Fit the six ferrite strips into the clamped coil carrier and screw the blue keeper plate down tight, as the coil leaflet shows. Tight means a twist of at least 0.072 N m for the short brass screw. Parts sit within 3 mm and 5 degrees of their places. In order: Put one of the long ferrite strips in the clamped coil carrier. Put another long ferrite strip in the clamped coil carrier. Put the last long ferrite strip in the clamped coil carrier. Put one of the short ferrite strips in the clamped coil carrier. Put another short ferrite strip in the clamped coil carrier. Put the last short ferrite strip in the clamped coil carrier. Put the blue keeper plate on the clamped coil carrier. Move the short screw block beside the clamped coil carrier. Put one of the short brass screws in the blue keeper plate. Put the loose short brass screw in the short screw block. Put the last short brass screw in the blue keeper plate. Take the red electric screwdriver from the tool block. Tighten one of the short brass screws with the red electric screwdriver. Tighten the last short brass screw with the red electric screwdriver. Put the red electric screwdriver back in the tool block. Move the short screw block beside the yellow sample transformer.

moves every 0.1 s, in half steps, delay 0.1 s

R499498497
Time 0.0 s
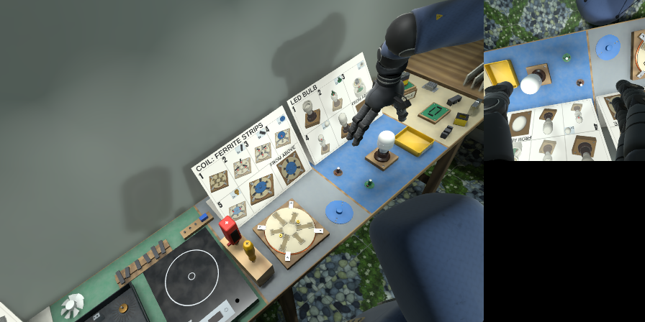C549 R576684427500600500407500464152t500408677i515590678m485590678e661557366

B500502501
B500507503
B500513505
B500520508
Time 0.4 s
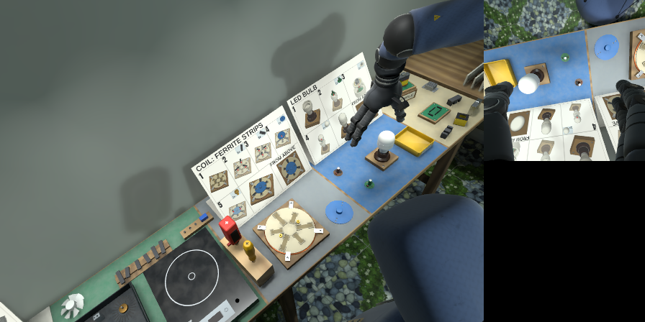C549 R573684427500600499407499463152t500408677i515590678m485590678e659557367

B499527511
B499533513
B499539515
B499545518
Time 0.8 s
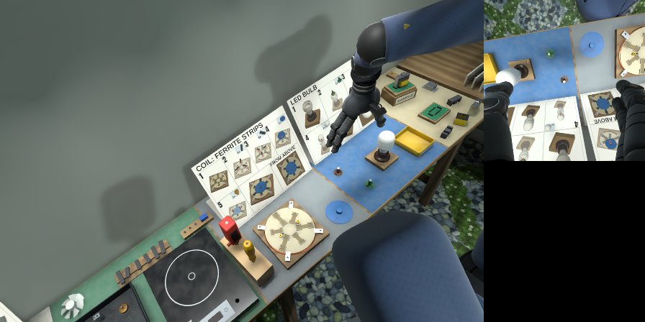C549 R555684423500600499408500460152t500408677i515590678m485590678e645557366

B499550521
R497496496 B499554522
B499559524
B498563526
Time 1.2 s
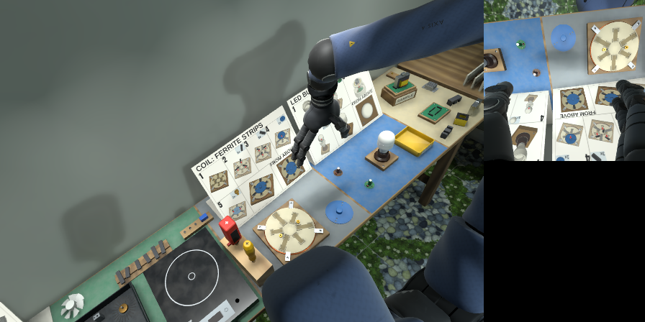C549 R525684414500600499411500454152t500408677i515590678m485590678e619557363

B498567527
B498570528
B498571529
B498573530
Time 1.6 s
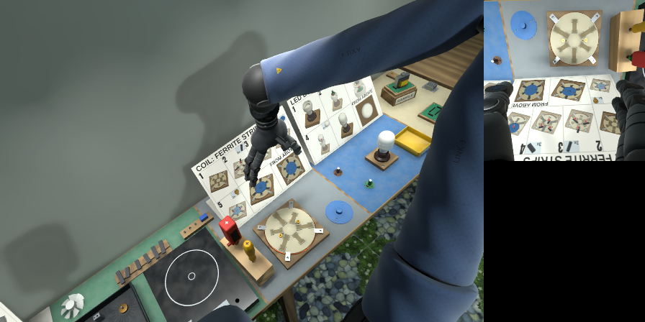C549 R480684398500600499416500446152t500408677i515590678m485590678e575557354

B498573529
B497574530
B497574530
B498572529
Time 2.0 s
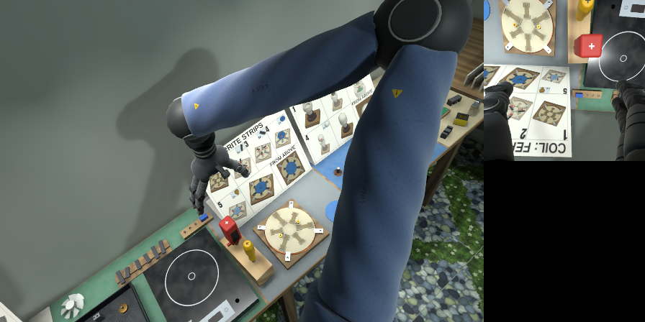C549 R439684378500600499421500439152t500408677i515590678m485590678e538557343

B498571528
B498568528
B498565527
B498561525
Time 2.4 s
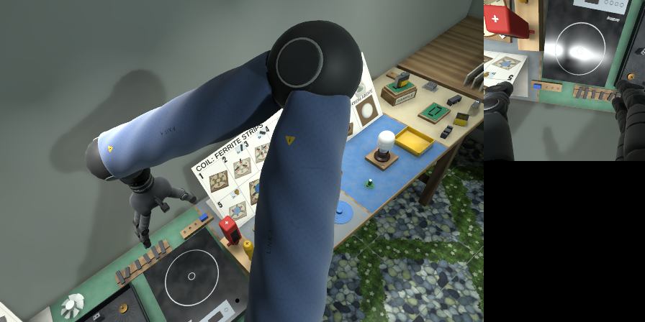C549 R406684359500600500425500433152t500408677i515590678m485590678e511557334

B498557523
B499552521
B499548519
B499542517
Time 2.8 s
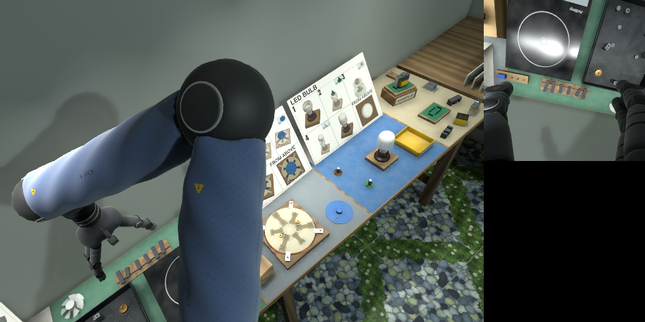C549 R378684340500600500430500428152t500408677i515590678m485590678e483557321

B499536515
B500530512
B500523509
B500516506
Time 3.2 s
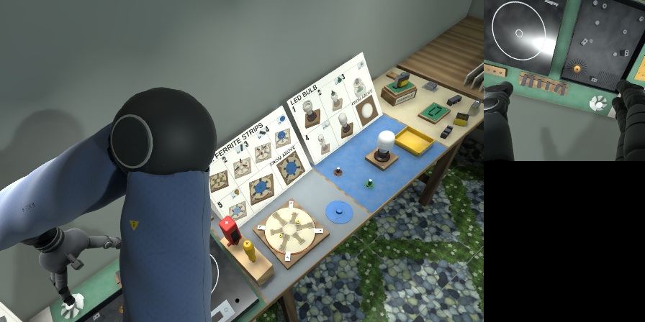C549 R359684326500600500433500425152t500408677i515590678m485590678e463557310

B500510504
hold
hold
hold
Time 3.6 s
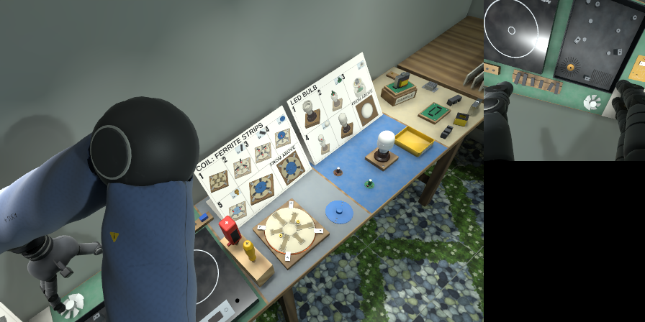C549 R357684324500600500434500425152t500408677i515590678m485590678e460557309

hold
hold
E496500
E478499
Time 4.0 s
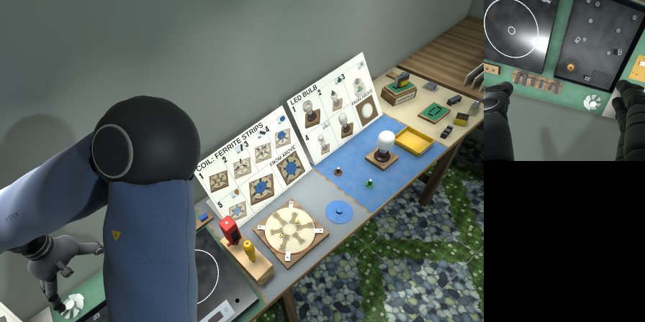C549 R357684324500600499434500425152t500408677i515590678m485590678e460557309

E447498
E413496
E386495
E372494
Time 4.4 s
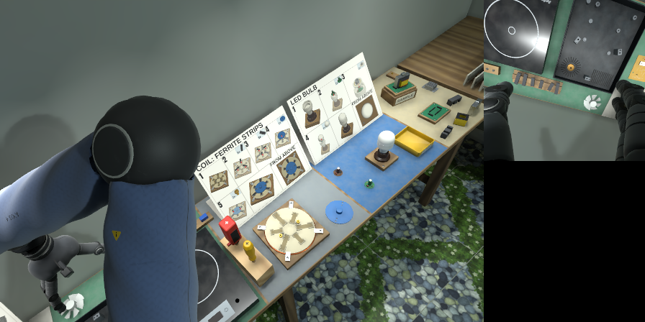C549 R357684324500600499434500425152t500408677i515590678m485590678e460557309

E374494
E393495
E425497
hold
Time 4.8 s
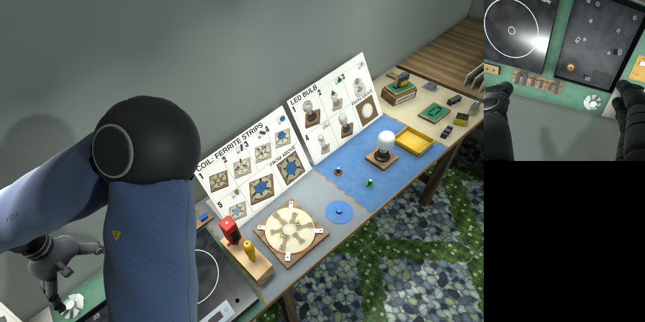C549 R357684324500600499434500425152t500408677i515590678m485590678e460557309

hold
hold
hold
hold
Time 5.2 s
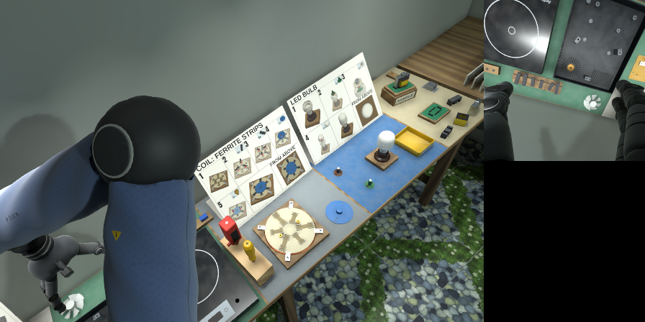C549 R357684324500600499434500425152t500408677i515590678m485590678e460557309

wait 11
R504516514500502500500t500508500i500492500m500492500e509538536
R507538532500504500500t500512500i500488500m500488500e516578572
R515564554500508500500t500511500i500489500m500489500e514592580
R516582566500512500500t500509499i500490499m500490499e505574562
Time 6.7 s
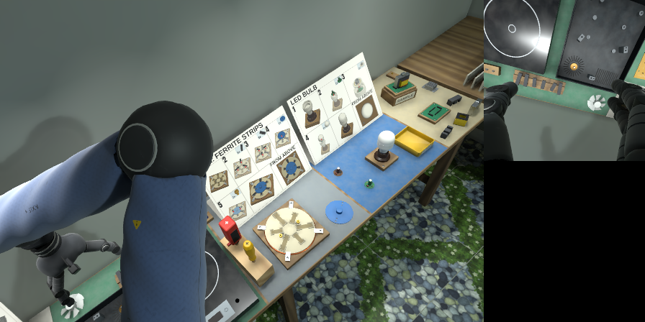C549 R358690329500600499432499426141t500418677i515581679m485581679e462565316

R516590572502514500500t500507500i500489500m500489500e497562548
R516588574504516500500t500506500i500489500m500489500e495556542
R520592574502518500500t500506500i500488500m500488500e497560542
R524594579502518500500t500507500i500489500m500489500e497560542
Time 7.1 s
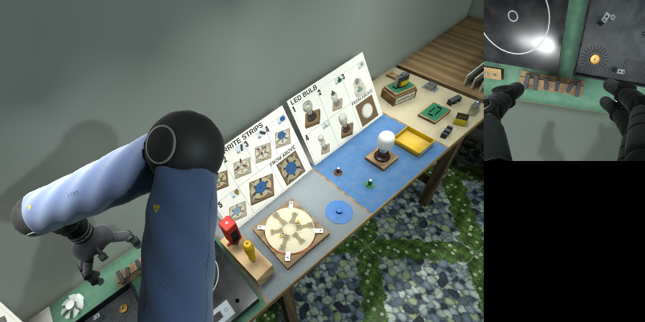C549 R362710345500600499425499434119t500426677i515568678m485568678e462579327

R524592581502516500500t500507500i500489500m500489500
R520584578504514502500t500508500i500488500m500488500
R514574568504510502500t500508500i500488500m500488500
R511562554504508500500t500509499i500488497m500488497
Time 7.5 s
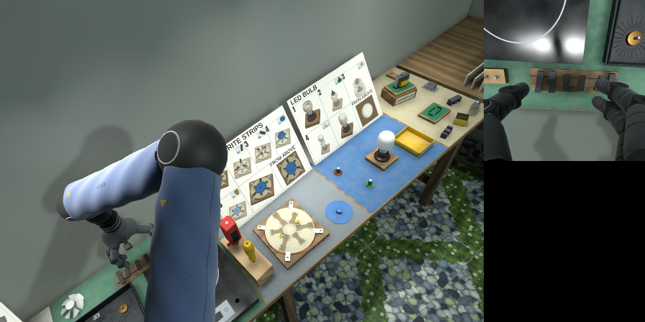C549 R367732364500600498417499444094t500436677i515552678m485552678e460593337

R507544538t500509500i500488491m500488491
R503526524502502502500t500510500i500488486m500488486
R502510512t500509500i500488485m500488485
Rt500511495i500489490m500489490
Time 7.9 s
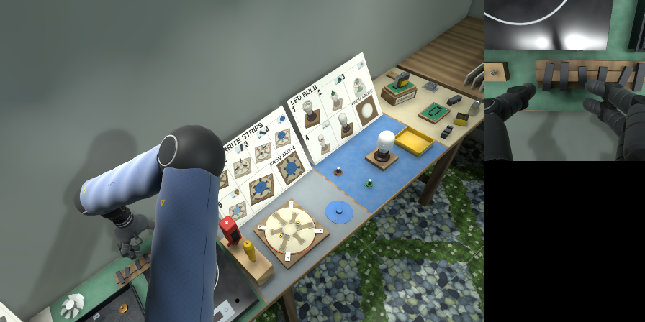C549 R368739370500600499416499446070t500446677i515538668m485538668e458596339

R500496498502500500500t500512489i500490495m500490495
Rt500512485i500491498m500491498
Rt500512486i500487499m500487499
Rt500510492
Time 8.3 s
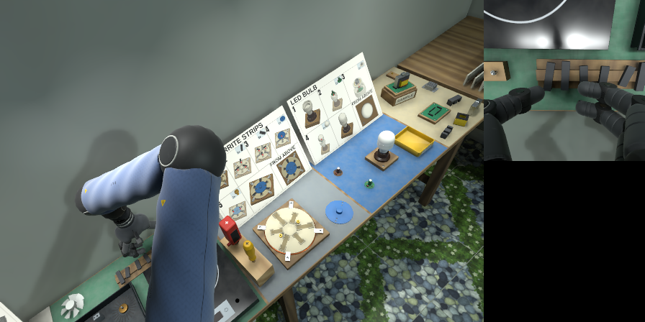C549 R368739371500600500416500446039t500463662i515524660m485524660e458597339

R500496496t500508496i500495500m500495500
R500494494t500506499i500497500m500497500
Rt500505500
Rt500507500
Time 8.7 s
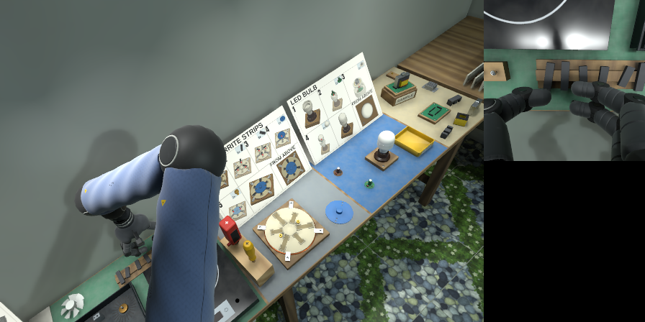C549 R368739370500600500416500446025t500471658i515518660m485518660e458596339

R500496496t500507500
Rt500506500
R500502496t500505500
R504522488t500501500i500498500m500498500
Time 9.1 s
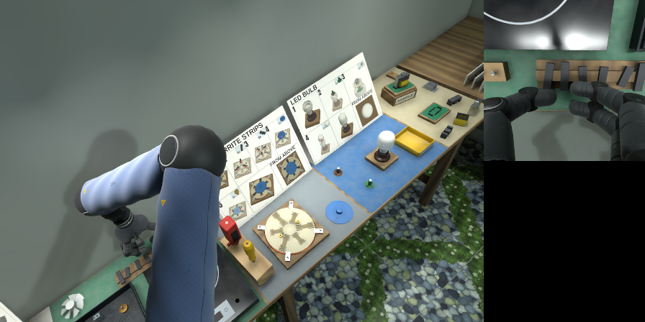C549 R368739370500600500416500446016t500478659i515517660m485517660e458596339

R508542480500498500500t500504497i500495498m500495498
R508546484t500502499i500499500m500499500
R504538492t500501501i500501501m500501501
R500524496
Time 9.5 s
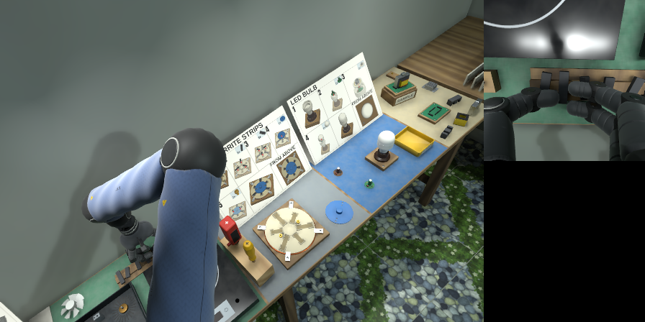C549 R369747368500600499417500445010t500482657i515515659m485515659e457600340

R498510498t500500501
Ri500501500m500501500
hold
hold
Rt500503501i500498501m500496500
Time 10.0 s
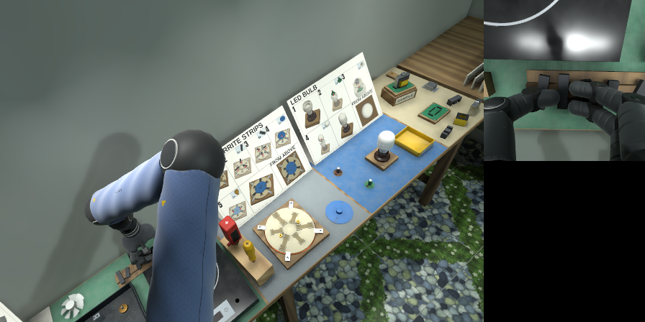C549 R369750368500600499417500445012t500482658i515516659m485517660e456601341

Rt500505501i500496501m500495500
Rm500495500
Rt500499500i500500501m500499500
Rt500501498i500499498m500498498
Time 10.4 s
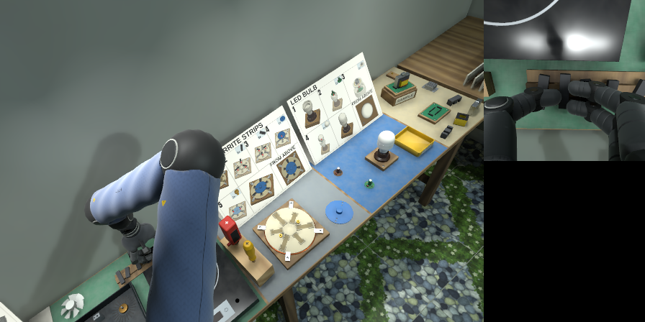C549 R369750368500600499417500445008t500484660i515514661m485514661e456601341

Rt500503497i500498498
Rt500503498
Rm500497499
hold
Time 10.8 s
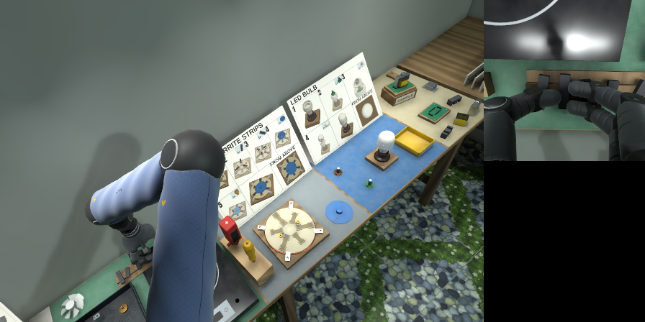C549 R369750368500600499417500445008t500484658i515514660m485514660e456601341

hold
R500490498
R500480498
R504462498
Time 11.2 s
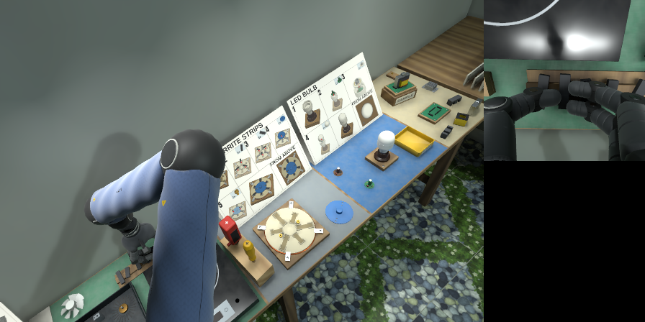C549 R369748368500600499417500445008t500484658i515514660m485514660e457601341

R512444498
R536424501500490500500
R562412503500480500500e577478472
R576410506500472500500e587480466
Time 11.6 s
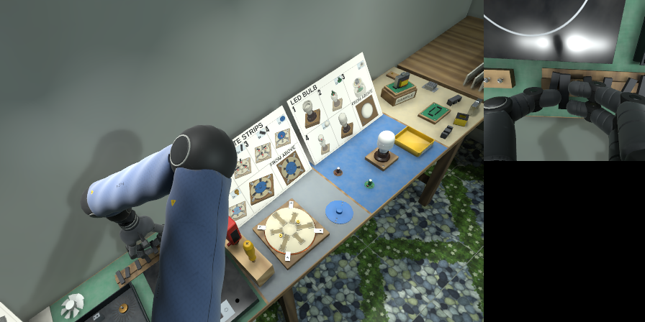C549 R375736368499600500419499441008t500484658i515514660m485514660e463596338

R580416508500468498500e589494470
R580420510500466496500e583500472
R580420512500464496500
R578420514500460498500
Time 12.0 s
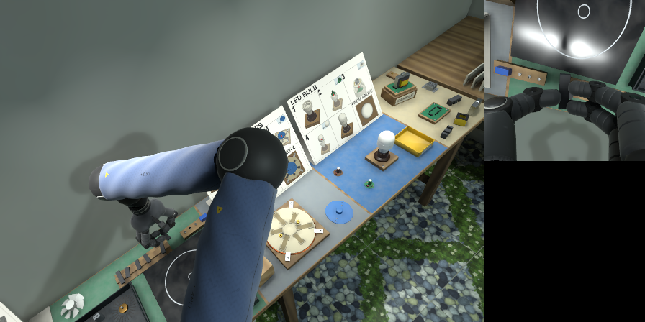C549 R392719370499600500436499423008t500484658i515514660m485514660e485595330

R580422516500458498500
R584424518500456496500
R588426520500452496500
R590430518500450496500e539458447
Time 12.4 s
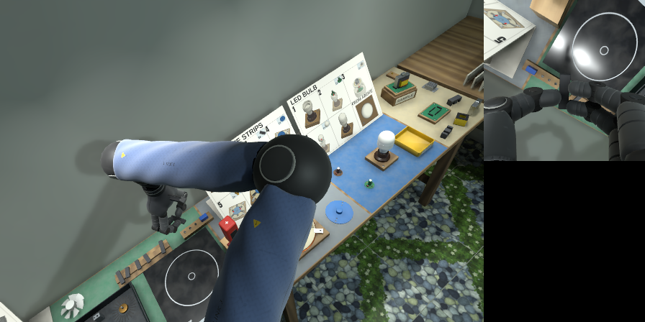C549 R409703374499600500463499407008t500484658i515514660m485514660e500592321

R596436518500448496500e526434435
R600438518500448496500e516422428
R606446519500448498500e520440434
R619460523502446498500
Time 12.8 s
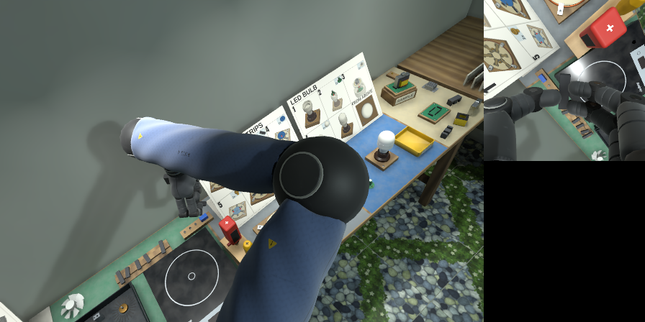C549 R430690378500600499501499400008t500484658i515514660m485514660e508580306

R629480523502442498500
R630510519500440498500
R620544509500442498500
R606572494502444498500
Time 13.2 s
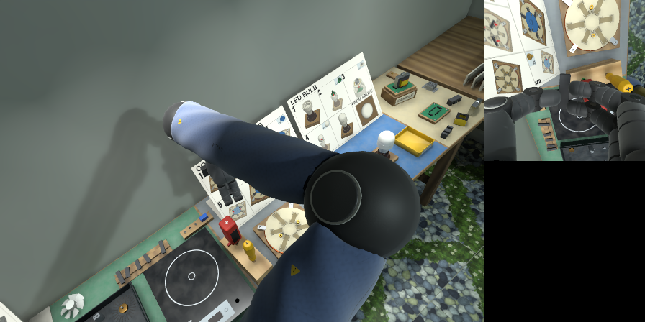C549 R457690383499600499543500410008t500484658i515514660m485514660e517575294

R594588480502446498500
R581600470502448498500
R569608464502452498500
R563608455502456498500
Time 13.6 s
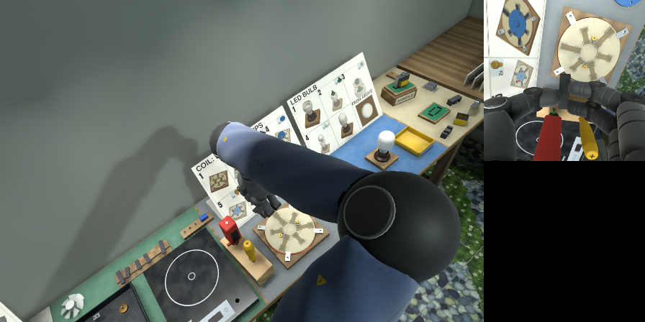C549 R476710379499600500575500434008t500484658i515514660m485514660e525579289

R559604447502462498500
R549590451502470498500
R539574461500478500500
R525556475500488500500
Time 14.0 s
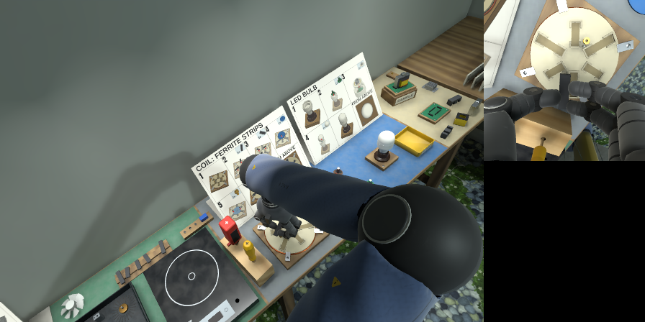C549 R489734368500600500590500457008t500484658i515514660m485514660e531584287

R512538482
R502518488500498500500
R500504494
hold
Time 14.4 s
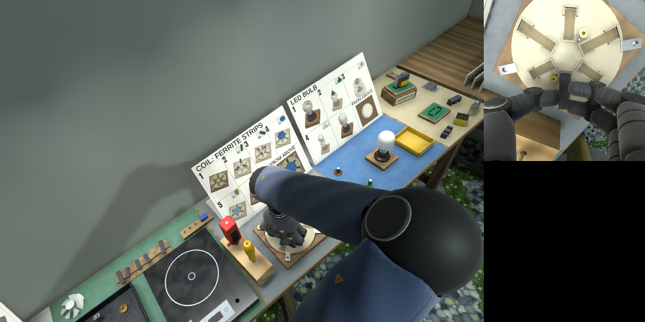C549 R491740366500600500591500460008t500484658i515514660m485514660e532586288

hold
R498506492496502502500
R496516486492502504500
R498520490492500504500
R500514496494500502500
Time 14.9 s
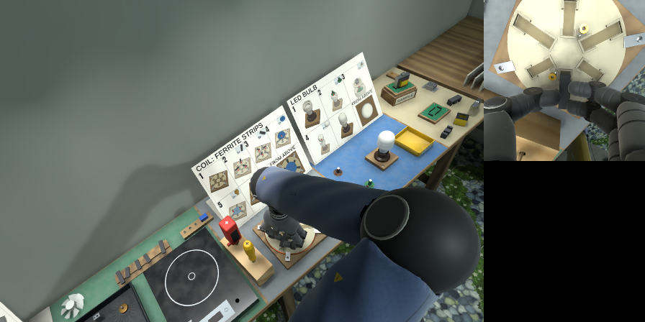C549 R490742365499600497591500459008t500484658i515514660m485514660e533588289

R500508498
R500504498
R502500498
R502498500
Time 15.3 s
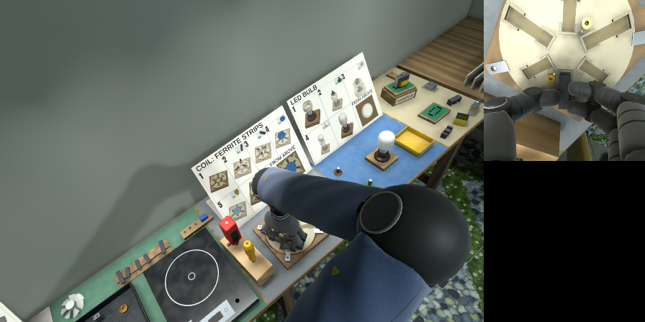C549 R490745364498600494591499459008t500484658i515514660m485514660e532590291

R500500500506500498500
R500502496512500494500
R500500496510500496500
R500498496506500498500
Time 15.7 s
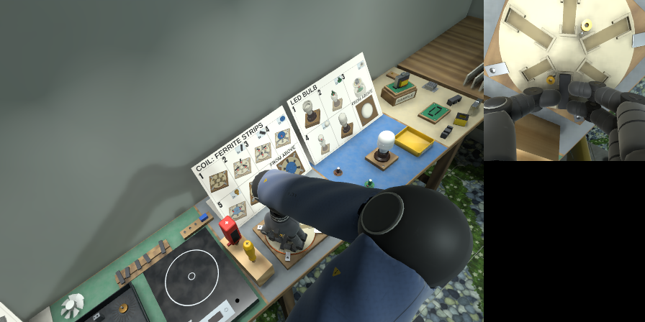C549 R490746365500600499591499459008t500484658i515514660m485514660e533589290

R500498498502500500500
hold
hold
R498496496
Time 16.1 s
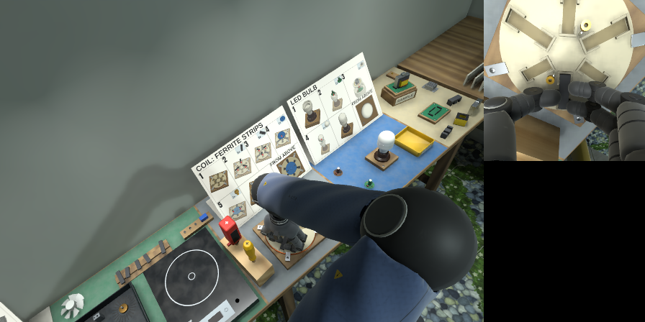C549 R490746365500600500591500459008t500484658i515514660m485514660e533589290

hold
R498496498
R500496500
R502498498i500498500m500496498
R504498496
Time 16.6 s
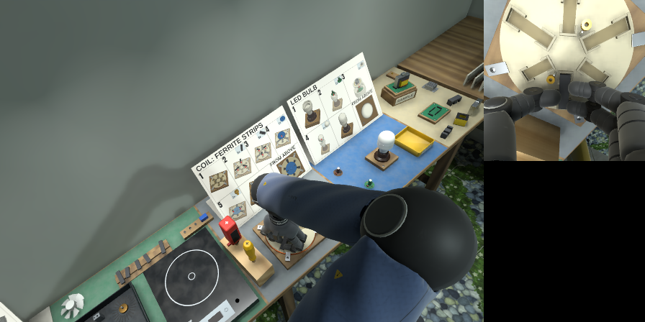C549 R490746365500600500591500459008t500484658i515514660m485514661e533589290

R502498494
hold
hold
R498498498
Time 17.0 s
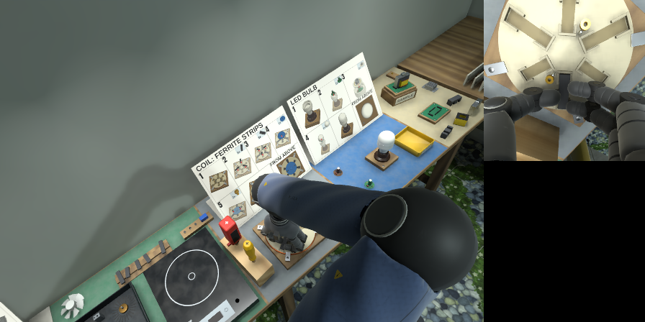C549 R491746364500600500591500459008t500483659i515514660m485514660e533589289

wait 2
Rm500498499
Rt500501500i500499500m500499500
Rt500499500i500501500m500501500
Rt500497500i500502500m500502500
Ri500503500m500503500
Rt500498500
R500492498
R498470498
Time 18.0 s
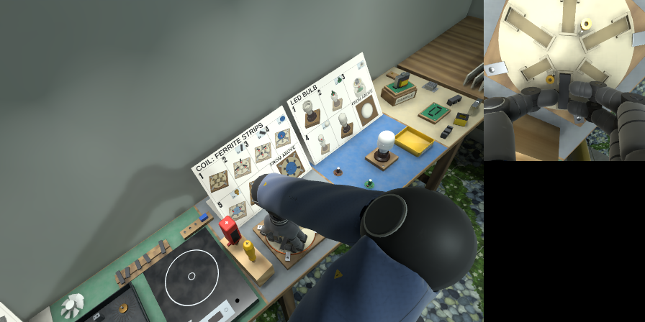C549 R490746365500600500591500459012t500481659i515516660m485516660e533589290

R494444504500502500500i500501500m500501500
R482412516500512500500t500501500
R467392527500526500500
R461384533500536500500
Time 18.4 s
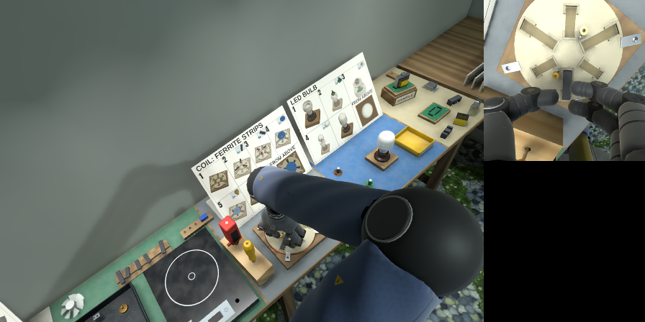C549 R488732367500600501588500453013t500481659i515517660m485517660e531582285

R455384535500542500500
R447384533498546500500
R437386533498550500500
R423392526500554500500
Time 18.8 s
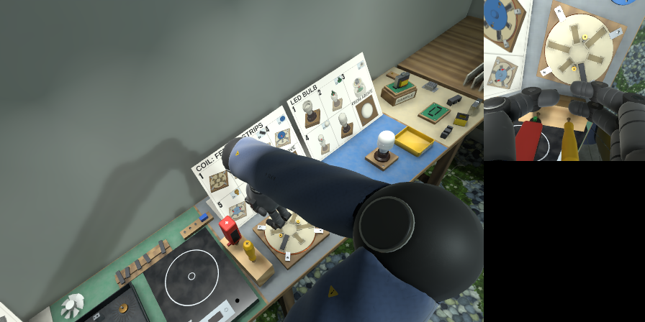C549 R477708375500600500569500428013t500482659i515517660m485517660e526576285

R414402518500558500500
R402424504498560500500
R390446491498562502500
R380476485500564502500
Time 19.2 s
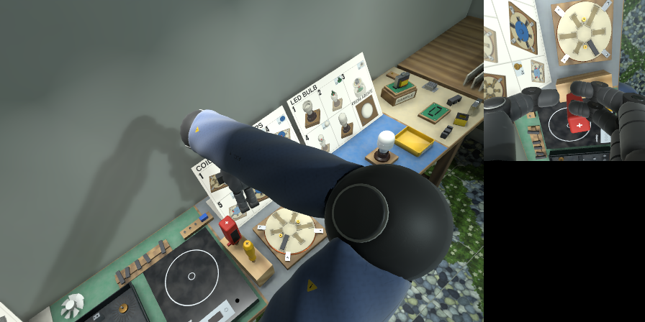C549 R461691378501600500538500407013t500482659i515517660m485517660e520574289

R376500483500564502500
R376524483500564500500
R378542481500564500500
R388554479500560502500
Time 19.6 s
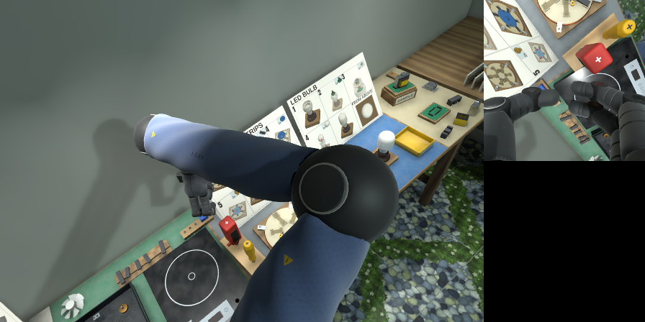C549 R435690376501600500491500400013t500482659i515517660m485517660e512578301

R402556484500556504500
R410558488500552504500e437510551
R412560494500548502500e417486540
R410560496502546502500e415496544
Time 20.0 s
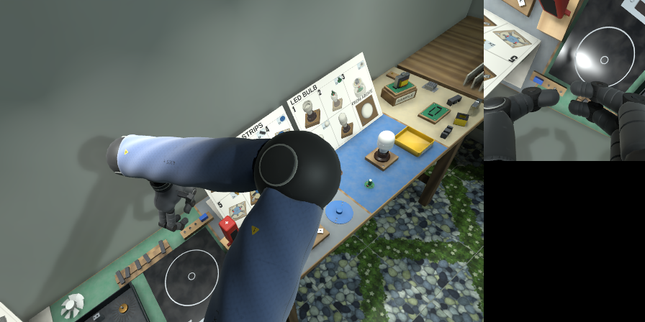C549 R413703373501600499450500413013t500482659i515517660m485517660e499582315

R412562498502544504500e429522550
R416562500502542504500e435536553
R418568500500538504500e431542552
R420574500500534504500
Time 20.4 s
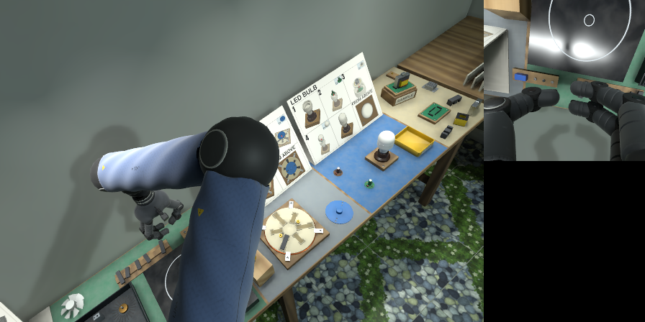C549 R394716374501600500425501434013t500482659i515517660m485517660e480583325

R428572502502530504500
R440566503502526502500
R454552505502518502500
R468540505502510502500
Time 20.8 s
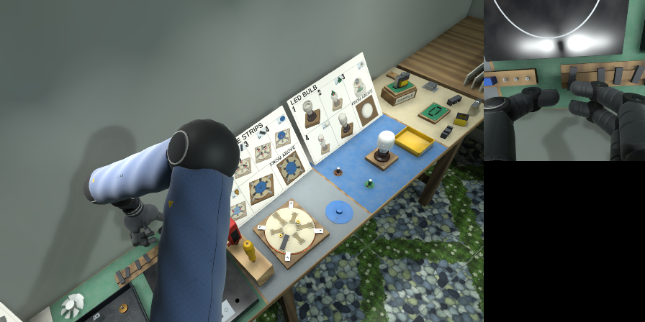C549 R378732375501600499412501453013t500482659i515517660m485517660e464590334

R484524504
hold
hold
R500496498500500502500
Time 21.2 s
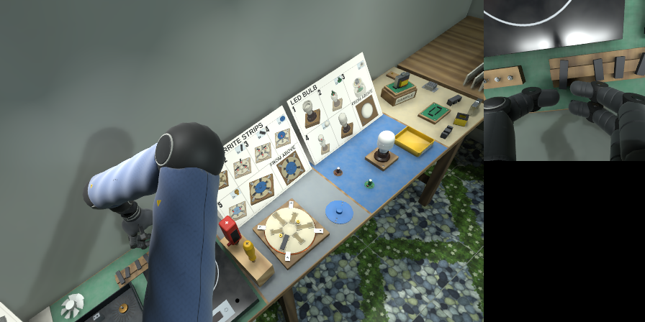C549 R373739376501600500410501457013t500482659i515517660m485517660e459593337

hold
hold
R510516488
R516536480
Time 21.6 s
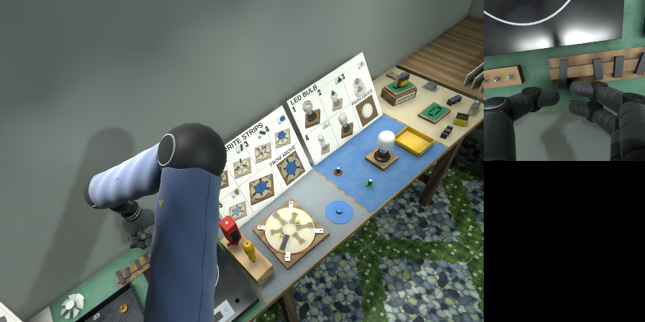C549 R373739376500600500410500457013t500482659i515517660m485517660e459593337

R514546482
R506540490
R502526492
R500512494
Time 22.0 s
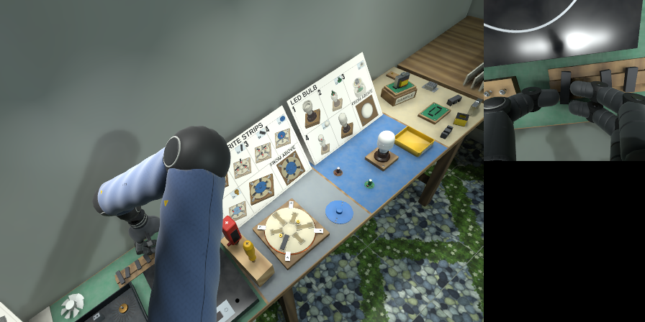C549 R376748373500600499409500457013t500482659i515517660m485517660e459598339

R500502496
hold
hold
Rt500505500i500495500m500495500
hold
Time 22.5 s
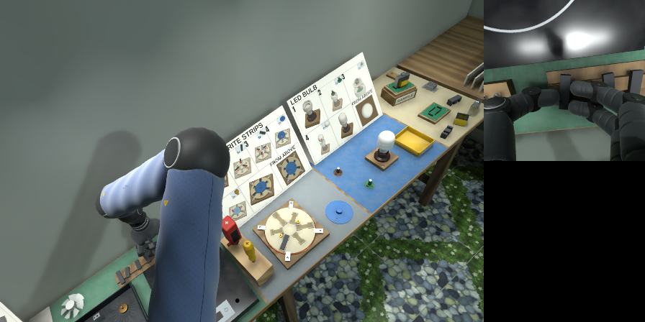C549 R376750373500600500410500457013t500482659i515517660m485517660e459599340

Rt500505500i500495500m500495500
Rt500500499i500499499m500499499
R500498498t500502497i500498498m500498498
Rt500503497m500497498
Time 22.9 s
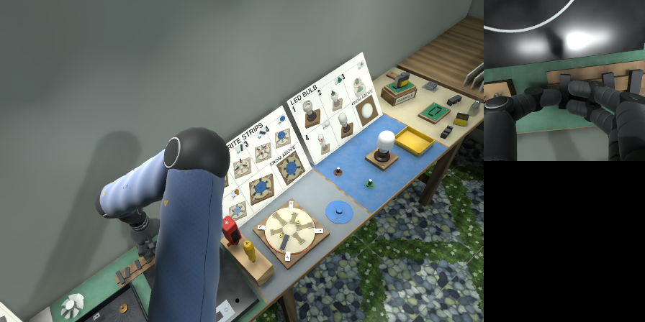C549 R376750373500600500410500457008t500484659i515514661m485514661e459599340

Ri500497499
hold
hold
R500490498
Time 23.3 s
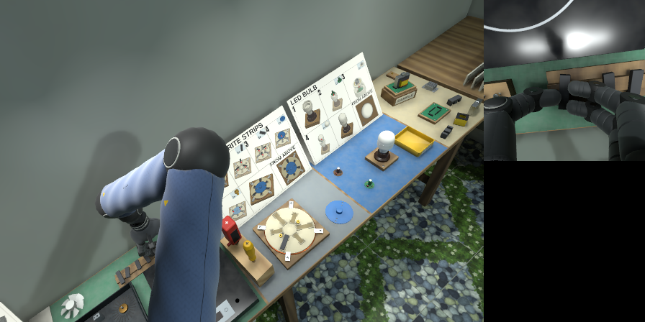C549 R376750373500600500410500457008t500484659i515514660m485514660e459599340

R500480498
R504464496
R514450494
R538432493500496500500
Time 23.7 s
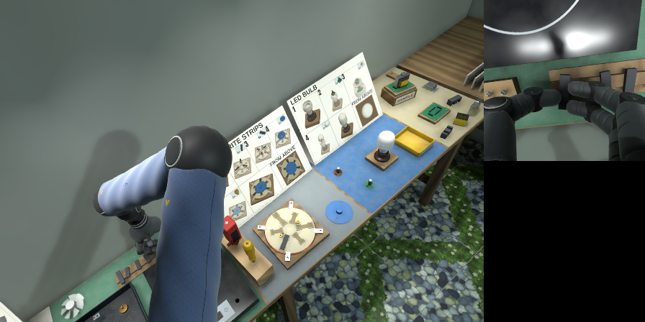C549 R377743373500600500410500457008t500484659i515514661m485514660e463596337

R560422491500490500500e583488474
R574422496500486500500e593498472
R578426504500484498500e583494470
R576430506500482498500
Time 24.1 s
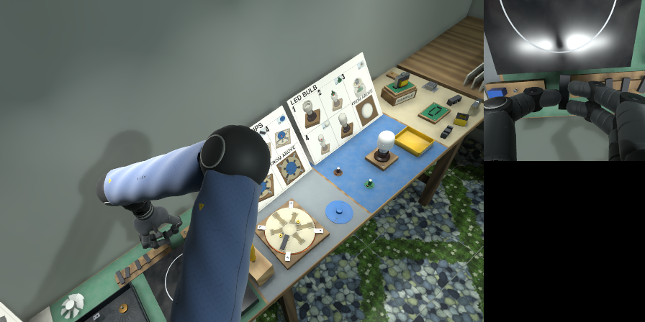C549 R390729372499600500413499451008t500484659i515514661m485514660e478594332

R576432504500482496500
R578436502500482496500
R580434506500480498500
R582436510498478498500e547470453
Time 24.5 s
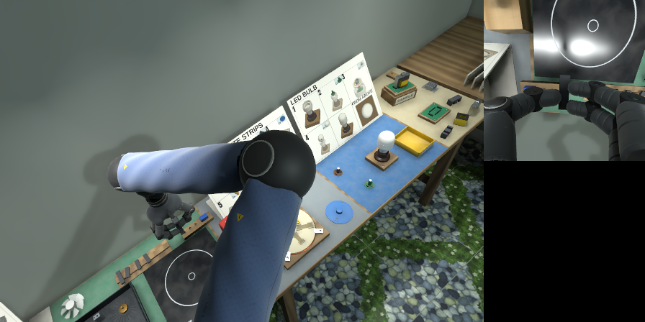C549 R406716373499600500421499439008t500484659i515514661m485514660e495591323

R588432516498474496500e535454447
R595422522500472496500e537454443
R603422528500470498500e537460445
R605430534500468498500
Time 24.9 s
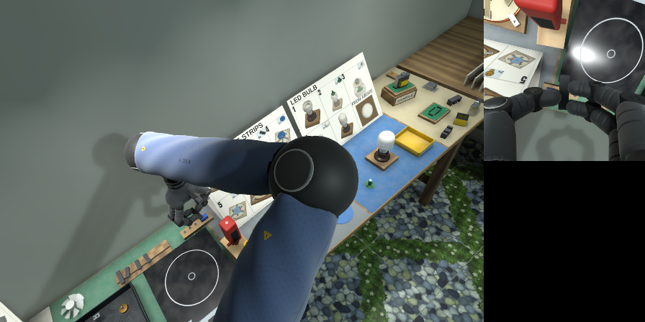C549 R426701377499600500434499425008t500484659i515514661m485514660e507584311

R607442539500468496500
R611456539500468496500
R615478535502468498500
R619500529502466498500
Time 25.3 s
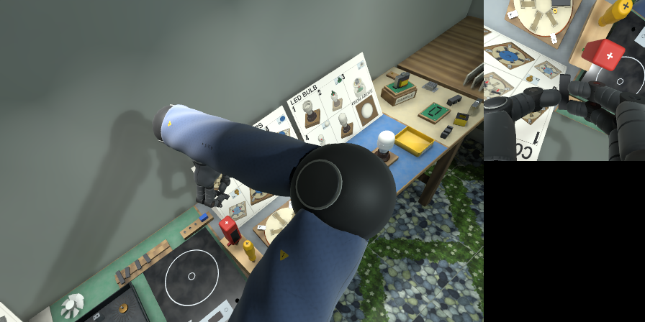C549 R449691385499600499454499411008t500484659i515514661m485514660e513577300

R616526519502466498500
R608548509502468498500
R602566496502470498500
R598574488500472496500
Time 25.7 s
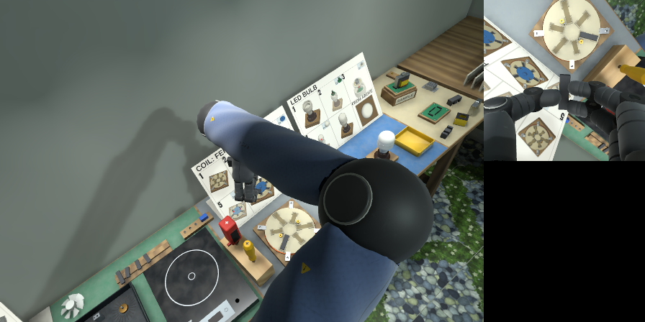C549 R476701388499600499480499402008t500484659i515514661m485514660e523579292

R594578480502474496500
R591582474502474498500
R585582472502476500500
R581582474502480500500
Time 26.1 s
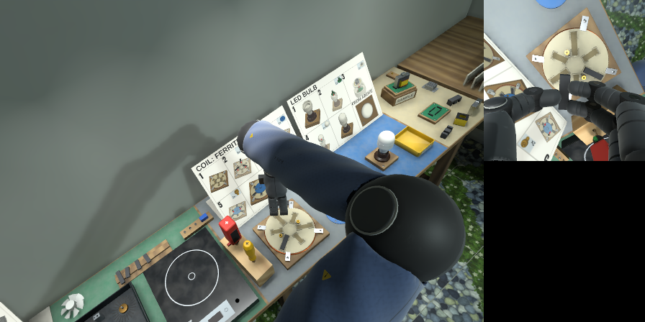C549 R495719384500600499499499400008t500484659i515514661m485514660e530584289

R571580476502484498500
R557574477500486498500
R542562483500490498500
R528544489
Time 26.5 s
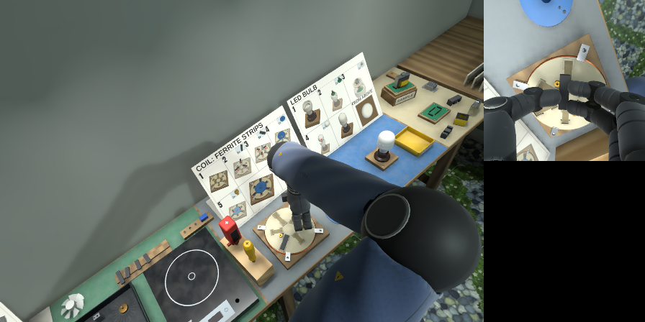C549 R507734380500600499509499400008t500484659i515514661m485514660e533587289

R516524492
hold
hold
R498496498
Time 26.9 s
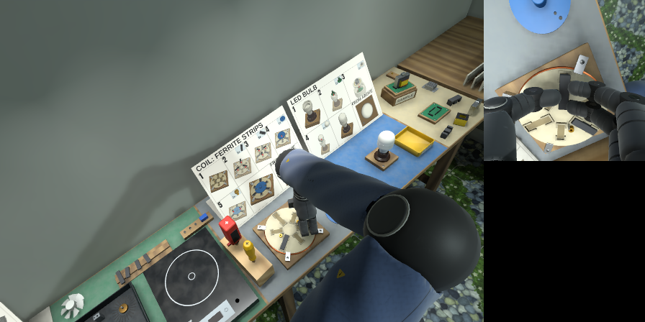C549 R510740379501600500510500400008t500484659i515514661m485514660e534590289

hold
hold
R496506498500500506500
R492516498500500512500
R494520498500500510500
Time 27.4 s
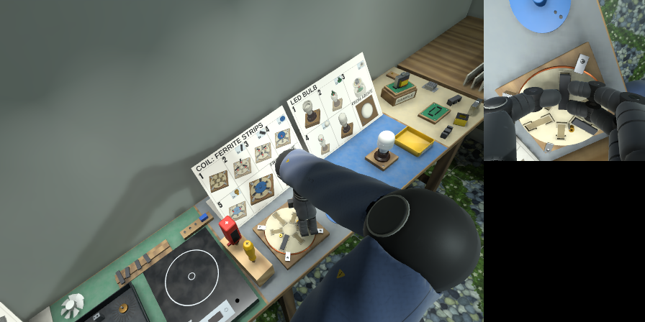C549 R510740379499600500510500400008t500484659i515514661m485514660e534590289

R500516498500500506500
R500508498500500504500
R500504498
R500500498
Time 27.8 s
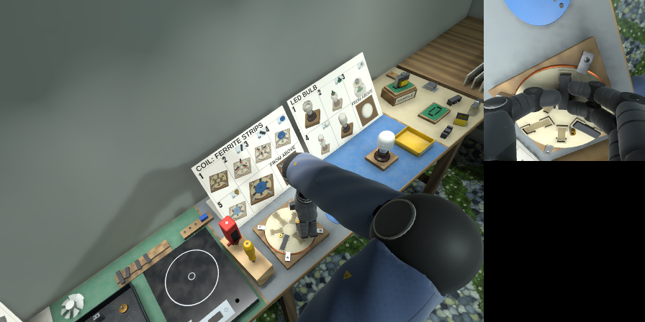C549 R509745379493600499510500401008t500484659i515514661m485514660e536594290

R502500498
R502502498502500492500
R500504498502500486500
R498502498502500488500
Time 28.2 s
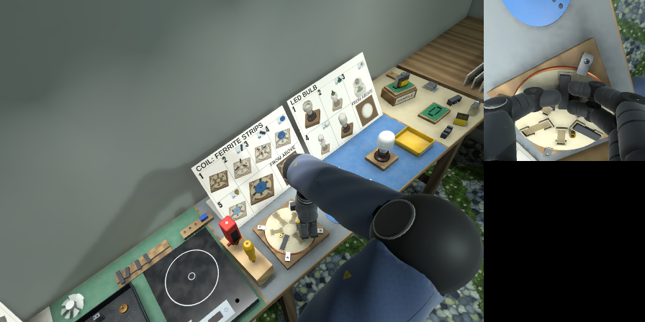C549 R509746379497600500510500400008t500484658i515514661m485514661e535594291

hold
hold
Rt500502499i500497498m500498499
Rt500501500i500499500m500499500
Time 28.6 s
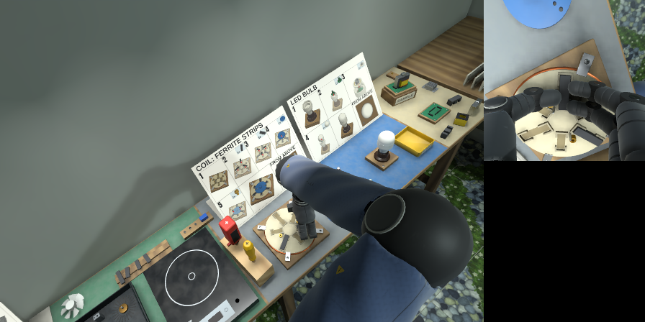C549 R509746379501600500510500400008t500484659i515514661m485514661e534593292

Rt500499500i500501500m500501500
Rt500498500i500503500m500503500
Rt500497500
Rt500498500
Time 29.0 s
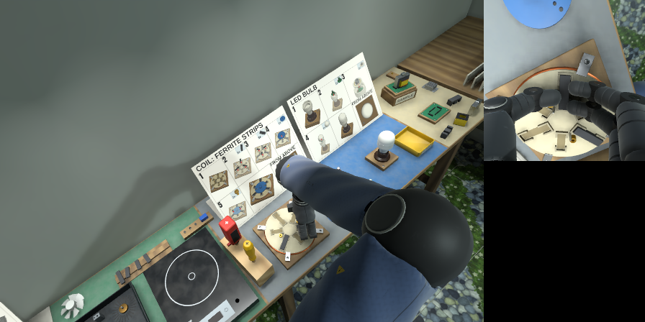C549 R509746379501600500510500400009t500483659i515515661m485515660e534593292

R500492496
R498470498
R490444500500502500500i500501500
R468416501500504500500
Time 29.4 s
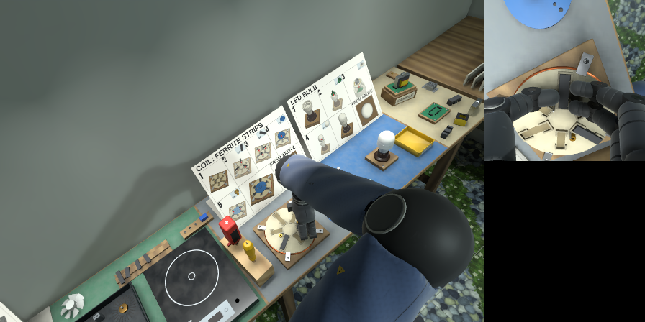C549 R509742379501600500510500400013t500482659i515517661m485517660e534590290

R442398507500508500500
R428392508498512500500
R420396506498514500500
R416398504498514502500i500499500
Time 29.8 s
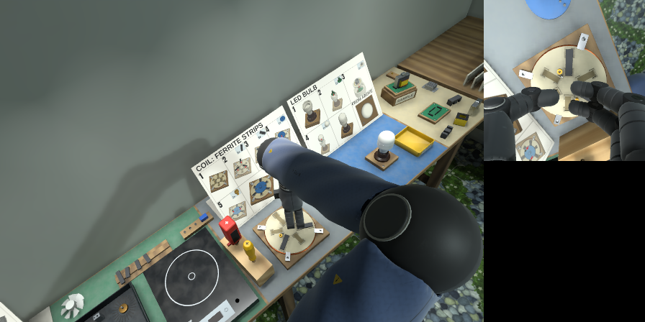C549 R496721381501600500503500400014t500481659i515518661m485517660e530582287

R416398504500516502500
R414402502500518502500
R408406502498518500500
R400420500498518500500
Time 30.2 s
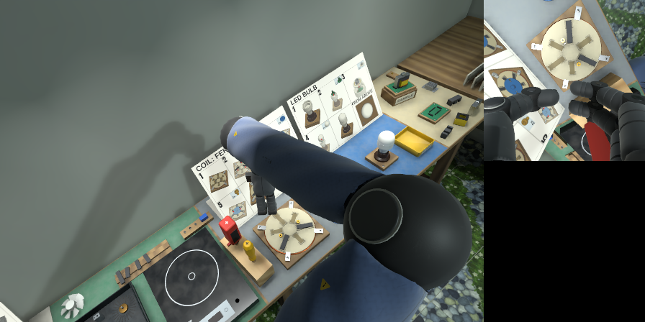C549 R480703382500600501492501400013t500481659i515517661m485517660e526577287

R392436499498520502500
R382460491500520502500
R376482483500520502500e457504545
R375506473500522502500
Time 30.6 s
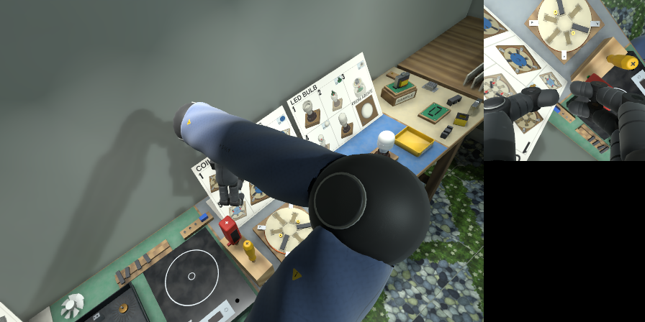C549 R457689382501600500478501403013t500481659i515517660m485517660e517573292

R375524467498522502500
R381538467498522502500
R387546469500522502500
R387548467500522502500
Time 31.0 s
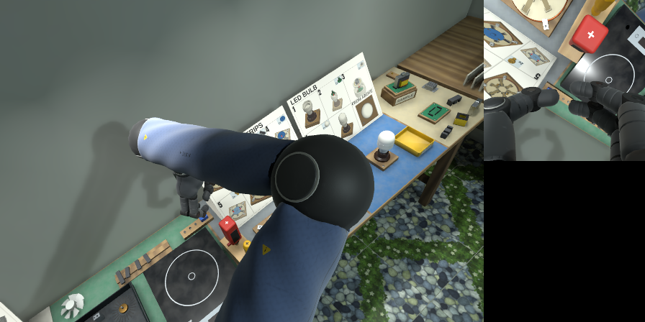C549 R430694377501600500462500408013t500481659i515517660m485517660e507575304

R385546467500522502500
R385548461500520504500
R389552459502520504500
R391552457502520504500e425516548
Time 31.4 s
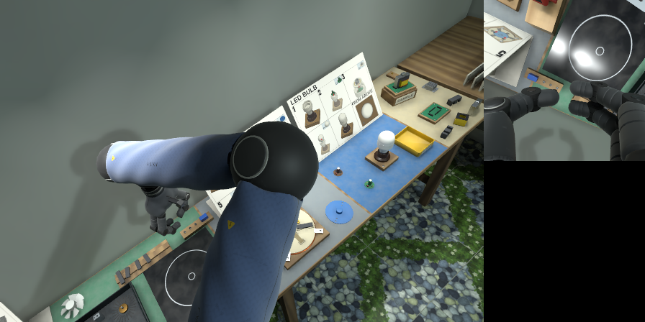C549 R406704371502600500447500415013t500481659i515517661m485517660e493579316

R393550457500520502500
R389550457500518504500
R387552459500518504500
R391550461500516504500
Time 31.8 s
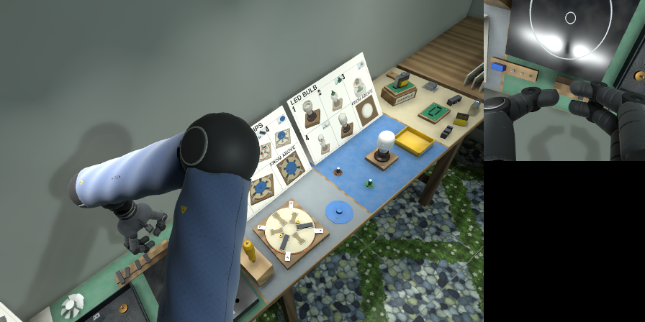C549 R382716362502600500435501424013t500481659i515517661m485517660e472580326

R393552461500516504500
R395552464500514504500
R395552464500512504500
R405548466500510504500e415550532
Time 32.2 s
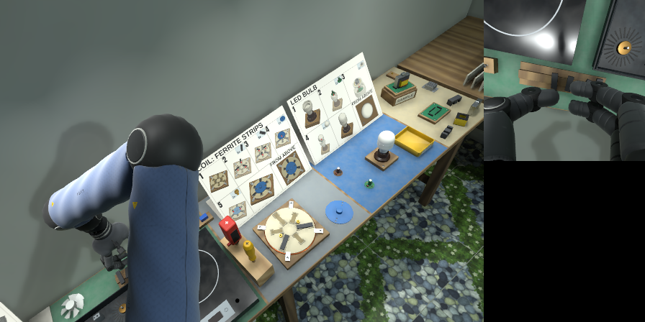C549 R358728355501600500427501432013t500481659i515517661m485517660e448583333

R423542472500508502500e439558533
R444532481500506502500e455544523
R462522487
R480510492
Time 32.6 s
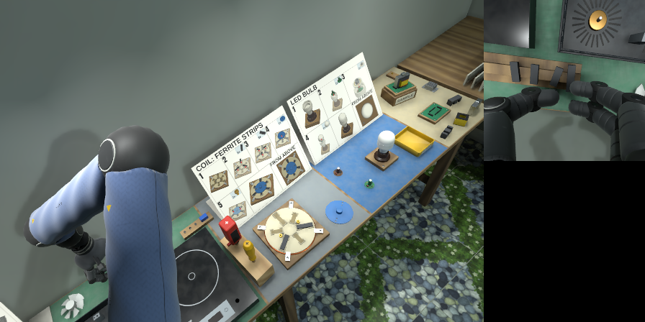C549 R340738349501600499422500437013t500481659i515517661m485517660e430592338

hold
R500498498502500502500
hold
hold
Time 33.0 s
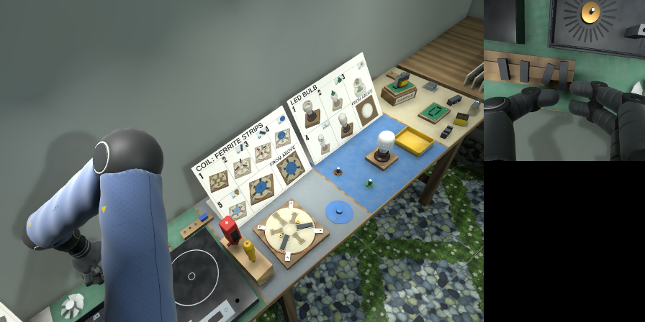C549 R338739349500600500422500437013t500481659i515517661m485517660e430592338

R506518490t500498500i500503500m500502500
R510538482500502500500
R510544484t500498500
R504536492
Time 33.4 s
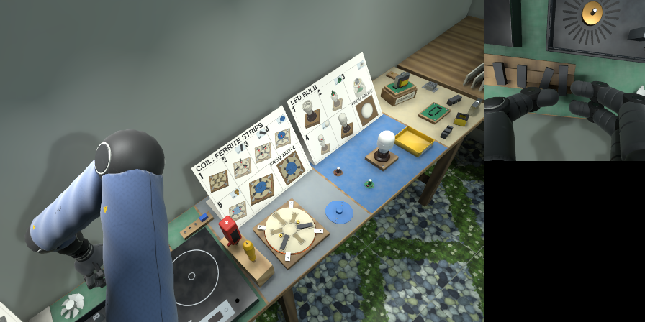C549 R339745347500600500422500438017t500480659i515519661m485519660e429596340

R502524494
R500512496
hold
hold
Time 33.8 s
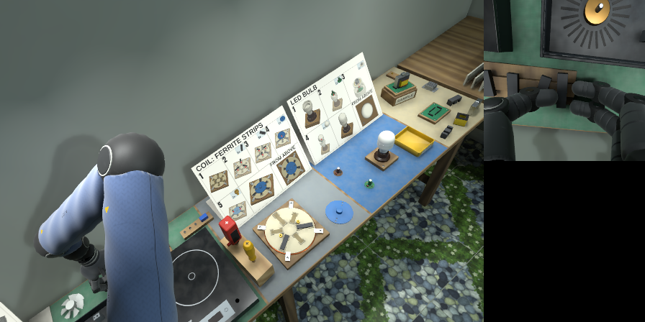C549 R339750346500600500422500438017t500480658i515520661m485519661e428598341

Rt500504500i500495499m500495499
Rt500505500i500494499
Rm500495500
Rt500504500i500495500m500495500
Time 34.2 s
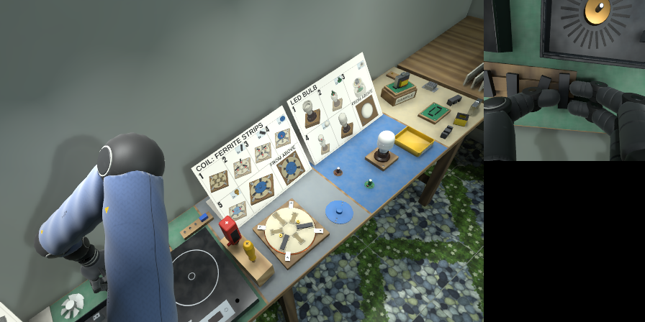C549 R340750346500600500422500438010t500483658i515515660m485515660e428598341

Rt500498500i500499500m500499500
Rt500500499m500499499
Rt500501498i500498498m500498498
Rt500503499i500497499m500497499
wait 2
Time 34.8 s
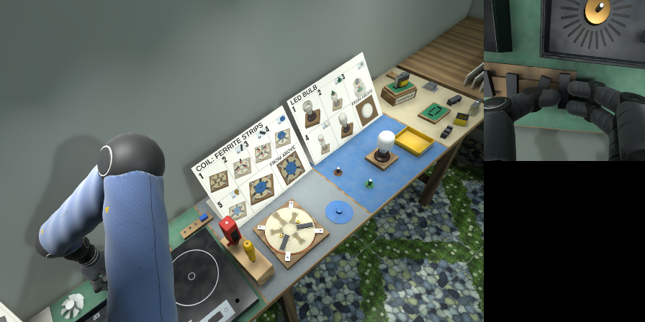C549 R339750346500600500422500438008t500483658i515514660m485514660e428598341

R500490498
R502480500
R508462500
R518448502
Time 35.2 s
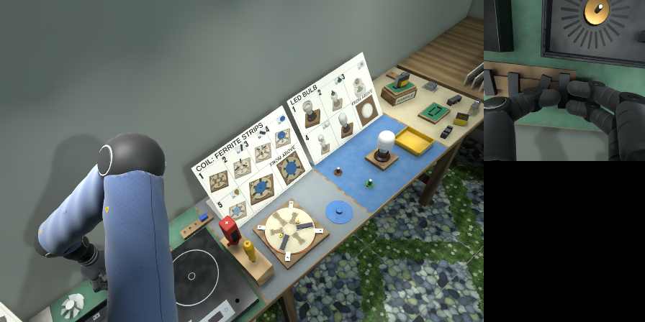C549 R340748347500600500422500438008t500483659i515513660m485513660e428597340

R546436509
R576430518
R595434526
R603444530e618500489
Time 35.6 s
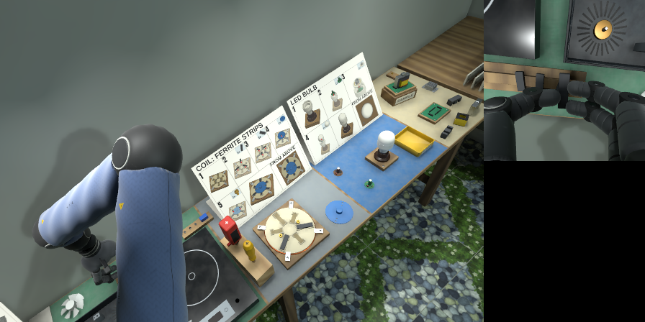C549 R349736349500600500422500438008t500483659i515513660m485513660e443591337

R609450537e620508487
R615450541500502498500
R615450543
R613454543
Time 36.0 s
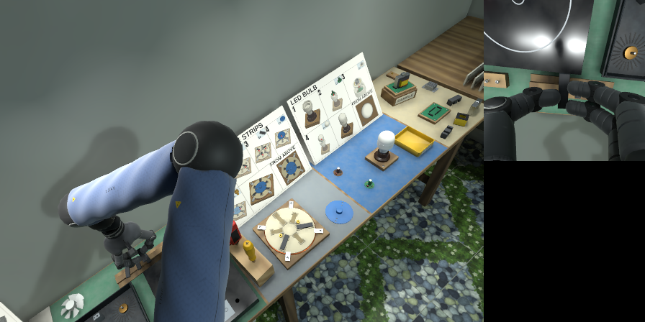C549 R373725357498600500422499438008t500483659i515513660m485513660e471591333

R613458545500502496500
R611462547
R605464547
R601464544
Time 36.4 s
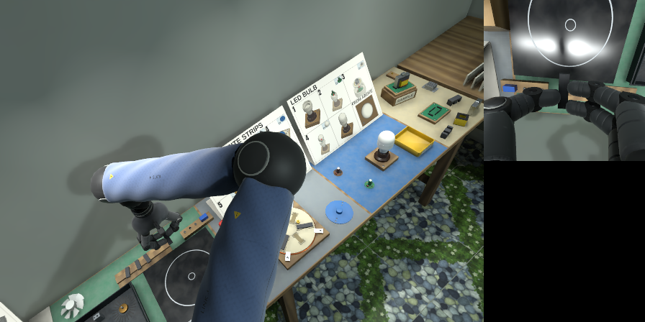C549 R397716366498600500421498439008t500483659i515513660m485513660e494596326

R601466544502502496500
R603470548e541480463
R607474555500502496500e515432450
R611474561e513442454
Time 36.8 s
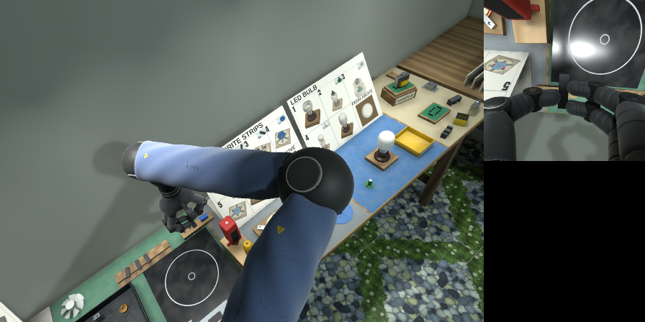C549 R419710376498600500421498439008t500483659i515513660m485513660e509599319

R613484563502502498500e523482471
R610496565
R607512563502502498500
R605532554
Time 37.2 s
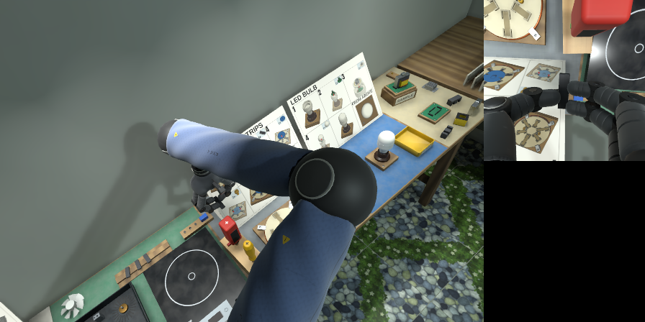C549 R443708390499600499420498440008t500483659i515513660m485513660e514591310

R605552534
R604568510502502498500
R598576486
R593574470e539518477
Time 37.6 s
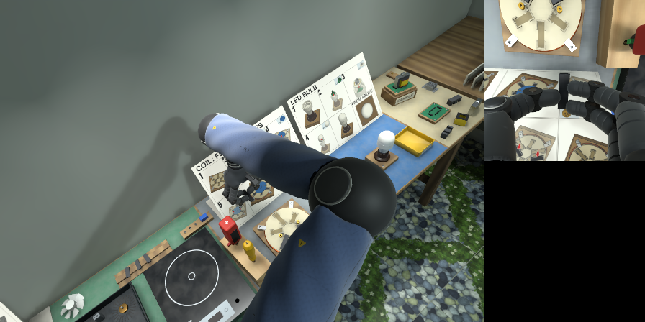C549 R466719398499600499419499441008t500483659i515513660m485513660e521597308

R579568462
R563560463
R545552471
R533538479
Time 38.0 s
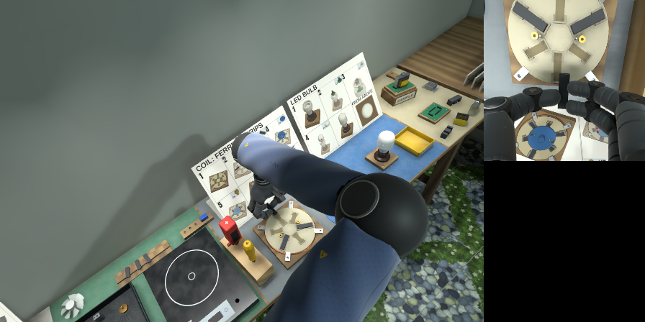C549 R482734391499600500419499441008t500483659i515513660m485513660e529599302

R520520484
hold
hold
R498496498
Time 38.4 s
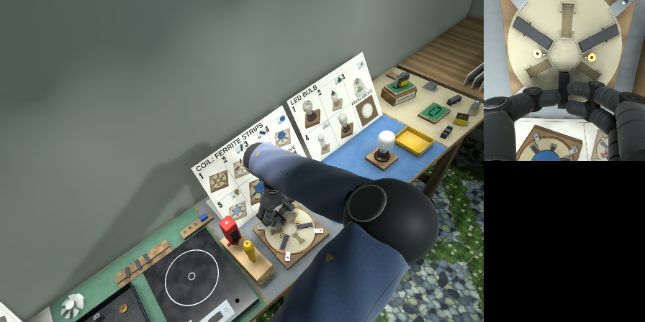C549 R487740388499600500419500441008t500483659i515513660m485513660e531600301

hold
hold
R502506502504502502500
R500514506508504506500t500504498i500498499m500498499
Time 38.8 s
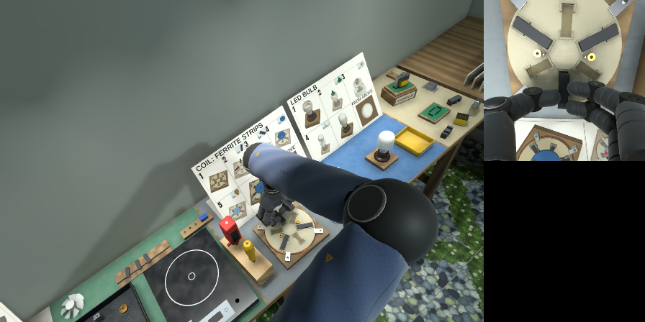C549 R487740388500600500419500441008t500483659i515513660m485513660e531600301

R500516504510502506500
R500512500508500504500
R502508496
R502504496
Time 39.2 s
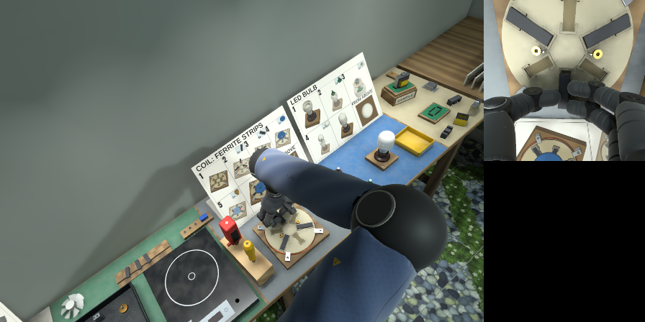C549 R487744390496600505418500442008t500483659i515513660m485513660e533601299

R502502496
R502500496
R500500496494500496500
R500504498488500492500
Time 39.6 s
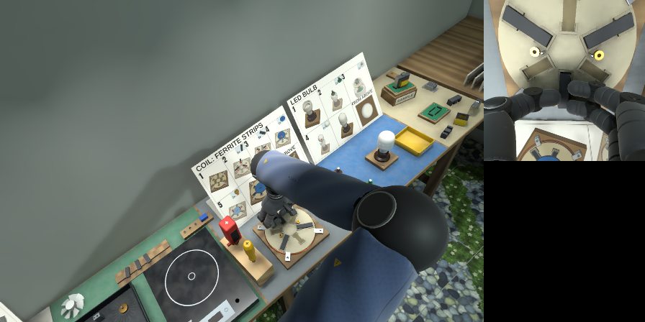C549 R488745390496600506418500442008t500484659i515514660m485514661e534602299

R498504500490500494500
hold
hold
R498498496
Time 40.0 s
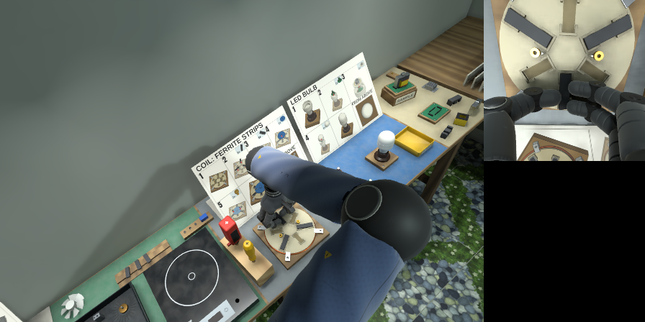C549 R488746389500600500418500443008t500484658i515515661m485514661e531604303

R496498496
R498498496
R500496496
R502496496
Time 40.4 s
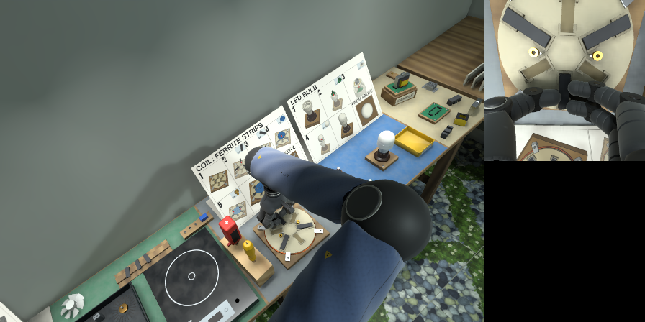C549 R487746389500600500418500442008t500484659i515514660m485514661e531604303

R504496498
R504496500
R502496502
R500496500
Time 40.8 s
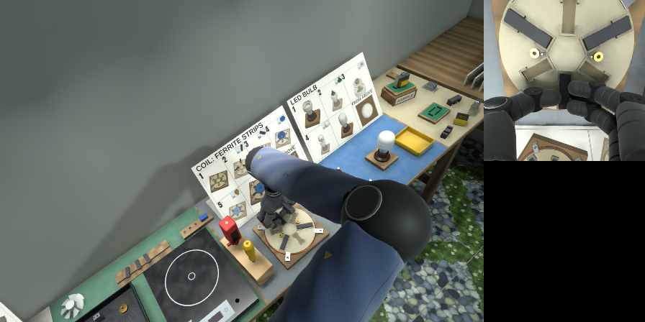C549 R488746389500600500418499442008t500484658i515514661m485515661e531604303

R498498498
hold
hold
Rt500502499m500497499
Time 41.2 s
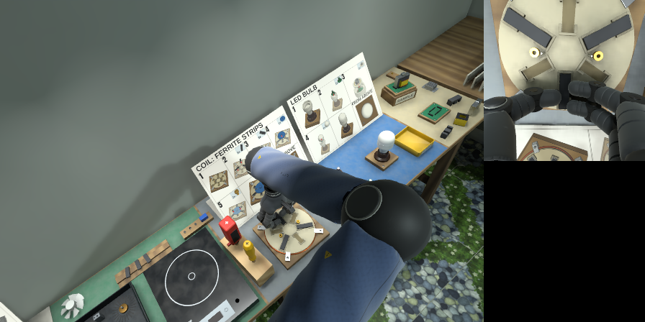C549 R488746389500600500418500442008t500484658i515514661m485514661e531604303

Rt500501500i500499500m500499500
Rt500499500i500501500m500501500
Rt500498500i500503500m500503500
Rt500497500
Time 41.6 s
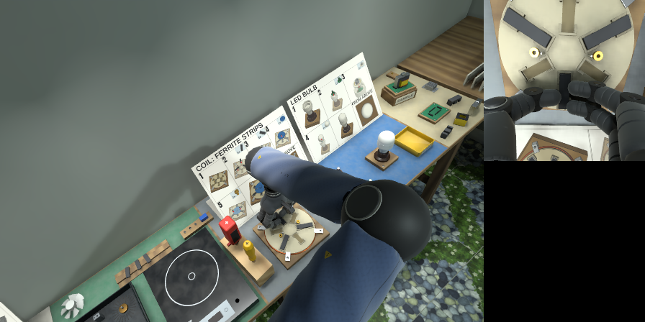C549 R487746389500600500418500442008t500484659i515514661m485514661e531604303

Rt500498500
R500492498
R498470498
R490446504i500501500m500501500
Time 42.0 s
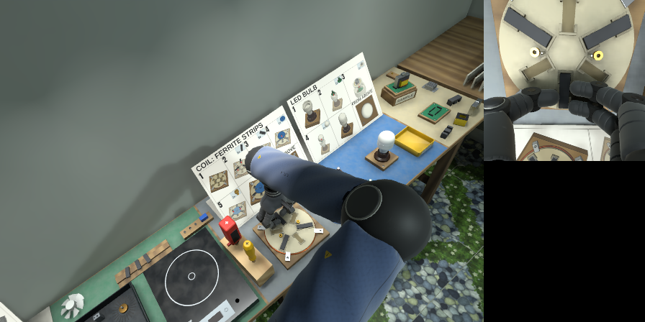C549 R487744390500600500418500442013t500481659i515517660m485517661e531603303

R465426521
R437420537
R417420544500498500500
R405424540
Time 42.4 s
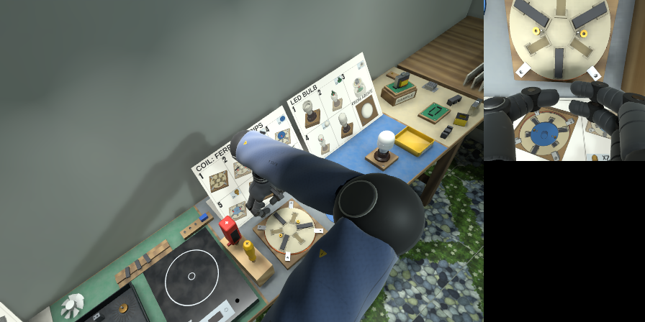C549 R478730395500600500418500442014t500481659i515517660m485518661e528600304

R398428520500498500500m500499500
R390432493500496500500
R389444463e459482521
R391462437500498500500e458462509
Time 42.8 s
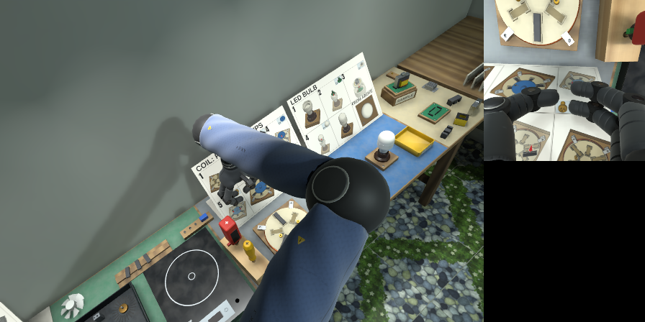C549 R456716398500600500420500440014t500481659i515518660m485517660e519599311

R392482424500498500500i500499500e458458507
R392496419498496502500e464478513
R398508424498496502500
R404516428
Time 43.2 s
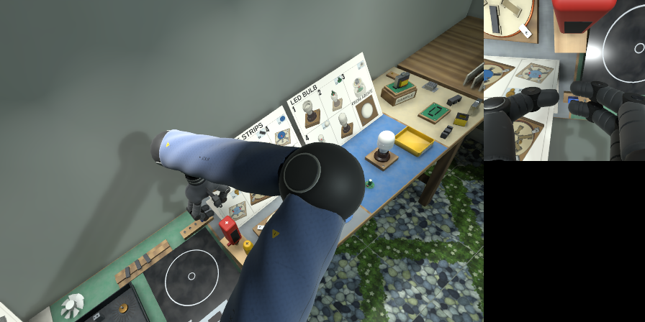C549 R432713383501600500421501439013t500481659i515517660m485517660e510590313

R398522432498498502500
R391528439498496504500
R395530453e443522547
R407530468500498502500e441518545
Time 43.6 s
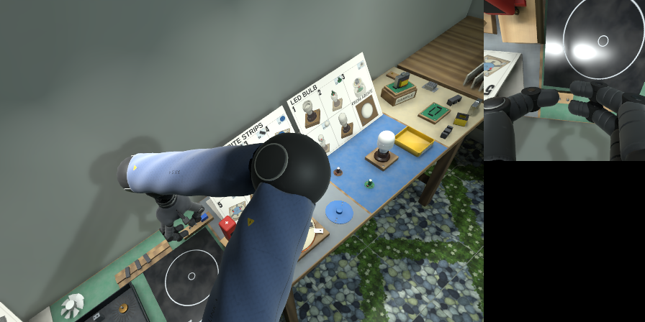C549 R409718370501600500422501437013t500481659i515517660m485517660e500590320

R413532476500498502500e433508538
R410534480
R406534484500498504500
R400532490
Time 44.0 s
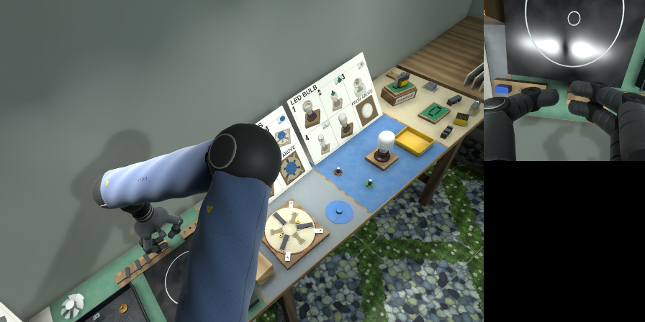C549 R387727366501600500423501436013t500481659i515517660m485517660e477590330

R394532496500498502500
R400534500500498502500
R418536502
R444532503
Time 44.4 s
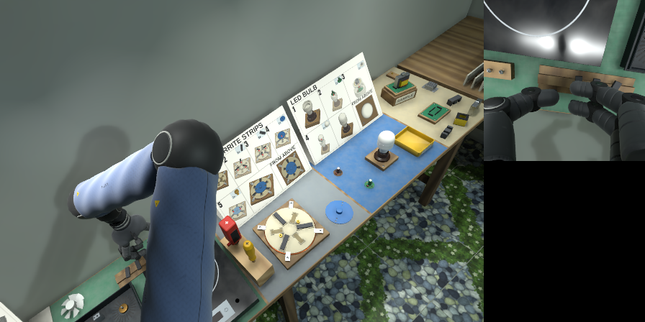C549 R368734365502600500424501435013t500481659i515517660m485517660e459589335

R462524501
R478512499
hold
hold
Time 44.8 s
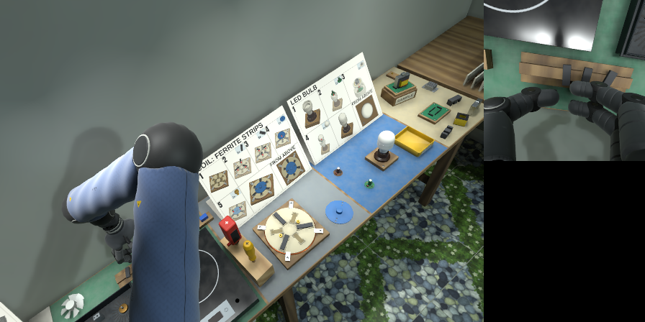C549 R360739366501600500424500435013t500481659i515517660m485517660e448592338

hold
hold
R500498498
R502504494
R510522480
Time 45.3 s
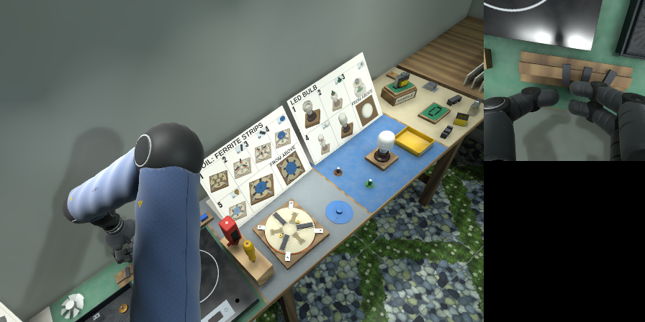C549 R361739366500600500424500435013t500481659i515517660m485517660e449592338

R517538472
R517544478
R510538488
R504522494
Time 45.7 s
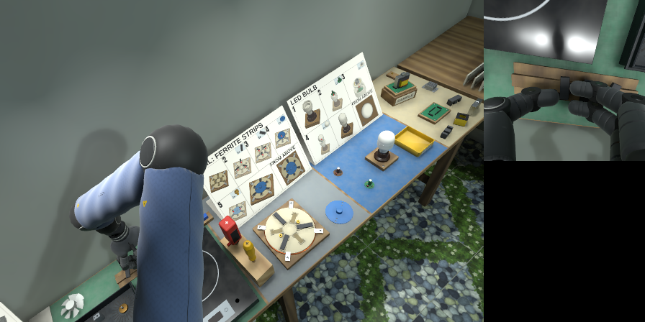C549 R363746362500600500424500435013t500481659i515517660m485517660e450595339

R500508496
R500500496
hold
hold
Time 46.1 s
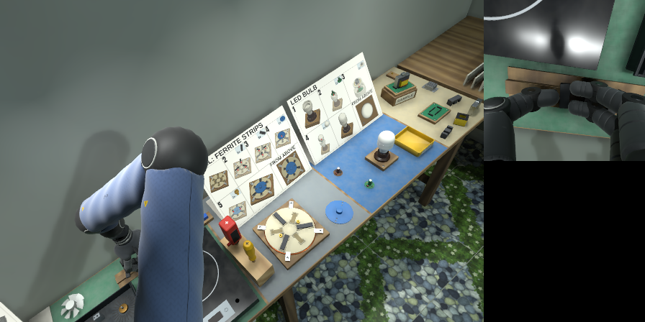C549 R364750362500600500424500435013t500481659i515517660m485517660e449597340

Rt500502500i500498500m500498500
Rt500505500i500495500m500495500
Ri500495500m500495500
R500498498500498500500t500504500i500495500m500495500
Rt500501499i500499499m500499499
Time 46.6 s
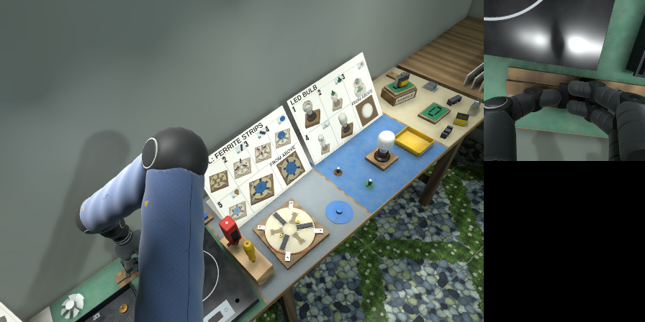C549 R364750362500600500424500435008t500484659i515514661m485514661e449597340

R500498498500500500500t500503498i500498498m500498498
Rt500503497m500498498
Rt500504497i500496498m500496498
Rt500504498
hold
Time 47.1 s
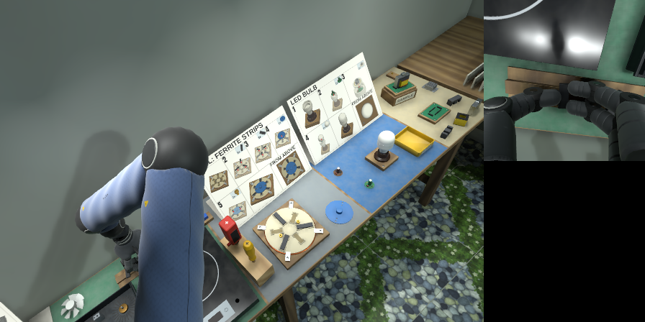C549 R364750362500600500424500435008t500484659i515514660m485514660e449597340

hold
R500490496
R500480494
R502464496
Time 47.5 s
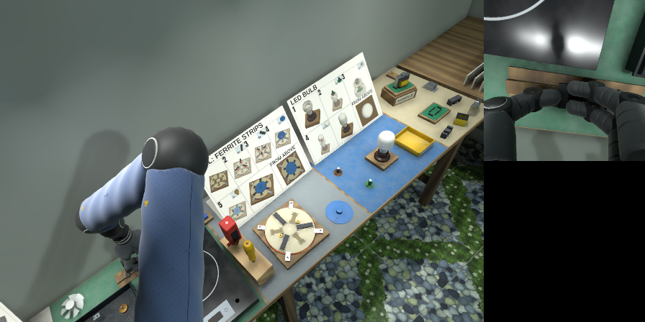C549 R364749362500600500424500435008t500483659i515513660m485513660e449597340

R508448502500502500500
R526428511500508500500
R544412519500518500500
R562402521500526500500
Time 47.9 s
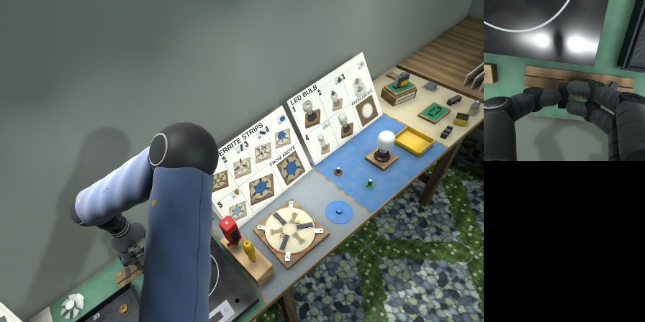C549 R368737363500600500422500438008t500483659i515513660m485513660e456593337

R574398522500534498500
R583406524500540498500
R591414528500544498500
R593422530498548496500
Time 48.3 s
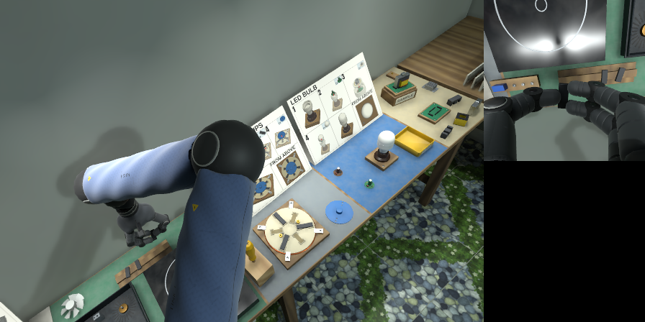C549 R386715369498600500407498464008t500483659i515513660m485513660e482589328

R593422532498550496500
R597426530500552496500
R603434528500554496500
R607444529500556496500
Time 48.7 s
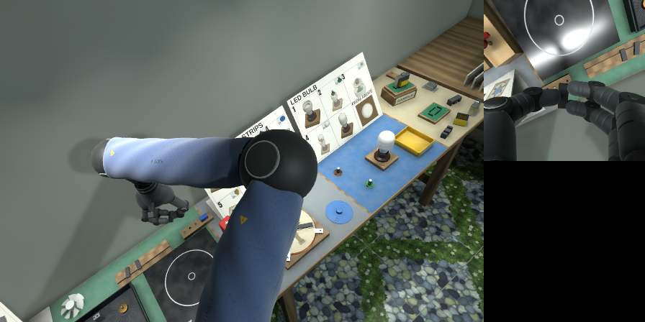C549 R405701376499600500400499497008t500483659i515513660m485513660e496590322

R605452530500554498500e559512471
R609462531500554496500e539470453
R617472529500556496500e516426434
R623482523500556496500t500505497i500497499m500498499e508414426
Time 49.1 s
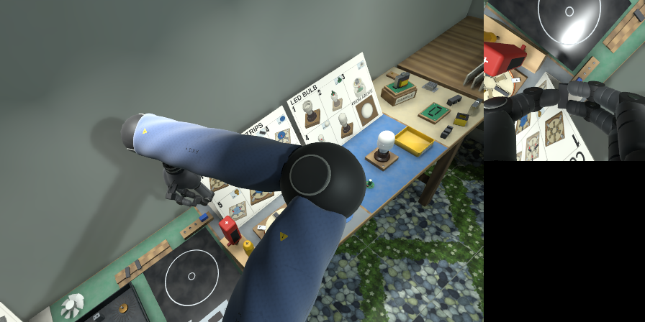C549 R428693382499600500407499537008t500483659i515513660m485513660e510590313

R628494517500556498500e527456443
R628514513500556498500e539492459
R626534511500556498500e539502467
R614546505502554498500e541516477
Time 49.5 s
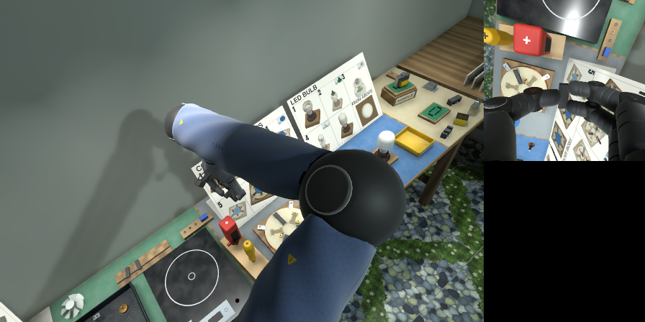C549 R455694386499600499430500572008t500484659i515514661m485514660e516579299

R600554496502550498500e550536485
R586572488502546498500e550552493
R574592484502544498500e546558499
R557604473500542498500e542560503
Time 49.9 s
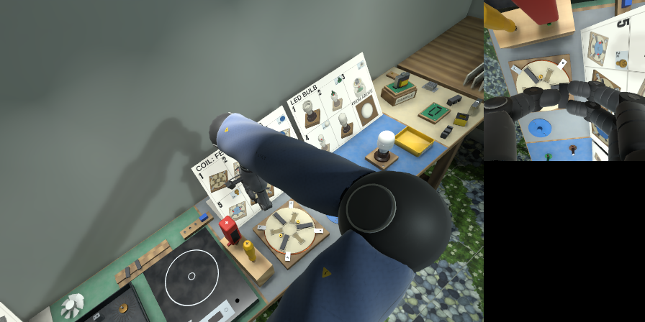C549 R479712385499600500465500594008t500484659i515514661m485514661e529588293

R535604465500536498500e534556507
R519594466502528498500
R509578474502522498500
R502560480500514500500
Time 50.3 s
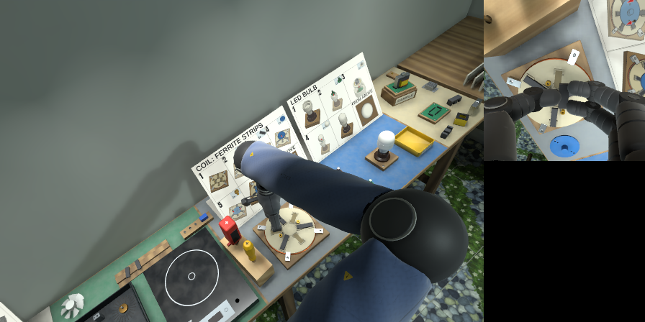C549 R484733379500600500487500599008t500484659i515514661m485514661e535598294

R496544484
R498524488
hold
hold
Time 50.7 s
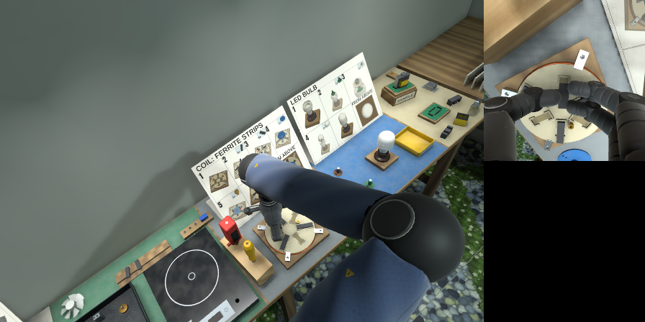C549 R484740377500600500490500599008t500484659i515514661m485514661e536601295

hold
R498508498502500492500
R498520498502500484500
R498522496502500486500
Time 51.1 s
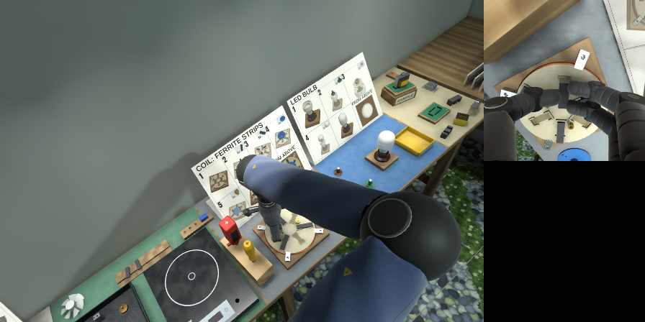C549 R484742377505600501489500599008t500484659i515514661m485514661e534602298

R498516496502500490500
R500508494
R500504496
R498502498
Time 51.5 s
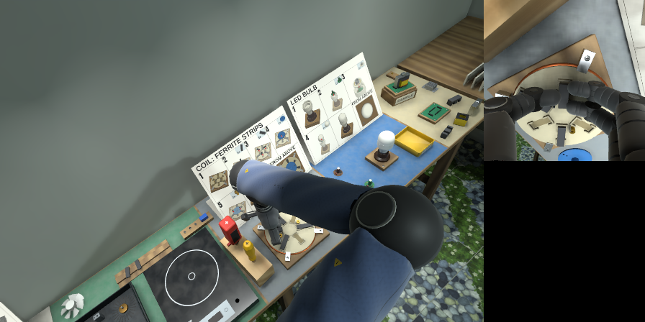C549 R484745376509600501490500599008t500484659i515514661m485514661e533604300

R496502496
R498502496498500510500
R502502496498500520500
R504500496500500516500
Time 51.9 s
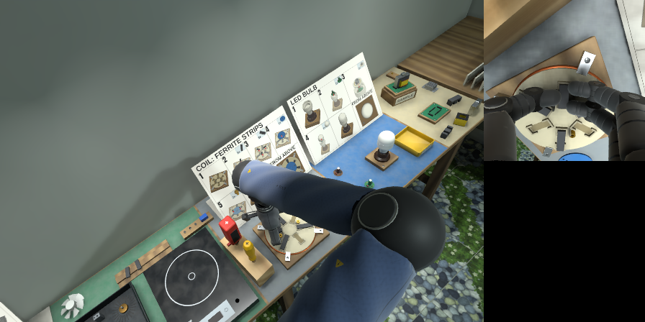C549 R483746376503600500490500599008t500484659i515514661m485514661e535604298

hold
hold
Rt500503498i500497499
Rt500501499i500499500m500499500
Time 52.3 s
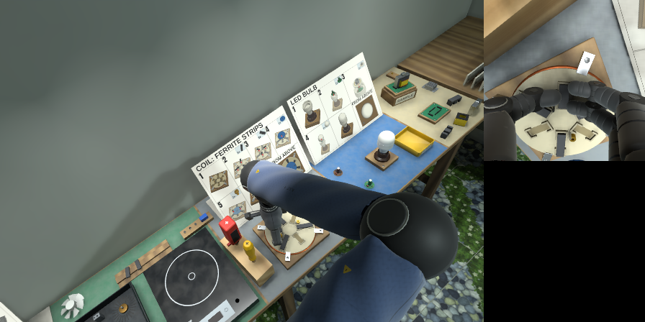C549 R483746376500600500490500599008t500484659i515514661m485514661e536604297

Rt500499500i500501500m500501500
Rt500498500i500502500m500503500
Rt500497500i500503500
R500498498i500503500m500503500
hold
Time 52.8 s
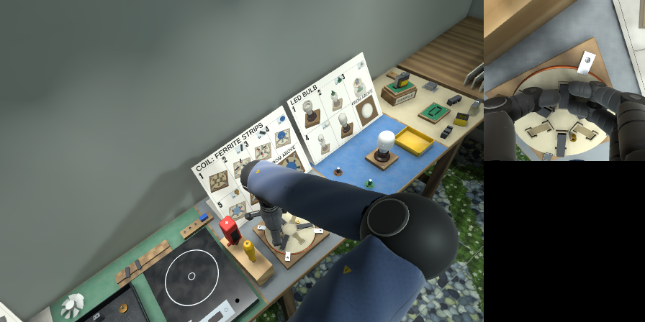C549 R483746376500600500490500599011t500482659i515515661m485516661e536604297

Ri500502501
R500494498i500502501
R500472498i500502501
R502442502500498500500
R504406514500490500500i500500499
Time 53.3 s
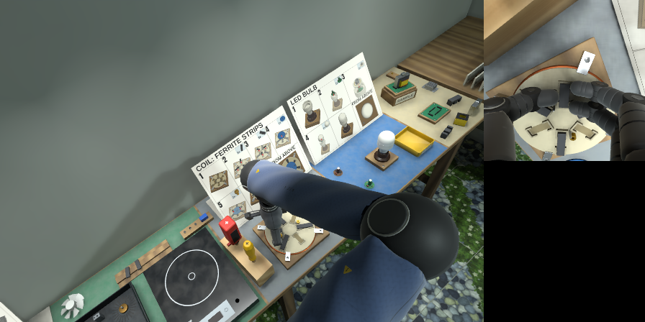C549 R483744376500600500490500599014t500481659i515518661m485517661e536603296

R499384528500480500500i500499499
R485372532498472500500e470448497
R467374527498466500500e460446505
R444382519500462500500m500499500e454450509
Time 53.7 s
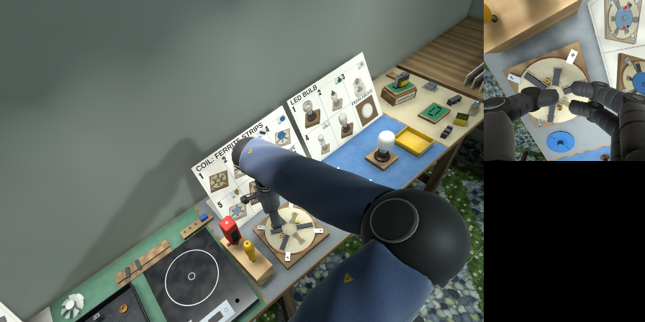C549 R482718383500600500473500596014t500481659i515518660m485518661e531589292

R426394512500460500500e450454515
R412412506498456500500
R402430504500454500500
R386448499500452500500
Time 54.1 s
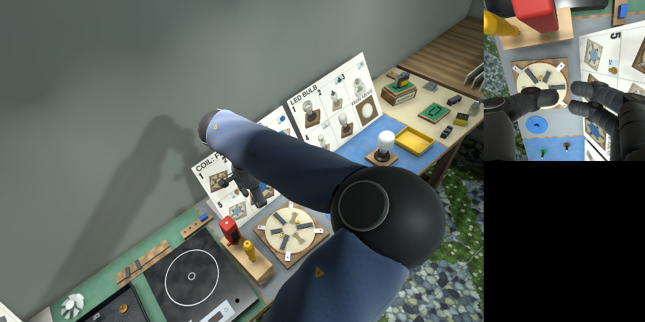C549 R468699385500600500448500586014t500481659i515517660m485517661e523581294

R374460491500450502500e429470536
R368476483500448502500
R371490475500448502500
R377506471500448502500
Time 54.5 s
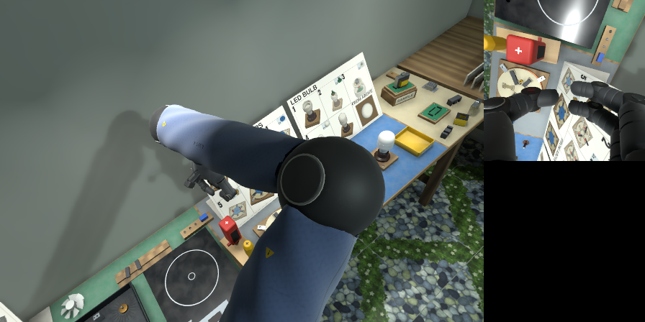C549 R438691384501600500418500557014t500481659i515517660m485517660e504572302

R385518467500446502500
R385528465500446502500e433496536
R381536463500448502500e425498538
R383544463500450504500e425504542
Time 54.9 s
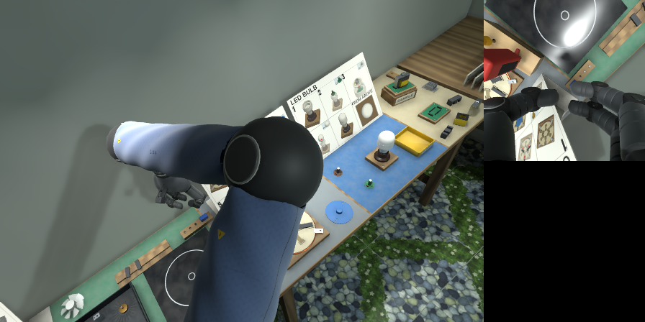C549 R412696378501600500402501520014t500481659i515517660m485517660e487569310

R389552463498450504500
R391558465500452504500
R391564467500454504500
R395570464500456502500
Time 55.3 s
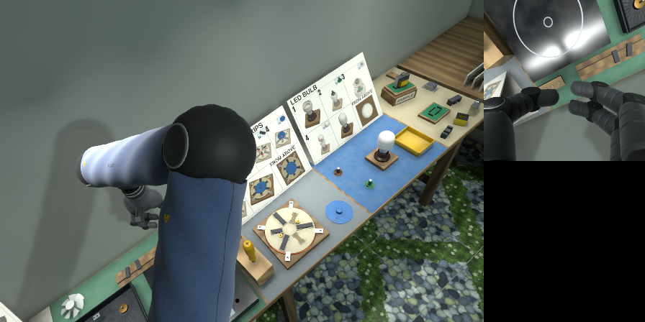C549 R390706372501600500401501488014t500481659i515517660m485517660e473569317

R397576462500458502500
R403582466500464504500
R413582472502470504500
R429574474502476504500e439558545
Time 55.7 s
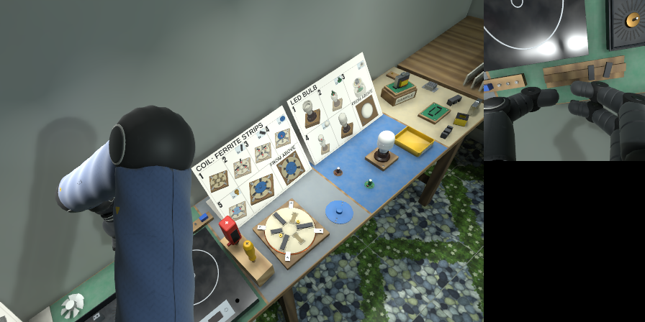C549 R368723365502600499409501458014t500481659i515517660m485517660e450573325

R445560477500482504500e475574549
R464544485500488504500e499572546
R476530489e505560538
R488514492e505538522
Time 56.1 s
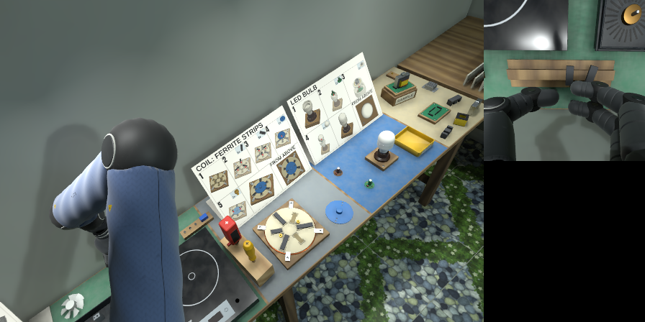C549 R355737361501600499416500445014t500481659i515517660m485517660e440585334

hold
hold
hold
R506520488
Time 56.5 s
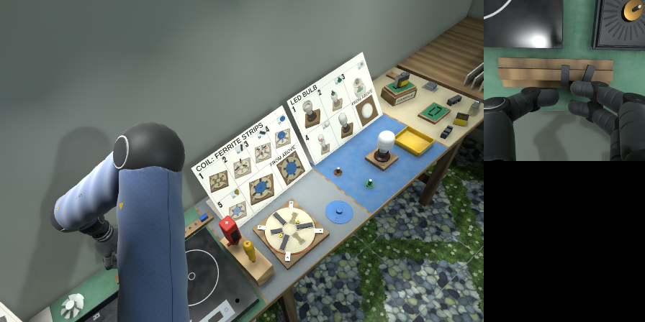C549 R353739360500600500417500445014t500481659i515517660m485517660e441589336

R510540482
R508546484
R504536490
R502524494
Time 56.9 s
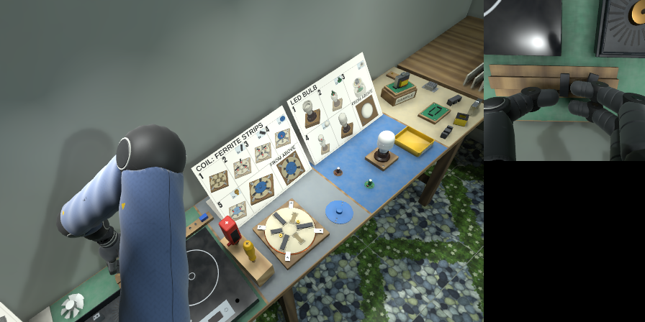C549 R355746358500600499417500445014t500481659i515517660m485517660e440593338

R500510498
R500502498
hold
hold
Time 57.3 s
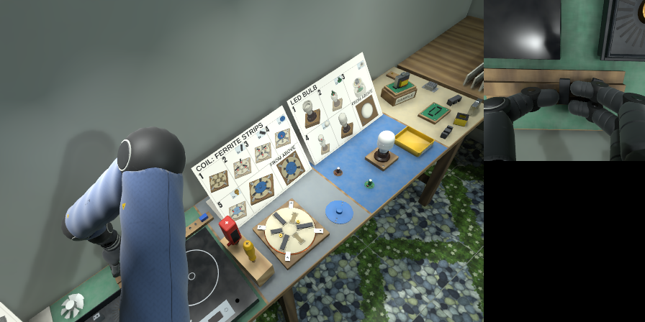C549 R355750358500600499417500445014t500481659i515517660m485517660e439595340

Rt500504500i500496500m500495500
Rt500505500i500495500
Rt500505500i500495500m500494500
Rt500500499i500500499m500499499
Rt500502498i500499499m500498498
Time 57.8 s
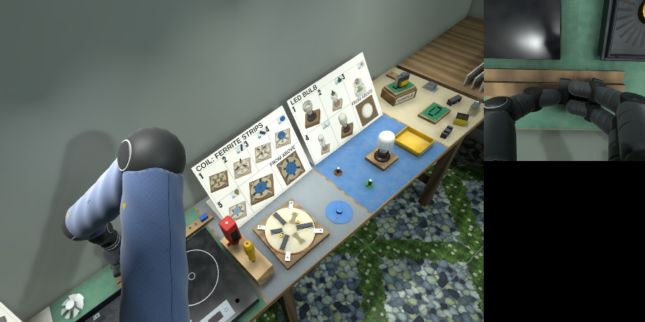C549 R355750358500600499417500445008t500483660i515514661m485514661e439595339

Rt500503497i500498498m500497497
Rm500497499
Rm500497499
hold
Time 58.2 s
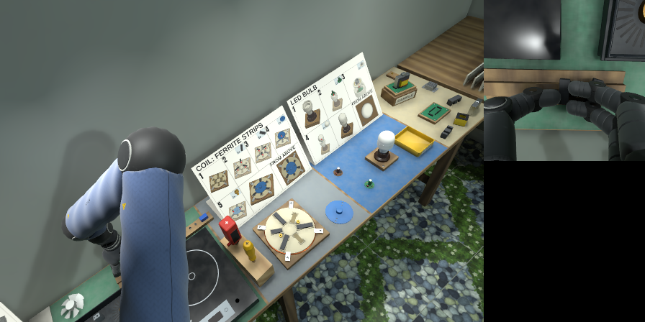C549 R355750358500600499417500445008t500483659i515514660m485514660e439595340

hold
R500490498
R500480498
R504462498
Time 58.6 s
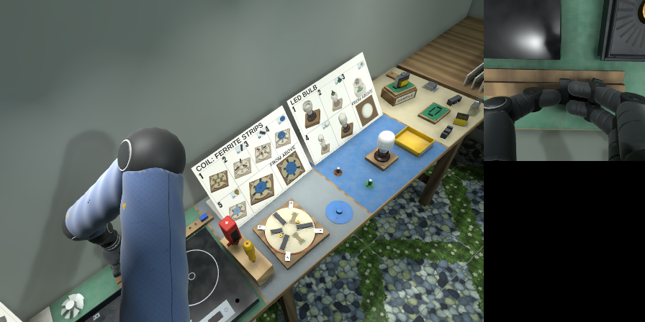C549 R355749358500600499417500445008t500483659i515514660m485514660e440594339

R512446498
R536426503
R562414503500498500500
R580412504
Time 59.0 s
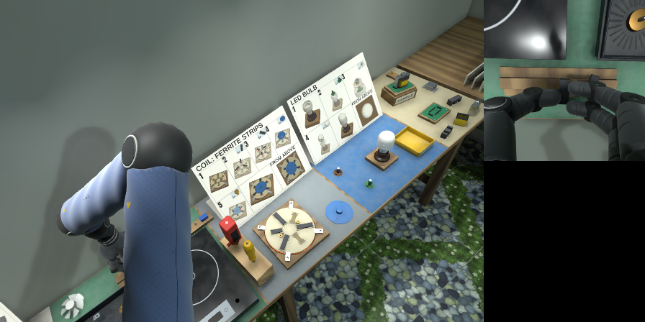C549 R359739358500600500416500445008t500483659i515514660m485514661e447589336

R590418504
R592424504
R592428504
R590432506
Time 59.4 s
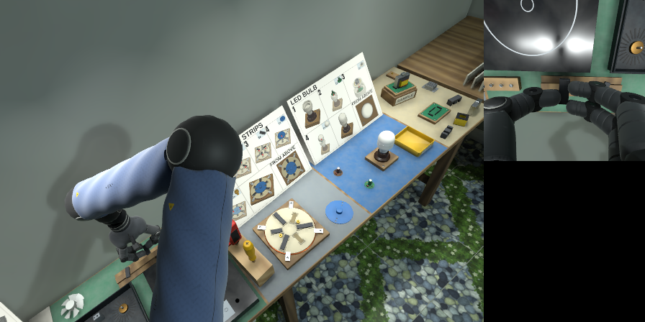C549 R377722359499600500417499444008t500483659i515514660m485514661e471584328

R590434508
R590438506e585504466
R588442504500498496500e585518472
R584446502
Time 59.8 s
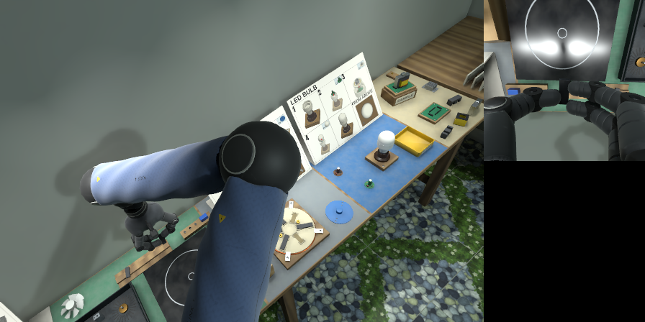C549 R396708361498600500417498444008t500483659i515514660m485514661e492583319

R582450500e559492455
R584452498e538448433
R586454498e524424419
R596452500e534442423
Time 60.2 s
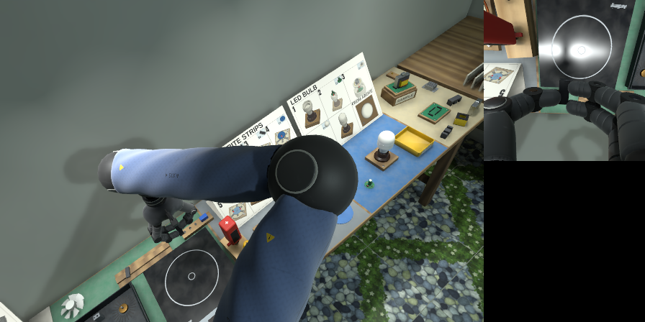C549 R414698361499600500418499443008t500483659i515514660m485514661e507581308

R608456507e550474433
R620460509500498498500e558488433
R626468503e558492429
R630476499e554494431
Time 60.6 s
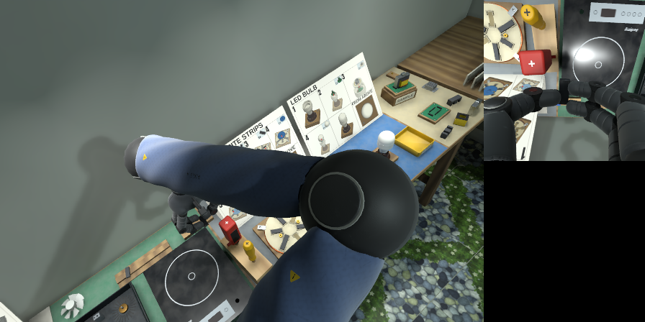C549 R437689362499600500418499443008t500483659i515514660m485514661e518573291

R630492499500500498500e547496437
R626512501
R618534505
R610554509
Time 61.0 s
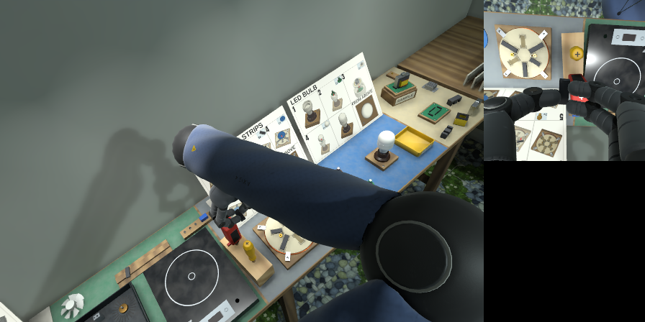C549 R465688362499600500418499442008t500483659i515514660m485514661e529572276

R602570512
R590586512502498496500
R580602512
R566610508
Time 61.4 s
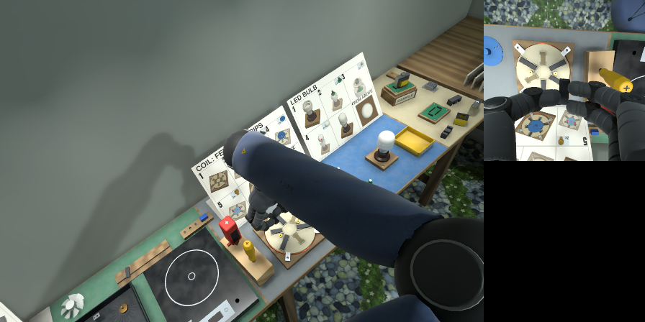C549 R489706365499600499419499442008t500483659i515514660m485514661e538580273

R554614507
R540606509
R526592509
R514570506
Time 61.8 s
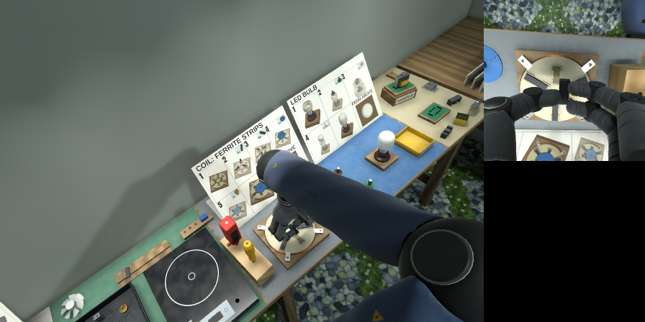C549 R499728367500600499419499442008t500483659i515514660m485514661e540588278

R508550504
R504530502
hold
hold
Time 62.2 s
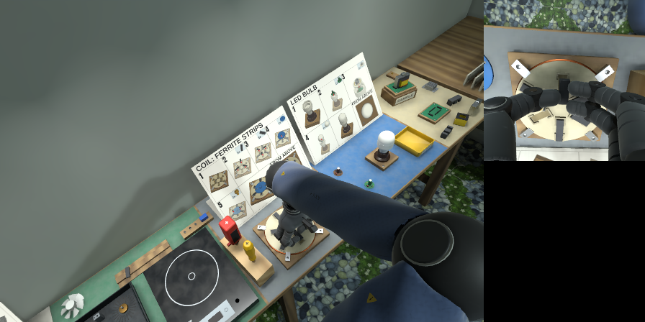C549 R502740368500600500419500442008t500483659i515514660m485514661e541594283

R498496498
hold
hold
hold
R498498500
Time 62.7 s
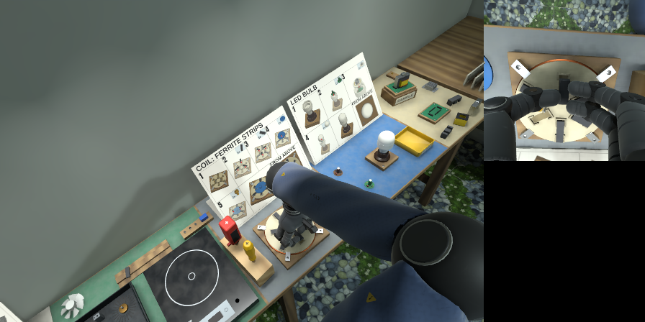C549 R502740368500600500419500442008t500483659i515514660m485514661e541594283

hold
hold
hold
R502504498506500506500
R502512498512500510500
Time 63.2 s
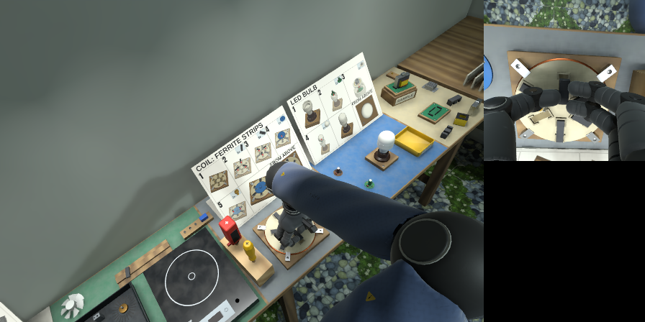C549 R502740369500600500419500442008t500483659i515514660m485514661e541594283

R502514496512500508500
R502510496508500506500
R500508498
R500506498
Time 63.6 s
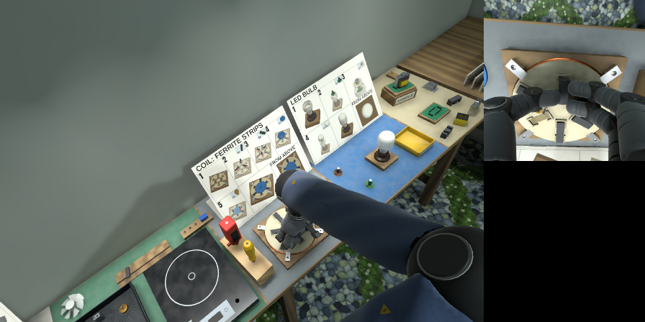C549 R502743369494600507419500442008t500483659i515514660m485514661e545596278

R500502498502500500500
R500500496500500498500
R500500496492500494500
R498504498484500490500
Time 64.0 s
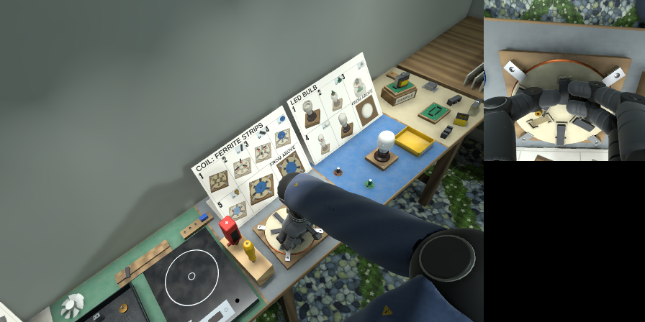C549 R502745368495600507419500442008t500483659i515514660m485514661e544596280

R496504500488500492500
hold
R500496498500500498500
hold
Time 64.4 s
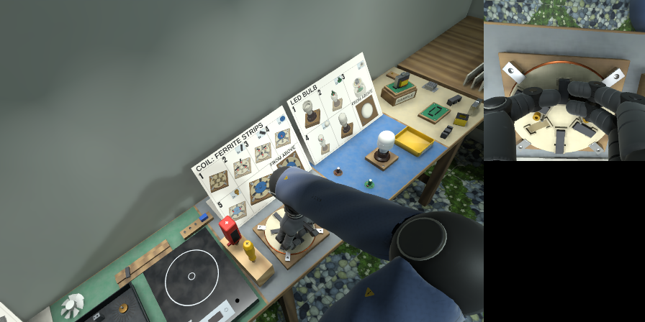C549 R502746368499600500419499442008t500483659i515514659m485513661e542597285

Rt500502499i500499500
Rt500501500m500499500
Rt500499500i500501500m500501500
Rt500498500i500503500m500503500
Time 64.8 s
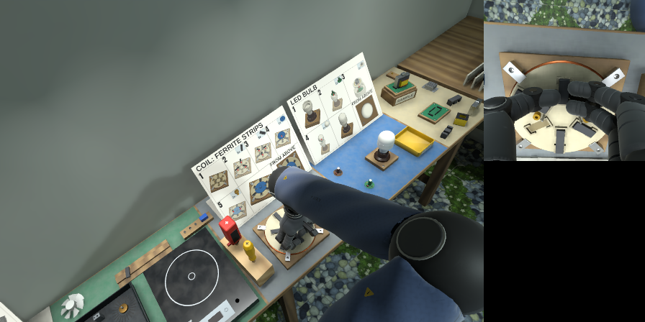C549 R502746369500600500419500442008t500483659i515514659m485513661e542597285

hold
Ri500502500m500503500
R498492496
R496470496
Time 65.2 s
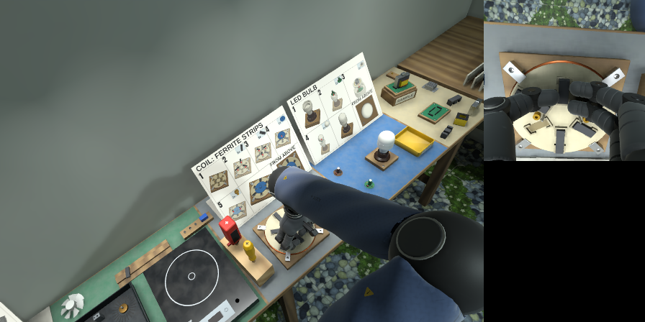C549 R502746369500600500419500442012t500481659i515516659m485516661e542597285

R494442496i500501501
R490408490
R482382486500502500500
R470370481498504500500
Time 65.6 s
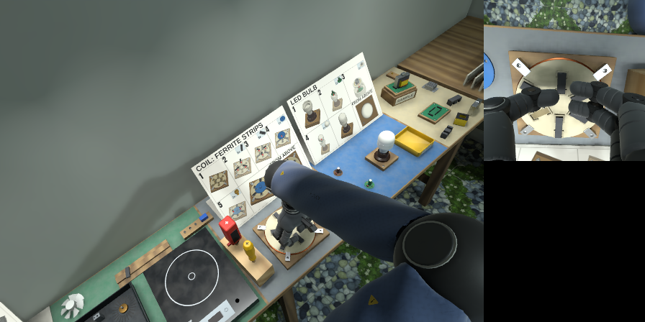C549 R501735368500600500419500442013t500481659i515517660m485517661e541591280

R457374477498504500500
R441384475498504500500
R425392470498506502500
R409406466498506502500
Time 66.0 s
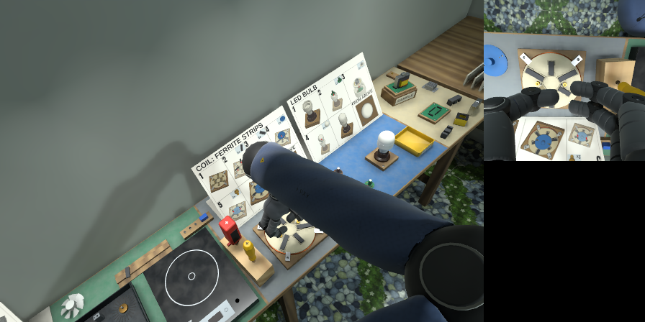C549 R490705363500600500417501444013t500481659i515517660m485517661e537577269

R399424464498506500500
R387442465498506500500
R377456467498506502500
R369470473498506502500
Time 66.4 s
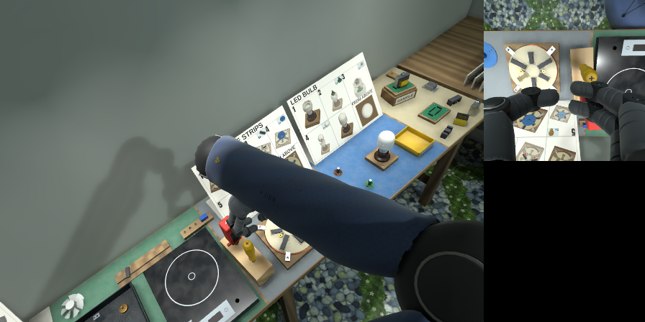C549 R471691356501600501415501448013t500481659i515517660m485517661e533573270

R364482479498506502500
R366502487498506502500e448508579
R372518491e444512583
R382526493500504502500e444518583
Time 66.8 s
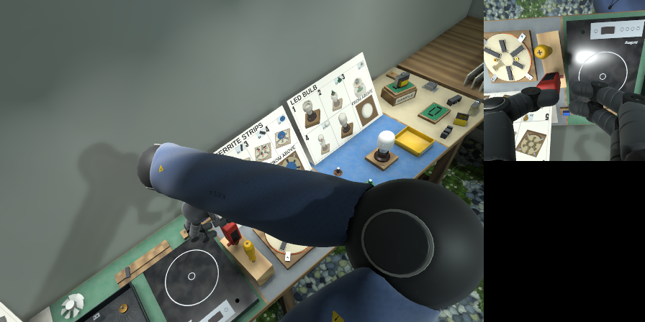C549 R443688353501600500412501452013t500481659i515517660m485517661e523572283

R390532493500506504500e446522579
R398534496500506504500e452538581
R404534496500504504500e450538577
R408534496500504504500
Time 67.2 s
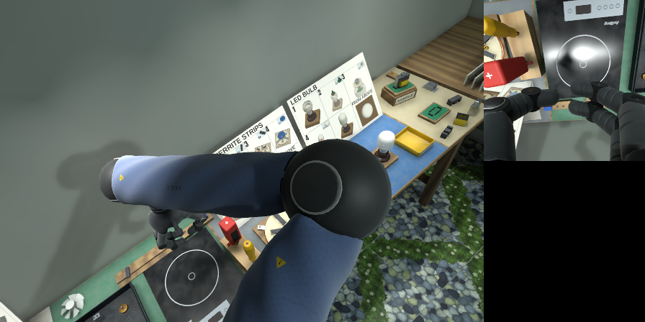C549 R419695352501600500411501455013t500481659i515517660m485517661e510575301

R410532498500506502500e439522561
R416536498e441530561
R420540500500504504500e439524553
R422542502500504504500e433514546
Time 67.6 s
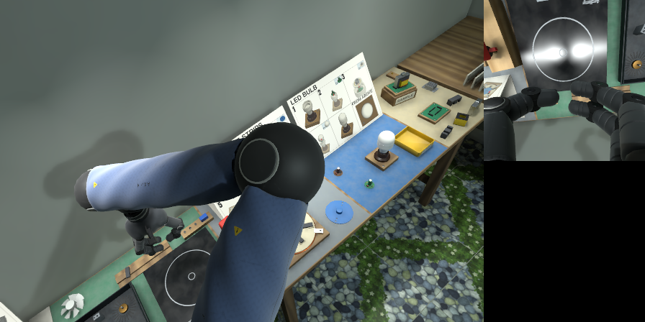C549 R400703352502600500409501458013t500481659i515517660m485517661e494578314

R416542504502504504500
R410544502502504502500
R406550500500504502500
R404556500500504504500
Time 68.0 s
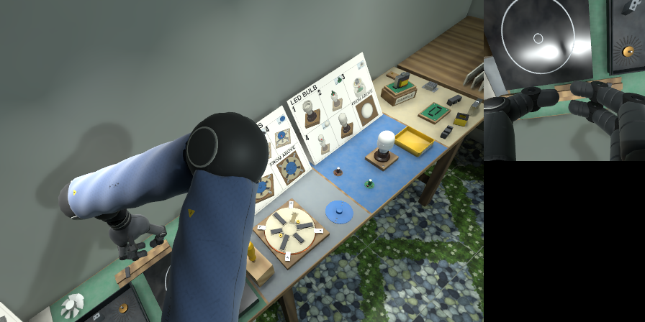C549 R382712353501600500408501460013t500481659i515517660m485517661e475578323

R404562500502504504500
R400566502502504504500
R402566502500504504500
R414562502500504502500
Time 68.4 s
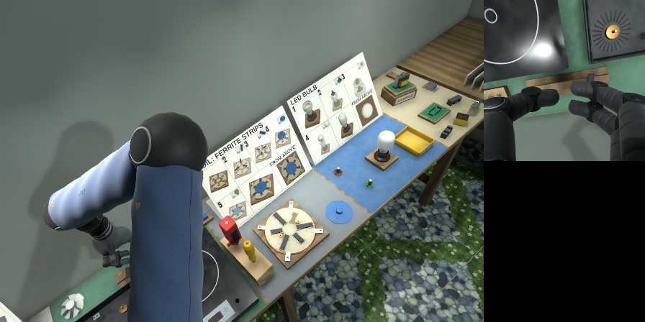C549 R360726354501600500407501463013t500481659i515517660m485517661e451581331

R436552501e441554533
R456536499e477560533
R476522501
R490508500
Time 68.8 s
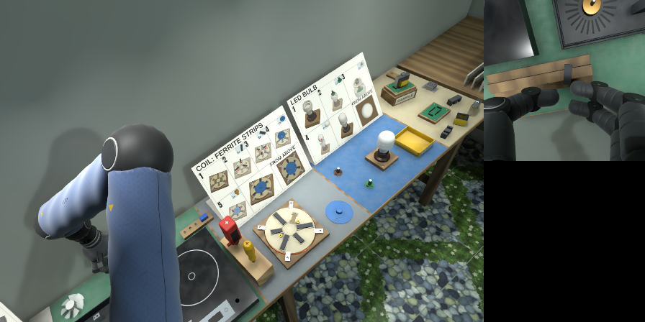C549 R345738355501600499406501465013t500481659i515517660m485517661e435592338

hold
hold
hold
R510518486500502502500
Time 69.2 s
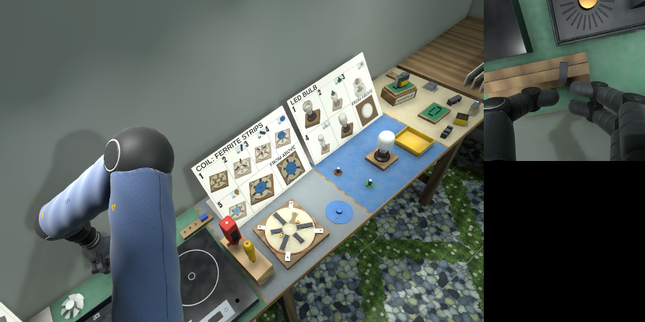C549 R344739355501600499407500464013t500481659i515517660m485517661e435592338

R517538474
R515544476
R506536486
R502524492
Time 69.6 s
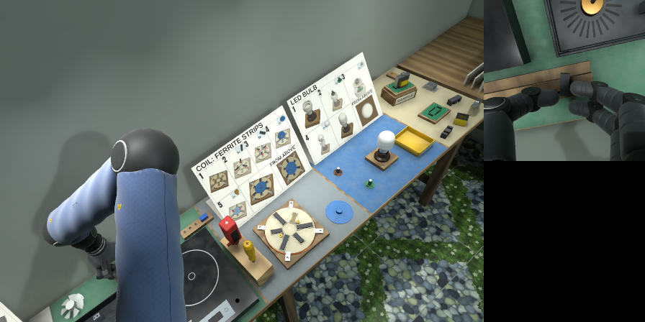C549 R346747352500600499406500465013t500481659i515517660m485517661e435597340

R502512496
hold
hold
hold
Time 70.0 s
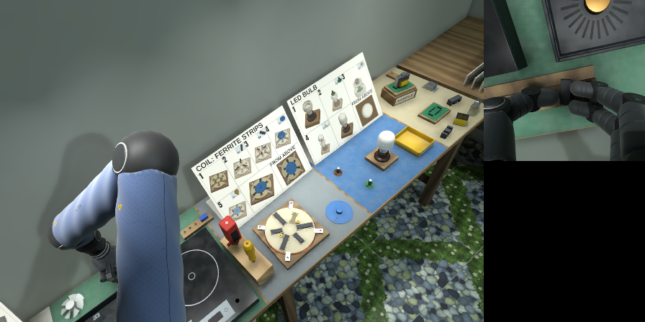C549 R347750351500600499406500465013t500481659i515517660m485517661e435598341

hold
Rt500505500i500496500m500495500
Ri500495500m500494500
Rt500505500i500495500
Rt500499500i500499500m500499499
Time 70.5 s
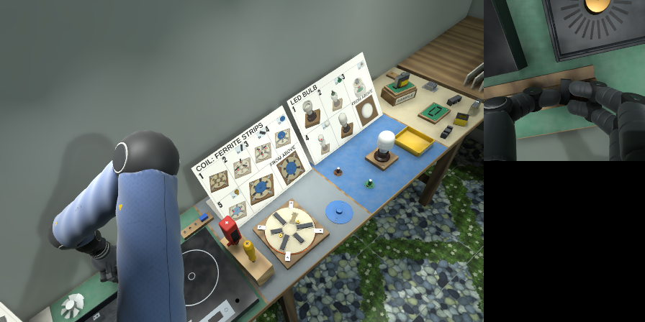C549 R347750351500600499406499465008t500484659i515515660m485514661e435598341

Rt500502498i500499499m500498498
Rt500503497i500498498m500497497
Rm500497498
Rt500504498
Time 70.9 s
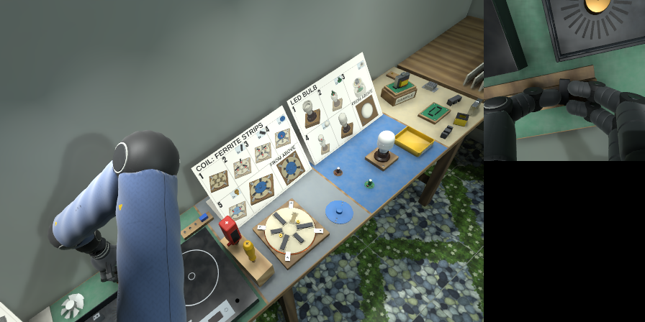C549 R347750351500600499406499465008t500484659i515514660m485514660e435598341

hold
hold
hold
hold
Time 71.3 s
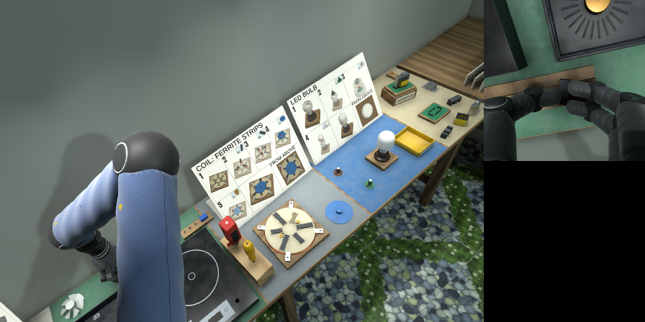C549 R347750351500600499406499465008t500484659i515514660m485514660e435598341

R500496496
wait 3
R502488496
R502478496
R504462500
R512446506502502500500
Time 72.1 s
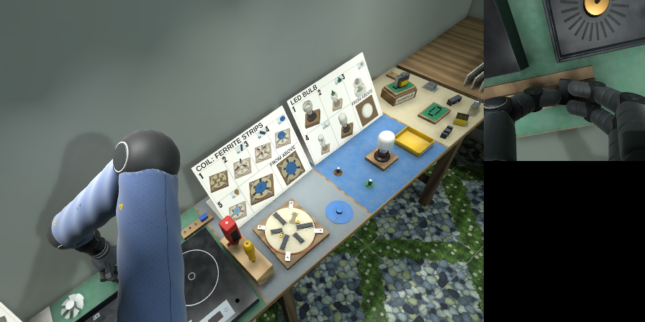C549 R347748351500600499406499465008t500484659i515514660m485514660e436596340

R542432515500504500500
R573424526500506498500
R595422536500510498500
R601424540500512498500
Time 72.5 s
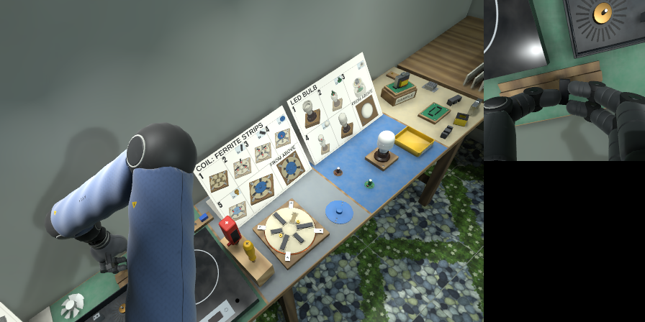C549 R356735355499600500405499468008t500484659i515514660m485514660e449591337

R603430544500514498500
R607434547500516498500e611510479
R611438549500518498500
R615440547500518498500
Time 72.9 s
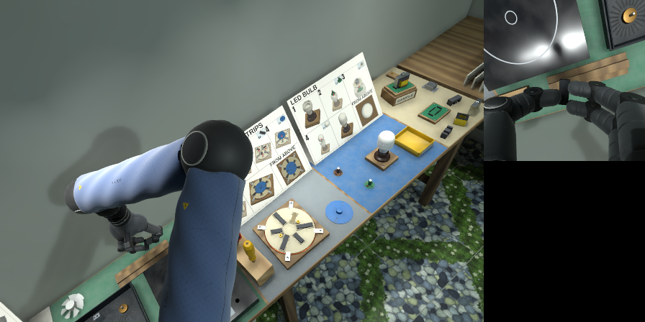C549 R378720364499600500403499478008t500484659i515514660m485514660e475590331

R613442543500518496500
R609442541500518496500
R609448541500518496500
R611456541500520496500
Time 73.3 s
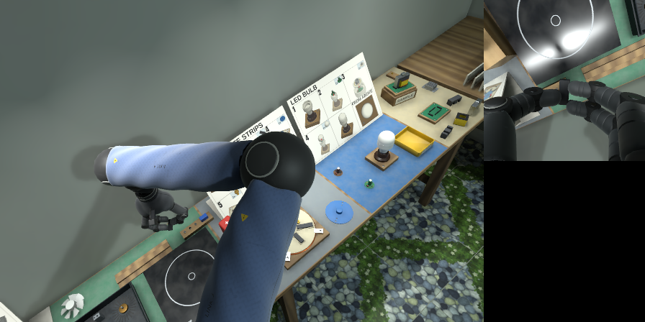C549 R402708374498600500400498491008t500484659i515514660m485514660e497594324

R611464539500520496500e547482459
R607470535500518496500e521434442
R609474531502518496500e508414436
R617486531502518496500e519452450
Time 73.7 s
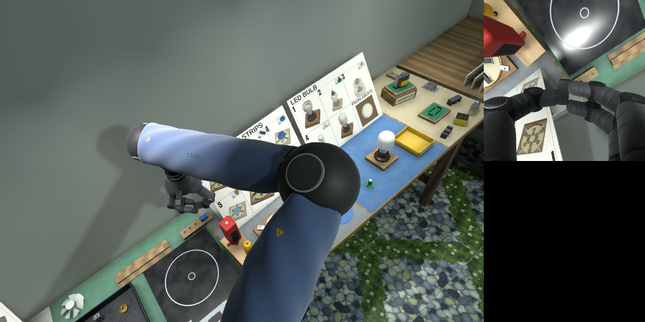C549 R426701382498600499400498505008t500484659i515514660m485514660e509590313

R629504531502520498500e541496465
R635524529500520498500e551522473
R631536523500520498500e548528479
R622550513500518498500e546532483
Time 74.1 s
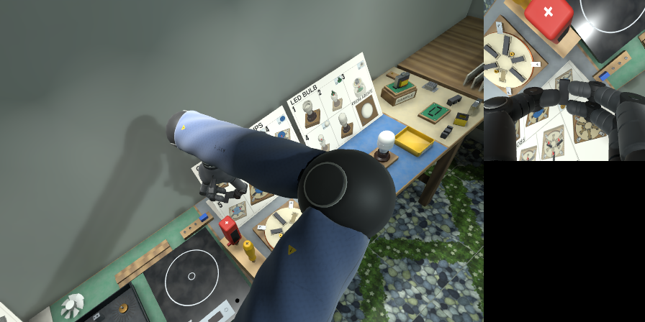C549 R453702389499600500402499519008t500484659i515514660m485514660e518585303

R612562505502516498500e542534487
R602576498502516498500e538538491
R596584494502516498500
R592586492500514498500
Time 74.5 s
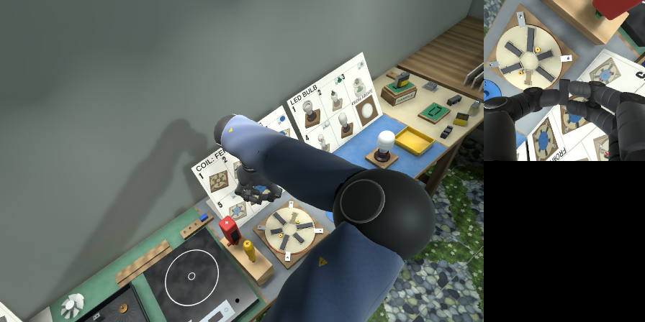C549 R478715391499600500405499531008t500484659i515514660m485514660e528591298

R584578490500510498500
R572570490502508498500
R554554491502506498500
R536540493
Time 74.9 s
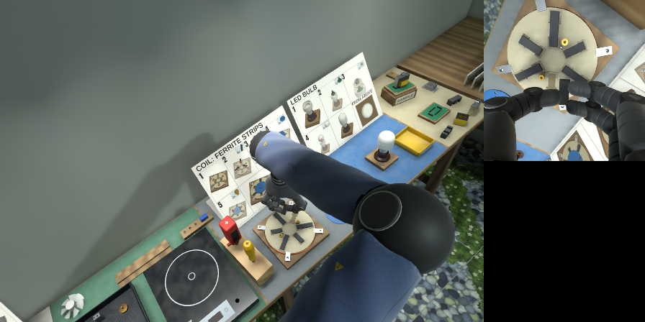C549 R496733389499600499408499539008t500484659i515514660m485514660e533598296

R520524496
R508508498
hold
hold
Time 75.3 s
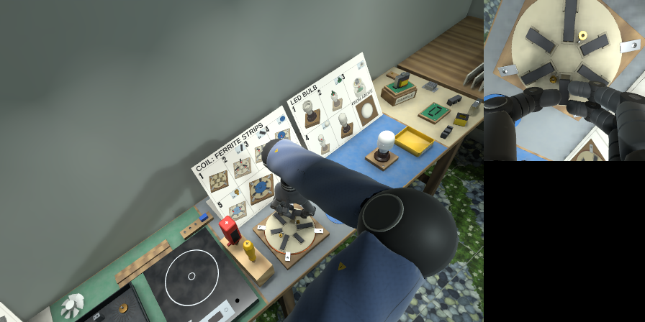C549 R501739389500600500409500541008t500484659i515514660m485514660e535600296

hold
R498510498508500496500t500504497m500497499
R494522498514500494500
R496522496514500494500
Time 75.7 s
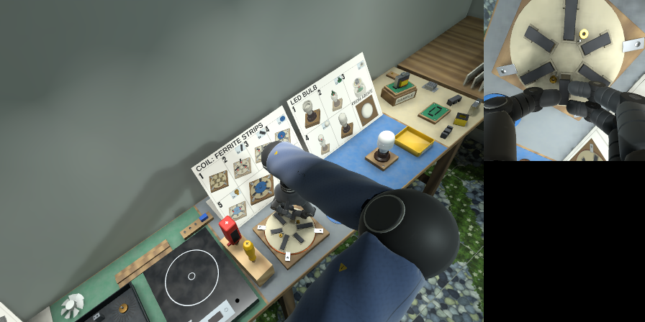C549 R501741389502600503409500541008t500484659i515514660m485514661e535600296

R500512496510500496500
R500508498
R498504498
R498502496
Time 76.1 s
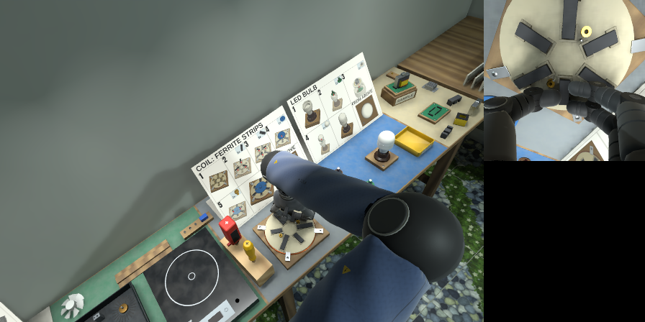C549 R501745389504600509409500541008t500484658i515514660m485514661e536601295

hold
R500500496492500506500
R500502498482500508500
R500502500486500506500
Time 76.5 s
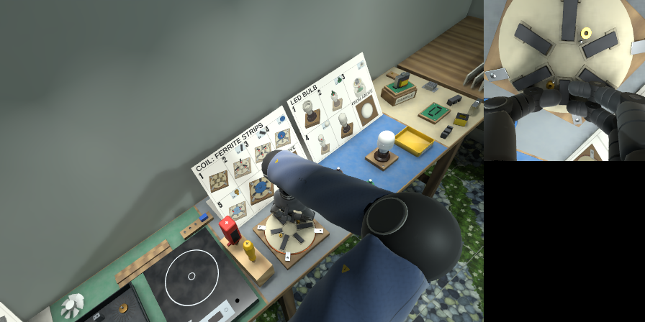C549 R501746389501600505409499541008t500484658i515514660m485514661e536602296

hold
hold
Rt500503498m500498499
Rt500501500i500499500m500499500
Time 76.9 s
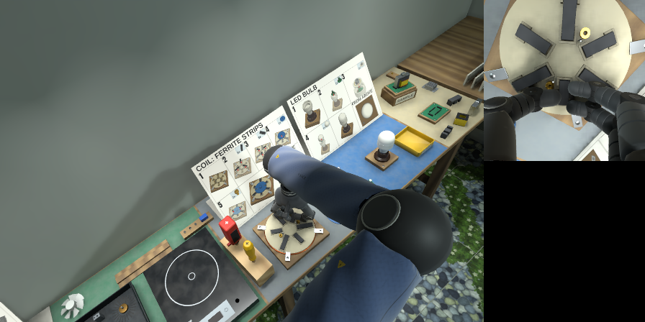C549 R501746389500600500409500541008t500484658i515514660m485514661e535604298

Rt500499500i500501500m500501500
Rt500497500i500502500m500502500
Ri500503500m500503500
hold
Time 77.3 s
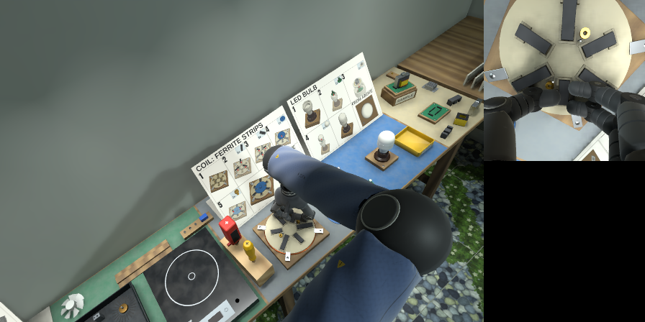C549 R501746389500600500409500541010t500483658i515515660m485515660e535604298

R500494496
R502474492500502500500
R502454480500510500500
R509454442500534500500m500501500
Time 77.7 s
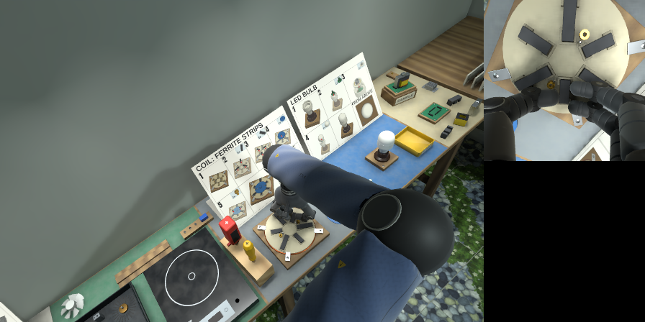C549 R501743388500600500409500542013t500481658i515517660m485517660e535603298

R514472408500558500500
R518488402500562502500
R516498420498552502500t500501500
R513510448498534500500
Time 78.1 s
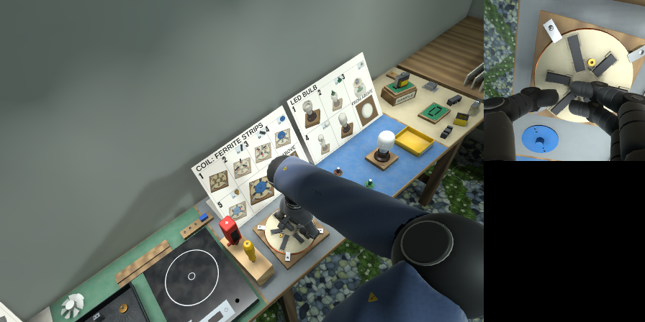C549 R504738371500600501432499573014t500481658i515517660m485517660e542596284

R507518472498518500500
R502512488
R502502496500502500500
hold
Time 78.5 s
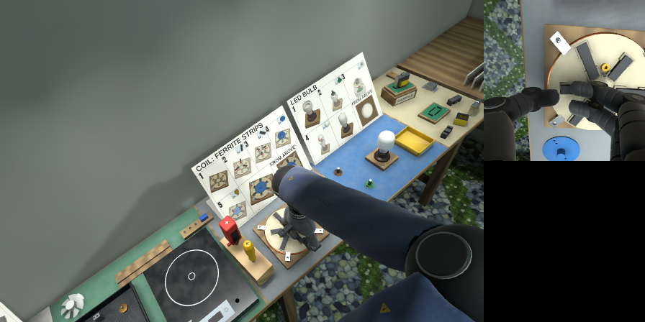C549 R505742365500600500441500581013t500482658i515517660m485517660e545597280

hold
R498504496
R496512496
R498514498
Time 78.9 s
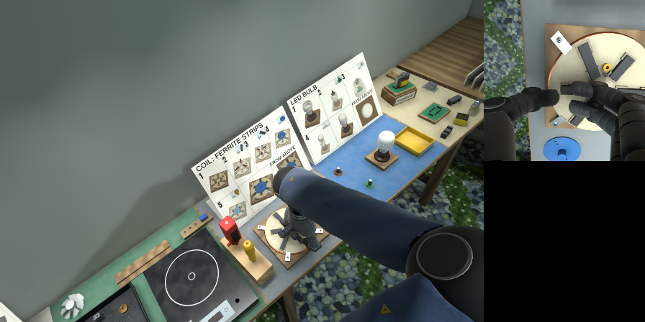C549 R505743365500600500441499581013t500482658i515517660m485517660e545597280

R498510500
R498504502
R496500504
R496498504
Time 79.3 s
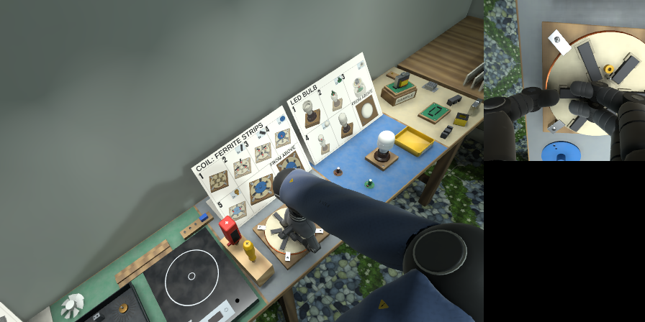C549 R505745366500600500441500581013t500482658i515517660m485517660e545598281

R496498504
R496498502
R496498500
hold
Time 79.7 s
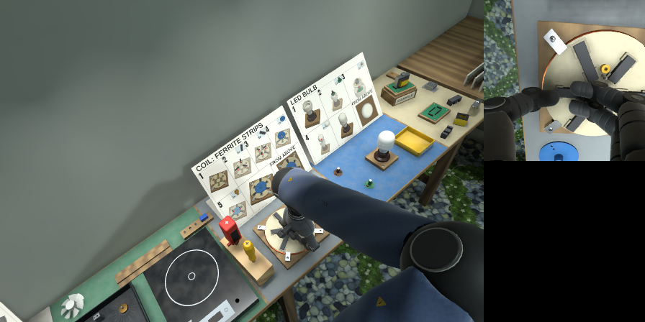C549 R504745367500600500441499581013t500482658i515517660m485517660e544599282

hold
R500492498
R502486496
R504480490
R506476486
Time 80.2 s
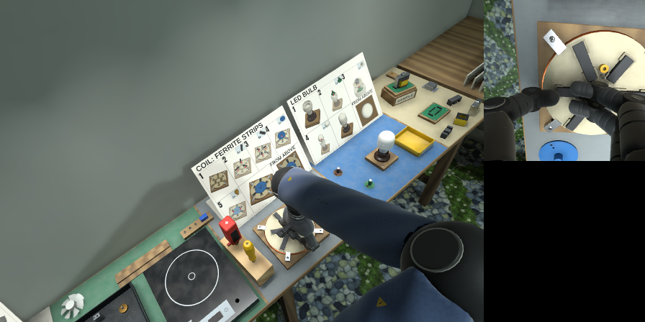C549 R504744366500600500441499581013t500482658i515517660m485517661e545598281

R504482490
hold
hold
hold
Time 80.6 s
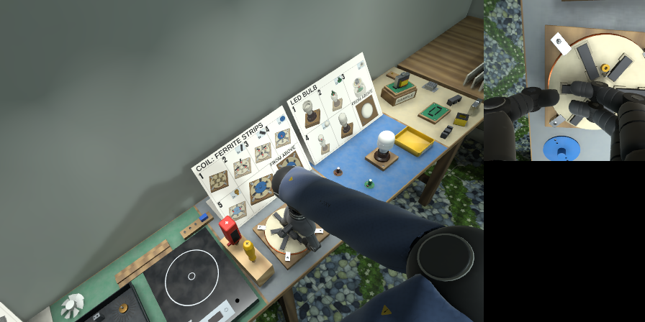C549 R505741365500600501441499581013t500482658i515517660m485517661e545596279

hold
R518484512500496500500t500493500i500506500m500506500
R537474529500490500500
R559474549500484500500
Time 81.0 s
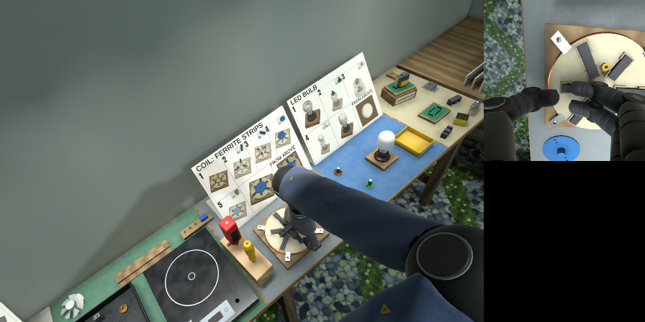C549 R506740366500600500440499580015t500481658i515518660m485518660e545596279

R572482566500476500500i500503500
R582492574500470500500
R584498576500466500500
R582502574502468498500
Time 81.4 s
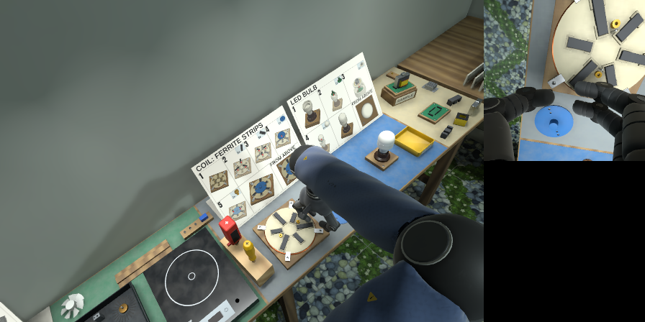C549 R522737380499600499428500569026t500475658i515523660m485523661e541595284

R578504572502470498500
R569508560502476498500
R557508547502482498500
R541508531502490498500
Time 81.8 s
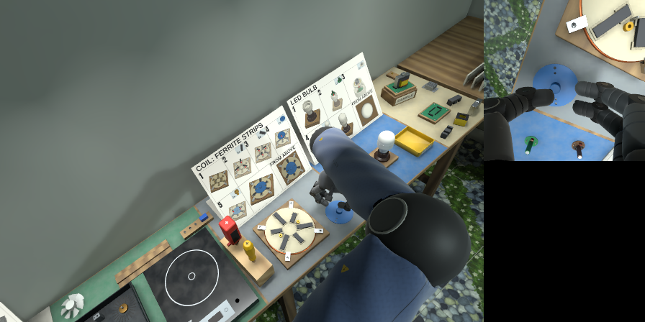C549 R540739396499600499413500550026t500475658i515524660m485523661e535601296

R528504521502494498500
R514502508
hold
hold
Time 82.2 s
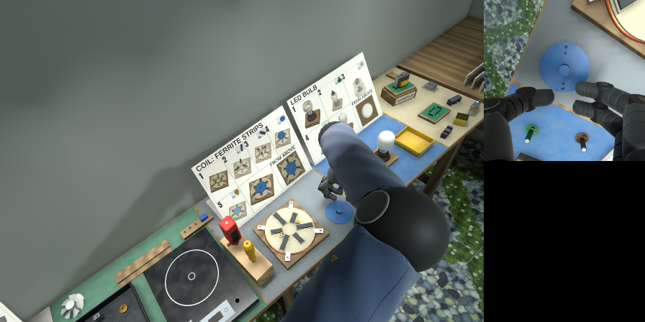C549 R545740400499600499411500546026t500475658i515524660m485523661e534603299

hold
R492510484
R487524470
R487536464502502500500
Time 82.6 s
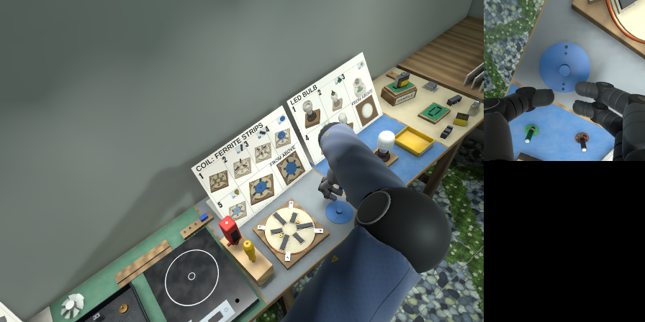C549 R545741399500600499411500546026t500475658i515524660m485523661e535603298

R489540470
R494540480
R500530492
R502518496
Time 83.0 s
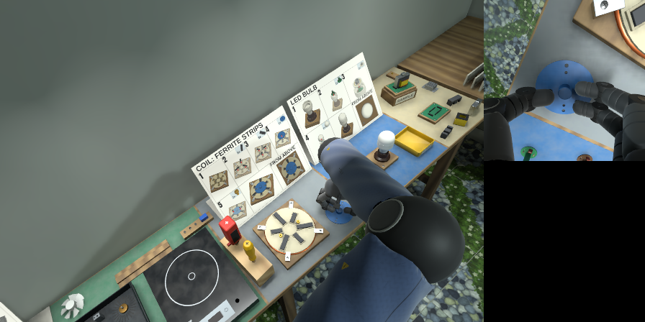C549 R543750394500600500412500547026t500475658i515524660m485523661e538605296

R502508496
hold
hold
Rt500506501i500496500m500495500
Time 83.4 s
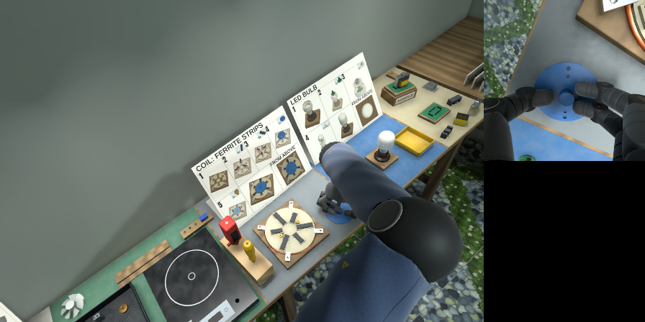C549 R543753393500600500412500547026t500475658i515524660m485523660e538606297

Ri500495500
Rt500506500i500495500m500494500
Rt500504500i500495500m500494500
Ri500495500m500494500
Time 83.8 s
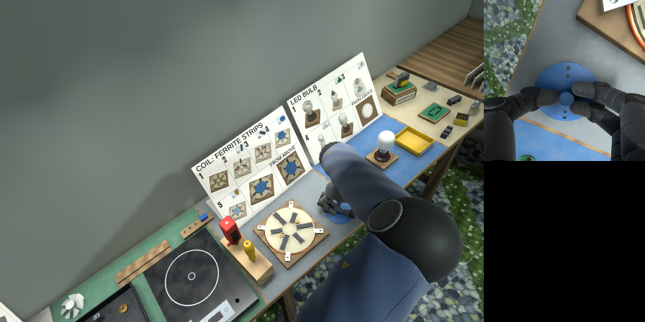C549 R543753393500600500412500547016t500481659i515519660m485518661e538606297

Rt500498500i500495500m500499500
Ri500495500m500500499
Rt500498499i500495500
Ri500498499
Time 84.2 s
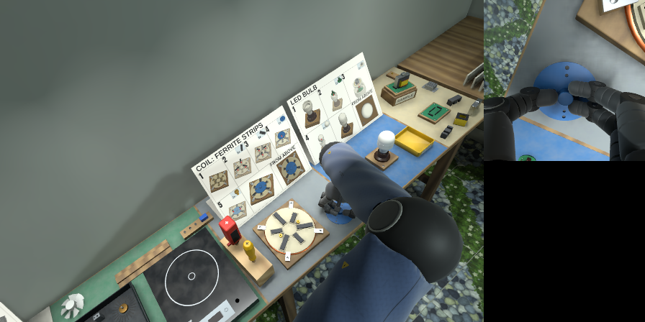C549 R543753393500600500412500547013t500479659i515514660m485517661e538606297

Rt500504498m500497499
Rt500506498i500499499m500496499
Ri500499499
R500492498i500498498m500496498
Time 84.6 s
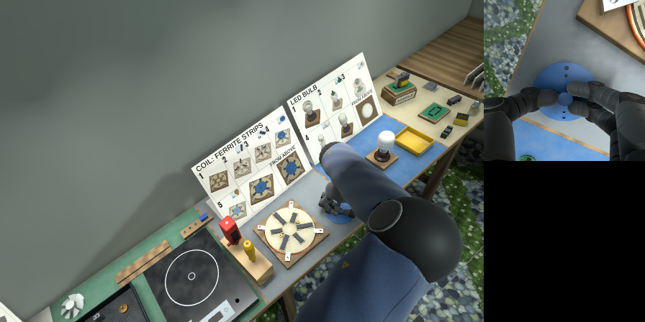C549 R543753393500600500412500547011t500481658i515513660m485516660e538606297

R498482498t500505498i500497498m500495498
R494458498i500496498m500494497
R488436494500504500500t500505498m500493497
R462420485500512500500t500505498
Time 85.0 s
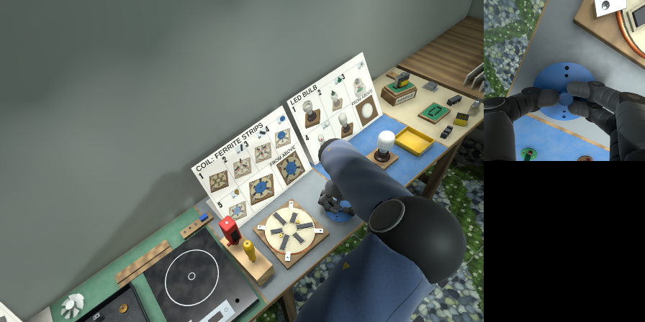C549 R543748393500600500412500548010t500482658i515513660m485516660e538604295

R433424476498522500500i500496498
R405454468498530500500t500506497i500495498e500486490
R387488461500534502500t500507497m500492496e506506496
R379496459500536502500i500494498
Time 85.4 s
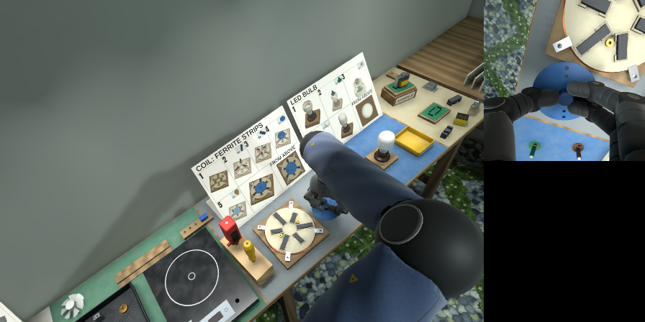C549 R523736387500600501424500565010t500482658i515512660m485516661e539596289

R383490455498534502500t500508497i500494497m500491495
R393492457498528502500i500493497m500490495
R411502462498520502500
R441514475500512502500
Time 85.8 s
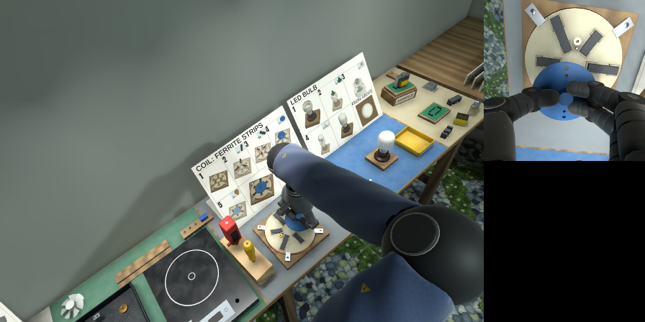C549 R501736379500600500439500580009t500482658i515512660m485516661e540599288

R470520485500506502500
R490514494t500506497i500495497m500491495
R496502496t500505498i500496498m500492496
hold
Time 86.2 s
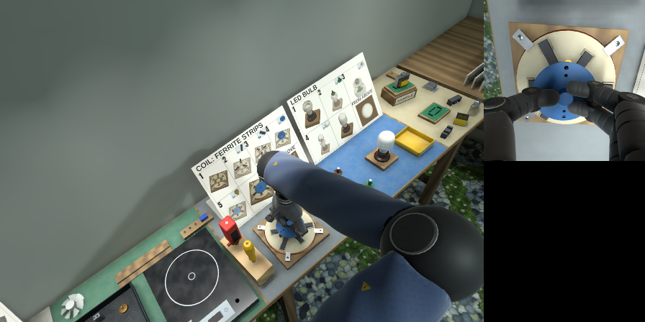C549 R497739377500600500442500581009t500482658i515512660m485516661e541601289

Rm500492495
R500498498
R498506498506502502500
R496514496514504504500
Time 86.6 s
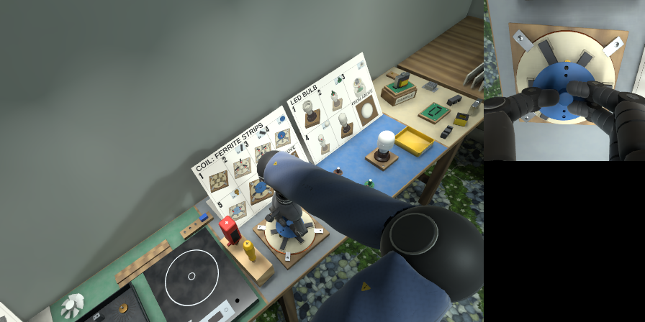C549 R496740377499600502442498581009t500482658i515512660m485516661e541601289

R498512494i500495497
R500506496t500506497m500491494
R498504500502500500500t500505498m500491495
R500504500i500496498m500492495
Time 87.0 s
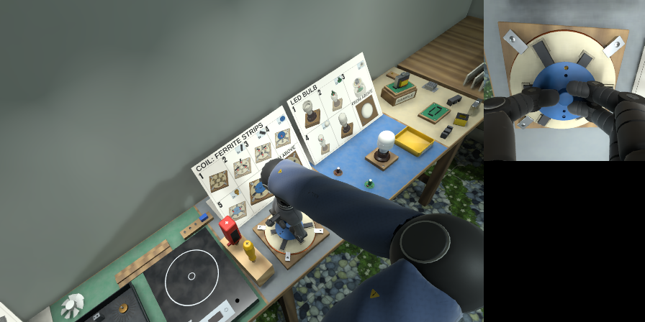C549 R496742377498600506443493582009t500482658i515512660m485516661e543602287

R500506496
R500506496
R500504498
R502502500
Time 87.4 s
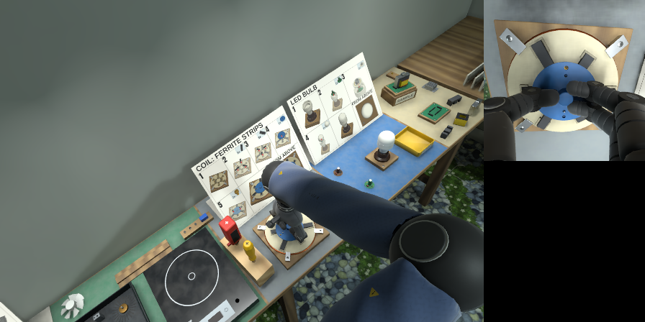C549 R496744377498600507443493582009t500482658i515512660m485516661e543603287

hold
R500498498m500491494
Rt500506498i500495497m500490494
Rt500505498m500491494
Rt500504499i500497498m500493496
Rt500501500i500499500m500498499
Rt500499500i500501500m500501500
Rt500498500i500502500m500502500
Rt500496500i500504500m500504500
R500498498t500495500i500505500m500505500
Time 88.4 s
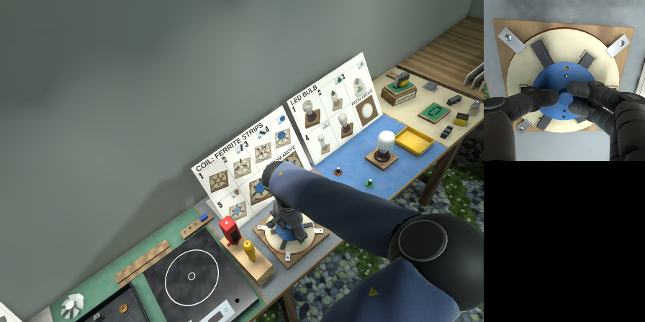C549 R496744377498600507443493582012t500481658i515513660m485517661e543603287

Rt500490502i500513500m500508500
Rt500490502i500510500m500506499
Rt500491502i500507500
Rt500494501i500502500m500501499
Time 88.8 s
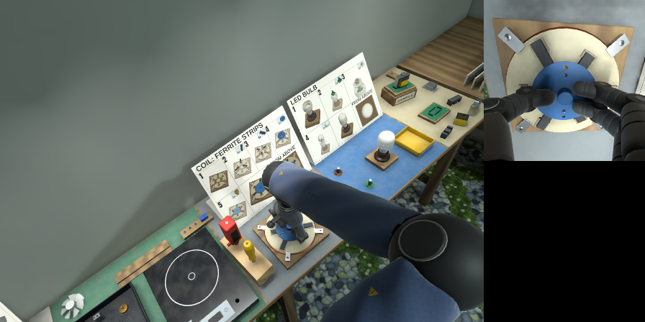C549 R496744377498600507443493582027t500474658i515523660m485524661e543603287

R500496498
R500474496
R504446492500496500500t500499500
R527418479498480500500t500505499
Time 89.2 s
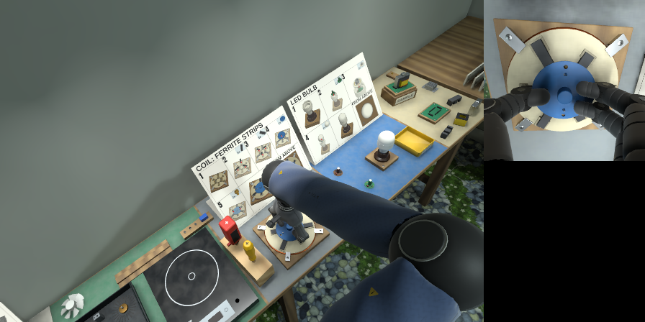C549 R496743377498600507443493582034t500468659i515525661m485525660e543602286

R553404467498462498500
R571408454496446498500t500505500
R581420444494436498500
R589424442494432498500
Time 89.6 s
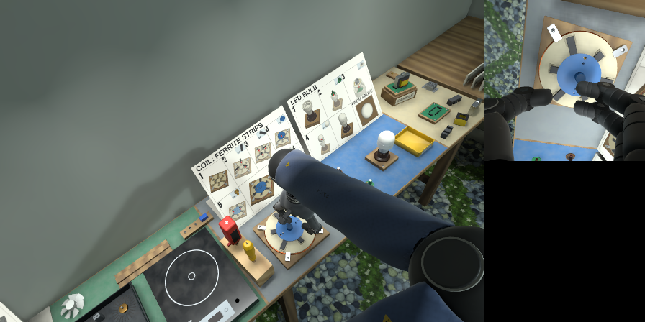C549 R506725371498600505424495565030t500473658i515525661m485525660e543588274

R591424442496434496500
R581430446496444496500
R569440452496456496500
R555454463498470498500
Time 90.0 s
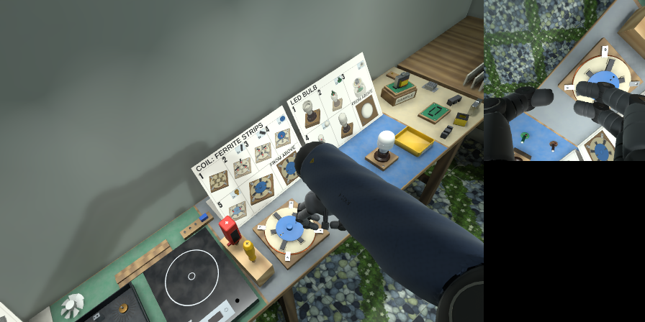C549 R524709359499600501403498523029t500474659i515525661m485525660e538572258

R541468475498484498500
R522484487498492498500
hold
R498498500
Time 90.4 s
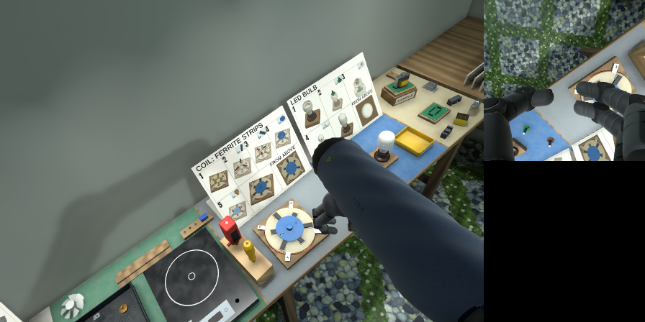C549 R533702353500600500400500507029t500474659i515525661m485525660e535565251

hold
hold
hold
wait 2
R496498500
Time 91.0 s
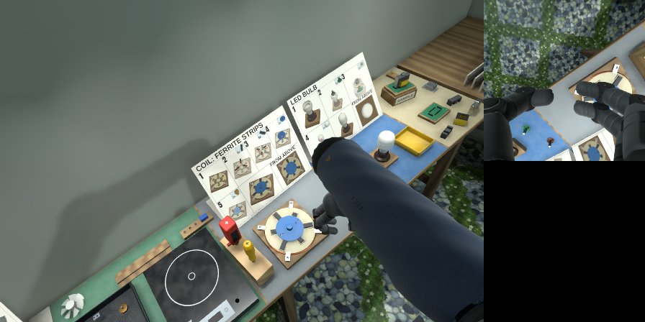C549 R534702353500600500400500507029t500474659i515525661m485525660e535565251

hold
hold
hold
hold
B498498501
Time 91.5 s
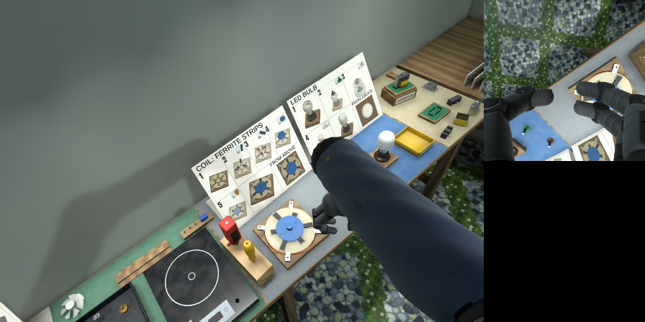C549 R533703353500600500400500507029t500474659i515525661m485525660e535565251

B495496503
B493493504
B490491505
B488488506
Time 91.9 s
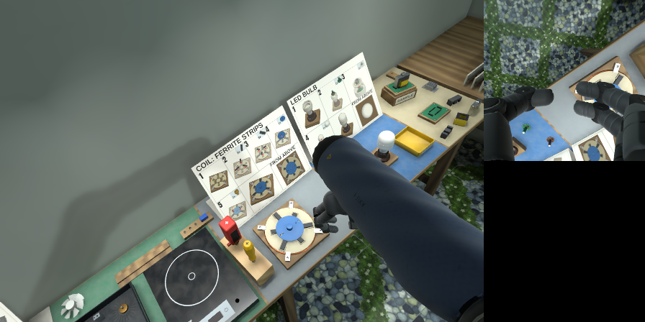C549 R535703355500600500400500506029t500474659i515525661m485525660e538565253

B486486508
B483484509
B481481510
R500496496 B479479511
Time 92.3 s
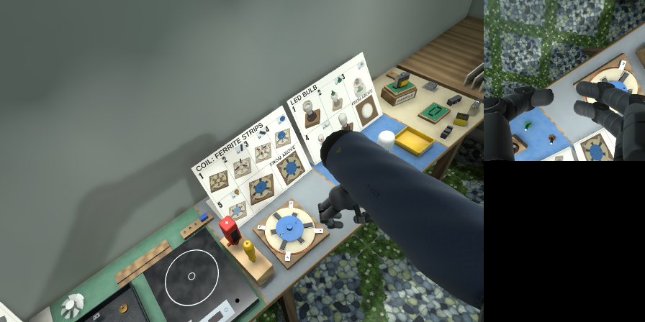C549 R539703358500600500400500504029t500474659i515525661m485525660e543565255

B476477512
B474475513
B472472514
B470470516
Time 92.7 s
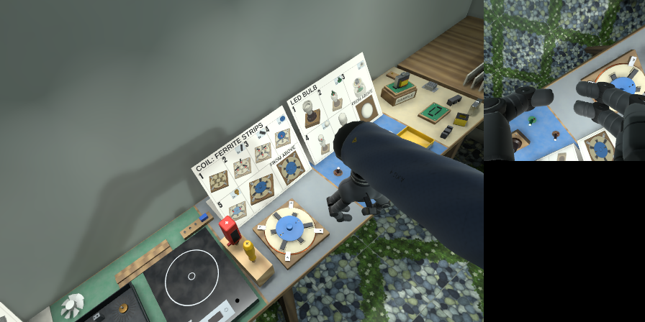C549 R546702363500600500400500500029t500474659i515525661m485525660e554565261

B469469517
B466467518
B464465518
B463463519
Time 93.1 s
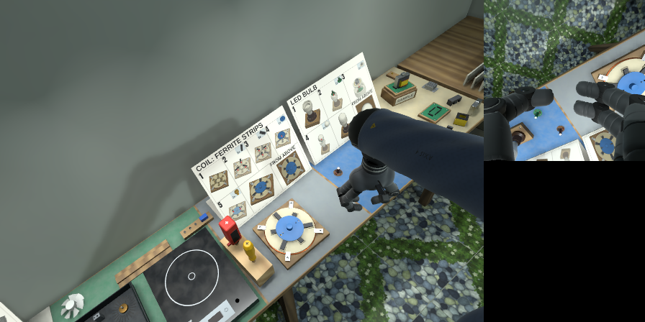C549 R555703371500600500400500495029t500474659i515525661m485525660e568565269

B462462520
B460460521
B459458522
B457457523
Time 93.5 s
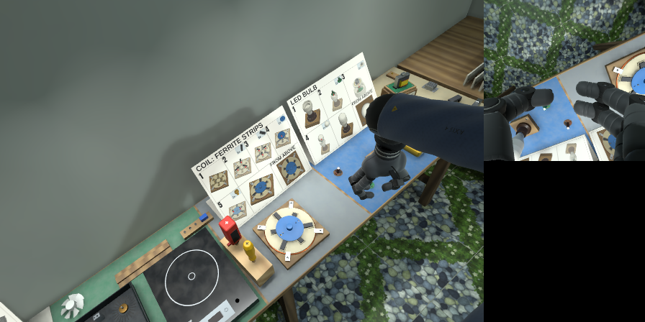C549 R565702381500600500401500489029t500474659i515525661m485525660e584565280

B456456523
B455455524
B454454524
B453453525
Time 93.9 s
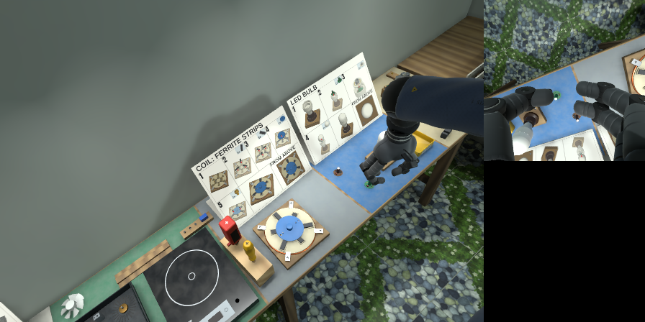C549 R576702394500600500402500482029t500474659i515525661m485525660e601565294

B453453525
B452452525
B451451525
B451451526
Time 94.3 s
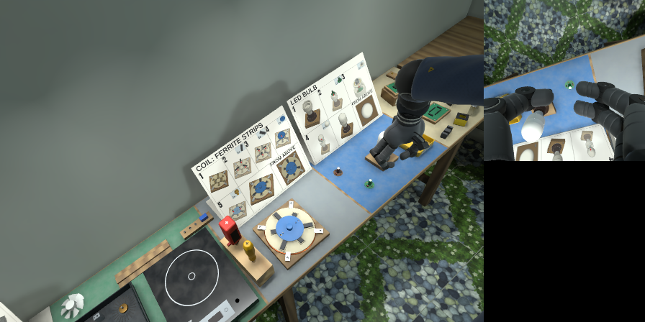C549 R589702410500600500404500473029t500474659i515525661m485525660e624565315

B451451526
B451450526
B451450526
B451450526
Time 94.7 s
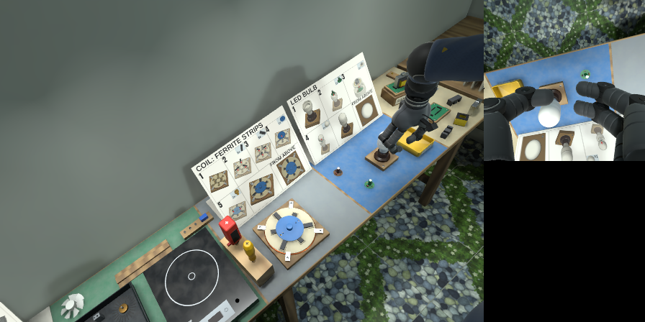C549 R598702426500600500406500466029t500474659i515525661m485525660e641565334

B451451526
B452452525
B452452525
B452452525
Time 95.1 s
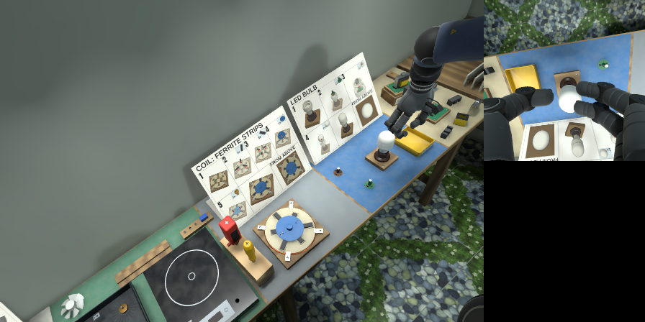C549 R607702442500600500409500459029t500474659i515525661m485525660e657565353

B453453525
B454454524
B455455524
B456456523
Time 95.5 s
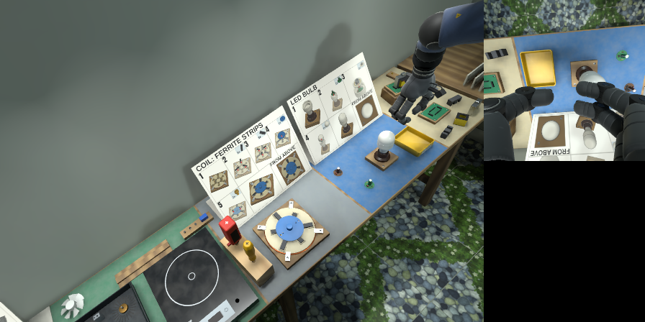C549 R613703456500600500412500453029t500474659i515525661m485525660e667565368

B458457522
B459458522
B460459522
B461461521
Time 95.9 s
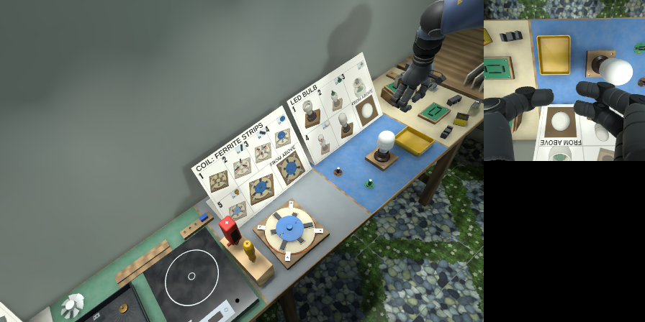C549 R619702473500600500416500446029t500474659i515525661m485525660e681565392

B463463519
B464465518
B466467518
B468469517
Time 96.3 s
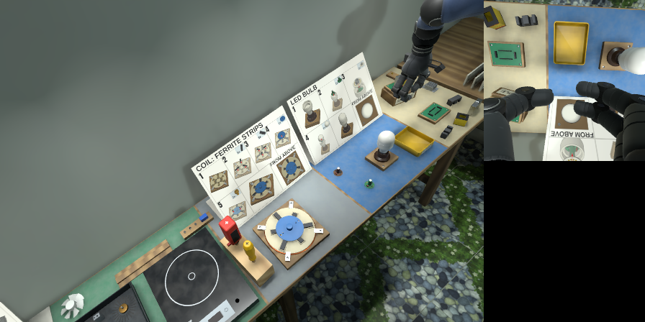C549 R622703484500600500418500442029t500474659i515525661m485525660e687565405

B470470516
B472472515
B474474514
B476477512
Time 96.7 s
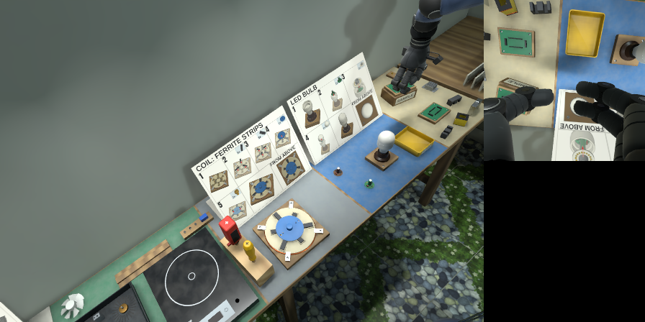C549 R624703495500600500421500438029t500474659i515525661m485525660e693565419

B478479511
B481481510
B483483509
B485485508
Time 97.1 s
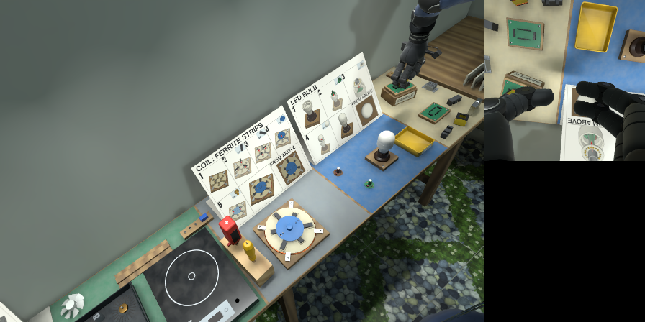C549 R626702503500600500423500436029t500474659i515525661m485525660e698565429

B488488507
B490490505
B492493504
B495495503
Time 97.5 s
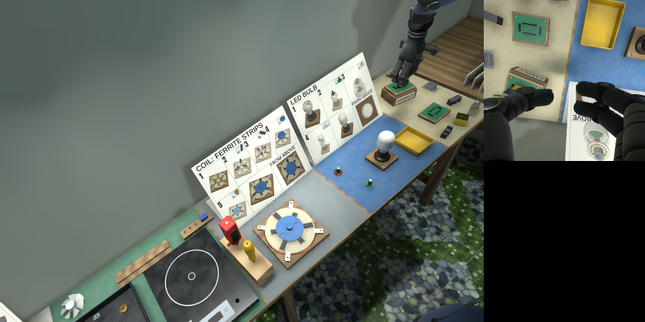C549 R627703507500600500425500434029t500474659i515525661m485525660e700565437

hold
hold
hold
hold
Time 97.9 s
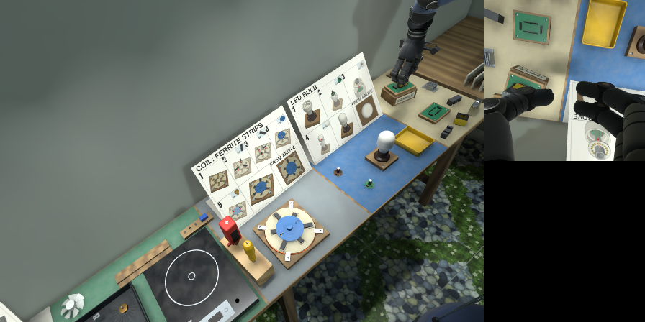C549 R627702508500600500425500434029t500474659i515525661m485525660e700565437

hold
R511500520t500504500i500494500m500495500
R520504547
R526506571t500504500m500495500
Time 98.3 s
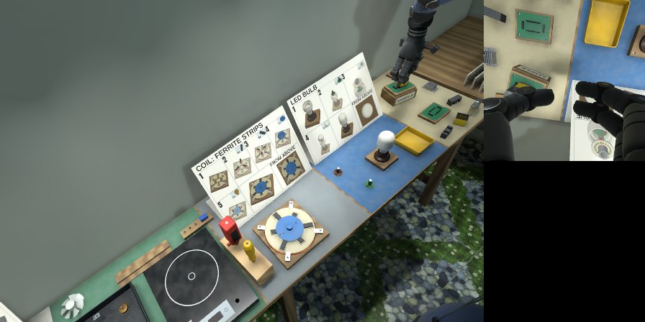C549 R628703511500600500425500434025t500475659i515523661m485523660e700566438

R530508590500502500500t500503499i500495499m500495500
R535508601t500503499
R538510607t500503500
R539510609503502500500t500499500i500499500m500499500
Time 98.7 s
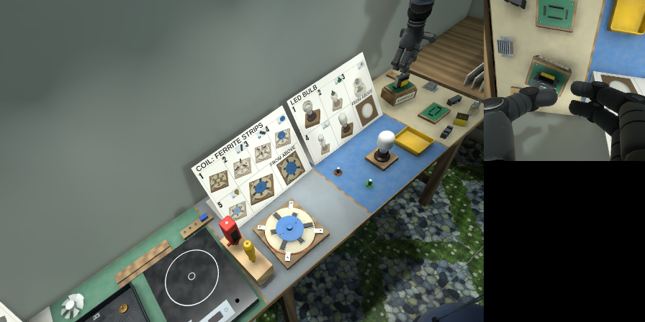C549 R635705531500600499424499435015t500479658i515517660m485517660e695570444

R538514610t500502499i500497499m500497499
R535520610503502500500t500501500i500499500m500499500
R531526608t500504498i500497499m500497499
R527536604504502499500t500501501i500501501m500501501
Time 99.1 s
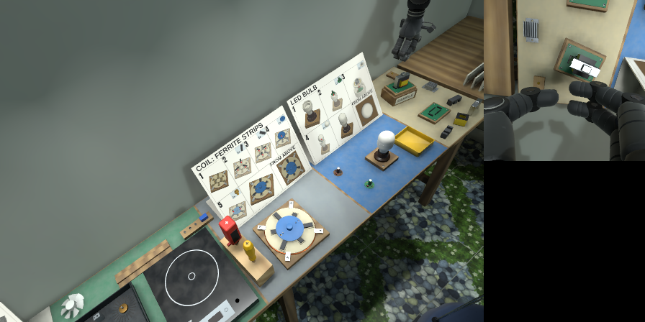C549 R643709555499600498423498436012t500481658i515515659m485515660e686579454

R523546594
R515558565504502499500
R512562536i500501500m500501500
R505550514
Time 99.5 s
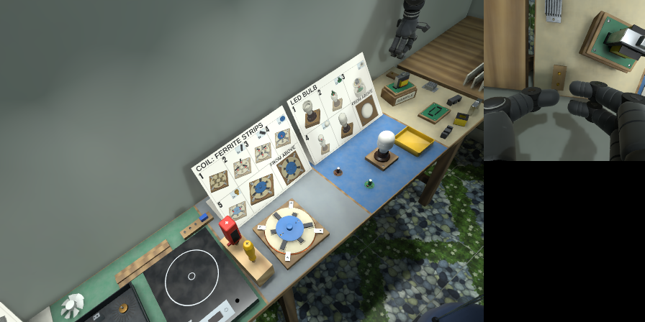C549 R648721573500600499422499437012t500482659i515516660m485516660e676594465

R501532504
R500516497
hold
hold
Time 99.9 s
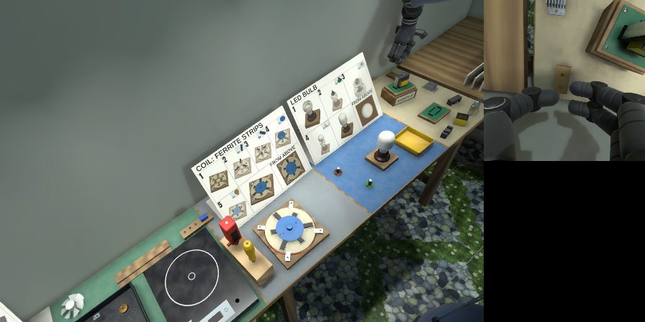C549 R648728574500600500422500437012t500481659i515516660m485516660e676599467

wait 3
R500496500
hold
R501498499
hold
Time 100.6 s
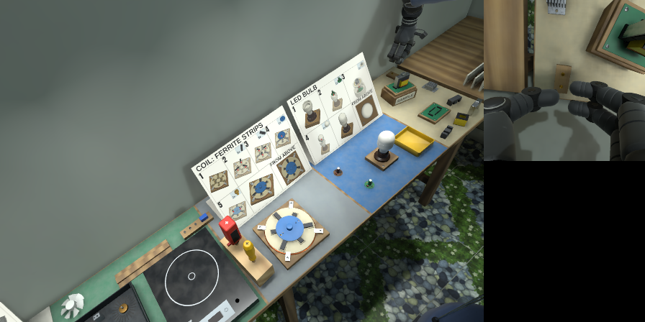C549 R648728575500600500422500437012t500482659i515516660m485516660e676599468

hold
hold
R494516506
R490538515503500503500
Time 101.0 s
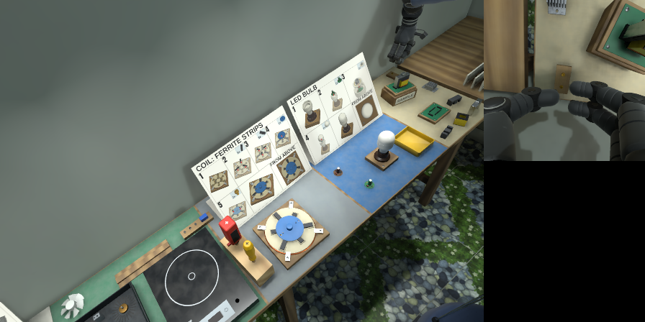C549 R648729575500600500422500437012t500481659i515516660m485516660e676601468

R487554521504500504500
R487556524506500506500
R490554521506500503500
R488552517506500503500
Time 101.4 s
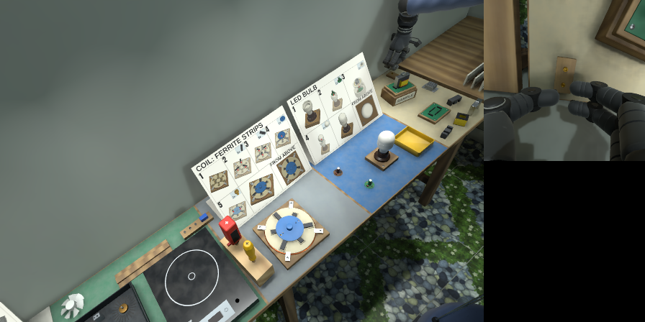C549 R645740580497600502422499437012t500481659i515516660m485516660e675608471

R494544508
R498532504
R501518499
R500510497
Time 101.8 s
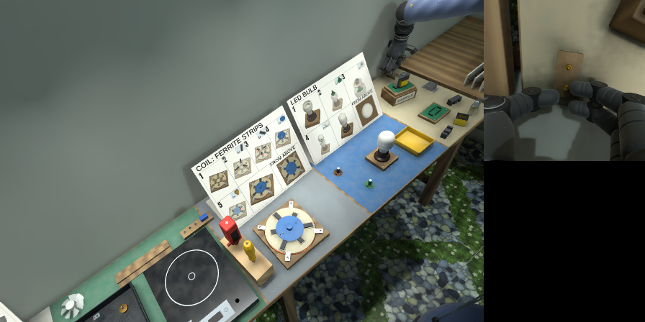C549 R644749583496600504422500437012t500481659i515516660m485516660e675616474

hold
R500498497
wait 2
R500496497
R499494496
hold
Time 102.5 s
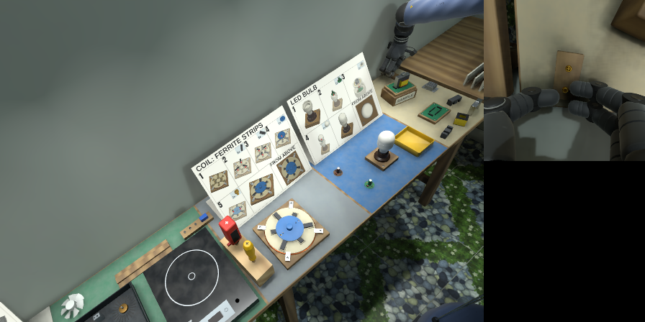C549 R644750582496600504422500437012t500481659i515516660m485516660e675616474

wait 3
R500498497
hold
hold
R500496497
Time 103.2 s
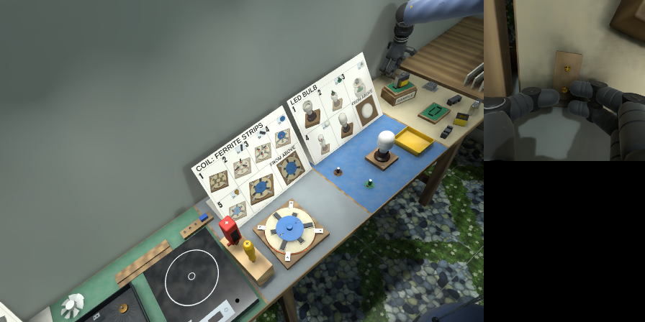C549 R644750582496600504422500437012t500481659i515516660m485516660e675616474

hold
hold
hold
R499494499
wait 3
Rt500506500i500495500m500495500
hold
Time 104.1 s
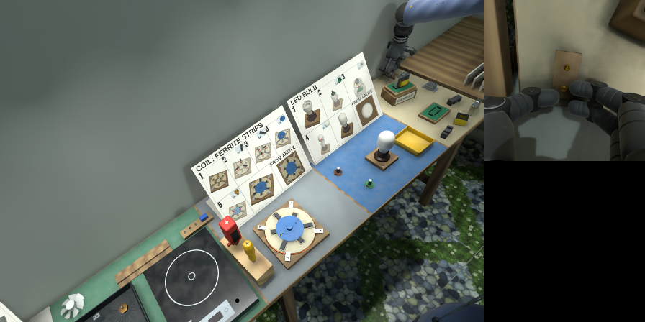C549 R644750582496600504422500437012t500481659i515516660m485516660e675616474

Ri500495500m500495500
Rt500504500i500495500m500495500
Rt500504500i500495500m500495500
Rt500499500i500499500m500499500
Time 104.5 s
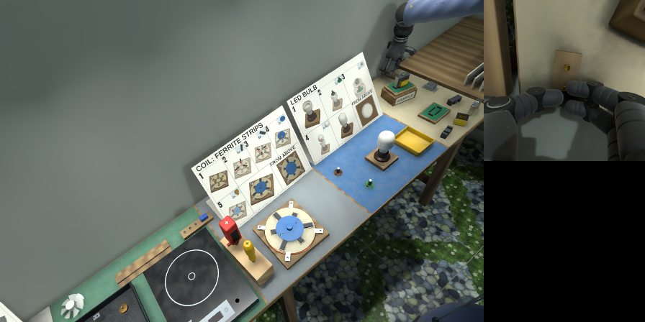C549 R644750582496600504422500437001t500487659i515511660m485511660e675616474

Rt500500498i500499498m500501499
hold
Rt500503499i500497499m500499500
Rm500498500
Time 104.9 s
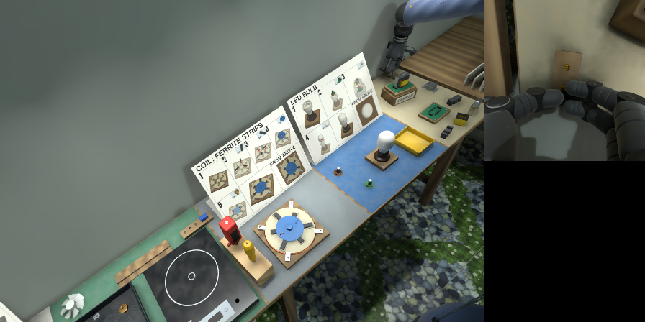C549 R644750582496600504422500437001t500487658i515511660m485510659e675616474

Ri500497500
hold
Ri500497498
R501496499
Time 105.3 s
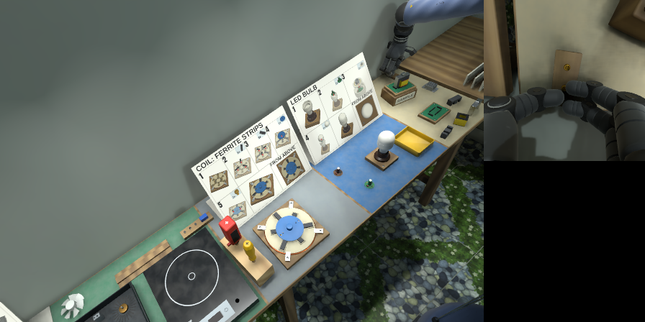C549 R644750582496600504422500437000t500488659i515511661m485508660e675616474

R501494499
R501492499
R501490499
R501490499
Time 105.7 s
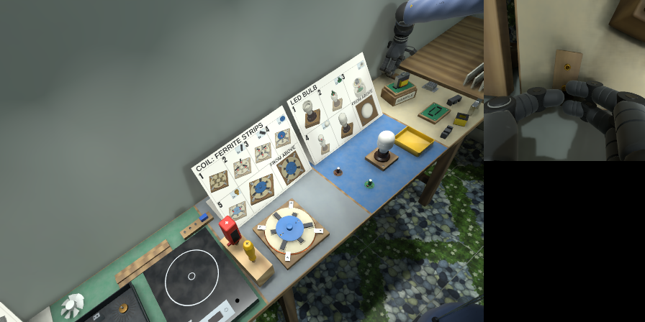C549 R644749582496600504422500437000t500488659i515511661m485508659e675616474

hold
hold
R500498497
hold
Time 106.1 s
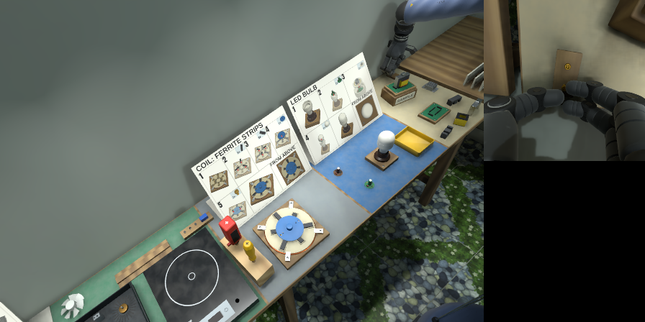C549 R644749583496600504422500437000t500488659i515511661m485508659e675615474

Rt500501499i500498499
Rt500501500i500499500
Rt500498500i500502500m500502500
Rt500497500i500503500m500503500
Rt500495500i500505500m500505500
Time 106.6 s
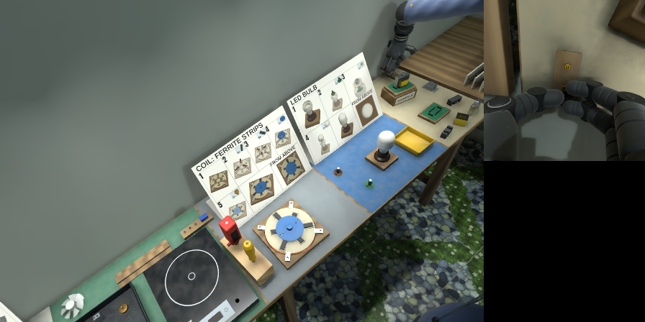C549 R644749583496600504422500437002t500487659i515512661m485509659e675615474

Rt500495500i500505500m500507501
Ri500503499
Rt500498499
Rm500502500
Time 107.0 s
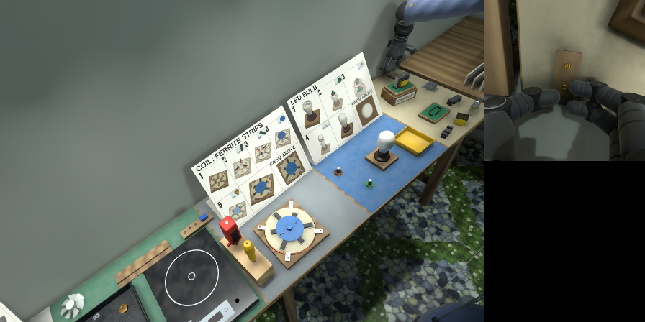C549 R644749583496600504422500437012t500482659i515516660m485516660e675615474

hold
R500498497
R500500497
R500502497
R500502497
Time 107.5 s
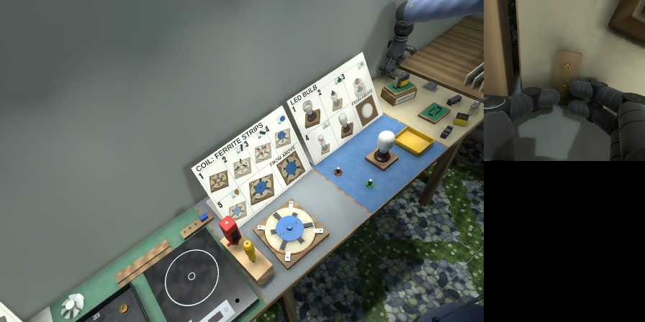C549 R644749582496600504422500437012t500482658i515516660m485517660e675616474

R500502497
hold
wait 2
R503494497
R504494496
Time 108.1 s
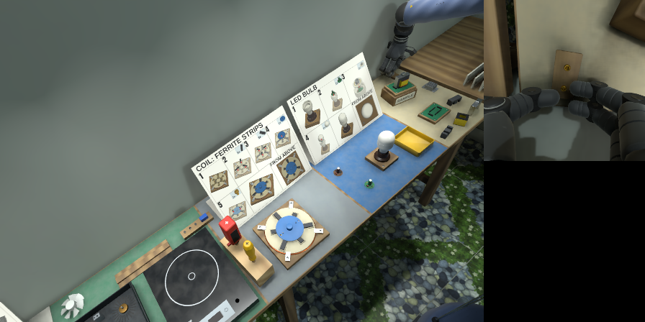C549 R644750582496600504422500437012t500482658i515516660m485517660e675616474

hold
hold
hold
R499498499
hold
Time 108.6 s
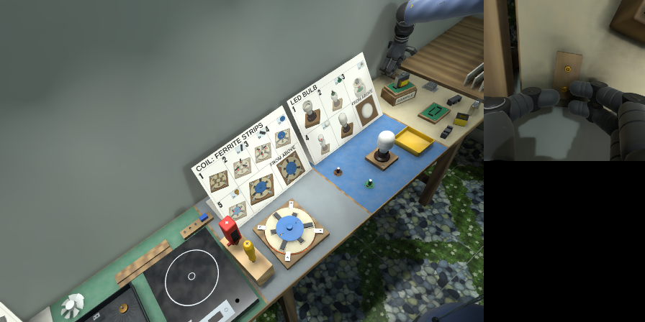C549 R644750582496600504422500437012t500482658i515516660m485517660e675616474

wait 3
R502496496
hold
hold
R501498499
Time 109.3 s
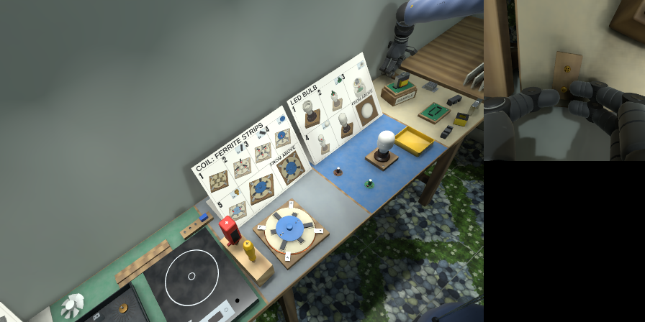C549 R644750582496600504422500437012t500482658i515516660m485517660e675616474

hold
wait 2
Rt500505500i500495500m500495500
hold
Rt500505500i500495500m500495500
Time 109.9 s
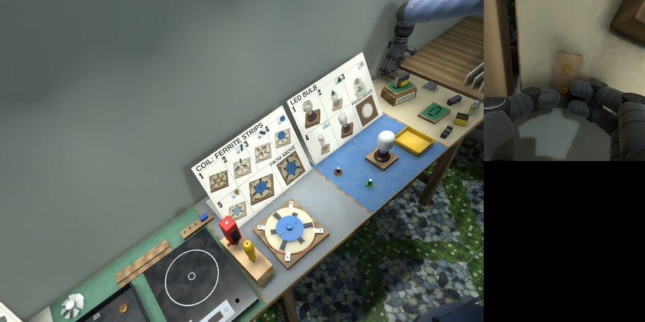C549 R645750582496600504422500437008t500484658i515515660m485515660e675616474

Rt500504500i500495500m500495500
Rt500503500i500495500m500495500
Rt500503500m500495500
Rt500500499i500499499m500499499
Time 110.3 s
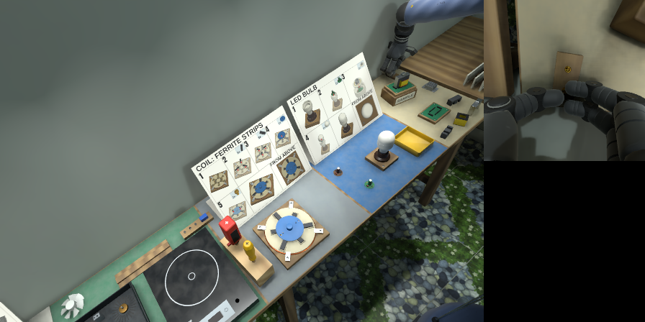C549 R645750582496600504422500437000t500488659i515509660m485510660e675616474

Rt500501499i500499499m500499499
hold
Rt500501500i500499500m500499500
hold
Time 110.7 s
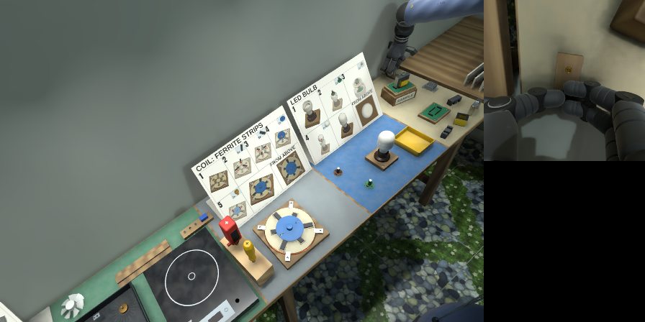C549 R645750582496600504422500437000t500489658i515508659m485507660e675616474

hold
Rt500497500i500503500m500503500
Rt500494501i500508501m500508501
Rt500492501i500509501m500509501
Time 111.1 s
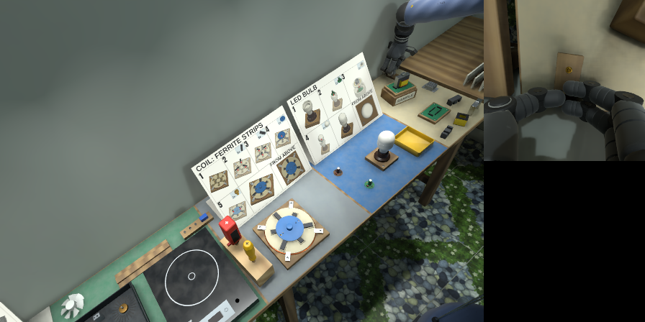C549 R645750582496600504422500437000t500489658i515508659m485508660e675616474

hold
Rt500497500m500504500
hold
hold
hold
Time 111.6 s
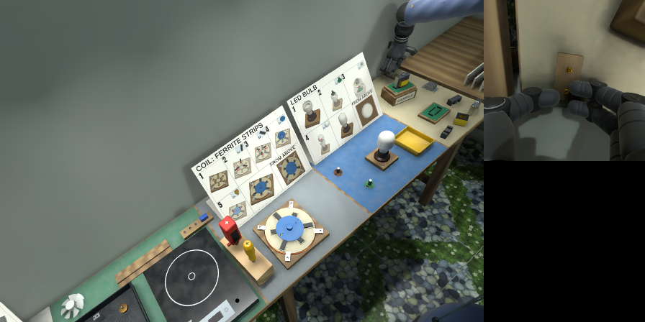C549 R645750582496600504422500437012t500482658i515516660m485517660e675616474

hold
hold
hold
R497496497
R494496497
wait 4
R499498499
hold
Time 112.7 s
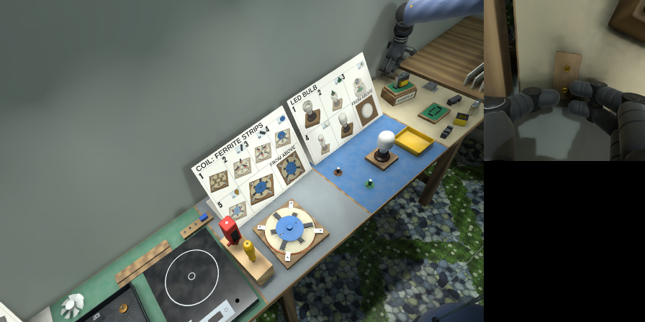C549 R644750582496600504422500437012t500482658i515516660m485517660e675616474

hold
hold
Rt500505500i500495500m500495500
Rt500506500
Ri500495500m500495500
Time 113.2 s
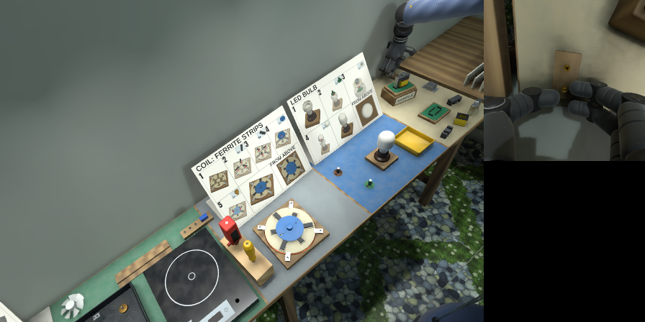C549 R644750582496600504422500437011t500483659i515516660m485516660e675616474

Rt500504500i500494500m500495500
Rt500503500i500495500m500495500
Rt500499499i500499499m500499499
Ri500499498
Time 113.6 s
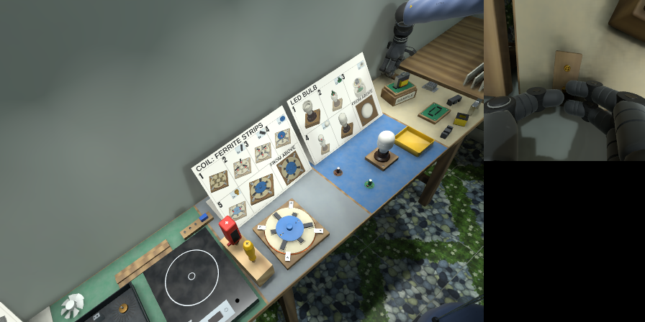C549 R644750582496600504422500437000t500488659i515511662m485509660e675616474

Rt500500499
Rt500503500i500498499m500499500
Rt500503500i500497499
hold
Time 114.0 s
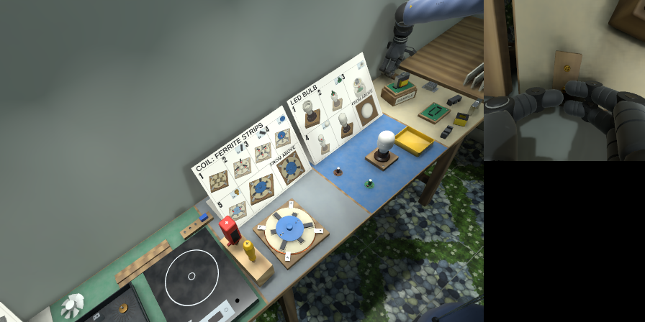C549 R644750582496600504422500437000t500487659i515511660m485509660e675616474

hold
R499494499
R499492499
R500490497
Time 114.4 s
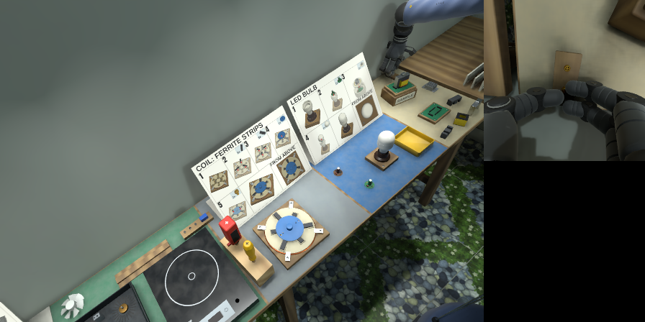C549 R643750582496600504422500437000t500488659i515511661m485508660e674616474

R502490496
hold
hold
hold
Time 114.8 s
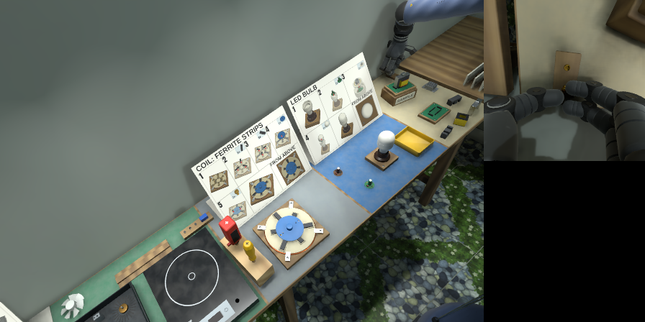C549 R643749582496600504422500437000t500488659i515511661m485508660e675615474

R499484499
R497468494
R498446483
R498428469
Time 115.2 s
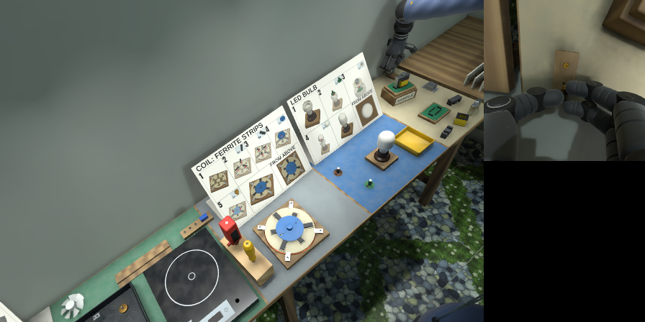C549 R643745581496600504422500437000t500488659i515511661m485508660e675613473

R501412452500502500500
R500404442500504500500
R499404432497506500500
R496410424497508500500
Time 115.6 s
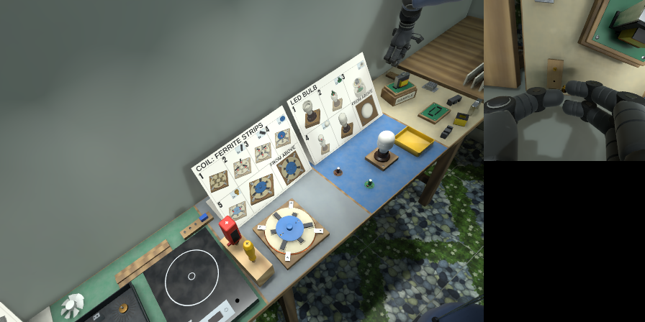C549 R643724569497600505421501439000t500488659i515511661m485508660e684594463

R494416415497508500500
R488424406497510500500
R476434396497512500500
R461444391497512500500
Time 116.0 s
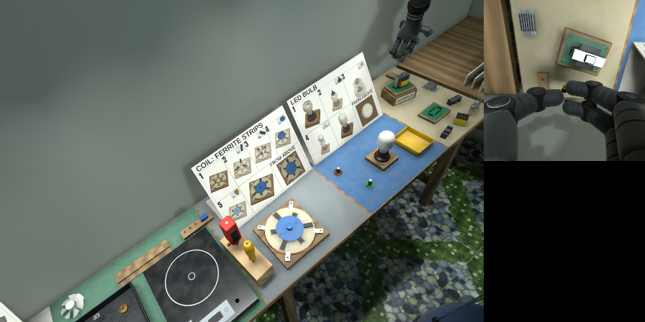C549 R641709553497600506417501445000t500488659i515511661m485508660e692582454

R446460391494512500500e512470472
R436476392494514500500e503480483
R431490395497514500500
R432496396497514500500
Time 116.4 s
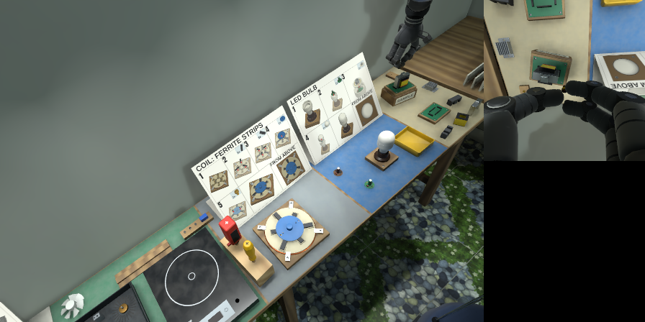C549 R627702527498600506411501454000t500488659i515511661m485508660e699572444

R433500398496516501500
R433504401496516501500
R430506403497516500500
R425508400496516498500
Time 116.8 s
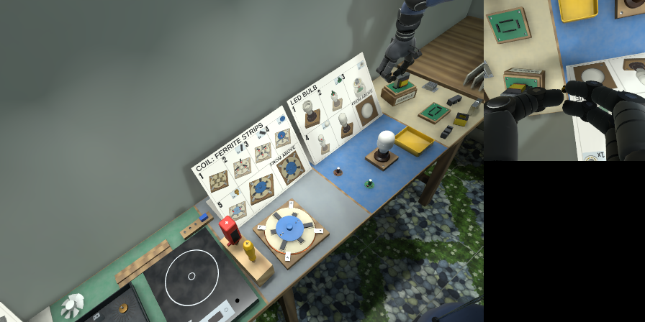C549 R614702509499600505407500464000t500488659i515511661m485508660e700573444

R421510402497518500500t500502498i500498499
R419514403497518500500
R420516407496516501500
R422516412496516501500
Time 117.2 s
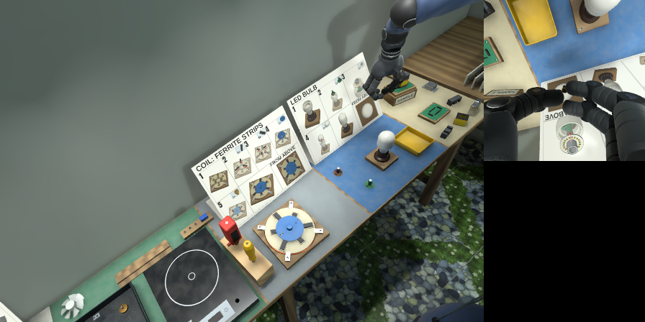C549 R595706486500600504403501477000t500488658i515511661m485508660e692577450

R422516409499518501500
R422514406499518501500
R422514406497516500500e431530535
R422514409497516500500i500497499
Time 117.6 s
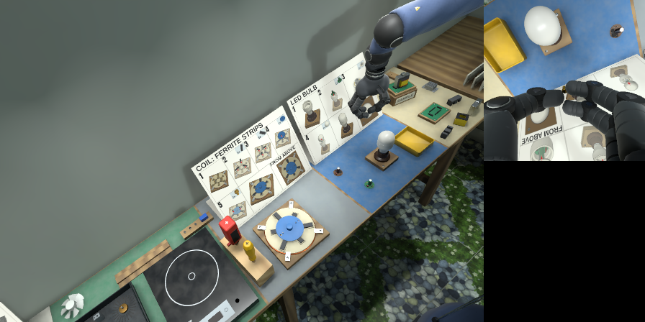C549 R580709469500600503401500489000t500488658i515511661m485508660e683581456

R420520407499518501500
R423522410499518501500
R427522415499516501500t500501500i500498499
R432520416499514501500e414544526
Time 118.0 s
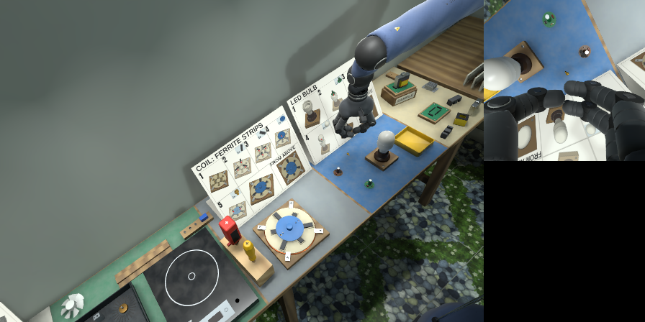C549 R562714450501600503400501502000t500489657i515508660m485508660e665589463

R440516422497512503500e422540519
R447514429497512503500e427536514
R451514434499512501500e432550518
R455516441499510501500e435546512
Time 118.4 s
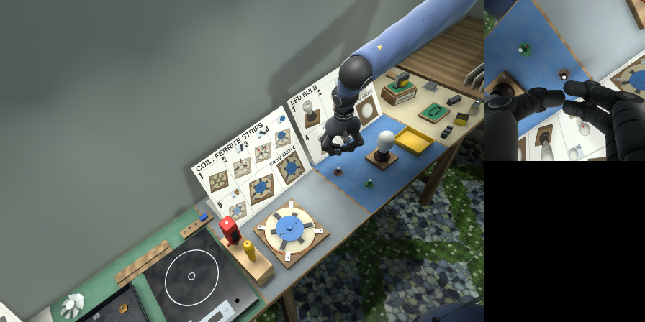C549 R549718434501600502401500512000t500490658i515508660m485508660e647596467

R458516449499508501500
R459512451499506501500e441514496
R459512448499506501500e442518497
R459512451499508501500
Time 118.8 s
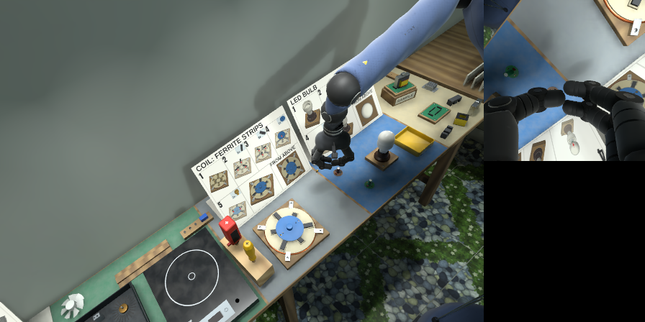C549 R539722423501600501402501518000t500490658i515508660m485508660e632601467

R456514451499508501500
R456514448499508501500
R452518444497508503500
R448520436497508503500
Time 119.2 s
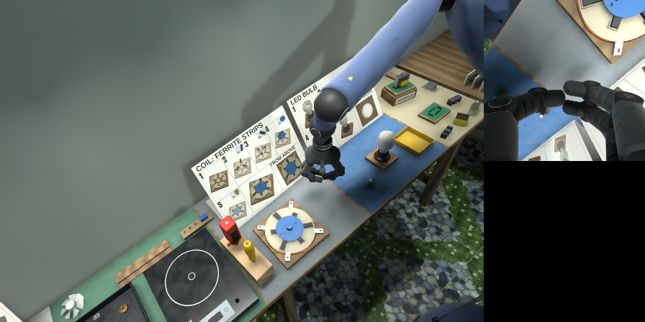C549 R529726412501600501403501524000t500490658i515508660m485508660e617598462

R445524433499508501500
R437528428499508501500
R436532426498508504500
R442532433498506504500
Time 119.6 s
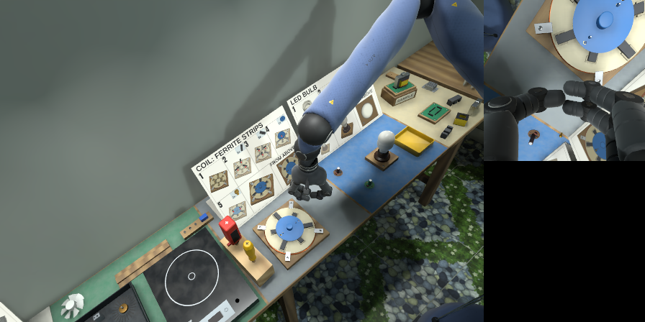C549 R514734396501600501405501531000t500490658i515508660m485508660e592594448

R455528446497504503500
R469522461
R481514474500502503500
R493504487500502503500
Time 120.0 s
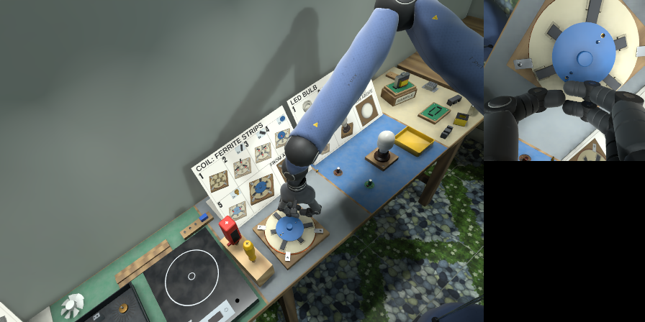C549 R506739387501600500405501533000t500490658i515508660m485508660e582594442

hold
hold
hold
hold
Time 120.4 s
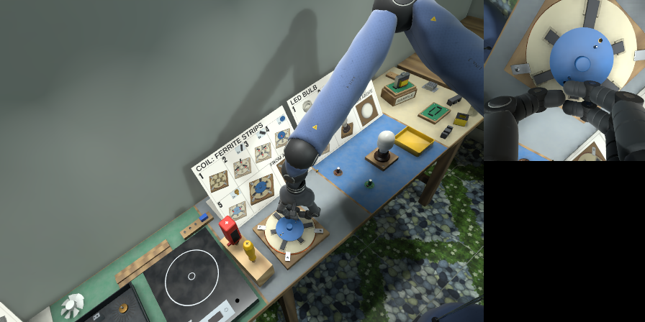C549 R505740386500600500406500533000t500490658i515508660m485508660e580595441

hold
hold
R503496500
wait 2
R512490522500496500500
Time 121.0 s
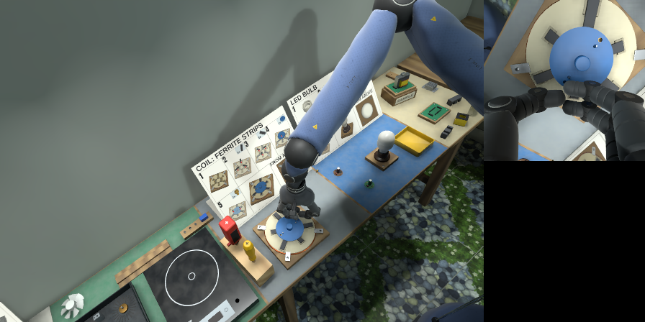C549 R505740387500600500406500533000t500490658i515508660m485508660e581595441

R526486547500488500500t500497500i500502500m500502500
R539482576500468500500t500491501i500510501m500509501
R546482592500448500500t500485502i500516501m500515501
R550490593500434500500t500486502i500516500m500515500
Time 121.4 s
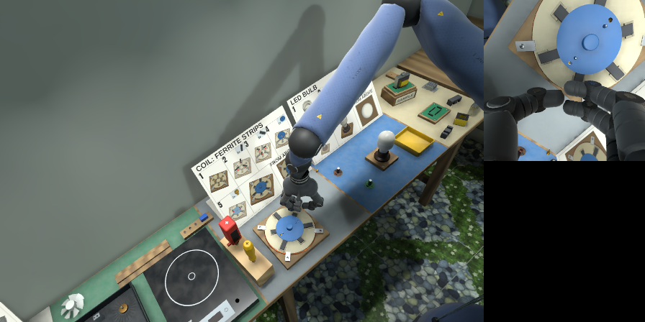C549 R510738396500600500402500522001t500487658i515510660m485510660e590595448

R551502586500426500500t500491501
R553506585503424500500t500496500m500505500
R554506586503426500500t500499499
R553506588503428500500
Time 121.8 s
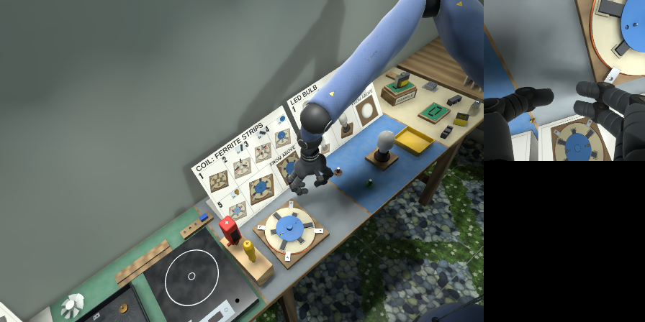C549 R521738416499600499405499469029t500473659i515525660m485525660e608598458

R551510592503428500500
R540516589504440499500e545506518
R523524580503460497500e520506509
R505526561501478499500e500512506
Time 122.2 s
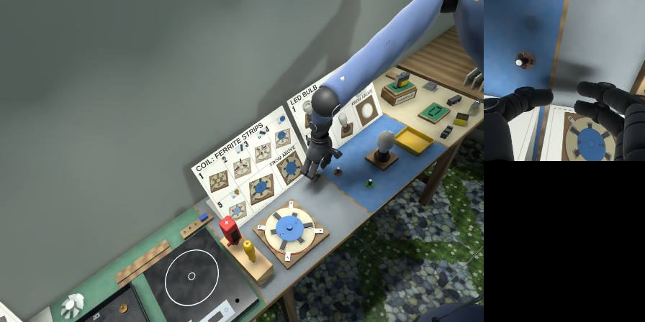C549 R531741435499600499432498427030t500473659i515526660m485525660e623601465

R495528538
R492518518503498500500
R498506507
hold
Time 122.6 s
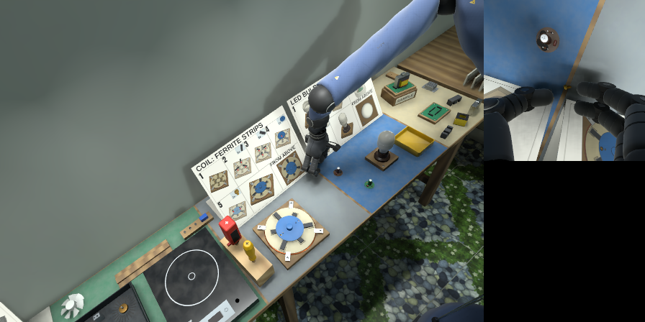C549 R531747445500600499440499420030t500473659i515526660m485525660e622603466

hold
hold
R502512496t500506500i500495500m500495500
R500524494
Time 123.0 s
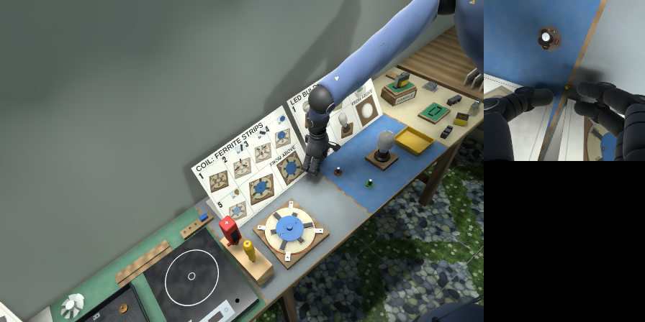C549 R531747445500600499440500420030t500473659i515526660m485525660e622603466

R500524497i500495500m500495500
R501516499t500503500i500495500m500495500
R503510497t500502500i500495500
R503504497t500502500
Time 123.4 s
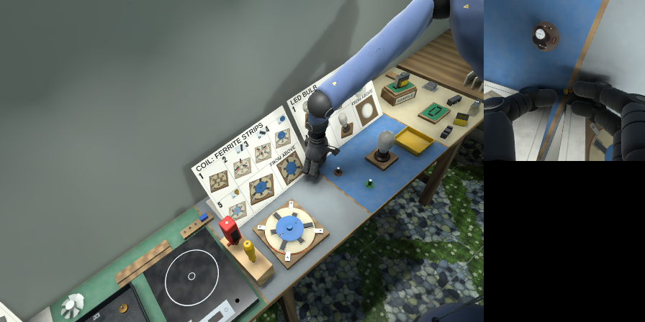C549 R531752444501600500440500420019t500479659i515521660m485520660e620606467

R503502497t500500499i500499499m500499499
R503502497t500501499i500499499m500498499
Rt500500499i500499500m500499500
Rt500501500m500499500
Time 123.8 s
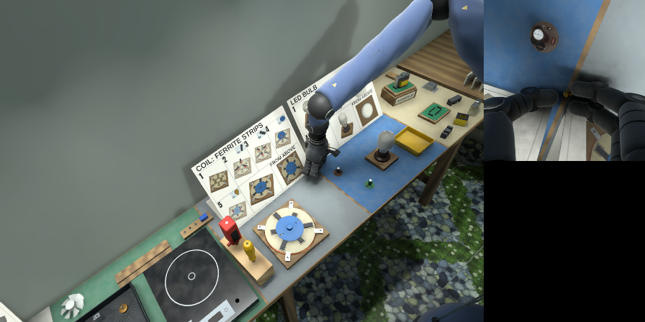C549 R531754444500600500439500420014t500480658i515517659m485517660e620607467

Ri500499500m500499500
Rt500501501i500500501m500501500
Rt500503501i500496501m500496501
Rt500505500
Rt500505500i500495500m500495500
Rt500504500i500494499m500494499
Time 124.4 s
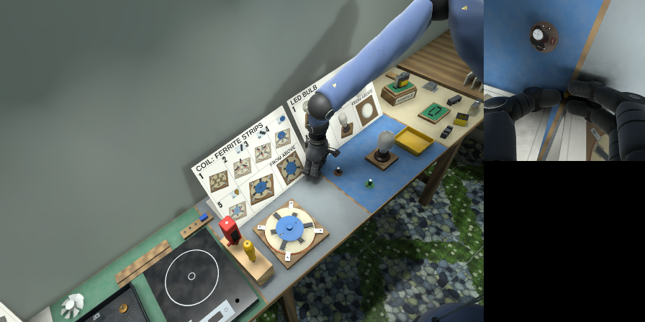C549 R531754444500600500440500420007t500484658i515513661m485514661e620607467

R501498499t500504500i500494499m500494499
Rt500504500i500495500m500495500
Rt500504500
Rt500499500i500499500m500499500
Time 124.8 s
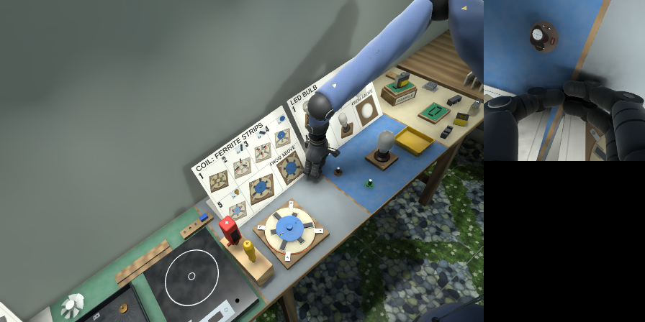C549 R531754444500600500440500420000t500489659i515507660m485508660e620607467

Rt500500499i500499499m500499499
Rt500500499i500499499m500498499
hold
Rt500501500m500499500
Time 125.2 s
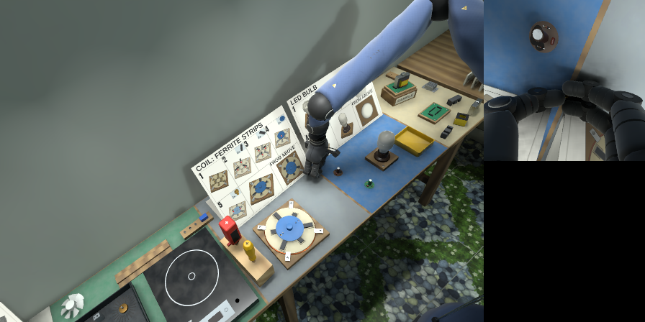C549 R531754444500600500440500420000t500490658i515506660m485507660e620607467

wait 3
R502496493
R502496490
R502496484
R499496479
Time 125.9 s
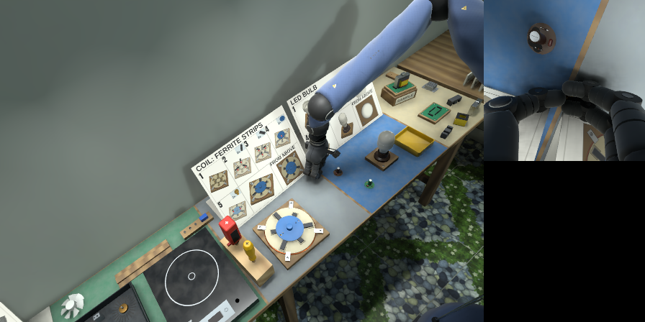C549 R531754443500600500439500420000t500490658i515506659m485507660e619607467

R498496474
R498498472
R499498467
R501498463
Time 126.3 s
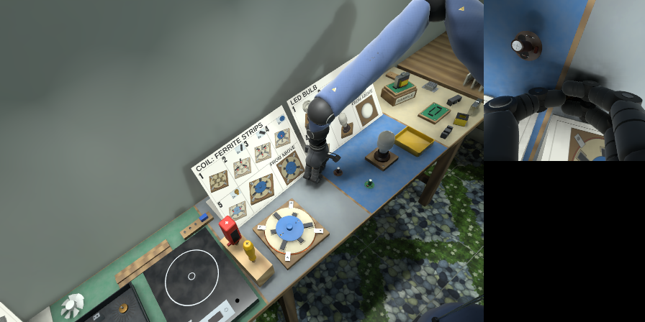C549 R530754438500600500439500420000t500490658i515506659m485507660e617607466

R501498460
R501498460
R500496462
R501494463
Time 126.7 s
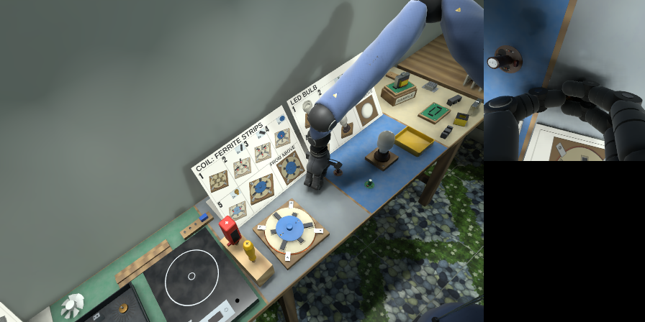C549 R530754429500600500439500420000t500490658i515506659m485506659e614606465

R501494466
R499496467
R501498472
R502496479
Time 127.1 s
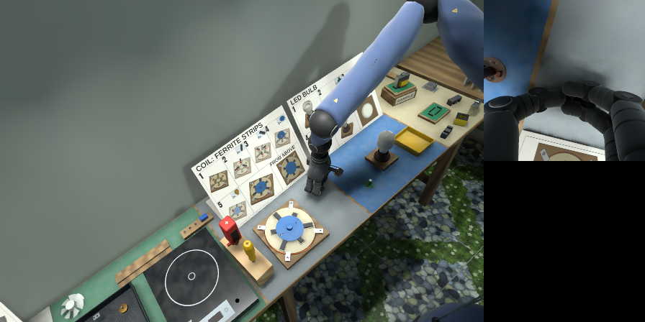C549 R529754423500600500439500420000t500490658i515506659m485506659e610605463

R503496486
R503496489
hold
hold
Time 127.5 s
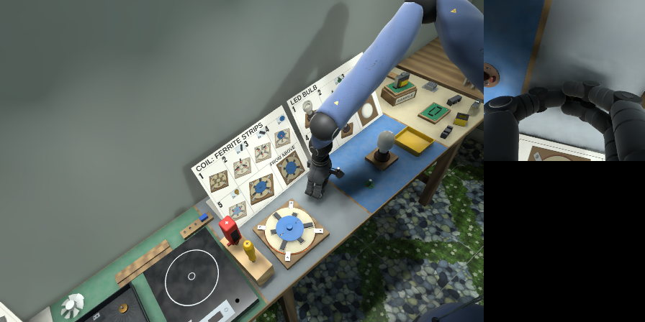C549 R529754420500600500439500420000t500490658i515506659m485506659e608604462

hold
R504472502
R508446509e531480504
R523442525e548472504
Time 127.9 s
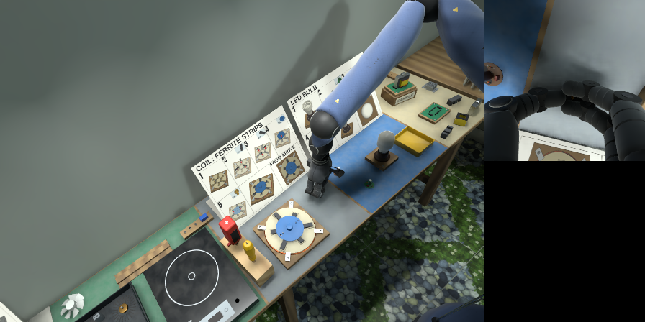C549 R530750420500600499439500420000t500490658i515506659m485506660e610604462

R539454538e550452494
R545460548500502500500e553440486
R548462551e558454492
R557468551501502499500e568478505
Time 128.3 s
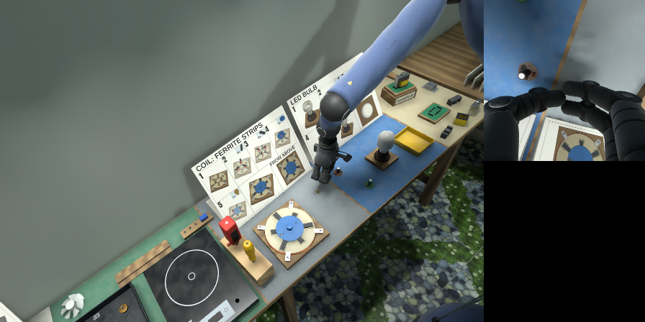C549 R539740430499600499439499421000t500490658i515506659m485506660e625591461

R561472553501504499500e571484508
R564472556e569480503
R568472563501504499500e572474498
R570472571501504499500e572470492
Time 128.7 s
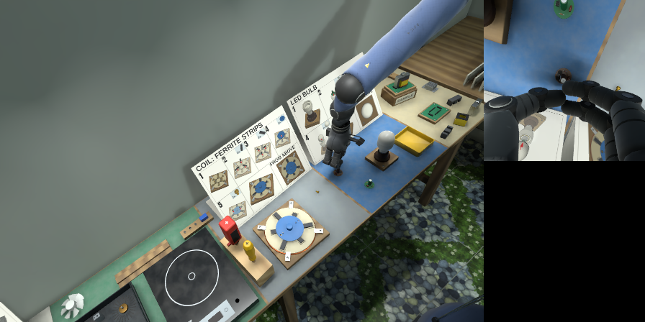C549 R551735441499600499437499422000t500490658i515506659m485506660e638587461

R576470580501504499500e575466484
R582466590501506499500e576462478
R587466594501508499500e574464477
R588466593501508499500e569468476
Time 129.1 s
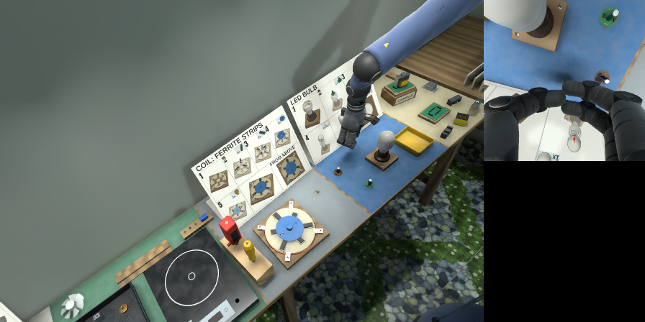C549 R568729459499600499434499425000t500490658i515506659m485506660e656579457

R587468589501506499500e560472476
R585468587501506499500e553474475
R584468591501508499500e547480477
R582472596500508500500e539486483
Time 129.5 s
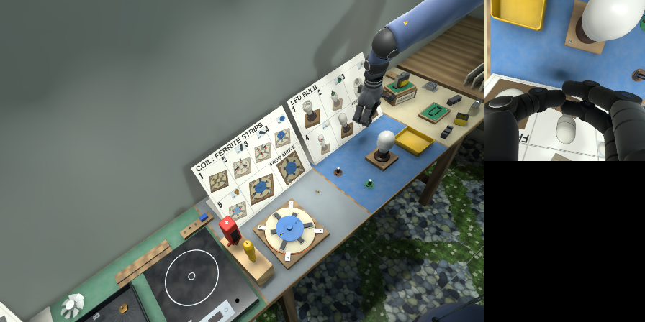C549 R586723479500600500430499428000t500490658i515506659m485506660e672572451

R585472599500508500500
R586472597501508499500
R582470596501506499500
R579468596501506499500
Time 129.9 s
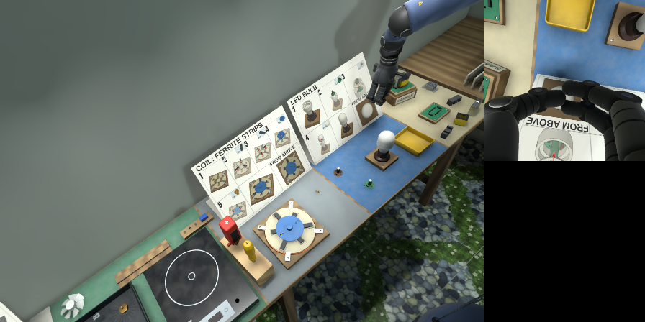C549 R605717500499600499426499432000t500490658i515506659m485506660e681568446

R581468597501508499500
R582470601501508499500
R582476604501508499500
R576482604501506499500
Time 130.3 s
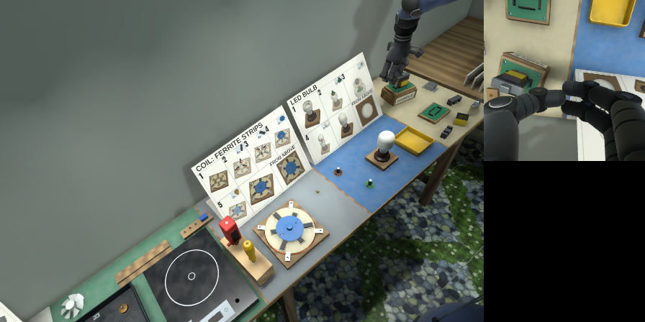C549 R623711522499600498423498437000t500490658i515506659m485506660e685567445

R568488609504506499500
R559496618504506499500
R553516617501506499500
R551538615501506499500
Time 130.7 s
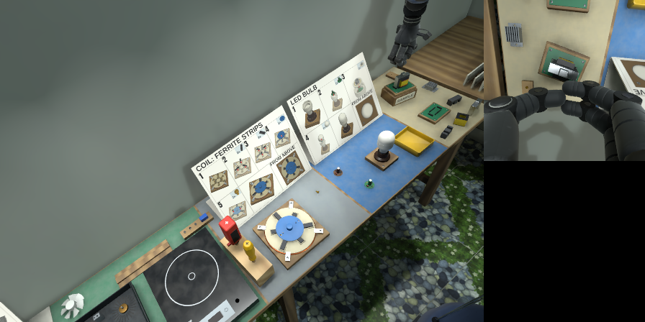C549 R637710547499600499420499440000t500490658i515506659m485506660e683572450

R541560607501506499500
R530576598504504499500
R522580576504504499500
R520572550
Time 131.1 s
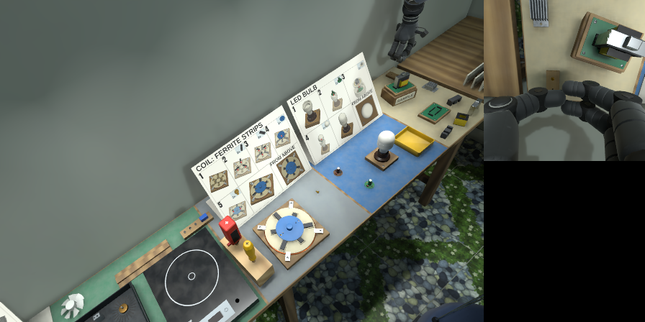C549 R646724570499600498418498443000t500490658i515506659m485506660e675590463

R513556529
R507540516
R501520507
R499506501
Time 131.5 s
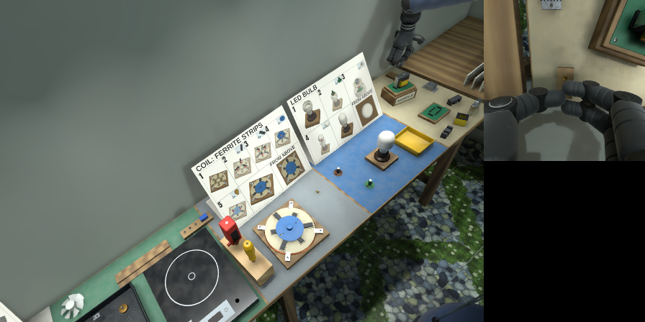C549 R649735576500600499417499444000t500490658i515506659m485506660e672602470

hold
R500498497
hold
R499508499t500496501i500504501m500505501
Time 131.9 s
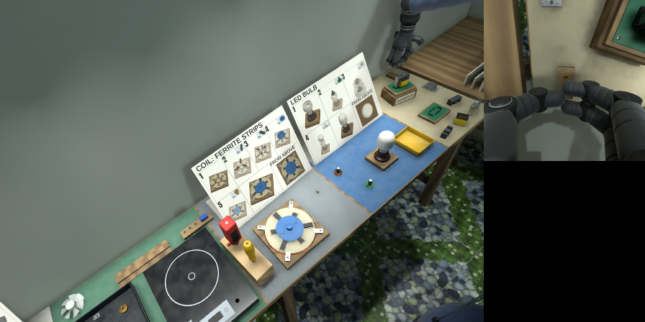C549 R649736577500600500417500444000t500490658i515506659m485506660e672602470

R496522498500498500500t500485502i500516501m500516501
R494532500t500478502i500519500m500519500
R494538500t500479500i500522500m500519500
R496538498i500515500m500515500
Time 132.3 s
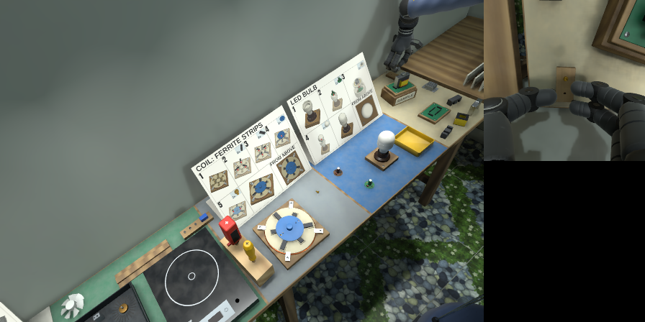C549 R648741577500600499418500443024t500474660i515521660m485521660e671605471

R497534497
R500530497i500504500
R500528497
R499522499
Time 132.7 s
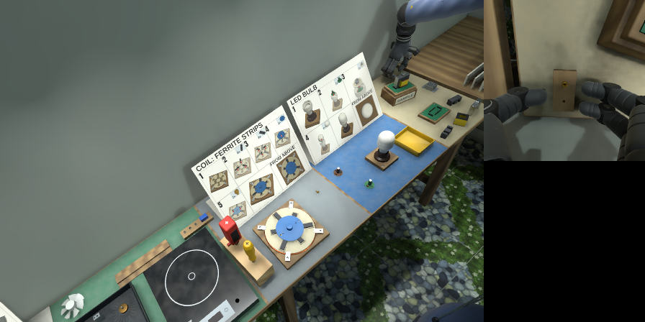C549 R647749577500600499418500443045t500465659i515532660m485533660e671611473

R499518499t500501500
R501514499
R501510499
R501504499
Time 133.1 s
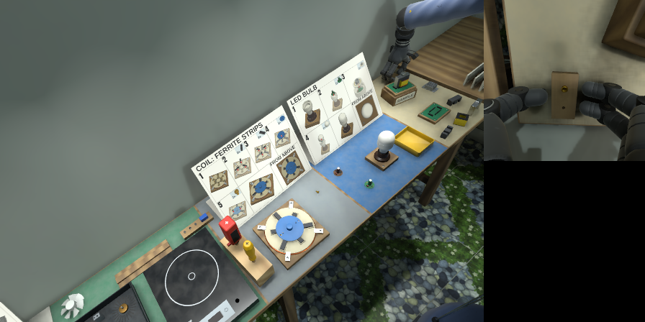C549 R647754577500600499418499443045t500466659i515533660m485533660e671614474

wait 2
Rt500506500i500495500m500495500
hold
Rt500506500
Ri500495500m500495500
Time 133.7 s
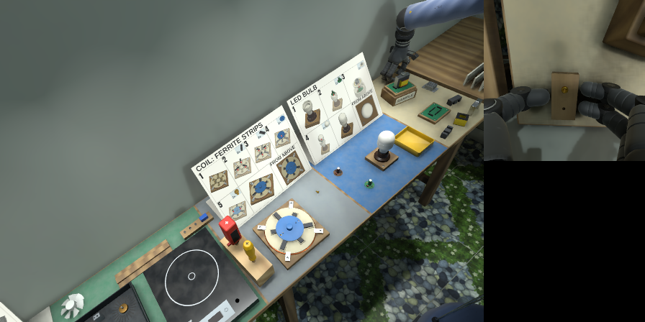C549 R647754577500600499418499443038t500470659i515530660m485530660e671614474

Rt500503500i500495500m500495500
Rt500498500i500500501m500500501
Rt500500499i500500499m500500499
R500498497t500502498i500499499m500499499
R500492497t500504498i500498499m500498499
R500484497
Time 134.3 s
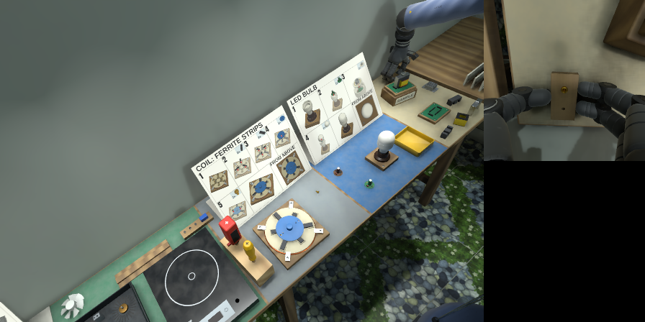C549 R647754577500600499418500443034t500471658i515527659m485527659e671614474

R502478496t500504499i500496499m500496499
R502478496
R501478499
R501480499t500504499
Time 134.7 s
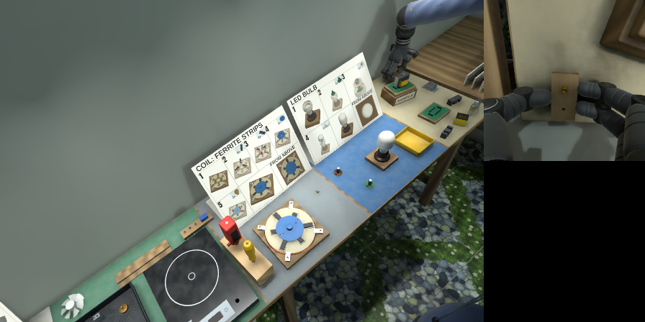C549 R647751577500600500418500443032t500472658i515526659m485527659e671612473

hold
hold
hold
R500478497
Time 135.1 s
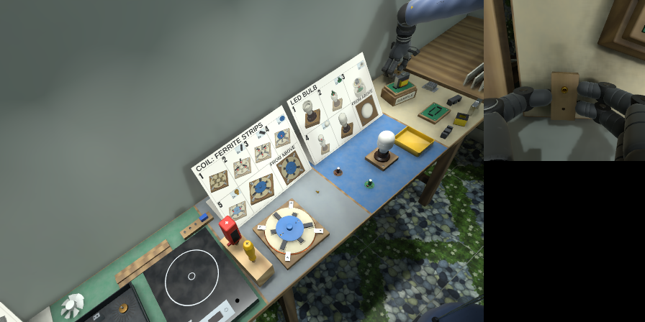C549 R648749577500600500418500443032t500472658i515526659m485527659e671611473

R502456493
R503428486
R501410475
R494394462e499434470
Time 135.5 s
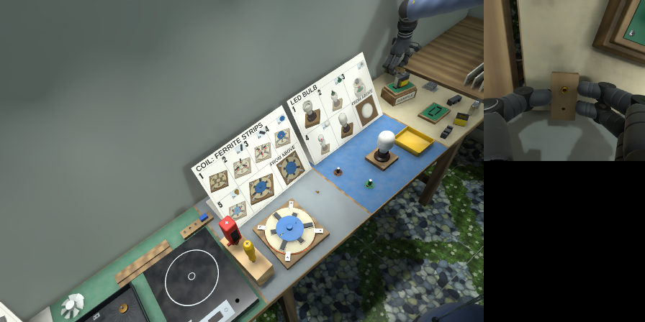C549 R648741576500600500418500443032t500472658i515526659m485527659e672605470

R487390446
R475394433
R464402424
R451414417
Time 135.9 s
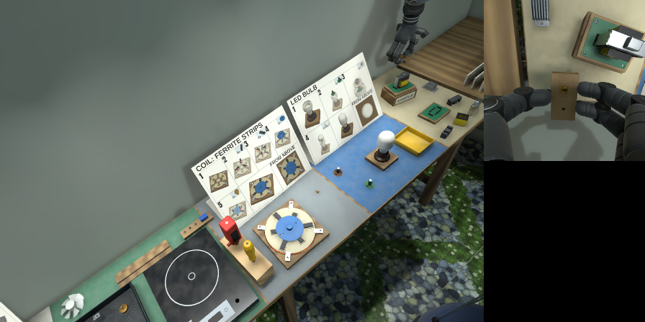C549 R645719565500600501418500443032t500472658i515526659m485527659e676585460

R442428409
R436444401
R436458395
R432468393
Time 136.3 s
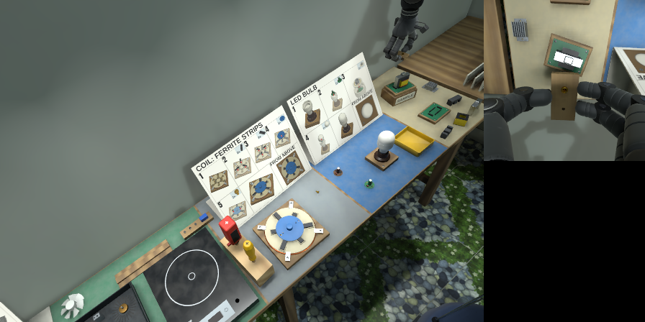C549 R633703547500600501418501443032t500472658i515526659m485527659e680570449

R427474393e498476477
R424484390
R421492387
R425500389
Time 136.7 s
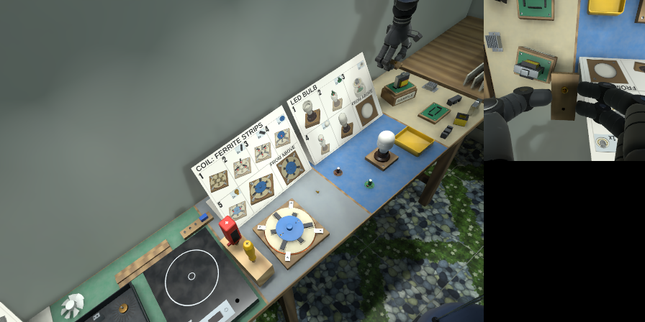C549 R617698524500600501418501443032t500472658i515526659m485527659e682562441

R428508389
R428512389e509530527
R428514389499498501500e508538534
R431514392
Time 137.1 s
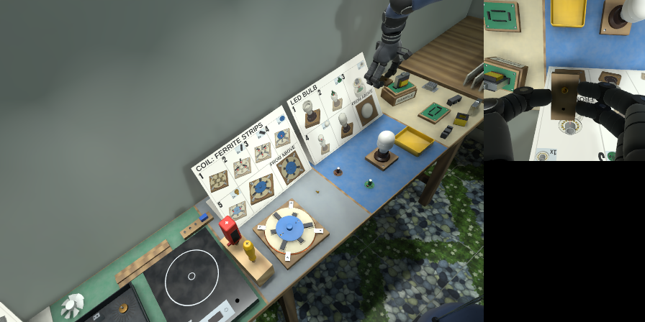C549 R601699500500600501418501443032t500472658i515526659m485527659e684562441

R432516393
R432518391
R434522389
R443524397
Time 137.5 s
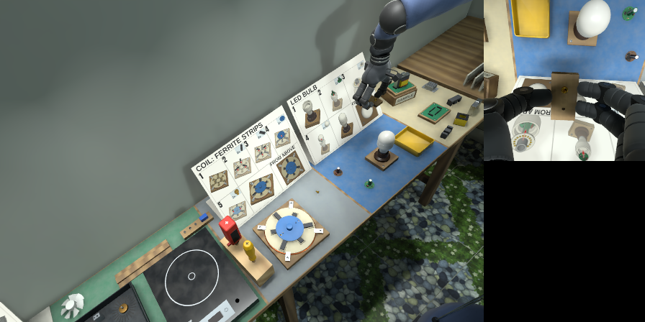C549 R584704475500600501418501442032t500472658i515526659m485527659e678567446

R454524411e457516521
R457526411e445504511
R448534401e432512518
R442542392e424532530
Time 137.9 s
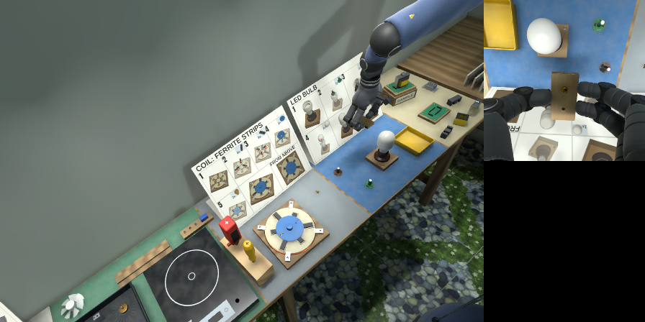C549 R574709457501600501418501442032t500472658i515526659m485527659e670568448

R442548392e420544535
R446548397497498503500e417546532
R453546404
R459544410
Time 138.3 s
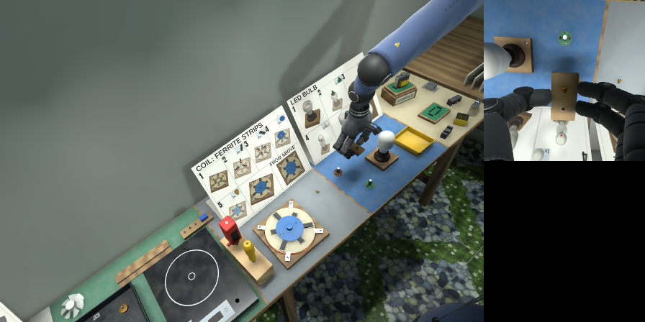C549 R561720435501600501419501442032t500472658i515526659m485527659e652574454

R463544417499500501500
R467542421e418534509
R471540426
R474542431
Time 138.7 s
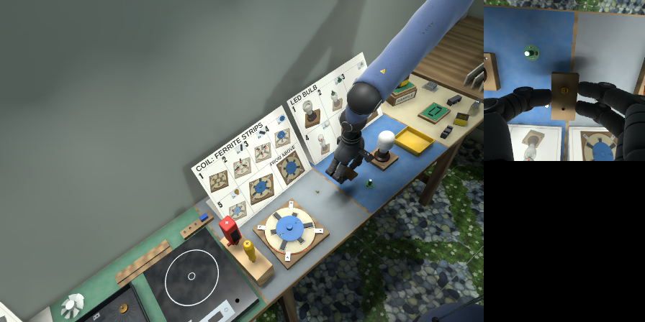C549 R551731415501600500419501442032t500472658i515526659m485526659e628583456

R478546436
R479550440
R483556444
R486560450e419518475
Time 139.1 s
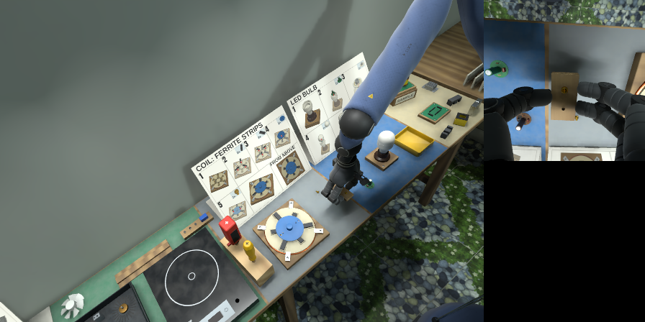C549 R546742401500600500419501442032t500472658i515526659m485527659e609589454

R492552466e436510476
R498538483
R502524496
R500512500
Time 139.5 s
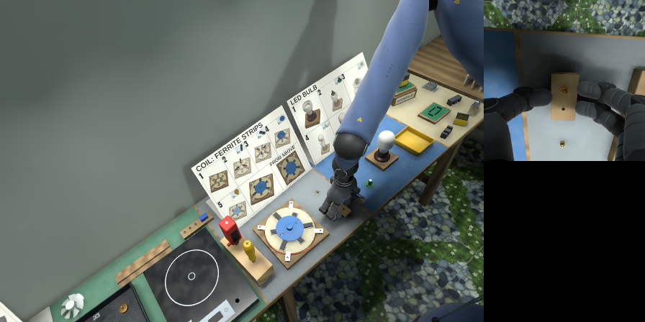C549 R544752395501600500419501442032t500472658i515526659m485526659e599590450

hold
hold
R501498499
hold
hold
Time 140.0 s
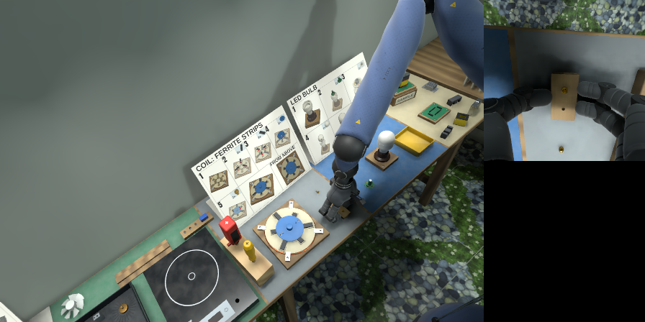C549 R543754395500600500419500442032t500472658i515526659m485526659e598591450

R501498499t500502499i500498499m500498499
Rt500501500i500499500m500499500
Rt500499500i500501500m500501500
Rt500497500i500503500m500503500
Rt500496500i500504500m500504500
Rt500496500i500504500m500504500
R501498499t500497500i500504500m500504500
hold
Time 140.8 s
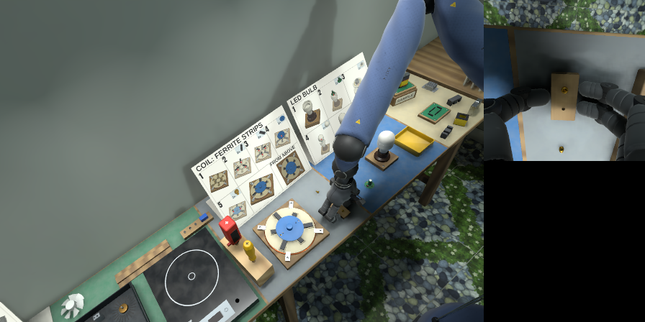C549 R543754396500600500419500442039t500468658i515529659m485530659e599591451

hold
hold
R501488499500496500500
R502468496500492500500i500501501
R500456494500478500500m500500501
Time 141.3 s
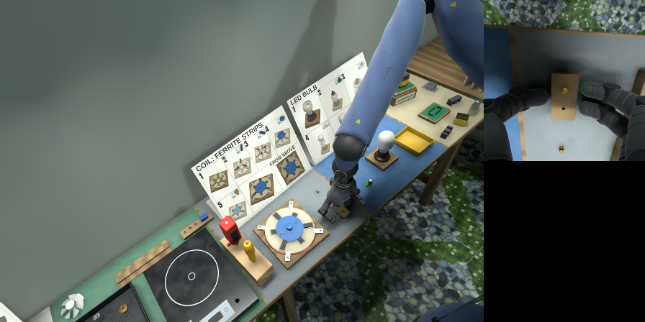C549 R543753396500600499420500440043t500467658i515532659m485532659e600590450

R496460496500454500500
R494470497500442500500
R493478496500452500500
R496484496500470500500e496486487
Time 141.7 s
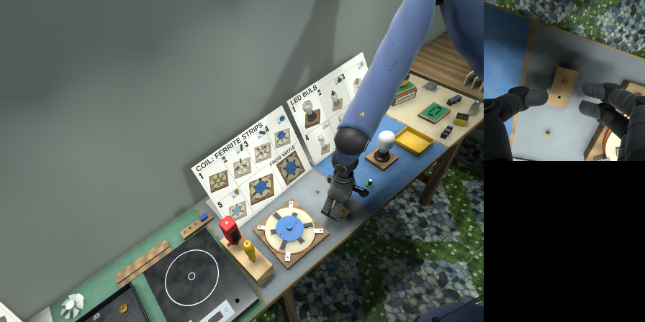C549 R542746395500600499440499420044t500466658i515532660m485532660e603586449

Re496492490
hold
R503498497500500500500
Rt500500501
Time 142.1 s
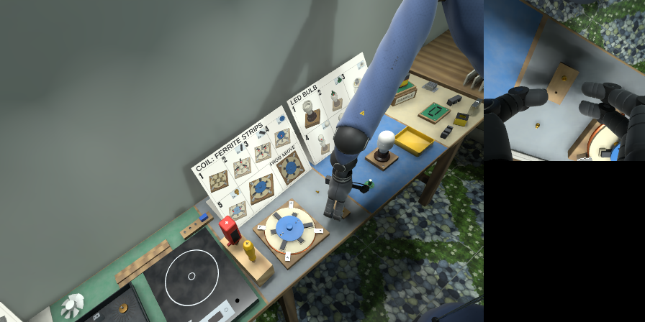C549 R542744395500600499451499413044t500466658i515533660m485532660e602583447

R506502497t500509501i500493500m500492500
R513512493t500513500i500488500m500488500
R514520492501500501500t500512500i500488500m500488500
R509522495t500509500i500489500m500493500
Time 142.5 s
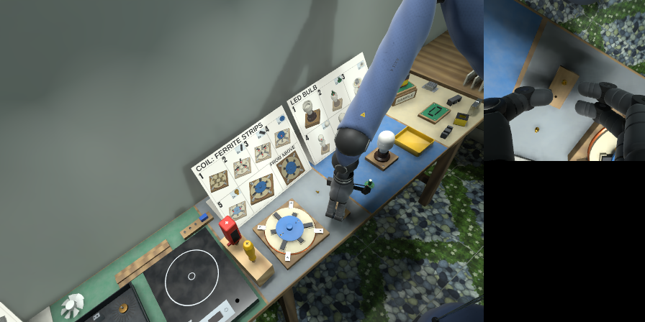C549 R543747394500600499451499413027t500475659i515525660m485524660e602584447

R503520497t500505500i500495500m500495500
R500512500t500494500i500499500m500499500
Rt500497499i500498499m500496499
Rt500498500i500499500m500499500
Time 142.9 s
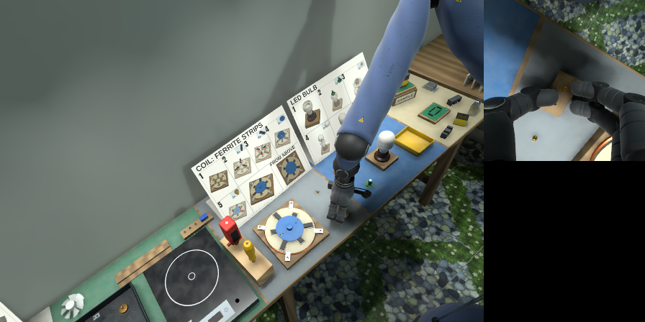C549 R543751394500600500451500413018t500478659i515518660m485519660e599586447

Rt500503499i500498499m500498499
Rt500503500i500499500m500499500
hold
Rt500502500
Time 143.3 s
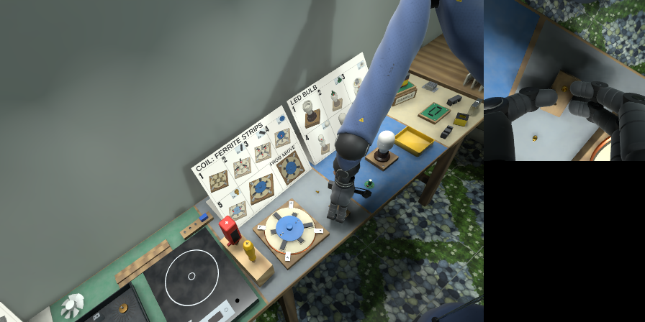C549 R544751394500600500451500413015t500480658i515517660m485517660e599587448

R503494497i500499500
R504492496t500502500i500500501
Ri500499500m500499500
R501496499i500500501m500500501
hold
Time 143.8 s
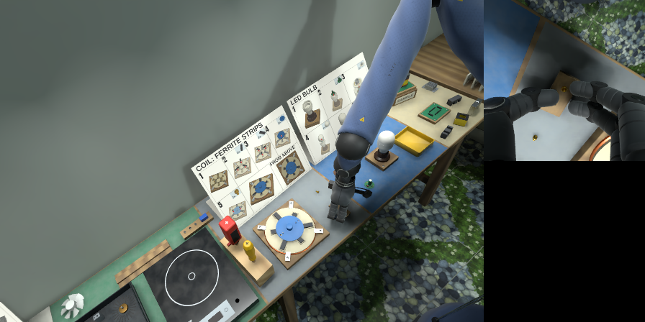C549 R544750394500600500451500413013t500481658i515517660m485516660e599586448

hold
Rt500505500i500494499m500495499
Ri500494499m500494499
hold
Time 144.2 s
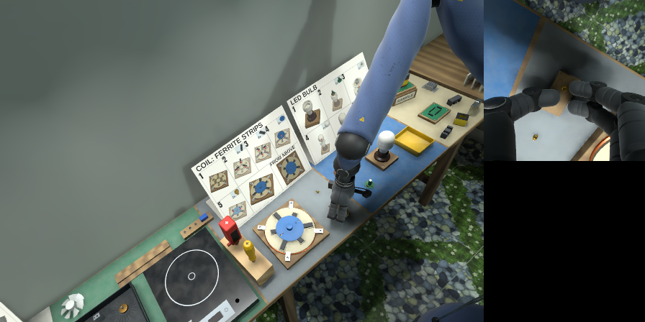C549 R544750394500600500451500413008t500484658i515514660m485515660e599586448

Rt500504500i500495500m500495500
Ri500495500m500496500
Rt500499500i500499500m500501500
Rt500499499m500501500
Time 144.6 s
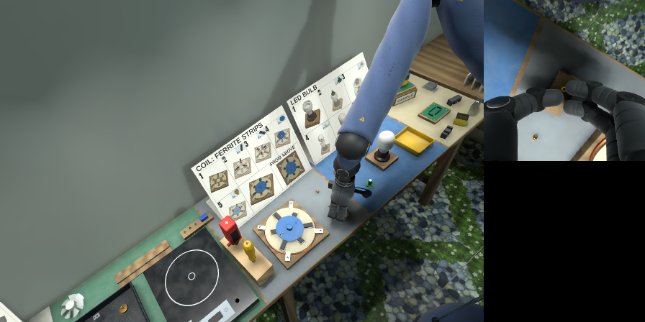C549 R544750394500600500451500413000t500487659i515510661m485509660e599586448

hold
Rt500502499i500498499m500498500
hold
hold
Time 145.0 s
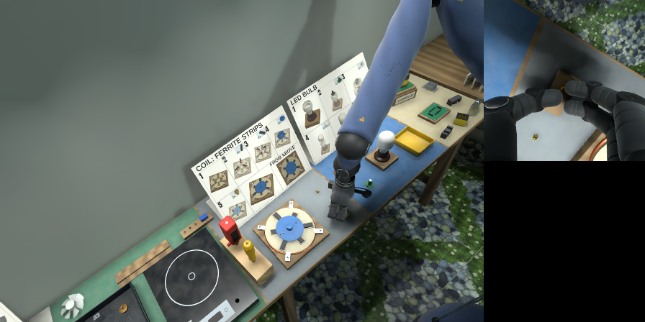C549 R544750394500600500451500413001t500486659i515510660m485509660e599586448

R503494497
hold
R503492497
R500492497
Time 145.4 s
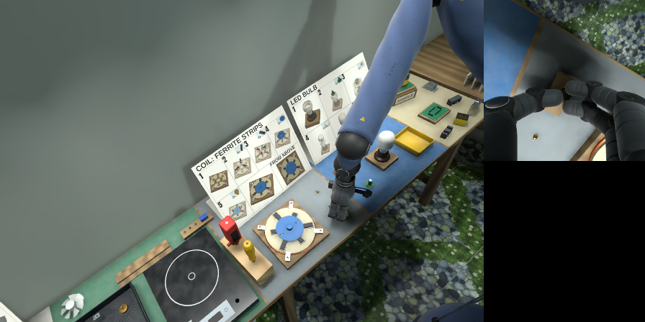C549 R544750394500600500451500413000t500487659i515510661m485508660e600586448

R500492497
hold
hold
hold
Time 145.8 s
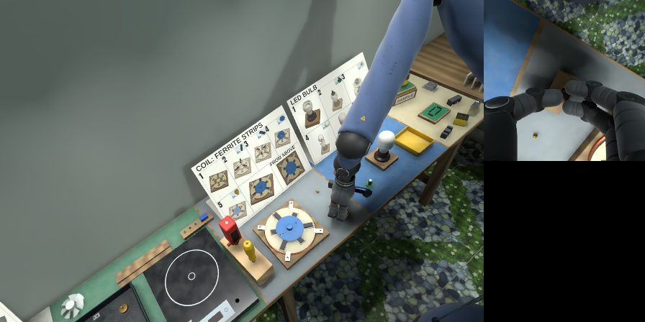C549 R544749393500600500451500413000t500487659i515510661m485508660e600585447

R501482499
R497464497
R487442493500496500500
R472434485501492499500
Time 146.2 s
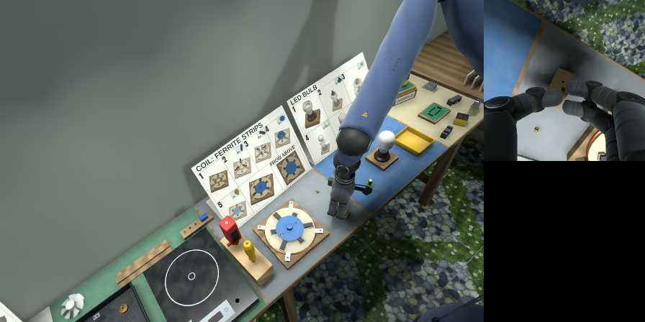C549 R543744393500600500451499413000t500487659i515510661m485508660e602583447

R443452472501486499500
R416476461500482500500
R403492462500478500500e429522474
R400494468500476500500e431534483
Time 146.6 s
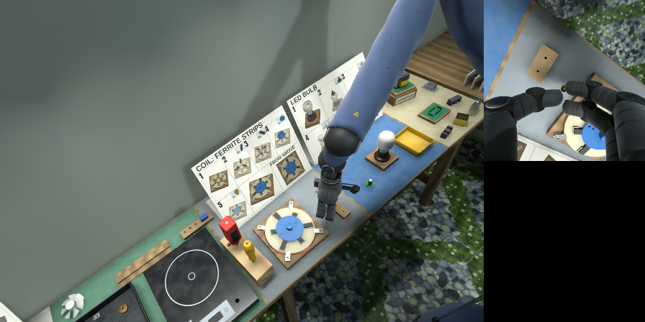C549 R529736387500600500462500408000t500487659i515510661m485508660e596577439

R403496468499476501500e433544484
R402496463499476501500e430538475
R403496459500478503500e430544475
R404494454500478503500e430538467
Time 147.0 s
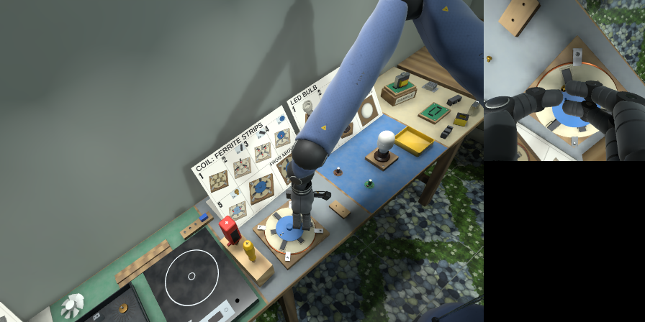C549 R507735380501600500479500402000t500487659i515510661m485508660e581584434

R406498459500482503500e433546470
R413504467500486503500e439540467
R443518480499492501500e453532473
R471522486500496503500e468524484
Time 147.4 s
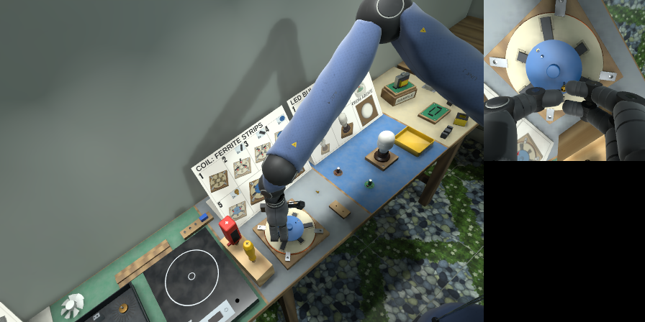C549 R486737373501600500492500400000t500487659i515510661m485508660e564592424

R492514494500498503500
hold
hold
hold
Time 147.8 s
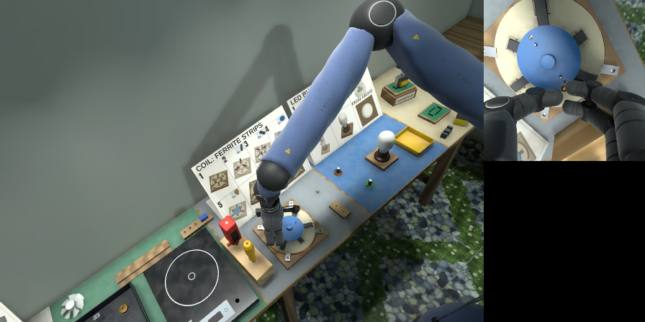C549 R485740372500600500493500400000t500487659i515510661m485508660e563594424

R507502499494500500500
R510504499490500501500
R508504500491500503500
R504502499496500501500
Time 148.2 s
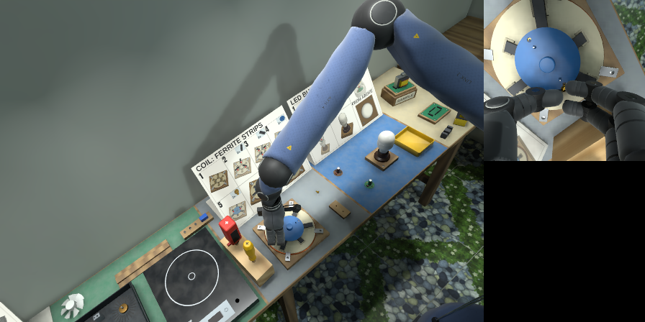C549 R486741372499600495493495400000t500487659i515510661m485508660e565596428

R503504497
R503504497
hold
hold
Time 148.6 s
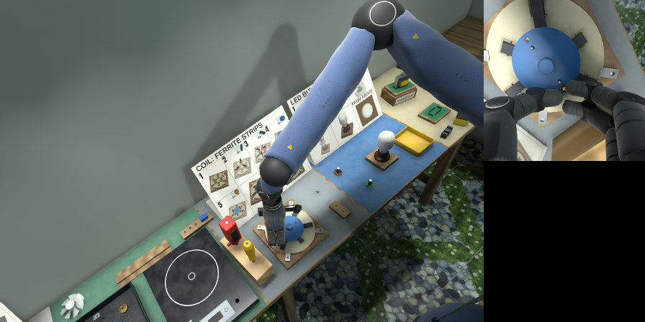C549 R486742372499600494493494400000t500487659i515510661m485508660e565597428

hold
hold
R500498497
R500500497
R500502497
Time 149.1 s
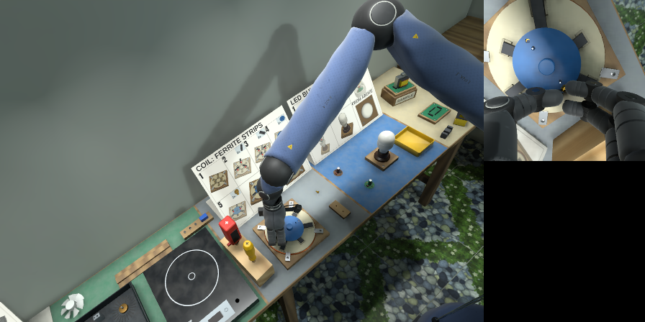C549 R486742372499600494493494400000t500487659i515510661m485508660e565597428

R501502499
hold
hold
R503498497
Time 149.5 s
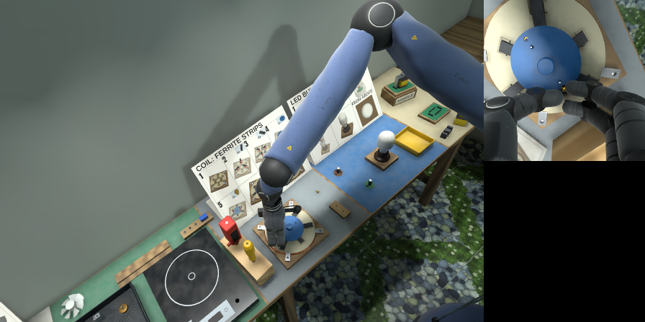C549 R486743372499600494493494400000t500487659i515511661m485508660e564597428

hold
hold
hold
Ri500499500
Rt500501500i500499500
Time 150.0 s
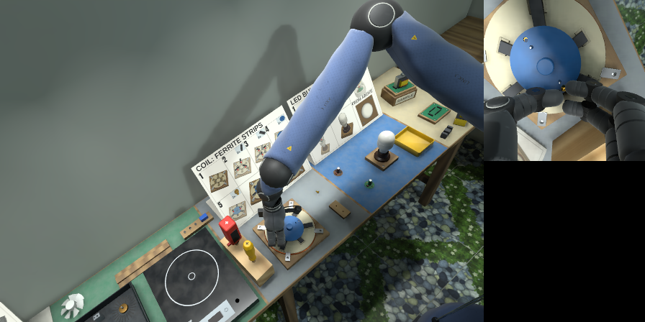C549 R486743372499600494493494400000t500487659i515510661m485508660e564597428

Rt500498500i500502500m500502500
Rt500497500i500503500m500503500
Rt500495500i500505500m500505500
Rt500495500i500506500m500508500
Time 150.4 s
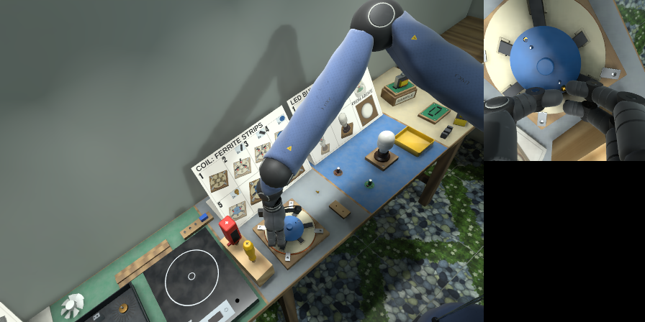C549 R486743372499600494493494400003t500486659i515512661m485510660e564597428

Rt500497500i500505499
hold
hold
hold
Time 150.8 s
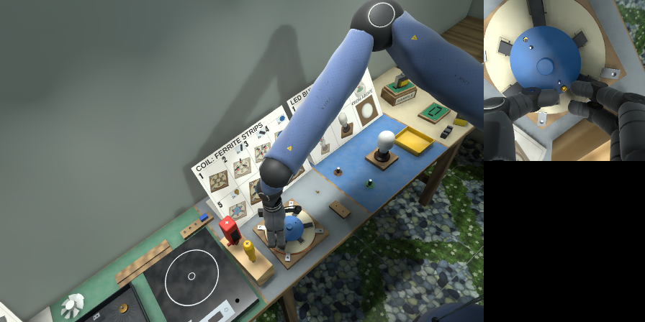C549 R486743372499600494493494400014t500481659i515518660m485517660e564597428

R504482502
R507456504
R525444523500482500500
R554456554503450500500
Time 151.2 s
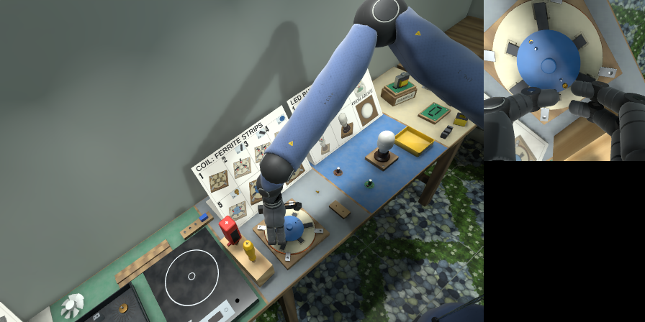C549 R488736374500600494498494400014t500481659i515518660m485517660e569593430

R570474571503426500500
R570488568503416500500
R563496564504412499500
R558500561506410500500
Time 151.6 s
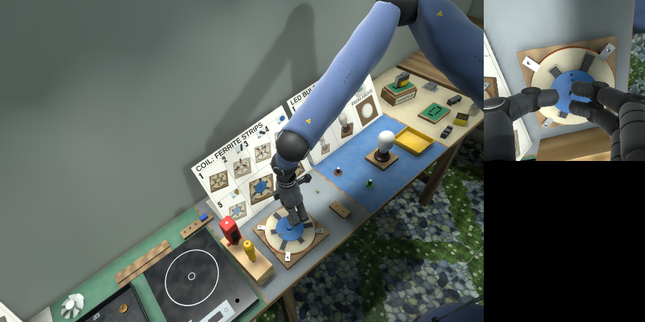C549 R501733387501600496547496412014t500481659i515518660m485517660e580588436

R555502561504410502500e543488522
R556502557503412500500e543492525
R558504555503412500500e543490522
R562508554503414503500e545478513
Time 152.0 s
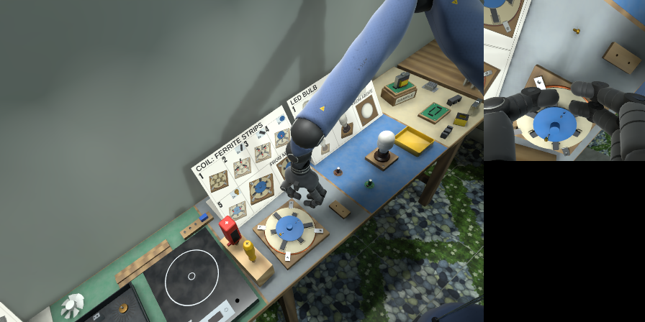C549 R514735402502600499595498468014t500481659i515518660m485517660e594584443

R564514555503418503500e546478511
R559526551501426501500e536496518
R550542544500440500500e522514523
R529544528501464501500
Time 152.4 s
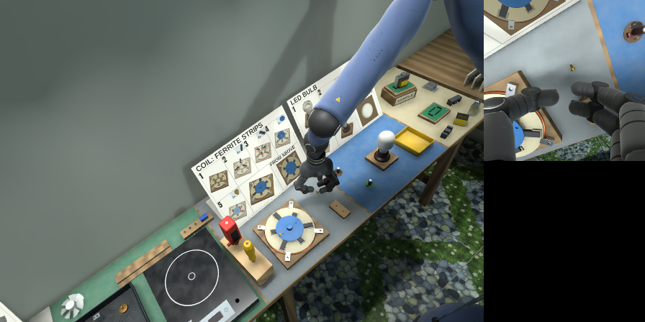C549 R527741413500600500597500523014t500481659i515518660m485517660e603581446

R514536509501486501500
R504518499
hold
R503496497
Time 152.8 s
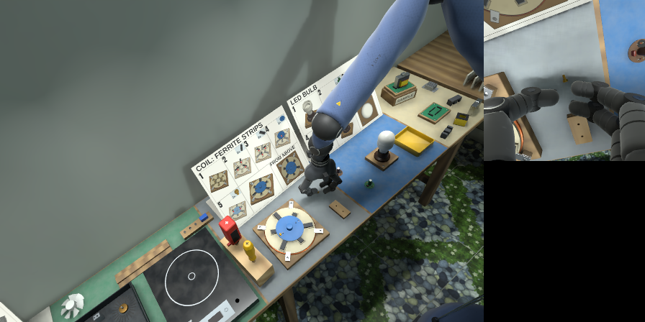C549 R528746414500600500596500529014t500481659i515518660m485517660e602584447

hold
R501498499
hold
hold
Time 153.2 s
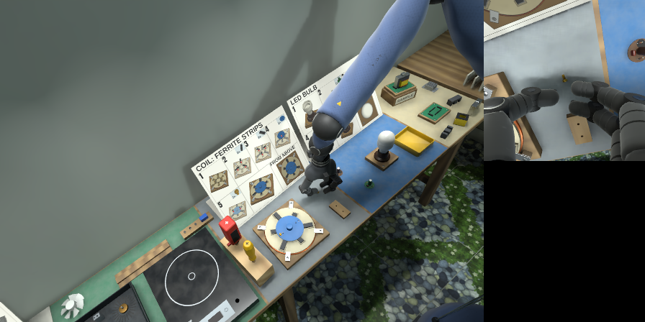C549 R528746414499600500596500528014t500481659i515518660m485517660e602584447

R500496497
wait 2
R501498499
hold
R503506500500502500500
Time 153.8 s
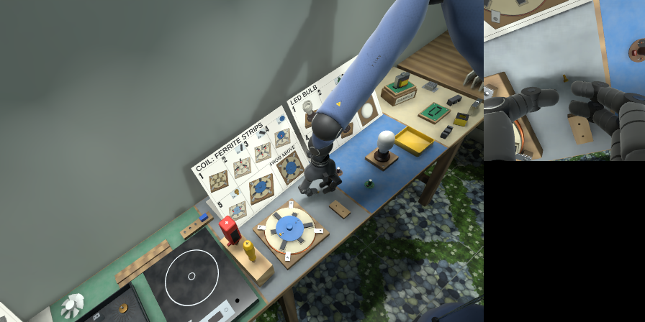C549 R528746414499600500596500528014t500481659i515518660m485517660e601584447

R504520507500508500500
R504530507500512500500
R506528503
R504518499
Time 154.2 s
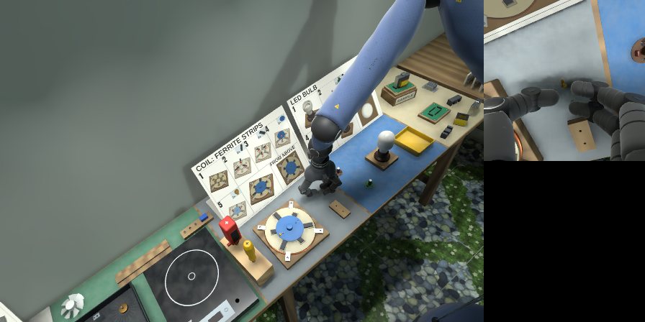C549 R528751415500600500597500524014t500481659i515518660m485517660e600587449

hold
hold
hold
hold
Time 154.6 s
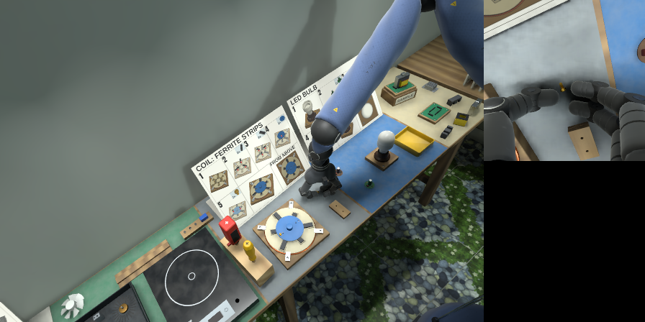C549 R528754415500600500597500523014t500481659i515518660m485517660e599589449

hold
hold
hold
R504496499
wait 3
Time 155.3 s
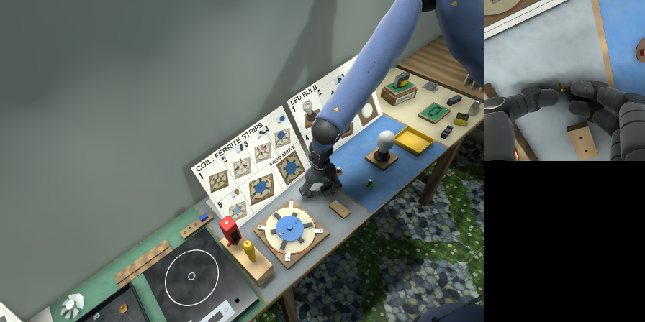C549 R529753416500600500597500523014t500481659i515518660m485517660e599589449

R499496499
R496496498
hold
hold
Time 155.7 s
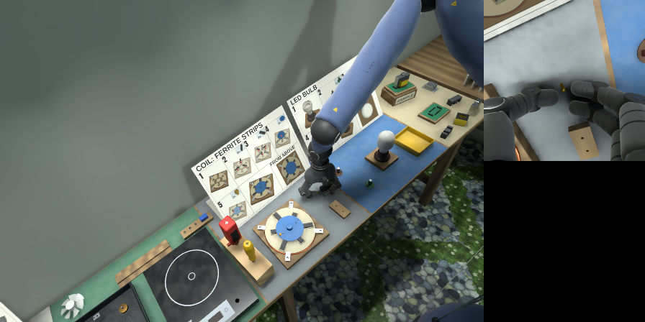C549 R528753416500600500597500523014t500481659i515518660m485517660e599589449

hold
R501498499t500506500i500495500m500495500
hold
Rt500506500i500495500
R501498499t500504500i500495500m500495500
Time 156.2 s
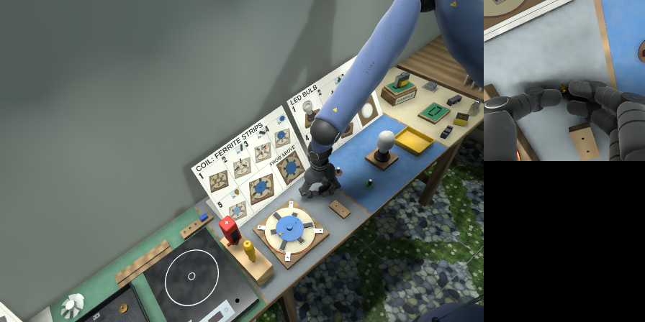C549 R528754416500600500597500523004t500487659i515514660m485513660e599589449

Rt500503500i500495500m500495500
Rt500503500i500495500
Rt500499500i500499500m500501500
Rt500501499i500499499m500500499
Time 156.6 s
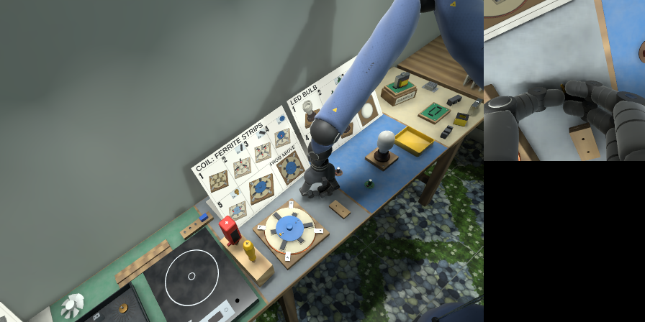C549 R528754416500600500597500523000t500489659i515510661m485509660e598589449

hold
Rt500502499i500498499m500498500
hold
hold
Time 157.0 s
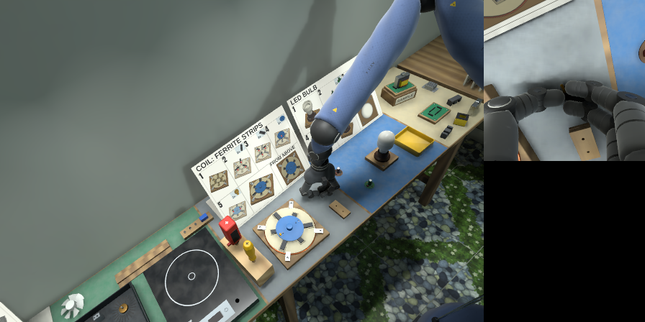C549 R528754416500600500597500523000t500489659i515510660m485509659e598589449

hold
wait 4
R503496497
R503494497
R501490499
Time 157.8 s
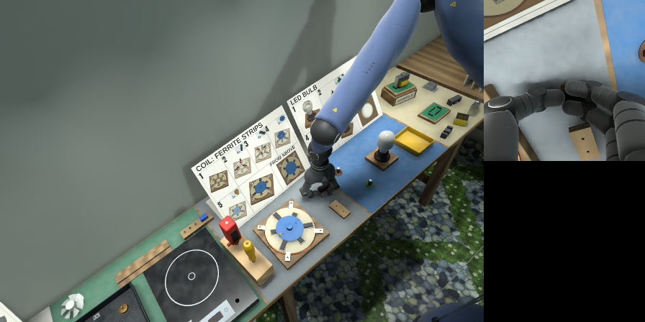C549 R528754415500600500597500523000t500489659i515510660m485508660e598589449

R501484499
R501486499
hold
R501496499
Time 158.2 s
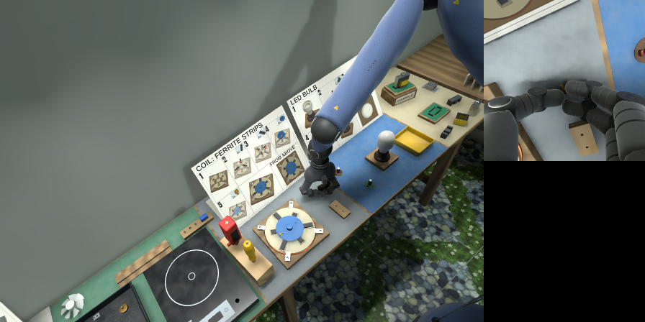C549 R528752416500600500597500523000t500489659i515510660m485508660e600588449

hold
hold
R503486497
R504474496
R507466487
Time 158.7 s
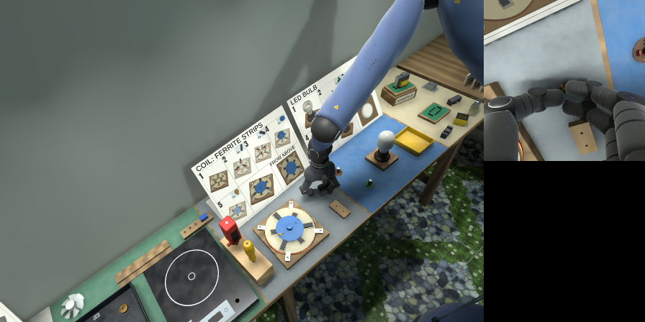C549 R528749415500600500597500523000t500489659i515510660m485508660e601586449

R513464476
R526474464
R535488453
R540496449
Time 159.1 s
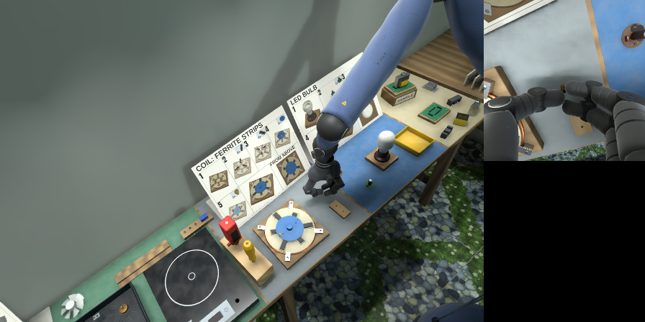C549 R533745408499600500597501523000t500489659i515510660m485508660e604583448

R540498449
R541498447
R540498452
R535500461
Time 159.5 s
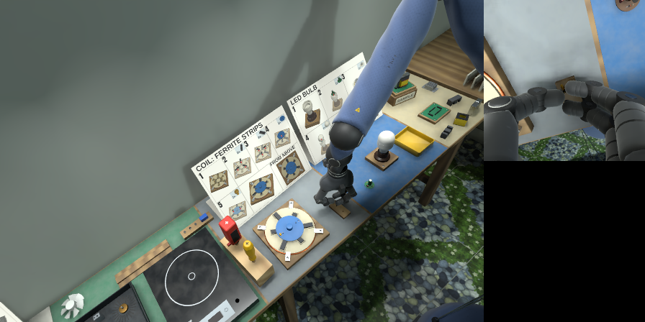C549 R540745399499600501597500523000t500489659i515510660m485508660e603582447

R526500472
R513498485
R506496494
hold
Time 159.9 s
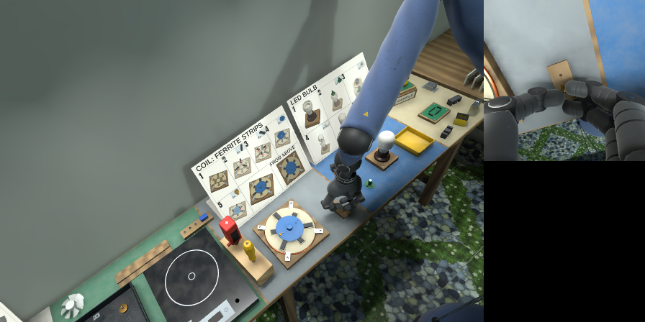C549 R544745394500600501597500523000t500489659i515510660m485508660e602582446

hold
R497508506e492508500
R495518513e489514503
R498520510e488520508
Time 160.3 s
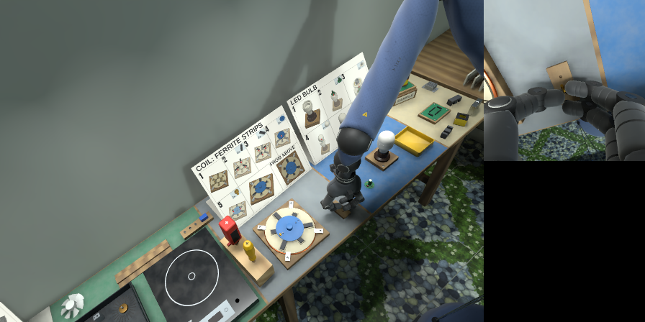C549 R544747395500600500597500523000t500489659i515510660m485508660e602582446

R501514504500500500500e493518510
R503508500i500497498
R503504497
R503502497
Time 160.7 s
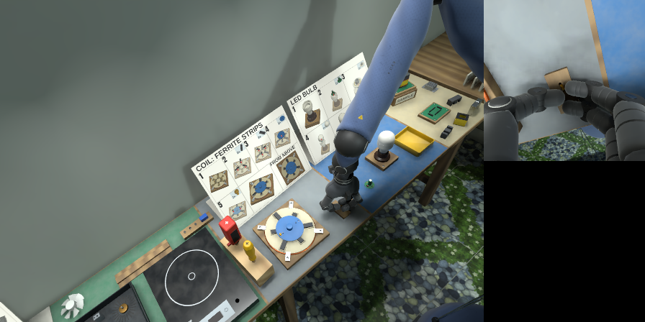C549 R544750396500600500597500523000t500489659i515510660m485508660e600584447

R501502499
hold
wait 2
R503498497t500501500i500499499
Rt500500501i500499500
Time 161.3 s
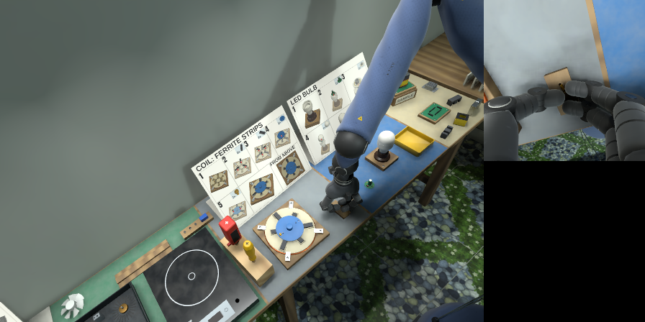C549 R543751396500600500597500523000t500489659i515510660m485508660e599585447

Rt500498500i500502500m500502500
Rt500497500i500503500m500503500
Rt500495500i500505500m500505500
Rt500494500i500506500m500508500
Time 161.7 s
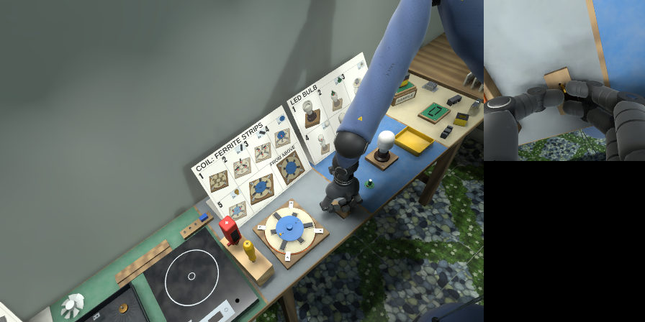C549 R544751396500600500597500523002t500487659i515512660m485510660e599585447

hold
hold
hold
Rt500499500
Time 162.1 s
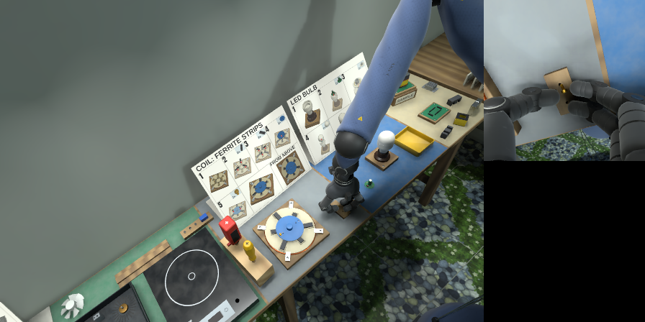C549 R544751396500600500597500523014t500481659i515517660m485517660e599585447

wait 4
R501492499
R503482497
R503480497
hold
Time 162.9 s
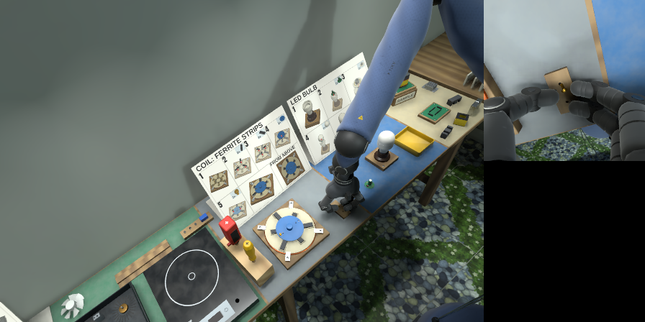C549 R544750396500600500597500523014t500481659i515517660m485517660e600584447

R501496499
hold
hold
R501506499
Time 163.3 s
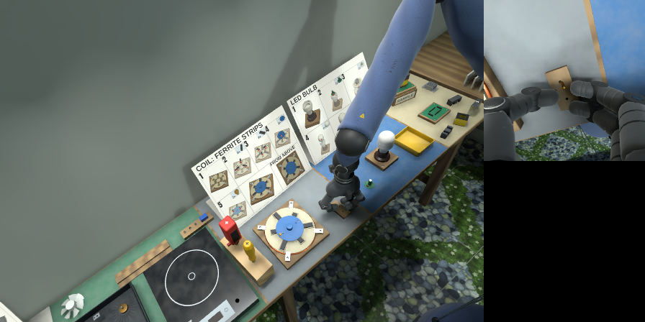C549 R544748396500600500597500523014t500481659i515517660m485517660e601583447

R503512497
R503510497
hold
hold
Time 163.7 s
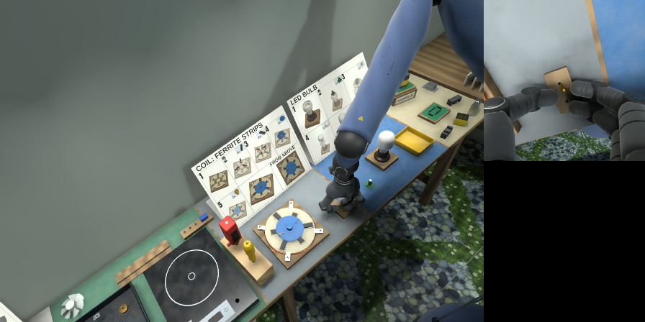C549 R544751396500600500597500523014t500481659i515517660m485517660e599585447

hold
Rt500506500i500494500m500496501
R501498499
Rm500495501
R501498499t500504500i500494500m500494500
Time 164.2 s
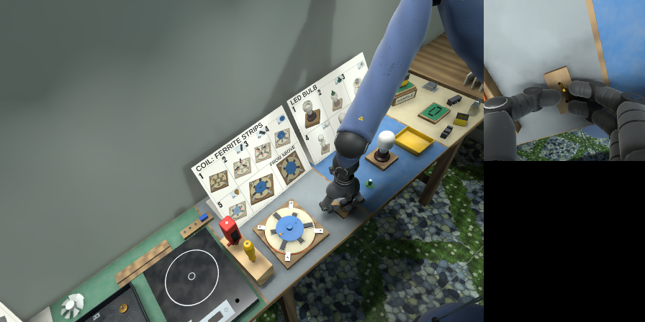C549 R544751396500600500597500523007t500485659i515514661m485515660e599585447

Rt500504500i500494500m500494500
Rm500494500
Rt500500499i500499499m500499499
Rt500501498i500498498m500500499
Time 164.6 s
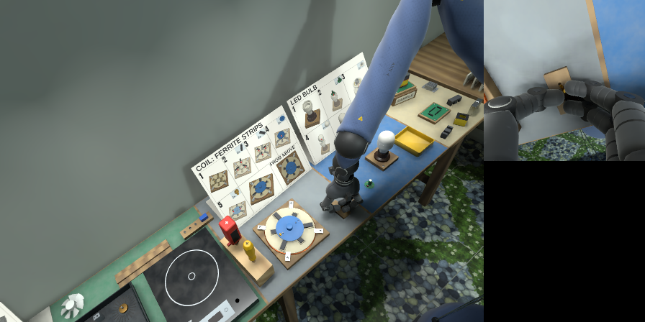C549 R544751396500600500597500523000t500489660i515509662m485509661e599585447

hold
Rt500503498i500496498m500498499
Rt500503499
hold
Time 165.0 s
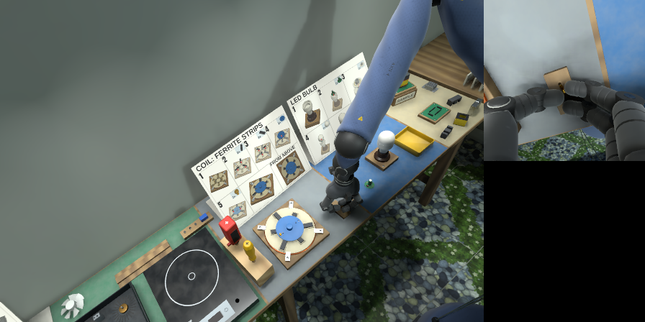C549 R544751396500600500597500523000t500488658i515509661m485508660e599585447

hold
hold
hold
hold
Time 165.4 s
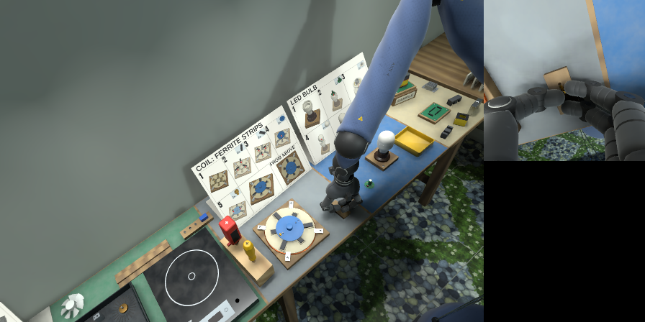C549 R544751396500600500597500523000t500489659i515509661m485506659e599585447

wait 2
R501496499
R500496500
R499496501
R500498500
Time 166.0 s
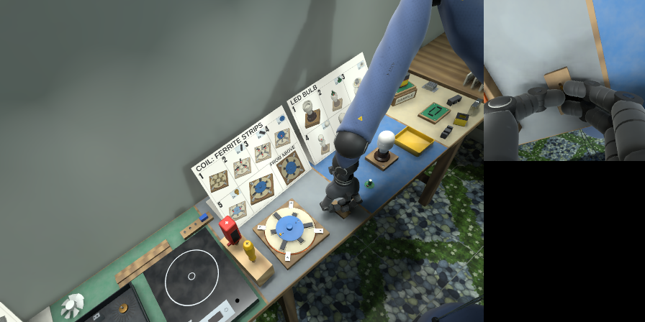C549 R543751396500600500597500523000t500489659i515508660m485506659e599585447

R501500499
hold
hold
R500498500
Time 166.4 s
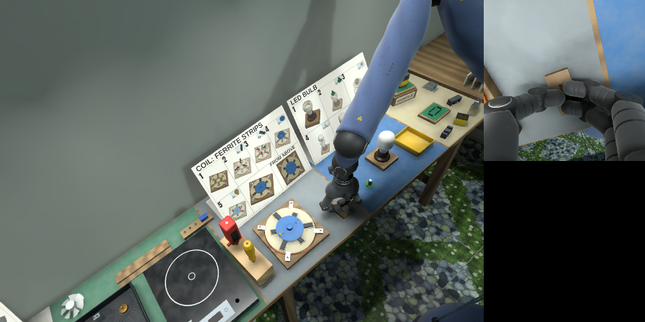C549 R543751396500600500597500523000t500489659i515508660m485506659e599585447

hold
hold
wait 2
Rt500501499i500499500
Rt500500499i500499500
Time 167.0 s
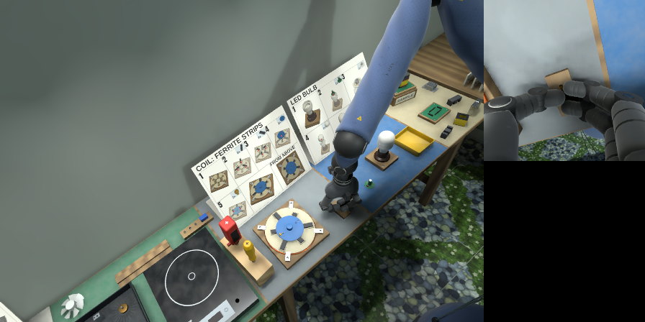C549 R543751397500600500597500523000t500489659i515507660m485506659e599585447

Rt500498500i500502500m500502500
Rt500497500i500503500m500503500
Rt500496500i500505500m500505500
Rt500493500i500509500m500509500
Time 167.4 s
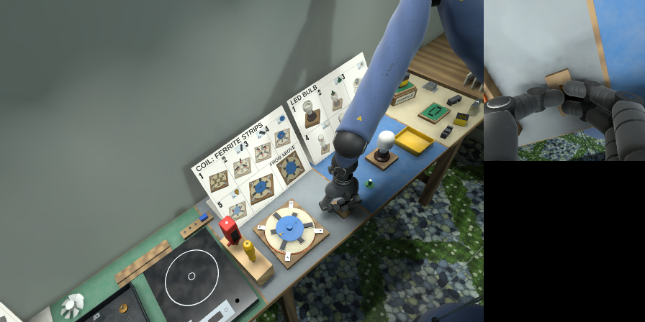C549 R543751397500600500597500523000t500488658i515509660m485508659e599585447

Rm500508501
Rm500506501
hold
hold
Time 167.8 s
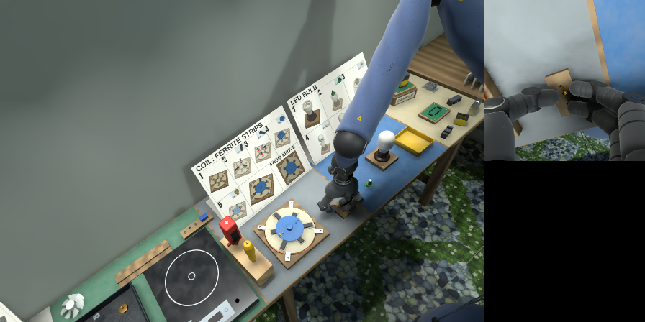C549 R543751397500600500597500523013t500481659i515517660m485516660e599585447

Rm500501500
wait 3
R501492499
R501482499
R501480499
hold
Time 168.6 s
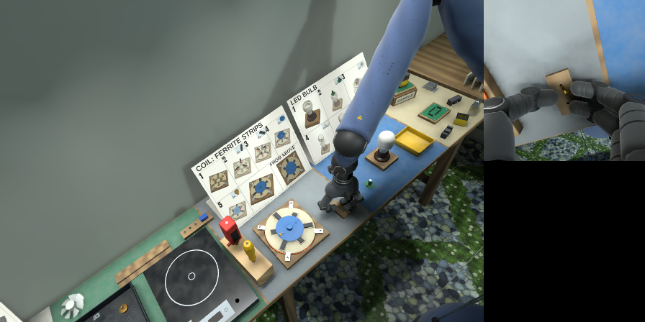C549 R543749397500600500597500523014t500481658i515517660m485517660e601584447

hold
hold
hold
R499490499500524500500t500496500i500504500m500504500
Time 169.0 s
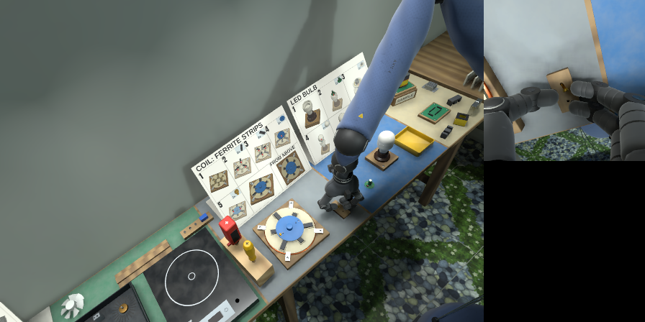C549 R543749397500600500597500523014t500481658i515517660m485517660e601584447

R494484497500550500500t500495500i500505500m500505500
R493486496500568500500t500496500
R492494494500578500500
R490500495500584500500
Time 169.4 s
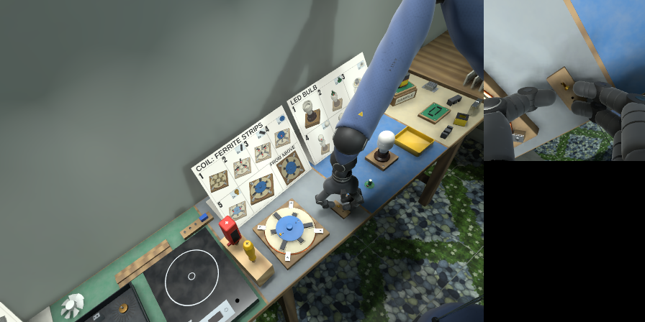C549 R542747396500600500600500491023t500476659i515522660m485521660e602584448

R490504495500580500500e489518505
R494512494500550500500
R499520493501520501500
R502516496
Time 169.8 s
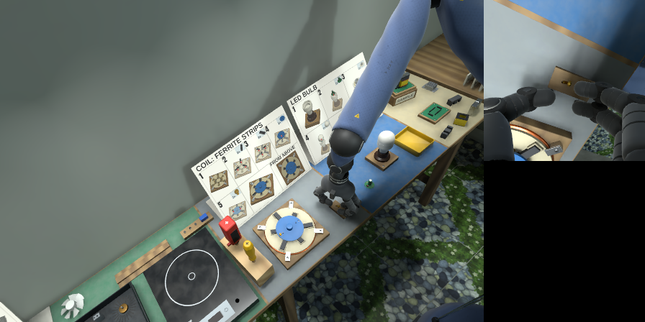C549 R540748396500600500582500442024t500476658i515522660m485522660e600587449

R501504499500500500500
hold
hold
R499496501
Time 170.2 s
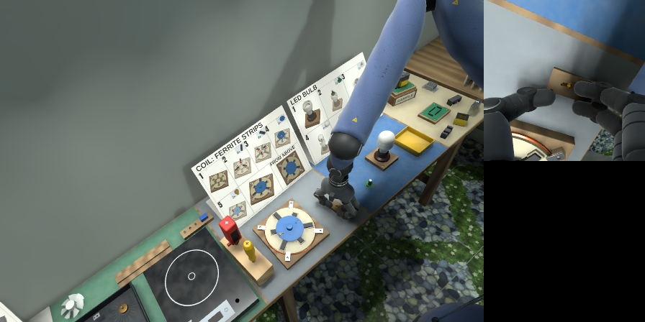C549 R540751396500600500580500440024t500476658i515522660m485522660e598589449

R494498503
R494498503
hold
hold
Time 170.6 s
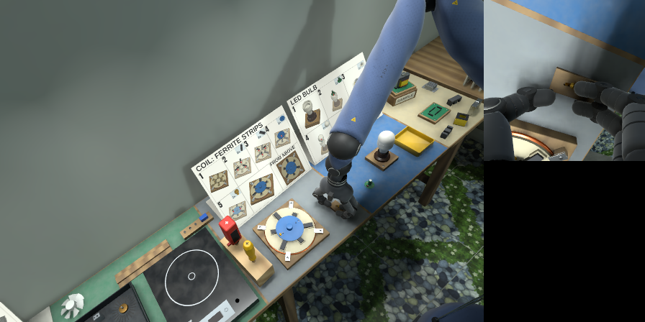C549 R538751396500600500580500440024t500476658i515522660m485522660e598589448

hold
R500496500
R499498501
R499498501
hold
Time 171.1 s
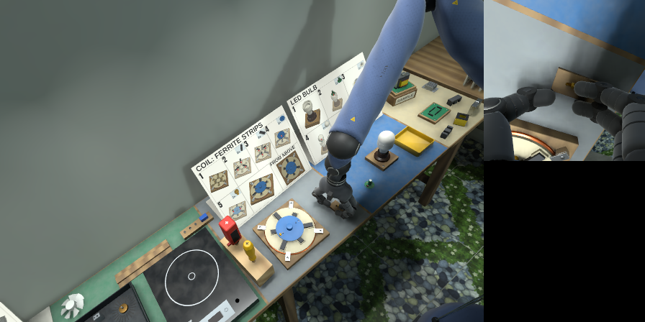C549 R538751397500600500580500441024t500476658i515522660m485522660e598589449

hold
hold
hold
R501498499
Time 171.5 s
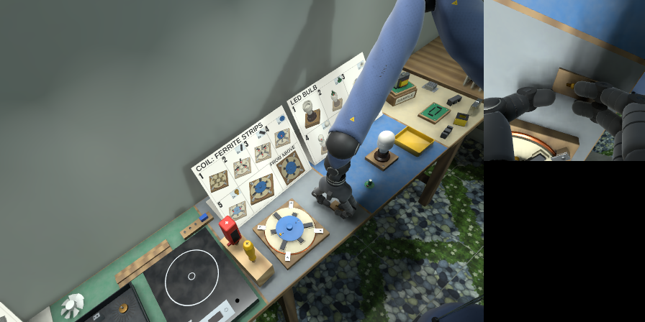C549 R538751397500600500580500441024t500476658i515522660m485522660e598589449

hold
hold
hold
R500496500
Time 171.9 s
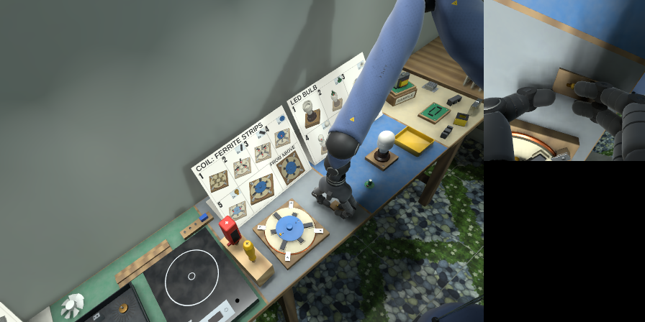C549 R538751397500600500580500441024t500476658i515522660m485522660e598589449

hold
hold
R501496499
hold
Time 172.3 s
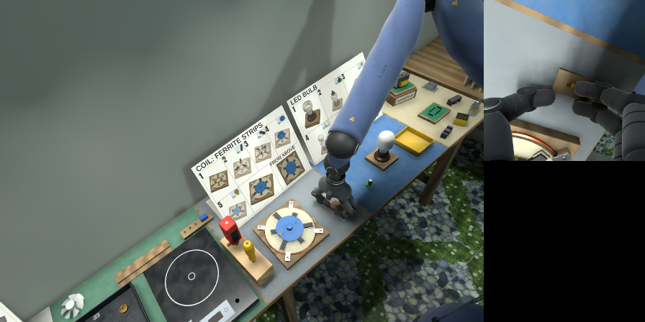C549 R538751397500600500580500441024t500476658i515522660m485522660e598589449

hold
hold
R501496499
R501494499
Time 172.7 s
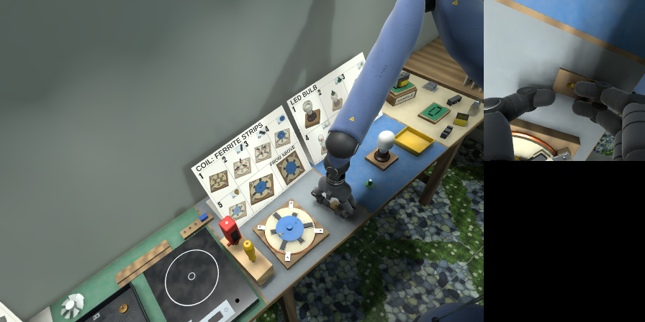C549 R537751397500600500580500441024t500476658i515522660m485522660e598589449

hold
R501496499
hold
hold
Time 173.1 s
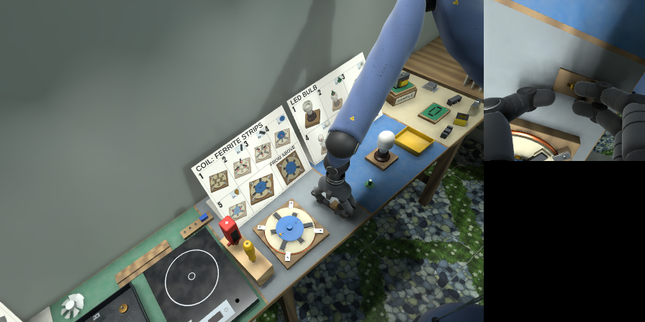C549 R537750397500600500580500441024t500476658i515522660m485522660e598589449

R501496499
R499494499
hold
R501496499
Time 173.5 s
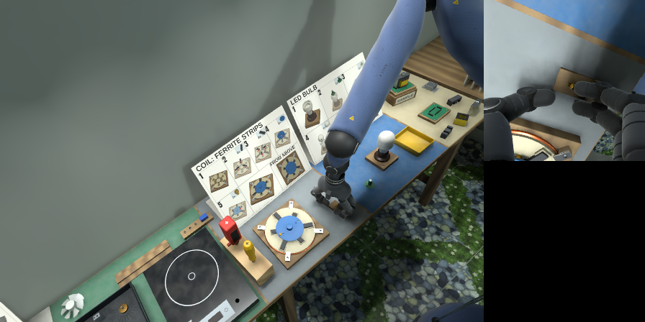C549 R537750397500600500580500441024t500476658i515522660m485522660e598589448

hold
hold
hold
R500496500
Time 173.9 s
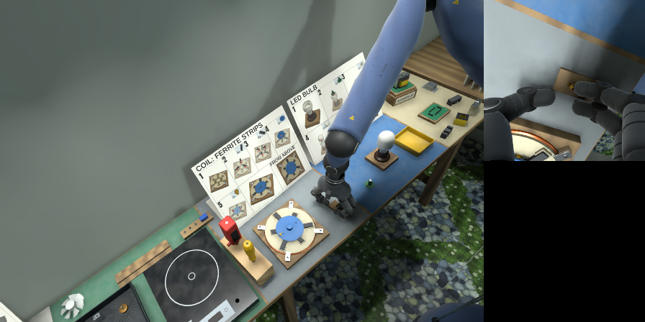C549 R537750397500600500580500441024t500476658i515522660m485522660e598589449

R500494500
hold
R501496499
hold
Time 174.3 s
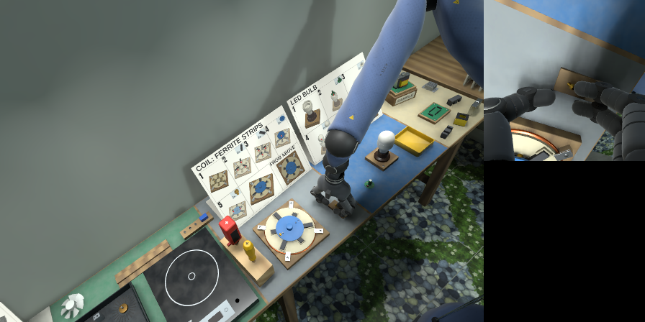C549 R537750398500600500580500441024t500476658i515522660m485522660e598588449

hold
hold
R501496499
R499494499
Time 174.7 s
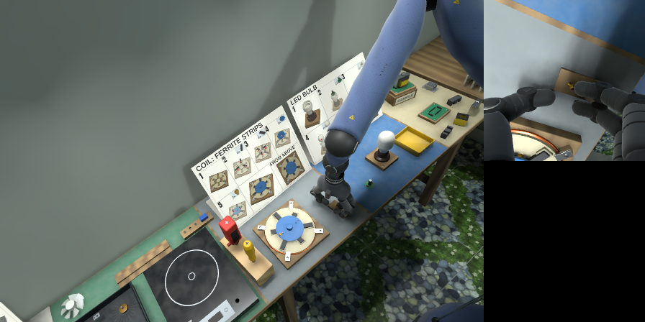C549 R537750398500600500580500441024t500476658i515522660m485522660e598588449

hold
hold
hold
hold
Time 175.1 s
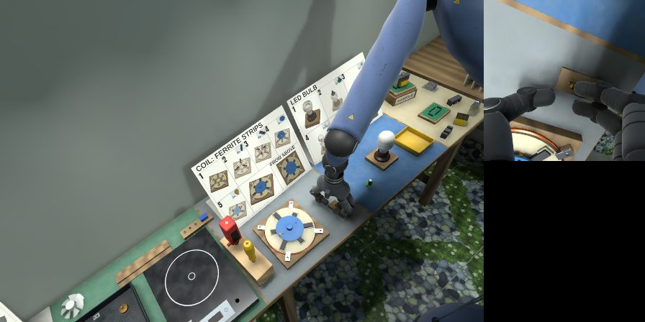C549 R536749398500600500580500441024t500476658i515522660m485522660e598588448

R504496499
R506496497
hold
hold
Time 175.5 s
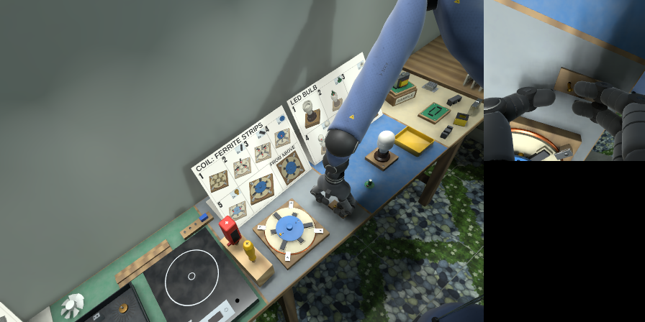C549 R537749398500600500580500441024t500476658i515522660m485522660e599588449

hold
hold
R504498499
hold
R503498497
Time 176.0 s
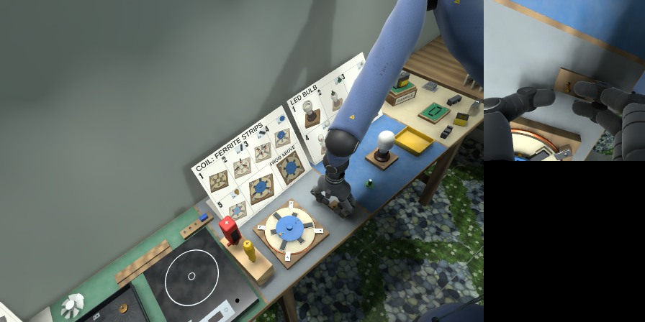C549 R537749398500600500580500441024t500476658i515522660m485522660e599588449

hold
hold
hold
R510500496
R516504493
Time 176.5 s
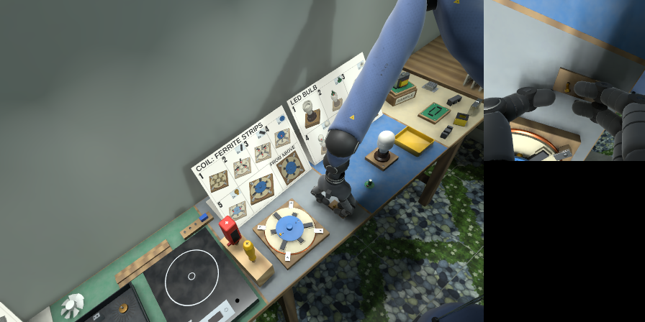C549 R537749398500600500580500441024t500476658i515522660m485522660e599588449

R516504493
R514502492
R512500492
R507498493
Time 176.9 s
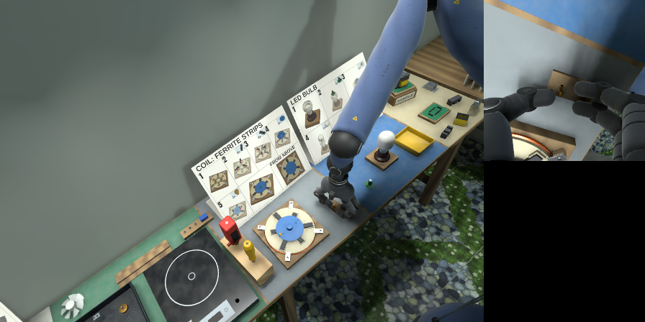C549 R540751396500600500580500440024t500476658i515522660m485522660e599589449

R506498494
hold
R504496499
hold
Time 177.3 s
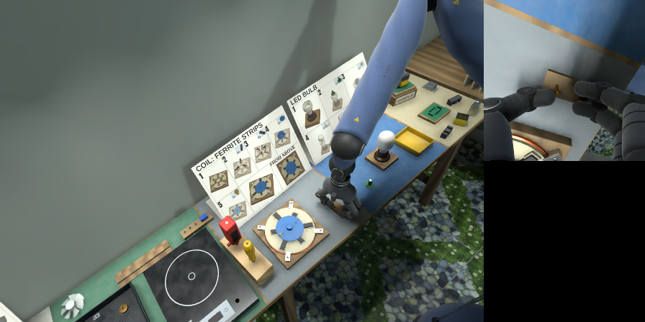C549 R541751396500600500580500441024t500476658i515522660m485522660e599589449

hold
hold
hold
R503496497
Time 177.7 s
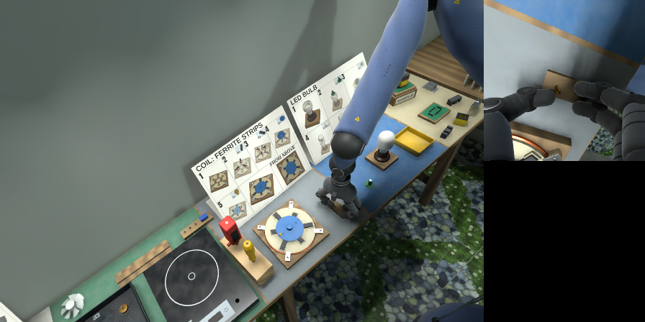C549 R541751396500600500580500441024t500476658i515522660m485522660e599589449

R504496496
hold
hold
hold
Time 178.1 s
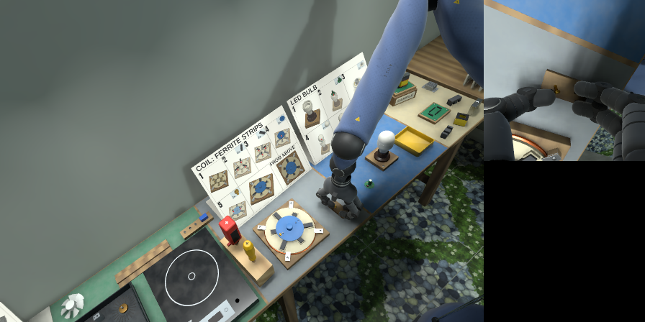C549 R541751395500600500580500441024t500476658i515522660m485522660e599589449

R500496500
R499492501500502500500
R498482504500514500500
R497472506500532500500
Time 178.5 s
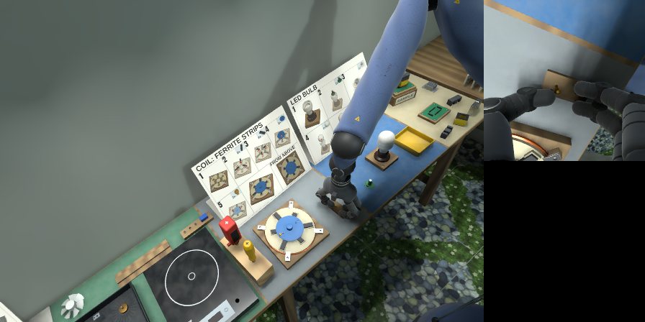C549 R541750396500600500580500440024t500476658i515522660m485522660e599589449

R496476507500558500500
R491488508500580500500
R490496507500588500500
R490500507500592500500
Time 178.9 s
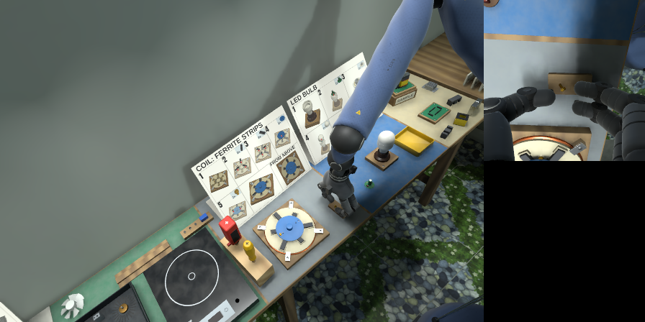C549 R539746398500600500542500409024t500476658i515522660m485522660e603590452

R491500508501592501500e501516510
R493502510500586500500e500518508
R493510507500560500500e493524510
R494520506500530500500e488524508
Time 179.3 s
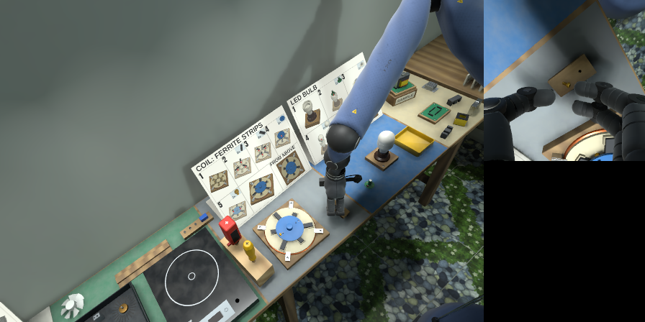C549 R537747400500600499480499402024t500476658i515522660m485522660e603594454

R499518501e489518505
R503506497e496512504
R504498496e500508503
Re500508503
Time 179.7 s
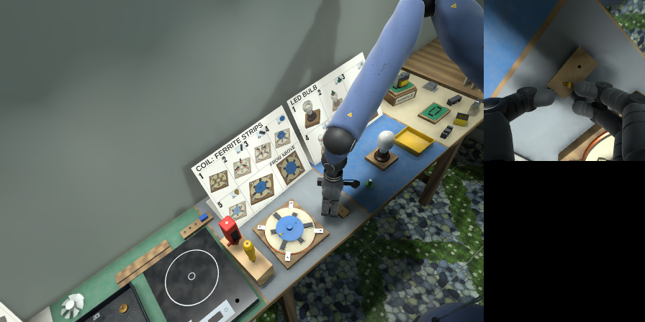C549 R536751400500600500472500404024t500476658i515522660m485522660e602595455

hold
hold
R501498501
R501498504
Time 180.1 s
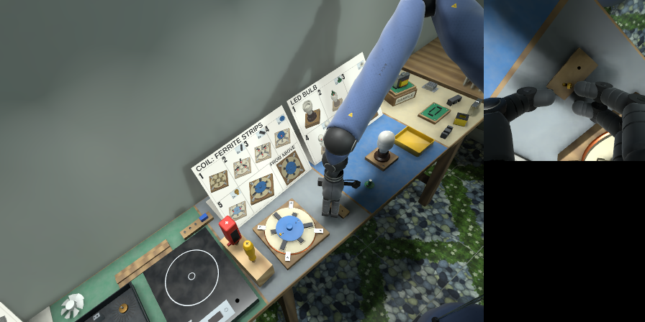C549 R537751400500600500472500404024t500476658i515522660m485522660e602596455

R503498506
R503498506
hold
hold
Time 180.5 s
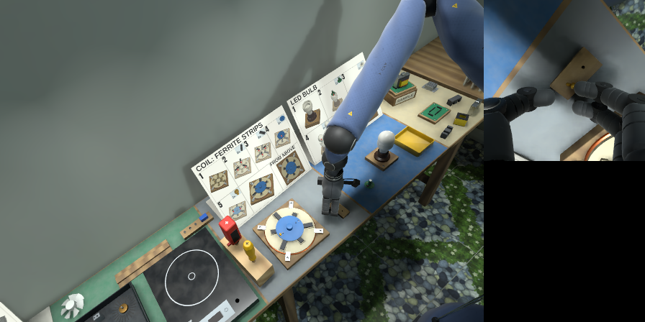C549 R537751402500600499472499404024t500476658i515522660m485522660e603596455

hold
hold
R503496500
hold
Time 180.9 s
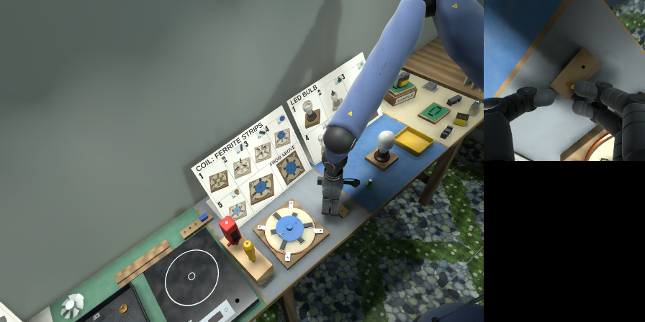C549 R537751402500600499472500404024t500476658i515522660m485522660e603596455

hold
hold
hold
R503494500
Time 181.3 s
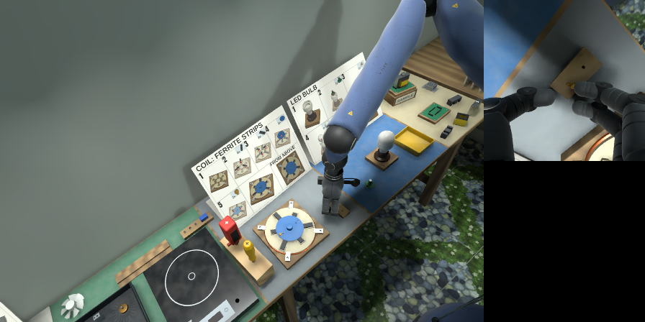C549 R537751402500600499472499404024t500476658i515522660m485522660e603596456

hold
hold
hold
R501496499
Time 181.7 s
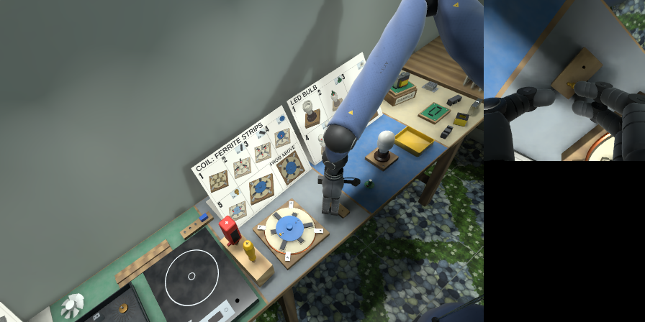C549 R537751402500600499472499404024t500476658i515522660m485522660e604596456

R501494499
hold
hold
hold
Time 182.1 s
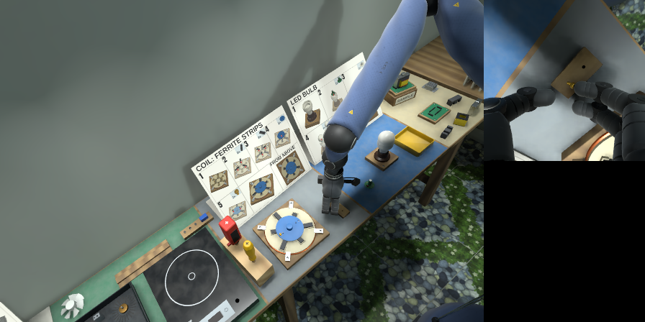C549 R537750402500600499472499404024t500476658i515522660m485522660e604596456

hold
hold
hold
hold
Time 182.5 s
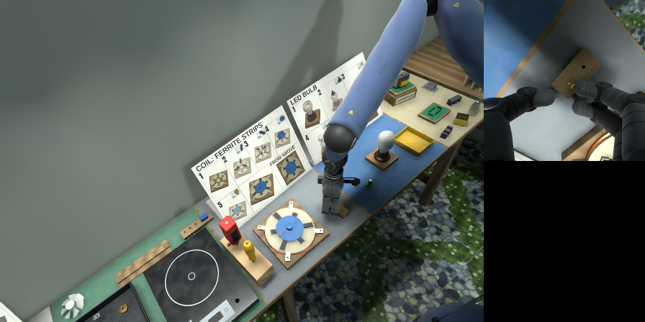C549 R537750402500600499472500404024t500476658i515522660m485522660e604596456

R503496497
R506494497
hold
hold
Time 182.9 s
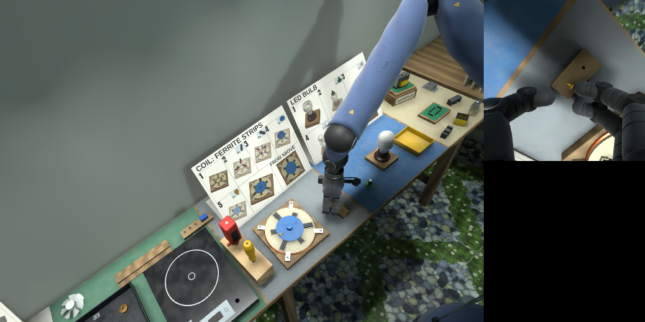C549 R537750402500600500472500404024t500476658i515522660m485522660e604596456

hold
hold
hold
R504496499
hold
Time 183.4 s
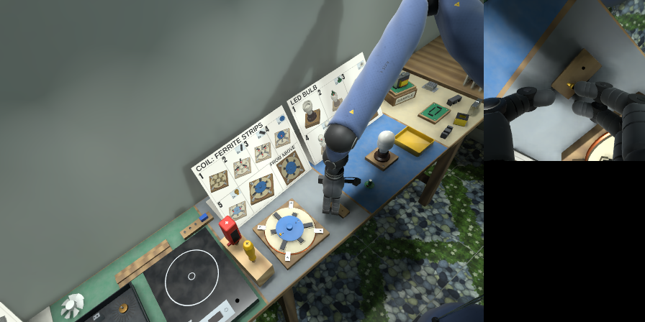C549 R537750402500600500472500404024t500476658i515522660m485522660e604596456

hold
R501496499
hold
hold
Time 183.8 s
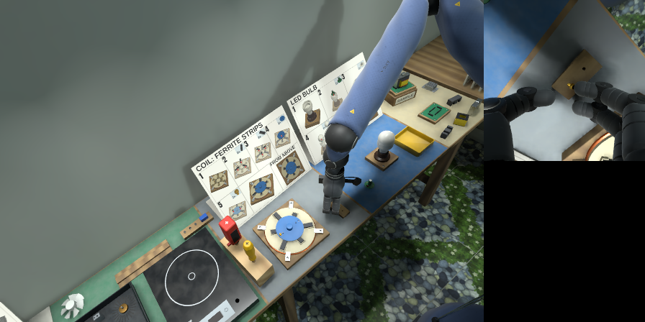C549 R538750402500600500472500404024t500476658i515522660m485522660e605596456

R500496500
R500494500
hold
R501496499
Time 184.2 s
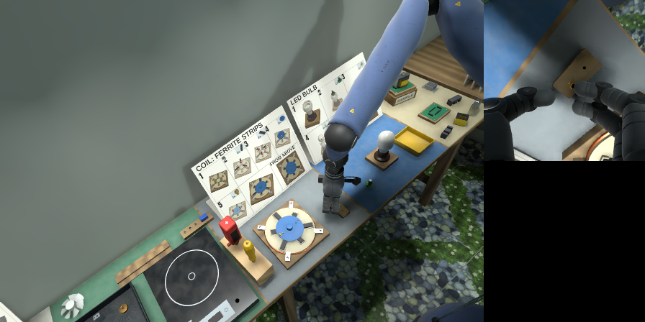C549 R537750403500600499472499404024t500476658i515522660m485522660e605596456

hold
hold
hold
R501496499
R500494500
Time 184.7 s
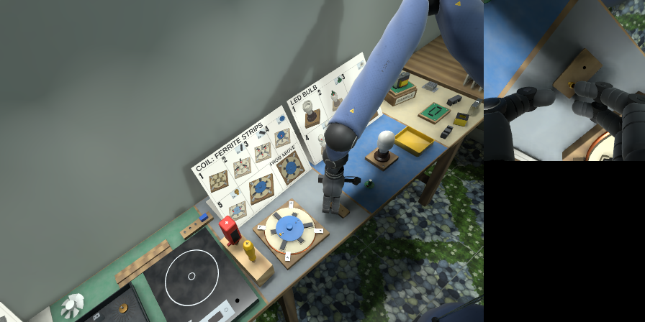C549 R537750403500600499472500404024t500476658i515522660m485522660e605595456

hold
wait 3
R503496500
hold
hold
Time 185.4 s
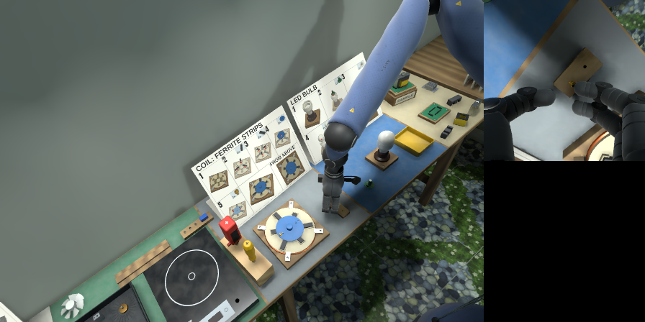C549 R537749403500600500472500404024t500476658i515522660m485522660e605595456

hold
R501498499
R501498501
hold
hold
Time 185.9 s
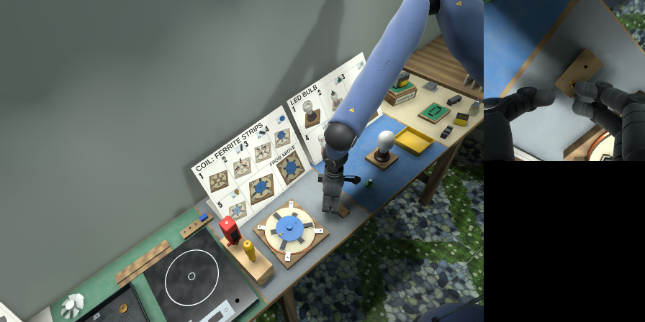C549 R537749403500600500472500404024t500476658i515522660m485522660e605595456

hold
R500496494
R499496490
R499496487
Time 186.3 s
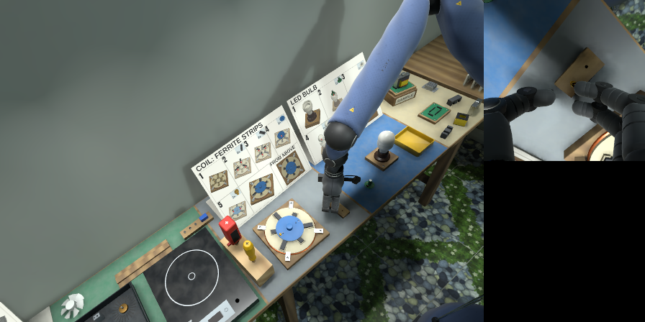C549 R537749403500600499472499404024t500476658i515522660m485522660e605595456

R499494487
hold
hold
R501498499
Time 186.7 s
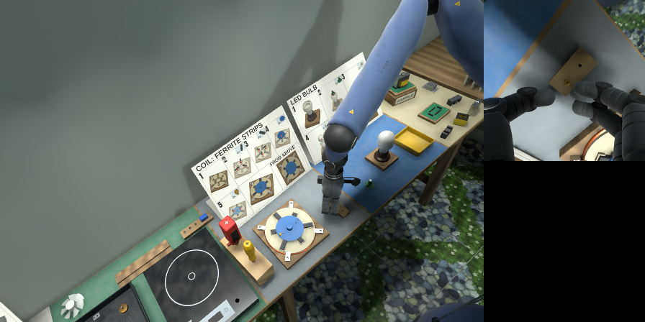C549 R537749401500600500472500404024t500476658i515522660m485522660e604595455

hold
hold
R503500500
R506504503
R507504504
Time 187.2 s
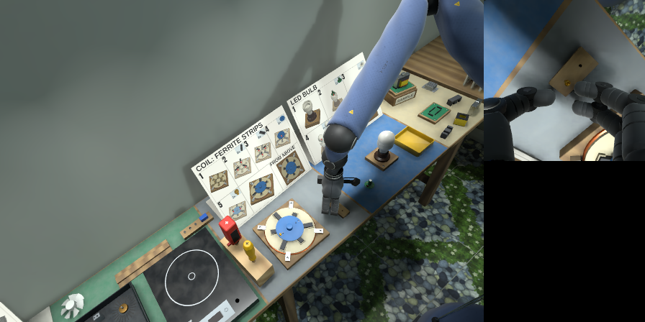C549 R537750402500600500472500404024t500476658i515522660m485522660e604595455

R506500506
R504498504
R503496503
R503496503
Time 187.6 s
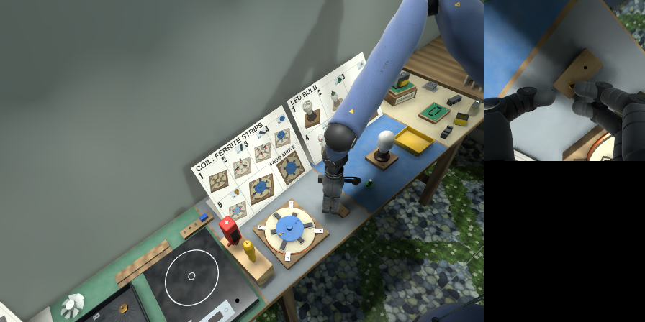C549 R537750403500600499472499404024t500476658i515522660m485522660e605596456

R503496503
hold
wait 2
R502496496
hold
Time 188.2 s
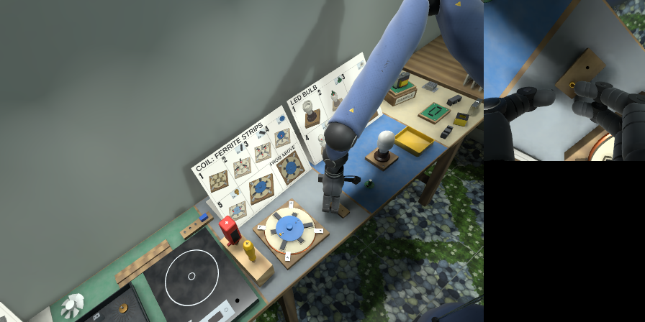C549 R538750404500600499472500404024t500476658i515522660m485522660e605596456

R500494492
R500494489
R500494492
hold
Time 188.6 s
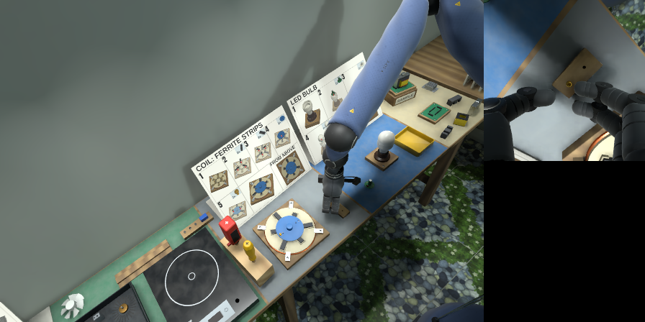C549 R537749402500600500472500404024t500476658i515522660m485522660e604595456

R501498499
hold
R501496499500504500500t500505500i500496500m500496500
R504484499500518500500t500506500i500495500m500495500
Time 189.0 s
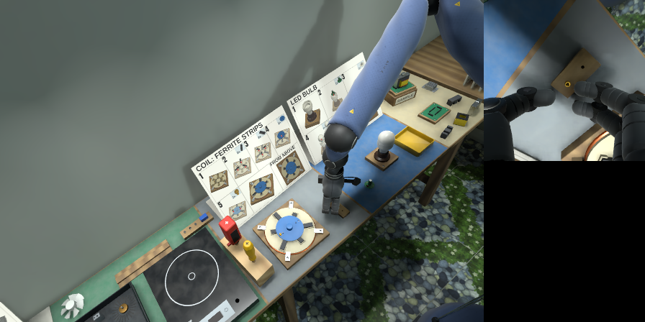C549 R537749402500600499472499404024t500476658i515522660m485522660e604595456

R506474497500536500500
R507478499501558501500t500500499i500499500m500499500
R508486500501576499500t500500499i500499499m500499499
R507494499500584500500t500498500i500499500m500499500
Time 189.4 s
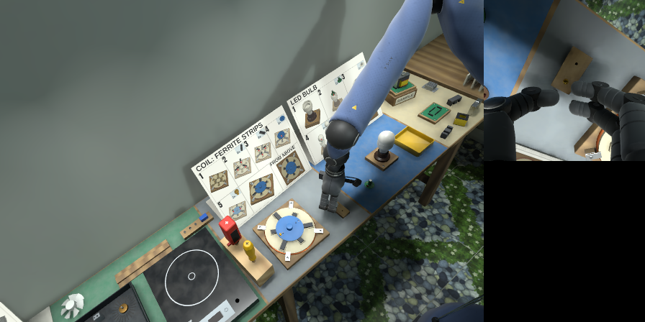C549 R538746402500600500448500414014t500481658i515518660m485518660e607595457

R507496499500586500500t500501500
R510496499500586500500i500499500m500499500
R511496500500586500500t500502500i500499500m500499500
R513498502500586500500t500501500
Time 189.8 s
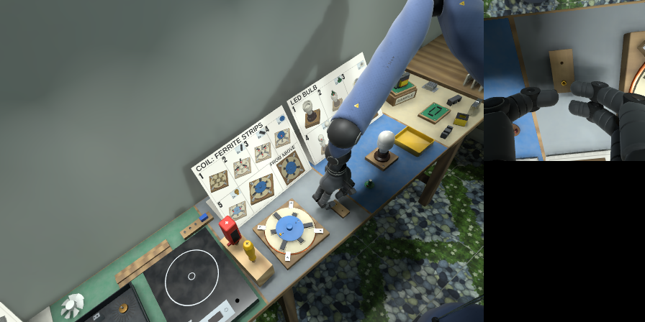C549 R539746402500600500407500462014t500481658i515517660m485517660e610599460

R510498502500584500500t500499500i500501500m500500501
R510498502500568500500t500500501i500500501
R508498500500550500500e507506504
R504498499500528500500i500499500
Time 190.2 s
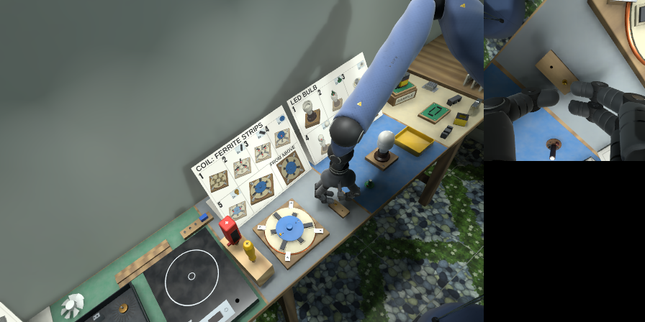C549 R541746403499600500402500521013t500481658i515517660m485517660e613603463

R501496499
hold
hold
R500502492m500499499
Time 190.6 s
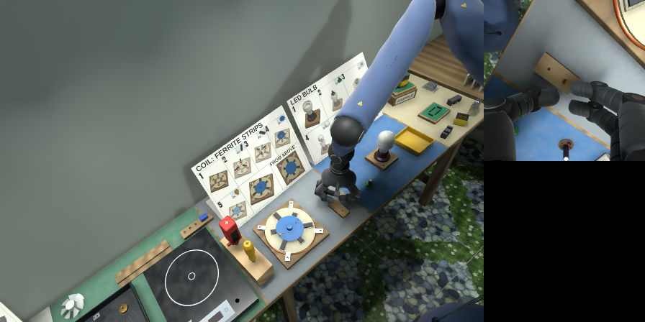C549 R542746403500600500406500533013t500482659i515517660m485517661e613603463

R499506487
R499512490
R500516497
R500512500
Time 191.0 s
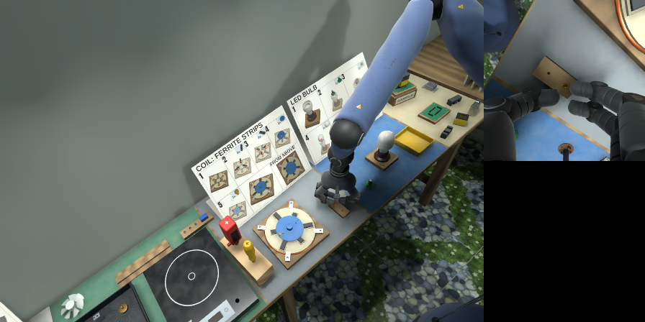C549 R541748402500600500406500533012t500482659i515517660m485516660e610603462

R501508499
hold
hold
hold
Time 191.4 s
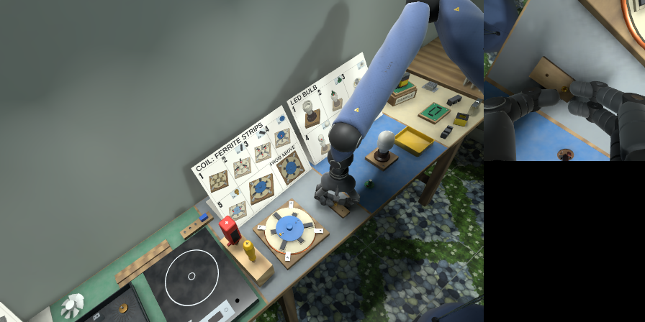C549 R541750402500600500406500533012t500482659i515517660m485516660e609604462

hold
Rt500504500i500496500m500496500
Rt500505500i500495500m500495500
Rt500505500i500495500
Rt500504500i500495500m500495500
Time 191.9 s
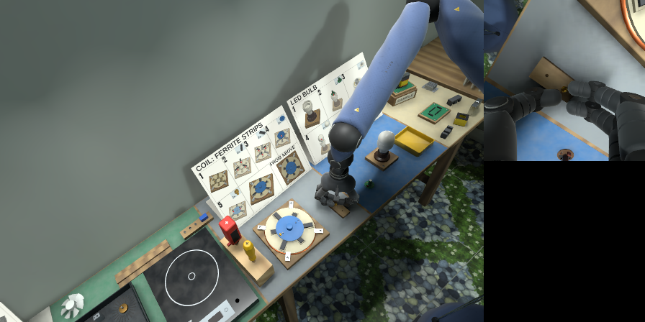C549 R541750402500600500405500533004t500486659i515512660m485512660e609604462

Rt500504500i500495500m500495500
Rt500504500i500495500m500495500
Rt500500499i500499499m500501500
hold
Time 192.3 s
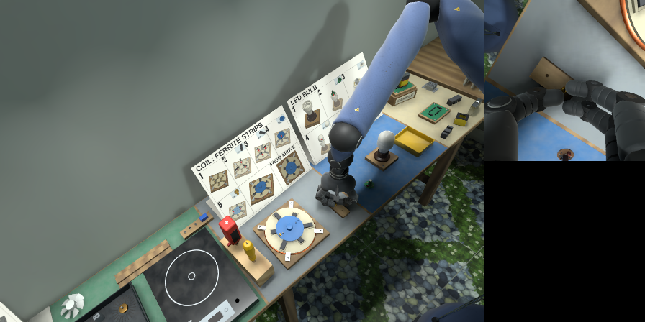C549 R541750402499600500405500533000t500488660i515511662m485508660e609604462

hold
Rt500502499i500497499m500499500
hold
hold
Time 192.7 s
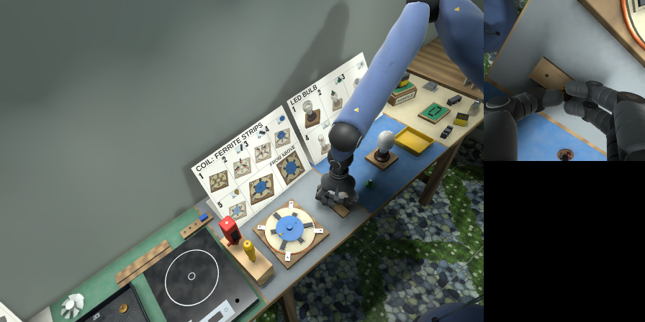C549 R541750402500600500406500533000t500487659i515511660m485510660e609604462

R501496499
R501494499
R501492499
R501490499
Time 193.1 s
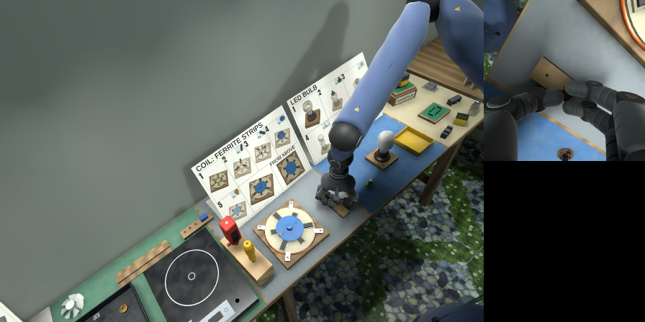C549 R541750402499600500405500533000t500487659i515511661m485509660e609604462

hold
hold
hold
R500482497
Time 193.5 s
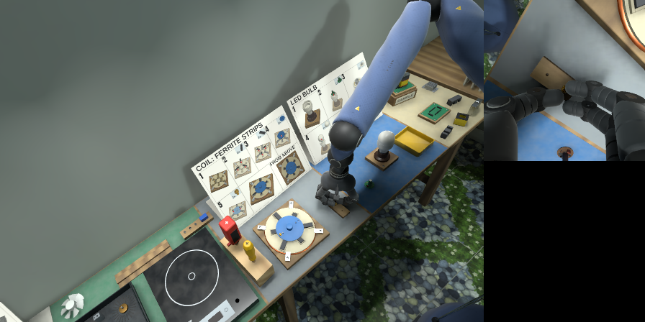C549 R541749402499600500405500533000t500487659i515511661m485508660e610604462

R497464494
R488442490
R471432484
R443446472
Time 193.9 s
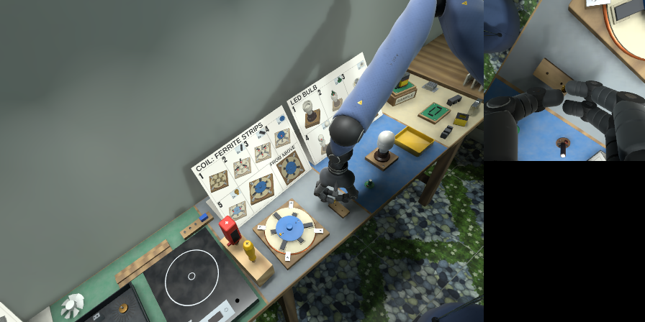C549 R539740401499600500405499533000t500487659i515511661m485508660e611600461

R419472464
R406488459
R405492461
R413498461
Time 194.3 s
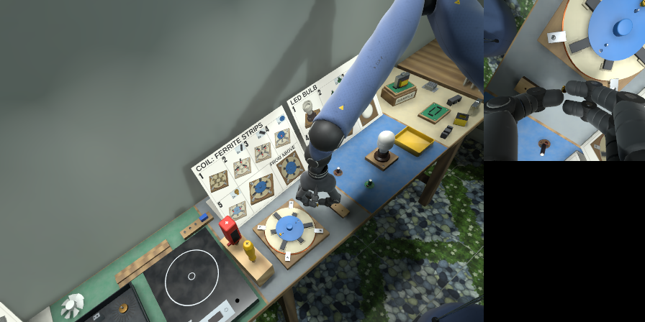C549 R521735393500600500405500533000t500487659i515511661m485508660e598591450

R422506464
R447516473
R474524484
R492516494
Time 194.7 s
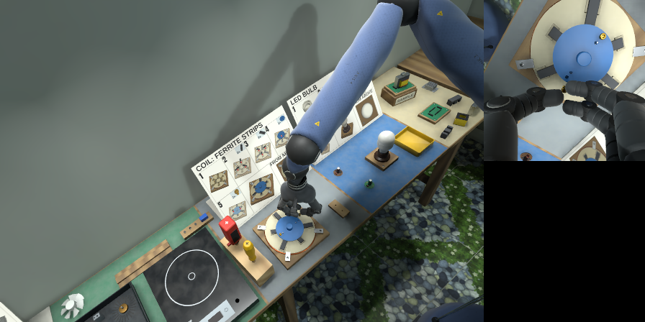C549 R506738387500600500406500533000t500488659i515511661m485508660e582590439

R501504499
hold
hold
R503504494505500511500
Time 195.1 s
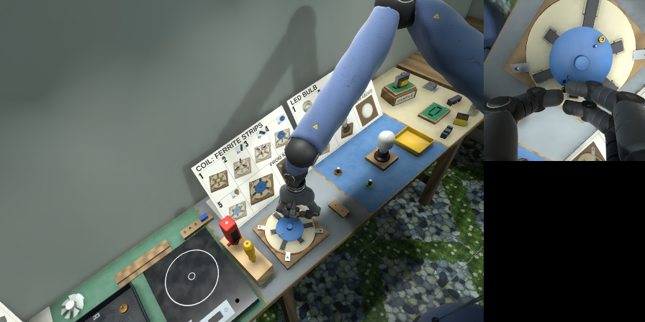C549 R505739387500600500405500533000t500488659i515511661m485508660e581591439

R505508490508500520500
R503508492505500517500
R502504496
R503504497
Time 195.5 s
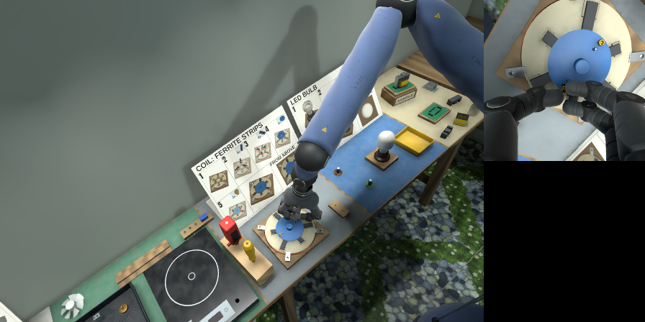C549 R505741386489599503406489532000t500488659i515511661m485508660e582592440

R503502497
hold
hold
hold
R501500499
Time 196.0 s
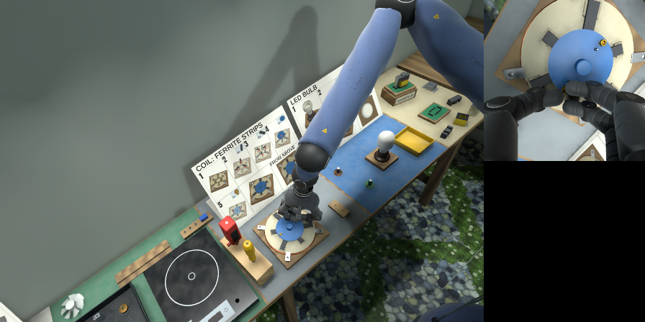C549 R505742385489599503406489532000t500488659i515511661m485508660e581592440

R500502497
R500502497
R500502497
R503502497
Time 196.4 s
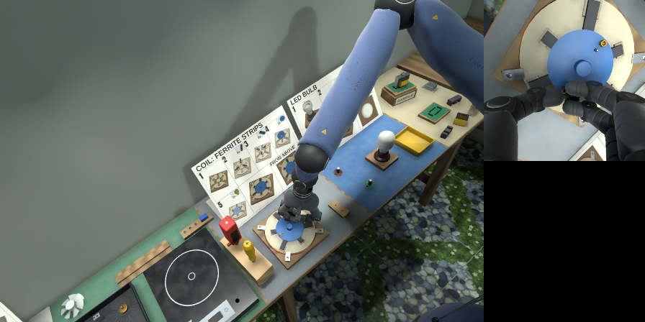C549 R505743385489599503406489533000t500488659i515511661m485508660e581593440

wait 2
Rt500501500i500498499
Rt500499500i500499500
Rt500498500i500501500m500502500
Rt500497500i500503500m500503500
Rt500495500i500505500m500505500
Ri500507500m500507500
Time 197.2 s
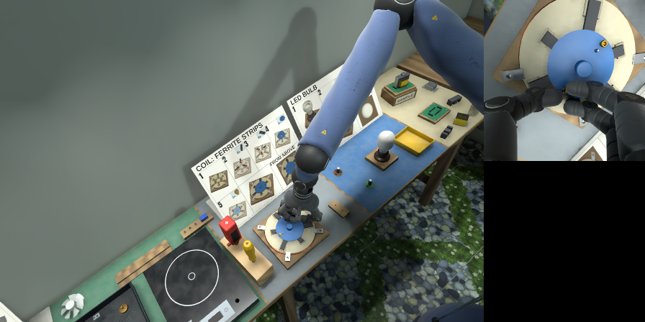C549 R505744385489599503406489533003t500486659i515512660m485510660e581593440

hold
Ri500505500
R501496499i500502500
Ri500499500
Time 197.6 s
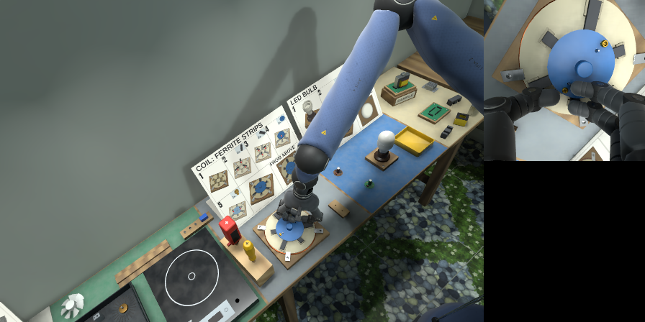C549 R505744385489599503406489532012t500482659i515518660m485516660e581593440

R501486499
R500468500
R499438499501496499500
R497404497503486497500
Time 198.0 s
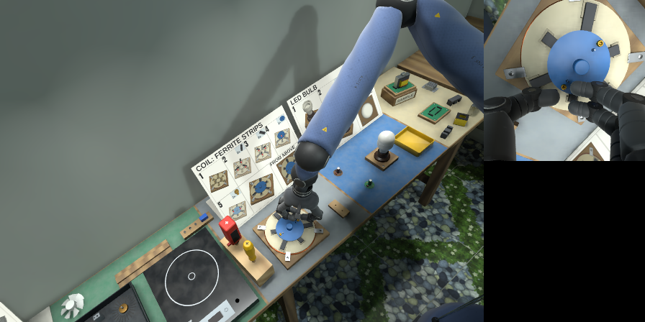C549 R505737386490599504406489531012t500482659i515517660m485517660e583590440

R493380493506474494500e530448485
R489370494509466495500e524460488
R482368490511458495500e516454474
R475370485513452493500e504458466
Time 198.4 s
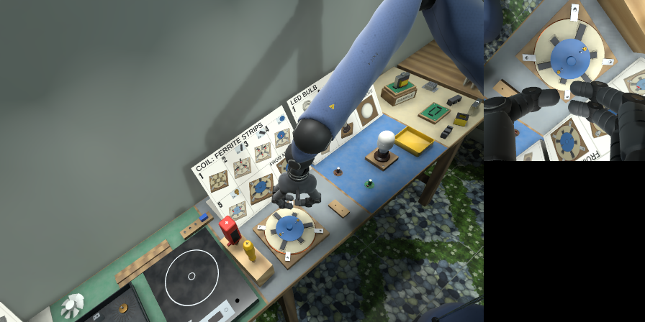C549 R503715385491599506401491512012t500482659i515517660m485517660e589582438

R458378471516450493500e483456447
R439400453516448496500e457462428
R421426437517448498500e436474418
R409450430516450499500e423484410
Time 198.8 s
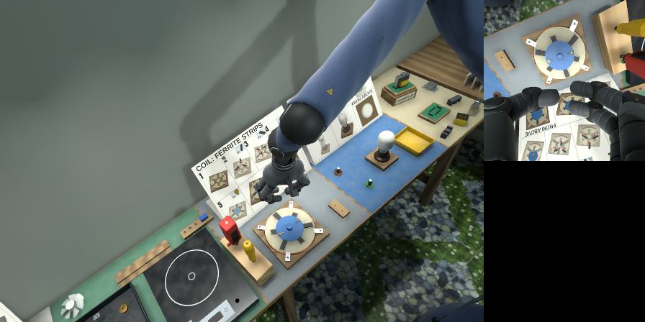C549 R492691378491599512404495473012t500482659i515517660m485517660e587572428

R402470428514452500500e417504419
R403484427513458502500e419518426
R411492433510466505500e419540447
R422496441507474504500e422562472
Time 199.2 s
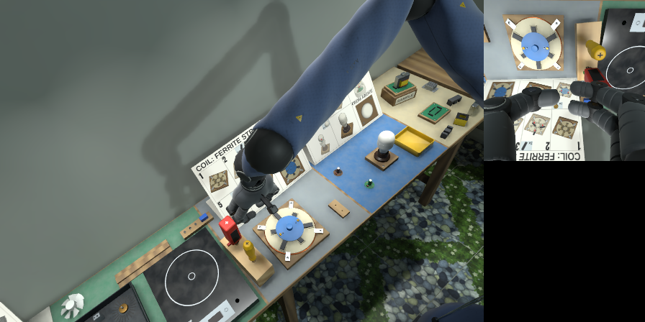C549 R471686363487597518418499443012t500482659i515517660m485517660e571571410

R440498457504484504500e432570490
R460498469503492503500e448560494
R479496478e468542498
hold
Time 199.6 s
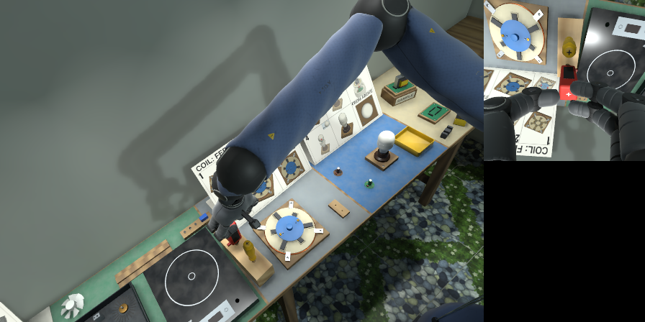C549 R459686355484597519424500435012t500482659i515517660m485517660e557582406

R502496496
hold
hold
Rt500497503i500503503m500503503
Rt500482514i500518513m500518514
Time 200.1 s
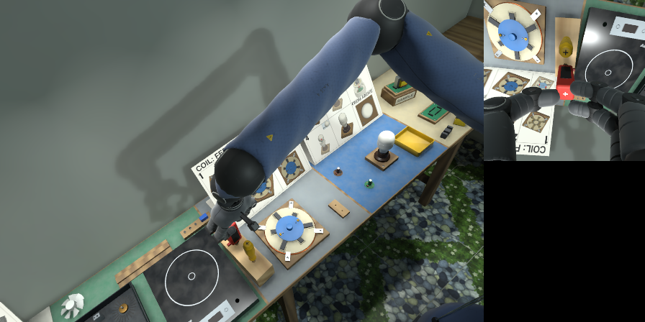C549 R458686355483597520424500435012t500482659i515517660m485517660e556584405

Rt500458520i500545520m500545521
Rt500439516i500561516m500561516
Rt500447506i500555505m500555505
Rt500468498
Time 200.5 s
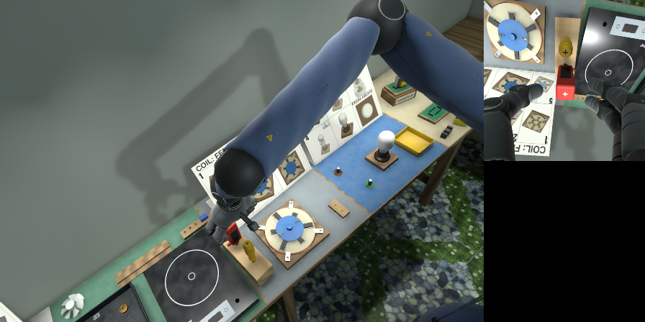C549 R458686355483597520424500435089t500444680i515556681m485556681e556584405

Rt500484496i500515497m500515497
hold
Rt500495498i500502499
Rt500498499m500501499
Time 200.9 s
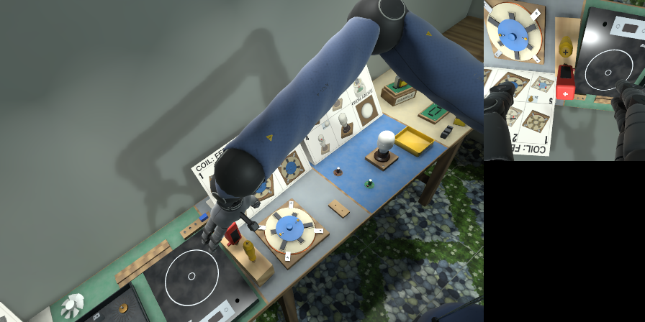C549 R458686355483597520424500435152t500410677i515590679m485590679e556584405

R503498497t500506500i500493500m500494500
R500504497t500513500i500489499m500488499
R499510499501498501500i500489500
R494516503503498503500t500510499i500490499m500490499
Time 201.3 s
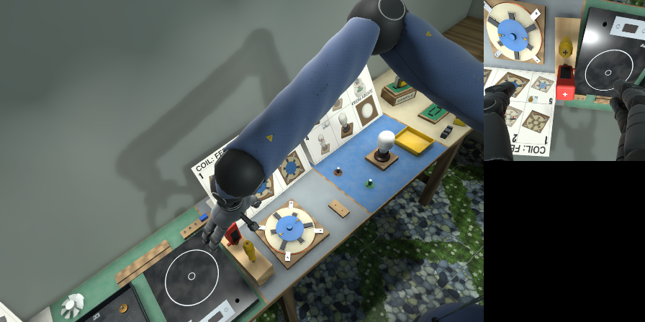C549 R458686355483597520424500435147t500414677i515584679m485584679e556584405

R493522507504500504500t500507500i500489500m500489500
R490528510504500504500t500506500i500489500m500488500
R490534510506500506500t500506500i500488500m500488500e483526502
R487538510507500507500t500506500i500488500m500488500e480530502
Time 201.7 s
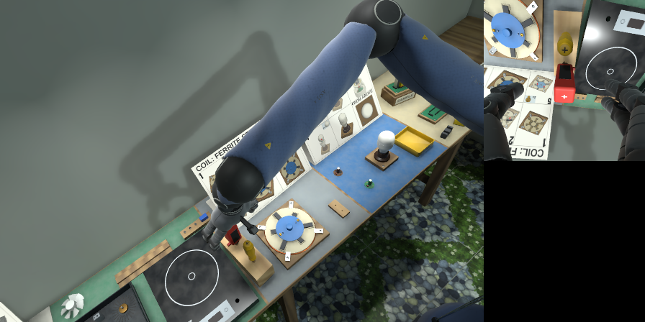C549 R456692356481596522424500434122t500426677i515570678m485570678e554586405

R486544511506500506500t500507500i500488500m500488500e480532502
R487552512t500508500i500488500m500488500e480534502
R488550514501500501500t500509500i500488500m500488500e483534505
R493542513t500509500i500488500m500488500e487526504
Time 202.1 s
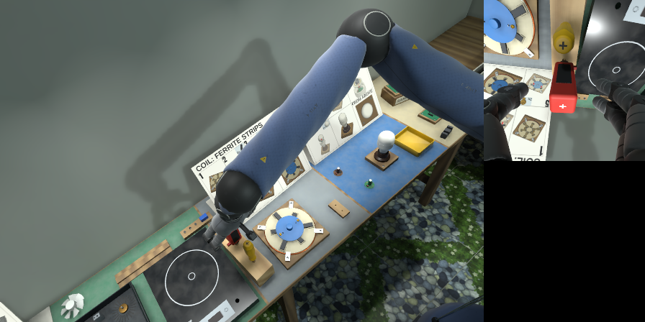C549 R452703360478594525424500435097t500435677i515554678m485554678e550593406

R497528508t500509500i500488500m500488500e493510498
R500510503t500509500i500490500m500495500
Rt500509500i500495500m500495500
Rt500511500i500497500m500496500
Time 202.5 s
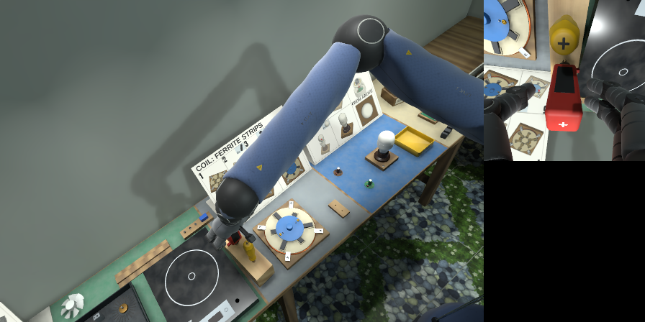C549 R451709362478594526424500435074t500446677i515541678m485543678e549594405

Rt500512500
Rt500502500i500496500
Rt500510498i500487498m500489498
Rt500505500i500495500m500495500
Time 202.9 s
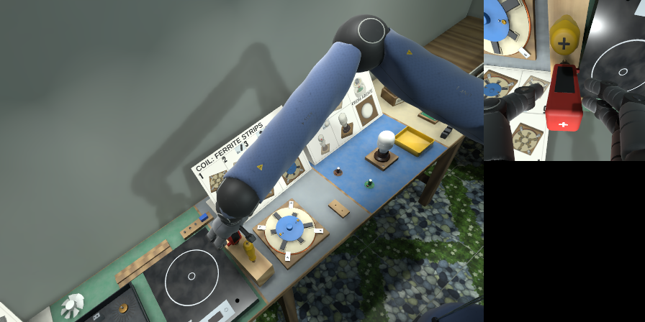C549 R451709362478594526424500435061t500456677i515539678m485540678e549594405

Rt500505500i500495500m500496500
Rt500504501i500497501m500497501
Rt500505500i500496500
Rt500505500i500495500m500496500
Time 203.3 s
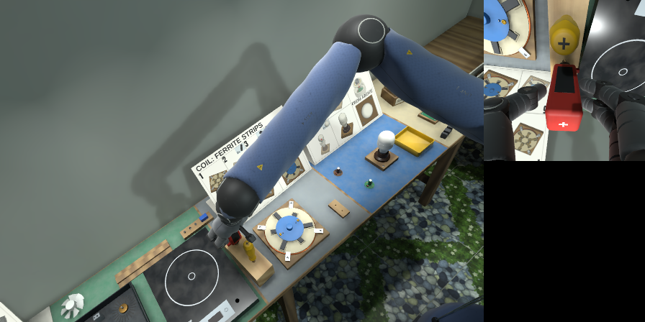C549 R451709362478594526424500435049t500461677i515532678m485534678e549594406

Rt500505500i500495500m500495500
Rt500505500i500495500m500495500
Rt500500499i500501500m500495500
Rt500504499i500497499m500498499
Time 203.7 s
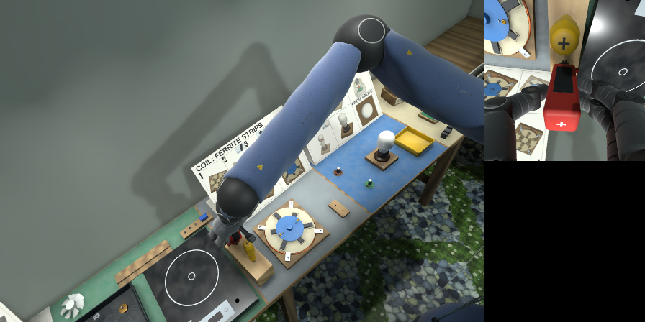C549 R451709362478594526424500435039t500466677i515528678m485529678e549594406

Rt500515495i500488496m500490497
R503494497t500527491i500480493m500483494
R503474497t500530489i500477492m500479493
R503446497i500477492e507486499
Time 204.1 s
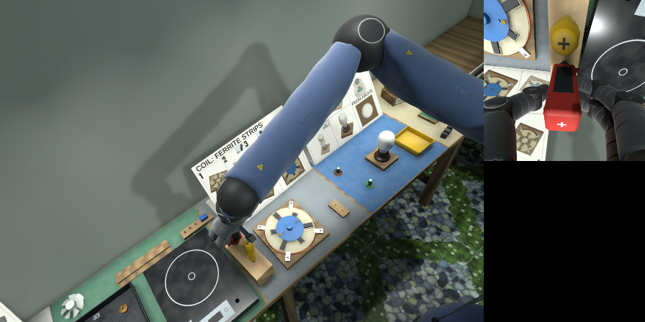C549 R451709362478594526424500435036t500469676i515527678m485527678e549594406

R503412494i500476492m500478493e511480500
R506392494e514478500
R529402511e537452507
R560434531e563430517
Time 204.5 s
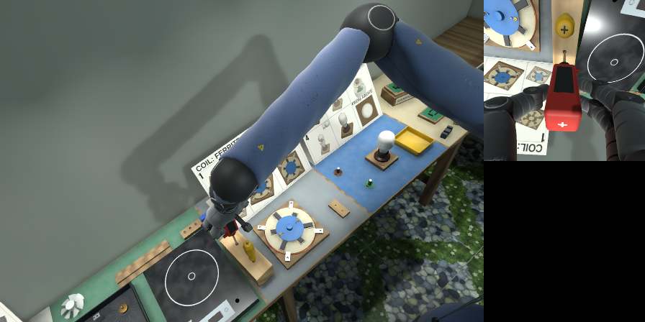C549 R453689362477594525424500435036t500469676i515527678m485527678e556585407

R586464548e572448544
R600486554500500500500e570482571
R605506552e564506582
R606518545e560512578
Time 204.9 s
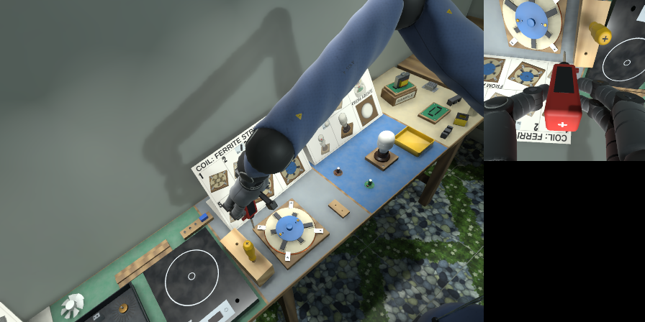C549 R470685372476594525425499434036t500469676i515527678m485527678e569578416

R608524535e565494560
R605522527e570476542
R597518524e564474530
R581516522499502499500e551492534
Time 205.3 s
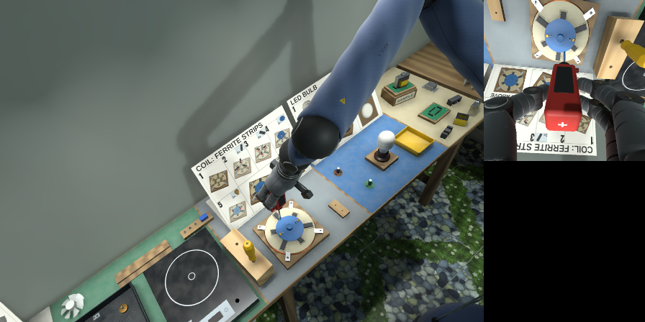C549 R495691380476594525425499434036t500469676i515527678m485527678e588574430

R558512514
R538508511
R520502503
hold
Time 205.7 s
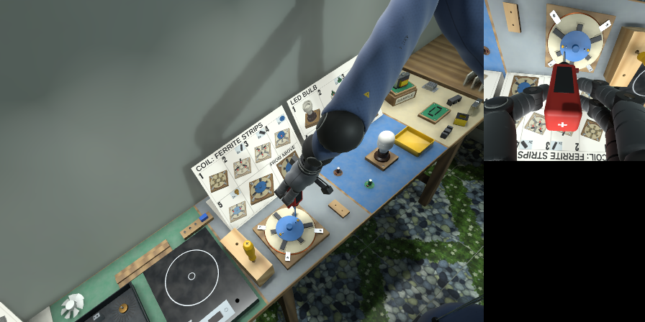C549 R504694383476594525424498435036t500469676i515527678m485527678e593575435

hold
hold
R506504500
R508514500499500499500
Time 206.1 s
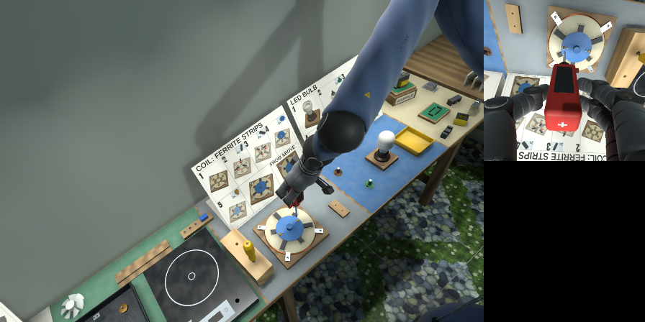C549 R504694383477594525424499435036t500469676i515527678m485527678e593575435

R506516497
R503512497
R503508497
R503506497
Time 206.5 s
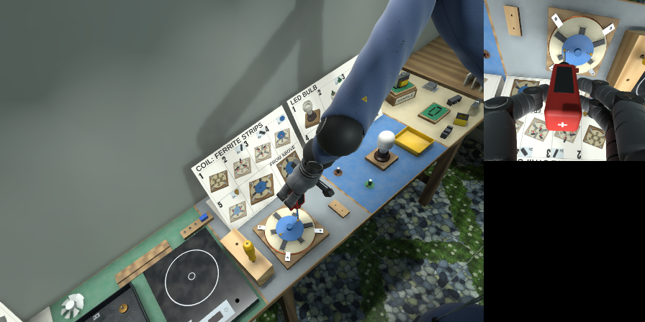C549 R505698383478594524424499435036t500469676i515527678m485527678e592576435

R503504497
R501502499
R501502499
R503504497
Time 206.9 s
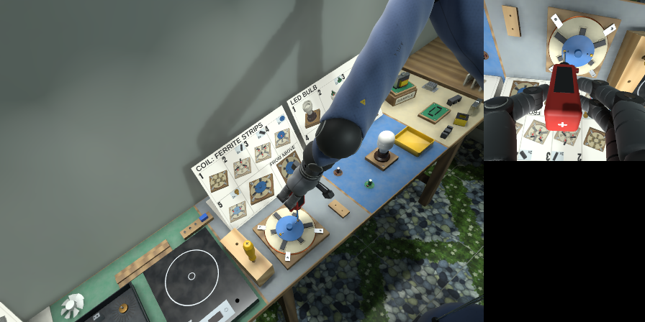C549 R505700383478594524424499435036t500469676i515527678m485527678e591577436

R504508499
R503512500
hold
hold
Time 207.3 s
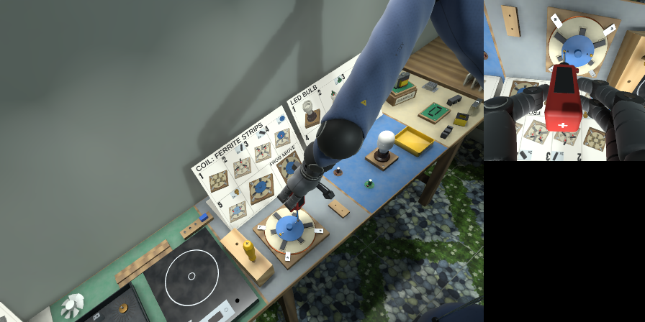C549 R505700383477594524424498435035t500469676i515527678m485527678e591577436

hold
hold
hold
hold
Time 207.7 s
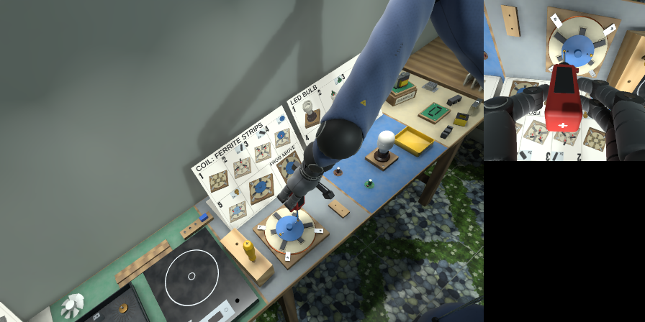C549 R505700383477594524424498435035t500469676i515527678m485527678e591577436

hold
hold
hold
R503510500
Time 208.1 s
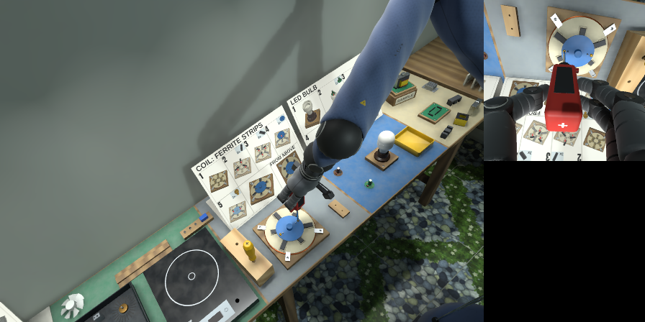C549 R505700383477594524424499435035t500469676i515527678m485527678e591578436

R503512500
hold
hold
R501512499
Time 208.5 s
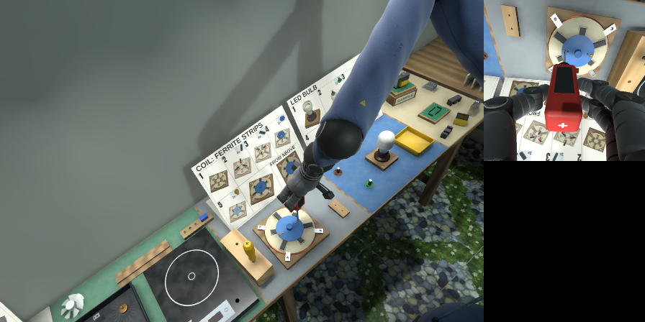C549 R505700383477594524424498435035t500469676i515527678m485527678e591578436

hold
hold
hold
hold
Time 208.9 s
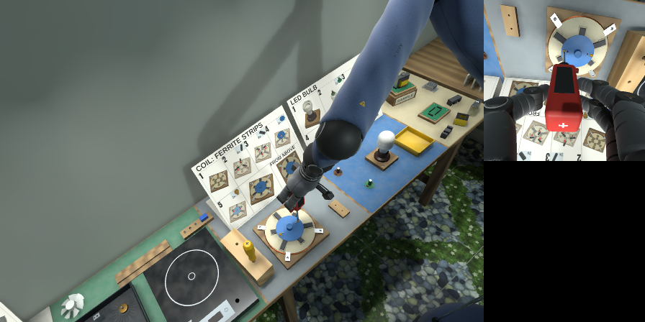C549 R504701383477594524424499435035t500469676i515527678m485527678e590578435

hold
hold
hold
hold
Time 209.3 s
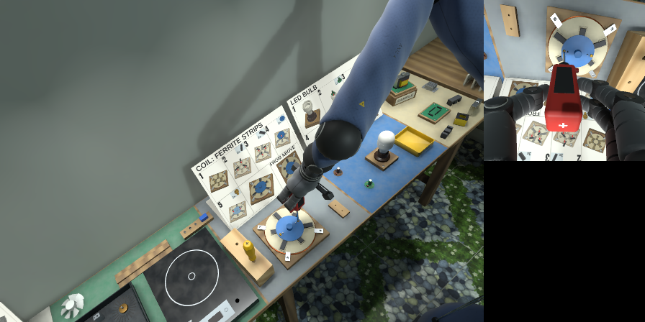C549 R504701383477594524424499434035t500469676i515527678m485527678e590578435

R504510499
hold
hold
Ri500478492
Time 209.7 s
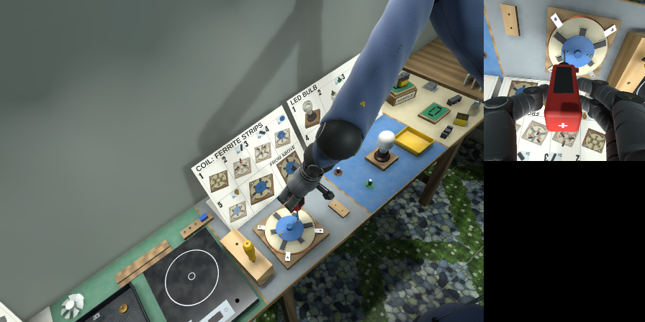C549 R504701383477594524425499433035t500469676i515526678m485528678e590578436

hold
hold
R503506500500502500500
R503504500500498500500
R503500500499498499500
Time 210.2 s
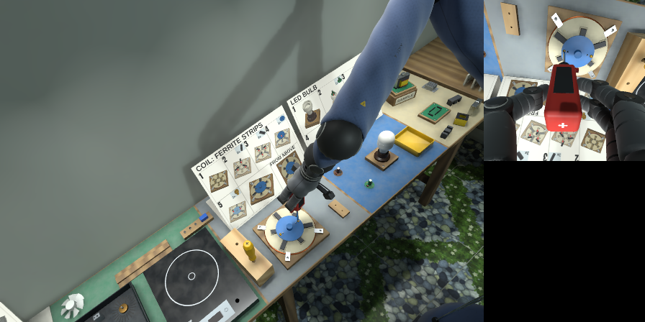C549 R504701383476594524426499432035t500469676i515527678m485528678e591578436

R503498500499498499500
R501496499
R503494497
R504492496
R506490497
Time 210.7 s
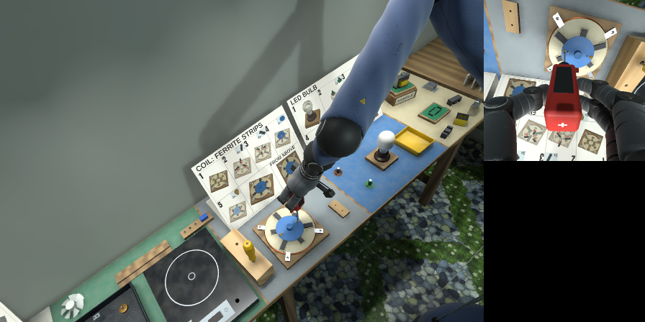C549 R504701383477595523429499430036t500469676i515527678m485528678e592578437

R504486499
R503482500
R500466497
R495452491
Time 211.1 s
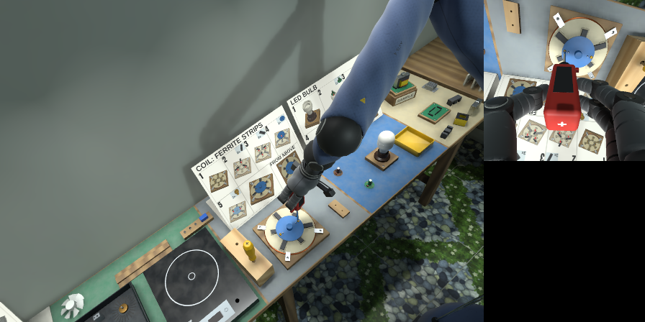C549 R504700383477595523429499430036t500469676i515527678m485527678e592578437

R472450474
R452460458501502501500e459484456
R440492454
R443504460
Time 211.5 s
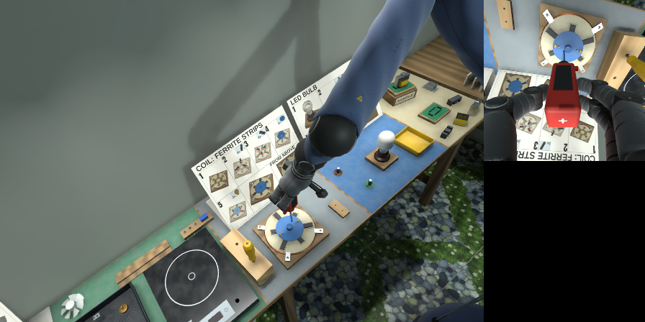C549 R497693377476594523428499431036t500469676i515526678m485528678e589574431

R457502469
R475496477
R489492486
hold
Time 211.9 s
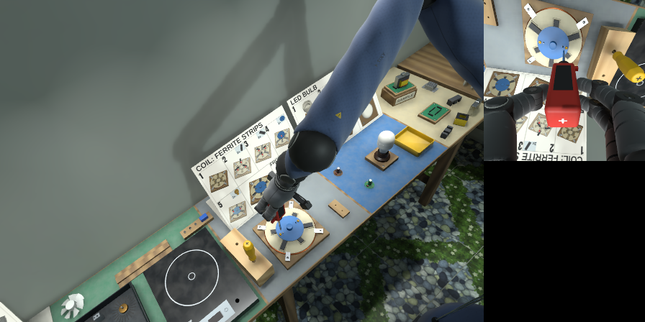C549 R488694372477594523428499431036t500469676i515526678m485528678e580573422

hold
hold
R503502494499500501500
R503506492
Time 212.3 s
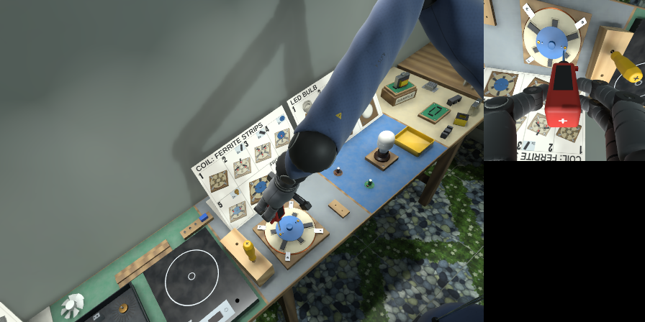C549 R488694372476594523428499431036t500469676i515526678m485528678e580573422

R503508494500500503500
R504510496
R504508499
R501504499
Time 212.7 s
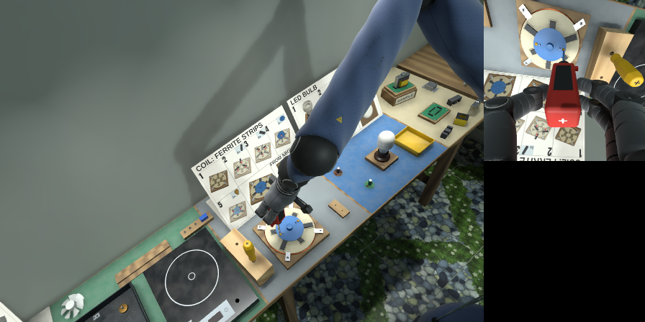C549 R488698371475594523428498431036t500469676i515526678m485528678e579574422

R501502499
R503502497
R503502497
R503506497
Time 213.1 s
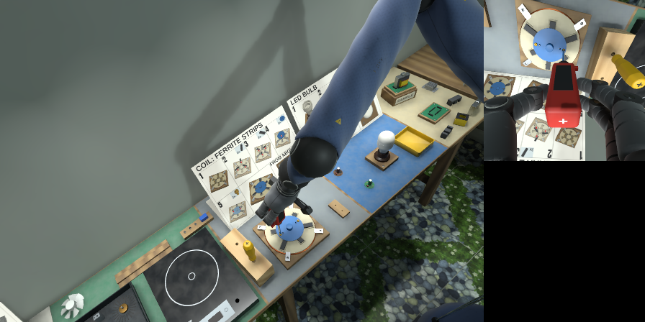C549 R488699371475594523428498431036t500469676i515526678m485528678e578574423

R503510497
R501512499
R503512500
R503512500
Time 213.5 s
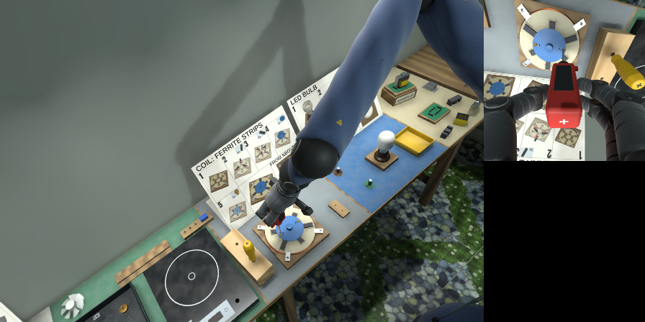C549 R488699371475594523428497431035t500470676i515527678m485528678e578574422

hold
hold
hold
hold
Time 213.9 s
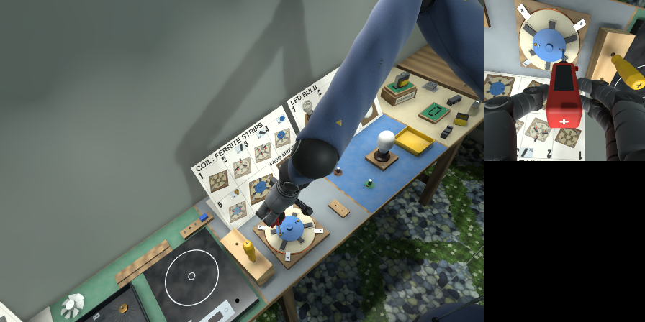C549 R488699371475594523428497431035t500470676i515527678m485528678e578575422

hold
hold
hold
hold
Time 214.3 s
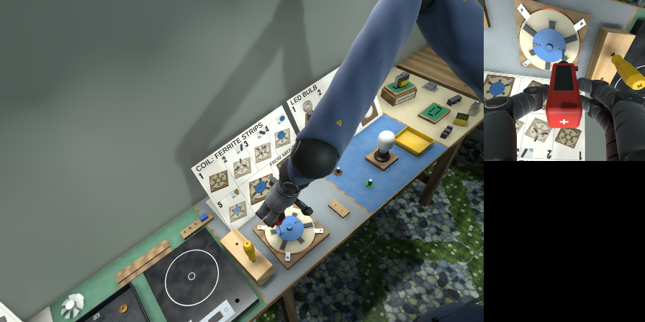C549 R488699371475594523428497431035t500470676i515527678m485528678e578575422

hold
R504510499
hold
R503510500
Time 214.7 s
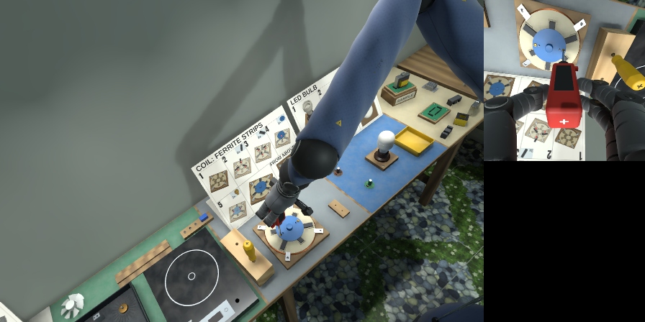C549 R488699371475594523428497431035t500470676i515527678m485528678e578575422

hold
hold
hold
hold
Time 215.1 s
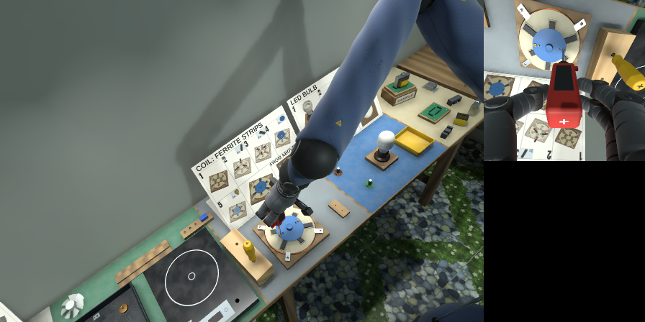C549 R488700371475594523428497431035t500470676i515527678m485528678e578575422

hold
hold
R504508499
R504508499
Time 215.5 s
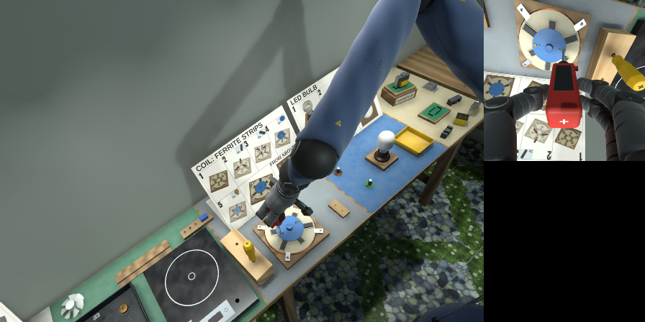C549 R488700371475594523428497431036t500470676i515527677m485528678e578575422

hold
hold
hold
R503508497
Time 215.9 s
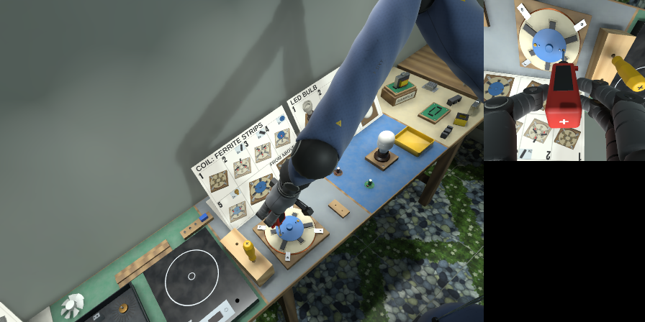C549 R488700371475594522429498430036t500469676i515526677m485529678e578575423

hold
hold
R503508500
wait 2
R503506500499500499500
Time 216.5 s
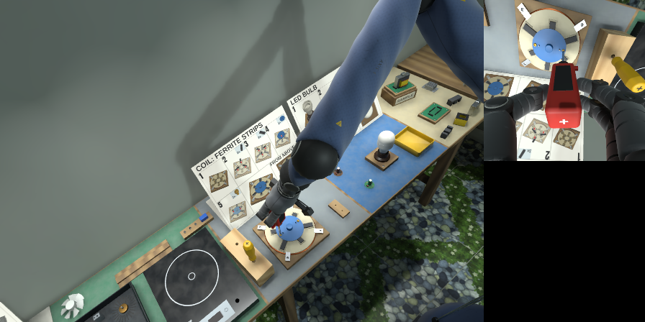C549 R488700370475594523429498430036t500469676i515526677m485529678e578575423

R504502502499498499500
R504498502500498500500
R504496499500498500500
R504494499
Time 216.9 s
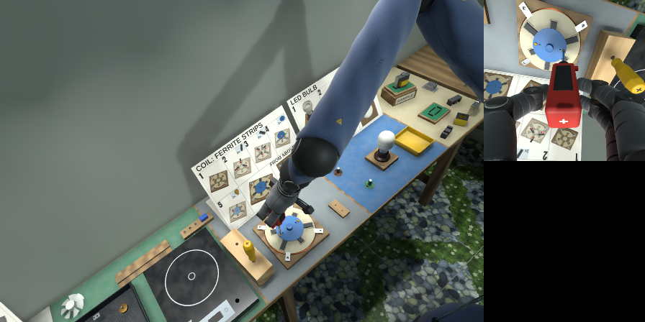C549 R488700371474594522431498427036t500469676i515526677m485529678e579575424

R504490499
hold
R503488497
R503484497
R503480497
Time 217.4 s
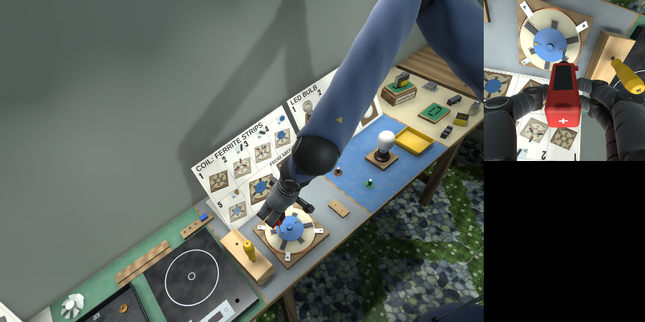C549 R488700371474594521432498426036t500469676i515526677m485529678e580575424

R504464496
R502444496e511490500
R477422497501506501500
R451414497501512501500
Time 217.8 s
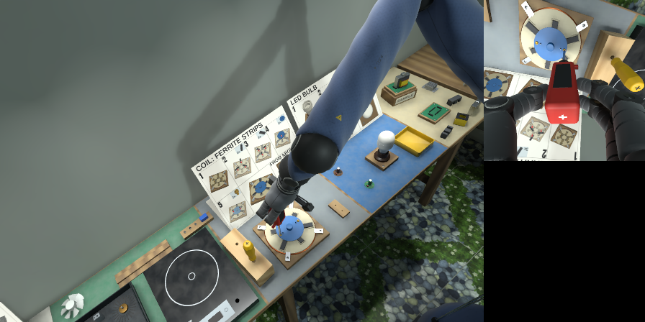C549 R488697371475594521432498426036t500469677i515526678m485529679e581574424

R425446494500516500500
R403476490500518500500
R402488480500516500500e430512432
R413490469501514501500e422540450
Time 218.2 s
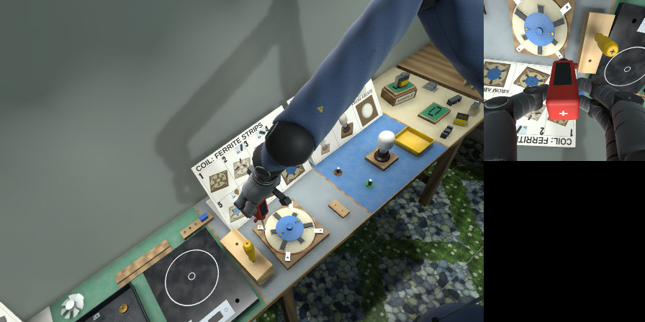C549 R473684370477594523425497434036t500469676i515526678m485529679e575570413

R426492463501512501500e416570472
R436498461501508501500e414590485
R450508470501504501500e431582491
R472518485501502501500e458556496
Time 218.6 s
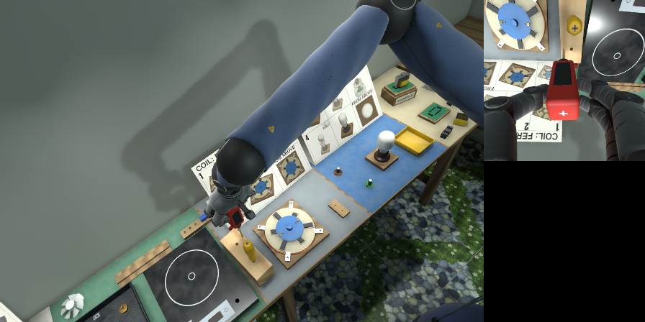C549 R455683364479595525419498441036t500469676i515526678m485529679e558582406

R490514493e480530499
hold
R504496496
hold
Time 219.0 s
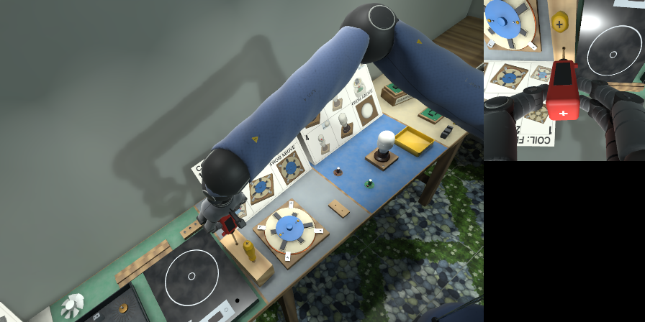C549 R450687362479594526419498442036t500469676i515526678m485529679e553589405

hold
hold
R503500500499500501500
R503504503497500500500e500500503
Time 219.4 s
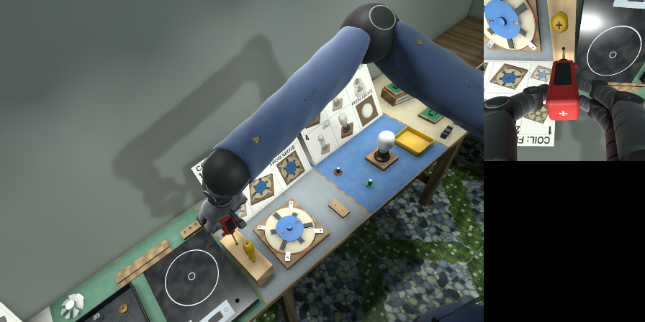C549 R450687362479594526419498442036t500469676i515526678m485529679e553589405

R503508503e499498499
R503510497e496504498
R506516497e494512500
R506522500e494510500
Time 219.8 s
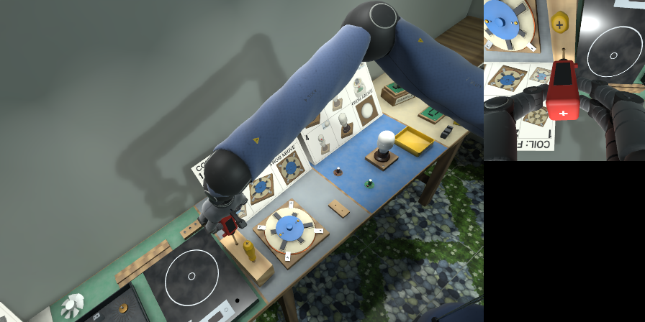C549 R450690362479595524419497442036t500469676i515526678m485529679e553588406

R504532499e492512500
R503540494
R503542497
R501534499
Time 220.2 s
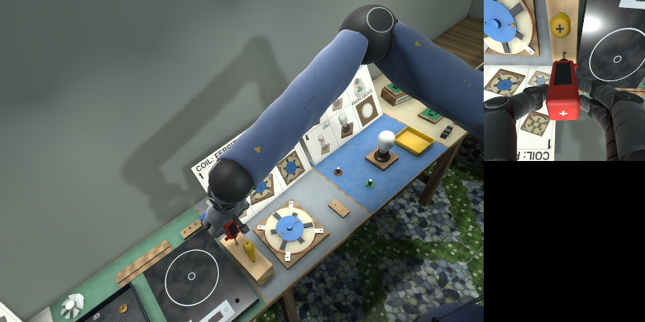C549 R451697362479595525419497442036t500469676i515526678m485529679e552590406

R501524499
R500516497
R502506496
hold
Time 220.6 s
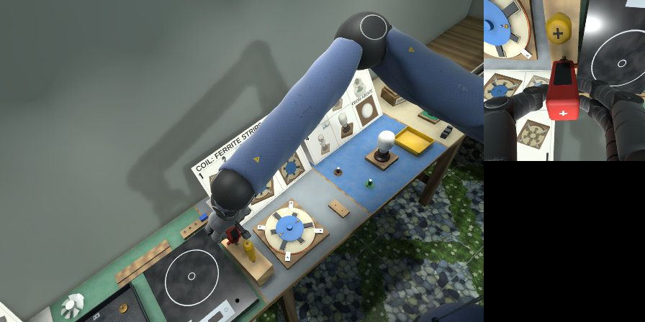C549 R450705363479595525419497442036t500469676i515526678m485529679e550593406

hold
hold
R501494499
hold
R501498499t500515496i500489497m500488497
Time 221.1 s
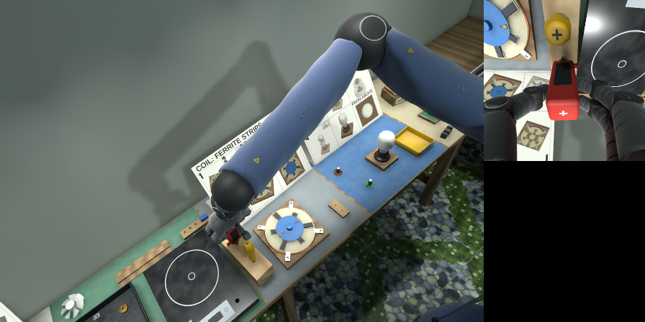C549 R450705362479595524419497442036t500469676i515526678m485529679e550593406

R503500497t500499500i500499500m500499500
R503500497t500498500i500501500m500501500
Rt500498500i500503500m500503500
R501486499t500498500i500504500m500504500
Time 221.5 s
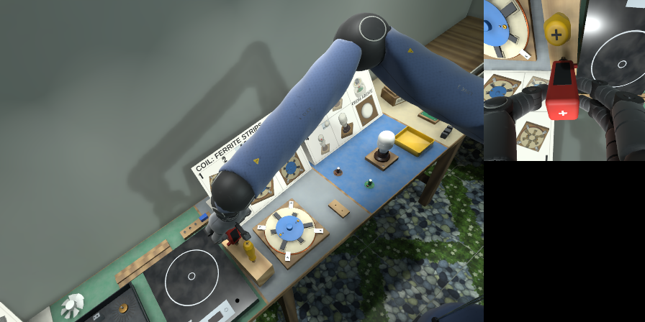C549 R450705362479595524419497442040t500466677i515527678m485530679e550593406

R501462499t500493500i500510500m500509500
R503436497499500499500t500486500i500516500m500514499e507486499
R506416492496500496500t500489500m500511499e506490500
R509414495495500491500t500494500e506492497
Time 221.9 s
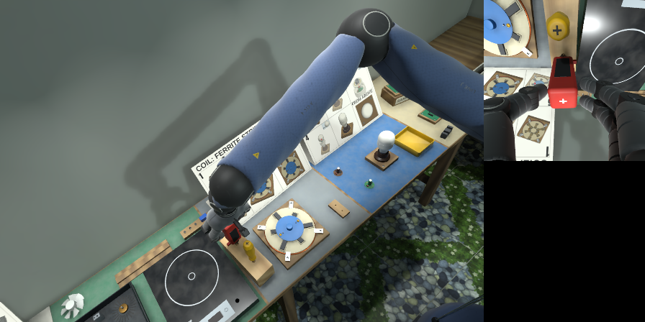C549 R450698362480595524419497442055t500460677i515536678m485538679e552590406

R511428500493500490500e504490496
R529454514495500491500i500501500e521476508
R559476533497500494500e550452524
R591488549496500496500e571454551
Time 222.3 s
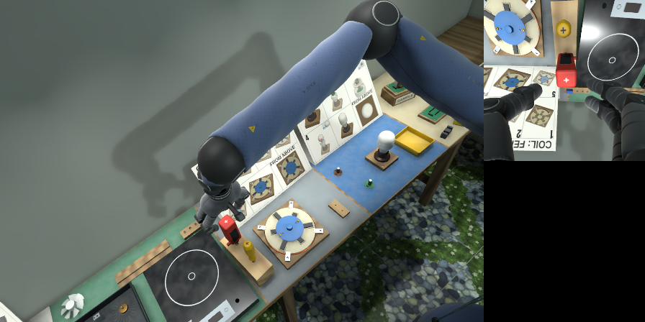C549 R453684363485597519419499442068t500454677i515544678m485545678e555586407

R610492555496500496500e578482583
R616506555493500496500e580492584
R612524554493500493500e578498580
R612536548492500491500e577496573
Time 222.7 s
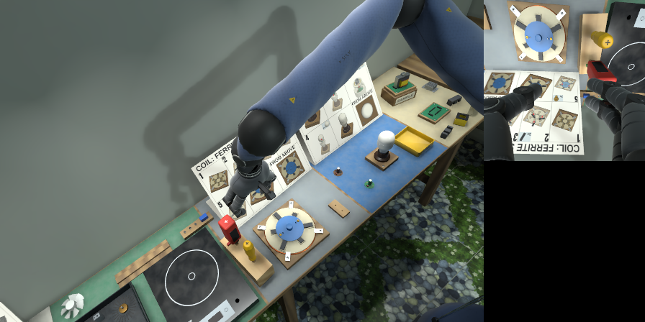C549 R478684375487598515419499441068t500454677i515544678m485545678e578578426

R613544541492500491500e574506570
R618546537492500491500e573530580
R616548539492500491500e568554590
R612550543492500491500
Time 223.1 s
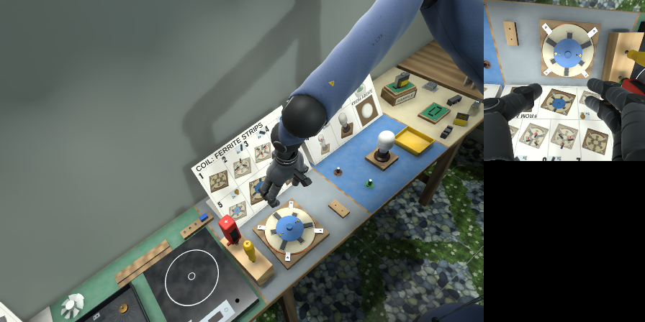C549 R499693383491599510419499441068t500454677i515544678m485545678e591580438

R609554540492500491500
R606558540493500493500
R602562538493500493500
R591576532494500494500e561574561
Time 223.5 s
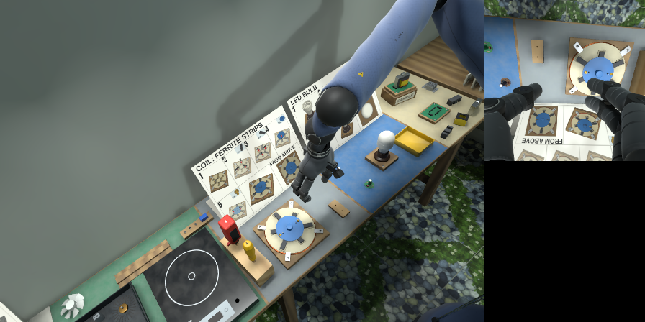C549 R523705392496600504419499441068t500454677i515544678m485545678e607594456

R576592528496500493500e544532532
R553594518e522492506
R532584508499500499500e503498500
R520568501
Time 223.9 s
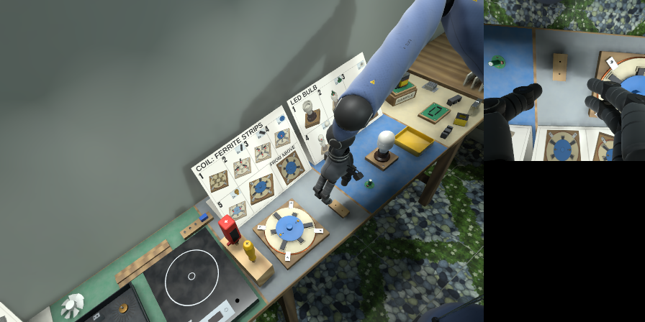C549 R540727398500600500420500441068t500454677i515544678m485545678e616601463

R511548500
R507528499500500500500
hold
R503498497
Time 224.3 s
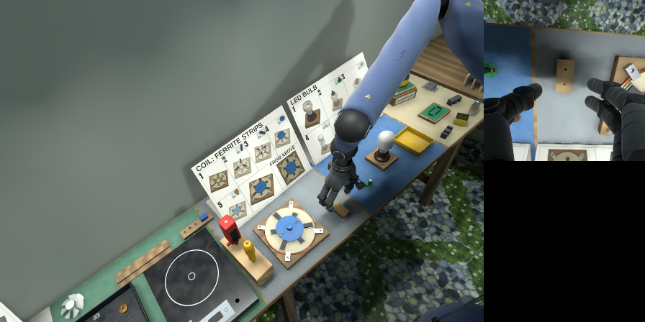C549 R542736399500600500420500441068t500454677i515544678m485545678e615604464

hold
hold
Rt500498501i500503501m500502501
Rt500487504i500514503m500513503
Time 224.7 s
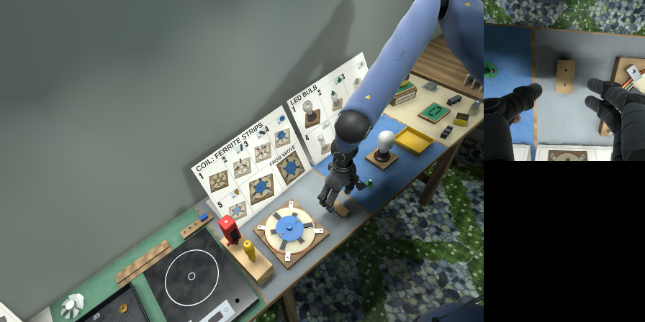C549 R542736398500600500420500441068t500454677i515544678m485545678e615604464

Rt500475504i500527503m500527503
Rt500463501i500539500m500539500
Rt500466496i500529498m500529498
Rt500479496i500520497m500521496
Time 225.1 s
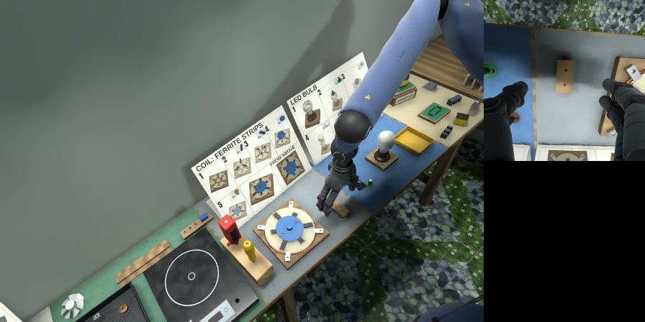C549 R542736398500600500420500441131t500423681i515577681m485577681e615604464

Rt500490497i500509498
hold
hold
R503502494t500508500i500492500m500492500
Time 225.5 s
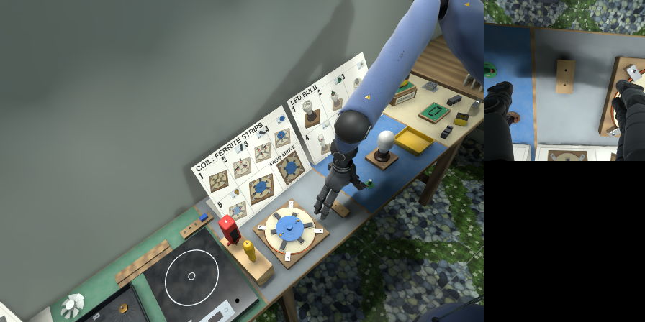C549 R542736398500600500420500441152t500408677i515590678m485590678e615604464

R504508493t500512500i500488500m500488500
R504516493m500489500
R503524492t500509499i500490499m500490499
R503532492t500507499i500490499m500489499
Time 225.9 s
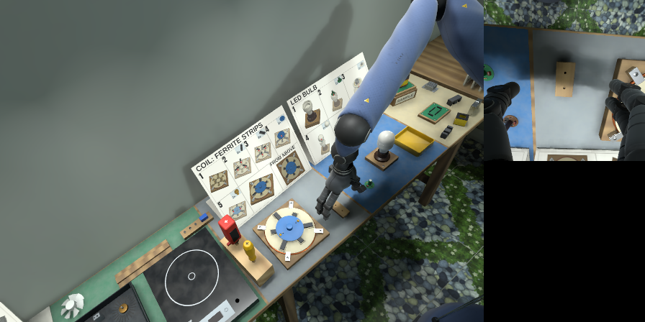C549 R542740397500600500420500441134t500420677i515577679m485577678e612605464

R502536493t500507500i500489500m500489500
R502534496t500507500i500489500m500488500
R501532499t500507500i500488500m500487500
R504528499t500507500i500489500m500488500
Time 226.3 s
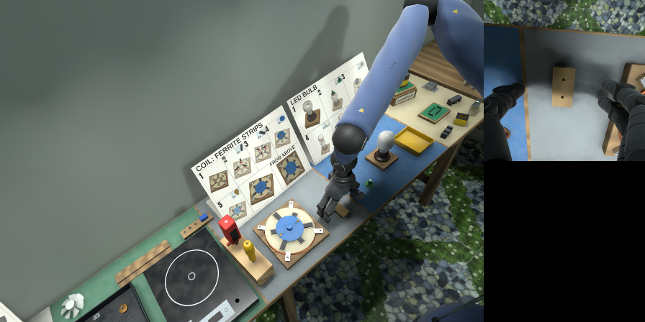C549 R542748397500600500420500441111t500429677i515563678m485562678e608608463

R506524497t500508500i500488500m500488500
R506522500t500508500i500487500m500487500
R506526500t500511500m500487499
R507528502t500514500i500487500m500487498
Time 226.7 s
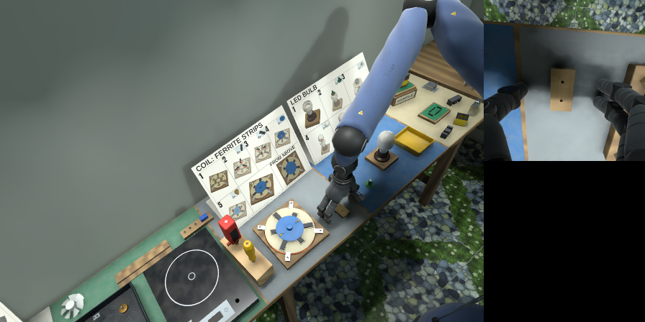C549 R542750396499600499420499441105t500431676i515560677m485558677e608609464

R510530502t500517501i500486499m500487497
Rt500518501m500486493
Rt500517501m500484484
Rt500517501i500483500
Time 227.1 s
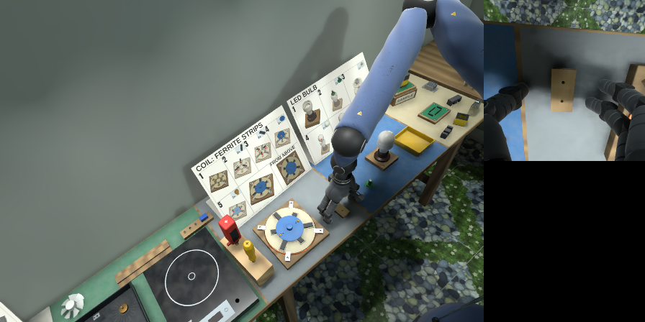C549 R542750396500600500420500441096t500433675i515561675m485542672e607609464

Rt500518501m500497492
R507524499t500519501m500499497
R506508497
R506492497
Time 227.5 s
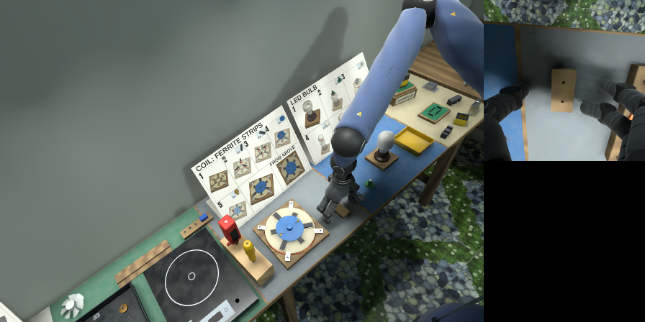C549 R542750397500600500420500441089t500436675i515561674m485534660e607609463

R504486496t500515498i500483494
R503484494t500512492i500484485
Rt500511487
R503492497t500511485i500497493
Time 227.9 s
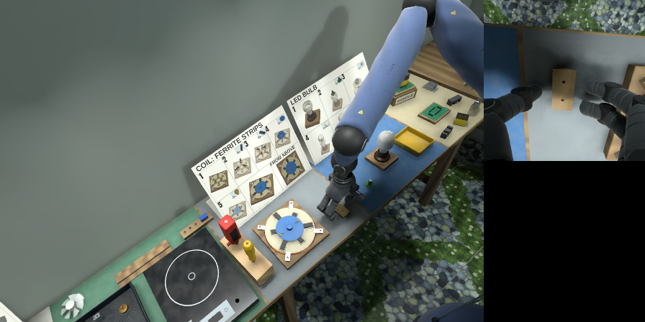C549 R543748396500600500420500441056t500456672i515536666m485533660e608608463

Rt500503493i500499497
Rt500501497
Rt500500498
Rt500502497
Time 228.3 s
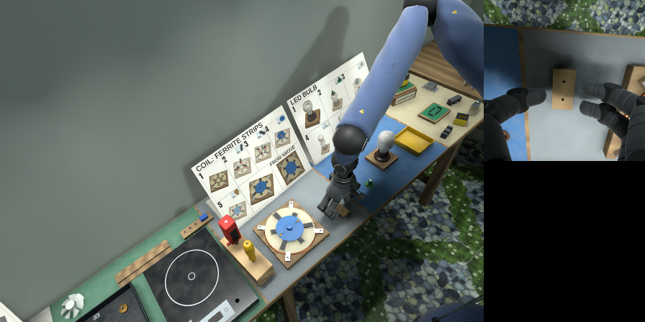C549 R543748396500600500420500441048t500463661i515533660m485533660e608608463

R501500499t500505501i500495499m500495499
R503512500t500501500i500499500m500500501
R503524503t500505499i500496499m500496499
R501526501t500499499i500502501m500502501
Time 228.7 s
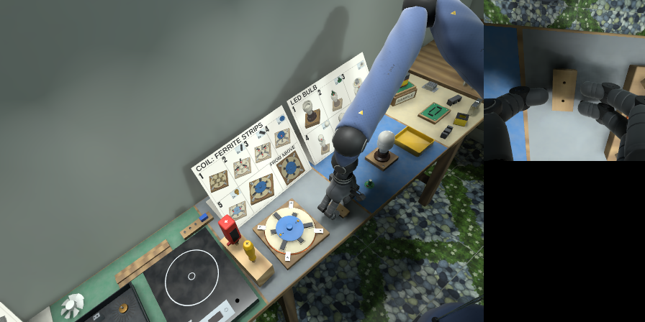C549 R543750396500600500420500441042t500466660i515531660m485531660e608608463

R500518500i500502500
R501510499t500498500
hold
Ri500501500
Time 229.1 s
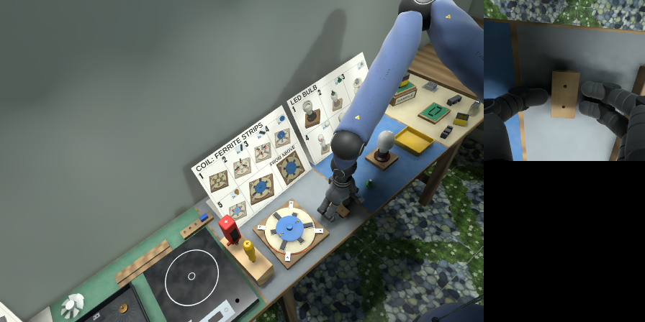C549 R543754397500600500420500441044t500466659i515532660m485532660e606610463

R501498499
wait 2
Rt500506500i500496500m500496500
Ri500495500m500495500
Rt500506500m500495500
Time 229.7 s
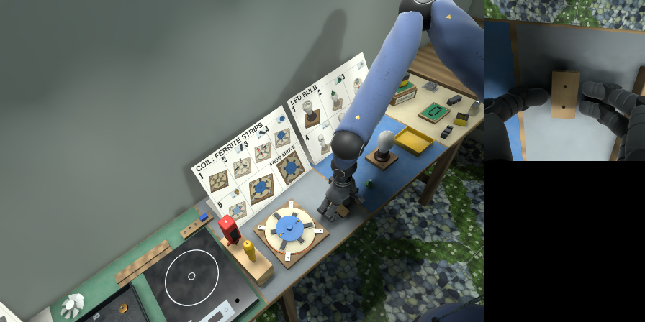C549 R543754397500600500420500441043t500467659i515532660m485532660e606610464

Ri500495500m500495500
Rt500498500i500495500m500495500
Ri500500501m500499500
Rt500501499i500500499m500499499
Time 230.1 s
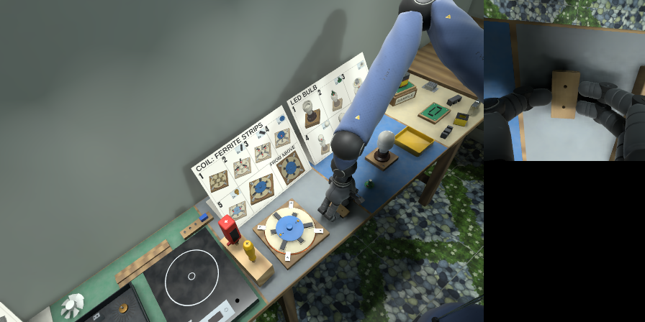C549 R543754397500600500420500441033t500471659i515527660m485527660e606610463

Rt500504498i500500499m500499499
Rt500505498i500497499
Ri500497499m500498499
Rt500504499i500496499m500496499
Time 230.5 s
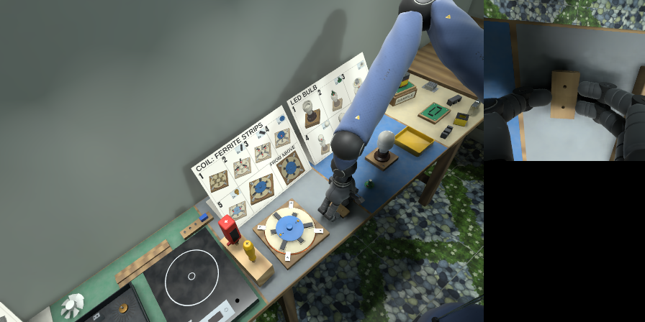C549 R543754397500600500420500441033t500472658i515527660m485527660e606610463

Rt500504499i500496499
hold
Rt500505499
R501490499m500496499
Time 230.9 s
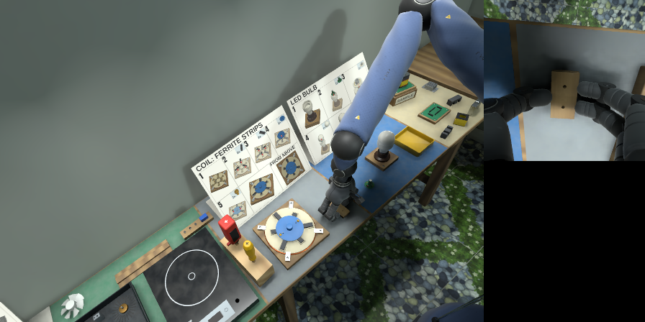C549 R543754397500600500420500441032t500472658i515526660m485526660e606610463

R501482499
R501472499
R501470499
R501478499
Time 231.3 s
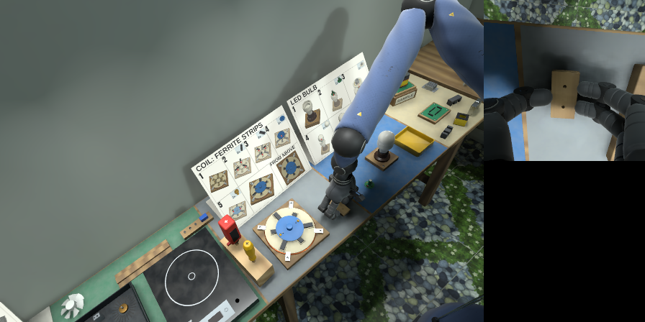C549 R543750397500600500420500441032t500472658i515526660m485526660e608609464

hold
hold
hold
R505484517
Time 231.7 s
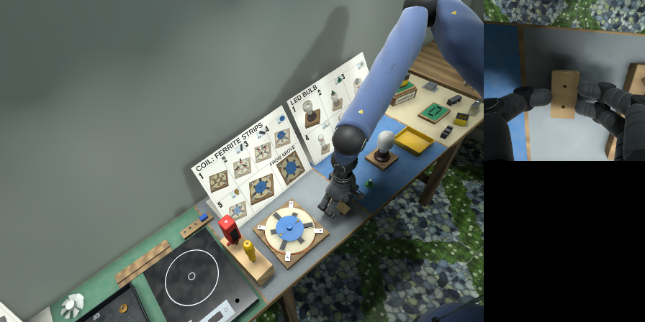C549 R543749397500600500420500441032t500472658i515526660m485526660e608608464

R509470536
R513468548e566538537
R514472550e567560541
R514476553e564562539
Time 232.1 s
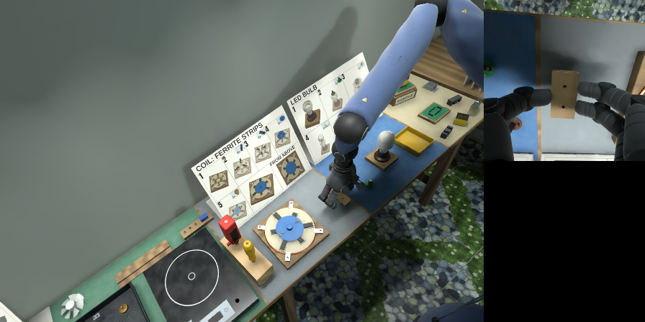C549 R545744405499600499420499441032t500472659i515526660m485526660e618612469

R514476550e554550528
R514478544e548534521
R516484540e537510509
R516484537e534480501
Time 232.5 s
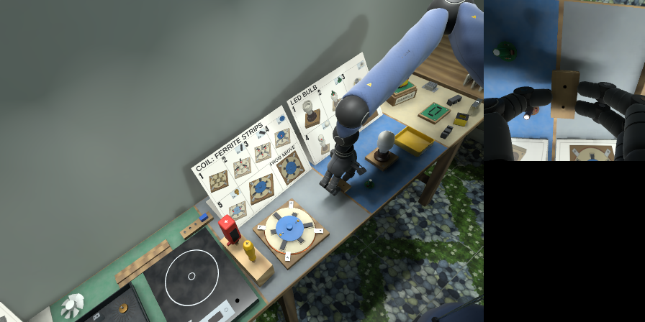C549 R547739416499600499420499441032t500472659i515526660m485526660e632624475

R516484537e533458494
R517484539e534444490
R521480546e536426480
R527474560e547430480
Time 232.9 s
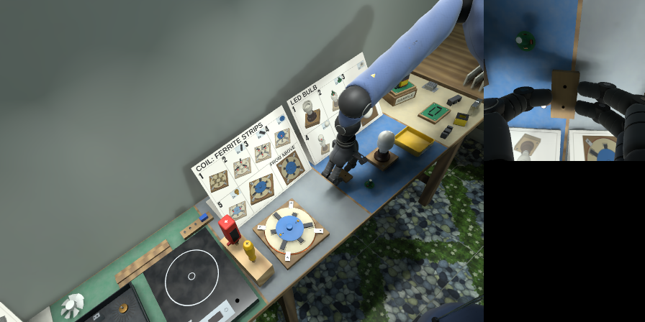C549 R550737424500600500420500441032t500472659i515526660m485526660e639615474

R531470570e560444485
R537468580500502500500e568450485
R546468595e574446479
R554464606e576446475
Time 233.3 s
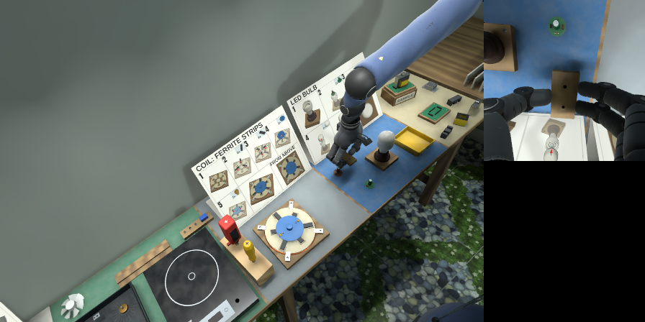C549 R558731441500600500419500441032t500472659i515526660m485526660e651601470

R558464613e571450474
R562464612e569454474
R571466604e564456472
R578466597e562460469
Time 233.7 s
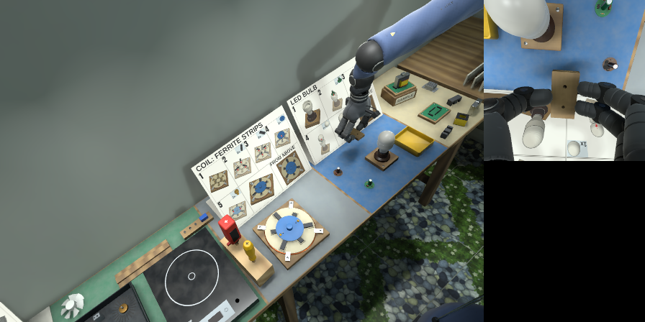C549 R573723468500600499419499441032t500472659i515526660m485526660e671587462

R582466596e559466469
R585466596e553470472
R587464594e547472472
R587464589501502499500e540474473
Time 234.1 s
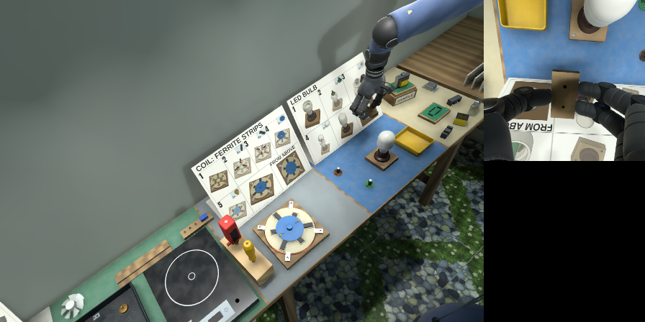C549 R589717486500600499419499441032t500472659i515526660m485526660e682581456

R590462586e536476474
R584462583e539494485
R576466580e530504494
R569472578e514500495
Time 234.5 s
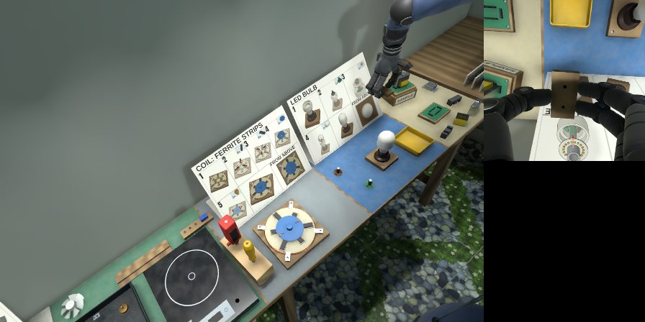C549 R609709507499600499419499442032t500472659i515526660m485526660e694576449

R570478583e501498499
R572482591e496502504
R574486601e486508511
R573492607501502499500e475516521
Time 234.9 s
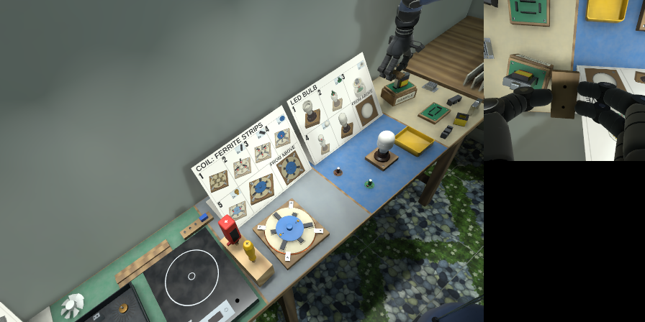C549 R623706524500600499419499442032t500472659i515526660m485526660e696575448

R568498609e467524529
R562506612e458534537
R555522610e452550548
R549538607e445558552
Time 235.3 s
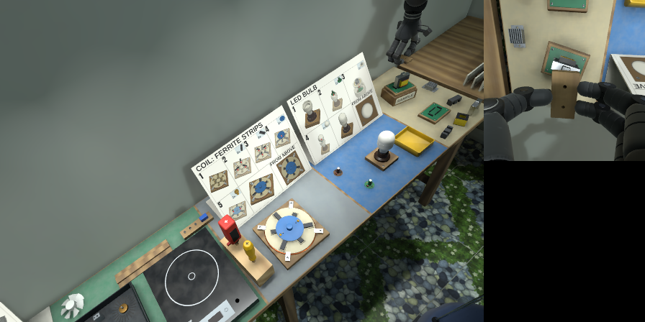C549 R638707548500600499418499443032t500472659i515526660m485526660e690579452

R544560599e442570555
R536578584e449584557
R527594566e463594557
R518602549e473594550
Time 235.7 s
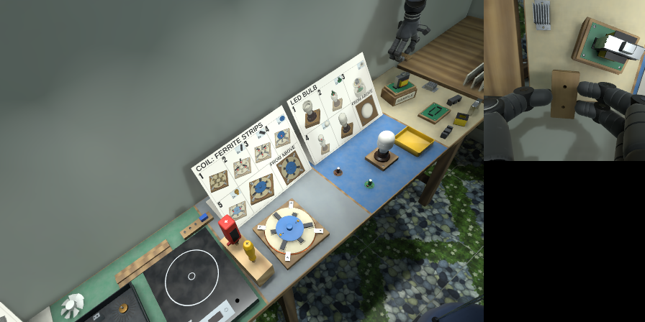C549 R647721569500600498418499443032t500472659i515526660m485526660e680592463

R512596530
R505580514
R498558504
R497538500
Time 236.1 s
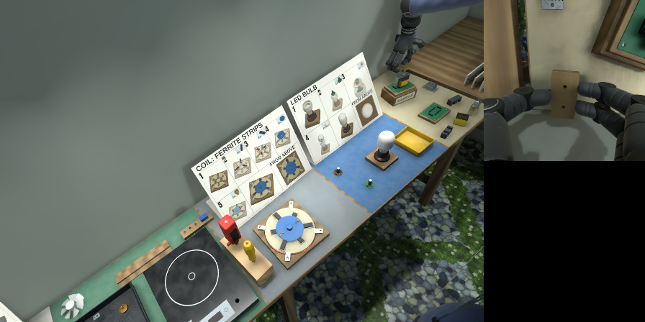C549 R650741575500600499418499443032t500472659i515526660m485526660e677607471

R497518497
hold
hold
hold
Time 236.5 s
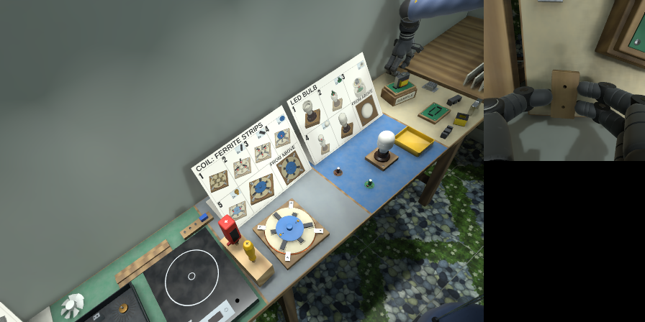C549 R650744575500600500418500443032t500472659i515526660m485526660e677610472

R496512498
R492528500
R492536500
R494532500
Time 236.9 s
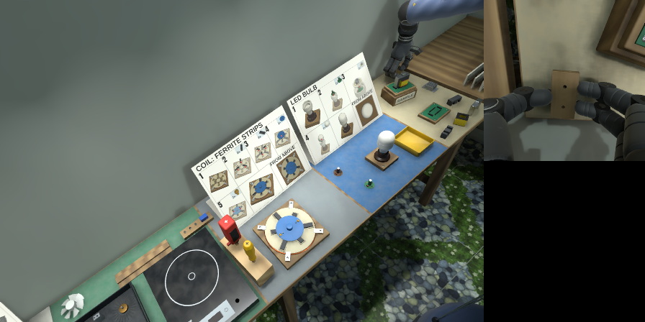C549 R649749576500600500418500443032t500472659i515526660m485526660e676612473

R497520500501500501500
R500510500
hold
R500500497
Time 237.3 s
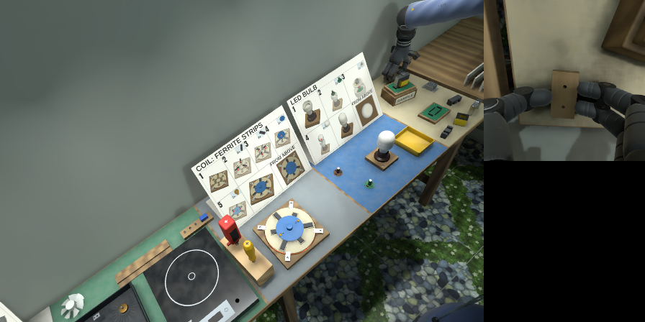C549 R648753576500600500418500443032t500472659i515526660m485526660e676616474

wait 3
Rt500503498i500497499
Rt500501500i500499500m500499500
Rt500499500i500501500m500501500
Rt500498500i500502500m500502500
Rt500497500i500504500m500504500
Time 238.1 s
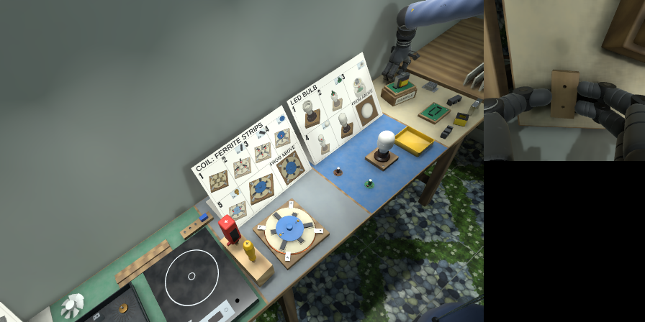C549 R648754576500600500418500443033t500471659i515527660m485526660e676616474

Rt500496500i500505500m500505500
Rt500496500m500505500
Ri500503500
hold
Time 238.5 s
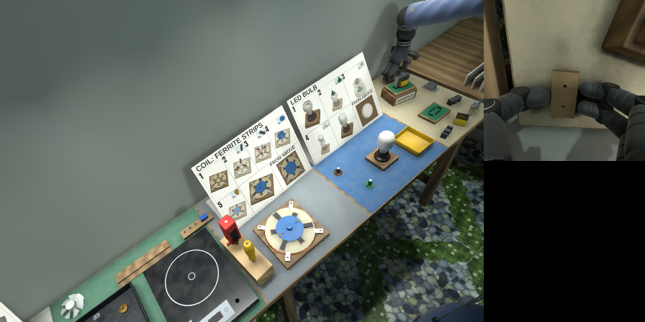C549 R648754576500600500418500443042t500467659i515531660m485531661e676616474

hold
R500494497
R500480497
R500460497
R500430494
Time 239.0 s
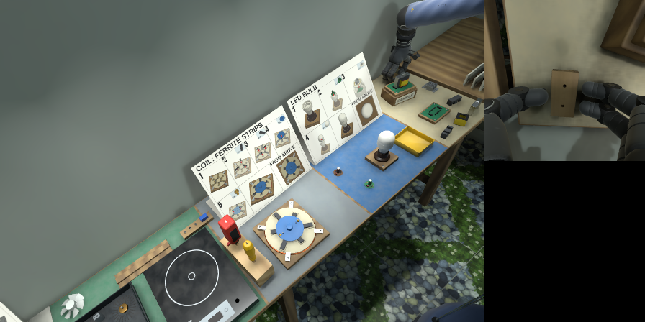C549 R648752576500600500418500443044t500466659i515533660m485533661e676615474

R502406490
R516396482
R529396475
R539402463
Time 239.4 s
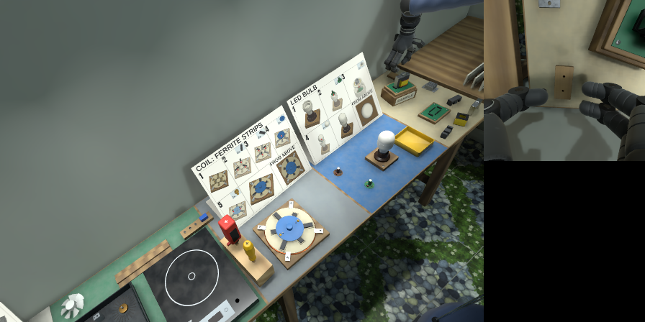C549 R650732573500600501418500443045t500466659i515533660m485533661e681599467

R544410453
R550412448
R552416445
R547430450
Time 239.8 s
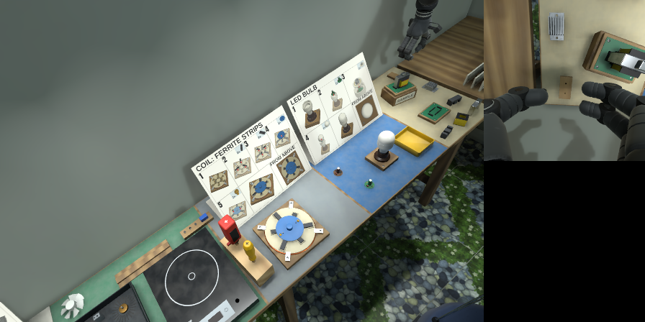C549 R658715565500600501418500443045t500466659i515533660m485533661e688587458

R538444459
R526460470
R518472478
R507484487
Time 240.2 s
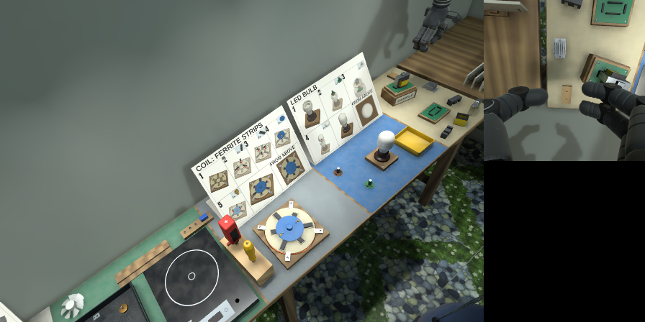C549 R666703556500600501418500442045t500466659i515533660m485533661e696577449

hold
hold
hold
R500496497
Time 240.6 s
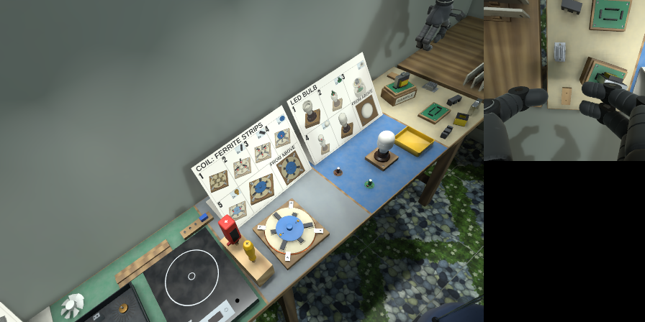C549 R668701555500600500418500443045t500466659i515533660m485533661e696575448

hold
R499496496
hold
R497496497
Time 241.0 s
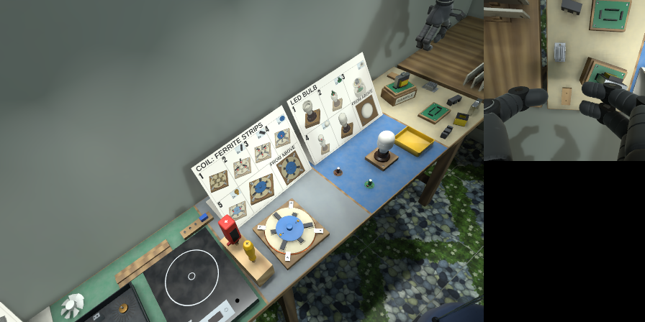C549 R668701555500600500418500443045t500466659i515533660m485533661e696575447

hold
hold
R500496497
hold
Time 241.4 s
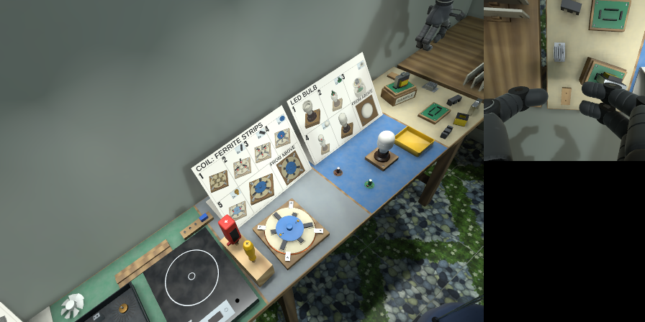C549 R667701555500600500418500443045t500466659i515533660m485533661e696575447

hold
hold
hold
hold
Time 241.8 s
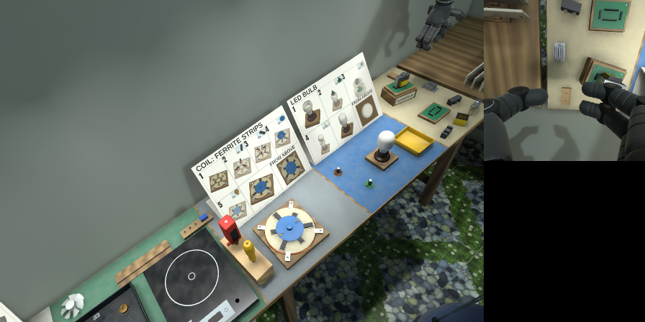C549 R668701555500600500418500443045t500466659i515533660m485533661e696575447

done
